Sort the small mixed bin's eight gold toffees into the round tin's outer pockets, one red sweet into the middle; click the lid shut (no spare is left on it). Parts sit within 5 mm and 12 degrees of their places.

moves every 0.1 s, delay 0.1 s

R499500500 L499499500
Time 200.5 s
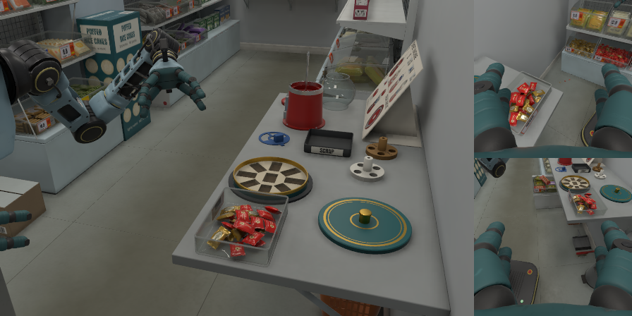C527 R408592384540540583591495458112t519434631i519566631m481566631r481434631e328619346 L463586486521538410402504479112t519566631i519434631m481434631r481566631e395615533

B502504500
B505516500
B510530500
B514542501
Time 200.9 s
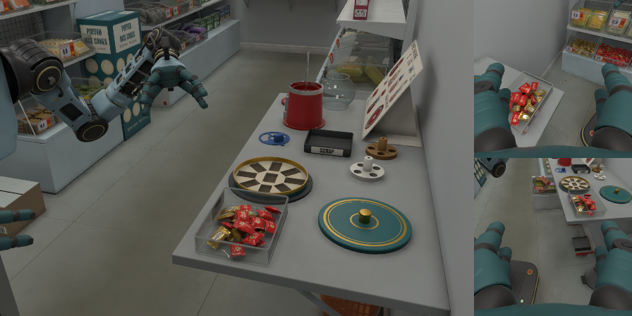C527 R412592387540539583591495458112t519434631i519566631m481566631r481434631e333619350 L467585489521539410402505479112t519566631i519434631m481434631r481566631e400615537

B516548501
B516548501
R498499499 B514542500
B510531500
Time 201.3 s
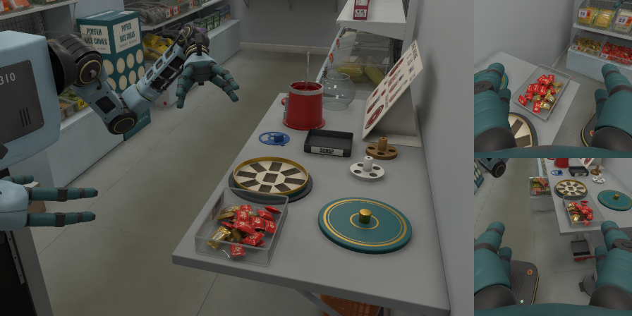C527 R431593402540540583591496459112t519434631i519566631m481566631r481434631e350619363 L486586505521538410402504479112t519566631i519434631m481434631r481566631e417615550

L493497496 B505516500
hold
hold
hold
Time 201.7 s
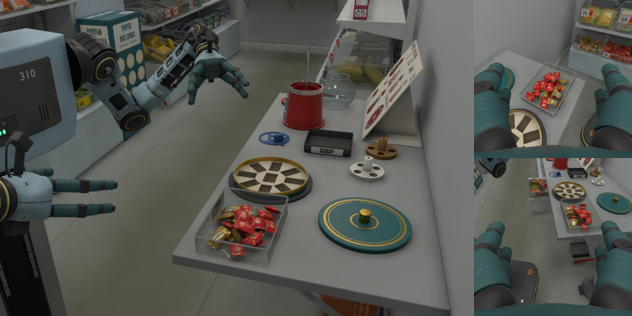C527 R433592404540540583591495459112t519434631i519566631m481566631r481434631e353619366 L487585506521538410402505479112t519566631i519434631m481434631r481566631e419616553

hold
hold
hold
hold
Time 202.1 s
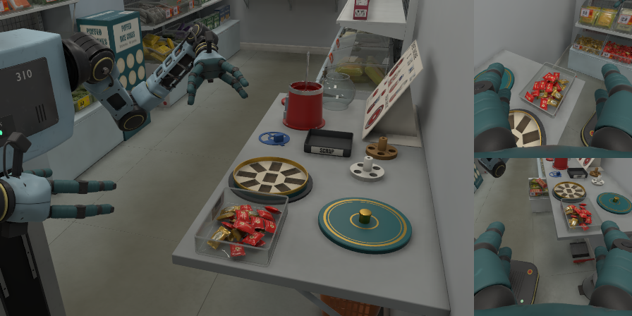C527 R434592404540540583591496459112t519434631i519566631m481566631r481434631e353619366 L488586507521538410402504479112t519566631i519434631m481434631r481566631e420615553

hold
hold
hold
hold
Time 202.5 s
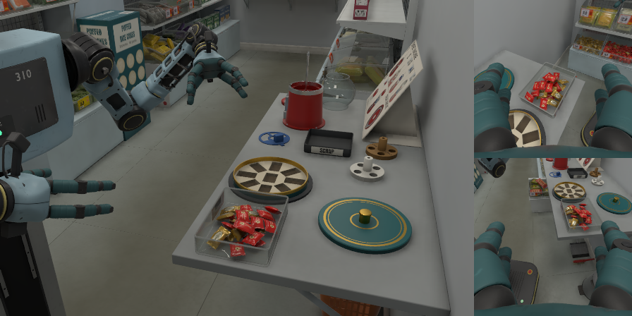C527 R433592404540540583591495459112t519434631i519566631m481566631r481434631e353619366 L488586507521538410402504479112t519566631i519434631m481434631r481566631e420615553

hold
hold
L503505492501499502500
L509513482503497504500
L516523468505495507500
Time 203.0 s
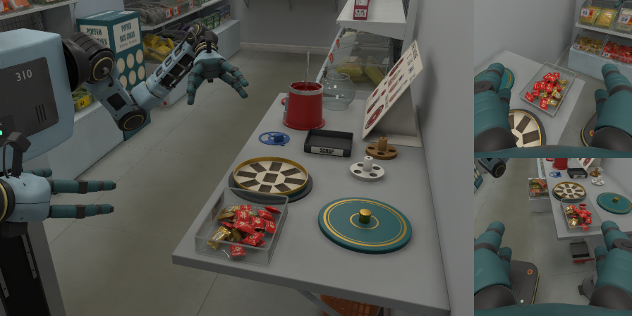C527 R433592404540540583591495459112t519434631i519566631m481566631r481434631e353619366 L489587506521539410402503479112t519566631i519434631m481434631r481566631e420615553

L519531458507493510500
L520536451508491512500
L518538448509490512500
L514539445509490512500
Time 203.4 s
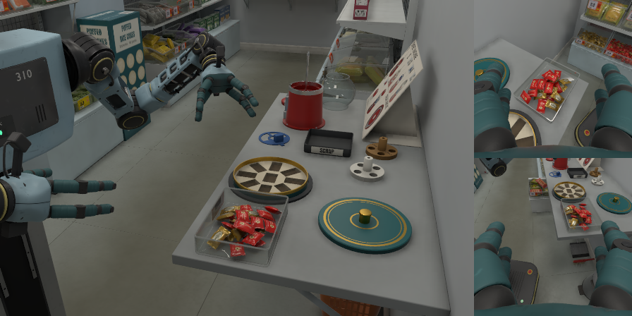C527 R433592404540540583591495458112t519434631i519566631m481566631r481434631e353619366 L495597492522548415404494472112t519566631i519434631m481434631r481566631e423614554

L509539444509490513500
L504539442509489513500
L499539442510489514500
L492538442510489514500
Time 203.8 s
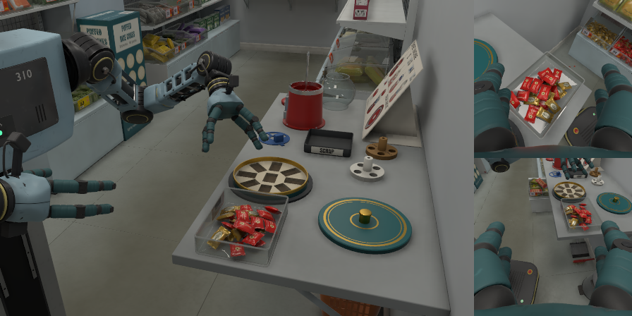C527 R433592404540540583591495458112t519434631i519566631m481566631r481434631e353619366 L499610474523560423410484460112t519566631i519434631m481434631r481566631e431610555

L487536442510489514500e539491490
L481534442509489513500e539498481
L476532442509489513500e537507470
L471530444509490513500e532515460
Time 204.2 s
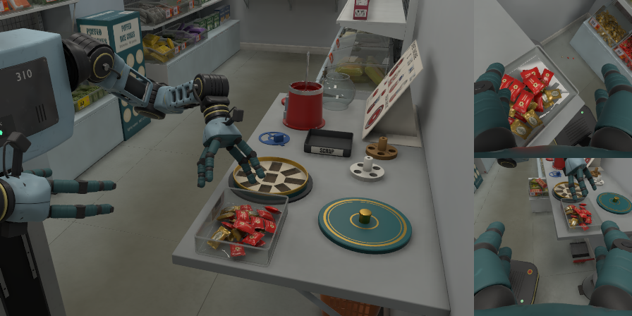C527 R433592404540540583591495458112t519434631i519566631m481566631r481434631e353619366 L495622456521572433418475448112t519566631i519434631m481434631r481566631e443609550

L469527447508491513500e525520453
L471521456507493510500
L476515466505494508500
L484508479
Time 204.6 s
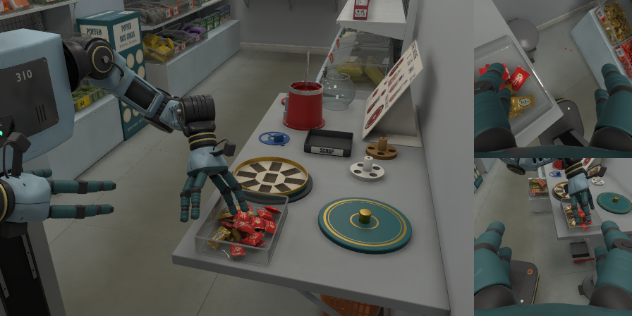C527 R433592404540540583591495459112t519434631i519566631m481566631r481434631e353619366 L486631440517580442428470438112t519566631i519434631m481434631r481566631e450615537

hold
hold
hold
hold
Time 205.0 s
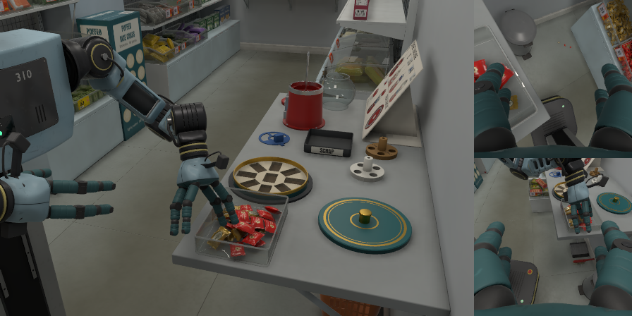C527 R433592404540540583591495459112t519434631i519566631m481566631r481434631e353619366 L483632436516581444430469435112t519566631i519434631m481434631r481566631e450616534

hold
hold
hold
L498500501
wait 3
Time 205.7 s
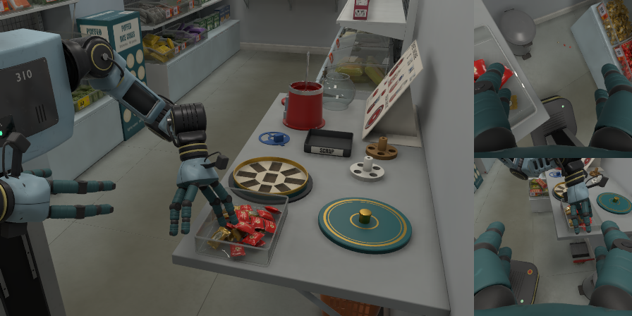C527 R433592404540540583591495459112t519434631i519566631m481566631r481434631e353619366 L483633436516581444430469436112t519566631i519434631m481434631r481566631e450616534

L499511501
L499523501
L499533501
L499536501
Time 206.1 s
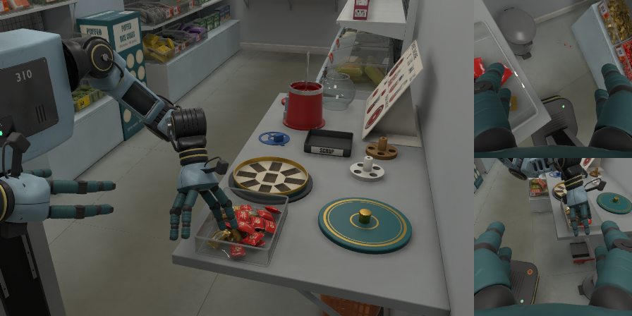C527 R433592404540540583591495459112t519434631i519566631m481566631r481434631e353619366 L483638436516581444430469436112t519566631i519434631m481434631r481566631e448616535

L499532501
L498526501
L499515501
hold
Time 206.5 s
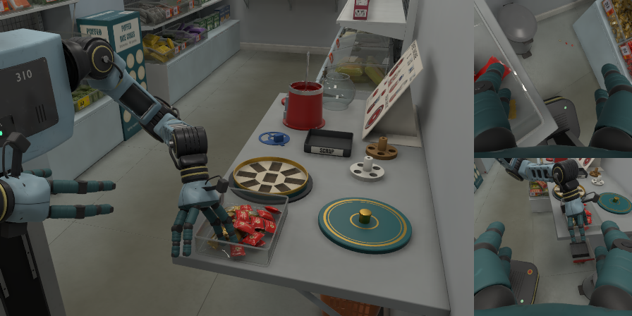C527 R433592404540540583591495459112t519434631i519566631m481566631r481434631e353619366 L483647436516581444430469436112t519566631i519434631m481434631r481566631e446617537

hold
L499500500
L499500500
hold
L498499501
L495499503e496502501
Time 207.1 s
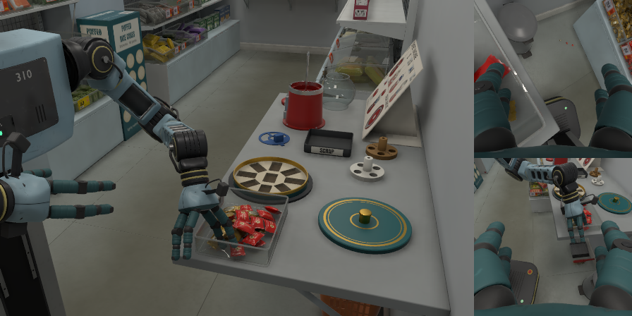C527 R433592404540540583591495459112t519434631i519566631m481566631r481434631e353619366 L483648436516581444430469435112t519566631i519434631m481434631r481566631e445618537

L490499506
L484500509
L484499510
L487497508
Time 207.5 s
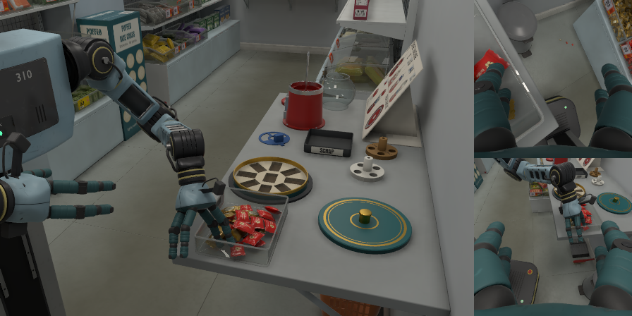C527 R433592404540540583591495459112t519434631i519566631m481566631r481434631e353620366 L480648438516581444430469435112t519566631i519434631m481434631r481566631e443617540

L493490505
L498481504
L501476504502497500500t500497501i500505502m500505502r500495502
L504479506506491500500t500489504i500517505m500518505r500483505
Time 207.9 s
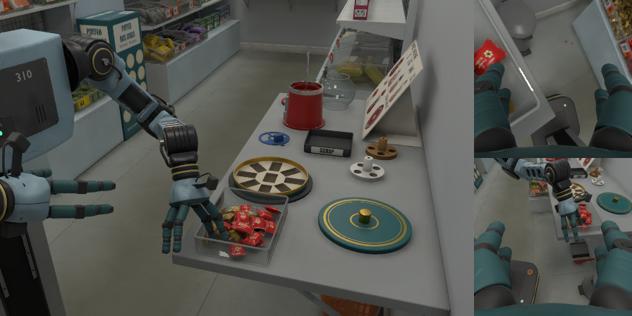C527 R433592404540540583591495459112t519434631i519566631m481566631r481434631e353619366 L478644440516581444430469435112t519566631i519434631m481434631r481566631e444616541

L506485509509485500500t500479505i500533506m500533506r500467506
L508490512510480500500t500497500i500505501m500505501r500495501
L510492514511478499500t500492501i500514501m500514501r500486501
L510494515511478499500t500508496i500486495m500486495r500514495
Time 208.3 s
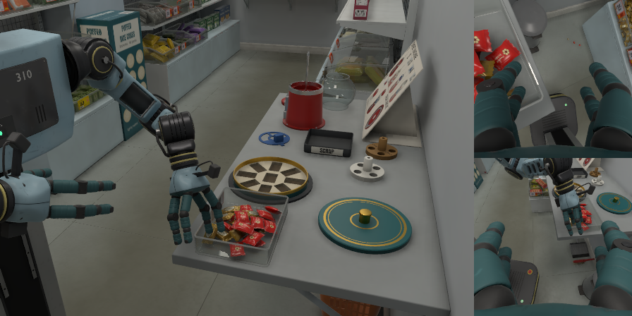C527 R433592404540540583591495459112t519434631i519566631m481566631r481434631e353619366 L480640443524586455442475423084t519553635i519453636m481453636r481547636e446617537

L510495515512478499500t500504497r500511495e514499482
L510495515512478500500t500505497i500489496m500489496r500511496e520494483
L511495515512478500500t500499498i500497497m500497497r500503497e523491484
L511495515512478499500t500497500r500498499e524489484
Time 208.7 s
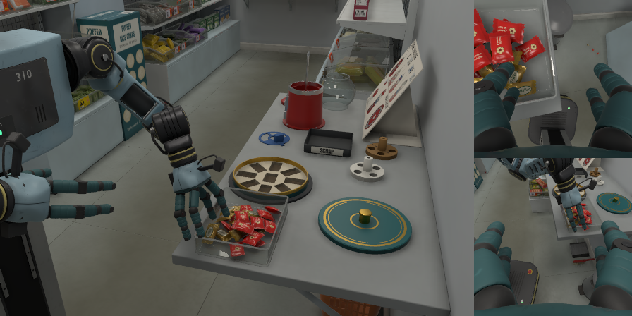C527 R433592404540540583591495458112t519434631i519566631m481566631r481434631e353619366 L484638448533590473462486408098t519558631i519443632m481444632r481557632e451616532

L511495515512478499500t500496500i500503499m500503499r500497499e524488484
L511495515512478499500t500496500i500504500m500504500r500496500e523487483
L511494516512478499500t500496500i500505500m500505500r500495500e522487483
L510494515512478500500t500496500i500505500m500505500r500495500e523484484
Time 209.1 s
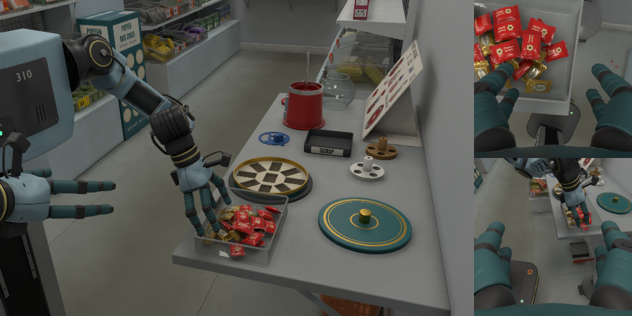C527 R433592404540540583591495458112t519434631i519566631m481566631r481434631e353619366 L488637453538592494486499401090t519553631i519447631m481447631r481553631e459612527

L509495513510481500500i500504501m500504501r500496501e524479487
L507496511508484500500t500487500i500520500m500520500r500480500e524475492
L505497508506489500500t500498500i500502500m500502500r500498500e519478496
Lt500489500i500516499m500516499r500484499e512485498
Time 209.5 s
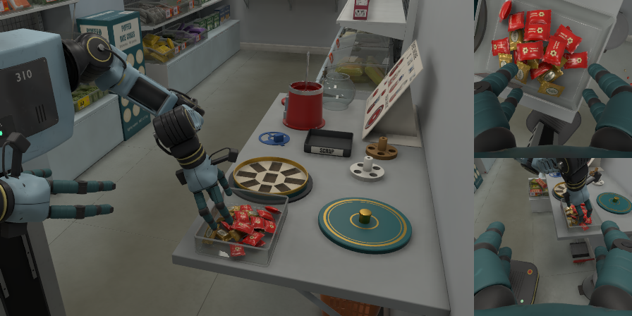C527 R433592404540540583591495458112t519434631i519566631m481566631r481434631e353619366 L491636457538592512507510401071t519545631i519457632m481457632r481542632e466605524

Lt500505499i500493499m500493499r500508499
hold
Lt500506500
Lt500503500
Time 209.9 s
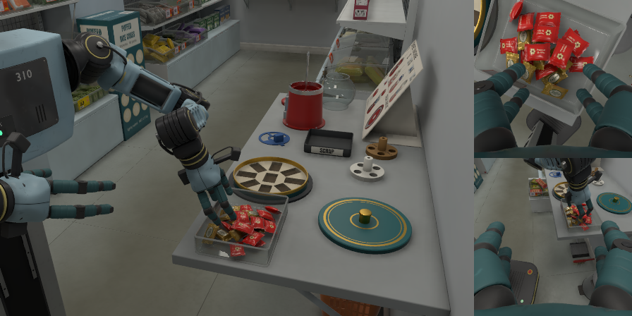C527 R433592404540540583591495459112t519434631i519566631m481566631r481434631e353619366 L491635458538591515510512401075t519547631i519455631m481456631r481545631e467603524

Lt500499500i500501500m500501500r500499500
L501500503498503498500t500489500i500516500m500516500r500484500e502493510
L503500505495506497500t500495500i500505500m500505500r500495500e503485521
L507500509491511495500t500488500i500512500m500511500r500488500e501476535
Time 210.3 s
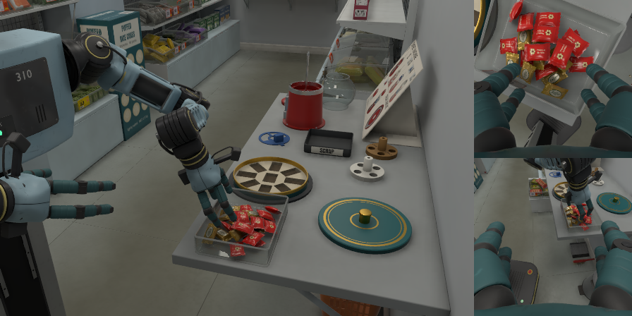C527 R433592404540540583591495459112t519434631i519566631m481566631r481434631e353619366 L492636458539591514509511401067t519543631i519459631m481460631r481541631e468602526

L509501511488514494500i500509499m500509499r500491499e497469545
L510502512487516493500t500481498i500527495m500527495r500473495e491468550
L509503511486517492500t500493500i500508500m500508500r500492500
L507504510486518492500t500488501i500511501m500511501r500489501
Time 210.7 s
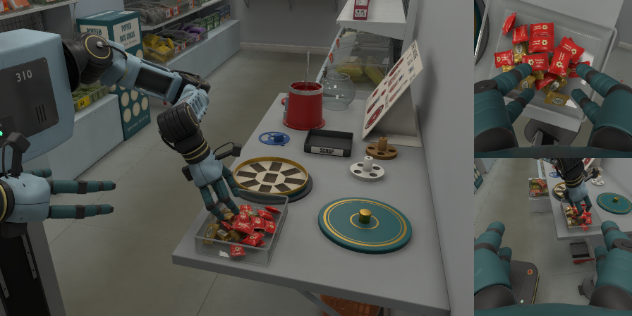C527 R433592404540540583591495459112t519434631i519566631m481566631r481434631e353619366 L495636461545589497495499400037t519529630i519476630m481476630r481525630e466592541

L506505508486517492500t500490501i500508502m500508502r500492502
L504513506490513495500t500488500i500510501m500510501r500490501
L502521505494508497500t500496499i500505499m500505499r500495499
L501524503t500486494i500520491m500520491r500479491
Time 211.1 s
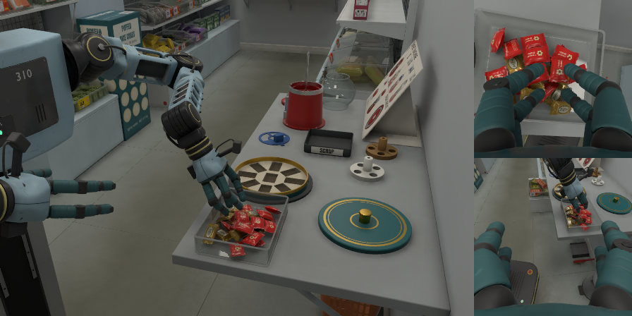C527 R433592404540540583591495459112t519434631i519566631m481566631r481434631e353619366 L497639463550584477478487403016t519517631i519485631m481485631r481516631e461585552

L501522502t500496499i500506498m500506498r500494498
L503514500t500485494i500521490m500521490r500478490
L506507498502500499500t500486493i500521487m500522487r500478487
L512501495504501499500t500491496i500514493m500515492r500485492
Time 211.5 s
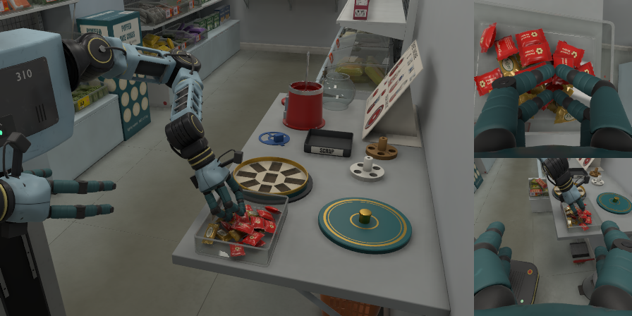C527 R433592404540540583591495459112t519434631i519566631m481566631r481434631e353619366 L498645464550583475475486404000t519508628i519497627m481494628r481505628e461586552

L517499493506501498500t500503501i500496501m500499500r500502500
L521498492507501498500t500512503i500483504m500486503r500514503
L522498491507501498500t500511503i500484504r500514503
L522498491507501498500t500513502i500482503m500482503r500516502
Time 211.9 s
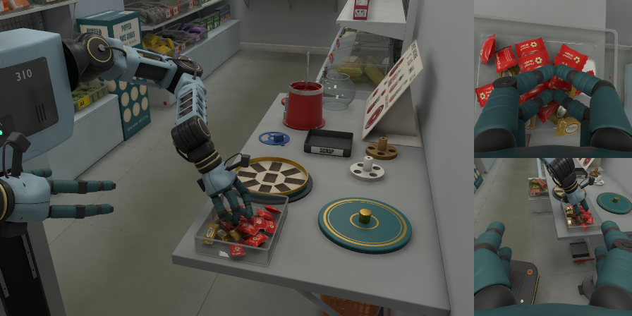C527 R433592404540540583591495458112t519434631i519566631m481566631r481434631e353619366 L504646461551584480474493404008t519514629i519490628m481489629r481511629e463590546

L520497492507501498500i500489502m500489502r500510502
L513494495r500506501
L505489499t500506500i500493500m500494500r500507500
L495482510501499500500t500506500i500493500m500494500r500507500
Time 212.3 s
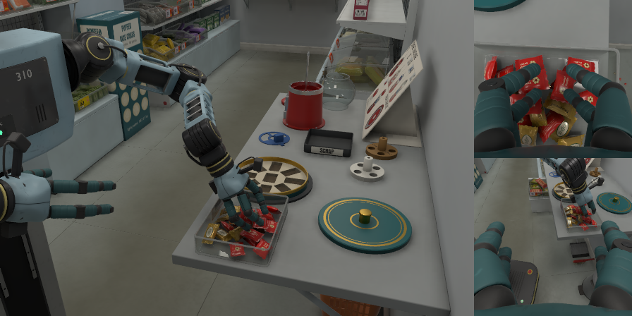C527 R433592404540540583591495458112t519434631i519566631m481566631r481434631e353619366 L510645459552584485473500404031t519524631i519476631m481476631r481523631e465592542

L487476521500497500500
L478477537500495501500t500515500i500485500m500484500r500515500
L473482547501494502500t500505500i500494500m500494500r500506500
L473488547501494503500t500515500i500485500m500484500r500516500
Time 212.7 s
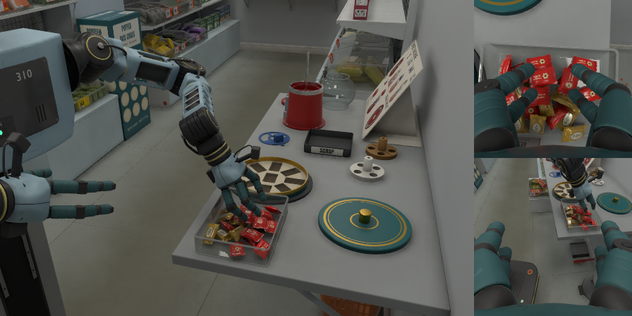C527 R433592404540540583591496459112t519434631i519566631m481566631r481434631e353619366 L506638466552584487476500403052t519535631i519466631m481467631r481533631e462584551

L477492540t500512500i500487500m500487500r500513500
L485495526501497502500t500511500
hold
L496499505
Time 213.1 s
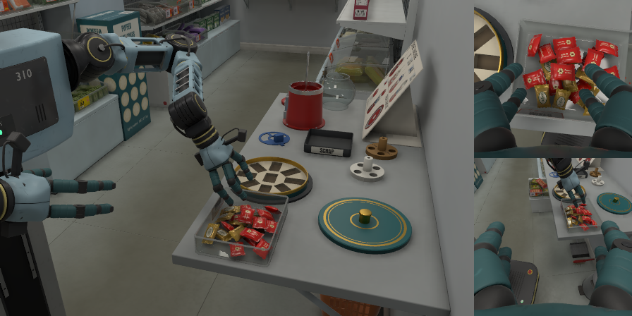C527 R433592404540540583591495459112t519434631i519566631m481566631r481434631e353619366 L500636478551585490481500402078t519547631i519453631m481453631r481546631e458574558

Li500499500
hold
hold
L497499496496501499500t500497500i500505500m500504500r500495500
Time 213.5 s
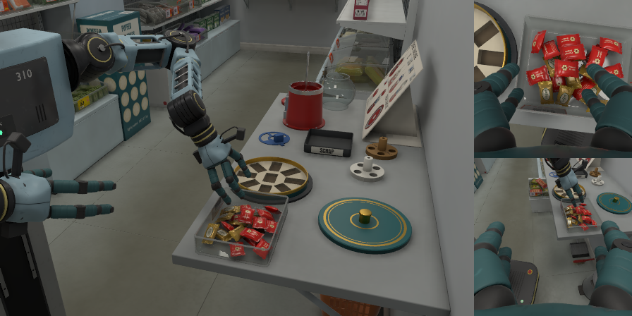C527 R433592404540540583591495459112t519434631i519566631m481566631r481434631e353619366 L499636479551586491481500402080t519548631i519452631m481452631r481548631e458573558

L496500491492502498500t500489500i500517500m500517500r500483500
L493501486486504497500t500495500i500505500m500504500r500495500
L492503482482505496500t500495500i500504500m500504500r500496500
L492505483479506496500t500496500i500505499m500505499r500495499
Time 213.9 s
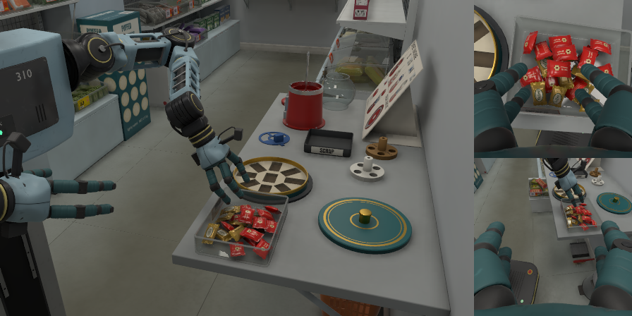C527 R433592404540540583591495459112t519434631i519566631m481566631r481434631e353619366 L498636475553582479478489403064t519541631i519461631m481460632r481539631e457571560

L492508485479506496500t500486499i500520497m500520497r500480497
L493515489484505497500t500494499i500509499m500508499r500491499
L494522493t500501500i500496500m500497500r500504500
L496524496i500490501
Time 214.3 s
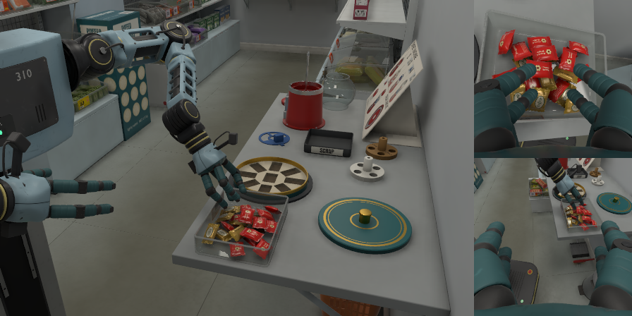C527 R433592404540540583591495459112t519434631i519566631m481566631r481434631e353619366 L496640471554575461472472408046t519533630i519471630m481470630r481529630e455569561

L498521498498501500500
L497514496t500502500
L496507493
L496503490e501518496
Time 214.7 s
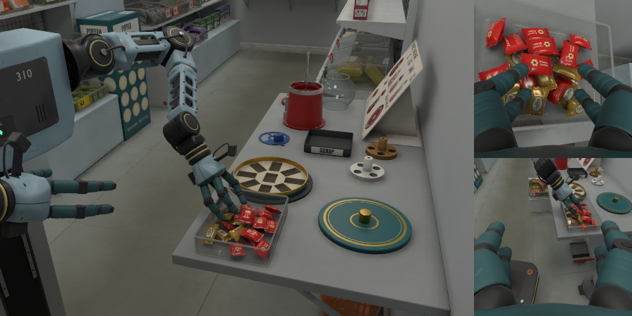C527 R433592404540540583591495459112t519434631i519566631m481566631r481434631e353619366 L496646469553574460472471409058t519538631i519463631m481463631r481537631e456573560

L498500487
L505499486
L512497487
L518497488
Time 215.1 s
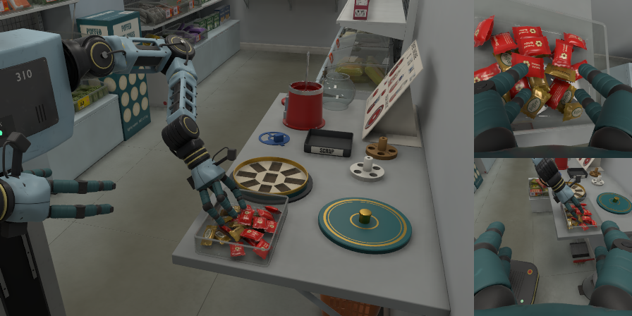C527 R433592404540540583591495459112t519434631i519566631m481566631r481434631e353619366 L497646465553574460472471409059t519538631i519463631m481462631r481538631e456579558

L521498490
L524498491
L525498492
L525498492
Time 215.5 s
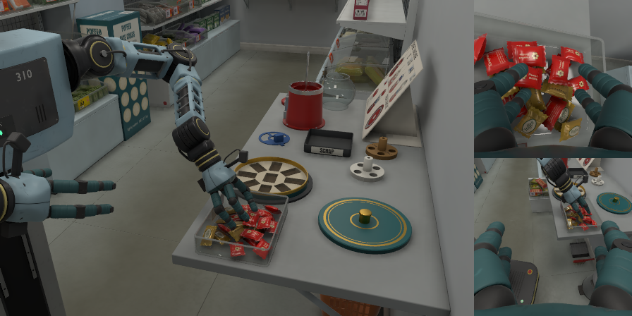C527 R433592404540540583591495458112t519434631i519566631m481566631r481434631e353619366 L505645462553575460472471409059t519538631i519463631m481462631r481538631e458583556

L524498493
L517496495
L509492497
L501484502501500500500
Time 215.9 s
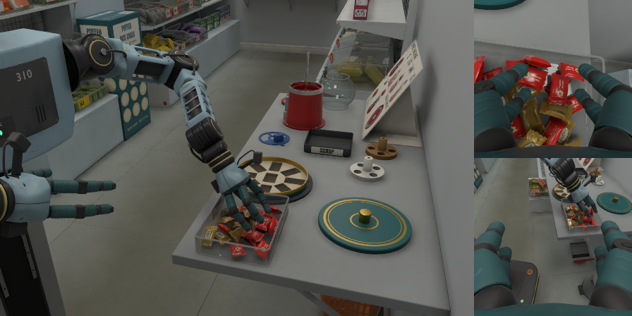C527 R433592404540540583591495458112t519434631i519566631m481566631r481434631e353619366 L511644460553574460472471409059t519538631i519463631m481462631r481538631e459586553

L494478508504499501500t500505500i500495500m500495500r500505500
L486478521510499503500
L479483534516498506500t500505500i500494500m500495500r500505500
L473489544520497508500t500505500i500494500m500494500r500506500
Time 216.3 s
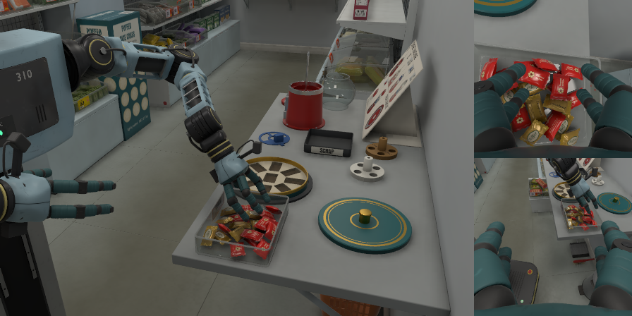C527 R433592404540540583591495459112t519434631i519566631m481566631r481434631e353619366 L508638465552579467473478406067t519542631i519459631m481458631r481542631e459580556

L471492548521497508500t500505500i500494500m500494500r500506500
L475495543519497507500t500505500i500495500m500495500r500505500
L480496533516498506500t500503500
L487498521
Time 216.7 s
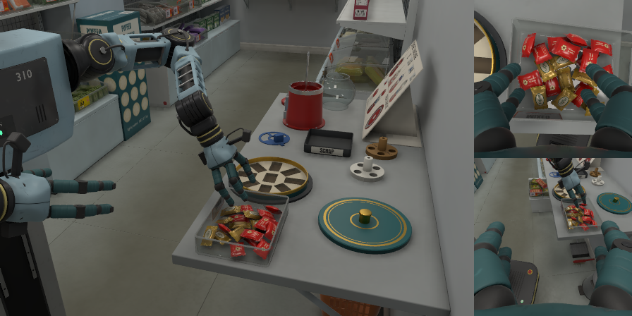C527 R433592404540540583591495459112t519434631i519566631m481566631r481434631e353619366 L500637479546587485477496403078t519548631i519453631m481453631r481547631e457571560

Lm500499500
hold
hold
hold
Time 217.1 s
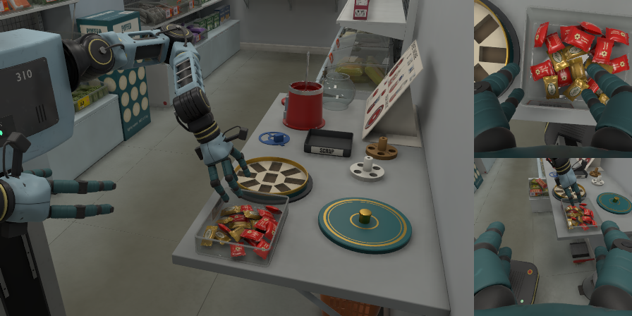C527 R433592404540540583591495459112t519434631i519566631m481566631r481434631e353619366 L499636482545589490478500403079t519548631i519453631m481452631r481547631e456569560

hold
L500507500501499502500t500488500i500512500m500512500r500488500
L500515501502499504500r500487500
L501524501502499505500t500488500i500512500m500512500r500488500
L500528501502499505500t500488500i500512500m500512500r500488500
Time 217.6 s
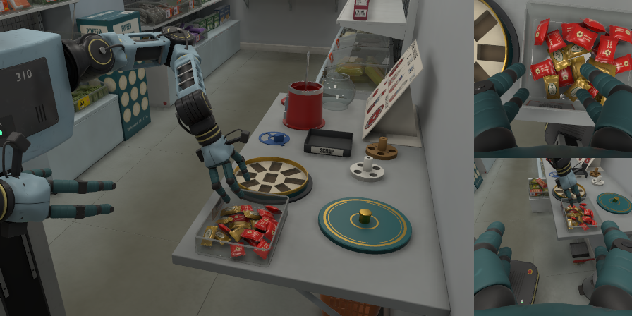C527 R433592404540540583591495459112t519434631i519566631m481566631r481434631e353619366 L499640482542590491479500402058t519537631i519463631m481463631r481537631e457573559

L500529501t500488500i500512500m500512500r500488500
L499527501t500496499i500507499m500507499r500493499
L499523500t500485496i500524493m500524493r500476493
L498517500t500496499i500506499m500506499r500494499
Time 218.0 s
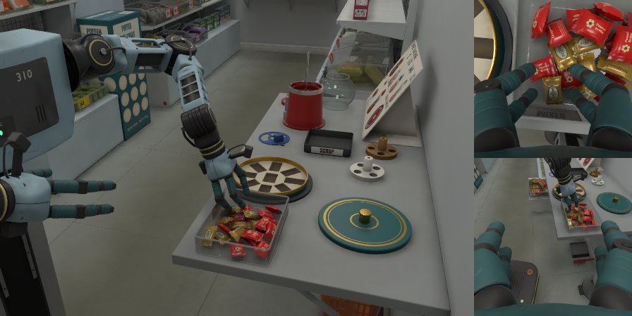C527 R433592404540540583591495459112t519434631i519566631m481566631r481434631e353619366 L499649483539592493479501402035t519526630i519475630m481475630r481525630e458578557

L498511500t500484496i500522493m500522493r500479493
Lt500504502i500492503m500492503r500508503
Lt500505502m500490503r500510503
Lt500501503i500497504m500497504r500504504
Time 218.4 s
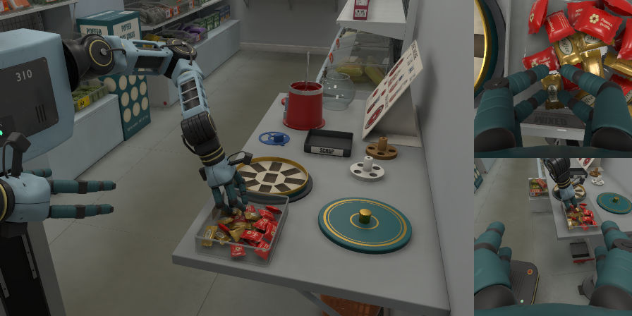C527 R433592404540540583591495459112t519434631i519566631m481566631r481434631e353619366 L499652483539592493479501402023t519521630i519482630m481482629r481519629e458579557

Lt500497501i500502502m500496502
Li500504500m500499500r500496500
Lt500495500i500504500r500495500
Lt500496499i500506498m500508498r500494498
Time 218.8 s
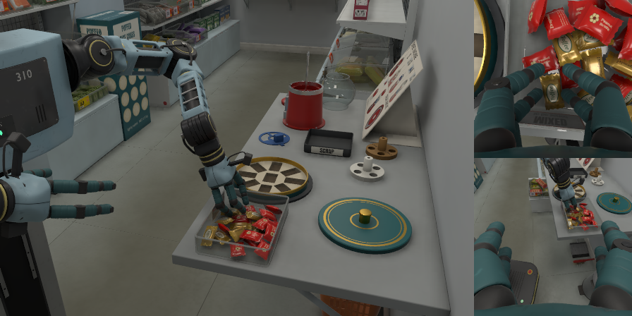C527 R433592404540540583591495459112t519434631i519566631m481566631r481434631e353619366 L499652482539592492479501402019t519518631i519483631m481478631r481519631e458579557

Lt500486494i500521490m500525491r500479491
Lt500477487i500535478m500539479r500465479
Lt500477486i500534475m500541474r500461474
Lt500484492i500523485m500533480r500468480
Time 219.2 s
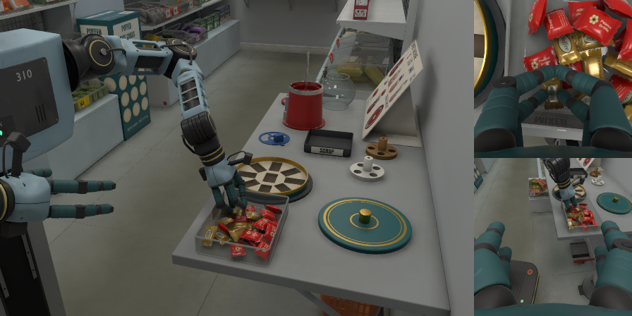C527 R433592404540540583591495459112t519434631i519566631m481566631r481434631e353619366 L499652482539592492479501402000t519507627i519497625m481487629r481512629e458579557

Lt500487494i500519489m500529484r500472484
L500501500t500489495i500516491m500526486r500475486
L500493500t500491496i500514492m500524488r500477488
L500484500t500507504i500488506m500498503r500504503
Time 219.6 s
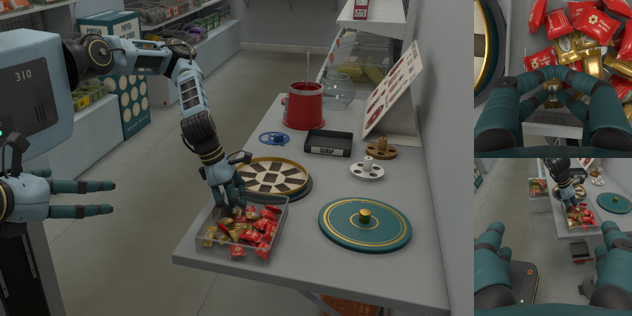C527 R433592404540540583591495459112t519434631i519566631m481566631r481434631e353619366 L499651482539592493479501402000t519508627i519497626m481487629r481512629e458579557

L500471500i500488505m500497503
L499463500m500491504
L498464500r500505502
L498469500m500498500
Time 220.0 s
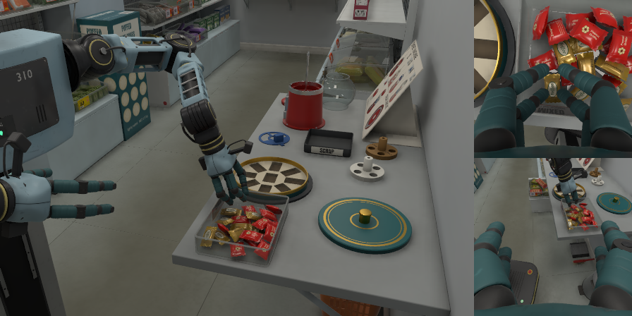C527 R433592404540540583591495459112t519434631i519566631m481566631r481434631e353619366 L499642482539592492479501402011t519514631i519486631m481486631r481515631e458574558

L499480500
hold
hold
hold
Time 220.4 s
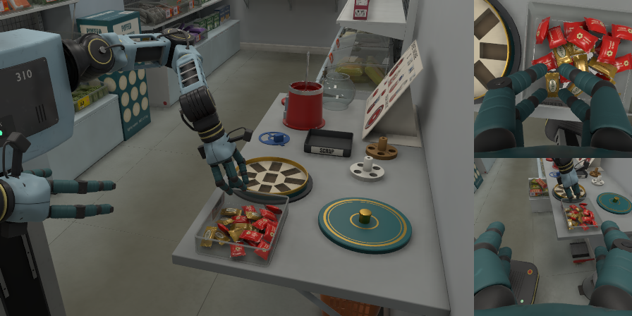C527 R433592404540540583591495459112t519434631i519566631m481566631r481434631e353619366 L499637482539592492479501402013t519514631i519486631m481485631r481515631e457572559

hold
L498508500501500499500t500506500i500494500m500495500r500505500
L497517500502500499500
L496526499503499499500t500510500i500490500m500490500r500510500
L497529499504499499500
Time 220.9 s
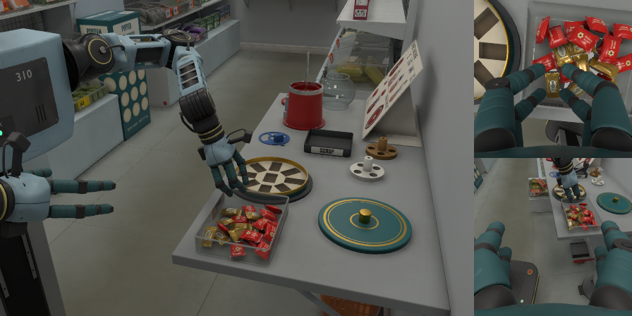C527 R433592404540540583591495459112t519434631i519566631m481566631r481434631e353619366 L499640482540592494479502402022t519519631i519481631m481481631r481518631e458575558

L497531500
L498530500
L498526500
L498520500500500499500
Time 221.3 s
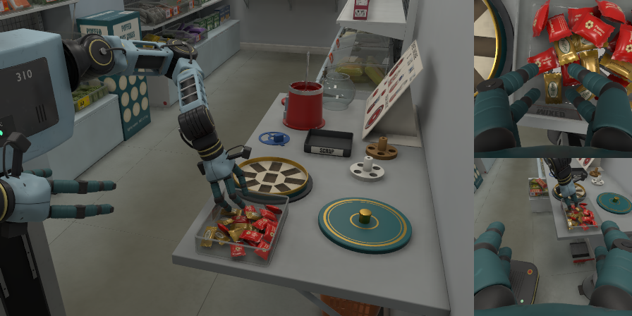C527 R433592404540540583591495459112t519434631i519566631m481566631r481434631e353619366 L499650482540592497480505402034t519525631i519475631m481475631r481525632e458581556

L498512500
hold
L499502500
Lt500495500i500506500m500506500r500495500
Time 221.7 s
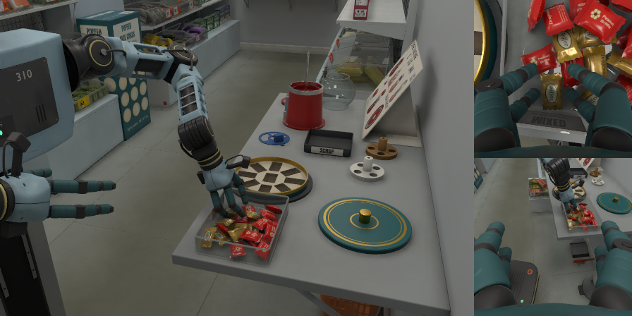C527 R433592404540540583591495459112t519434631i519566631m481566631r481434631e353619366 L499653482541591497480505402034t519525631i519475631m481475631r481525631e458583555

Li500510500m500511500
Lt500494500m500505500r500495500
Lt500494500i500505500m500505500r500495500
Lt500494500i500503500m500500499r500499500
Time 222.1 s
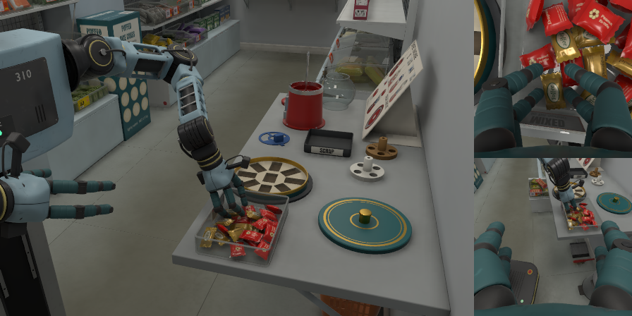C527 R433592404540540583591495459112t519434631i519566631m481566631r481434631e353619366 L498654482541591496480505402020t519520631i519483631m481480632r481523631e458583555

Lt500493497i500511496m500514495r500487496
Lt500484492i500526487m500530486r500471487
Lt500476486i500537475m500541474r500458475
Lt500482489i500528480m500539475r500460476
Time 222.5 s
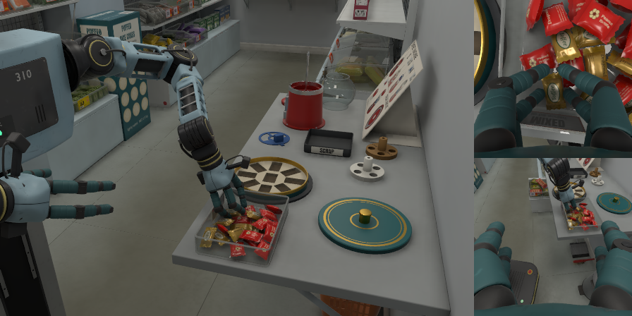C527 R433592404540540583591495459112t519434631i519566631m481566631r481434631e353619366 L499654482541591496480505402000t519508627i519497626m481483631r481521631e458583555

Lt500486492i500521485m500537477r500462478
Lt500487493i500519487m500536478r500464480
Lt500488493m500535478
Lm500535478
Lm500535479
Lt500487493m500536478r500463480
Lt500486492i500520485m500537476r500462478
Li500521485
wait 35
L499499501
L499491501
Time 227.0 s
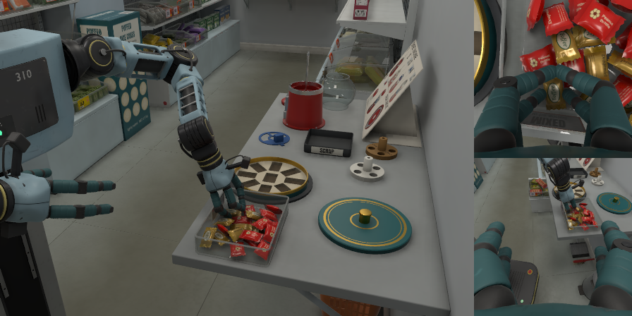C527 R433592404540540583591495459112t519434631i519566631m481566631r481434631e353619366 L499654482541591497480505402000t519508627i519498625m481484630r481520630e458583555

L499480501
L500467501
L499460500
L499461500
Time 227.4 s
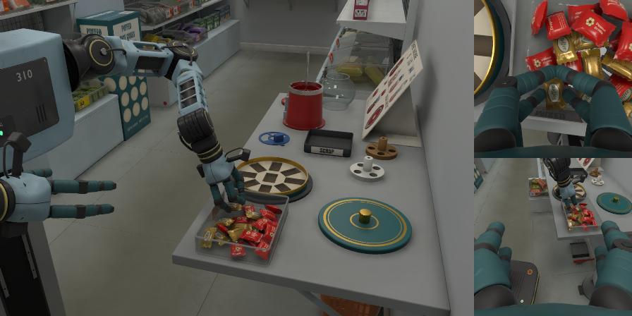C527 R433592404540540583591495459112t519434631i519566631m481566631r481434631e353619366 L499646482541591497480505402000t519508627i519498625m481484630r481520630e458578557

L499466500
L499478500
hold
hold
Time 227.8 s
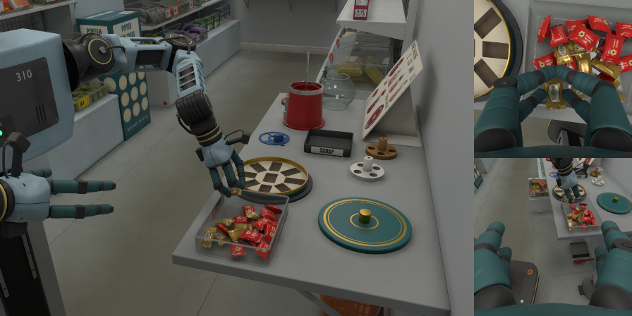C527 R433592404540540583591495459112t519434631i519566631m481566631r481434631e353619366 L499637482541591497480505402000t519508627i519498625m481484630r481520630e458575558

hold
hold
L501495512499502499500
L504493525498504499500
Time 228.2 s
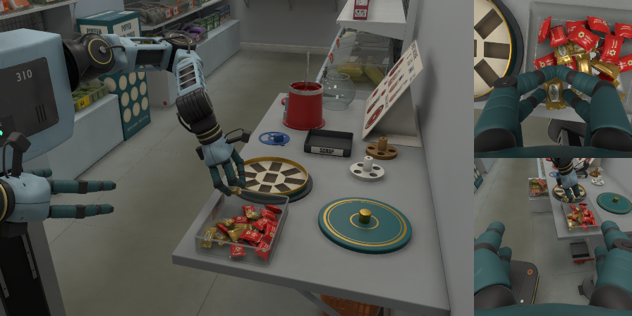C527 R433592404540540583591495459112t519434631i519566631m481566631r481434631e353619366 L499637483541591496480505402000t519508627i519498625m481484630r481520630e458574558

L507492543498506499500
L509493557497508498500m500537477e462419519
L511496566496509498500e457420512
L512499570496509498500i500520486
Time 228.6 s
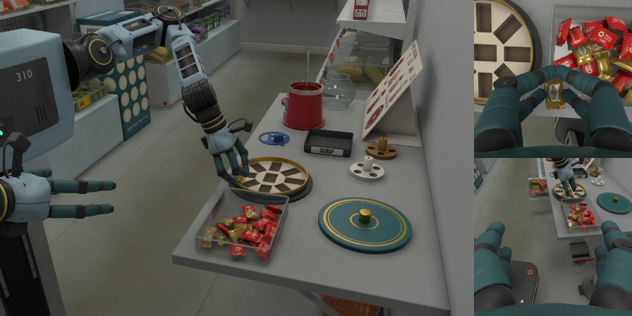C527 R433592404540540583591495459112t519434631i519566631m481566631r481434631e353619366 L502635498542590490472503404000t519508627i519498625m481484630r481520630e448550564

L512501572496508498500t500486493m500536477r500463479
L513503571496508498500m500535478
L512508566496508497500t500487493r500464479
L512514558497507497500i500519487m500534479r500465480e499484492
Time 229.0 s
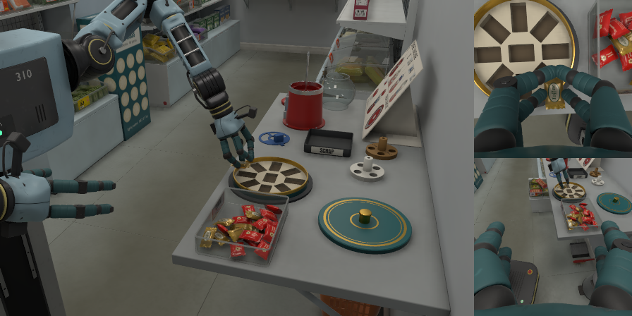C527 R433592404540540583591495459112t519434631i519566631m481566631r481434631e353619366 L506637520542589482463499407000t519508627i519498625m481485630r481519630e439535563

L508522540498505497500t500488494i500518488r500466481e506503499
L505526522m500533480
L501521509
Li500517489m500532481r500467482
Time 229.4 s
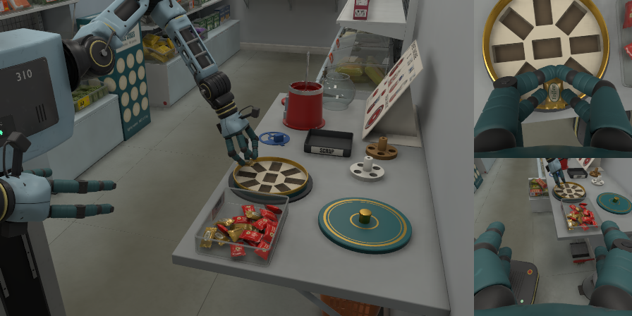C527 R433592404540540583591495459112t519434631i519566631m481566631r481434631e353619366 L509644530543588478459498409000t519508627i519498625m481485630r481519630e441537563

Lt500489494
hold
hold
hold
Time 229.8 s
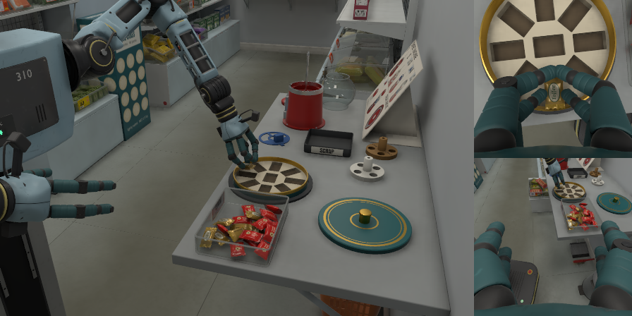C527 R433592404540540583591495459112t519434631i519566631m481566631r481434631e353619366 L509645531543588478459498409000t519508627i519498625m481485630r481519630e441538564

L498503500501499498500
L498507499501498495500
L498509499501498495500
L499510499
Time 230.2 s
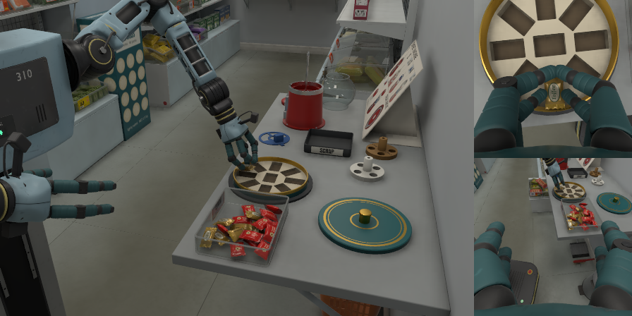C527 R433592404540540583591496459112t519434631i519566631m481566631r481434631e353619366 L508647531546586480460500408000t519508627i519498625m481485630r481519630e439542567

L499510499
L499509499500500499500m500531482r500468483
L499506499500500499500t500495498i500509495m500523488r500475489
Lt500506502i500492503m500506497r500491497
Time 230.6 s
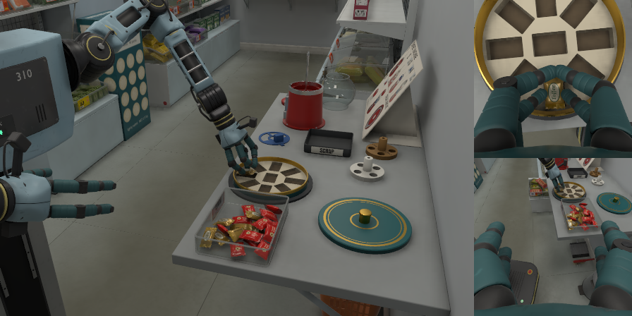C527 R433592404540540583591496459112t519434631i519566631m481566631r481434631e353619366 L509650530548586480460501408000t519508627i519498625m481485630r481519630e439546568

Lt500514504i500480505m500493500r500503500
L498500500t500514504i500479506m500492501r500505501
Li500484504m500492501r500505501
Lm500495501
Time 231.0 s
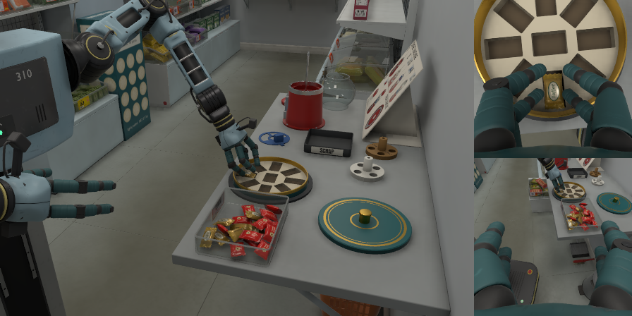C527 R433592404540540583591495459112t519434631i519566631m481566631r481434631e353619366 L509651530548585480460501408026t519522631i519480631m481478631r481522631e438547568

Lm500498500r500501500
Lt500505500i500494500m500496500r500505500
Lm500496500r500506500
Lr500504500
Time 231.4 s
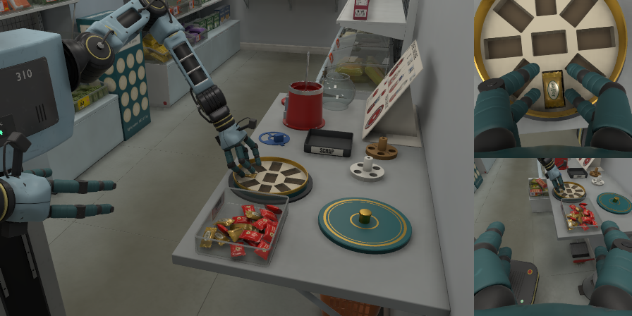C527 R433592404540540583591495459112t519434631i519566631m481566631r481434631e353619366 L508651530548586480460501408036t519526631i519474631m481474631r481526631e438547568

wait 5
L499498499
hold
hold
hold
L498489500
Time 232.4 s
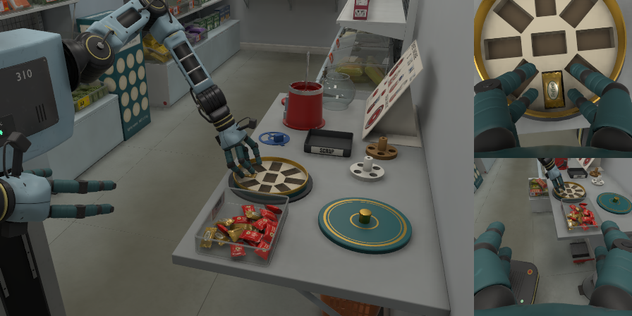C527 R433592404540540583591495459112t519434631i519566631m481566631r481434631e353619366 L509651530548586480460501408040t519528631i519472631m481472631r481528631e438547568

L498477498t500502500i500498500m500498500r500502500
L496463490502498500500e493473492
L493457478504497501500t500503500i500497500m500497500r500503500
L489461462506496501500
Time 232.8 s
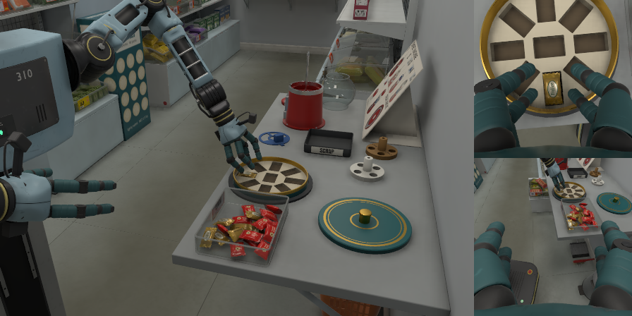C527 R433592404540540583591495459112t519434631i519566631m481566631r481434631e353619366 L508643529548586482461502408043t519529631i519471631m481471631r481529631e436540567

L486470449507496502500t500503500i500496500m500496500r500504500
L484481439507495501500i500497500
L483488435507495501500t500502500
L482493433506495500500
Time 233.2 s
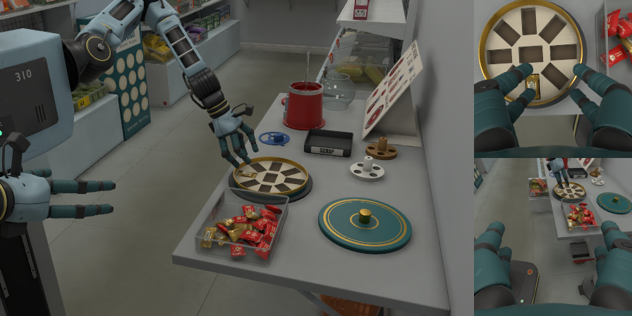C527 R433592404540540583591495459112t519434631i519566631m481566631r481434631e353619366 L504634513547588491466508406049t519532631i519467631m481468631r481532631e440544567

L482495433506496500500t500506500i500495500m500495500r500505500
L482499433506495500500m500495500r500505500
L482505434507495501500
L483514437507495501500
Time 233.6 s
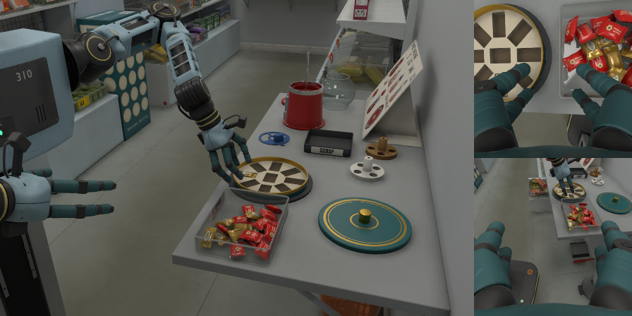C527 R433592404540540583591495458112t519434631i519566631m481566631r481434631e353619366 L498633492547588499470515406058t519537631i519464631m481464631r481536631e455566561

L484522444506495501500
L487528460
L491531478
L495528491
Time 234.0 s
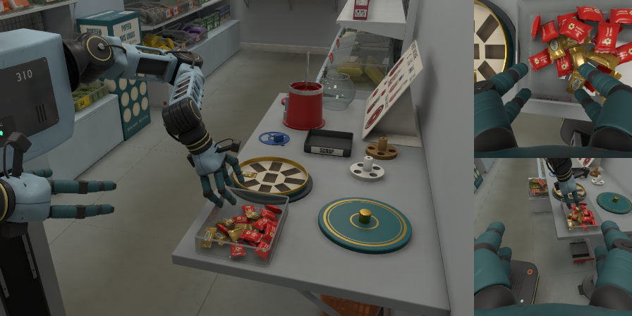C527 R433592404540540583591496459112t519434631i519566631m481566631r481434631e353619366 L494641475545589507475520405060t519538631i519463631m481462631r481538631e463588547

L497522499
L500514503
L502507506
L505502510
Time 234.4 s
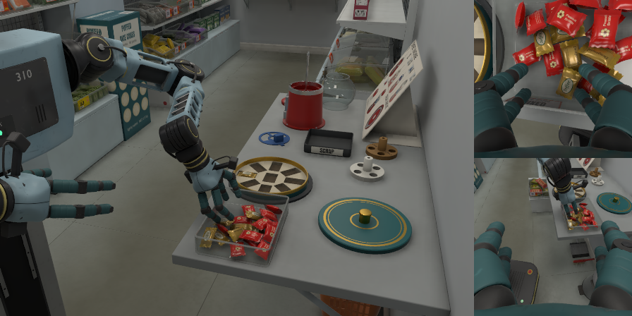C527 R433592404540540583591495459112t519434631i519566631m481566631r481434631e353619366 L494647475546589507475520405060t519538631i519463631m481462631r481538631e463590547

L505500513
L506500516501500500500
L506499516
L504497511
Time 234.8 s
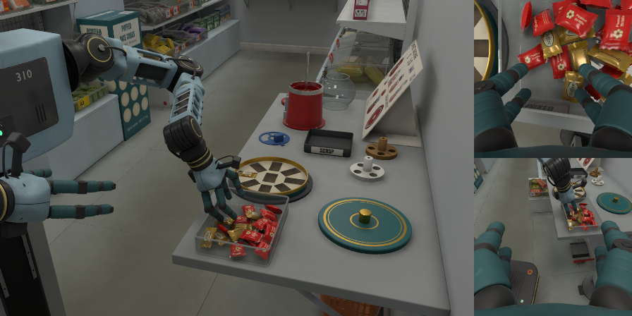C527 R433592404540540583591495459112t519434631i519566631m481566631r481434631e353619366 L496648479546589507475521405060t519538631i519463631m481462631r481538631e462587550

L502493505500500500500
L500485499499501500500
L499478496497503500500t500504500i500495500m500495500r500505500
L499477494494507501500
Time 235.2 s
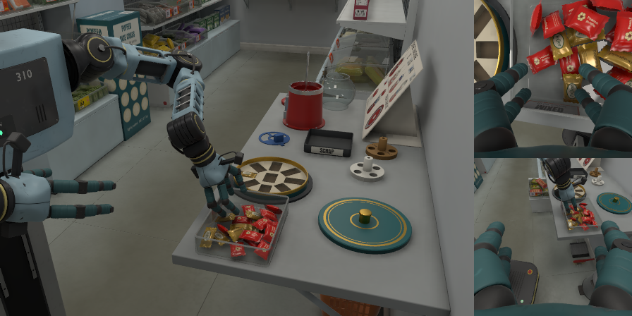C527 R433592404540540583591495459112t519434631i519566631m481566631r481434631e353619366 L497645480545589507475520405060t519538631i519462631m481462631r481538631e462584552

L499480493490512502500t500505500i500494500m500494500r500506500
L500484491488515503500t500507500i500492500m500492500r500508500
L500486490487516503500r500506500
L501488491488513502500
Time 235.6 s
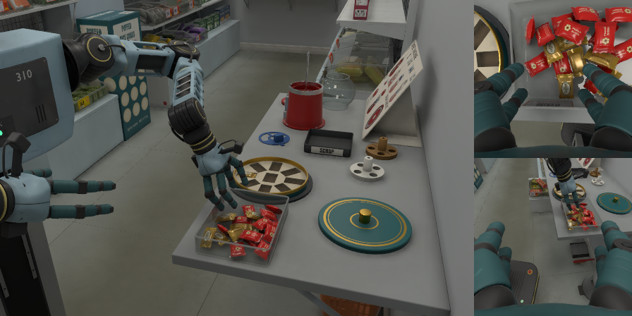C527 R433592404540540583591495459112t519434631i519566631m481566631r481434631e353619366 L497639477543590492463510408074t519545631i519455631m481455631r481545631e459576556

L501491493490510501500m500498500
L500494496494507501500
L499497498
hold
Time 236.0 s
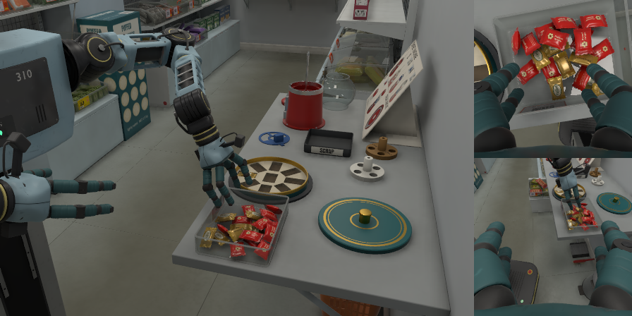C527 R433592404540540583591495459112t519434631i519566631m481566631r481434631e353619366 L497637475540589479452501412079t519548631i519452631m481452631r481548631e457571559

hold
hold
L499503500500497501500t500497500i500505500m500505500r500495500
L498507499500493502500t500487500i500520500m500520500r500480500
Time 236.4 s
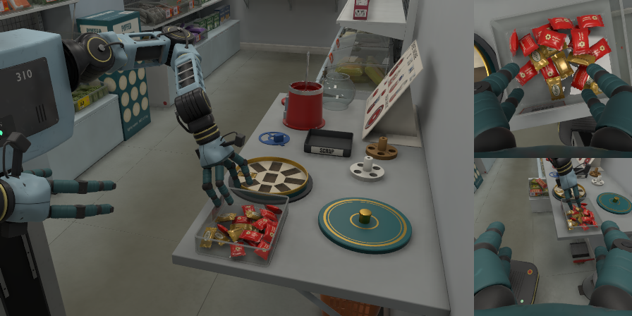C527 R433592404540540583591495459112t519434631i519566631m481566631r481434631e353619366 L497637475540589479452500412079t519547631i519453631m481453631r481547631e457571559

L498513499501488503500t500490500i500510500m500510500r500490500
L498518499501484504500t500489500i500511500m500511500r500489500
L497523499501484504500t500488500i500505500m500505500r500495500
L497527499501486504500t500493500i500505500m500505500r500495500
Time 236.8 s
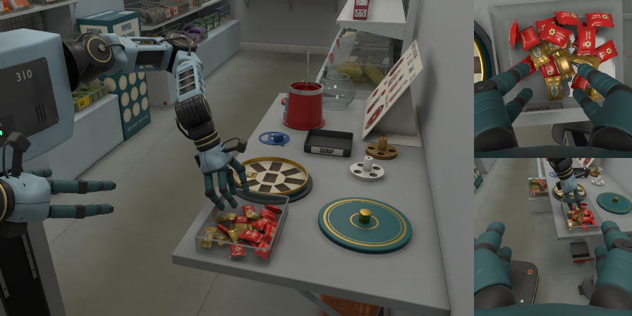C527 R433592404540540583591495459112t519434631i519566631m481566631r481434631e353619366 L497642475539591485466499406051t519534631i519466631m481466631r481534631e459577556

L497527499501490503500t500495500i500505500m500505500r500495500
L498525500t500497500i500505500m500505500r500495500
L498521500t500490498i500513497m500513497r500487497
L498516500t500498499i500502499m500502499r500498499
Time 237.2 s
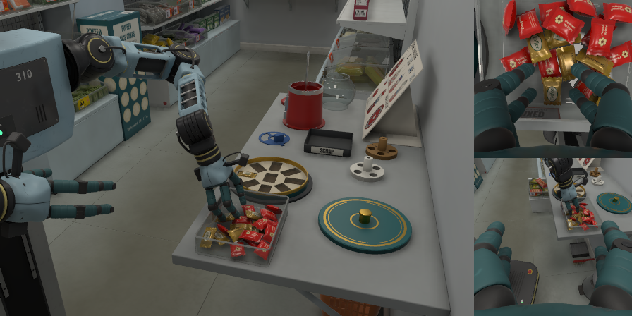C527 R433592404540540583591495459112t519434631i519566631m481566631r481434631e353619366 L496650475537592489474499403038t519526631i519473631m481473631r481527631e460583554

L499510500t500501500i500501500m500501500
Li500497501m500497501r500504501
Lr500502501
Lt500494500i500505500m500505500r500495500
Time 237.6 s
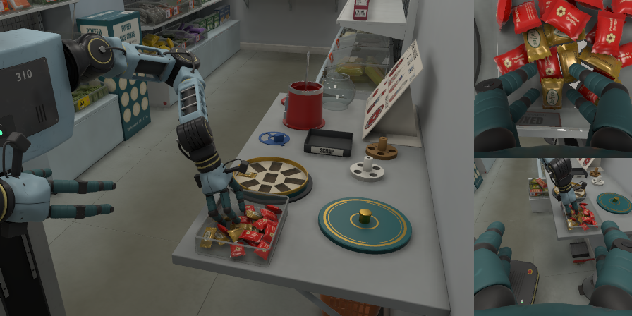C527 R433592404540540583591495459112t519434631i519566631m481566631r481434631e353619366 L496653474537592489474499403037t519527631i519473631m481473631r481527631e460584553

Lt500488500i500512500m500512500r500489500
Lr500488500
Lt500492497i500513496m500513496r500487496
Lt500485492i500526487m500528486r500472487
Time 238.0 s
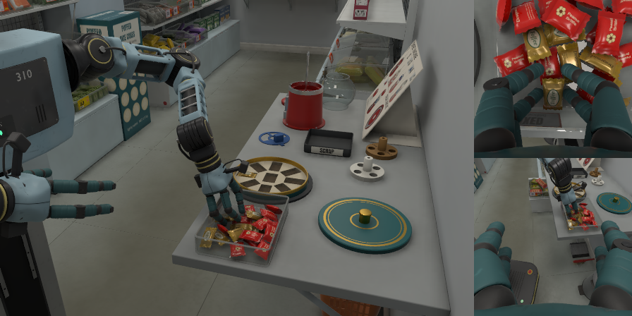C527 R433592404540540583591495459112t519434631i519566631m481566631r481434631e353619366 L496653474537592489474499403015t519515631i519485631m481480632r481521632e460584553

Lt500477486i500536475m500542473r500458473
Lt500479487i500532476m500543470r500457470
Li500524481m500544469r500456469
Lt500483490m500544468r500456469
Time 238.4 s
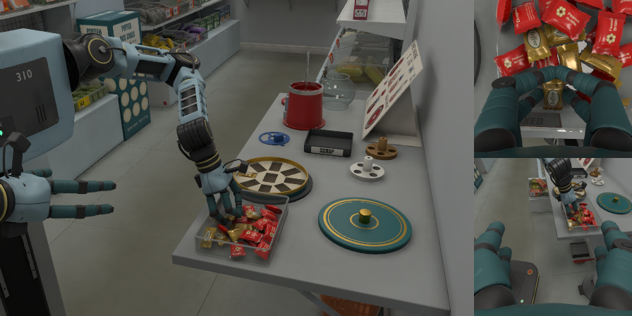C527 R433592404540540583591495459112t519434631i519566631m481566631r481434631e353619366 L496653474537592489474499403000t519508625i519498624m481481631r481519631e460584553

hold
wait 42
L498498500
L498490500
L499479500
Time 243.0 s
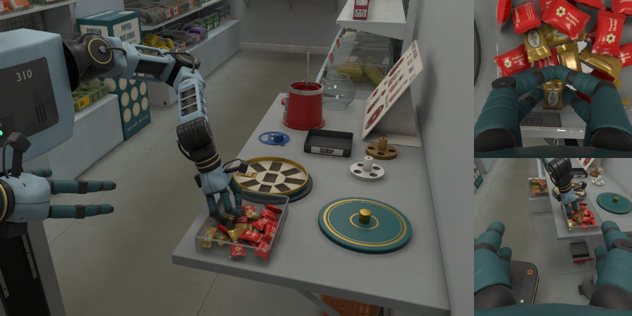C527 R433592404540540583591495459112t519434631i519566631m481566631r481434631e353619366 L496653474537592489474499403000t519507626i519498624m481481631r481519631e460584553

L499468500
L499462500
L499463500
L499468501
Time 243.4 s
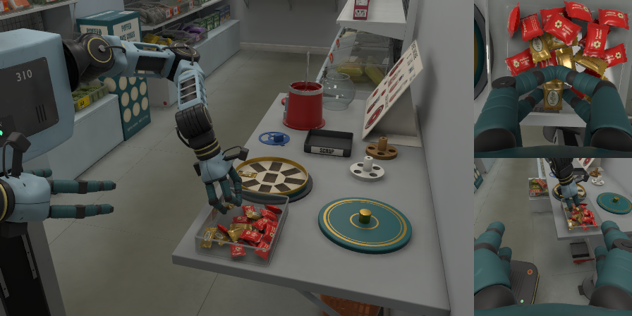C527 R433592404540540583591495459112t519434631i519566631m481566631r481434631e353619366 L496642474537592489474499403000t519507626i519498624m481481631r481519631e460580555

L499479500
hold
hold
L499498500
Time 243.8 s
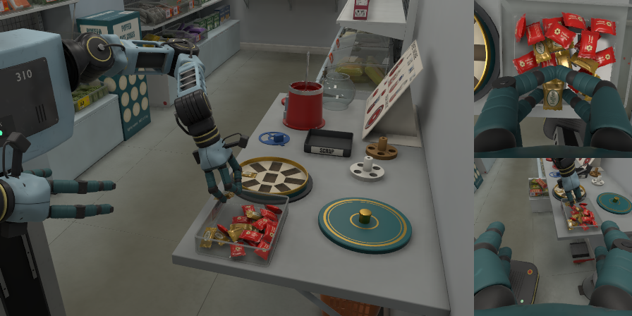C527 R433592404540540583591495459112t519434631i519566631m481566631r481434631e353619366 L496637474537592489474499403000t519507626i519498624m481481631r481519631e460578555

hold
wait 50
L507496508
L516493517
L529491529501501501500
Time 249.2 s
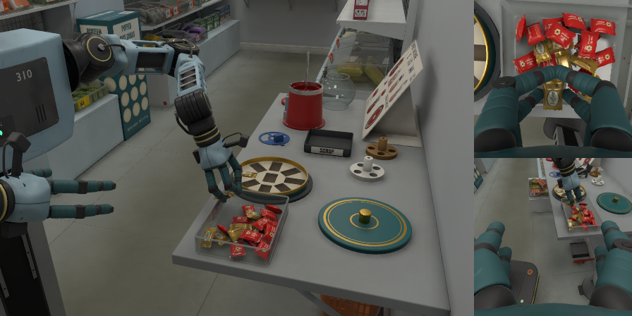C527 R433592404540540583591495459112t519434631i519566631m481566631r481434631e353619366 L497636475537592489474499403000t519507626i519498624m481481631r481519631e460576556

L539492539501501502500
L546495545501501502500
L550498548501501502500
L551501549501501502500
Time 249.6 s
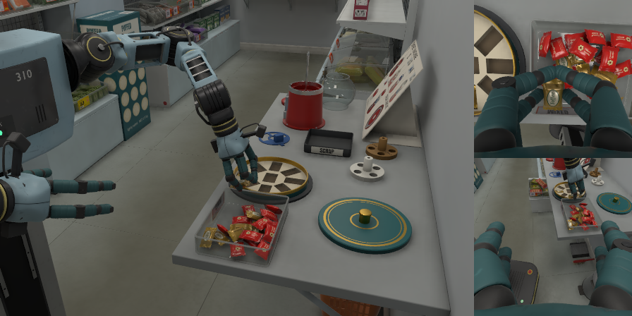C527 R433592404540540583591495459112t519434631i519566631m481566631r481434631e353619366 L510635487535593490473500404000t519507626i519498624m481481631r481519631e456568560

L551502549
L550502549501500502500
L550503549501500502500
L549505549501501502500
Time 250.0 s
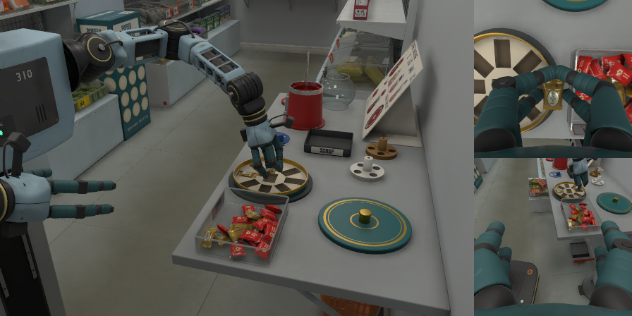C527 R433592404540540583591495458112t519434631i519566631m481566631r481434631e353619366 L527636503532594490472499404000t519507626i519498624m481481631r481519631e456567560

L547509547
L537518537501501501500
L526528526
L513533514
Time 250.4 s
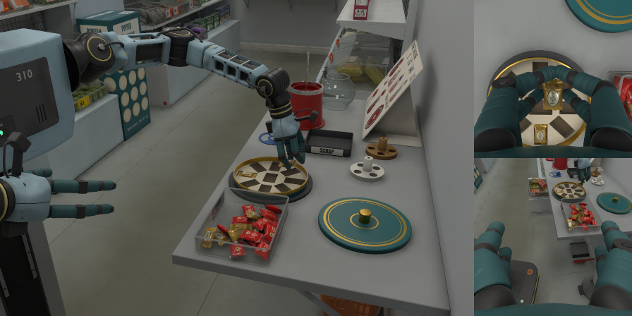C527 R433592404540540583591495458112t519434631i519566631m481566631r481434631e353619366 L542639517529595490471499404000t519507626i519498624m481481631r481519631e459573557

L505532506
L500526502
L498518500m500543469
L498510499t500490495i500515490m500535479r500465479
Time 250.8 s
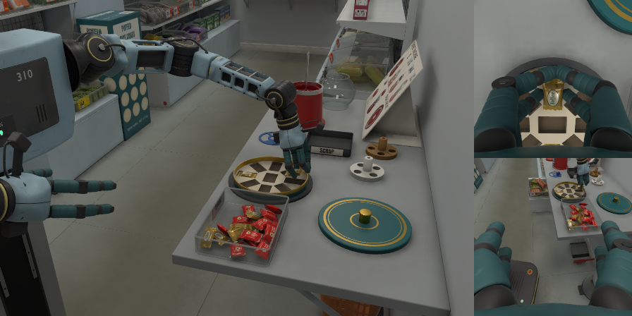C527 R433592404540540583591495458112t519434631i519566631m481566631r481434631e353619366 L544649519529595491471499404000t519507626i519498624m481481631r481519631e460578555

Lt500504502i500496502m500514494r500485494
Lt500515505i500481507m500498500r500502500
L498500500t500515505i500479507m500495500r500504500
Lr500504500
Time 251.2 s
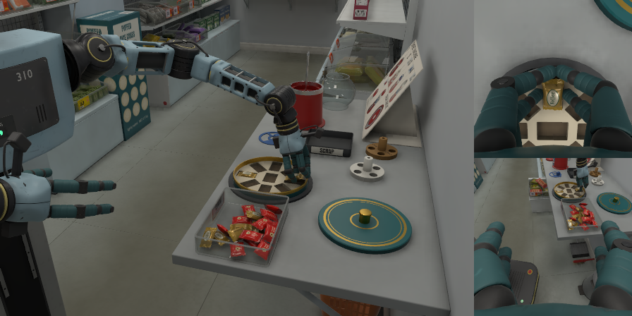C527 R433592404540540583591495459112t519434631i519566631m481566631r481434631e353619366 L544651519530595491471500404009t519515629i519490628m481479631r481521631e460578555

Lm500497500r500503500
Lm500499500
Lt500505500i500494500m500496500r500505500
hold
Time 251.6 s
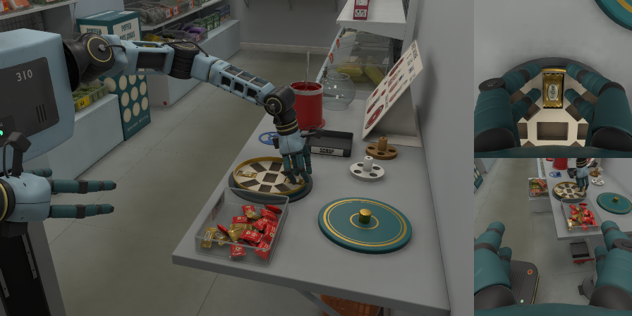C527 R433592404540540583591495459112t519434631i519566631m481566631r481434631e353619366 L544651519530595491471500404030t519523631i519477631m481476631r481524631e460578555

hold
hold
hold
hold
L499488499
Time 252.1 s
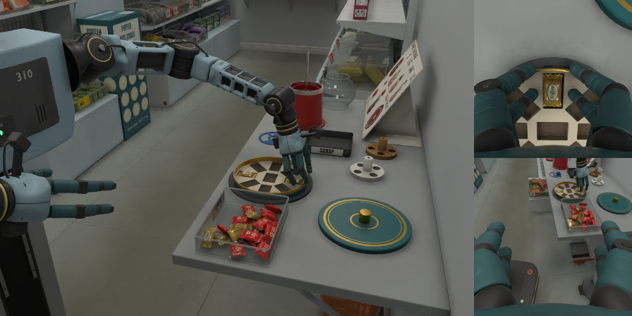C527 R433592404540540583591495459112t519434631i519566631m481566631r481434631e353619366 L544651519530595491471500404040t519528631i519472631m481472631r481528631e460578555

L497476498501500499500t500506500i500494500m500494500r500505500
L491462492504500494500
L483455484507500489500m500494500r500505500
L471458472510501485500t500508500i500492500m500492500r500508500
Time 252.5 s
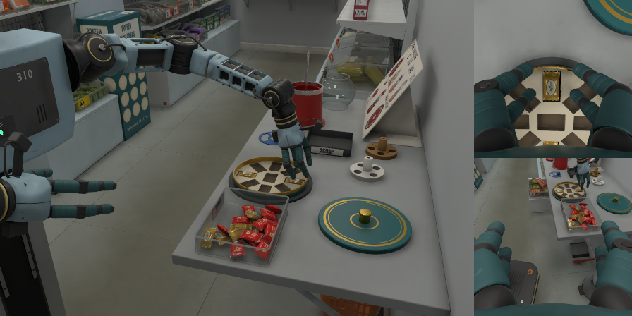C527 R433592404540540583591496459112t519434631i519566631m481566631r481434631e353619366 L543642517534594494471505404050t519533631i519467631m481468631r481532631e458572558

L461467461512501484500t500505500i500494500m500494500r500506500
L453481453512501483500t500511500i500489500m500489500r500511500
L451493449512501482500t500505500i500495500m500494500r500506500
L452507451511501482500t500512500i500488500m500488500r500512500
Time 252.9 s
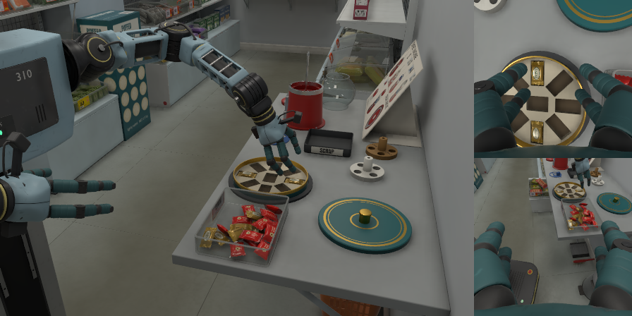C527 R433592404540540583591495459112t519434631i519566631m481566631r481434631e353619366 L530634505551586506473523407068t519542631i519459631m481458631r481541631e456568560

L457518456510501483500t500508500e512536484
L469528468507501487500e511535484
L482533481e508529486
L491531491e504522490
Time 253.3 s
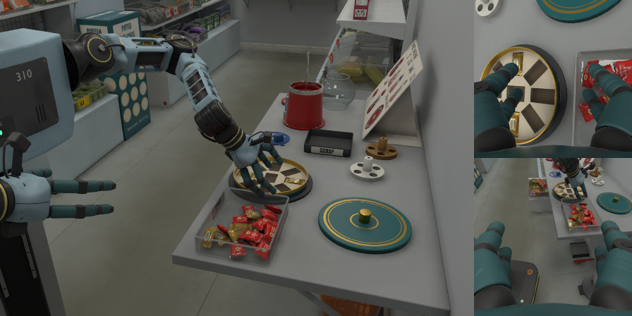C527 R433592404540540583591495459112t519434631i519566631m481566631r481434631e353619366 L519641494564576513476535410084t519550631i519450631m481450631r481550631e459578556

L496524497
L495515500
L492507502
L487502504
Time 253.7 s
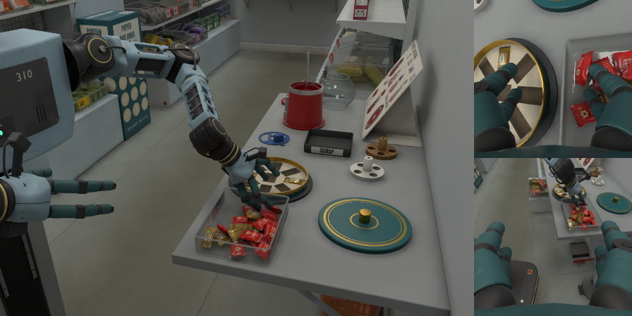C527 R433592404540540583591495459112t519434631i519566631m481566631r481434631e353619366 L518648493564575513476536410084t519550631i519450631m481450631r481550631e460581555

L482500506
L479500507
L478500508
L478501508
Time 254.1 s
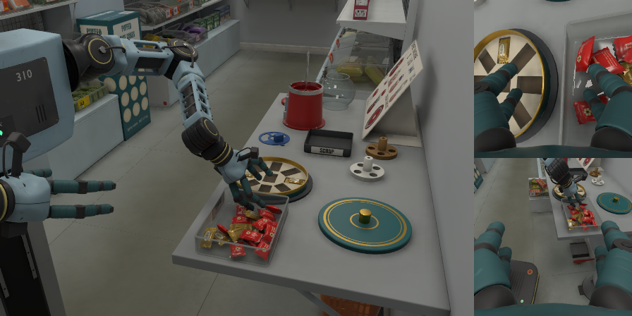C527 R433592404540540583591495459112t519434631i519566631m481566631r481434631e353619366 L512648495564575513476536410084t519550631i519450631m481450631r481550631e458579557

L478501508
L483499506
L490495504
L496486500
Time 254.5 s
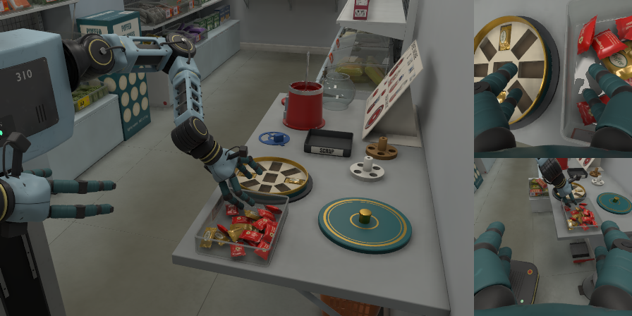C527 R433592404540540583591495459112t519434631i519566631m481566631r481434631e353619366 L507648497564575513476536410084t519550631i519450631m481450631r481550631e457576559

L502479496500499500500t500496500i500504500m500503500r500497500
L509480486497496501500t500491501i500514501m500514501r500485501
L515486476494492501500t500496500i500504500m500505500r500495500
L519495470492489501500m500501500r500499500
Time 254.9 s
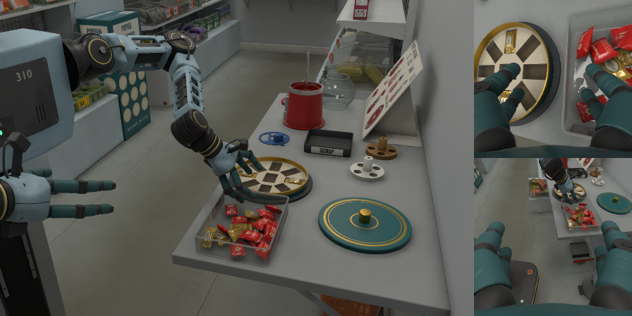C527 R433592404540540583591495459112t519434631i519566631m481566631r481434631e353619366 L509642494563576513479533408070t519544632i519458632m481458632r481542632e458577558

L519502470492489501500t500488499i500516498m500516498r500484498
L513508477494492501500t500498500i500501500m500500499r500500499
L507510486t500491499i500514499m500514499r500486499
L500508495t500505500i500493500m500493500r500507500
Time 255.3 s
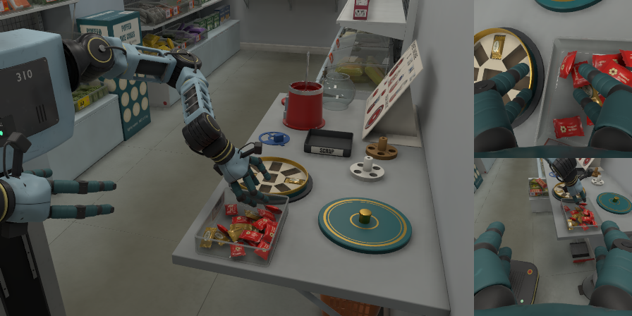C527 R433592404540540583591496459112t519434631i519566631m481566631r481434631e353619366 L514644486561578514488527404060t519539631i519463631m481463631r481537631e461586551

L495504502
L490502507
L487500510r500505500
L488499509
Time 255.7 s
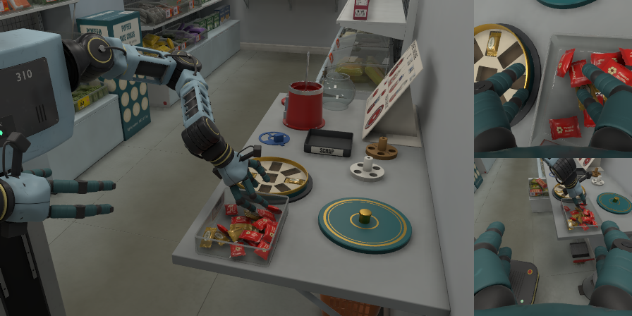C527 R433592404540540583591495459112t519434631i519566631m481566631r481434631e353619366 L512645487561578514488526404069t519543631i519458631m481458631r481542631e461585552

L491496506
L495492502499499500500
L498487498497498501500t500503500i500497500m500497500r500503500
L499483492492494502500
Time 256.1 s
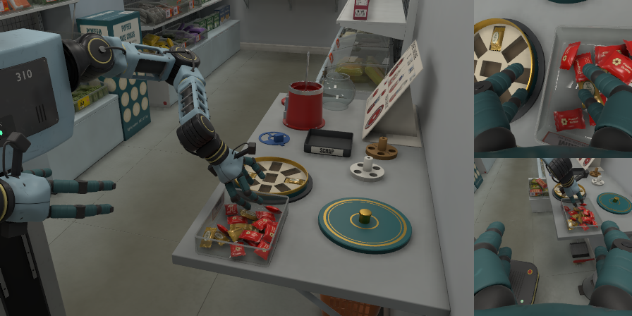C527 R433592404540540583591495459112t519434631i519566631m481566631r481434631e353619366 L510643488561578513489525404070t519543631i519457631m481457631r481543631e460583554

L497482486488491503500t500505500i500495500m500495500r500505500
L496482482485489503500
L496483481484489503500
L496487484486491503500
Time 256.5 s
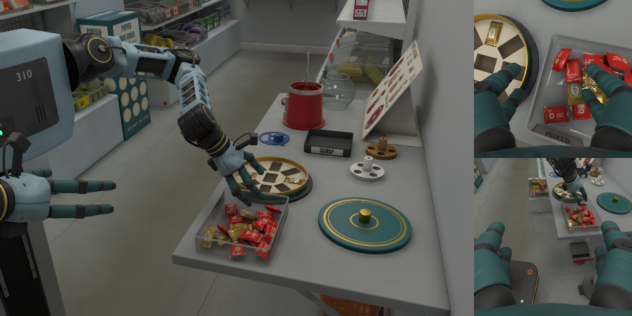C527 R433592404540540583591495459112t519434631i519566631m481566631r481434631e353619366 L509638483557582508499510401079t519548631i519453631m481453631r481547631e461583553

L497490488489493503500
L498494493493495502500
hold
hold
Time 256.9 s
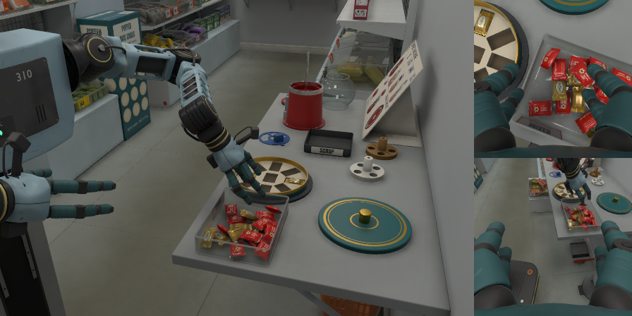C527 R433592404540540583591495459112t519434631i519566631m481566631r481434631e353619366 L509636480554584504506501400080t519548631i519452631m481452631r481548631e461583552

hold
hold
L499507498498500501500t500489500i500511500m500511500r500489500
L499516496496499503500i500512500m500512500r500488500
L500524494495498505500t500489500i500512500m500512500r500488500
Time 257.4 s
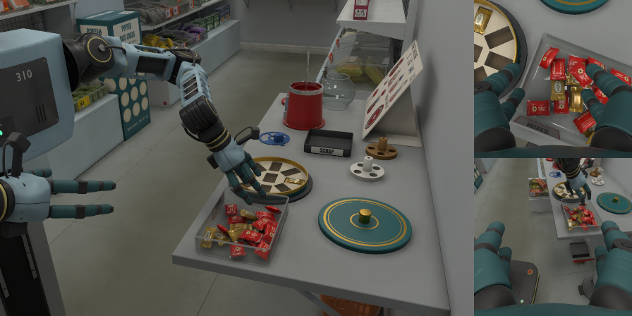C527 R433592404540540583591495459112t519434631i519566631m481566631r481434631e353619366 L509638480553585502506499400066t519541631i519459631m481459631r481541631e461583552

L500528494495498505500t500489500i500512500m500512500r500488500
L500529496497499504500t500488500i500512500m500512500r500488500
L499528498t500491498i500513498m500513498r500487498
L499524499t500496500i500504500m500504500r500496500
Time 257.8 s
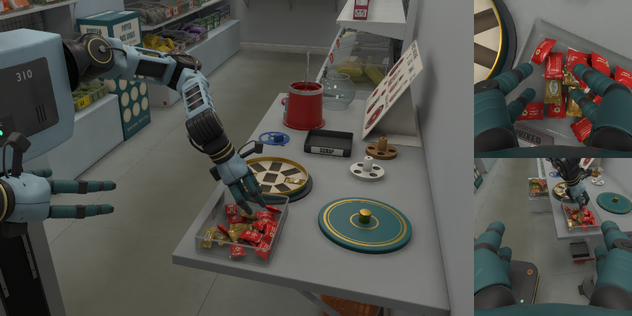C527 R433592404540540583591495459112t519434631i519566631m481566631r481434631e353619366 L509647478549587500508495400040t519528631i519472631m481472631r481528631e461587551

L498519500t500490498i500514497m500513497r500487497
L498512500t500480494i500527490m500527490r500473490
Lt500501501i500499501m500499501r500501501
Lt500507502i500491502m500493502r500507502
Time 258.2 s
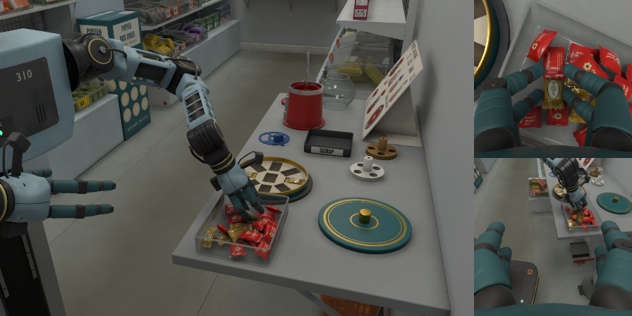C527 R433592404540540583591495459112t519434631i519566631m481566631r481434631e353619366 L509652478549587500508495400008t519514628i519490626m481480629r481520629e461589550

Lt500502503i500495505m500495502r500505502
Lt500497501i500501502m500498501r500502501
Li500504500
Lt500498500
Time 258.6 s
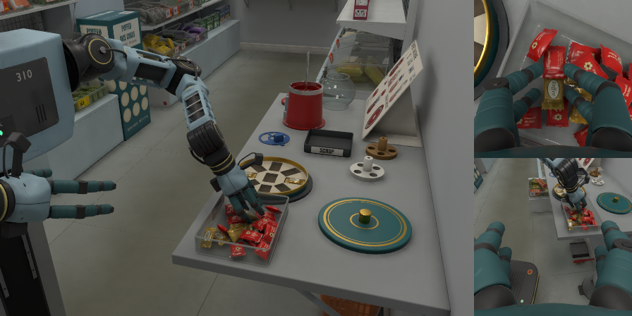C527 R433592404540540583591495459112t519434631i519566631m481566631r481434631e353619366 L509652478549587500508495400019t519518631i519483631m481476631r481525631e461589550

Lt500492497i500513495m500514496r500486496
L499499500t500497500i500502500m500505500r500495500
Lm500505500r500496500
Lt500494498i500509497m500514496r500486496
Lt500481490i500527484m500532484r500468484
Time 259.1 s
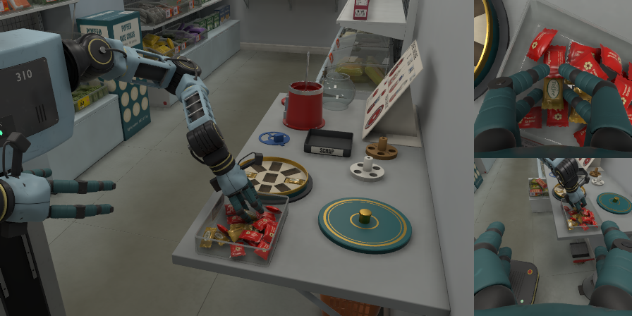C527 R433592404540540583591495459112t519434631i519566631m481566631r481434631e353619366 L509652478549587500508495400012t519515631i519487630m481479631r481521631e461589550

Lt500474484i500537473m500542473r500458473
Lt500484490i500525482m500537478r500463478
Lt500488493i500519487m500533482r500467482
L499498500t500489494i500518488m500531483r500469483
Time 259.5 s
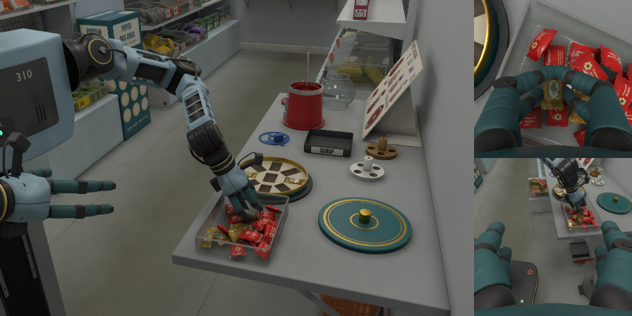C527 R433592404540540583591495459112t519434631i519566631m481566631r481434631e353619366 L509652478549587500508495400000t519507627i519497626m481481630r481519630e461589550

L499490500i500517489m500530484r500469484
L499480500
L499469500
L499463500
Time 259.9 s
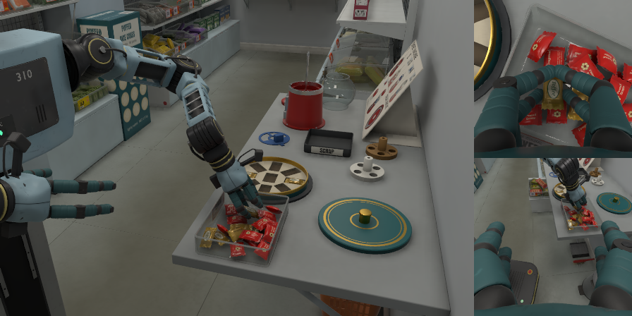C527 R433592404540540583591495459112t519434631i519566631m481566631r481434631e353619366 L509647478549587500508495400000t519507627i519497626m481481630r481519630e461587551

L499464500r500470484
L500470500
L499480500t500489495i500517490
hold
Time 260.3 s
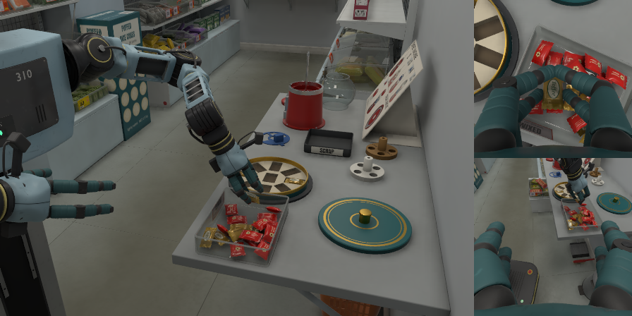C527 R433592404540540583591495459112t519434631i519566631m481566631r481434631e353619366 L509637478549587499508495400000t519507627i519497626m481481630r481519630e462584552

hold
Li500516490m500530485r500470485
Lt500490495m500528486r500471486
Li500514491r500472486
L502497506500499499500t500491495i500513492m500526487r500473487
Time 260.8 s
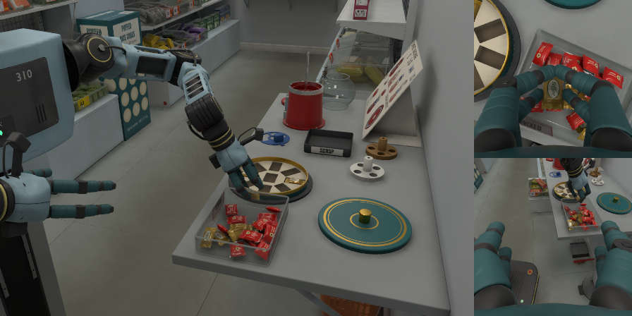C527 R433592404540540583591495459112t519434631i519566631m481566631r481434631e353619366 L509636478549587500508495400000t519507627i519497626m481481630r481519630e462583552

L507494515500497498500t500492496m500526488r500474488
L513492528501494496500
L520491542502490495500t500491496
L526493552502488493500i500514492m500527487r500473487
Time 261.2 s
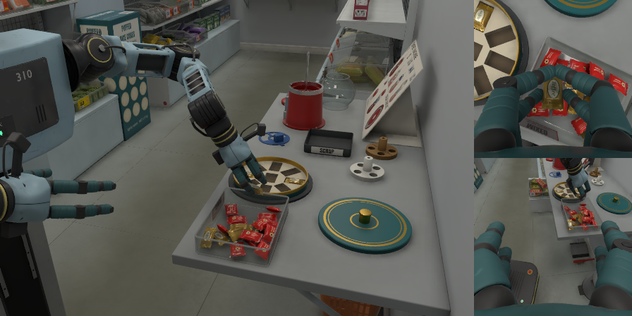C527 R433592404540540583591495459112t519434631i519566631m481566631r481434631e353619366 L513635485551586503513495401000t519507627i519497626m481481630r481520630e460578555

L529496558503487493500
L530499561503487492500
L531501562503487492500i500513492m500526487
L531501562503487492500m500526488r500474488
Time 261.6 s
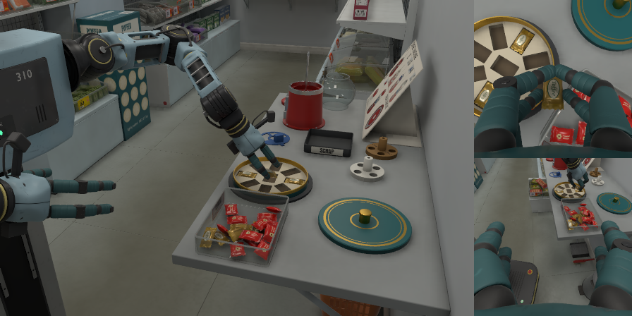C527 R433592404540540583591495459112t519434631i519566631m481566631r481434631e353619366 L523634504557581513527496404000t519508628i519497626m481481630r481519630e456567561

L530501561503487492500
L530503561503487492500t500492496
L529506561503487492500i500513493m500525488
L526513553502488493500
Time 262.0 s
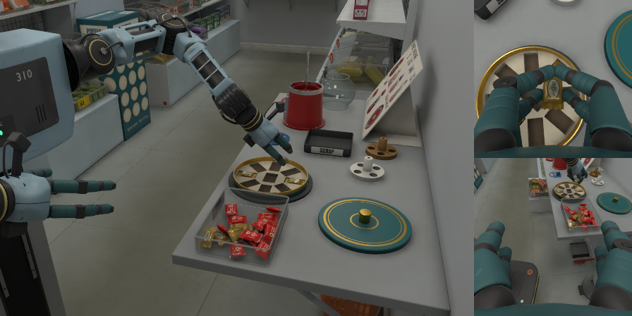C527 R433592404540540583591495459112t519434631i519566631m481566631r481434631e353619366 L534635524561576524540496409000t519508627i519497626m481481630r481519630e453561562

L519523540502491495500
L511531525
L505532512501497498500
L500529504
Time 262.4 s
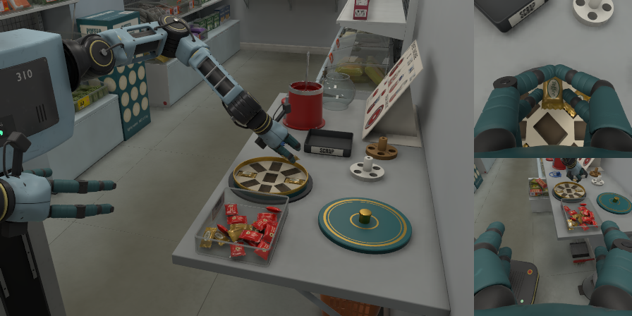C527 R433592404540540583591495458112t519434631i519566631m481566631r481434631e353619366 L539644535562573530547496412000t519508628i519497626m481481630r481519630e454566562

L498522500r500475488
L498514499t500494497i500510494m500523490r500477490
Lt500502501i500498500m500512496r500487496
Lt500512503i500485504m500500499r500499500
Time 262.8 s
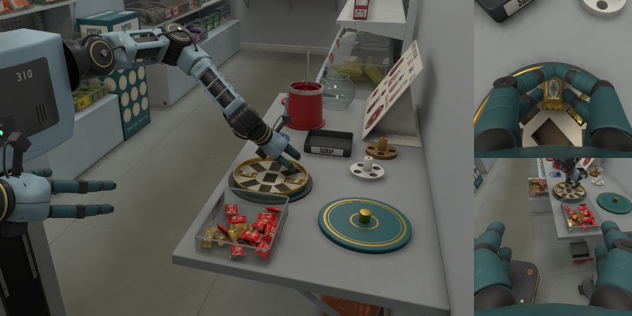C527 R433592404540540583591495459112t519434631i519566631m481566631r481434631e353619366 L539650535562572530548495412000t519508628i519496626m481481631r481520631e455570561

Lt500515504i500480505m500496501r500504501
Lt500513502m500496500r500504500
Lt500507501m500496501r500504500
Lm500498500r500502500
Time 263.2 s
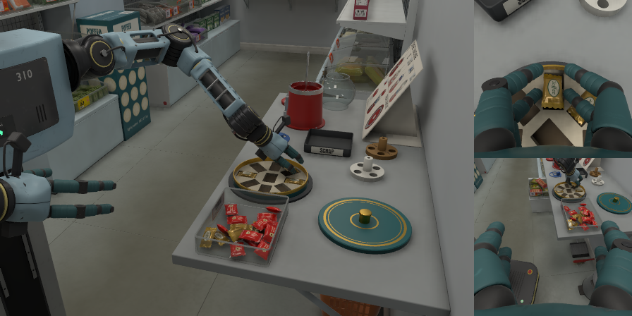C527 R433592404540540583591495459112t519434631i519566631m481566631r481434631e353619366 L539650535562572530548496412028t519523631i519478631m481477631r481523631e455570561

hold
Lt500505500i500495500m500496500r500504500
hold
hold
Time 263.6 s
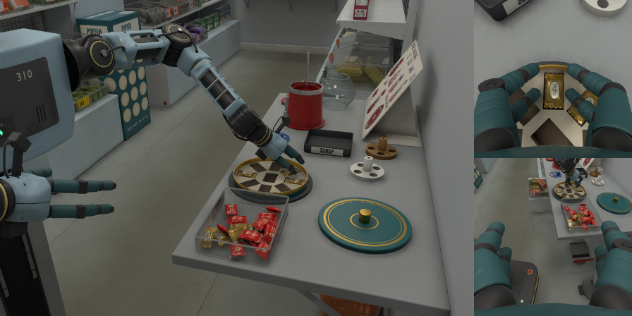C527 R433592404540540583591495459112t519434631i519566631m481566631r481434631e353619366 L539650535562572530548495412037t519527631i519474631m481474631r481526631e455570561

hold
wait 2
L498488500
L497477498501501500500t500505500i500494500m500494500r500506500
L493463492503502503500
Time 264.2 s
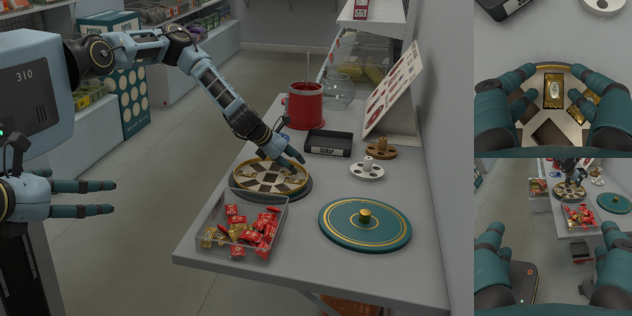C527 R433592404540540583591496459112t519434631i519566631m481566631r481434631e353619366 L539647535562572530548496412041t519529631i519472631m481472631r481529631e455568561

L486457484505504506500t500505500
L475460472507505509500t500508500i500492500m500492500r500508500
L464470462508506511500t500505500i500494500m500494500r500505500
L457481454508507511500t500510500i500489500m500489500r500511500
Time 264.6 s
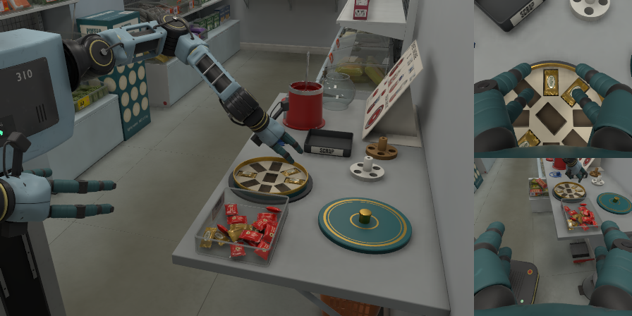C527 R433592404540540583591495459112t519434631i519566631m481566631r481434631e353619366 L533635527558575532543505410057t519537631i519464631m481464631r481536631e454563562

L454489451508507511500t500505500i500494500m500495500r500505500
L452494450508506511500t500511500i500488500m500488500r500512500
L452495449508506511500t500505500i500494500m500494500r500506500
L451497449508506511500t500512500i500488500m500487500r500513500e518542478
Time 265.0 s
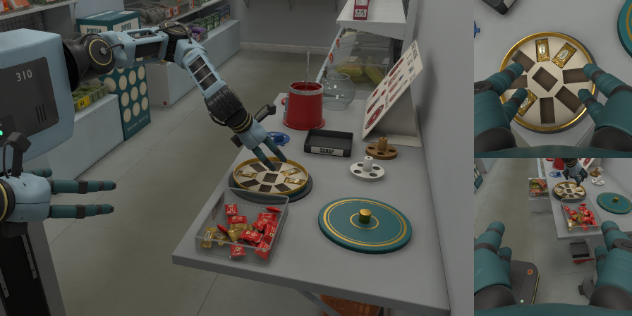C527 R433592404540540583591495459112t519434631i519566631m481566631r481434631e353619366 L518633512551578535535517408077t519547631i519454632m481454631r481546631e457570560

L451498449508506510500t500505500i500494500m500494500r500506500e519546472
L452502449508506511500t500513500i500487500m500487500r500513500e520548465
L452506449508507511500t500506500i500493500m500494500r500507500e521545458
L454514451508507511500t500512499i500487499m500487499r500513499e524532454
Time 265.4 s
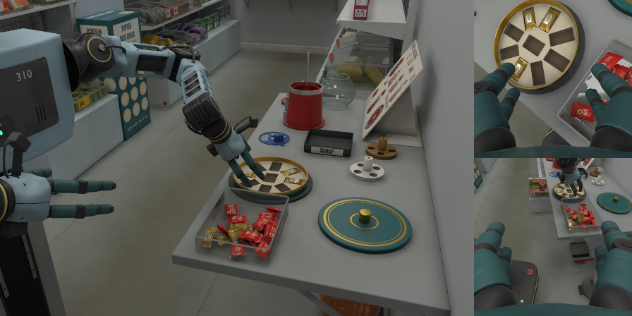C527 R433592404540540583591495459112t519434631i519566631m481566631r481434631e353619366 L502633496545581538526529408100t519558631i519443632m481443632r481557632e463585550

L459522455507506510500e527515453
L471527469506504507500t500506500e522504464
L483529483e515499477
L492526494e507499489
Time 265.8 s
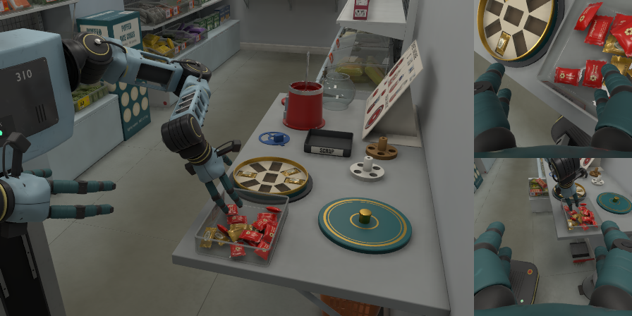C527 R433592404540540583591496458112t519434631i519566631m481566631r481434631e353619366 L492641485540581542519538409112t519566631i519434631m481434631r481566631e469589538

L497521499e504498495
L501513503e502496500
L504507506e501493503
L509502509
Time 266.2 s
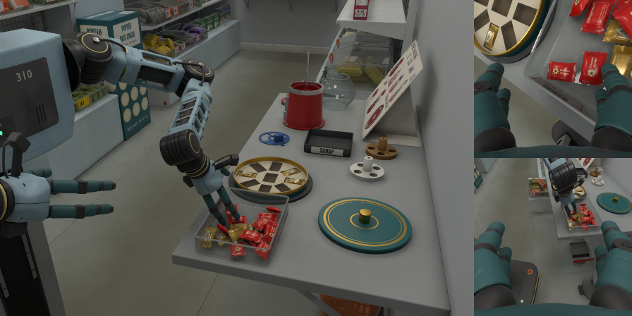C527 R433592404540540583591495459112t519434631i519566631m481566631r481434631e353619366 L492647485539582542518538409112t519566631i519434631m481433631r481566631e470588537

L513501511
L518500509
L521500508
L522499506
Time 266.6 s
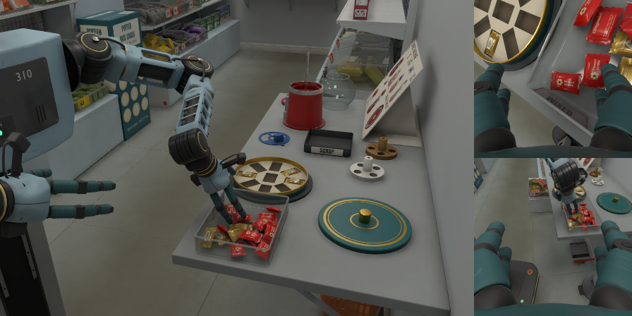C527 R433592404540540583591495459112t519434631i519566631m481566631r481434631e353619366 L497647488539582542518538409112t519566631i519434631m481433630r481566631e470585539

L522499508
L519499511
L516499514
L511497513
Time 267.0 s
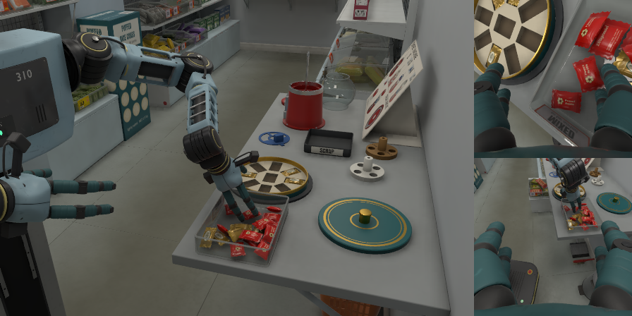C527 R433592404540540583591495459112t519434631i519566631m481566631r481434631e353619366 L504647491539582542518538409112t519566631i519434631m481433630r481566630e470584541

L506494509
L502485503
L498478496499501499500t500495500i500505501m500505501r500495501
L496479485498506499500t500491502i500515504m500515504r500485504
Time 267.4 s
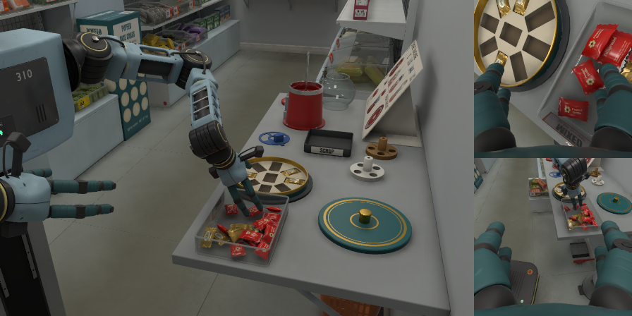C527 R433592404540540583591495459112t519434631i519566631m481566631r481434631e353619366 L506644493539582541518537409112t519565631i519434631m481434631r481566631e469582543

L494486475496512500500t500497499i500505500m500506500r500494500
L492495466495518500500t500497499i500503499m500504499r500496499
L491500460494521500500t500493499i500505498m500505498r500495498
L491504460494521499500t500495501i500507501m500507501r500493501
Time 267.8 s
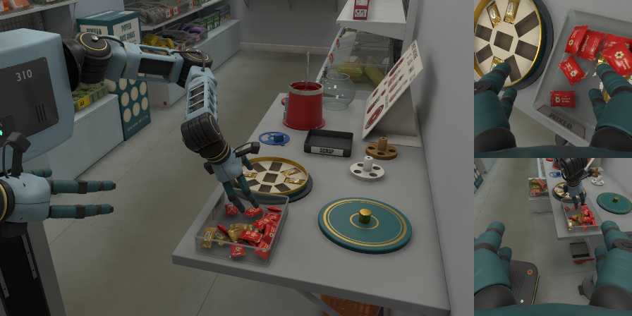C527 R433592404540540583591495459112t519434631i519566631m481566631r481434631e353619366 L504641483545584531503533406100t519558631i519442631m481443631r481557631e470582541

L491506464494519500500t500482502i500528502m500528502r500472502
L493509474495514500500t500496500i500504500m500504500r500496500
L495512484t500499499
L497515492t500496499i500506499m500506499r500494499
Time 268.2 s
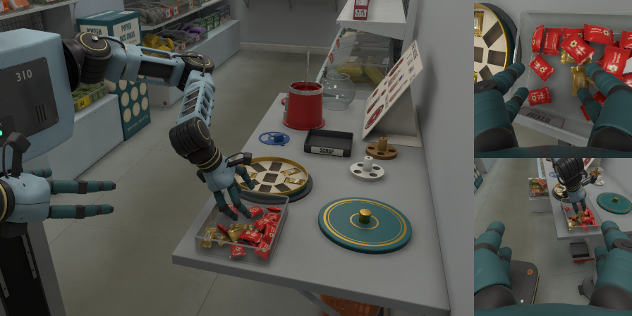C527 R433592404540540583591495459112t519434631i519566631m481566631r481434631e353619366 L502644473550585518487528405078t519549632i519454633m481455632r481545632e471584539

L498515497t500502499i500495499m500495499r500505499
L500512502i500496499m500496499r500504499
L501508506
L502504511i500496499
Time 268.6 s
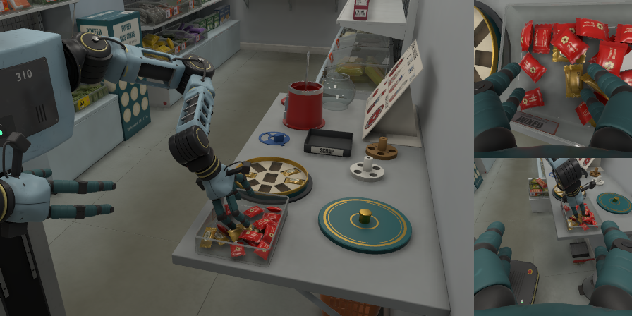C527 R433592404540540583591495459112t519434631i519566631m481566631r481434631e353619366 L502648473550585517486528405083t519550631i519451632m481451631r481549631e471585538

L501501513
L500496509r500501500
L500489504500501500500
L500482498498503499500
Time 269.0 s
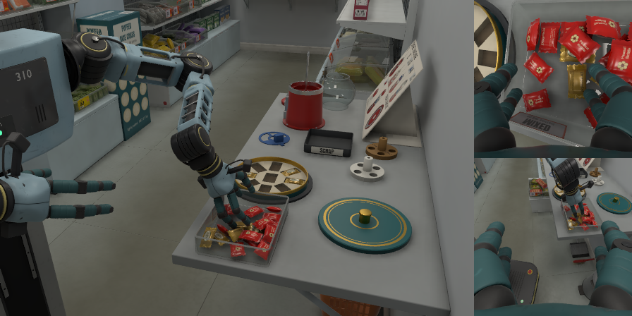C527 R433592404540540583591495459112t519434631i519566631m481566631r481434631e353619366 L502647476550585517485527405085t519550631i519449631m481450631r481551631e470584541

L501477494494506499500m500501500r500499500
L501478492490510499500t500493501i500511501m500511501r500489501
L502480489486513500500t500498500i500503500m500502500r500497500
L502484489484515500500t500489500i500515500m500515500r500485500
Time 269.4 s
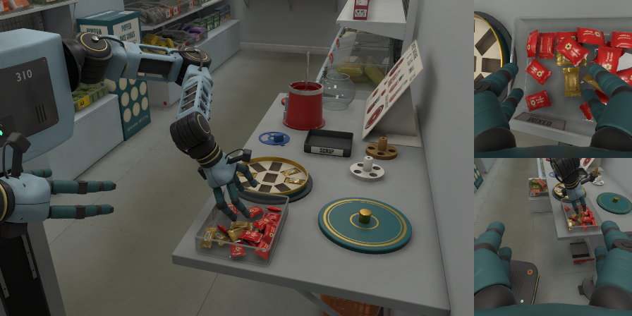C527 R433592404540540583591495459112t519434631i519566631m481566631r481434631e353619366 L503641473551586505477519405076t519547632i519455632m481455632r481545632e468580546

L503486488483515500500t500501499i500497499m500497499r500503499
L502489490485514499500
L501491492488511499500t500505500
L500494495492507499500r500504500
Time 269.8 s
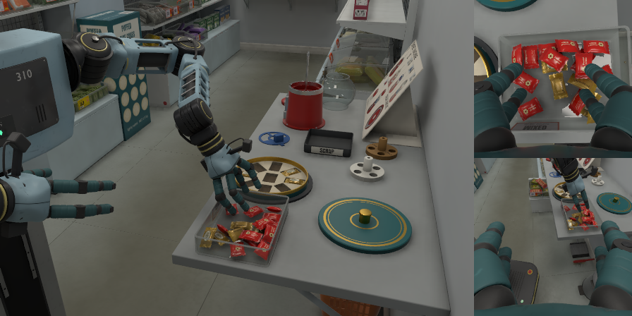C527 R433592404540540583591495459112t519434631i519566631m481566631r481434631e353619366 L504637469550585483462503407077t519547631i519453631m481454631r481547631e463575552

Lm500498500
hold
hold
hold
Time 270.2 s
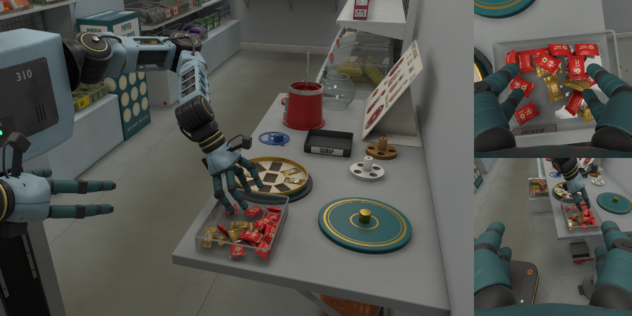C527 R433592404540540583591495459112t519434631i519566631m481566631r481434631e353619366 L504636468550584478460500408080t519548631i519452631m481452631r481548631e462574554

L498503500500496500500t500495500i500505500m500505500r500495500
L498507500500492501500t500490500i500511500m500511500r500489500
L497514500500487501500t500489500i500513500m500513500r500488500
L496519500500483501500t500489500i500512500m500512500r500488500
L496523500501481501500t500488500i500512500m500512500r500488500
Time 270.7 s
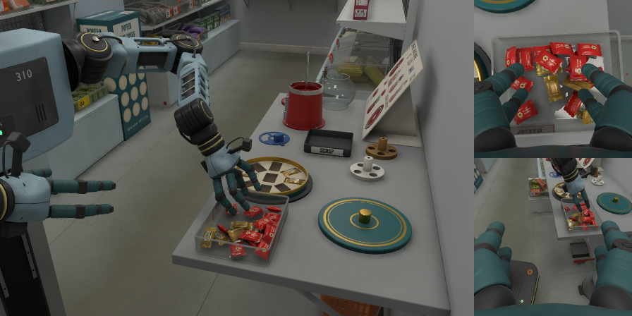C527 R433592404540540583591495459112t519434631i519566631m481566631r481434631e353619366 L504639469551584483468500405060t519538631i519462631m481462631r481539631e464577551

L496526500501482501500t500492500i500507500m500507500r500492500
L496528501501487501500t500491499i500514498m500514498r500486498
L497527501500493500500t500496500i500504500m500504500r500496500
L498523501t500489497i500516496m500516496r500484496
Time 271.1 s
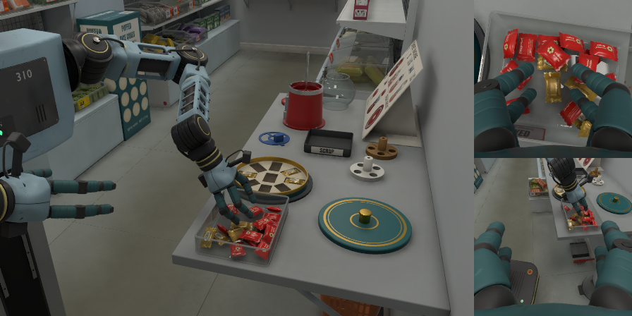C527 R433592404540540583591495459112t519434631i519566631m481566631r481434631e353619366 L503648469552585493486500401037t519527631i519474630m481474630r481527631e466583546

L498518500t500478492i500530488m500530488r500470488
Lt500501501i500498501m500498501r500502501
L499506500t500508503m500490503r500510503
Lt500504504i500493506m500493503r500507503
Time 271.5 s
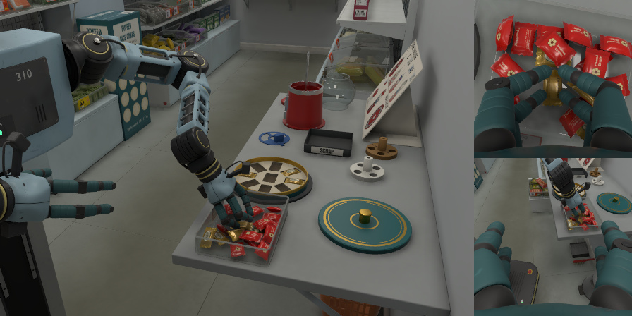C527 R433592404540540583591495459112t519434631i519566631m481566631r481434631e353619366 L503652469553585493487500401011t519516629i519489627m481482629r481518629e466584545

Lt500497501i500500502
Lt500495500i500504501m500499501r500501501
L499500501t500499500i500501500m500501500r500500501
Lt500492497i500513495m500514496r500486496
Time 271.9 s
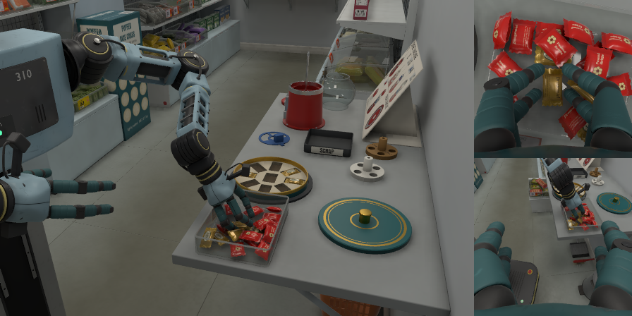C527 R433592404540540583591495459112t519434631i519566631m481566631r481434631e353619366 L503653469553585493487500401018t519518631i519483631m481477631r481523631e466585545

Lt500480491i500529485m500531487r500469487
Lt500471483i500541471m500543473r500456472
Lt500476485i500533473m500543470r500456469
Lt500481488i500526479m500540473r500459472
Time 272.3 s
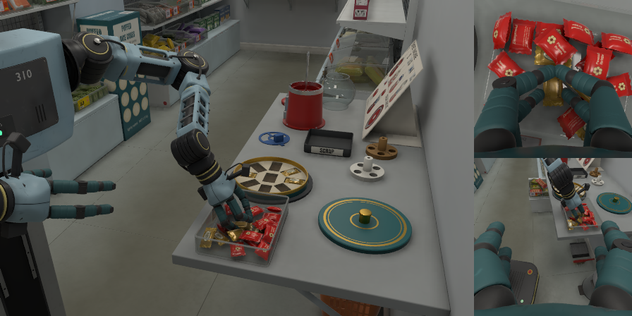C527 R433592404540540583591495459112t519434631i519566631m481566631r481434631e353619366 L503653469553585493487500401000t519507627i519498625m481482630r481519630e466585545

Lt500483490i500524482m500538476r500461475
Lt500484491i500523484m500537478r500462477
Lt500485492i500522485m500536479r500463478
Li500521485m500535479r500464479
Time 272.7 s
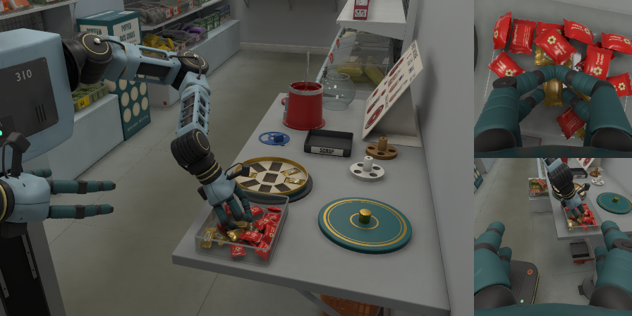C527 R433592404540540583591495459112t519434631i519566631m481566631r481434631e353619366 L503653469553585493487500401000t519507627i519497625m481482630r481519630e466585545

Lt500486492i500521486m500535480
Li500520486m500534480r500465480
Lm500534481
hold
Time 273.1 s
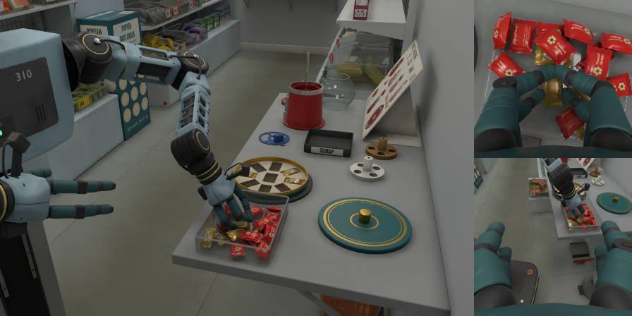C527 R433592404540540583591495459112t519434631i519566631m481566631r481434631e353619366 L503653469553585493487500401000t519507627i519497625m481482630r481519630e466585545

Lt500486493i500520487m500533481r500466481
hold
hold
Lt500487493
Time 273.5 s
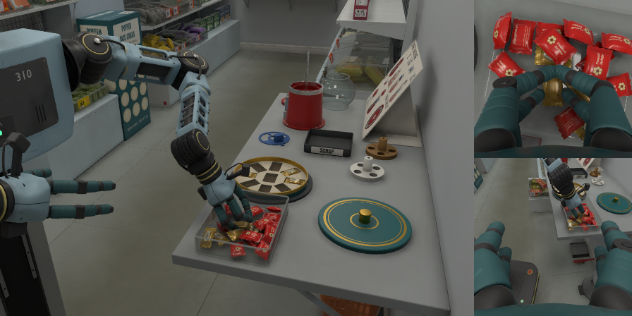C527 R433592404540540583591495459112t519434631i519566631m481566631r481434631e353619366 L503653469553585493487500401000t519507627i519497625m481482630r481519630e466585545

Li500519487m500532482
Li500518488m500532483r500467482
Lt500488493
Lm500531483r500468482
Lr500468483
Lm500532483r500467482
Lt500487493i500519487m500533482r500466481
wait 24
L499499500
L499490500
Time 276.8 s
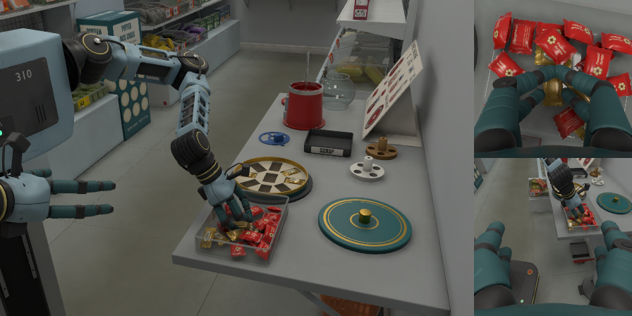C527 R433592404540540583591495459112t519434631i519566631m481566631r481434631e353619366 L503653469553585493487500401000t519507627i519497625m481482630r481519630e466585545

L499479500e502490502
L500466501
L499459501
L499460500
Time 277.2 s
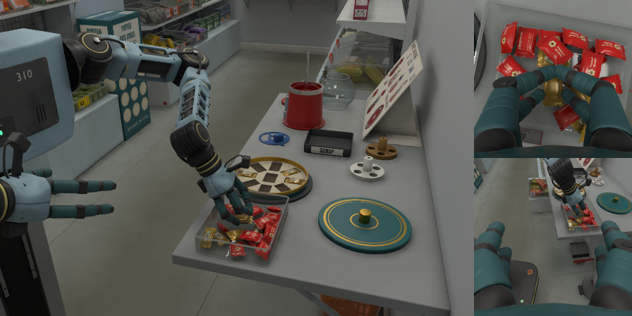C527 R433592404540540583591495459112t519434631i519566631m481566631r481434631e353619366 L503645469553585493487500401000t519507627i519497625m481482630r481519630e467581547

L499466500
L499477500
hold
hold
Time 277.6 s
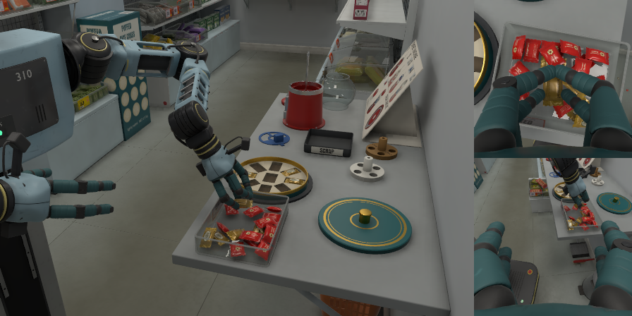C527 R433592404540540583591495459112t519434631i519566631m481566631r481434631e353619366 L503636469553585493487500401000t519507627i519497625m481482630r481519630e467578548

hold
hold
L502497507500496500500
L505495515500491500500
L509493526500485499500
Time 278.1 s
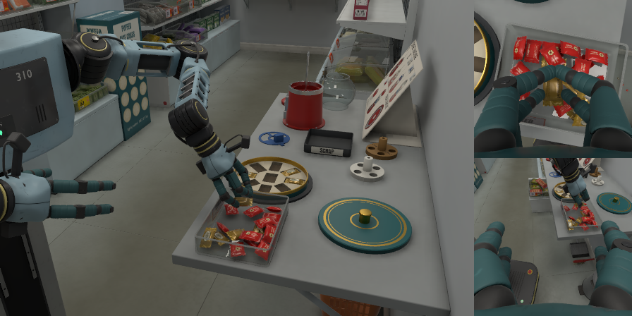C527 R433592404540540583591495459112t519434631i519566631m481566631r481434631e353619366 L503636470553585494489500401000t519507627i519497625m481482630r481519630e466577549

L511492535500480499500
L514493542499477499500
L515495546499476499500
L516498548500475499500
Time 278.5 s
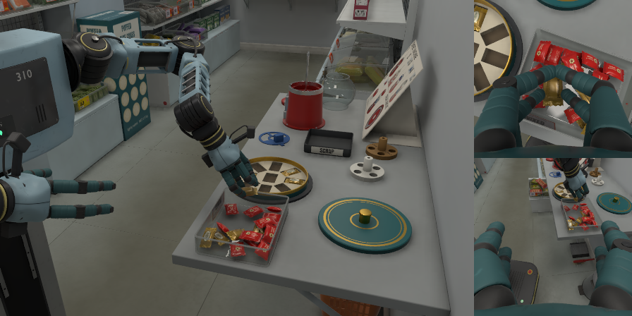C527 R433592404540540583591495459112t519434631i519566631m481566631r481434631e353619366 L507634481553584505510499401000t519507627i519497625m481482630r481518630e463574553

L516500548500475499500
L516501548500475499500
L515501547500475499500
L514501547500475499500
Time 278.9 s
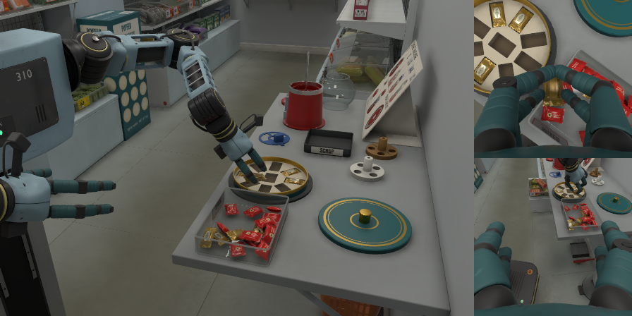C527 R433592404540540583591495459112t519434631i519566631m481566631r481434631e353619366 L513634497551584519537498407000t519507627i519497625m481482630r481518630e459571557

L514501547500475499500
L515501547500475499500m500532482
L515501547499475499500
L514501547499475499500
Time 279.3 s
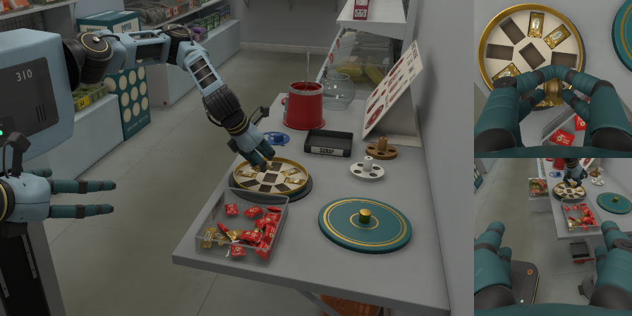C527 R433592404540540583591495459112t519434631i519566631m481566631r481434631e353619366 L518635512544584531561498421000t519507627i519497625m481482630r481518630e457568559

L514501547500475499500
L514501547500475499500
L515501547500475499500
L514504546500475499500
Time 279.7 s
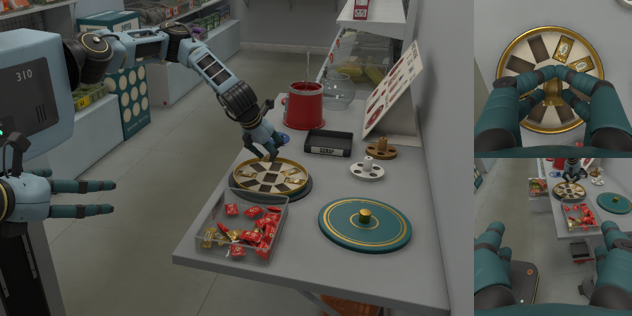C527 R433592404540540583591495458112t519434631i519566631m481566631r481434631e353619366 L523635527534584542580497441000t519507627i519497625m481482630r481518630e456567560

L513508543500476499500
L510517534500481499500
L507525524500486499500
L503530513r500467482
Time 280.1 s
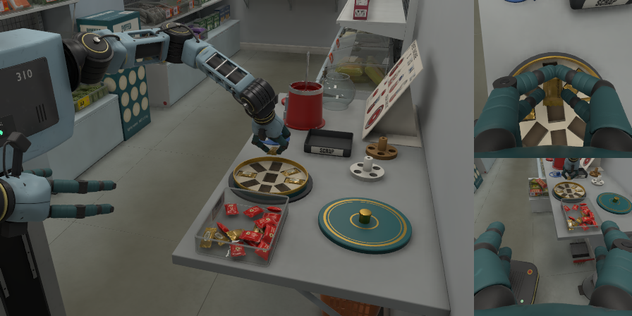C527 R433592404540540583591495458112t519434631i519566631m481566631r481434631e353619366 L527639541523584549593496463000t519507627i519497625m481482630r481518630e458569559

L500530506
L499525501
L498518500i500518488m500532483r500468482
L498510500t500494497i500510494m500524489r500475488
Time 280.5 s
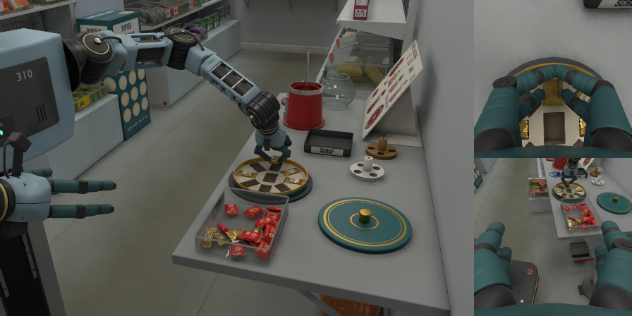C527 R433592404540540583591495458112t519434631i519566631m481566631r481434631e353619366 L528648543521584550594496467000t519507627i519497625m481482630r481518630e459572557

Lt500506502i500493502m500508497r500491497
L499501500t500515504i500481506m500496501r500504501
Lt500515504i500480505m500494501r500505501
Li500484504r500506501
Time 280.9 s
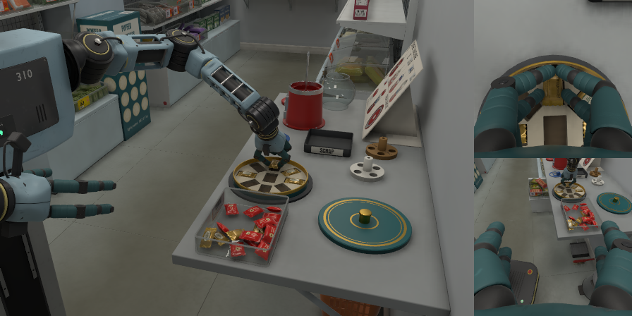C527 R433592404540540583591495459112t519434631i519566631m481566631r481434631e353619366 L528650543522584550594495467012t519516630i519488629m481480630r481520631e459573557

hold
Lm500499500r500501500
Lt500505500i500494500m500495500r500504500
Lm500496500
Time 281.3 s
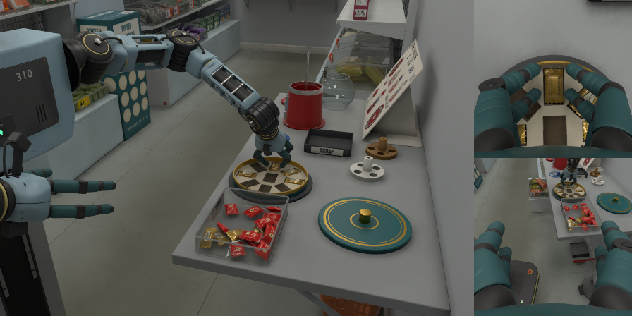C527 R433592404540540583591495459112t519434631i519566631m481566631r481434631e353619366 L528650543522584550594495467030t519523631i519477631m481476631r481524631e459573557

hold
hold
hold
hold
L498488499
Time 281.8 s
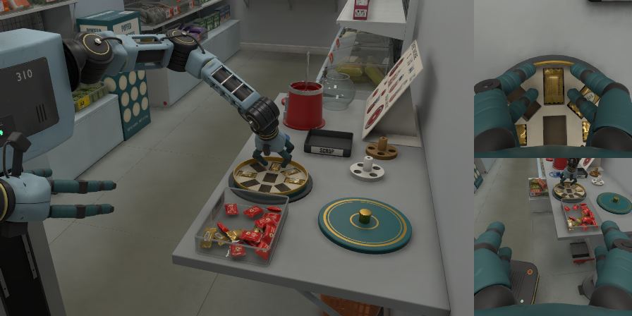C527 R433592404540540583591495459112t519434631i519566631m481566631r481434631e353619366 L528650543522584550594495467040t519528631i519472631m481472631r481528631e459573557

L498475497500501500500
L496462489500506500500
L493456477501512500500
L490461460502516500500
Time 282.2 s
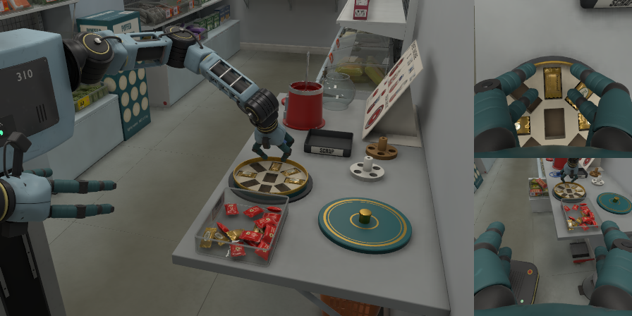C527 R433592404540540583591495459112t519434631i519566631m481566631r481434631e353619366 L527641540524584549592495462040t519528631i519472631m481472631r481528631e458569559

L486471446502518500500
L484482436502518500500
L483490431502519501500e518511483
L482494429501519501500e520516478
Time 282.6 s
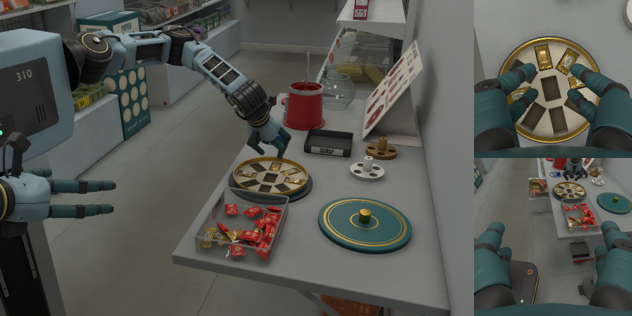C527 R433592404540540583591496459112t519434631i519566631m481566631r481434631e353619366 L523634522534583545583496444040t519528631i519472631m481472631r481528631e460571557

L482495428501519501500e522516475
L481496429501519500500
L482496429501519500500
L482498429501519500500
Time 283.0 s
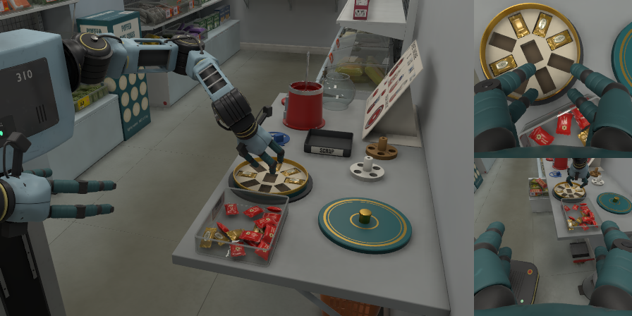C527 R433592404540540583591495459112t519434631i519566631m481566631r481434631e353620366 L518632499542582538569498428040t519528631i519472631m481472631r481528631e467576548

L482501429501519500500
L481506430502519500500
L482509433501519500500
L485509444501516500500
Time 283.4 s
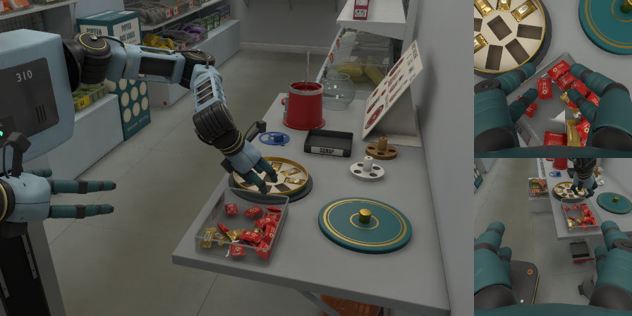C527 R433592404540540583591495459112t519434631i519566631m481566631r481434631e353620366 L512634476549582530553500415040t519528631i519472631m481472631r481528631e473583535

L488508457500512500500
L492505474500508500500
hold
hold
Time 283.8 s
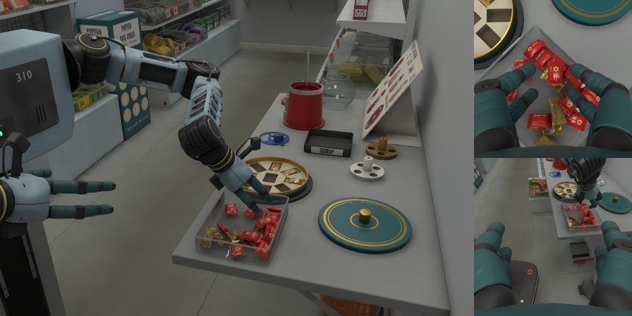C527 R433592404540540583591495459112t519434631i519566631m481566631r481434631e353620366 L509636465552582525543500410040t519528631i519472631m481472631r481528631e475586527

hold
hold
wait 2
L499505500500501499500t500495500i500505500m500505500r500495500
L499512500501502498500
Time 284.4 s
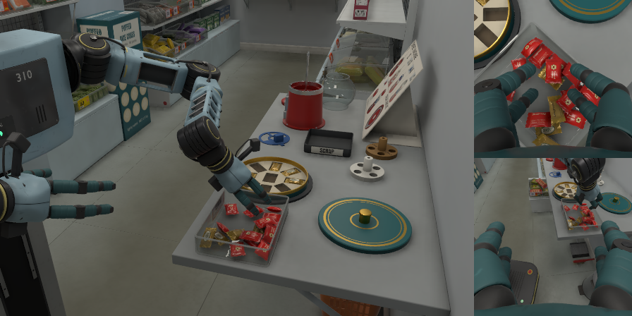C527 R433592404540540583591495459112t519434631i519566631m481566631r481434631e353620366 L509636465552582524542500409039t519527631i519472631m481473631r481527631e475586527

L499524500t500495500r500495500
L499532501t500495500i500505500m500505500r500495500
L499533501500501500500t500495500i500505500m500505500r500495500
L500526501t500495500r500495500
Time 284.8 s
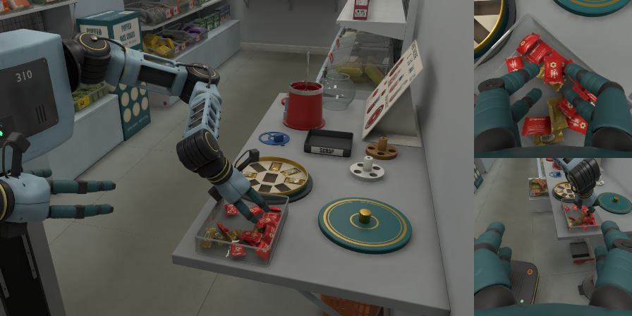C527 R433592404540540583591495459112t519434631i519566631m481566631r481434631e353620366 L510645465554581525541501409026t519520631i519479631m481479631r481521631e474589527

L501516502499499500500t500495500i500504500m500505500r500495500
L504508504499497500500t500495500i500504500m500505500r500495500
L508503506500493500500t500495500i500504500r500495500
L511500509500490500500t500495500i500504500m500504500r500495500
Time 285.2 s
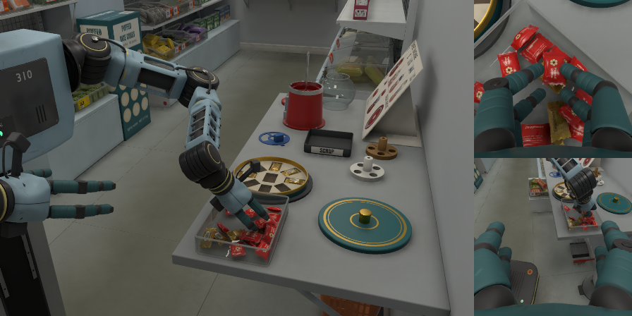C527 R433592404540540583591495459112t519434631i519566631m481566631r481434631e353620366 L511649466553581526543500410015t519515631i519483631m481484631r481515631e474590526

L513499511500487500500t500495500i500504500m500504500r500495500
L513499513500486499500t500497500i500504500m500504500r500496500
L512499514500485499500i500504500m500504500
L510499513500486500500t500497499i500503499m500503499r500496499
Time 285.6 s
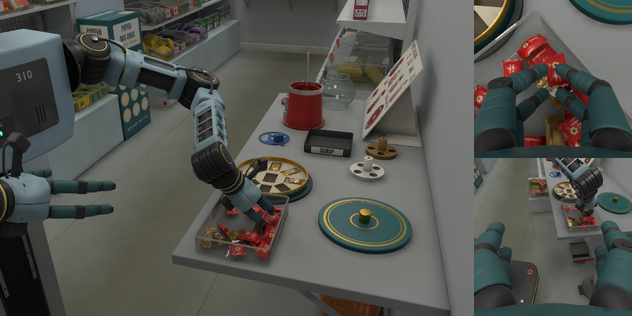C527 R433592404540540583591495459112t519434631i519566631m481566631r481434631e353620366 L515649469548581533556500417007t519510631i519487631m481488631r481511631e474590525

L506497509500489500500t500493497i500509496m500510496r500489495
L503494505t500501500i500502500m500501500r500501500
L499486501t500502501r500503501
L497478499500501499500t500510502i500492502m500491502r500510502
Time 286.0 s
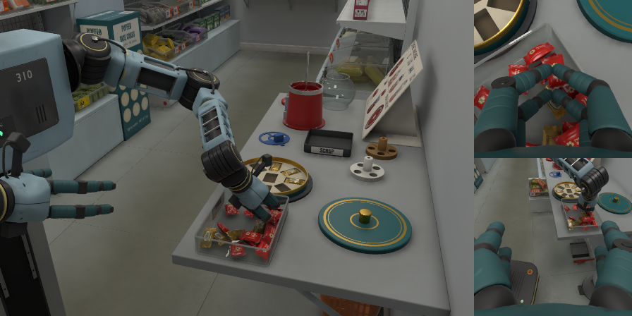C527 R433592404540540583591495459112t519434631i519566631m481566631r481434631e353620366 L517648472545581538564500423001t519509631i519491630m481491630r481508630e475590524

L496477497500508500500t500509500i500491501m500491501r500510501
L495480496500514500500t500506500i500494501m500494501r500506501
L495484496500519501500t500511500i500488500m500488500r500512500
L494486495500522501500t500505500i500494500m500494500r500506500
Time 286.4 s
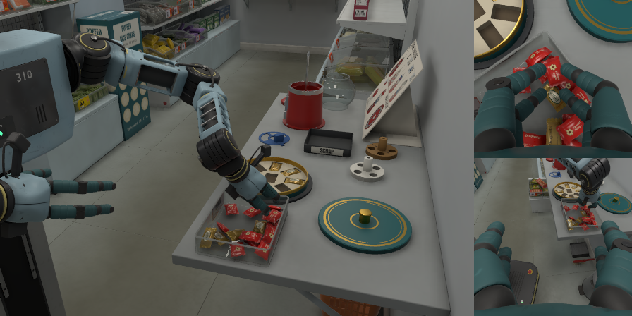C527 R433592404540540583591495459112t519434631i519566631m481566631r481434631e353620366 L516641470549581532554500416019t519518631i519483631m481483631r481517631e475587528

L494487495500523501500t500515500i500484500m500484500r500516500
L494488495500522501500t500504500i500495500m500495500r500505500
L495490496500518500500t500512500i500487500m500487500r500513500
L496493497499513500500t500508500
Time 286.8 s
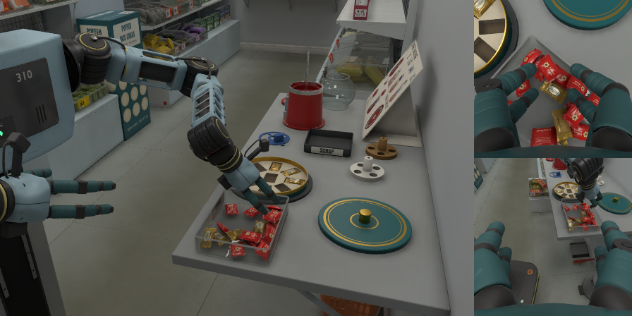C527 R433592404540540583591495459112t519434631i519566631m481566631r481434631e353620366 L514637468555582519532501405041t519529631i519472631m481472631r481528632e474584533

L497495498499508500500
hold
hold
hold
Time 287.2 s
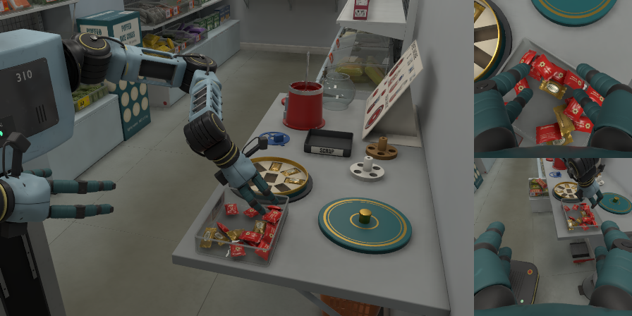C527 R433592404540540583591495459112t519434631i519566631m481566631r481434631e353620366 L514636468556582514525500403055t519536631i519464631m481464631r481536631e473583535

hold
L499502501500504499500
L499504500500508498500i500501500m500501500r500499500
L498507500500514497500t500497499i500505499m500505499r500495499
L497509500500518496500t500495500i500505500m500505500r500495500
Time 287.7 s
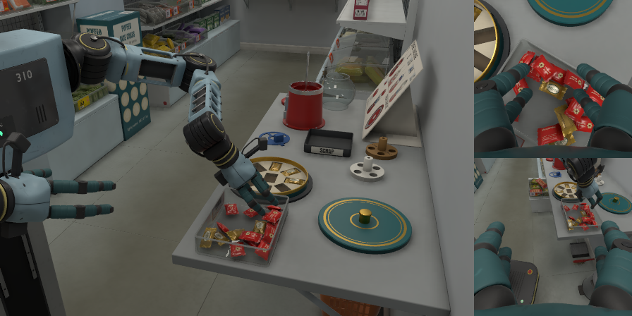C527 R433592404540540583591495459112t519434631i519566631m481566631r481434631e353620366 L514638467558581511519500402054t519535631i519465631m481465631r481535631e472583537

L498511500500521495500t500497499m500505499r500495499
L498512500500523494500t500496500i500504500m500504500r500496500
L498512500500523494500i500504500m500504500r500496500
L497513500500522494500t500497500i500504500m500504500r500496500
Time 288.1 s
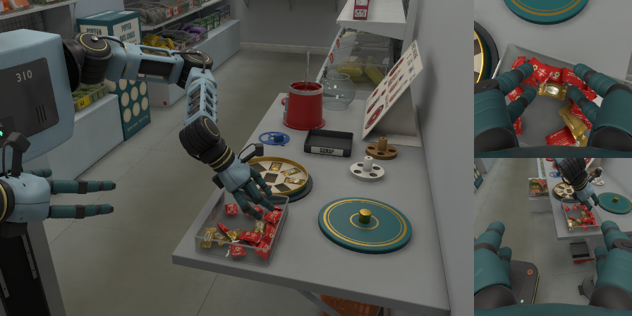C527 R433592404540540583591495459112t519434631i519566631m481566631r481434631e353620366 L514641467563577496495499400044t519531631i519470631m481470631r481530631e469582543

L498518500500517496500t500499500m500502500r500498500
L498522500500511498500i500499500m500499500r500501500
L499522500i500499500r500501500
L499519500
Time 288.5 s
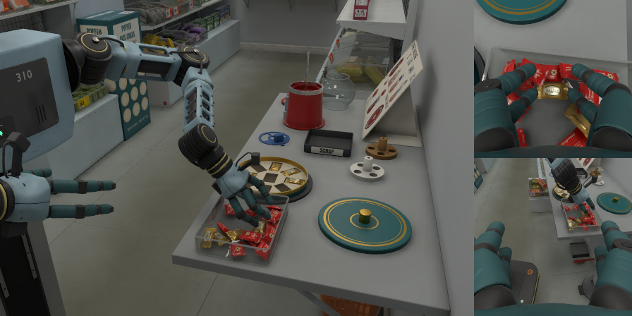C527 R433592404540540583591495459112t519434631i519566631m481566631r481434631e353620366 L514648467565575487480500402042t519529631i519472631m481472631r481528631e467582546

L499512500
hold
hold
Lt500496500i500505500m500505500r500495500
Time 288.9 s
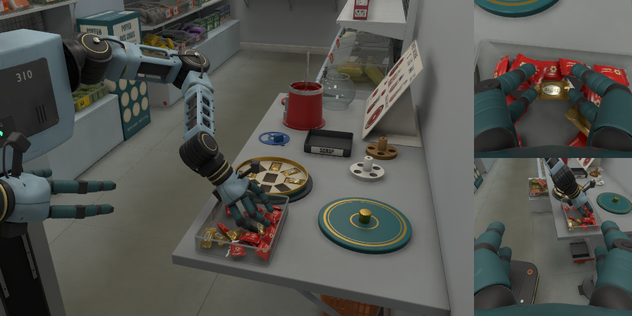C527 R433592404540540583591495459112t519434631i519566631m481566631r481434631e353620366 L514651467564575486479500402042t519529631i519471631m481471631r481529631e467583545

hold
Lt500496500
Lt500499500
Lt500498500i500504499m500504499r500496499
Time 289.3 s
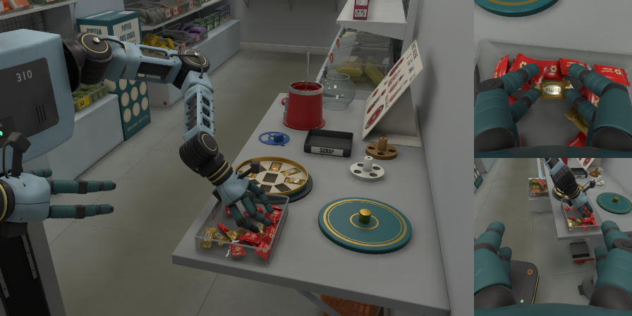C527 R433592404540540583591495459112t519434631i519566631m481566631r481434631e353620366 L514651467564575486479500402031t519525631i519477631m481476631r481523631e467583545

Lt500499500i500502500m500502500r500498500
Lt500498499i500504499m500504499r500496499
L498500501500503500500t500499500
L497500502500506500500t500499500
L495500503501512502500
L493500504501517503500t500500501i500497501m500499501r500501501
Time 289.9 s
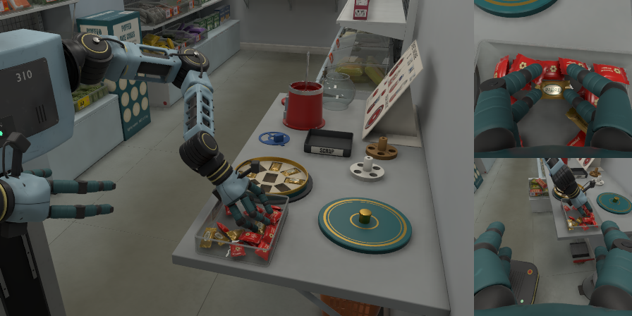C527 R433592404540540583591495459112t519434631i519566631m481566631r481434631e353620366 L513651467564575484475500403027t519524630i519480630m481477630r481522630e466582547

L493500504502521504500r500502501
L493500504502523504500
L494500504502524504500m500499501
L494500503502525504500i500499500
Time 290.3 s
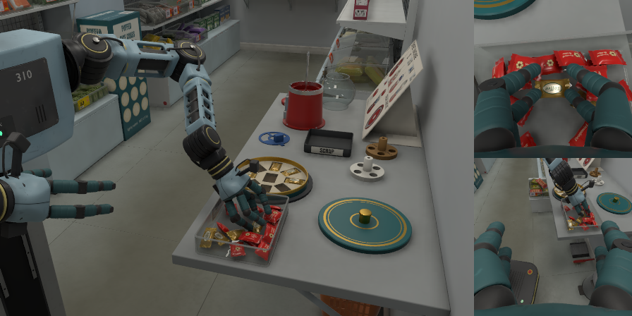C527 R433592404540540583591495459112t519434631i519566631m481566631r481434631e353620366 L511651468556578472454501411030t519524631i519478631m481476631r481524631e463577552

L495500503502525504500
L495500502503524504500
L495500502503524504500
L494500502502524503500r500499500
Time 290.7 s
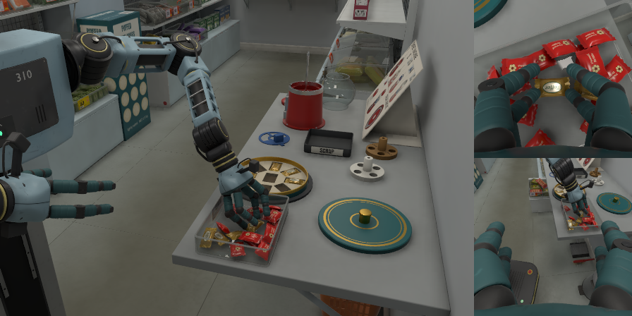C527 R433592404540540583591495459112t519434631i519566631m481566631r481434631e353620366 L509651468543582461432501427031t519524631i519477631m481475632r481525631e461574555

L493500502502525502500
L493500502502525502500m500502499
L492500502502524501500r500498500
L492500501501522501500
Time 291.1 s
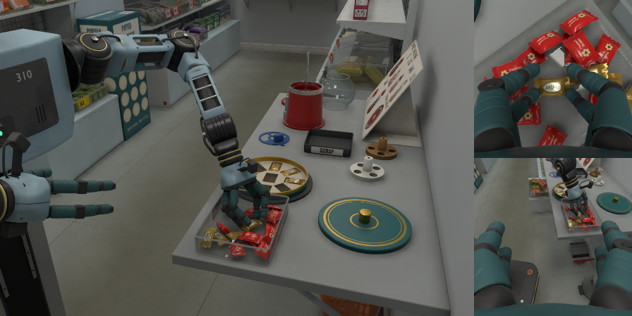C527 R433592404540540583591495459112t519434631i519566631m481566631r481434631e353620366 L507651469529584454415500447031t519524631i519477631m481475632r481525631e460573556

L493499501501518501500r500498499
L495499500501513501500t500506499i500494500m500496499r500504499
Lt500507499i500492500m500494499r500507499
Lt500507500m500493500r500508500
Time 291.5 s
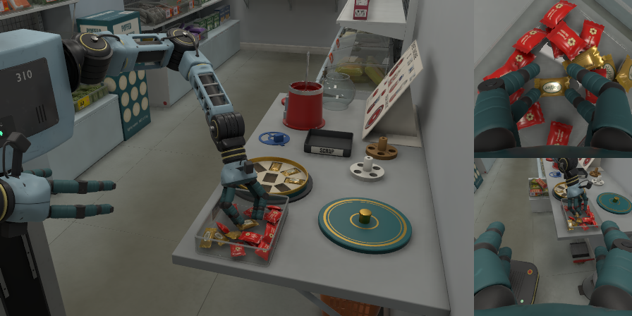C527 R433592404540540583591495459112t519434631i519566631m481566631r481434631e353620366 L505651469519585450407500464035t519526631i519475631m481474631r481525631e460572557

Lr500505500
L498497500t500506500i500494500m500494500r500506500
L498488500t500506500i500494500m500494500r500506500
L499479500500499500500
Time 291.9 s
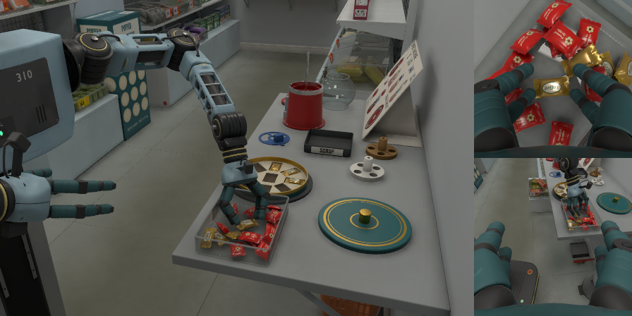C527 R433592404540540583591495459112t519434631i519566631m481566631r481434631e353620366 L505651469518585450406500466049t519533631i519468631m481467631r481533631e460572557

L499479500500493500500t500502500
L500485500500486500500
L500490499500480499500
L501494500500477499500t500502500i500498500m500498500r500502500
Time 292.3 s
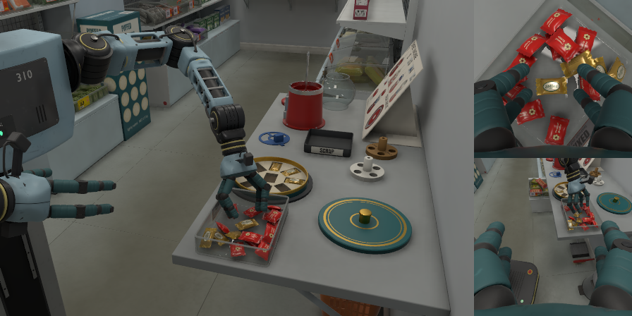C527 R433592404540540583591495459112t519434631i519566631m481566631r481434631e353620366 L505645469522585452409500458056t519536631i519464631m481464631r481536631e459570558

L501495500499475499500
L500495500499475499500
L500495500499475499500
L500495501500475499500
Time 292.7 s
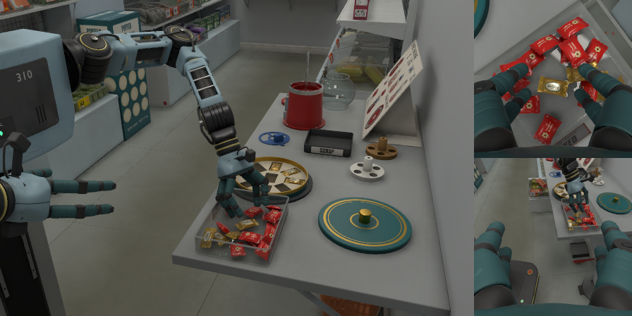C527 R433592404540540583591495459112t519434631i519566631m481566631r481434631e353620366 L506644469535585460424500435059t519538631i519463631m481462631r481538631e459571558

L500495501500475499500e509502492
L500494500499475499500t500502500i500498500m500498500r500502500e509502491
L501494500499475499500
L500495501500475499500i500498500
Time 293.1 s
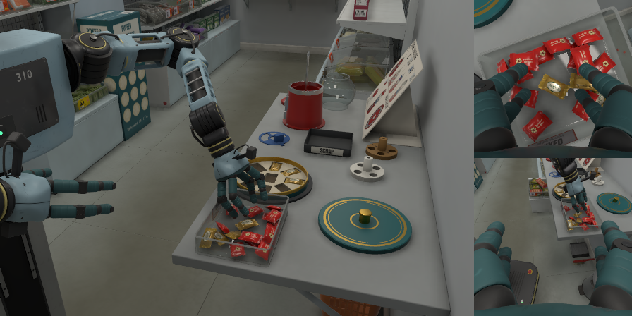C527 R433592404540540583591495459112t519434631i519566631m481566631r481434631e353619366 L507642470545584470444500417061t519539631i519462631m481462631r481539631e461572555

L500495501500475499500
L499495501500475499500
L499495500500475499500
L499496500500475499500t500503500i500496500m500496500r500503500
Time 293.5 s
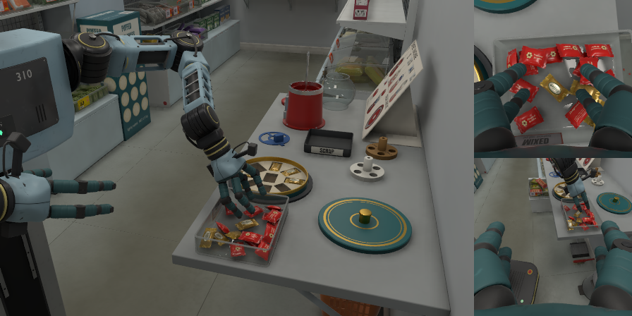C527 R433592404540540583591495459112t519434631i519566631m481566631r481434631e353619366 L507641470552584483469500405063t519540631i519461631m481461631r481540631e465574551

L499496501500475499500
L499495501500475499500i500497500r500503500
L499495501500475499500
L499495501500475499500
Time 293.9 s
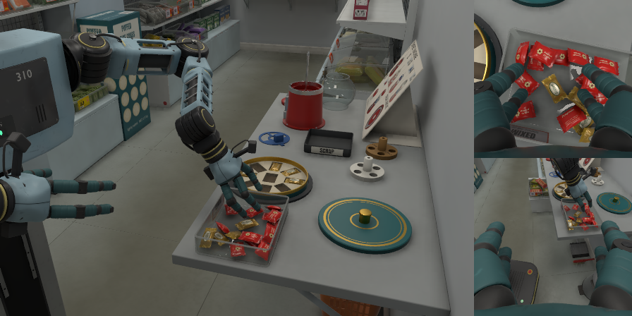C527 R433592404540540583591495459112t519434631i519566631m481566631r481434631e353619366 L507640471555583498497500400069t519543631i519457631m481457631r481542631e469577545

L499495501500476499500
L499495501500477499500
L498496501501481500500
L498498500501486500500
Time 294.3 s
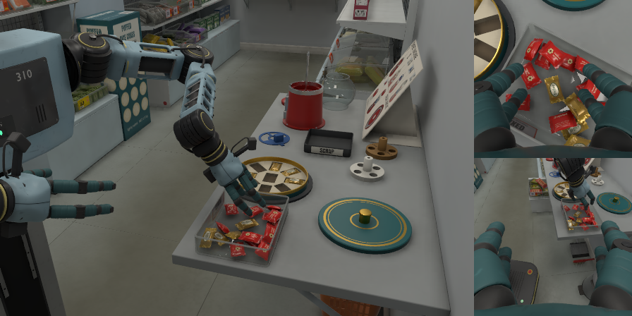C527 R433592404540540583591495459112t519434631i519566631m481566631r481434631e353619366 L507638472554583512523500403069t519543631i519457631m481457631r481543631e472580539

hold
L499499500
hold
hold
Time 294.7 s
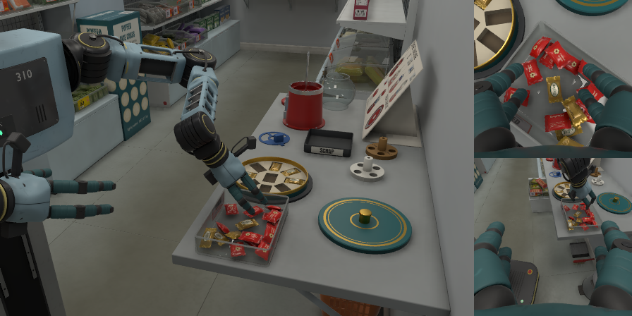C527 R433592404540540583591495459112t519434631i519566631m481566631r481434631e353619366 L507638472553583518532500405069t519543631i519457631m481457631r481543631e473581537

L499506500500497498500t500495500i500505500m500506500r500494500
L499513499501493497500t500489500i500511500m500512500r500489500
L499521499501490496500t500488500i500512500m500513500r500488500
L500525498502490496500t500489500i500512500m500511500r500489500
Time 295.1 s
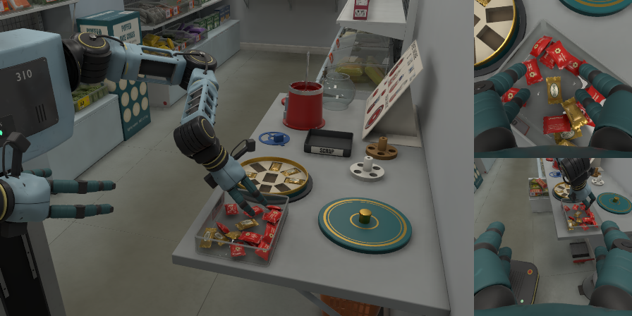C527 R433592404540540583591495459112t519434631i519566631m481566631r481434631e353619366 L507641472554582522538500407053t519534631i519465631m481466631r481535631e473583535

L499528499501493497500t500491499i500514498m500514498r500486498
L499528499t500496500i500504500m500504500r500496500
L499524500t500490498i500515497m500515497r500485497
L499519501t500501501i500498501m500498501r500502501
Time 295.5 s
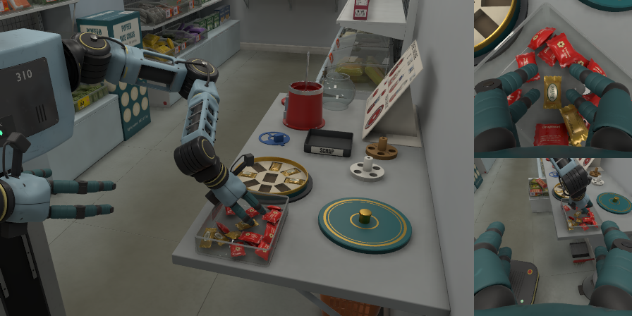C527 R433592404540540583591495459112t519434631i519566631m481566631r481434631e353619366 L507650471554580526543500410034t519526631i519475630m481476630r481524630e473587531

L499511500
Lt500505501
L499502500m500496501
Lt500493500i500506500m500506500r500494500
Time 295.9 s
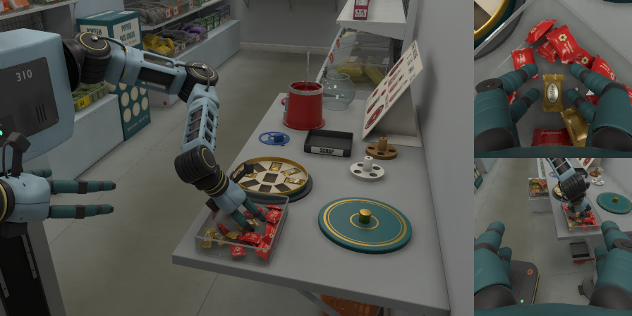C527 R433592404540540583591495459112t519434631i519566631m481566631r481434631e353619366 L507653471554580526543500410038t519527631i519474631m481474631r481526631e473588530

Lt500495499i500505499m500504499r500496499
Lt500486496i500521493m500521493r500479493
Lt500475489i500537481m500538481r500463481
Lt500469483i500544470m500545470r500455470
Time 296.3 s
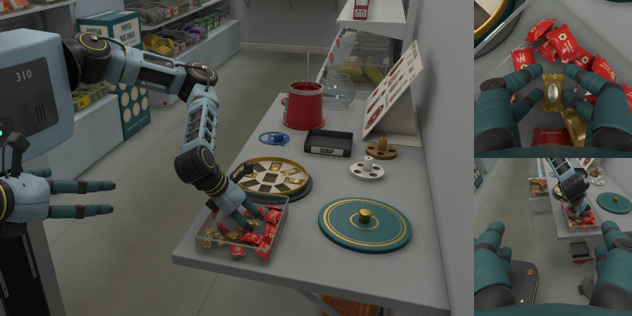C527 R433592404540540583591495459112t519434631i519566631m481566631r481434631e353619366 L507653471554580526543500410005t519513627i519491626m481481629r481519629e473588530

Lt500478488i500531478m500543471r500457471
Lt500484491i500522484
hold
hold
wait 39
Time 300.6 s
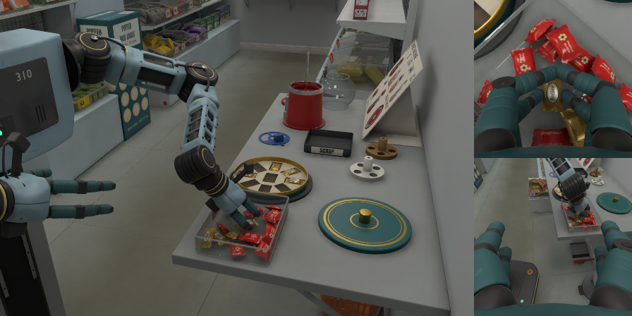C527 R433592404540540583591495459112t519434631i519566631m481566631r481434631e353619366 L507653471554580526543500410000t519508625i519499623m481482629r481518629e473588530

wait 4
L499498501
L499490501
L499479501
L499466500
L499459500
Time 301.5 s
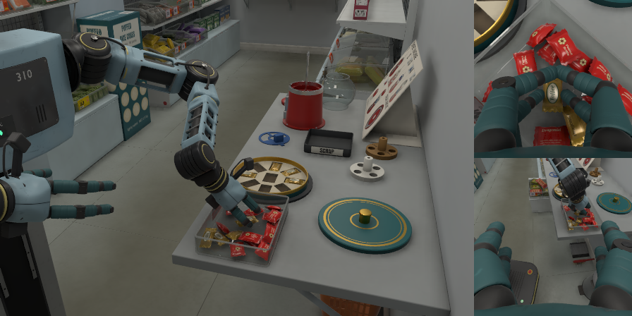C527 R433592404540540583591495459112t519434631i519566631m481566631r481434631e353619366 L507648471554580526543500410000t519508626i519499623m481482629r481518629e473586532

L499460500
L499466500
L499478500
L500488501
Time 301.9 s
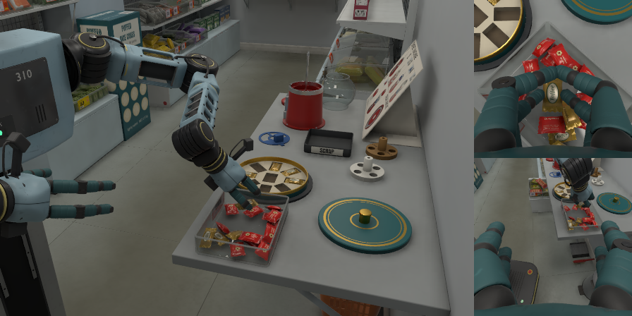C527 R433592404540540583591495459112t519434631i519566631m481566631r481434631e353619366 L507637471554580526543500410000t519508626i519499623m481482629r481517629e474583533

hold
hold
hold
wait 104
L499496510
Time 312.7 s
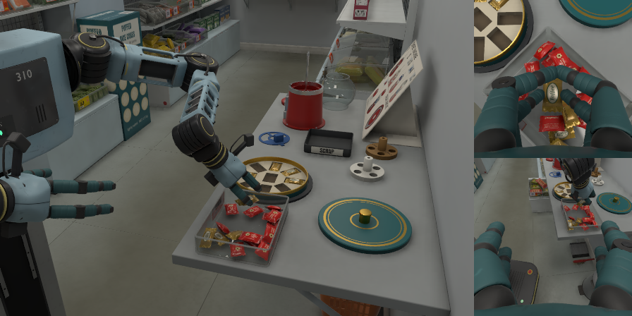C527 R433592404540540583591495459112t519434631i519566631m481566631r481434631e353619366 L507636471554580526543500410000t519508626i519499623m481482629r481517629e474582533

L500493522500499501500
L501492538499499501500
L501493551499499502500
L501496560498499502500
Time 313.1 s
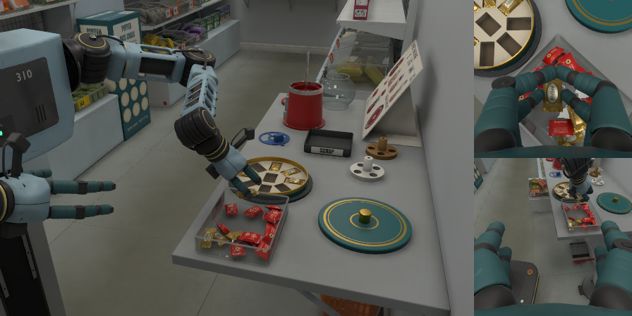C527 R433592404540540583591496459112t519434631i519566631m481566631r481434631e353619366 L508634481553581526544500410000t519508626i519499623m481482629r481517629e470578542

L502499564498498502500
L502502565499498502500
L502504565499498503500
L501508563
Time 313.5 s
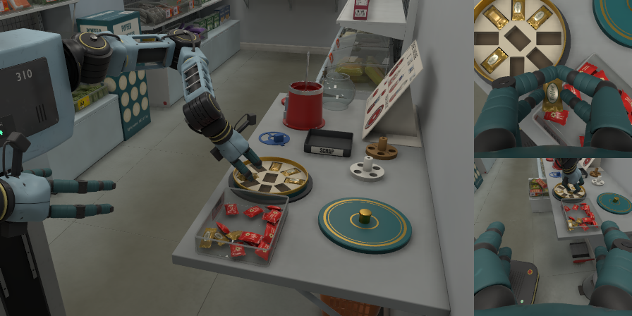C527 R433592404540540583591495459112t519434631i519566631m481566631r481434631e353619366 L509635502551583525545499411000t519508626i519499623m481482629r481517629e459569558

L501513558499499502500
L500522545499499502500
L500529529
L499531515
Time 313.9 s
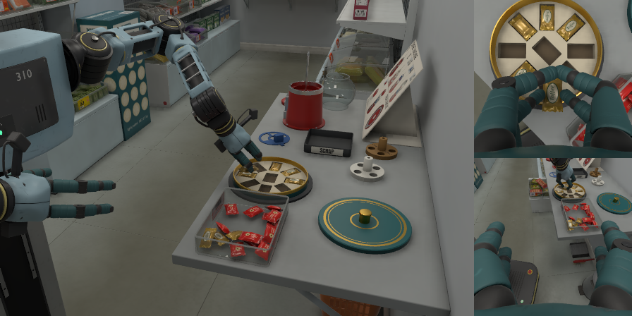C527 R433592404540540583591495459112t519434631i519566631m481566631r481434631e353619366 L510641517548584524546499411000t519508626i519499623m481482629r481517629e450563565

L499529506
L499523502
L498516500i500521485m500541472r500460472
L498509500t500491496i500513493m500533482r500468482
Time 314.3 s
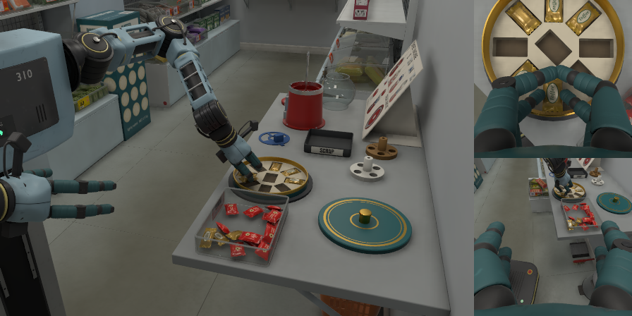C527 R433592404540540583591495459112t519434631i519566631m481566631r481434631e353619366 L510649519548584525546500411000t519508626i519499623m481482629r481517629e452565564

Lt500504502i500494504m500513496r500488496
Lt500514505i500480507m500496501r500504501
Lt500514505i500478508m500494502r500507502
Li500482505m500494501r500507501
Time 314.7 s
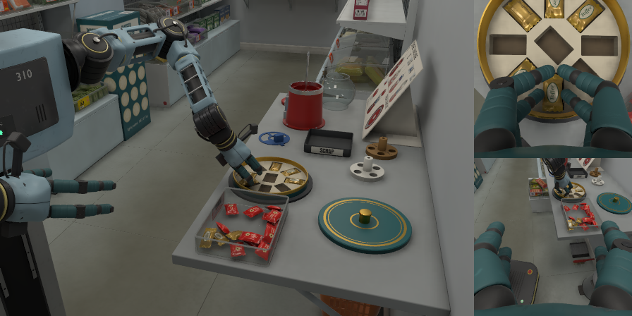C527 R433592404540540583591495459112t519434631i519566631m481566631r481434631e353619366 L510651519548584525546499411017t519519630i519486629m481479630r481520630e452566564

Lr500505501
Lm500499500r500502500
Lt500505500i500494500m500496500r500504500
Lt500505500
hold
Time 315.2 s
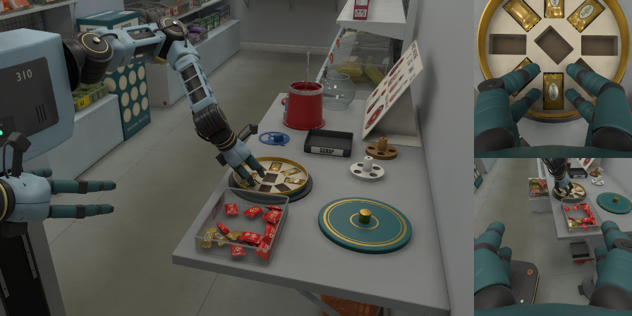C527 R433592404540540583591495459112t519434631i519566631m481566631r481434631e353619366 L510651519548584525546499411034t519525631i519475631m481475631r481526631e452566564

hold
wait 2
L499488499
L499477498500501499500
L498467494499506499500
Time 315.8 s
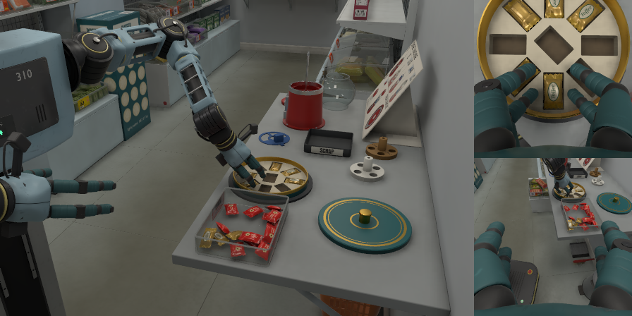C527 R433592404540540583591496459112t519434631i519566631m481566631r481434631e353619366 L510649519548584525546499411040t519528631i519472631m481472631r481528631e451565564

L498463489498513499500t500502500i500498500m500498500r500502500e483488510
L497466481497518498500e482490510
L496472474496521498500m500498500
L495479464496523498500
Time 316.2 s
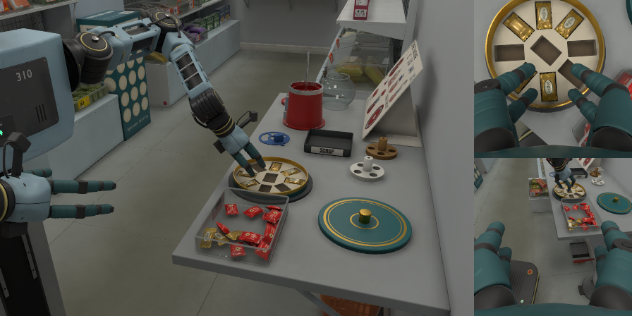C527 R433592404540540583591495459112t519434631i519566631m481566631r481434631e353620366 L509638514552584516534497406043t519529631i519471631m481471631r481529631e446561567

L493484455496524498500t500503500i500497500m500497500r500503500
L493489449496524498500
L492492448496524498500
L492495447496524498500
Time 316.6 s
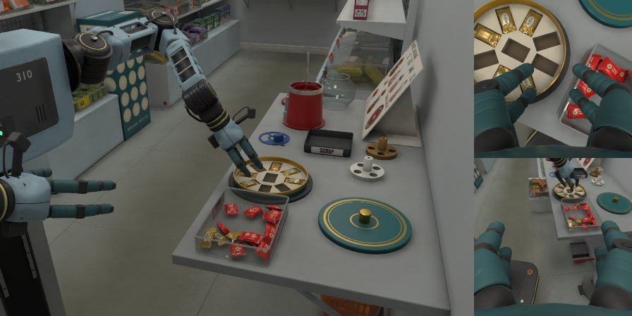C527 R433592404540540583591495459112t519434631i519566631m481566631r481434631e353620366 L508633500555583498508492401047t519532631i519468631m481469631r481531631e448562566

L492496449496524498500t500502500i500497500m500497500r500503500
L492497449496524498500t500502500
L492499450496524498500t500505500i500495500m500495500r500505500
L492501450496524498500t500504500
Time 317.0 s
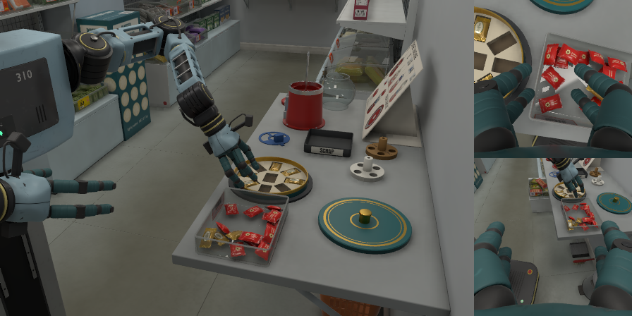C527 R433592404540540583591495459112t519434631i519566631m481566631r481434631e353620366 L505632483554582481482489402051t519534631i519466631m481466631r481534631e453566563

L492504450496523498500
L492506451496523498500
L492508453496522498500
L493508461496519498500
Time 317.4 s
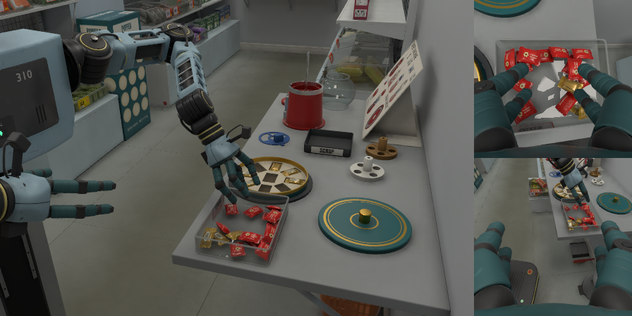C527 R433592404540540583591495458112t519434631i519566631m481566631r481434631e353620366 L503634467549580464458486411058t519537631i519463631m481463631r481537631e459571557

L494506471497515498500
L496503483
hold
hold
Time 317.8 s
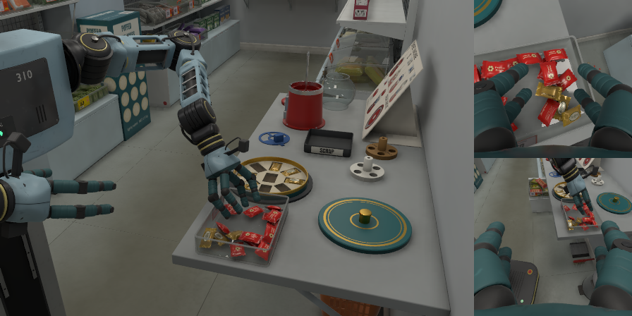C527 R433592404540540583591495459112t519434631i519566631m481566631r481434631e353620366 L501636457544578455444484419058t519537631i519463631m481463631r481537631e462573555

L499500499
hold
hold
L498512499501502499500
L498524499501503498500
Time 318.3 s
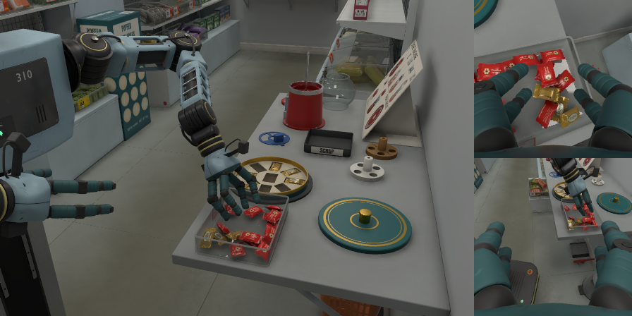C527 R433592404540540583591495459112t519434631i519566631m481566631r481434631e353620366 L501636457543578454443484419058t519537631i519463631m481463631r481537631e462574554

L498534499501503497500e505511492
L499537500501502497500e506510491
L498532500
L498525501
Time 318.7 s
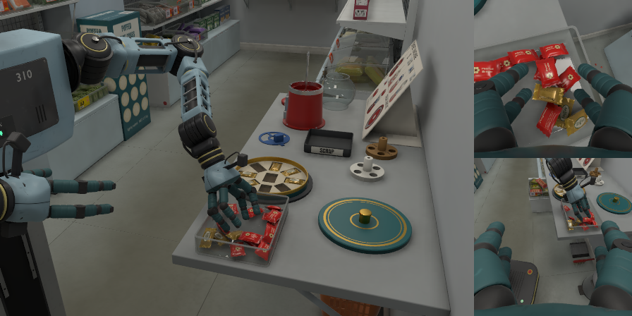C527 R433592404540540583591495458112t519434631i519566631m481566631r481434631e353619366 L501646457544577454441487421058t519537631i519463631m481463631r481537631e464577552

L498515500
hold
hold
Lt500495500i500505500m500505500r500495500
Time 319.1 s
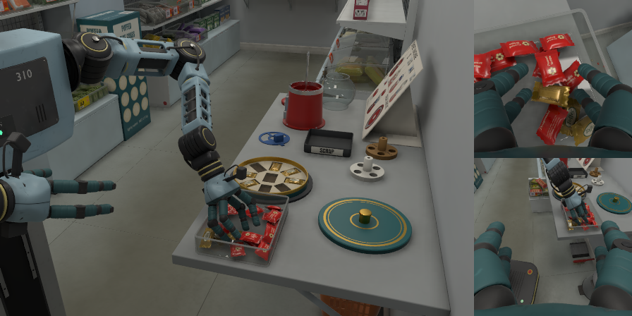C527 R433592404540540583591495459112t519434631i519566631m481566631r481434631e353619366 L501652457544577454440487421058t519537631i519463631m481463631r481537631e464578551

hold
Lt500495500i500505500m500505500r500495500
Lt500496500i500505500m500505500r500495500
Li500505500m500505500r500495500
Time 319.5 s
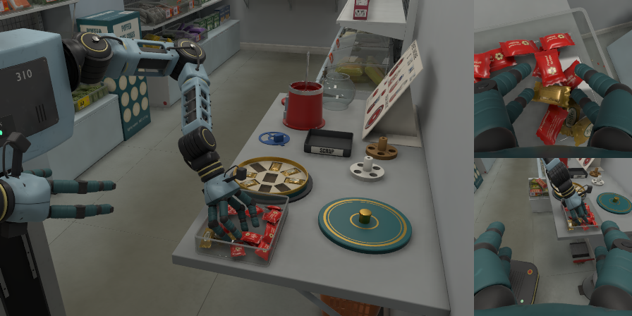C527 R433592404540540583591495459112t519434631i519566631m481566631r481434631e353619366 L501652457544577454440487421049t519532631i519467631m481467631r481533631e464578551

Lt500497500
L499499501t500497499i500504499m500505499r500495499
L501499505501502500500t500499500i500500501m500502500r500498500
L503500509502504499500i500499500
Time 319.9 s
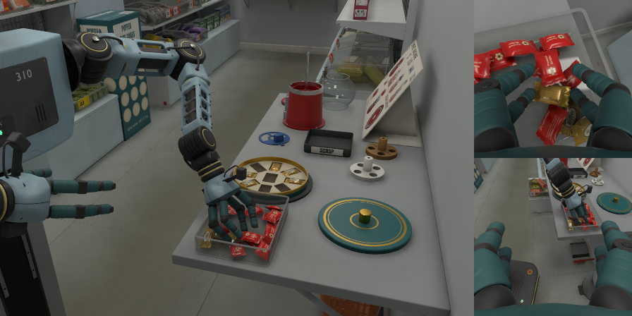C527 R433592404540540583591495459112t519434631i519566631m481566631r481434631e353619366 L501651457544577454440487421041t519529631i519472631m481470631r481531631e464578551

L506500514503507499500
L507501516504509499500i500499500
L507501516505511498500r500497500
L506501515505514498500
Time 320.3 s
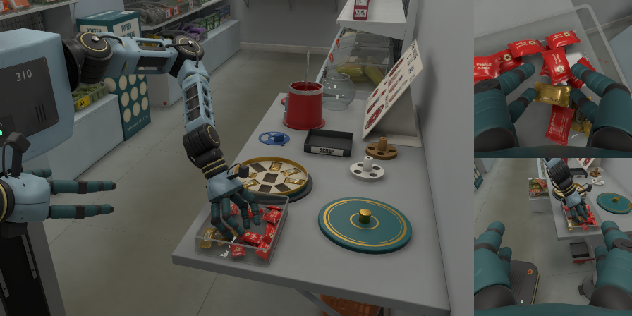C527 R433592404540540583591495459112t519434631i519566631m481566631r481434631e353619366 L503652461542578453434490425042t519529631i519471631m481470631r481531631e462576554

L506501514506515497500m500502500r500496500
L505501513506516497500
L504501511505513498500r500495499
L503501508503510499500t500506500i500494500m500495500r500501499
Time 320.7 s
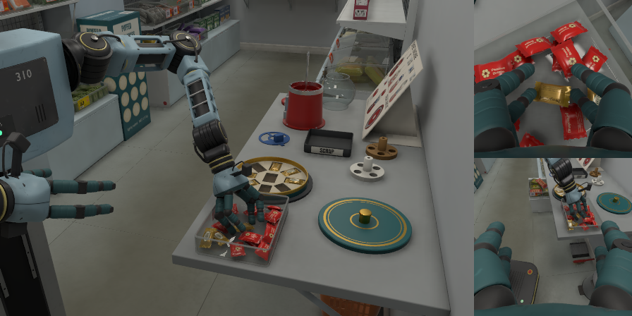C527 R433592404540540583591495459112t519434631i519566631m481566631r481434631e353619366 L505652465536580452423497437043t519529631i519470631m481470631r481532632e461573555

L502501505502506499500t500507500m500494499r500502499
Li500494500m500493499r500503499
Lm500495500r500503500
L499497500t500504500i500496500m500495500r500506500
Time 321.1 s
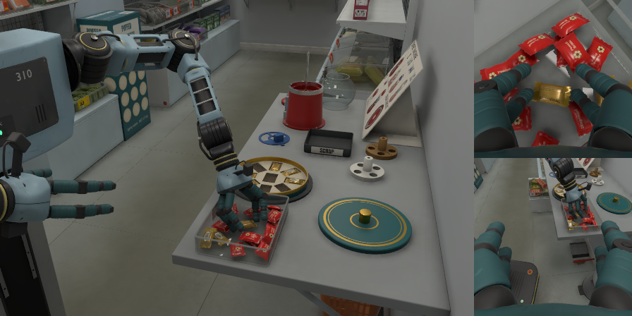C527 R433592404540540583591495459112t519434631i519566631m481566631r481434631e353619366 L506653467534581452418499442054t519536631i519465631m481465631r481534631e461573556

L498488500m500497500
L498479500500499500500i500497500m500498500
L499478500500493500500
L500483500500487501500
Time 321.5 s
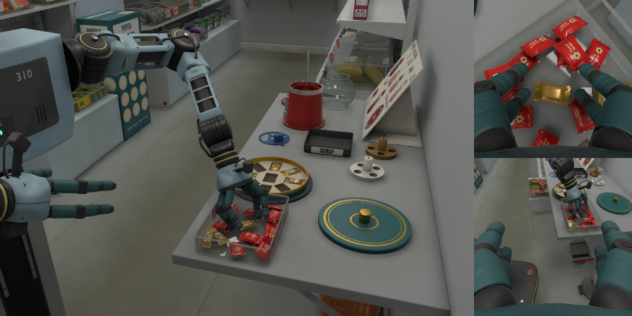C527 R433592404540540583591495459112t519434631i519566631m481566631r481434631e353619366 L506649467534581452419499442061t519539631i519462631m481461631r481538631e460571557

L500489501500481501500
L500493501500478501500
L500494501500476500500
L500494501500476500500t500502500i500498500m500498500r500502500
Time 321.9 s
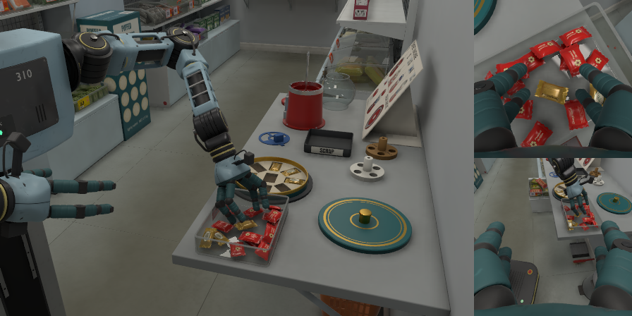C527 R433592404540540583591495459112t519434631i519566631m481566631r481434631e353619366 L506645467542581460432499427062t519539631i519461631m481461631r481539631e460572556

L500493501500476500500
L500493501501476500500t500501500
L500493501501476500500
L500494501501475500500t500502500i500497500m500497500r500503500
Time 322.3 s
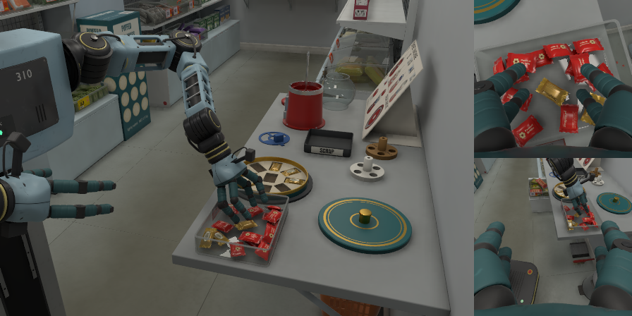C527 R433592404540540583591495459112t519434631i519566631m481566631r481434631e353619366 L507643468550582472454498411065t519541631i519460631m481460631r481540631e463574553

L500494501501475500500
L499494501501476500500
L499494501501476500500
L499494501500476500500t500501500e513507481
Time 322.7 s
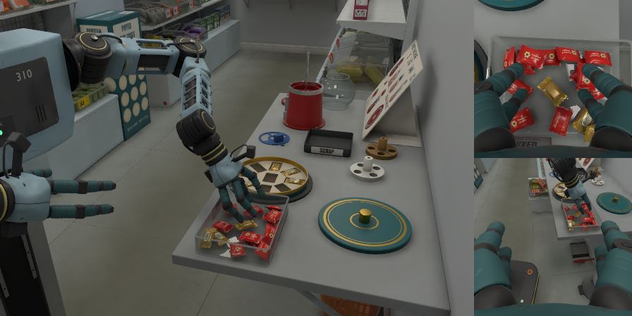C527 R433592404540540583591495459112t519434631i519566631m481566631r481434631e353619366 L507642468556582487479499402069t519542631i519457631m481457631r481543631e467578548

L499494501500476500500
L499494502501476500500
L499495502501476501500
L499494502501476501500
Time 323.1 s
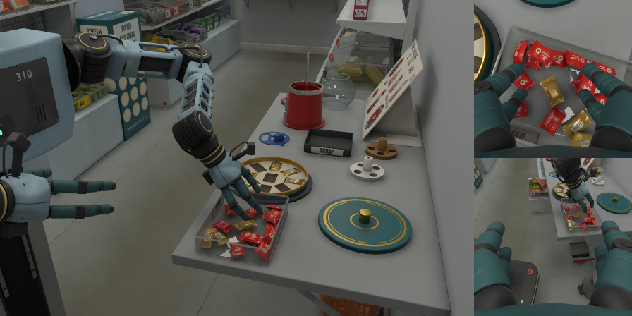C527 R433592404540540583591495459112t519434631i519566631m481566631r481434631e353619366 L507640469557582503506499400070t519543631i519457631m481457631r481543631e470580542

L499494501501476500500
L498494501501477500500
L498496501501482500500
L498497501500487500500
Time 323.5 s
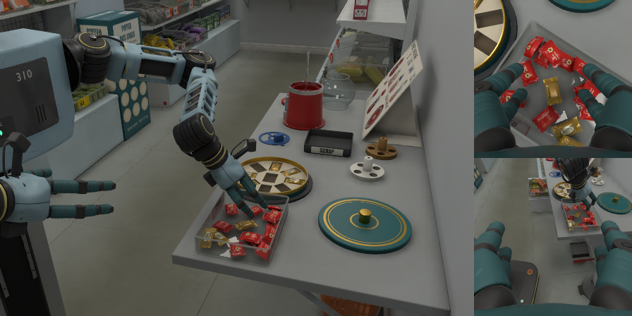C527 R433592404540540583591495458112t519434631i519566631m481566631r481434631e353619366 L507639470553583518532500405070t519543631i519457631m481457631r481543631e473582535

L499498501500492500500
hold
hold
L499499500
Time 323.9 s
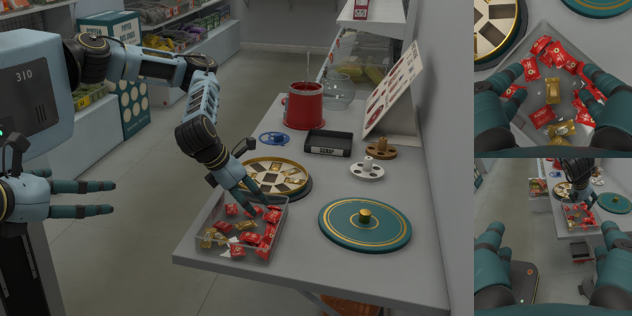C527 R433592404540540583591495459112t519434631i519566631m481566631r481434631e353619366 L507638470551583523540500408070t519543631i519457631m481457631r481543631e474583534

hold
hold
L500507501500499500500t500495500i500505500m500506500r500494500
L500516501500497500500t500489500i500511500m500511500r500488500
L500524502500496500500t500488500i500512500m500512500r500487500
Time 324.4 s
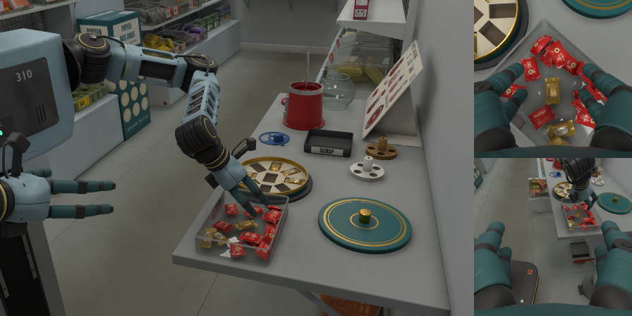C527 R433592404540540583591495459112t519434631i519566631m481566631r481434631e353619366 L507640470551583523541500409062t519539631i519461631m481461631r481539631e474583533

L500527502500496500500t500488500i500512500m500512500r500488500
L500527502t500495499i500507499m500508499
L499526501t500484496i500524494m500524494r500476494
L499522501t500494499i500508499m500507499r500493499
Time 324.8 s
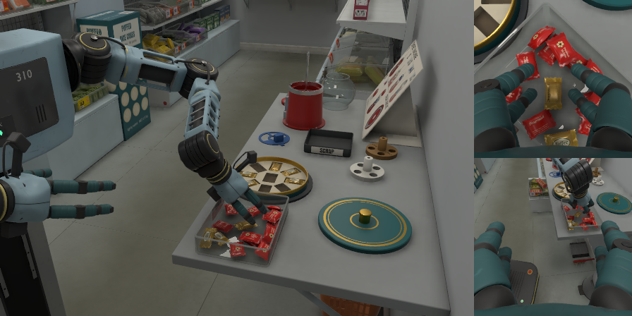C527 R433592404540540583591495459112t519434631i519566631m481566631r481434631e353619366 L507649471550583525545501411036t519526630i519474630m481475630r481525630e473587531

L499517500t500484496i500522493m500521493r500479493
L499511500t500506502i500491503m500491503r500510503
Lm500490503r500512503
L499505500500500500500t500501503i500497504m500494503r500508504
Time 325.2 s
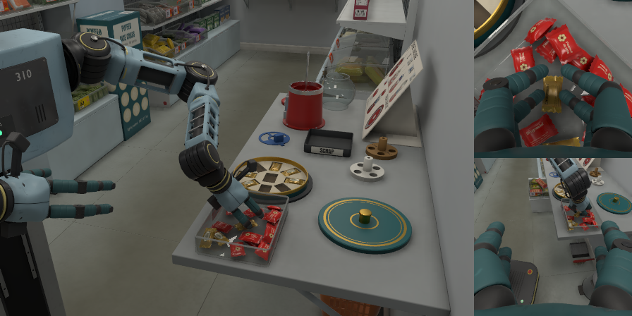C527 R433592404540540583591495459112t519434631i519566631m481566631r481434631e353619366 L507653471550583525545500411026t519522630i519480630m481478630r481522630e473588531

Lt500497501i500502501m500498501r500503501
L499500501m500499500
Lt500494500i500505500m500499500r500501500
Lt500492497i500512496m500513497r500488497
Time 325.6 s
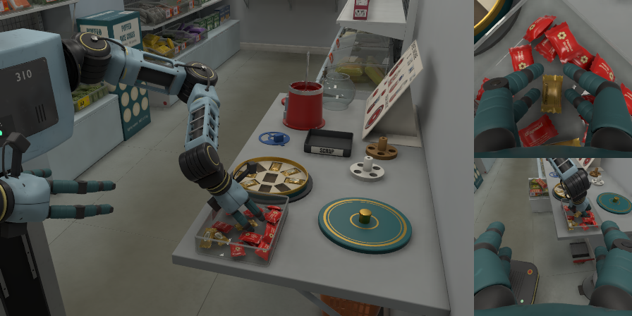C527 R433592404540540583591495459112t519434631i519566631m481566631r481434631e353619366 L507653471550583525545500411020t519519631i519482631m481475631r481524631e473588531

Lt500481492i500528487m500530488r500470488
Lt500472484i500540472m500545474r500456474
Lt500475484i500535471m500544469r500456469
Lt500480488i500528478m500542472r500458472
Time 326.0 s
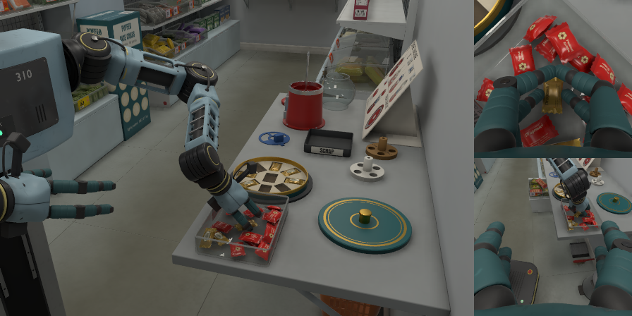C527 R433592404540540583591495459112t519434631i519566631m481566631r481434631e353619366 L507653471550583525545500411000t519507627i519497626m481481630r481518630e473588531

Lt500482489i500525481m500539475r500461475
Lt500483491i500524483m500538477r500462477
Lt500484491i500523484m500537478r500463478
Li500522485m500536479r500464479
Lt500485492i500521485m500535480r500465480
hold
Lt500486492i500520486m500534481r500466481
hold
Lt500486493i500520487
hold
hold
Lm500533482r500467482
Lt500487493i500519487
Li500519488m500532483r500468483
Lt500488493i500518488m500531483
Lt500488494m500531484r500469484
Li500518489
hold
hold
hold
Li500517489
Lm500530485r500470485
hold
Lt500489494
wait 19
L499498501
L499490501
L499479500
L499467500
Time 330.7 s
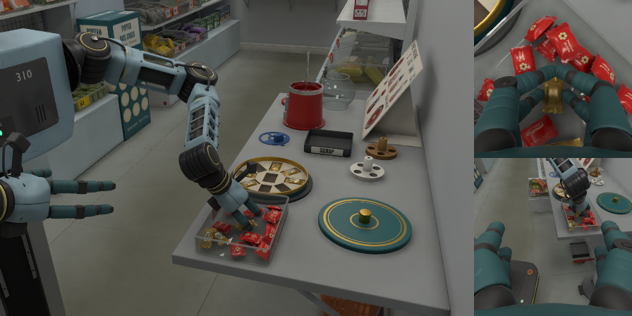C527 R433592404540540583591496459112t519434631i519566631m481566631r481434631e353619366 L507652471550583525545500411000t519508627i519497626m481481630r481518630e473588531

L499459500
L499460500
L499466500
L499477501
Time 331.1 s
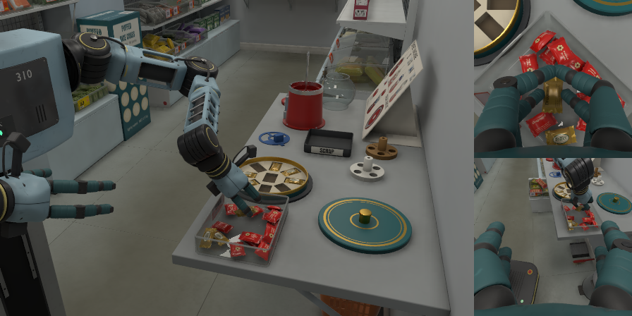C527 R433592404540540583591495459112t519434631i519566631m481566631r481434631e353619366 L507640471550583525545500410000t519508627i519497626m481482630r481518630e474584533

hold
hold
hold
Lm500529485
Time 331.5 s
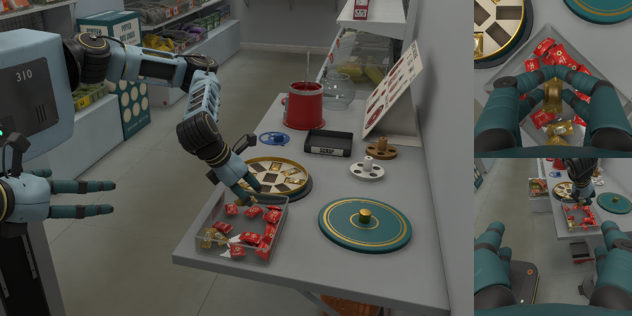C527 R433592404540540583591495459112t519434631i519566631m481566631r481434631e353619366 L507636471550583525545500411000t519508627i519497626m481482630r481518630e474583533

hold
L500498503500497500500
L502496510500493500500
L505494519500488500500
L508493529500482500500
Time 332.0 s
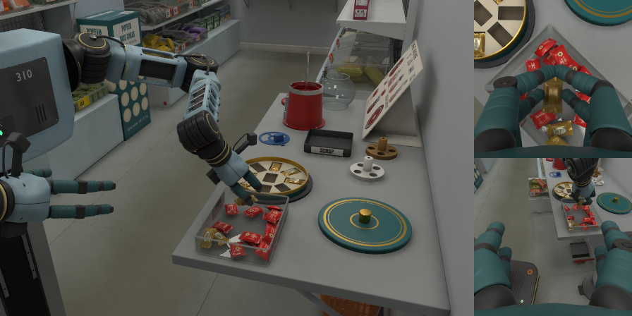C527 R433592404540540583591495459112t519434631i519566631m481566631r481434631e353619366 L508635473549583527548500412000t519508627i519497626m481481630r481518630e474582534

L510494536500478500500
L511495541500476500500
L511498544500475500500
L511500544500475500500
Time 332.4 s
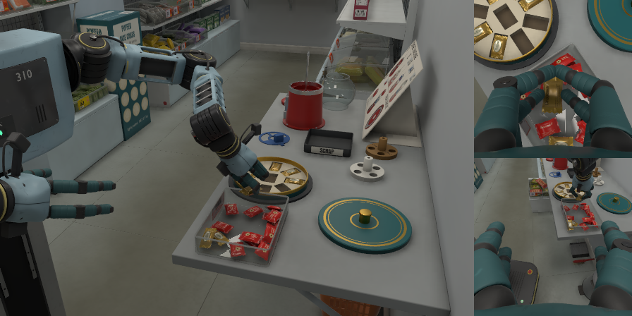C527 R433592404540540583591495459112t519434631i519566631m481566631r481434631e353619366 L511634484541583538567500426000t519508627i519497626m481481630r481518630e472580539

L511502545500475500500
L511503545500475500500
L511505545501475500500r500471485
L510508543501475500500
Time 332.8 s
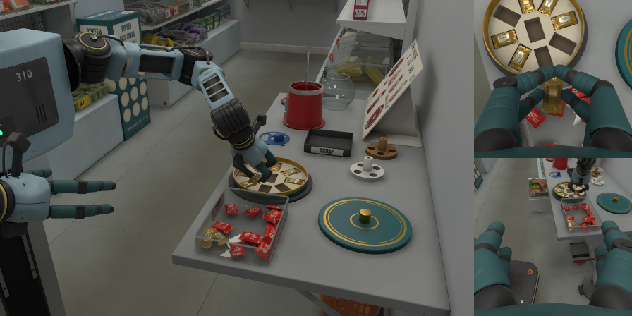C527 R433592404540540583591495459112t519434631i519566631m481566631r481434631e353619366 L515635499529583547585500448000t519508627i519497626m481481630r481518630e470579543

L509513537501477499500
L507521528500482499500
L504528519500489499500e500503499
L501532510
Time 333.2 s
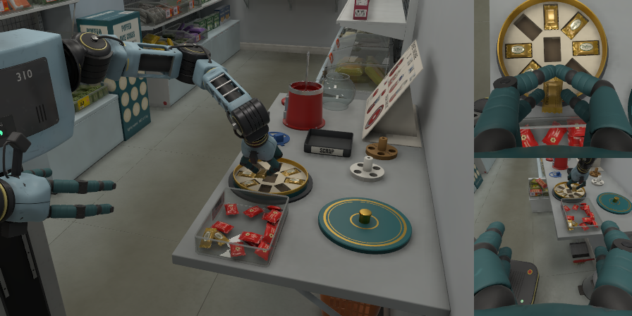C527 R433592404540540583591495458112t519434631i519566631m481566631r481434631e353619366 L518640510517583553595500469000t519508627i519497626m481482630r481518630e469579544

L500529504500498500500
L499523501
L499515500t500491496i500513492m500526488r500473488
Lt500501500i500501499m500515495r500485495
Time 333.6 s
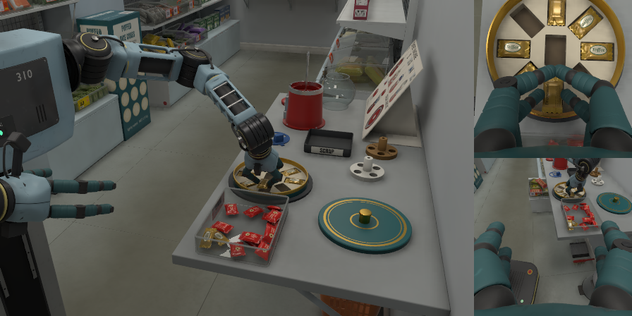C527 R433592404540540583591495459112t519434631i519566631m481566631r481434631e353619366 L518649512515583554596501473000t519508627i519497626m481482630r481518630e469581543

L498503500t500512503i500485504m500501500r500500499
Lt500515504i500480505m500495501r500505501
Lt500513503m500495501r500506501
Lm500495501r500505501
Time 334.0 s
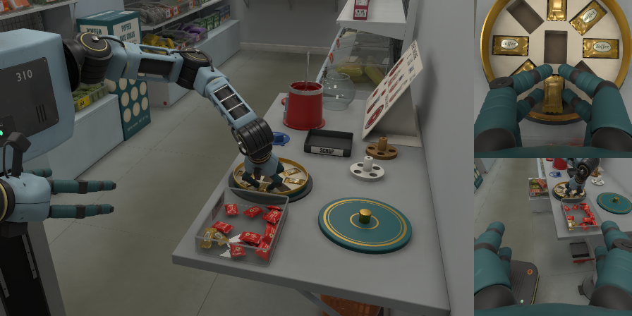C527 R433592404540540583591495459112t519434631i519566631m481566631r481434631e353619366 L518650512515583554596501472019t519519631i519484630m481479631r481521631e469581543

Li500495501m500498500r500502500
hold
Lt500505500i500494500m500496500r500504500
hold
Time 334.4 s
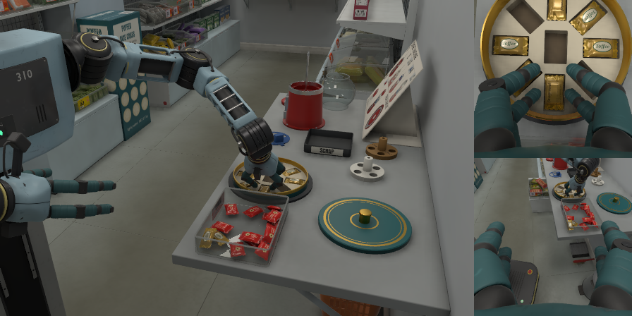C527 R433592404540540583591495459112t519434631i519566631m481566631r481434631e353619366 L518650512515583553596501472032t519524631i519476631m481476631r481524631e469581543

hold
hold
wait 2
L499489500
L499478499500501500500
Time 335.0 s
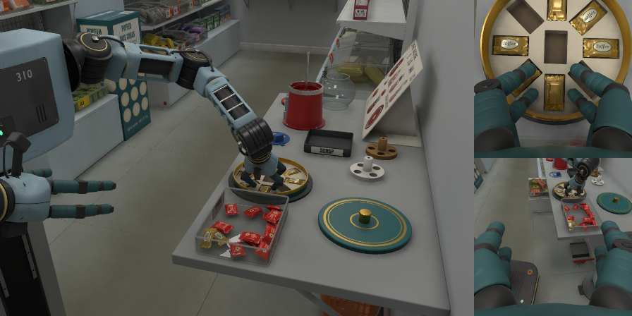C527 R433592404540540583591495459112t519434631i519566631m481566631r481434631e353619366 L518650512515583553596501472040t519528631i519472631m481472631r481528631e469581543

L498471497500506499500
L496471493500513499500
L496474491500518500500
L495477489500522500500
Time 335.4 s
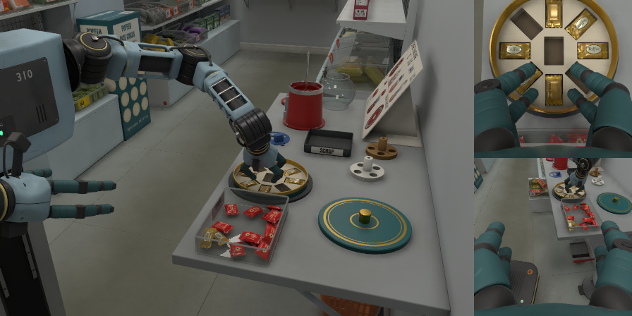C527 R433592404540540583591495459112t519434631i519566631m481566631r481434631e353619366 L518642511520583552593500464040t519528631i519472631m481472631r481528631e468578546

L495481487500523500500
L493484485500524500500t500502500i500498500m500498500r500502500
L491487482500524500500
L490489478499524500500i500499500
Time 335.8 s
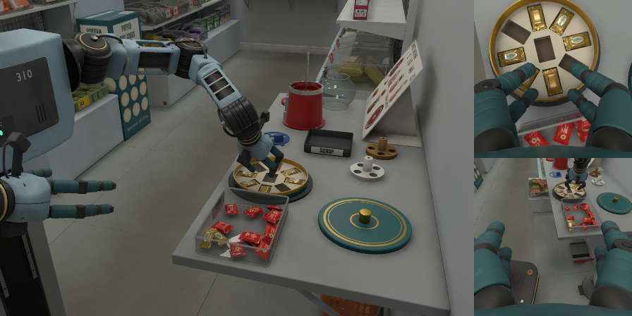C527 R433592404540540583591496459112t519434631i519566631m481566631r481434631e353619366 L517636506532583545581500442041t519529631i519471631m481472631r481528631e466575549

L488491474499524500500
L486493470499524501500
L486495469500524500500
L486497470500524500500
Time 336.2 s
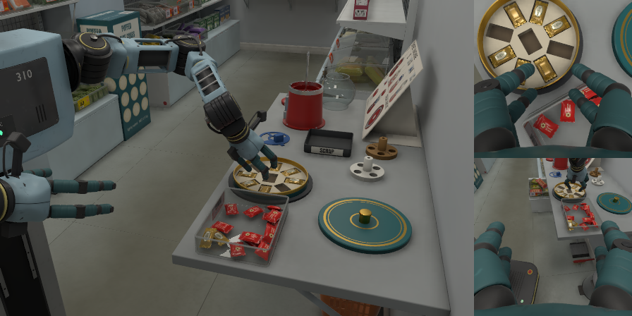C527 R433592404540540583591495459112t519434631i519566631m481566631r481434631e353619366 L513633498543584534563500422043t519530631i519471631m481471631r481530631e466575550

L486497471499524500500
L486497472499524500500t500502500i500498500m500498500r500502500
L486497472499524500500
L486498472499524500500t500501500
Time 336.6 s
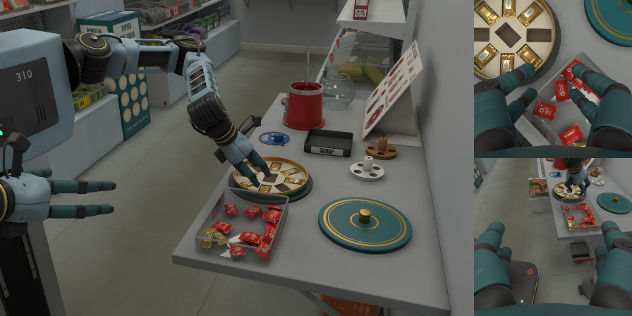C527 R433592404540540583591495459112t519434631i519566631m481566631r481434631e353619366 L509633488551584522540499408044t519531631i519470631m481470631r481530631e466575550

L486498472499524500500
L487498472499524500500
L487499472499524500500
L486500472499524500500t500503500i500497500m500497500r500503500
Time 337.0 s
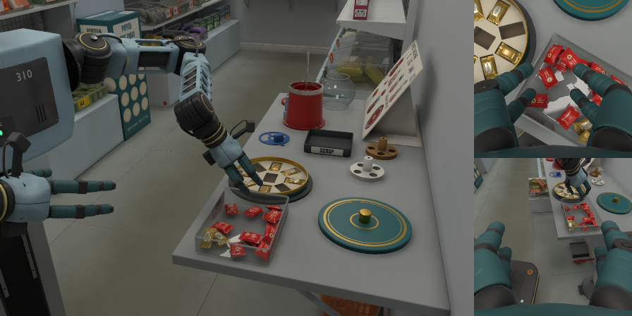C527 R433592404540540583591495459112t519434631i519566631m481566631r481434631e353619366 L505632478554584507515499401046t519531631i519469631m481469631r481531631e466575550

L486501472499524500500
L486501472499524500500
L486502472499524500500
L486503473499525500500
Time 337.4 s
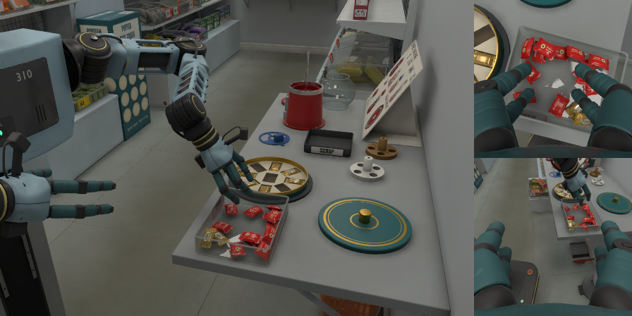C527 R433592404540540583591495459112t519434631i519566631m481566631r481434631e353619366 L501633469554584492488498401051t519534631i519467631m481467631r481534631e466576549

L486504473499525500500
L486505473499524500500
L486505473499524500500
L487506475499523500500e504500494
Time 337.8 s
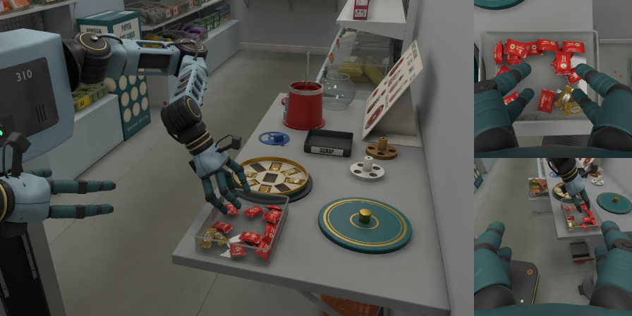C527 R433592404540540583591495459112t519434631i519566631m481566631r481434631e353619366 L497634460550584477462498408052t519534631i519466631m481466631r481534631e467577548

L489505479499519500500
L491503485500514500500
hold
L496500496
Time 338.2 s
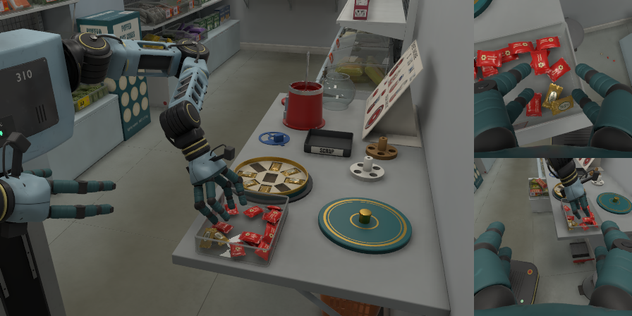C527 R433592404540540583591495459112t519434631i519566631m481566631r481434631e353620366 L494636453544584468444498417052t519534631i519466631m481466631r481534631e468577546

L498500499
hold
hold
hold
L499508500500501501500t500495500i500505500m500504500r500495500
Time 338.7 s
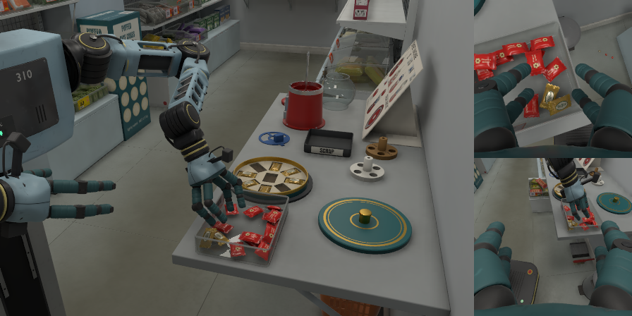C527 R433592404540540583591495459112t519434631i519566631m481566631r481434631e353620366 L493636453544584467443498418052t519534631i519466631m481466631r481534631e468577546

L499517500t500496499m500506499
L499527500t500496500m500505500
L499531500499501501500t500495500i500505500m500505500r500495500
L499531500i500505500m500504500r500495500
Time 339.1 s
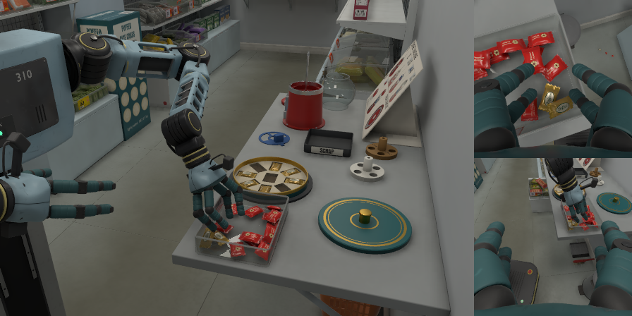C527 R433592404540540583591495459112t519434631i519566631m481566631r481434631e353620366 L493643452542584467442497419042t519529631i519471631m481472631r481529631e468580545

L499528500t500499500i500501500m500501500r500498500
L499522500t500497499i500506499m500506499r500494499
L499516501t500500501i500501500m500501500r500499500
L500510501501500499500t500497500i500505499m500505499r500495499
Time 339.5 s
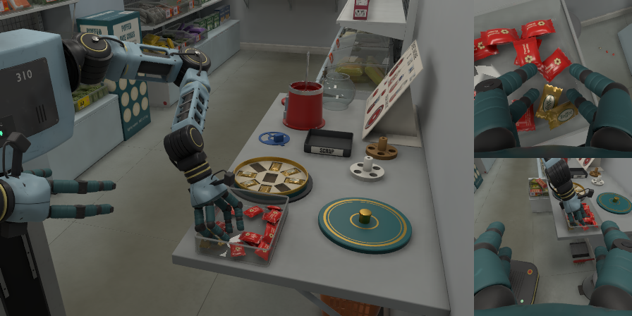C527 R433592404540540583591495459112t519434631i519566631m481566631r481434631e353619366 L493651452542584466441496419034t519526631i519475631m481476631r481524631e468583544

L500505501502500498500t500497499i500504499r500496499
Lt500499500i500499501m500499501r500501501
Li500498501m500498501r500502501
Lr500503501
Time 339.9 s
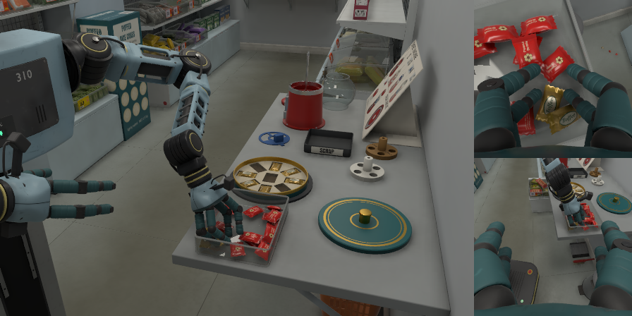C527 R433592404540540583591495459112t519434631i519566631m481566631r481434631e353620366 L494653453543584467441498419032t519524631i519476631m481476631r481524631e468583544

Lt500496500i500505500m500505500r500495500
Lt500495500i500505500m500505500
Lt500495500i500505500m500505500
Lt500499500m500502500
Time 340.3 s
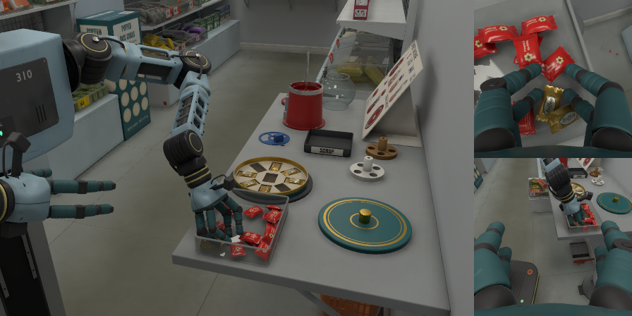C527 R433592404540540583591495459112t519434631i519566631m481566631r481434631e353620366 L494653453543584467441499419024t519520631i519480631m481479631r481520631e468583544

Lt500498499i500504498m500505498r500495498
Lt500499499
Lt500497499i500505498m500506498r500494498
L501500502499498498500i500503500
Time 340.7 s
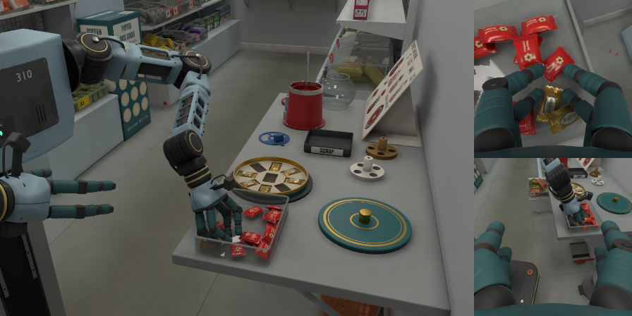C527 R433592404540540583591495459112t519434631i519566631m481566631r481434631e353620366 L494653453543584467441499419019t519518630i519484629m481480631r481520631e468583544

L502499505498496496500
L505499509497495494500
L507499513496495493500
L509499516497493494500
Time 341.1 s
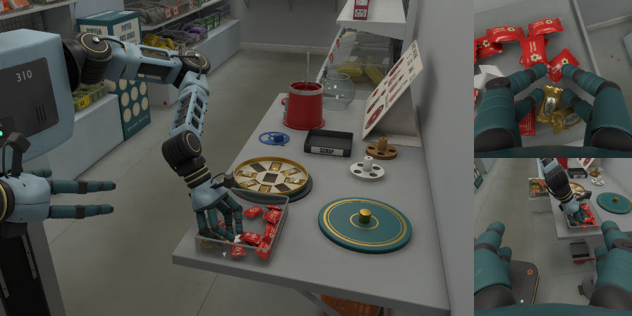C527 R433592404540540583591495459112t519434631i519566631m481566631r481434631e353620366 L495652455549581467445499416015t519517630i519486630m481480631r481520631e467583545

L510499518497491495500
L510499517498488497500
L511499516499486498500
L512499512500487499500
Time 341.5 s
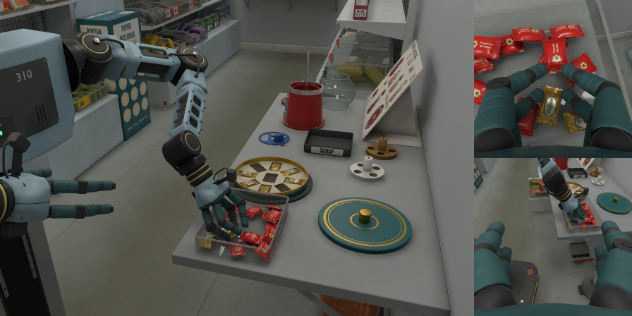C527 R433592404540540583591495459112t519434631i519566631m481566631r481434631e353620366 L499652460556578471455499411015t519517630i519486630m481480631r481519631e465583548

L512499508500489499500
L509500504500493500500t500502500i500497500m500502499r500498499
Lt500506501i500492501m500497500r500503500
Lt500509501i500489501m500493500r500507500
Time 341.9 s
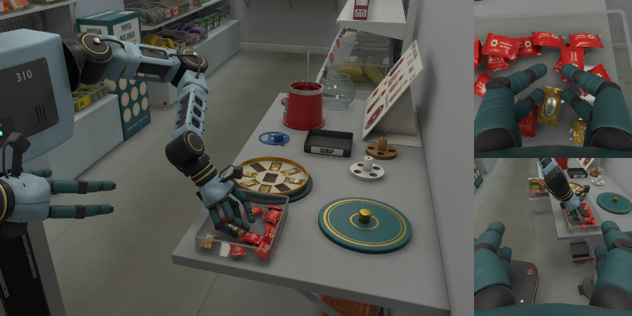C527 R433592404540540583591495459112t519434631i519566631m481566631r481434631e353619366 L503652462558578476464499407019t519519630i519483630m481480630r481520631e466583547

Lt500508501i500490501m500493501r500507501
Lt500507501
Lt500505500
Lt500504500r500501500
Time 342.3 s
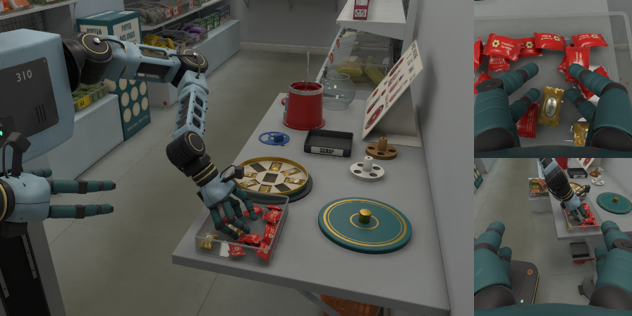C527 R433592404540540583591495459112t519434631i519566631m481566631r481434631e353620366 L503652462558578477464499407037t519527631i519474631m481474631r481526631e466583547

L499498500t500505500i500496500m500497500r500503500
L498489501t500505500i500497500
L498481502501501500500t500503500
L496477502501507501500t500499500
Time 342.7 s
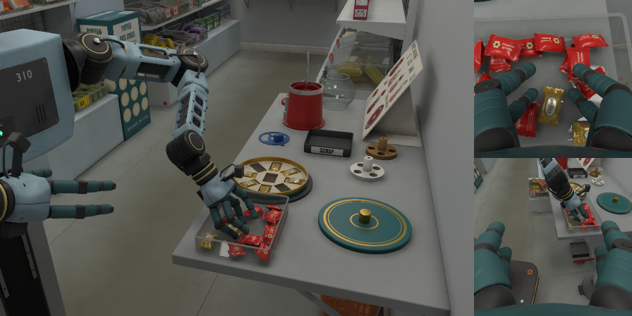C527 R433592404540540583591495459112t519434631i519566631m481566631r481434631e353620366 L503650462558578477464499407045t519532631i519471631m481471631r481529631e466582548

L495480502502513502500t500501500i500496500m500496500r500504500
L494482502502518503500m500496500r500504500
L494484503502520504500i500496500
L494487503502517503500
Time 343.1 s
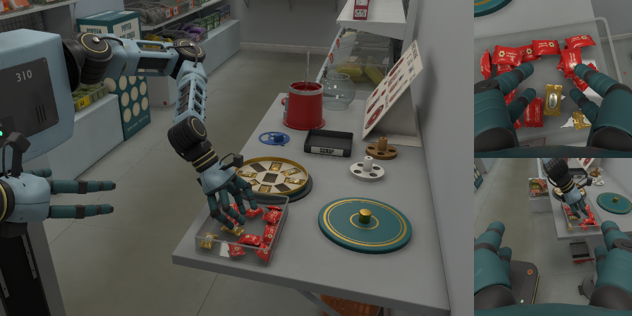C527 R433592404540540583591495459112t519434631i519566631m481566631r481434631e353620366 L501644463552580469449500414049t519533631i519468631m481468631r481532631e463577552

L495490502502514503500
L497493501
hold
hold
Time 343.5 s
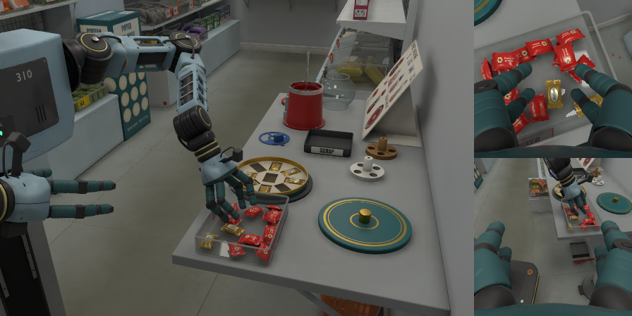C527 R433592404540540583591495459112t519434631i519566631m481566631r481434631e353620366 L500641463546582465439500421050t519533631i519467631m481468631r481532631e462574555

hold
hold
L500508498t500495500i500505500m500505500r500495500
L501517496500499500500
L502526495t500495500i500505500m500505500r500495500
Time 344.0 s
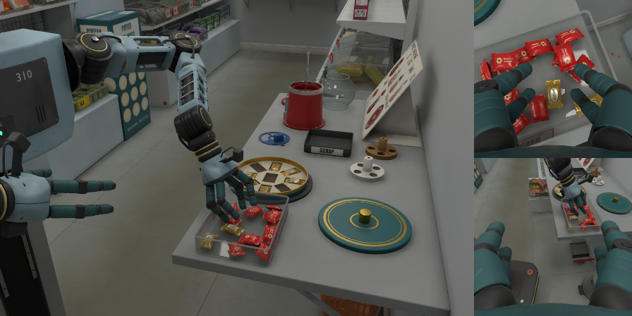C527 R433592404540540583591495459112t519434631i519566631m481566631r481434631e353619366 L500643463545582465439500421044t519530631i519470631m481470631r481530631e462575554

L501528497t500499500i500502500m500502500
L500525498t500491498i500514497m500514496r500485496
L498520500t500499500i500501500m500502500r500498500
L498512500t500490498i500515496m500515496r500485496
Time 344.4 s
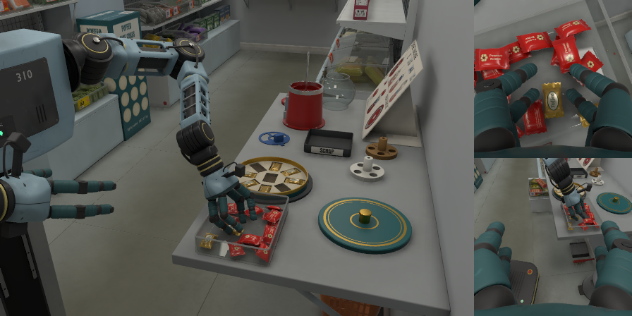C527 R433592404540540583591495459112t519434631i519566631m481566631r481434631e353619366 L501652462546582465440500420030t519524630i519478630m481479630r481521630e464579551

Lt500502501i500496501m500495501r500505501
hold
Lt500498501i500501502m500497501r500503501
Lt500494501i500503501m500498501r500502501
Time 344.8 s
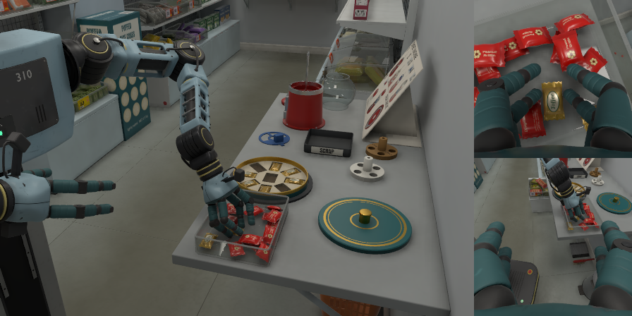C527 R433592404540540583591495459112t519434631i519566631m481566631r481434631e353619366 L501653462546582465440500420031t519524631i519477631m481476630r481523630e464579551

Lt500493500
Lt500495500i500505500
Lt500499500i500501500m500501500r500499500
Lt500491497i500513495m500514496r500486496
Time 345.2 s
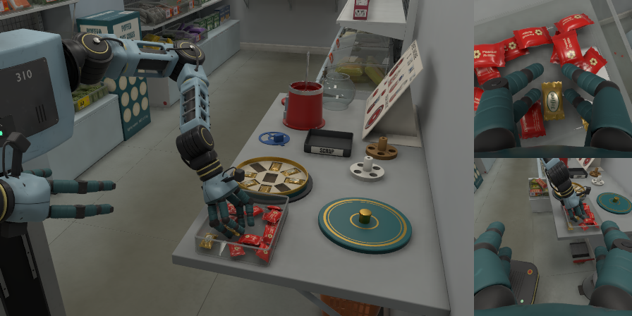C527 R433592404540540583591495459112t519434631i519566631m481566631r481434631e353619366 L501653462546582465440500420019t519517631i519482631m481476631r481523631e464579551

Lt500481491i500529485m500531487r500469486
Lt500471483i500541471m500543473r500457473
Lt500476484i500534473m500544470r500457470
Lt500481488i500527480m500541473r500460473
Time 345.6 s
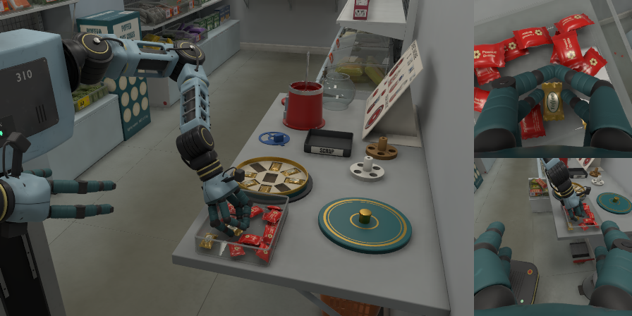C527 R433592404540540583591495459112t519434631i519566631m481566631r481434631e353619366 L501653462546582465440500420000t519506626i519497625m481481630r481518630e464579551

Lt500483490i500525482m500539475r500461475
Li500524483m500538476r500462476
Lt500484490m500538477r500463477
Lt500484491i500523484m500537478
Lt500485491r500464478
Li500522485m500536479
Lr500464479
Lt500485492r500465479
hold
hold
Lm500535480
Lt500486492i500521486r500466480
Lm500534481
Li500520487r500466481
hold
hold
hold
hold
hold
hold
Lr500467481
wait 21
L499498500
L499490500
L500479500
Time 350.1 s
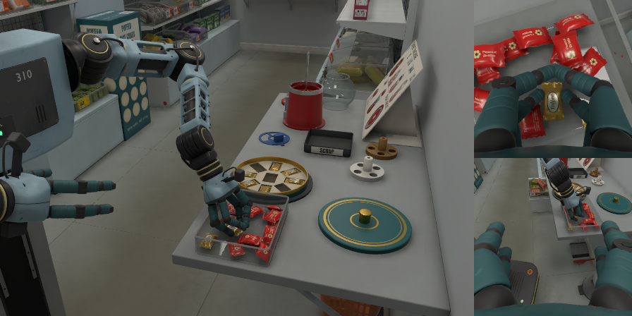C527 R433592404540540583591495459112t519434631i519566631m481566631r481434631e353620366 L501653462545582465440500420000t519507627i519497625m481481630r481518630e464579551

L500467500
L499459500
L499460500
L499466500
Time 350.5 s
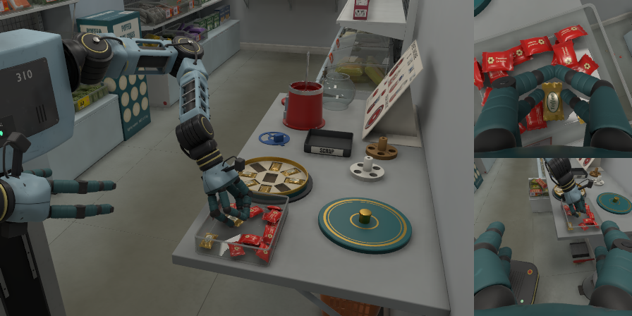C527 R433592404540540583591495459112t519434631i519566631m481566631r481434631e353620366 L501643462546582465440500420000t519507627i519497625m481481630r481518630e463575553

L499478500
hold
hold
hold
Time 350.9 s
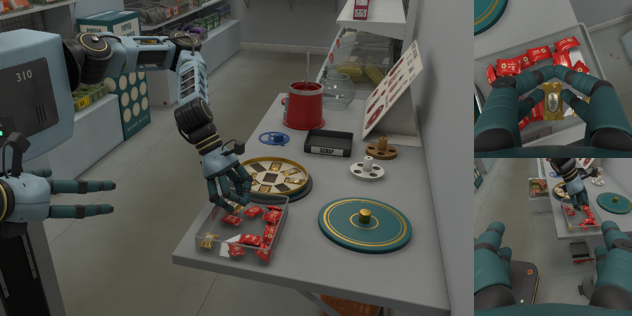C527 R433592404540540583591495459112t519434631i519566631m481566631r481434631e353620366 L501636462546582465440500420000t519507627i519497625m481481630r481518630e462573554

hold
L506496509500503500500
L514493520500507500500
L524491534500511500500
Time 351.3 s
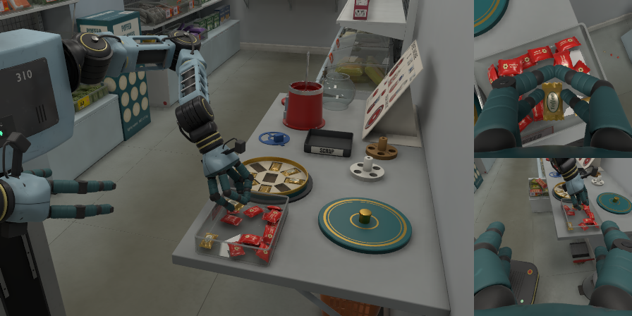C527 R433592404540540583591495459112t519434631i519566631m481566631r481434631e353620366 L502635464544582464437500422000t519507627i519497625m481481630r481518630e461572556

L532492546500515500500
L538496553499517500500
L542499557499518500500
L544501558499518500500
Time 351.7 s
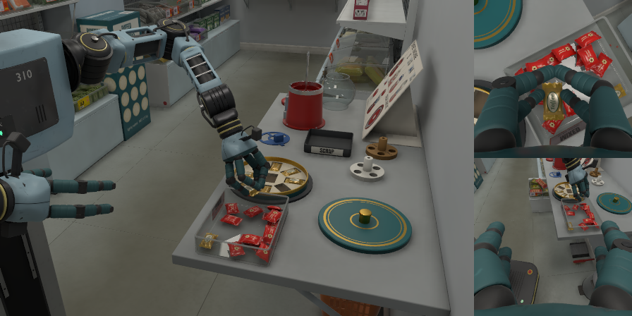C527 R433592404540540583591495459112t519434631i519566631m481566631r481434631e353620366 L513634479536583457425499434000t519507627i519497625m481482630r481518630e453565563

L544502558499519499500t500487493m500532482r500467482
L543504557499519499500i500519488
L540508554499518499500r500468482
L531517542499515499500m500531483
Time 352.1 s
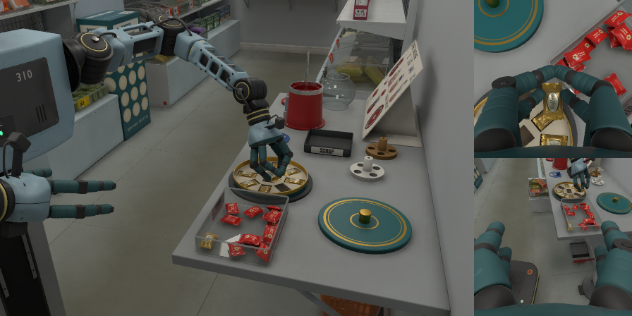C527 R433592404540540583591495458112t519434631i519566631m481566631r481434631e353620366 L528636498527582450413498451000t519507627i519497625m481482630r481517630e452564563

L521526529499510499500r500469483
L510532516500506499500t500488494i500518489m500531484
L503532507m500530484r500470484
L500526502
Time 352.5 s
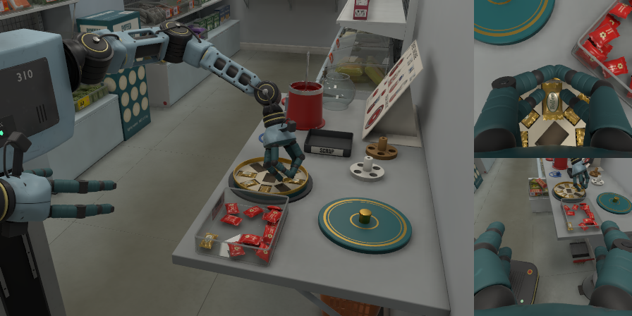C527 R433592404540540583591495458112t519434631i519566631m481566631r481434631e353619366 L533645505522582447409498459000t519507627i519497625m481482630r481517630e456569560

L499518501t500488494i500517490r500471485
L498510500t500495497i500509495m500522490r500478490
Lt500507502i500493502m500507498r500494498
Lt500515504i500481505m500496501r500505501
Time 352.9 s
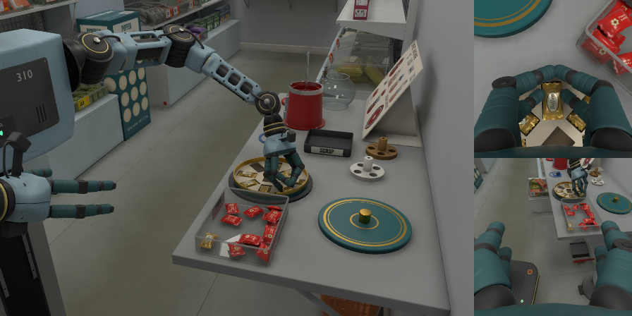C527 R433592404540540583591495459112t519434631i519566631m481566631r481434631e353619366 L533650505522582447409499459000t519508627i519496626m481482630r481517630e457570559

Lt500515503i500480505m500494501r500507501
Lt500511502i500485504m500494501r500507501
L499499500m500496501r500504501
Lm500499501
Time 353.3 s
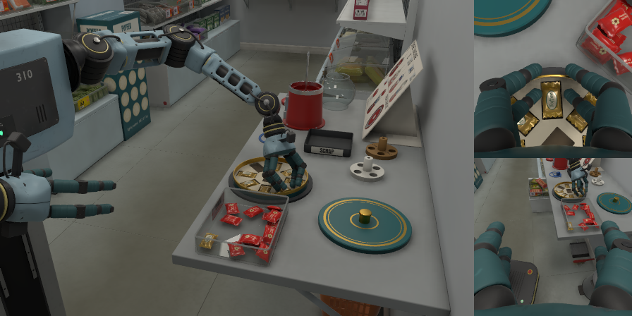C527 R433592404540540583591495459112t519434631i519566631m481566631r481434631e353620366 L533650505523582447409499459030t519523631i519478631m481476631r481524631e457570559

Lt500505500i500494500m500496500r500504500
Lm500496500
hold
Li500498500
hold
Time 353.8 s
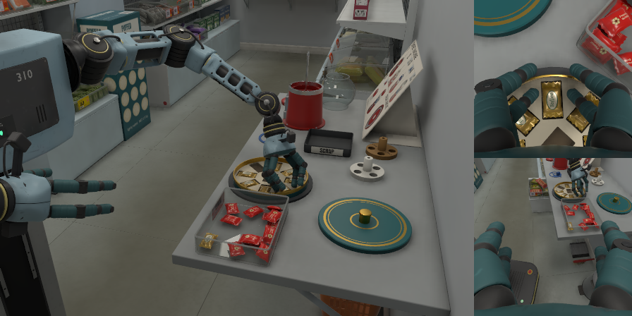C527 R433592404540540583591495459112t519434631i519566631m481566631r481434631e353620366 L533650505522582447409499459040t519528631i519472631m481472631r481528631e457570559

hold
L498488499
L497475498500499500500
L493462492500494502500
L486456484500488504500
L474461471500483506500
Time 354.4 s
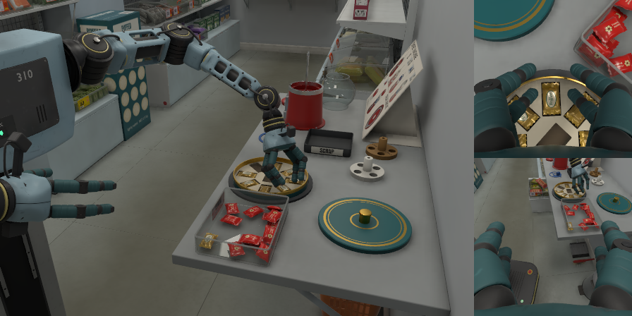C527 R433592404540540583591496459112t519434631i519566631m481566631r481434631e353620366 L532643504523582448410498456040t519528631i519472631m481472631r481528631e454566562

L464470459500481506500t500502500i500497500m500498500r500502500
L456481451500480507500
L453489446500480507500m500498500r500502500
L451493444500480507500
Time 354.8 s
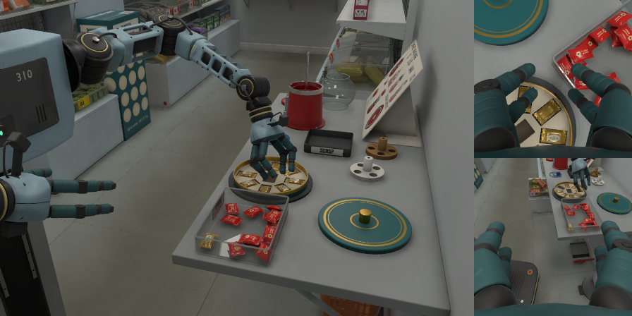C527 R433592404540540583591495459112t519434631i519566631m481566631r481434631e353619366 L522634492528585454421493439043t519529631i519470631m481471631r481529631e451563564

L450495444500479507500t500503500i500497500m500496500r500504500
L449497445500479507500
L450499445500478507500m500497500
L451504446500479507500
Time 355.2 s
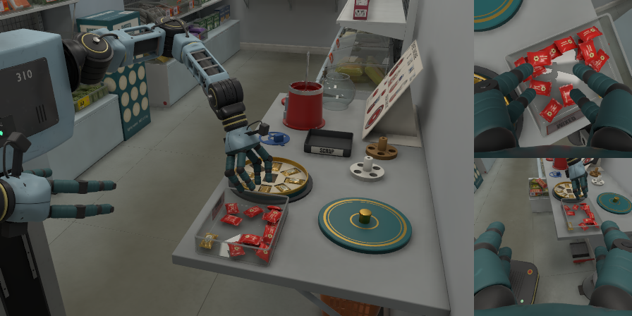C527 R433592404540540583591495459112t519434631i519566631m481566631r481434631e353619366 L506633474530587462438488423048t519532631i519468631m481468631r481532631e456567560

L454508448499479507500
L461509456499482505500e529530464
L469508467500486504500
L480504480
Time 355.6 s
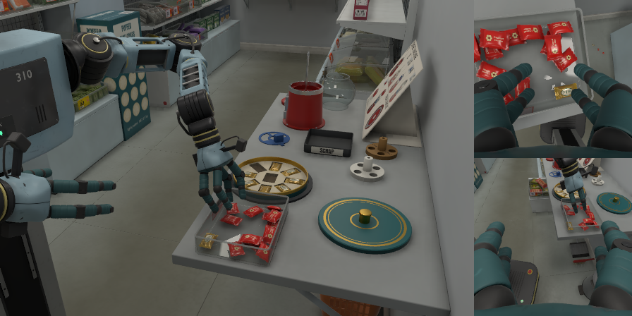C527 R433592404540540583591496459112t519434631i519566631m481566631r481434631e353619366 L492636459532589468457484411049t519532631i519467631m481467631r481533631e465577550

hold
L495501497
hold
hold
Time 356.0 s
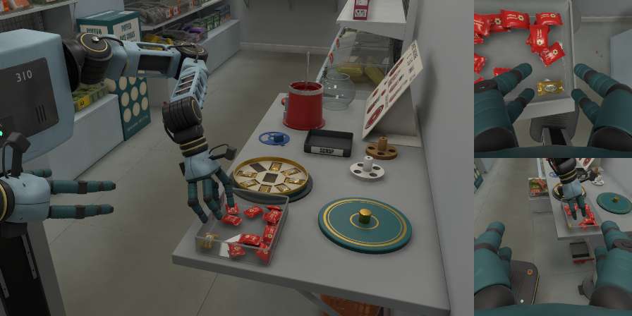C527 R433592404540540583591495459112t519434631i519566631m481566631r481434631e353620366 L488636455532590470462484409049t519532631i519467631m481467631r481533631e467579547

hold
hold
L499507500501501503500i500501500m500501500r500499500
L500516499502501505500t500497500i500504500m500505499r500495500
L500526499503502507500i500503500m500503500r500497500
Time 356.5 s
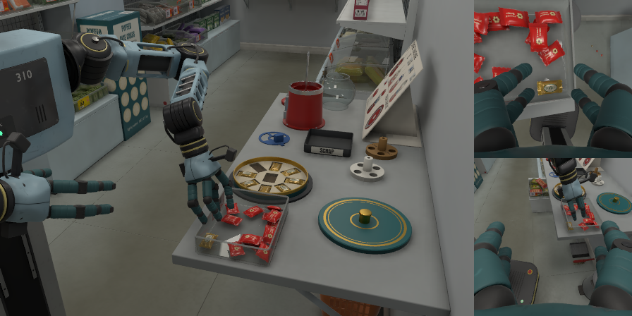C527 R433592404540540583591495459112t519434631i519566631m481566631r481434631e353620366 L488639455530591471462484409048t519532631i519468631m481468631r481532631e467579547

L501532499503503508500i500504500m500505500r500496500
L500531500t500500501i500500501m500500501r500499500
L500527500t500500501i500501500
L499522501m500499500
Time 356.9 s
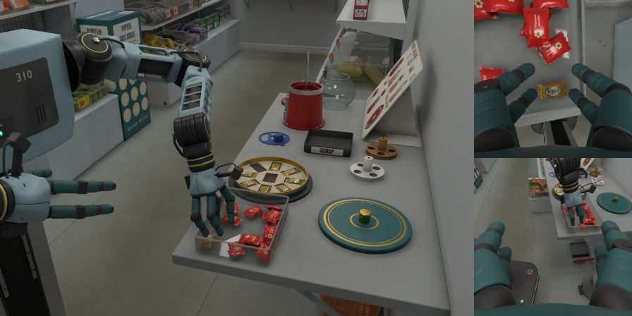C527 R433592404540540583591495459112t519434631i519566631m481566631r481434631e353620366 L488649455522594473461483410044t519530631i519470631m481471631r481529631e468583544

L499516501t500499500
L498509501500500500500
L499504500i500499500
L499501500
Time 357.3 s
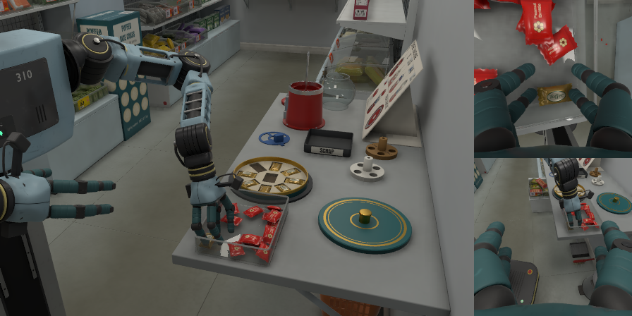C527 R433592404540540583591495459112t519434631i519566631m481566631r481434631e353620366 L488653455522594473460483410042t519530631i519471631m481470631r481529631e468584544

Lt500494500i500505500m500505500r500495500
Li500505500
Lm500505500r500495500
Lt500499499m500503499r500498499
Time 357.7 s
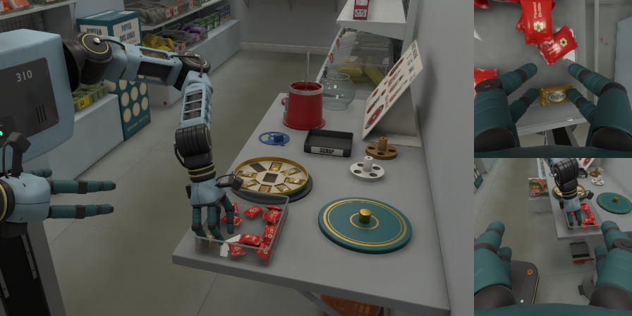C527 R433592404540540583591495459112t519434631i519566631m481566631r481434631e353620366 L488653455522594473461483410033t519524631i519475631m481473631r481527631e468584544

Lt500499499i500502499m500504499r500496499
L502499501499502498500
L506499502499505497500t500498499i500503499m500505499r500495499
L511499504498510494500t500498500
L515499506497513491500i500502500
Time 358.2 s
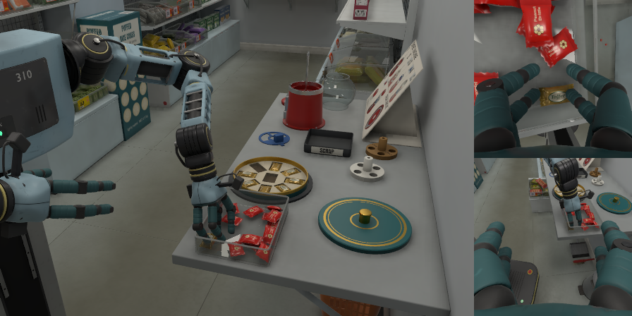C527 R433592404540540583591495459112t519434631i519566631m481566631r481434631e353620366 L490653455523593471456483412029t519522630i519477630m481476631r481525630e467584545

L518499508495514489500
L519498511494512488500
L519499512495506489500t500502501i500498501m500500501r500499501
L517499512496499490500r500499501
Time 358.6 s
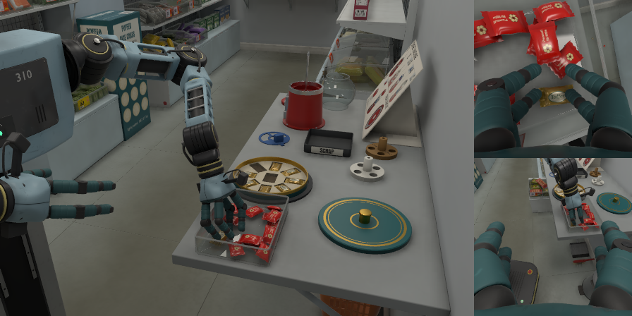C527 R433592404540540583591495459112t519434631i519566631m481566631r481434631e353620366 L496652458530588462443485419028t519522631i519478630m481477630r481525630e465581550

L515499511496490492500m500499501
L513500510497485493500r500497501
L510500508498484495500
L507500506499487497500t500506500i500494500m500494500r500503500
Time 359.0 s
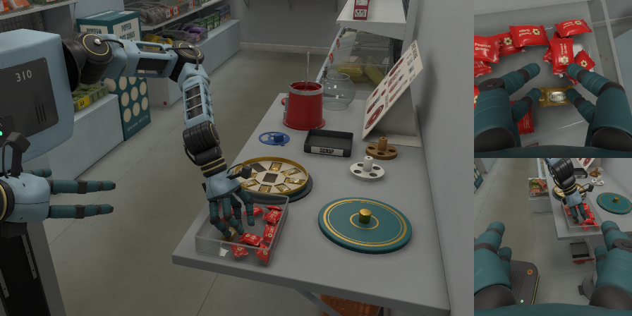C527 R433592404540540583591495459112t519434631i519566631m481566631r481434631e353620366 L501651461541584463452486414031t519524631i519477631m481476631r481525632e463580551

Lt500507500i500493500m500493500r500505500
Lr500506499
Lr500505499
Lr500504499
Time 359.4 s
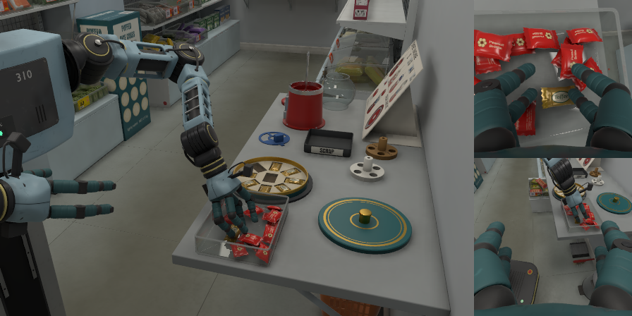C527 R433592404540540583591495459112t519434631i519566631m481566631r481434631e353620366 L502652462544583466458486411044t519530631i519470631m481470631r481530631e463581551

Lr500503500
L499498500t500503500i500497500m500497500r500504500
L499488500r500502500
L498479499500501499500i500497500r500501500
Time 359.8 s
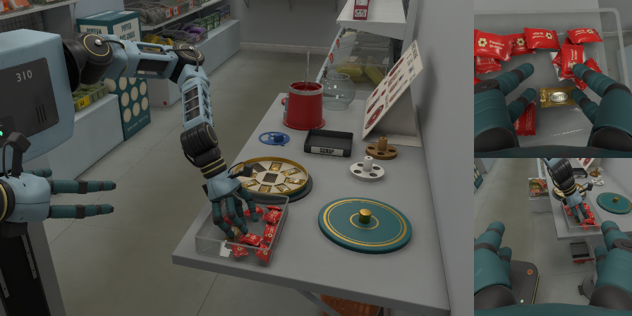C527 R433592404540540583591495459112t519434631i519566631m481566631r481434631e353620366 L502651462544583466458486410048t519532631i519468631m481468631r481534631e463580551

L498478499499507499500
L497485498499513498500
L498491499499519497500
L497495498499522497500
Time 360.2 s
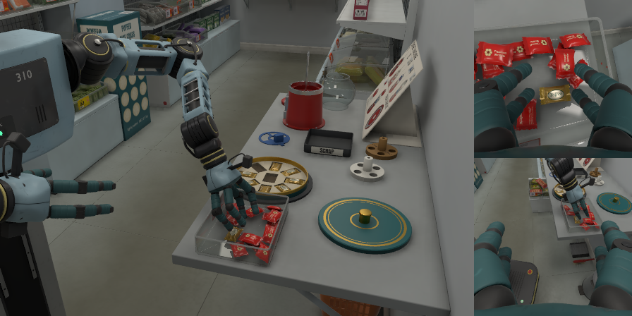C527 R433592404540540583591495459112t519434631i519566631m481566631r481434631e353620366 L502646461541582461448486416050t519533631i519467631m481467631r481534631e462577554

L497496499499523497500
L497496499498524497500t500503500i500497500m500497500r500502500
L497496499498524497500
L497496499498524497500
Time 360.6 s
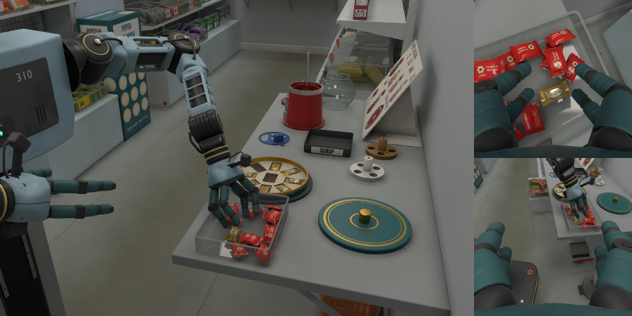C527 R433592404540540583591495459112t519434631i519566631m481566631r481434631e353620366 L501644460532580450427487433054t519535631i519465631m481465631r481535631e460574556

L497496499498524496500
L497496499498524496500
L497496498498524496500
L497496498498524497500
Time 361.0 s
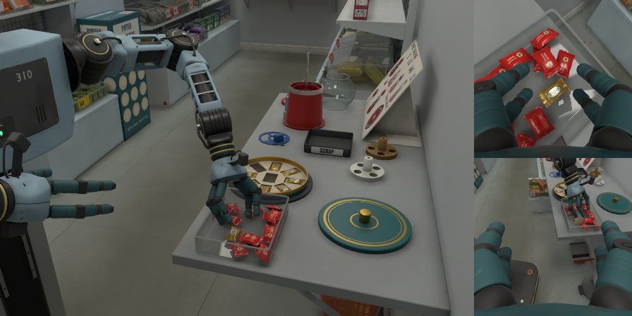C527 R433592404540540583591495459112t519434631i519566631m481566631r481434631e353620366 L500643460521578441412489454056t519536631i519464631m481464631r481536631e459573557

L497496498499524497500
L496496499499524496500
L496496499499524496500
L496496499498524496500
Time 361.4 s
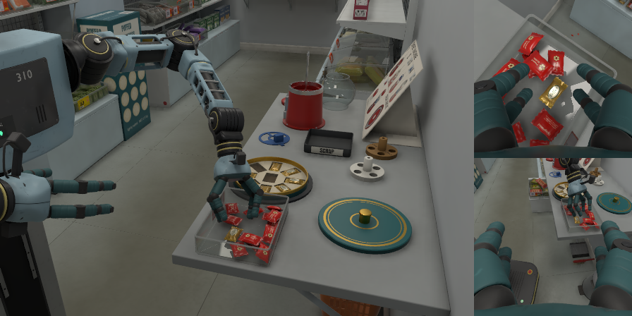C527 R433592404540540583591495459112t519434631i519566631m481566631r481434631e353620366 L499643459508577437403492479056t519536631i519464631m481464631r481536631e460573557

L496495499498524497500
L496496499498524497500
L496496499498524497500
L496496499498524497500
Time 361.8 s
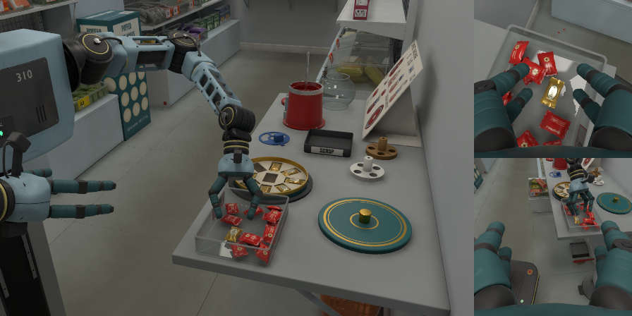C527 R433592404540540583591495459112t519434631i519566631m481566631r481434631e353620366 L498641459493576435400495505056t519536631i519464631m481464631r481536631e461574555

L496496499498524497500
L496496500499522497500
L496497500499518497500
L497498500499512498500
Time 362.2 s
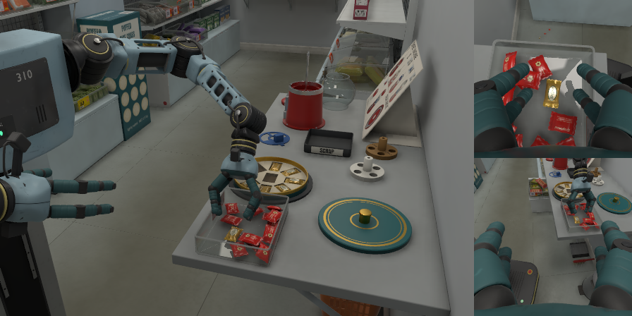C527 R433592404540540583591495458112t519434631i519566631m481566631r481434631e353620366 L497640459480575437405499530056t519536631i519464631m481464631r481536631e463577552

L498499500500507499500
hold
L499499500
Le502496499
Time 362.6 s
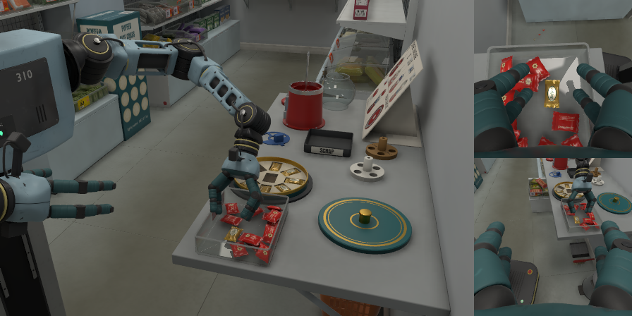C527 R433592404540540583591495459112t519434631i519566631m481566631r481434631e353620366 L496640459476575439407500536056t519536631i519464631m481464631r481536631e464577551

hold
hold
hold
hold
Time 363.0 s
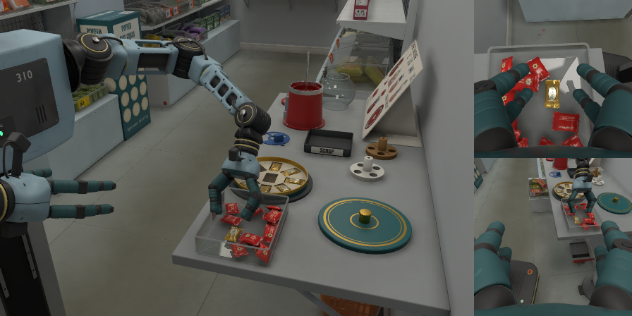C527 R433592404540540583591495459112t519434631i519566631m481566631r481434631e353620366 L496640459477575439406500535056t519536631i519464631m481464631r481536631e464576551

hold
L499509501499502500500t500495500i500505500m500505500r500495500
L499518502498503500500
L499527503t500495500i500505500m500505500r500495500
L499530502t500495500i500505500m500505500r500495500
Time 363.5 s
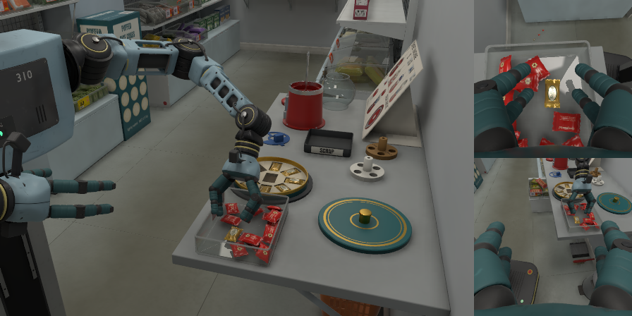C527 R433592404540540583591495459112t519434631i519566631m481566631r481434631e353620366 L496644459475575438407500537048t519532631i519468631m481468631r481532631e465578550

L499527501t500495500i500505500m500505500r500495500
L499521501t500496499i500505499m500506499r500495499
L499513500t500486496i500521494m500522494r500479494
L499506500t500495499i500507499m500508498r500493499
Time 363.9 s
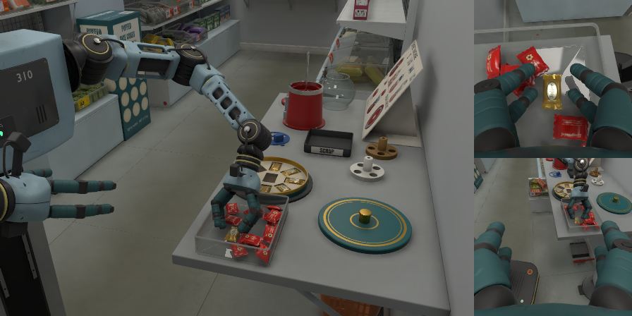C527 R433592404540540583591495459112t519434631i519566631m481566631r481434631e353620366 L496652460474574438408500538038t519527631i519473631m481473631r481527631e465581548

L499502500t500502501i500498501m500497501r500502501
Lt500499502i500499503m500496502r500505502
hold
Li500503501m500499501
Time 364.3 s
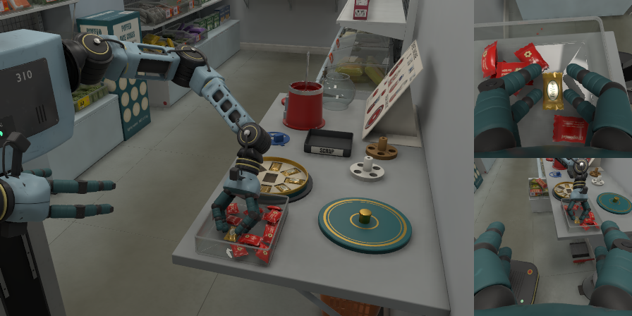C527 R433592404540540583591495459112t519434631i519566631m481566631r481434631e353620366 L496653460475574438407500538028t519522631i519478631m481477631r481524630e465581548

Lt500495500i500505500m500499500
Lt500497499i500505498m500505499r500496499
Lt500487495i500520492m500521493r500479494
Lt500477488i500535480m500538481r500463482
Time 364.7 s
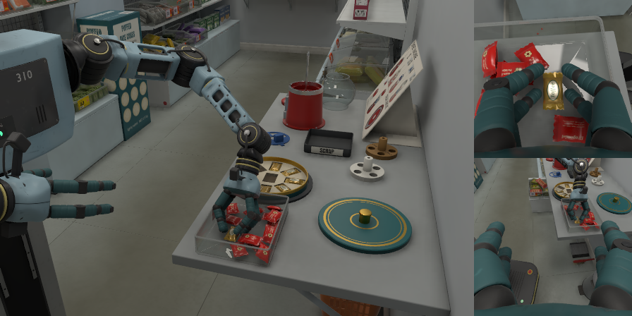C527 R433592404540540583591495459112t519434631i519566631m481566631r481434631e353620366 L496653460475574438407500538016t519516631i519484630m481479631r481523630e465581548

Lt500471482i500540469m500544469r500455470
Lt500480487i500529477m500543470r500457471
Lt500482489i500526480m500540472r500459473
Lt500483490i500524482m500539474r500461475
Lt500484490i500523483m500538475r500462476
Lt500484491i500523484m500537476r500462477
Lt500485492i500522485m500537477r500463478
hold
Lm500536478
Li500521485r500464479
Lt500486492i500521486m500535479
Lr500465480
Li500520486
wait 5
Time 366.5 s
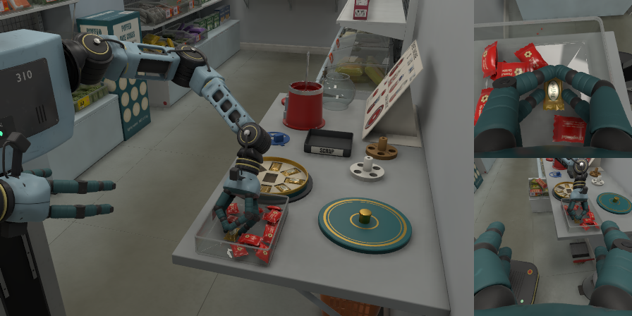C527 R433592404540540583591495459112t519434631i519566631m481566631r481434631e353620366 L496653460475574438407500538000t519507627i519497625m481482630r481519630e465581548

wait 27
L499499500
L499490500
L499479500
L499466500
L499459500
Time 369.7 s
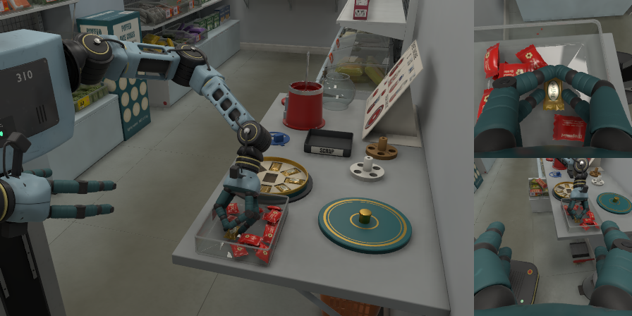C527 R433592404540540583591496459112t519434631i519566631m481566631r481434631e353620366 L496649460475574438407500538000t519507627i519497625m481482630r481519630e465579550

L498460500
L499466500
L499478500
hold
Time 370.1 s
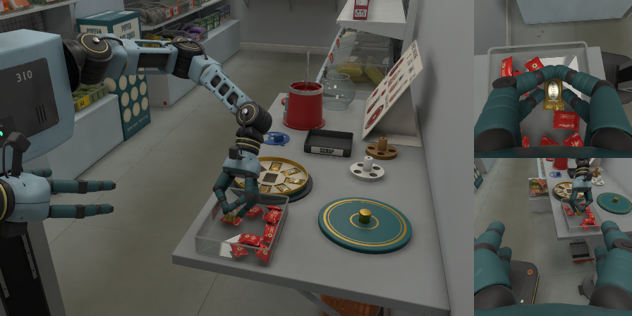C527 R433592404540540583591495459112t519434631i519566631m481566631r481434631e353620366 L496638460475575438407500538000t519507627i519497625m481482630r481519630e464576552

hold
hold
L498499500
L498499500
L500497506500498500500m500535480
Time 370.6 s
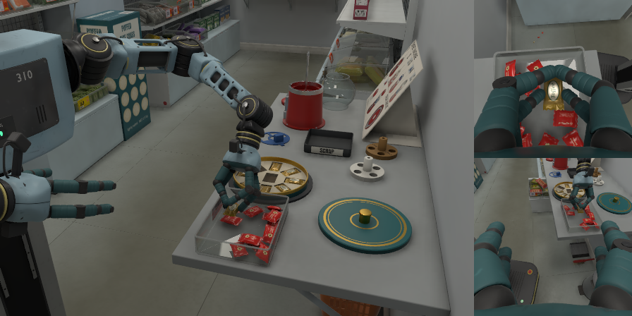C527 R433592404540540583591495459112t519434631i519566631m481566631r481434631e353620366 L496636460475574438407500538000t519507627i519497625m481482630r481519630e464575552

L503494517500494500500
L506491534501489500500
L509491551501484500500
L512493563501481500500
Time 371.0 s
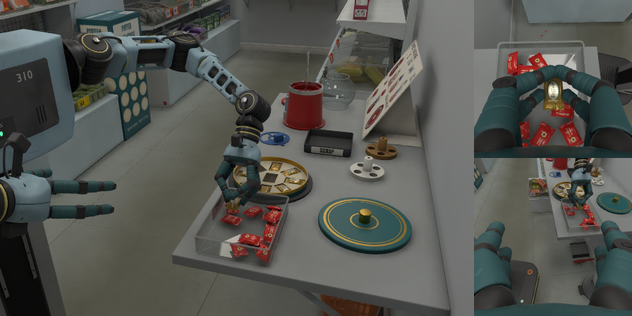C527 R433592404540540583591496459112t519434631i519566631m481566631r481434631e353620366 L499634468481575436404500528000t519507627i519497625m481483630r481519630e459571558

L513497569502479501500
L515500572502478501500m500534480
L515502572502478501500t500486493
L515502572502478500500
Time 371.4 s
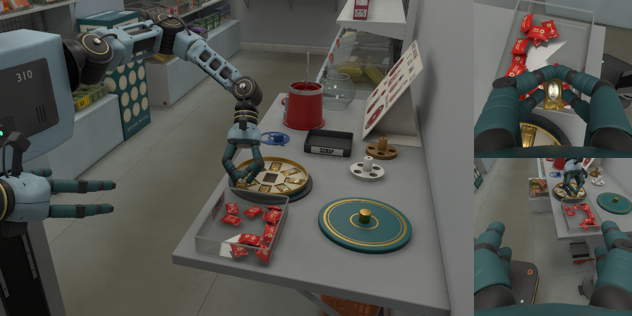C527 R433592404540540583591495459112t519434631i519566631m481566631r481434631e353620366 L504633491496576435400499505000t519507627i519497625m481483630r481519630e448560566

L514503572502478500500e471483513
L514502573502478500500i500520487r500466481e472492512
L514502572502478500500e474499511
L514504572502478500500e475504510
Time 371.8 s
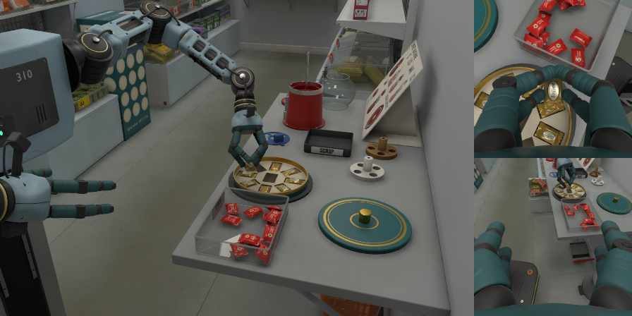C527 R433592404540540583591495459112t519434631i519566631m481566631r481434631e353620366 L510634514512577437402499480000t519507627i519497625m481483630r481519630e439556570

L514506571502478500500e480507508
L512512563502481500500t500487493m500533481e486511506
L509522549502485500500i500519487e492521505
Re499499500 L505530532502490500500r500467482e496527503
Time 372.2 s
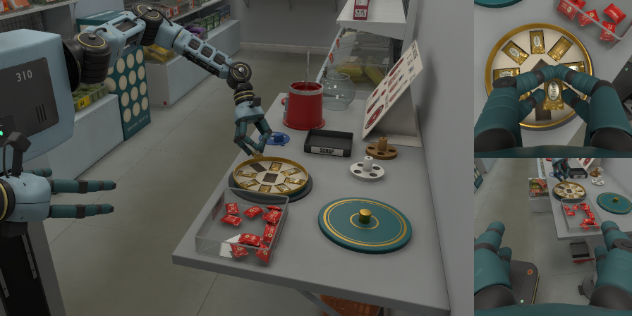C527 R433592404540540583591495459112t519434631i519566631m481566631r481434631e353619366 L515638535525578442408499460000t519507627i519497625m481483630r481519630e433559572

Re500499499 L502534516e499532501
L500531506e501529499
Re501501500 L499524501e501523499
L499515500t500489495i500516490m500530484r500470485e501515499
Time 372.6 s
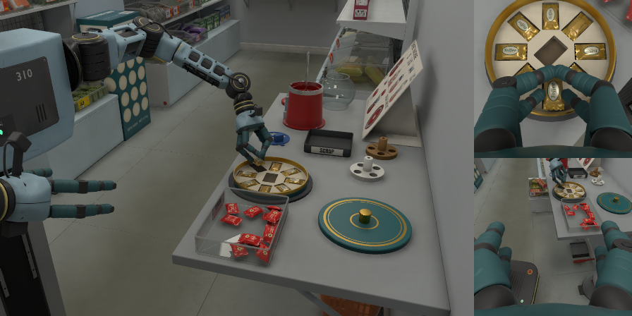C527 R433592404540540583591496459112t519434631i519566631m481566631r481434631e353619366 L516648539527578444410499456000t519507627i519497625m481483630r481519630e433569572

Lt500500499i500503498m500517493r500482493
Lt500512503i500486504m500500499r500498499
Lt500516504i500480506m500494501r500504501
Li500481505m500494501r500505501
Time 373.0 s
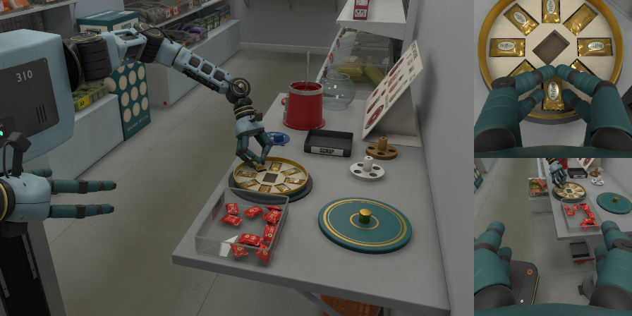C527 R433592404540540583591495459112t519434631i519566631m481566631r481434631e353620366 L516650539527578444410499455011t519516629i519489628m481480630r481520630e433571572

Lm500495501r500505501
Lm500497501r500503501
Lm500499500r500501500
Lt500505500i500494500m500496500r500504500
hold
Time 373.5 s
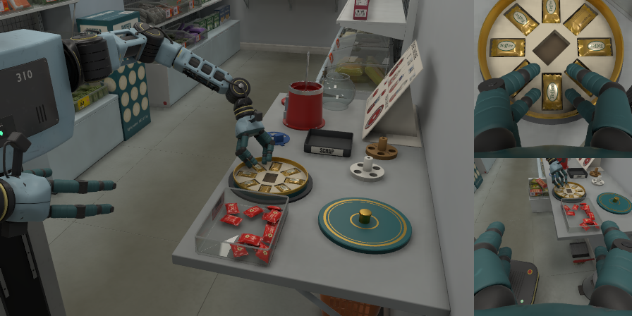C527 R433592404540540583591495459112t519434631i519566631m481566631r481434631e353620366 L516650539527578444410500455032t519524631i519476631m481475631r481525631e433571572

hold
hold
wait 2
L498488499
L498476497500499500500
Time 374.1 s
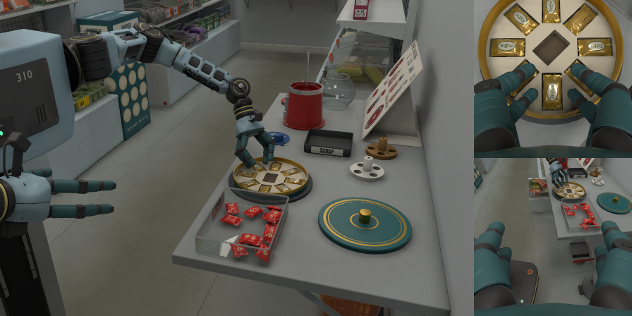C527 R433592404540540583591495459112t519434631i519566631m481566631r481434631e353620366 L516650539527578444410499455040t519528631i519472631m481472631r481528631e433570572

L498463489500495501500
L498456477499490502500t500503500i500497500m500497500r500503500
L497460461499486502500
L497470446499485502500
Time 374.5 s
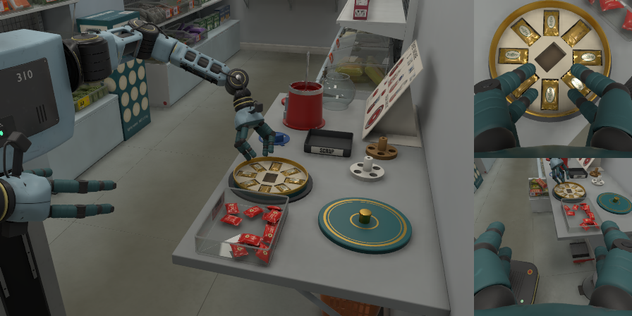C527 R433592404540540583591495459112t519434631i519566631m481566631r481434631e353620366 L516639535530579446414498450043t519530631i519471631m481471631r481529631e428566574

L496482435499485502500e505486499
L496490430499485502500t500503500i500496500m500496500r500504500
L495493428498484502500t500503500
L494495427498484502500
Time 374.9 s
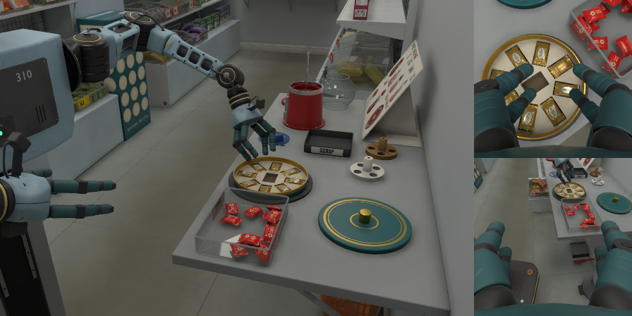C527 R433592404540540583591496459112t519434631i519566631m481566631r481434631e353619366 L515634516537580452424497436048t519532631i519468631m481468631r481532631e432561573

L494495426498484503500
L494496426498484503500t500504500i500496500m500496500r500504500
L495495427498484502500
L496495428498483501500
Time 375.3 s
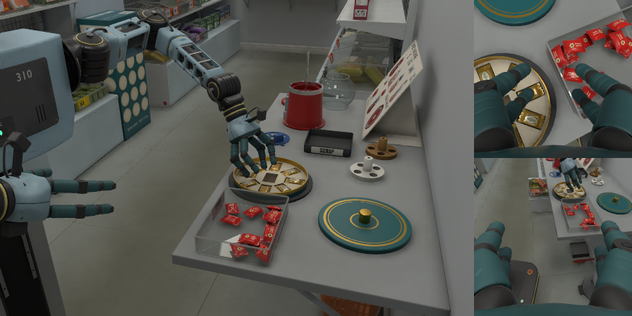C527 R433592404540540583591495459112t519434631i519566631m481566631r481434631e353619366 L513633493541581458436493423055t519535631i519465631m481465631r481535631e444563568

L496497428499483501500
L496499428499483501500t500504500i500496500m500495500r500505500
L495504429499483502500m500496500e556521447
L495506432499484502500e551518443
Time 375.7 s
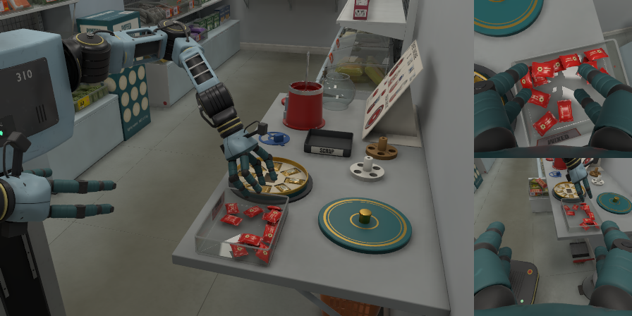C527 R433592404540540583591495458112t519434631i519566631m481566631r481434631e353619366 L512633470546582466451491413061t519539631i519461631m481462631r481538631e462569555

L495507444499486501500
L496506457499490500500
L496504475499494500500
L497502488
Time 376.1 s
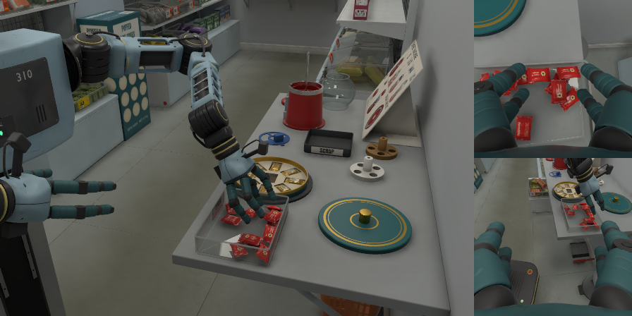C527 R433592404540540583591496458112t519434631i519566631m481566631r481434631e353619366 L511635452550582472464490407065t519541631i519460631m481460631r481541631e472574541

hold
hold
hold
hold
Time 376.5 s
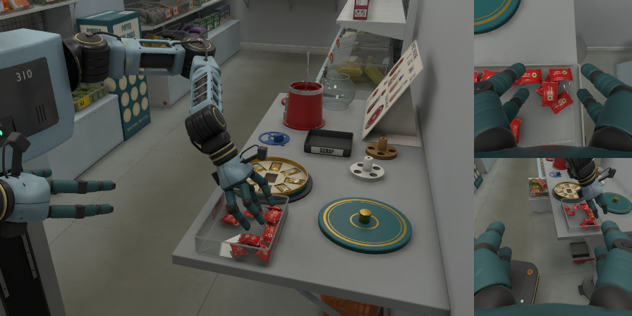C527 R433592404540540583591495459112t519434631i519566631m481566631r481434631e353619366 L511636450550582472466489407065t519541631i519459631m481460631r481541631e473574540

hold
L498506501503498500500t500495500i500504500m500504500r500495500
L498513502506495501500t500496500i500506500m500506500r500494500
L498522501508494501500t500496500i500505500m500504500r500496500
L498527501508493501500t500495500i500505500m500505500r500495500
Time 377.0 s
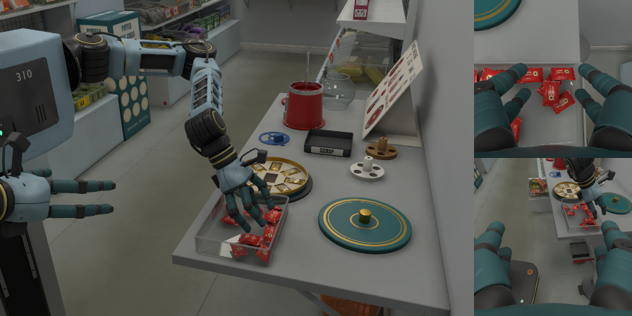C527 R433592404540540583591495459112t519434631i519566631m481566631r481434631e353619366 L511639451550584478469493405057t519537631i519464631m481464631r481537631e474575537

L498529501506495500500t500495500i500505500m500505500r500495500
L498527501t500495500m500505500r500495500
L498523501i500505500m500505500r500495500
L498517501t500495499i500508499m500508499r500492499
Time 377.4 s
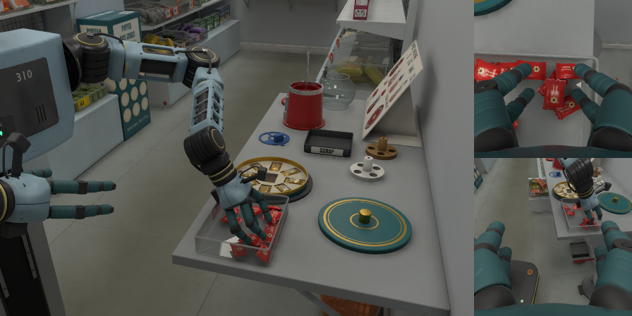C527 R433592404540540583591495459112t519434631i519566631m481566631r481434631e353619366 L511648451551585485473498404048t519532631i519468631m481468631r481532631e475579532

L498511501t500499500i500501500m500501500r500499500
Lm500499500
hold
L499500500t500495500i500504500m500505500r500495500
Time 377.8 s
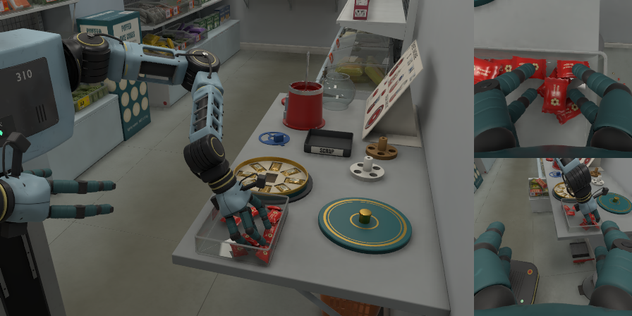C527 R433592404540540583591495459112t519434631i519566631m481566631r481434631e353619366 L510651451551585485473499404044t519530631i519470631m481470631r481530631e475580532

Lt500495500m500505500r500495500
Lt500495500m500505500r500495500
Lt500495500i500504500m500505500r500495500
Lt500495500i500504500m500505500r500495500
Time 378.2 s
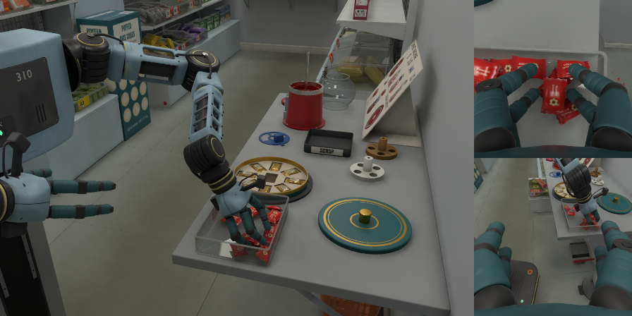C527 R433592404540540583591495459112t519434631i519566631m481566631r481434631e353619366 L510651451551585485473498404034t519525631i519474631m481475631r481525631e475580532

Lt500495500i500504500m500505500r500495500
Lt500495500i500504500m500501500r500499500
Lt500495500i500504500
Lt500495500i500504500
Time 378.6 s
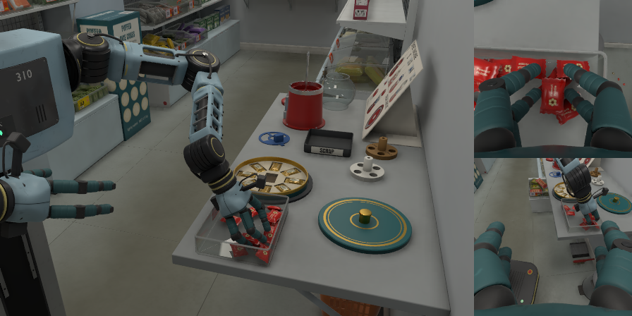C527 R433592404540540583591495459112t519434631i519566631m481566631r481434631e353619366 L510651451551585485473498404023t519519631i519479631m481476631r481524631e475580532

Lt500495500i500504500
Lt500495500i500504501
Lt500495500i500504501
Lt500495500i500504500
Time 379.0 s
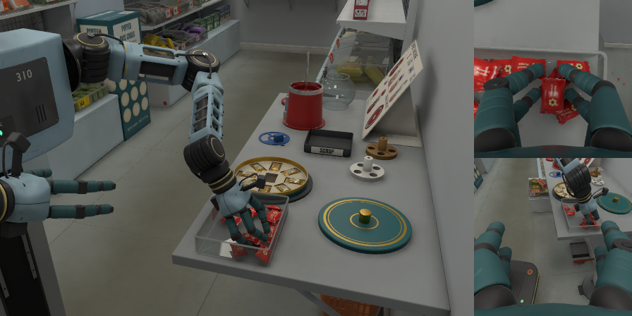C527 R433592404540540583591495459112t519434631i519566631m481566631r481434631e353619366 L510651451551585485473498404013t519513631i519483631m481476631r481524631e475580532

Lt500495500i500506500
Lt500495500i500506500
Lt500495500i500505500
Lt500496500i500506500
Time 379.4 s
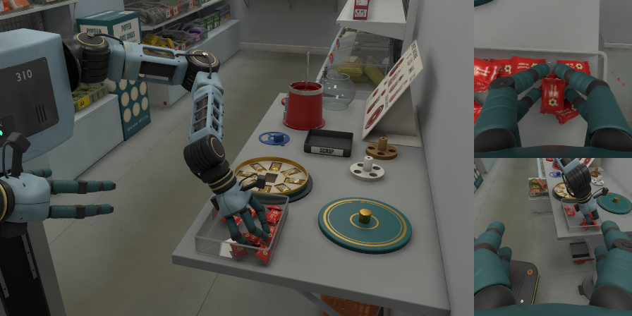C527 R433592404540540583591495459112t519434631i519566631m481566631r481434631e353619366 L510651451551585485473498404001t519507631i519489631m481476631r481524631e475580532

Li500506500
Lt500499500i500504500
Lt500496498i500505497m500507498r500493498
Li500506496m500508498r500492498
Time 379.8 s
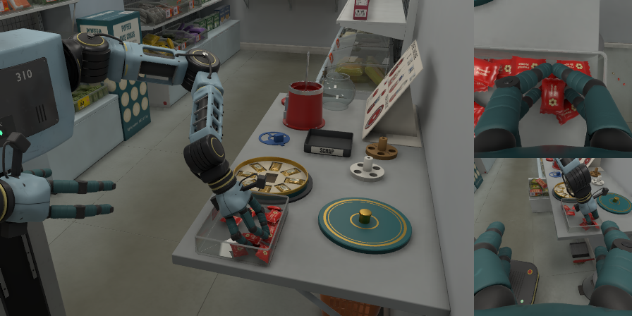C527 R433592404540540583591495459112t519434631i519566631m481566631r481434631e353619366 L510651451551585485473498404000t519505632i519492632m481477631r481524631e475580532

Lt500494497i500507496m500509498r500491498
Lt500495498
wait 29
L499498500
L499490500
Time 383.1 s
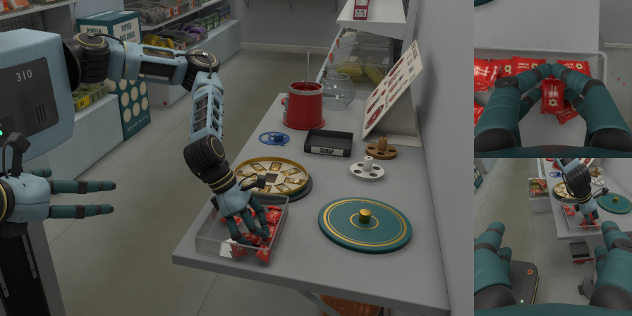C527 R433592404540540583591495459112t519434631i519566631m481566631r481434631e353619366 L510651451551585485473498404000t519504631i519492631m481478631r481523631e475580532

L499481500
L499470500
L499463501
L499464500
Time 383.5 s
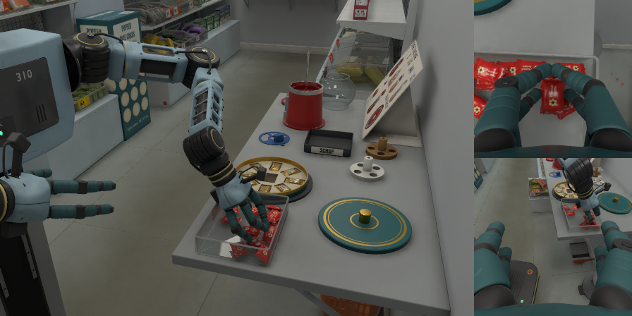C527 R433592404540540583591495459112t519434631i519566631m481566631r481434631e353619366 L510643451551585484473498404000t519504631i519492631m481478631r481523631e475578533

L499470500e501488504
L499481500e501492501
Le501494501
hold
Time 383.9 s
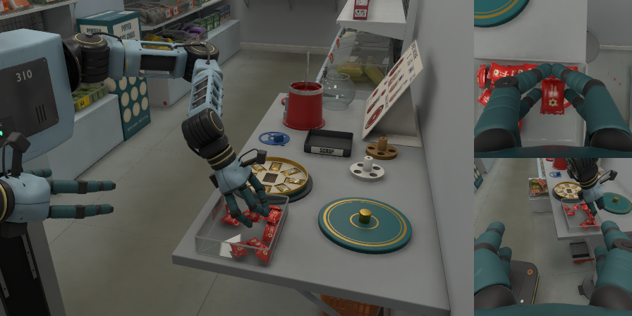C527 R433592404540540583591495459112t519434631i519566631m481566631r481434631e353619366 L510636451551585484473498404000t519504631i519492631m481478631r481523631e475575534

hold
hold
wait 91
L500497506500496500500
L502496513500492500500
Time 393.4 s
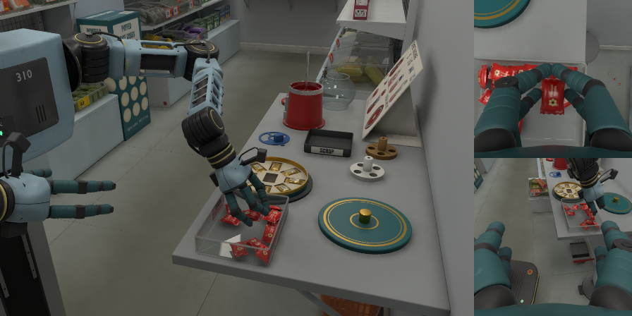C527 R433592404540540583591495459112t519434631i519566631m481566631r481434631e353619366 L510636451551585485474498403000t519504631i519492631m481478631r481523631e475574535

L504494523500486500500
L505494531500481500500
L506495537500478499500
L506496540500476499500
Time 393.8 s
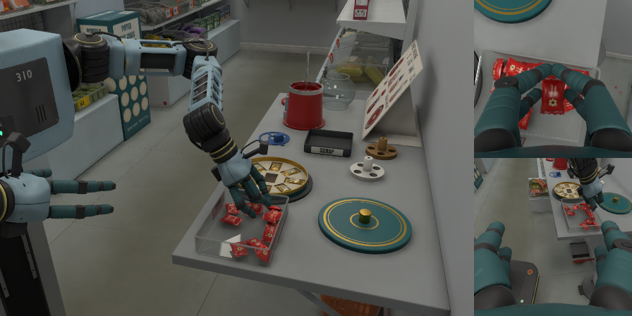C527 R433592404540540583591495459112t519434631i519566631m481566631r481434631e353619366 L512634460553585494492498400000t519504631i519492631m481478631r481523631e474573538

L507498542501476499500
L507499543501476500500
L507500543501476500500
L506501542501476500500
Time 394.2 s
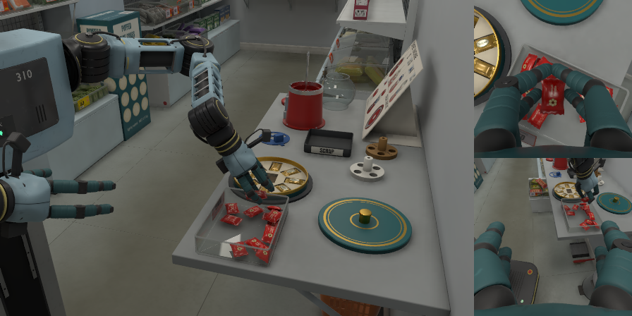C527 R433592404540540583591495459112t519434631i519566631m481566631r481434631e353619366 L515634474553584508518498402000t519504631i519492631m481478631r481523631e471573543

L506501542501475499500
L506501541501475499500
L507501541501475499500
L506501541500476499500
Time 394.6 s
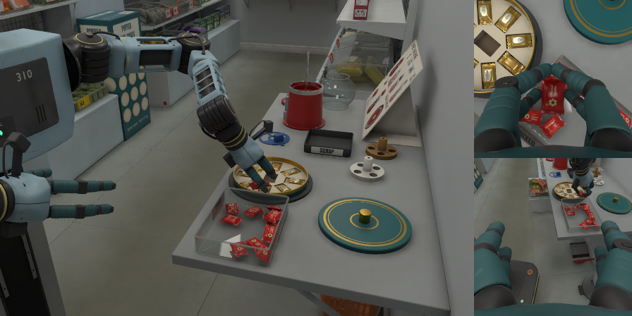C527 R433592404540540583591495459112t519434631i519566631m481566631r481434631e353619366 L517634487549584523544498410000t519504631i519492631m481478631r481523631e469572547

L506501541500476500500
L505501541500476500500
L505501541501476500500
L505501541501476499500
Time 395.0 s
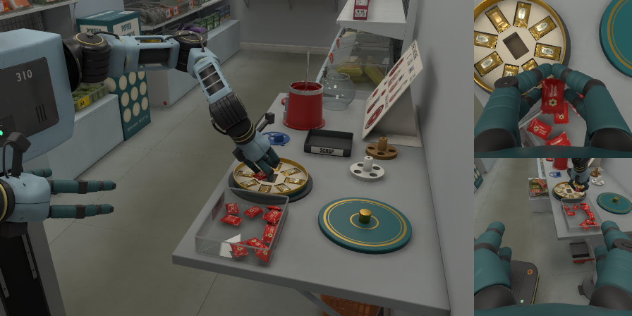C527 R433592404540540583591495459112t519434631i519566631m481566631r481434631e353619366 L519635501541584535566498425000t519504631i519492631m481478631r481523631e466571550

L506500541501476499500
L506500540501476499500
L506501541501476499500
L505503542501476499500
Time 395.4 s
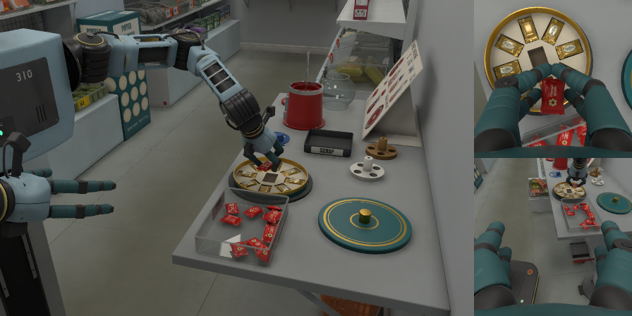C527 R433592404540540583591495459112t519434631i519566631m481566631r481434631e353619366 L522635514531584545584498445000t519504631i519492631m481478631r481523631e464571552

L504505540500476500500
L504509536500477500500
L503517527500482500500
L502525519501488499500
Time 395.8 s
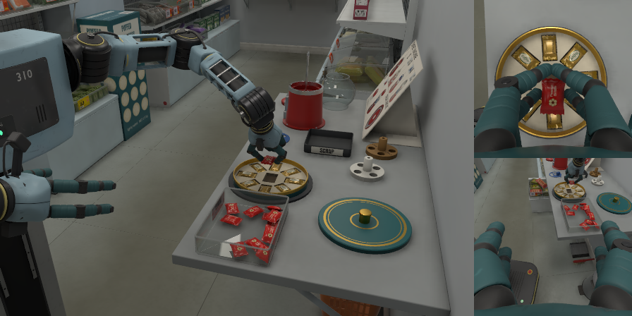C527 R433592404540540583591495459112t519434631i519566631m481566631r481434631e353619366 L523638526519584551595498468000t519504631i519492631m481478631r481523631e464571553

L500530510
L499530505
L499524501e505503494
L499517500i500506497
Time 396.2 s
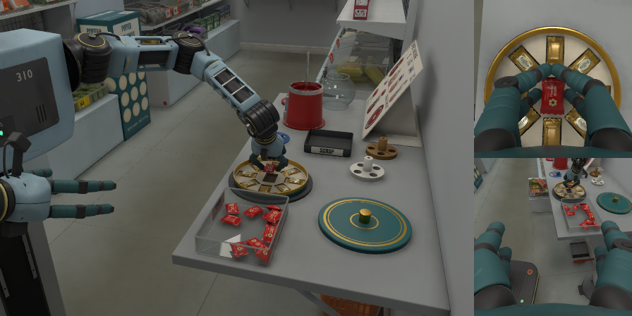C527 R433592404540540583591495458112t519434631i519566631m481566631r481434631e353619366 L524648529516583553596498473000t519504631i519492631m481478631r481523631e465573551

Lt500502500i500501499m500505499r500495499
Lt500513500i500490500m500500499r500499499
Lt500520500i500484500m500497500r500503500
Lt500518500i500484500m500497500
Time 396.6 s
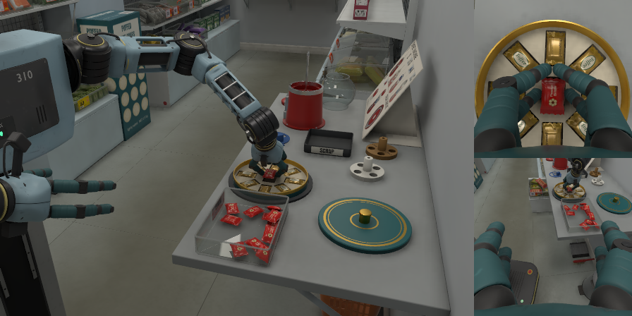C527 R433592404540540583591495459112t519434631i519566631m481566631r481434631e353620366 L524650529517583553596498473013t519514631i519486631m481476631r481524631e466573550

Li500489500m500497500r500503500
Lm500498500r500501500
Lm500499500
Lt500505500i500494500m500496500r500504500
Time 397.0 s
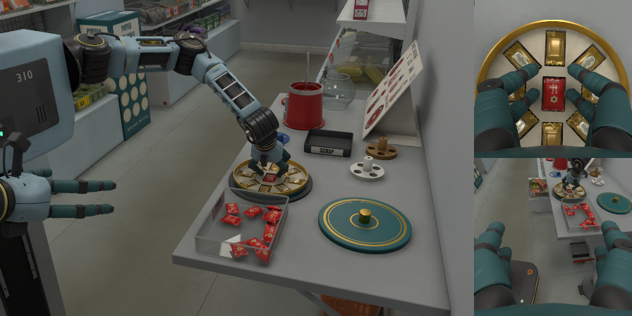C527 R433592404540540583591495459112t519434631i519566631m481566631r481434631e353620366 L524650529517583553596498473034t519525631i519475631m481474631r481526631e466573550

Li500495500m500496500
hold
hold
hold
hold
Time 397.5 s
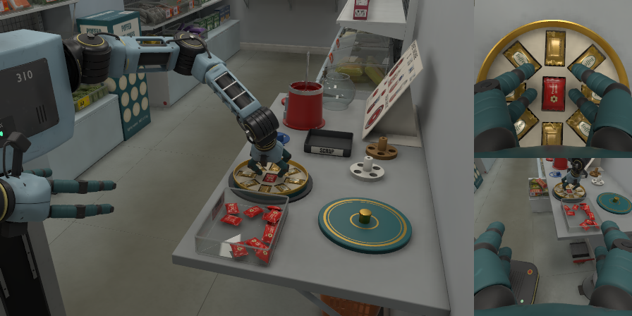C527 R433592404540540583591495459112t519434631i519566631m481566631r481434631e353620366 L524650529517583553596498473043t519530631i519470631m481470631r481529631e466573550

L499488500
L500477499500501500500
L503467495500507500500
L507464491501514499500
L513466486501519498500
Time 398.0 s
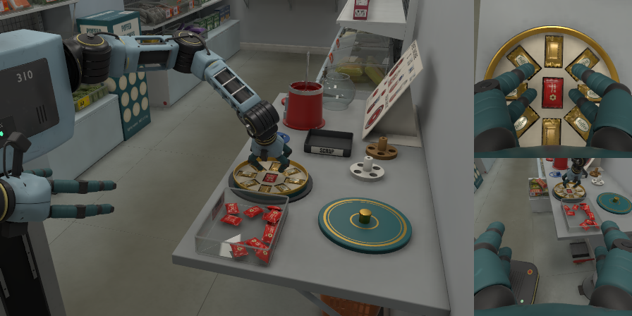C527 R433592404540540583591495459112t519434631i519566631m481566631r481434631e353620366 L525644528519583552595498469043t519530631i519470631m481470631r481529631e464571552

L519472481502523498500
L526479474502524498500
L532485467502525498500
L535490463502525498500
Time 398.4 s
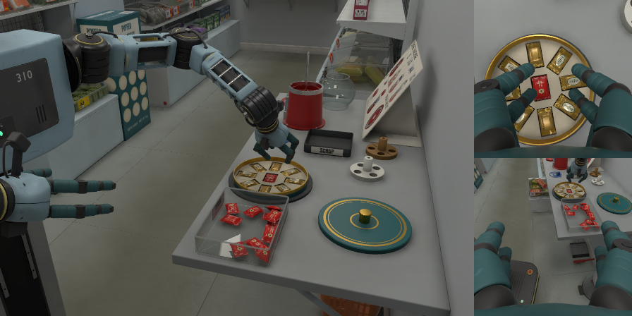C527 R433592404540540583591495459112t519434631i519566631m481566631r481434631e353620366 L531635522533582547585497447043t519530631i519470631m481470631r481529631e466570551

L536493462502525498500t500503500i500497500m500497500r500504500
L535495463502525497500
L535496463501525497500t500503500m500497500r500503500
L535497463501525497500
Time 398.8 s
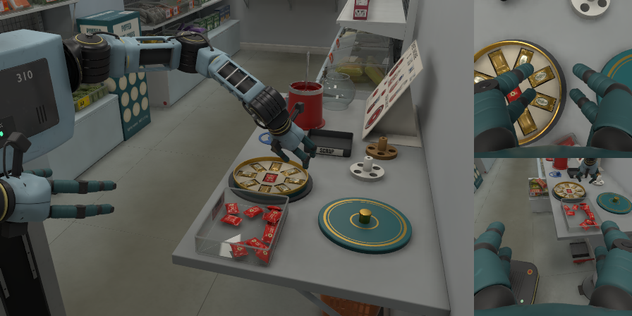C527 R433592404540540583591495459112t519434631i519566631m481566631r481434631e353620366 L544633509546580538567497426048t519532631i519468631m481468631r481532631e470572545

L535497463501526497500
L534497463501526497500
L534497463502526497500
L534497464502526497500
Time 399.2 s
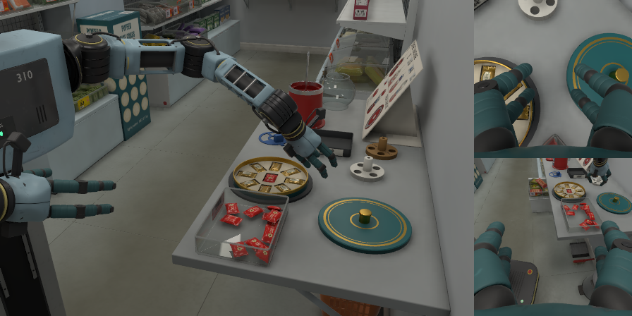C527 R433592404540540583591495458112t519434631i519566631m481566631r481434631e353620366 L555632497556579525544497410049t519533631i519468631m481467631r481533631e474573538

L534499464501525497500e511502475
L534501464501525497500e511501473
L533503464501525497500
L533504464501525497500
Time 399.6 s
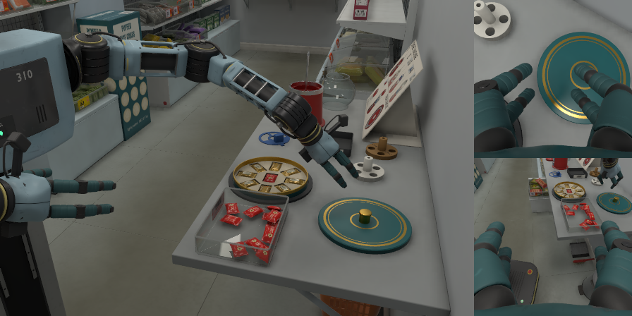C527 R433592404540540583591495458112t519434631i519566631m481566631r481434631e353619366 L567633485563577510518499402049t519533631i519467631m481467631r481533631e477574529

L531505466501524497500
L526505471501521498500
L519504479501516498500
L511502487500510498500
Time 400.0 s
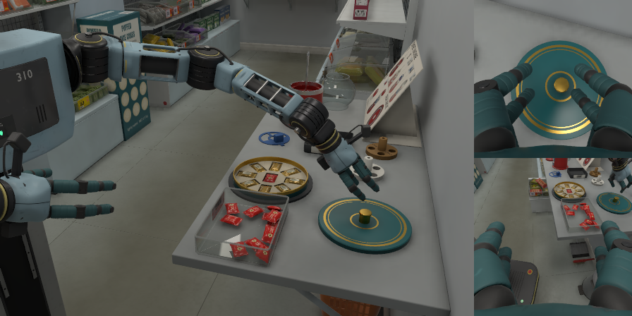C527 R433592404540540583591495458112t519434631i519566631m481566631r481434631e353619366 L577634474564576495493500400049t519533631i519467631m481467631r481533631e480576519

hold
hold
hold
hold
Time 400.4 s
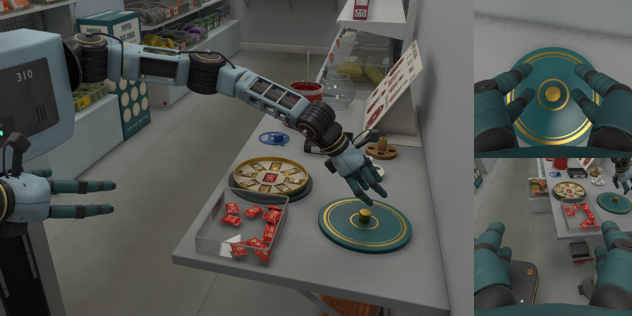C527 R433592404540540583591495459112t519434631i519566631m481566631r481434631e353619366 L579635472565575491486500401049t519533631i519467631m481467631r481533631e480576518

L499511499t500499500i500501500m500501500r500499500
L500522499t500493499i500511498m500511498r500489498
L500533499t500495500i500505500m500505500r500495500
L500538500t500497500i500502500m500502500r500498500
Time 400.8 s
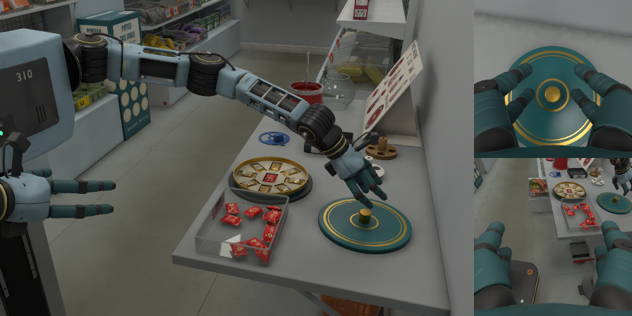C527 R433592404540540583591495459112t519434631i519566631m481566631r481434631e353619366 L579639472565575491486500401042t519530631i519472630m481471630r481528631e480579515

L499533499t500486497i500519495m500519495r500480495
L498525500t500499500i500501500m500501500r500499500
L498514500i500498501m500498501r500502501
Lm500494502r500508502
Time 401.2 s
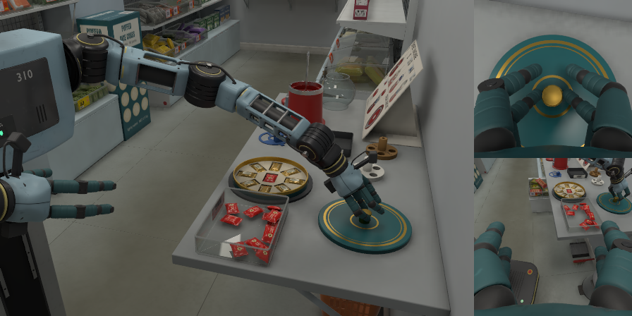C527 R433592404540540583591495459112t519434631i519566631m481566631r481434631e353619366 L579649472565575491486500401026t519522630i519481629m481478630r481521630e479583510

Lt500503501r500505501
Lt500495500i500505500m500505500r500494500
Lt500489500i500512500m500512500r500488500
Lt500488500m500513500r500488500
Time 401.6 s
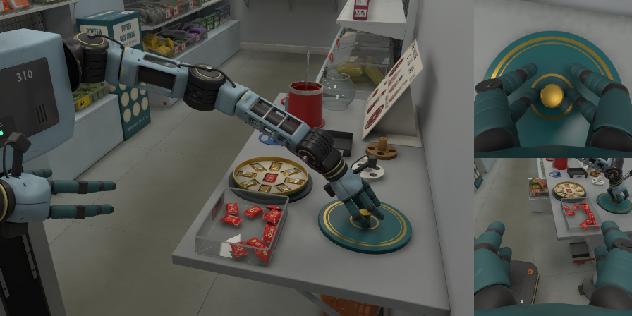C527 R433592404540540583591495459112t519434631i519566631m481566631r481434631e353619366 L580651471565575491486500401032t519524631i519476631m481475631r481524631e479584510

Lt500497500i500502500m500503500r500498500
Lt500495498i500510496m500513495r500488495
Lt500485492i500525486m500529484r500471484
Lt500474485i500539473m500542471r500457471
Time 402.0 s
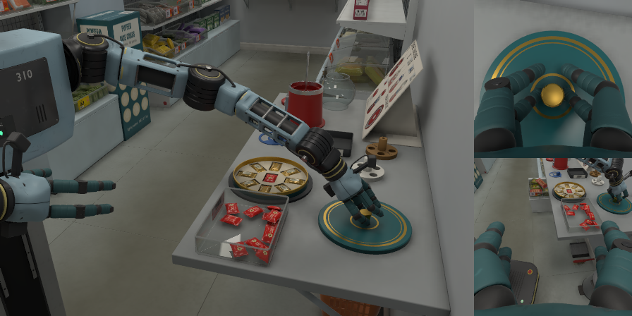C527 R433592404540540583591495459112t519434631i519566631m481566631r481434631e353619366 L580651471565575491486500401013t519515630i519486630m481481631r481519631e479584510

Lt500477485i500533474m500544468r500456468
Lt500482489i500525480m500543468
Lt500483489i500524481
hold
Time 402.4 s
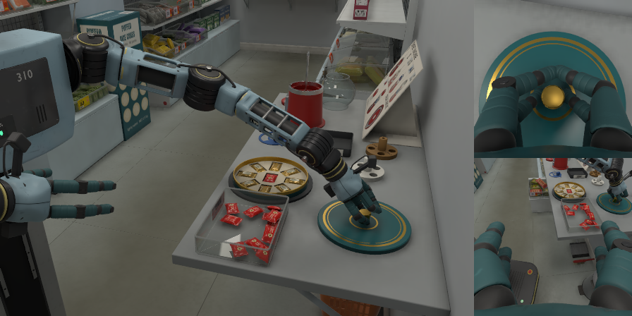C527 R433592404540540583591495459112t519434631i519566631m481566631r481434631e353619366 L580651471565575491486500401000t519507626i519498624m481483630r481517630e479584510

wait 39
L498497500
L498489500
L498479500
L498467501
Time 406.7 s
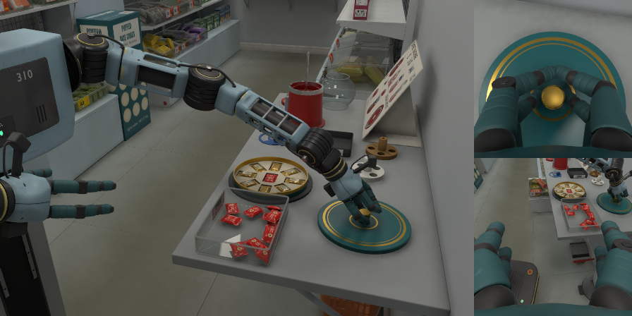C527 R433592404540540583591496459112t519434631i519566631m481566631r481434631e353619366 L580649471565575491486500401000t519508626i519498624m481483630r481517630e479583511

L498459501
L498459500
L498465500
L498477500
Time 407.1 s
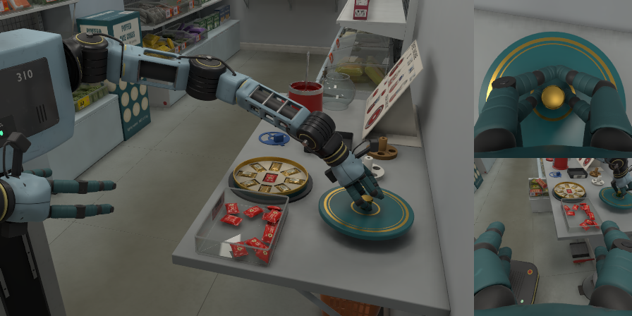C527 R433592404540540583591495459112t519434631i519566631m481566631r481434631e353619366 L580638472565575491486500401000t519508626i519498624m481483630r481517630e480577516

hold
hold
hold
hold
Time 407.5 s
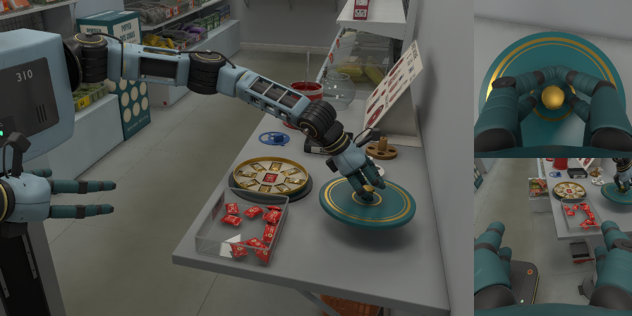C527 R433592404540540583591495459112t519434631i519566631m481566631r481434631e353619366 L580634471565575491486500401000t519508626i519498624m481483630r481517630e480576517

hold
hold
L498498500
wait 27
L492498506
L485498513
L476498522
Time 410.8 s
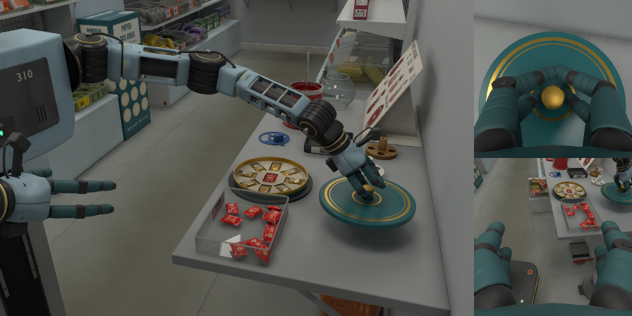C527 R433592404540540583591496459112t519434631i519566631m481566631r481434631e353619366 L579633472565575491486500401000t519508626i519498624m481483630r481517630e480576520

L469499530
L463499536
L459499539m500542469
L457499540
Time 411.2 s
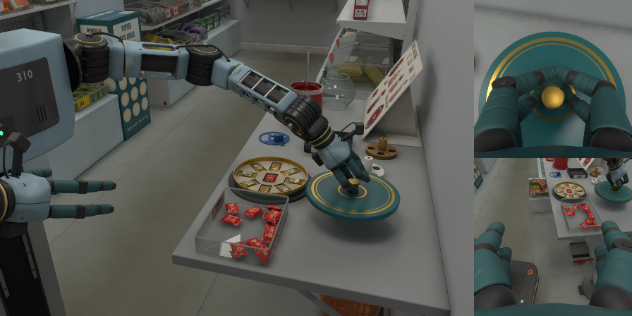C527 R433592404540540583591496459112t519434631i519566631m481566631r481434631e353619366 L570633482566575491486500401000t519508626i519498624m481483630r481517630e474574536

L457499540
L457499541
L457500541
L457499541
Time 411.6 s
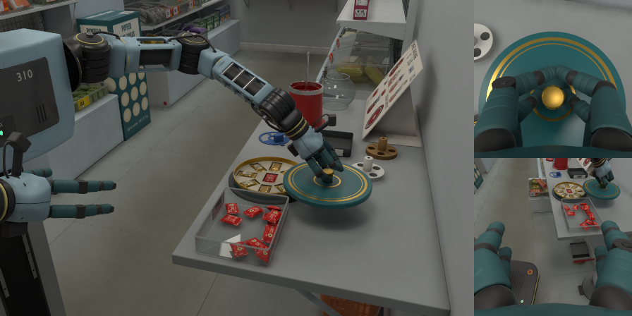C527 R433592404540540583591496459112t519434631i519566631m481566631r481434631e353619366 L556633495566575491486500401000t519508626i519498624m481483630r481517630e465571552

L457500541
L457499541
L457499540
L458499540e458486528
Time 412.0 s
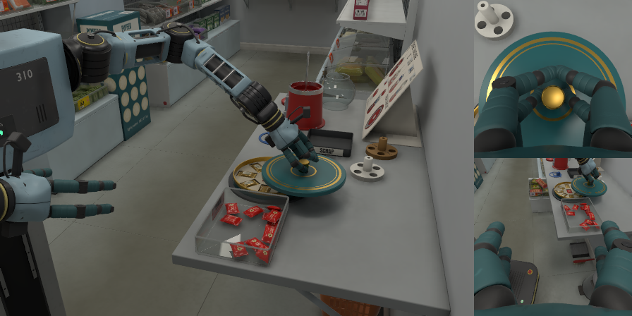C527 R433592404540540583591496459112t519434631i519566631m481566631r481434631e353619366 L543633508566575491486500401000t519508626i519498624m481483630r481517630e452566563

L458500540
L462503536
L467506531
L476513522
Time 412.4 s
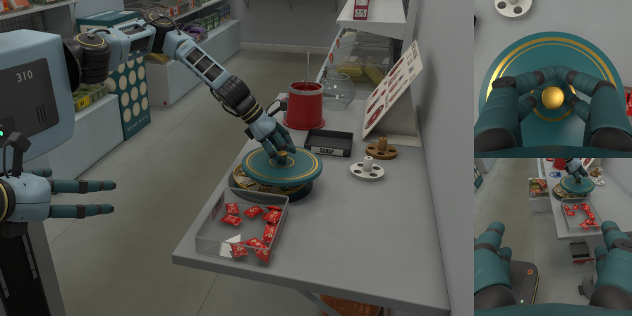C527 R433592404540540583591495459112t519434631i519566631m481566631r481434631e353620366 L531634520566575491486500401000t519508626i519498624m481483630r481517630e439561570

L484519513
L492520507
L496518503
L497511501
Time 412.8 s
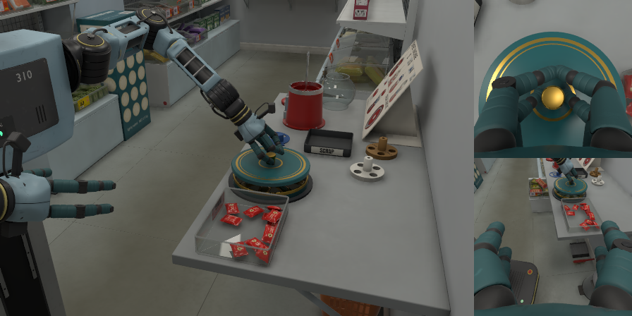C527 R433592404540540583591495459112t519434631i519566631m481566631r481434631e353620366 L527639525565575491486500401000t519508626i519498624m481483630r481517630e438561571

hold
hold
hold
hold
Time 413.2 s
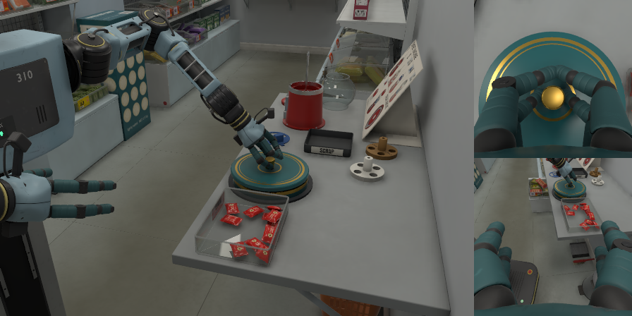C527 R433592404540540583591495459112t519434631i519566631m481566631r481434631e353620366 L526642525565575491486500401000t519508626i519498624m481483630r481517630e438561571

hold
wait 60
L500503499
L502507499
L502510499
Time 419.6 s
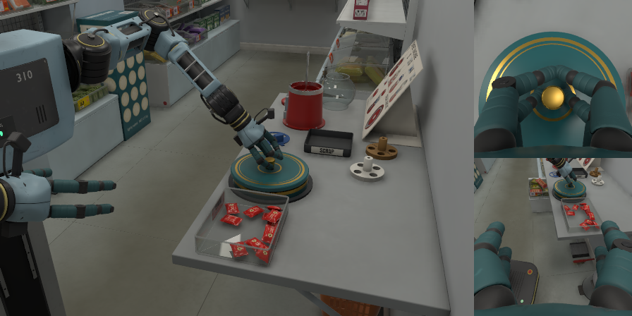C527 R433592404540540583591495459112t519434631i519566631m481566631r481434631e353620366 L526643525565575491486500401000t519508626i519498624m481483630r481517630e439562570

L501510500
L499510500
L498509500
L498509500
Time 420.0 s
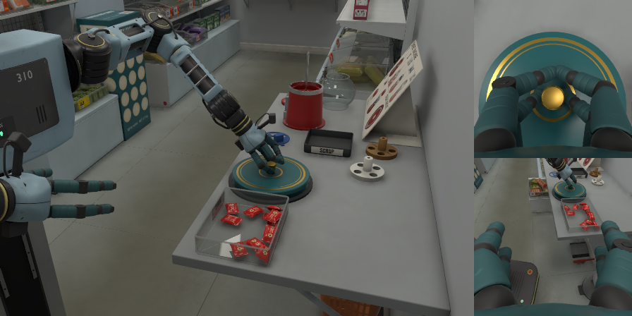C527 R433592404540540583591495459112t519434631i519566631m481566631r481434631e353620366 L527646525565575491486500401000t519508626i519498624m481483630r481517630e441562570

L498511500
hold
L499510500r500458469
hold
hold
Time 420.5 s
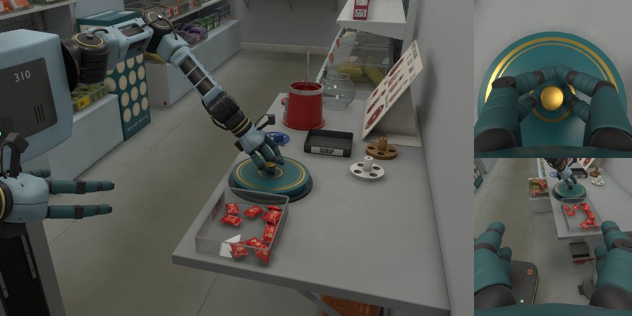C527 R433592404540540583591495459112t519434631i519566631m481566631r481434631e353620366 L527646525566575491486500401000t519508626i519498624m481482630r481516630e441563569

hold
L499505500
L499501500
L499499501
L499497500
hold
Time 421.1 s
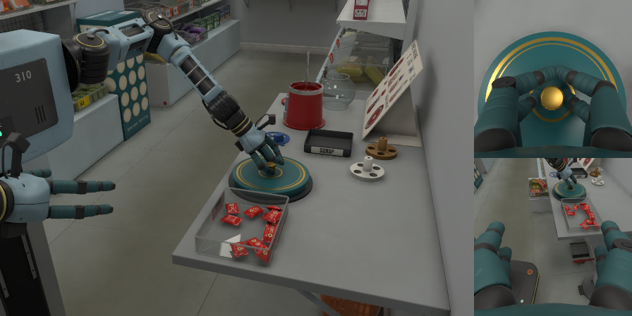C527 R433592404540540583591495459112t519434631i519566631m481566631r481434631e353620366 L527646525565575491486500401000t519508626i519498624m481483630r481516630e441563570

L498496500
hold
hold
hold
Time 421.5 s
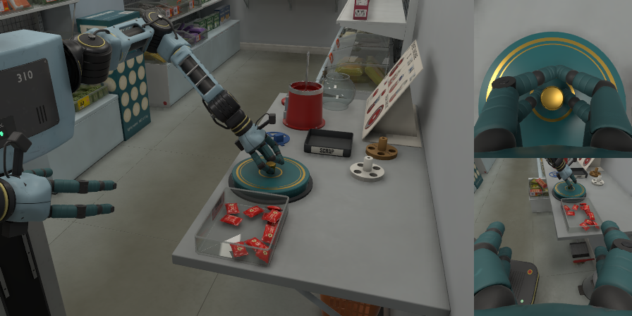C527 R433592404540540583591496459112t519434631i519566631m481566631r481434631e353620366 L527645525565575491486500401000t519508626i519498624m481482630r481516630e440562570

hold
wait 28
L498499500
L499500500t500483490i500524482m500542470r500459471
Lt500491495i500515491m500533481r500468481
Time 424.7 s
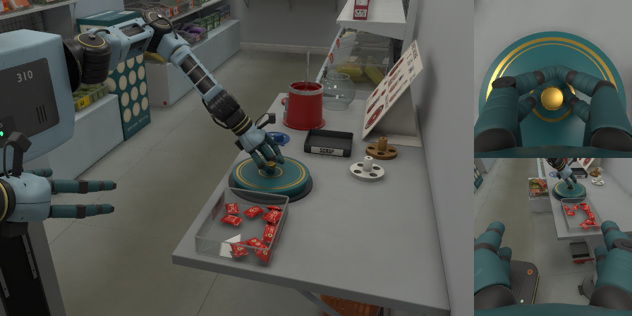C527 R433592404540540583591495459112t519434631i519566631m481566631r481434631e353620366 L527646525565575491486500401000t519508626i519498624m481482630r481516630e440562570

Lt500506502i500494503m500512495r500490496
L498499500t500517505i500478507m500494501r500507501
Lt500517505i500476507m500491501r500510501
Lm500491501r500510501
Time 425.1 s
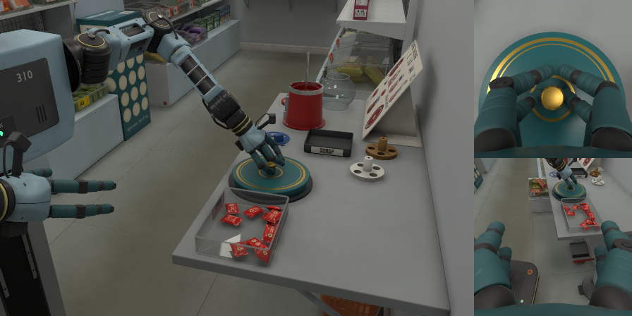C527 R433592404540540583591495459112t519434631i519566631m481566631r481434631e353620366 L527646525565575491486500401021t519521630i519484629m481479631r481521630e441562570

hold
Lm500498500r500502500
L499497499t500506500i500494500m500495500r500505500
L498487499
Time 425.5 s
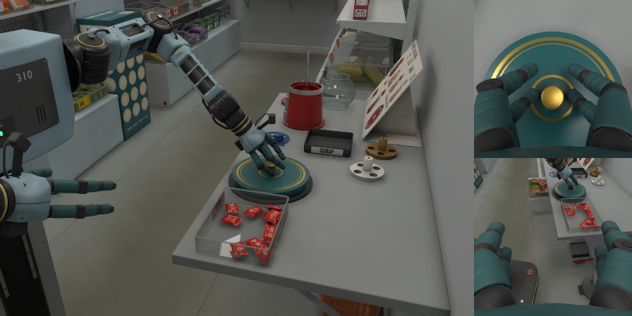C527 R433592404540540583591495459112t519434631i519566631m481566631r481434631e353620366 L527646525565575491486500401037t519527631i519474631m481473631r481527631e441562570

L496475499t500505500i500494500m500495500r500505500
L490462498t500508500i500491500m500492500r500508500e478492508
L483454497t500505500i500494500m500494500r500505500
L473448495t500511500i500489500m500489500r500511500
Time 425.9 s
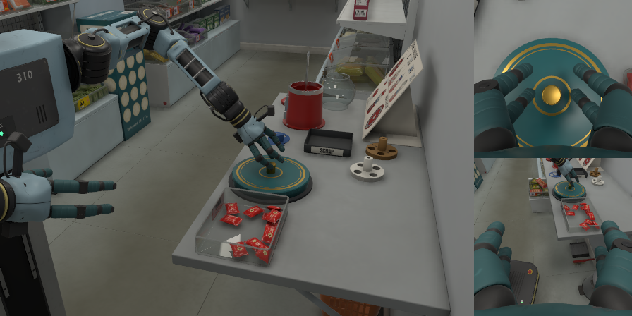C527 R433592404540540583591496459112t519434631i519566631m481566631r481434631e353620366 L525636525565575491487500401053t519535631i519465631m481466631r481534631e435560572

L463447494t500505500i500495500m500495500r500505500
L457447492t500511500i500488500m500488500r500512500
L455450492t500505500i500494500m500494500r500506500
L460458492t500509500i500490500m500490500r500510500e458488502
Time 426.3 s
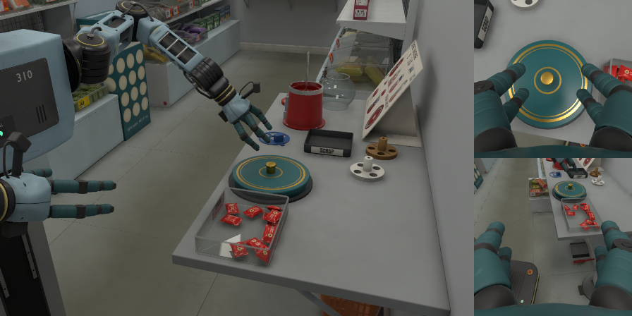C527 R433592404540540583591496459112t519434631i519566631m481566631r481434631e353620366 L513619523566575491487500401073t519545631i519456631m481456631r481544631e421554574

L468468494
L480480496
L489490498
hold
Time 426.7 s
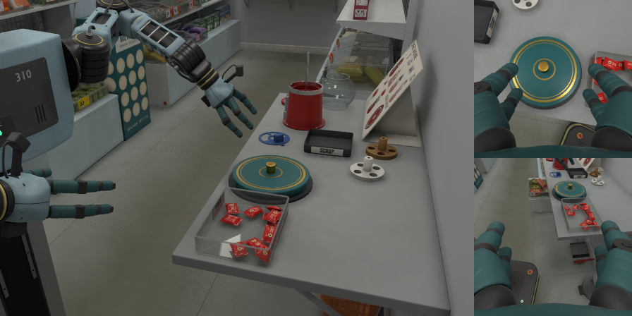C527 R433592404540540583591495459112t519434631i519566631m481566631r481434631e353620366 L505611521565575491486500401084t519550631i519450631m481450631r481550631e412552574

hold
hold
hold
hold
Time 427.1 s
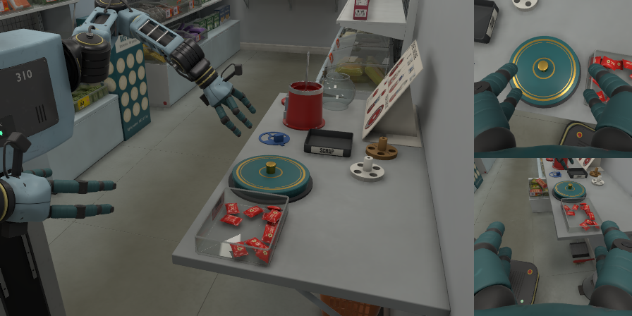C527 R433592404540540583591495459112t519434631i519566631m481566631r481434631e353620366 L505611521565575491486500401084t519550631i519450631m481450631r481550631e412552574

hold
hold
hold
hold
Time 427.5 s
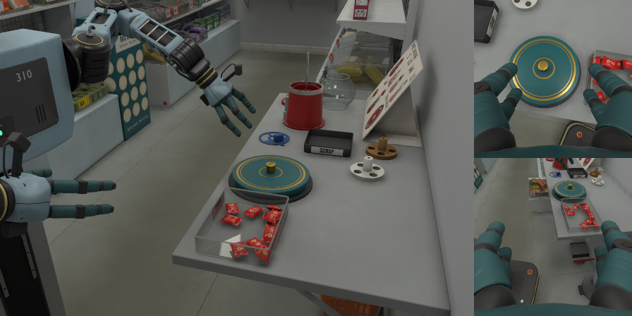C527 R433592404540540583591495459112t519434631i519566631m481566631r481434631e353620366 L505611521565575491486500401084t519550631i519450631m481450631r481550631e412552574

hold
hold
hold
hold
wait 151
done
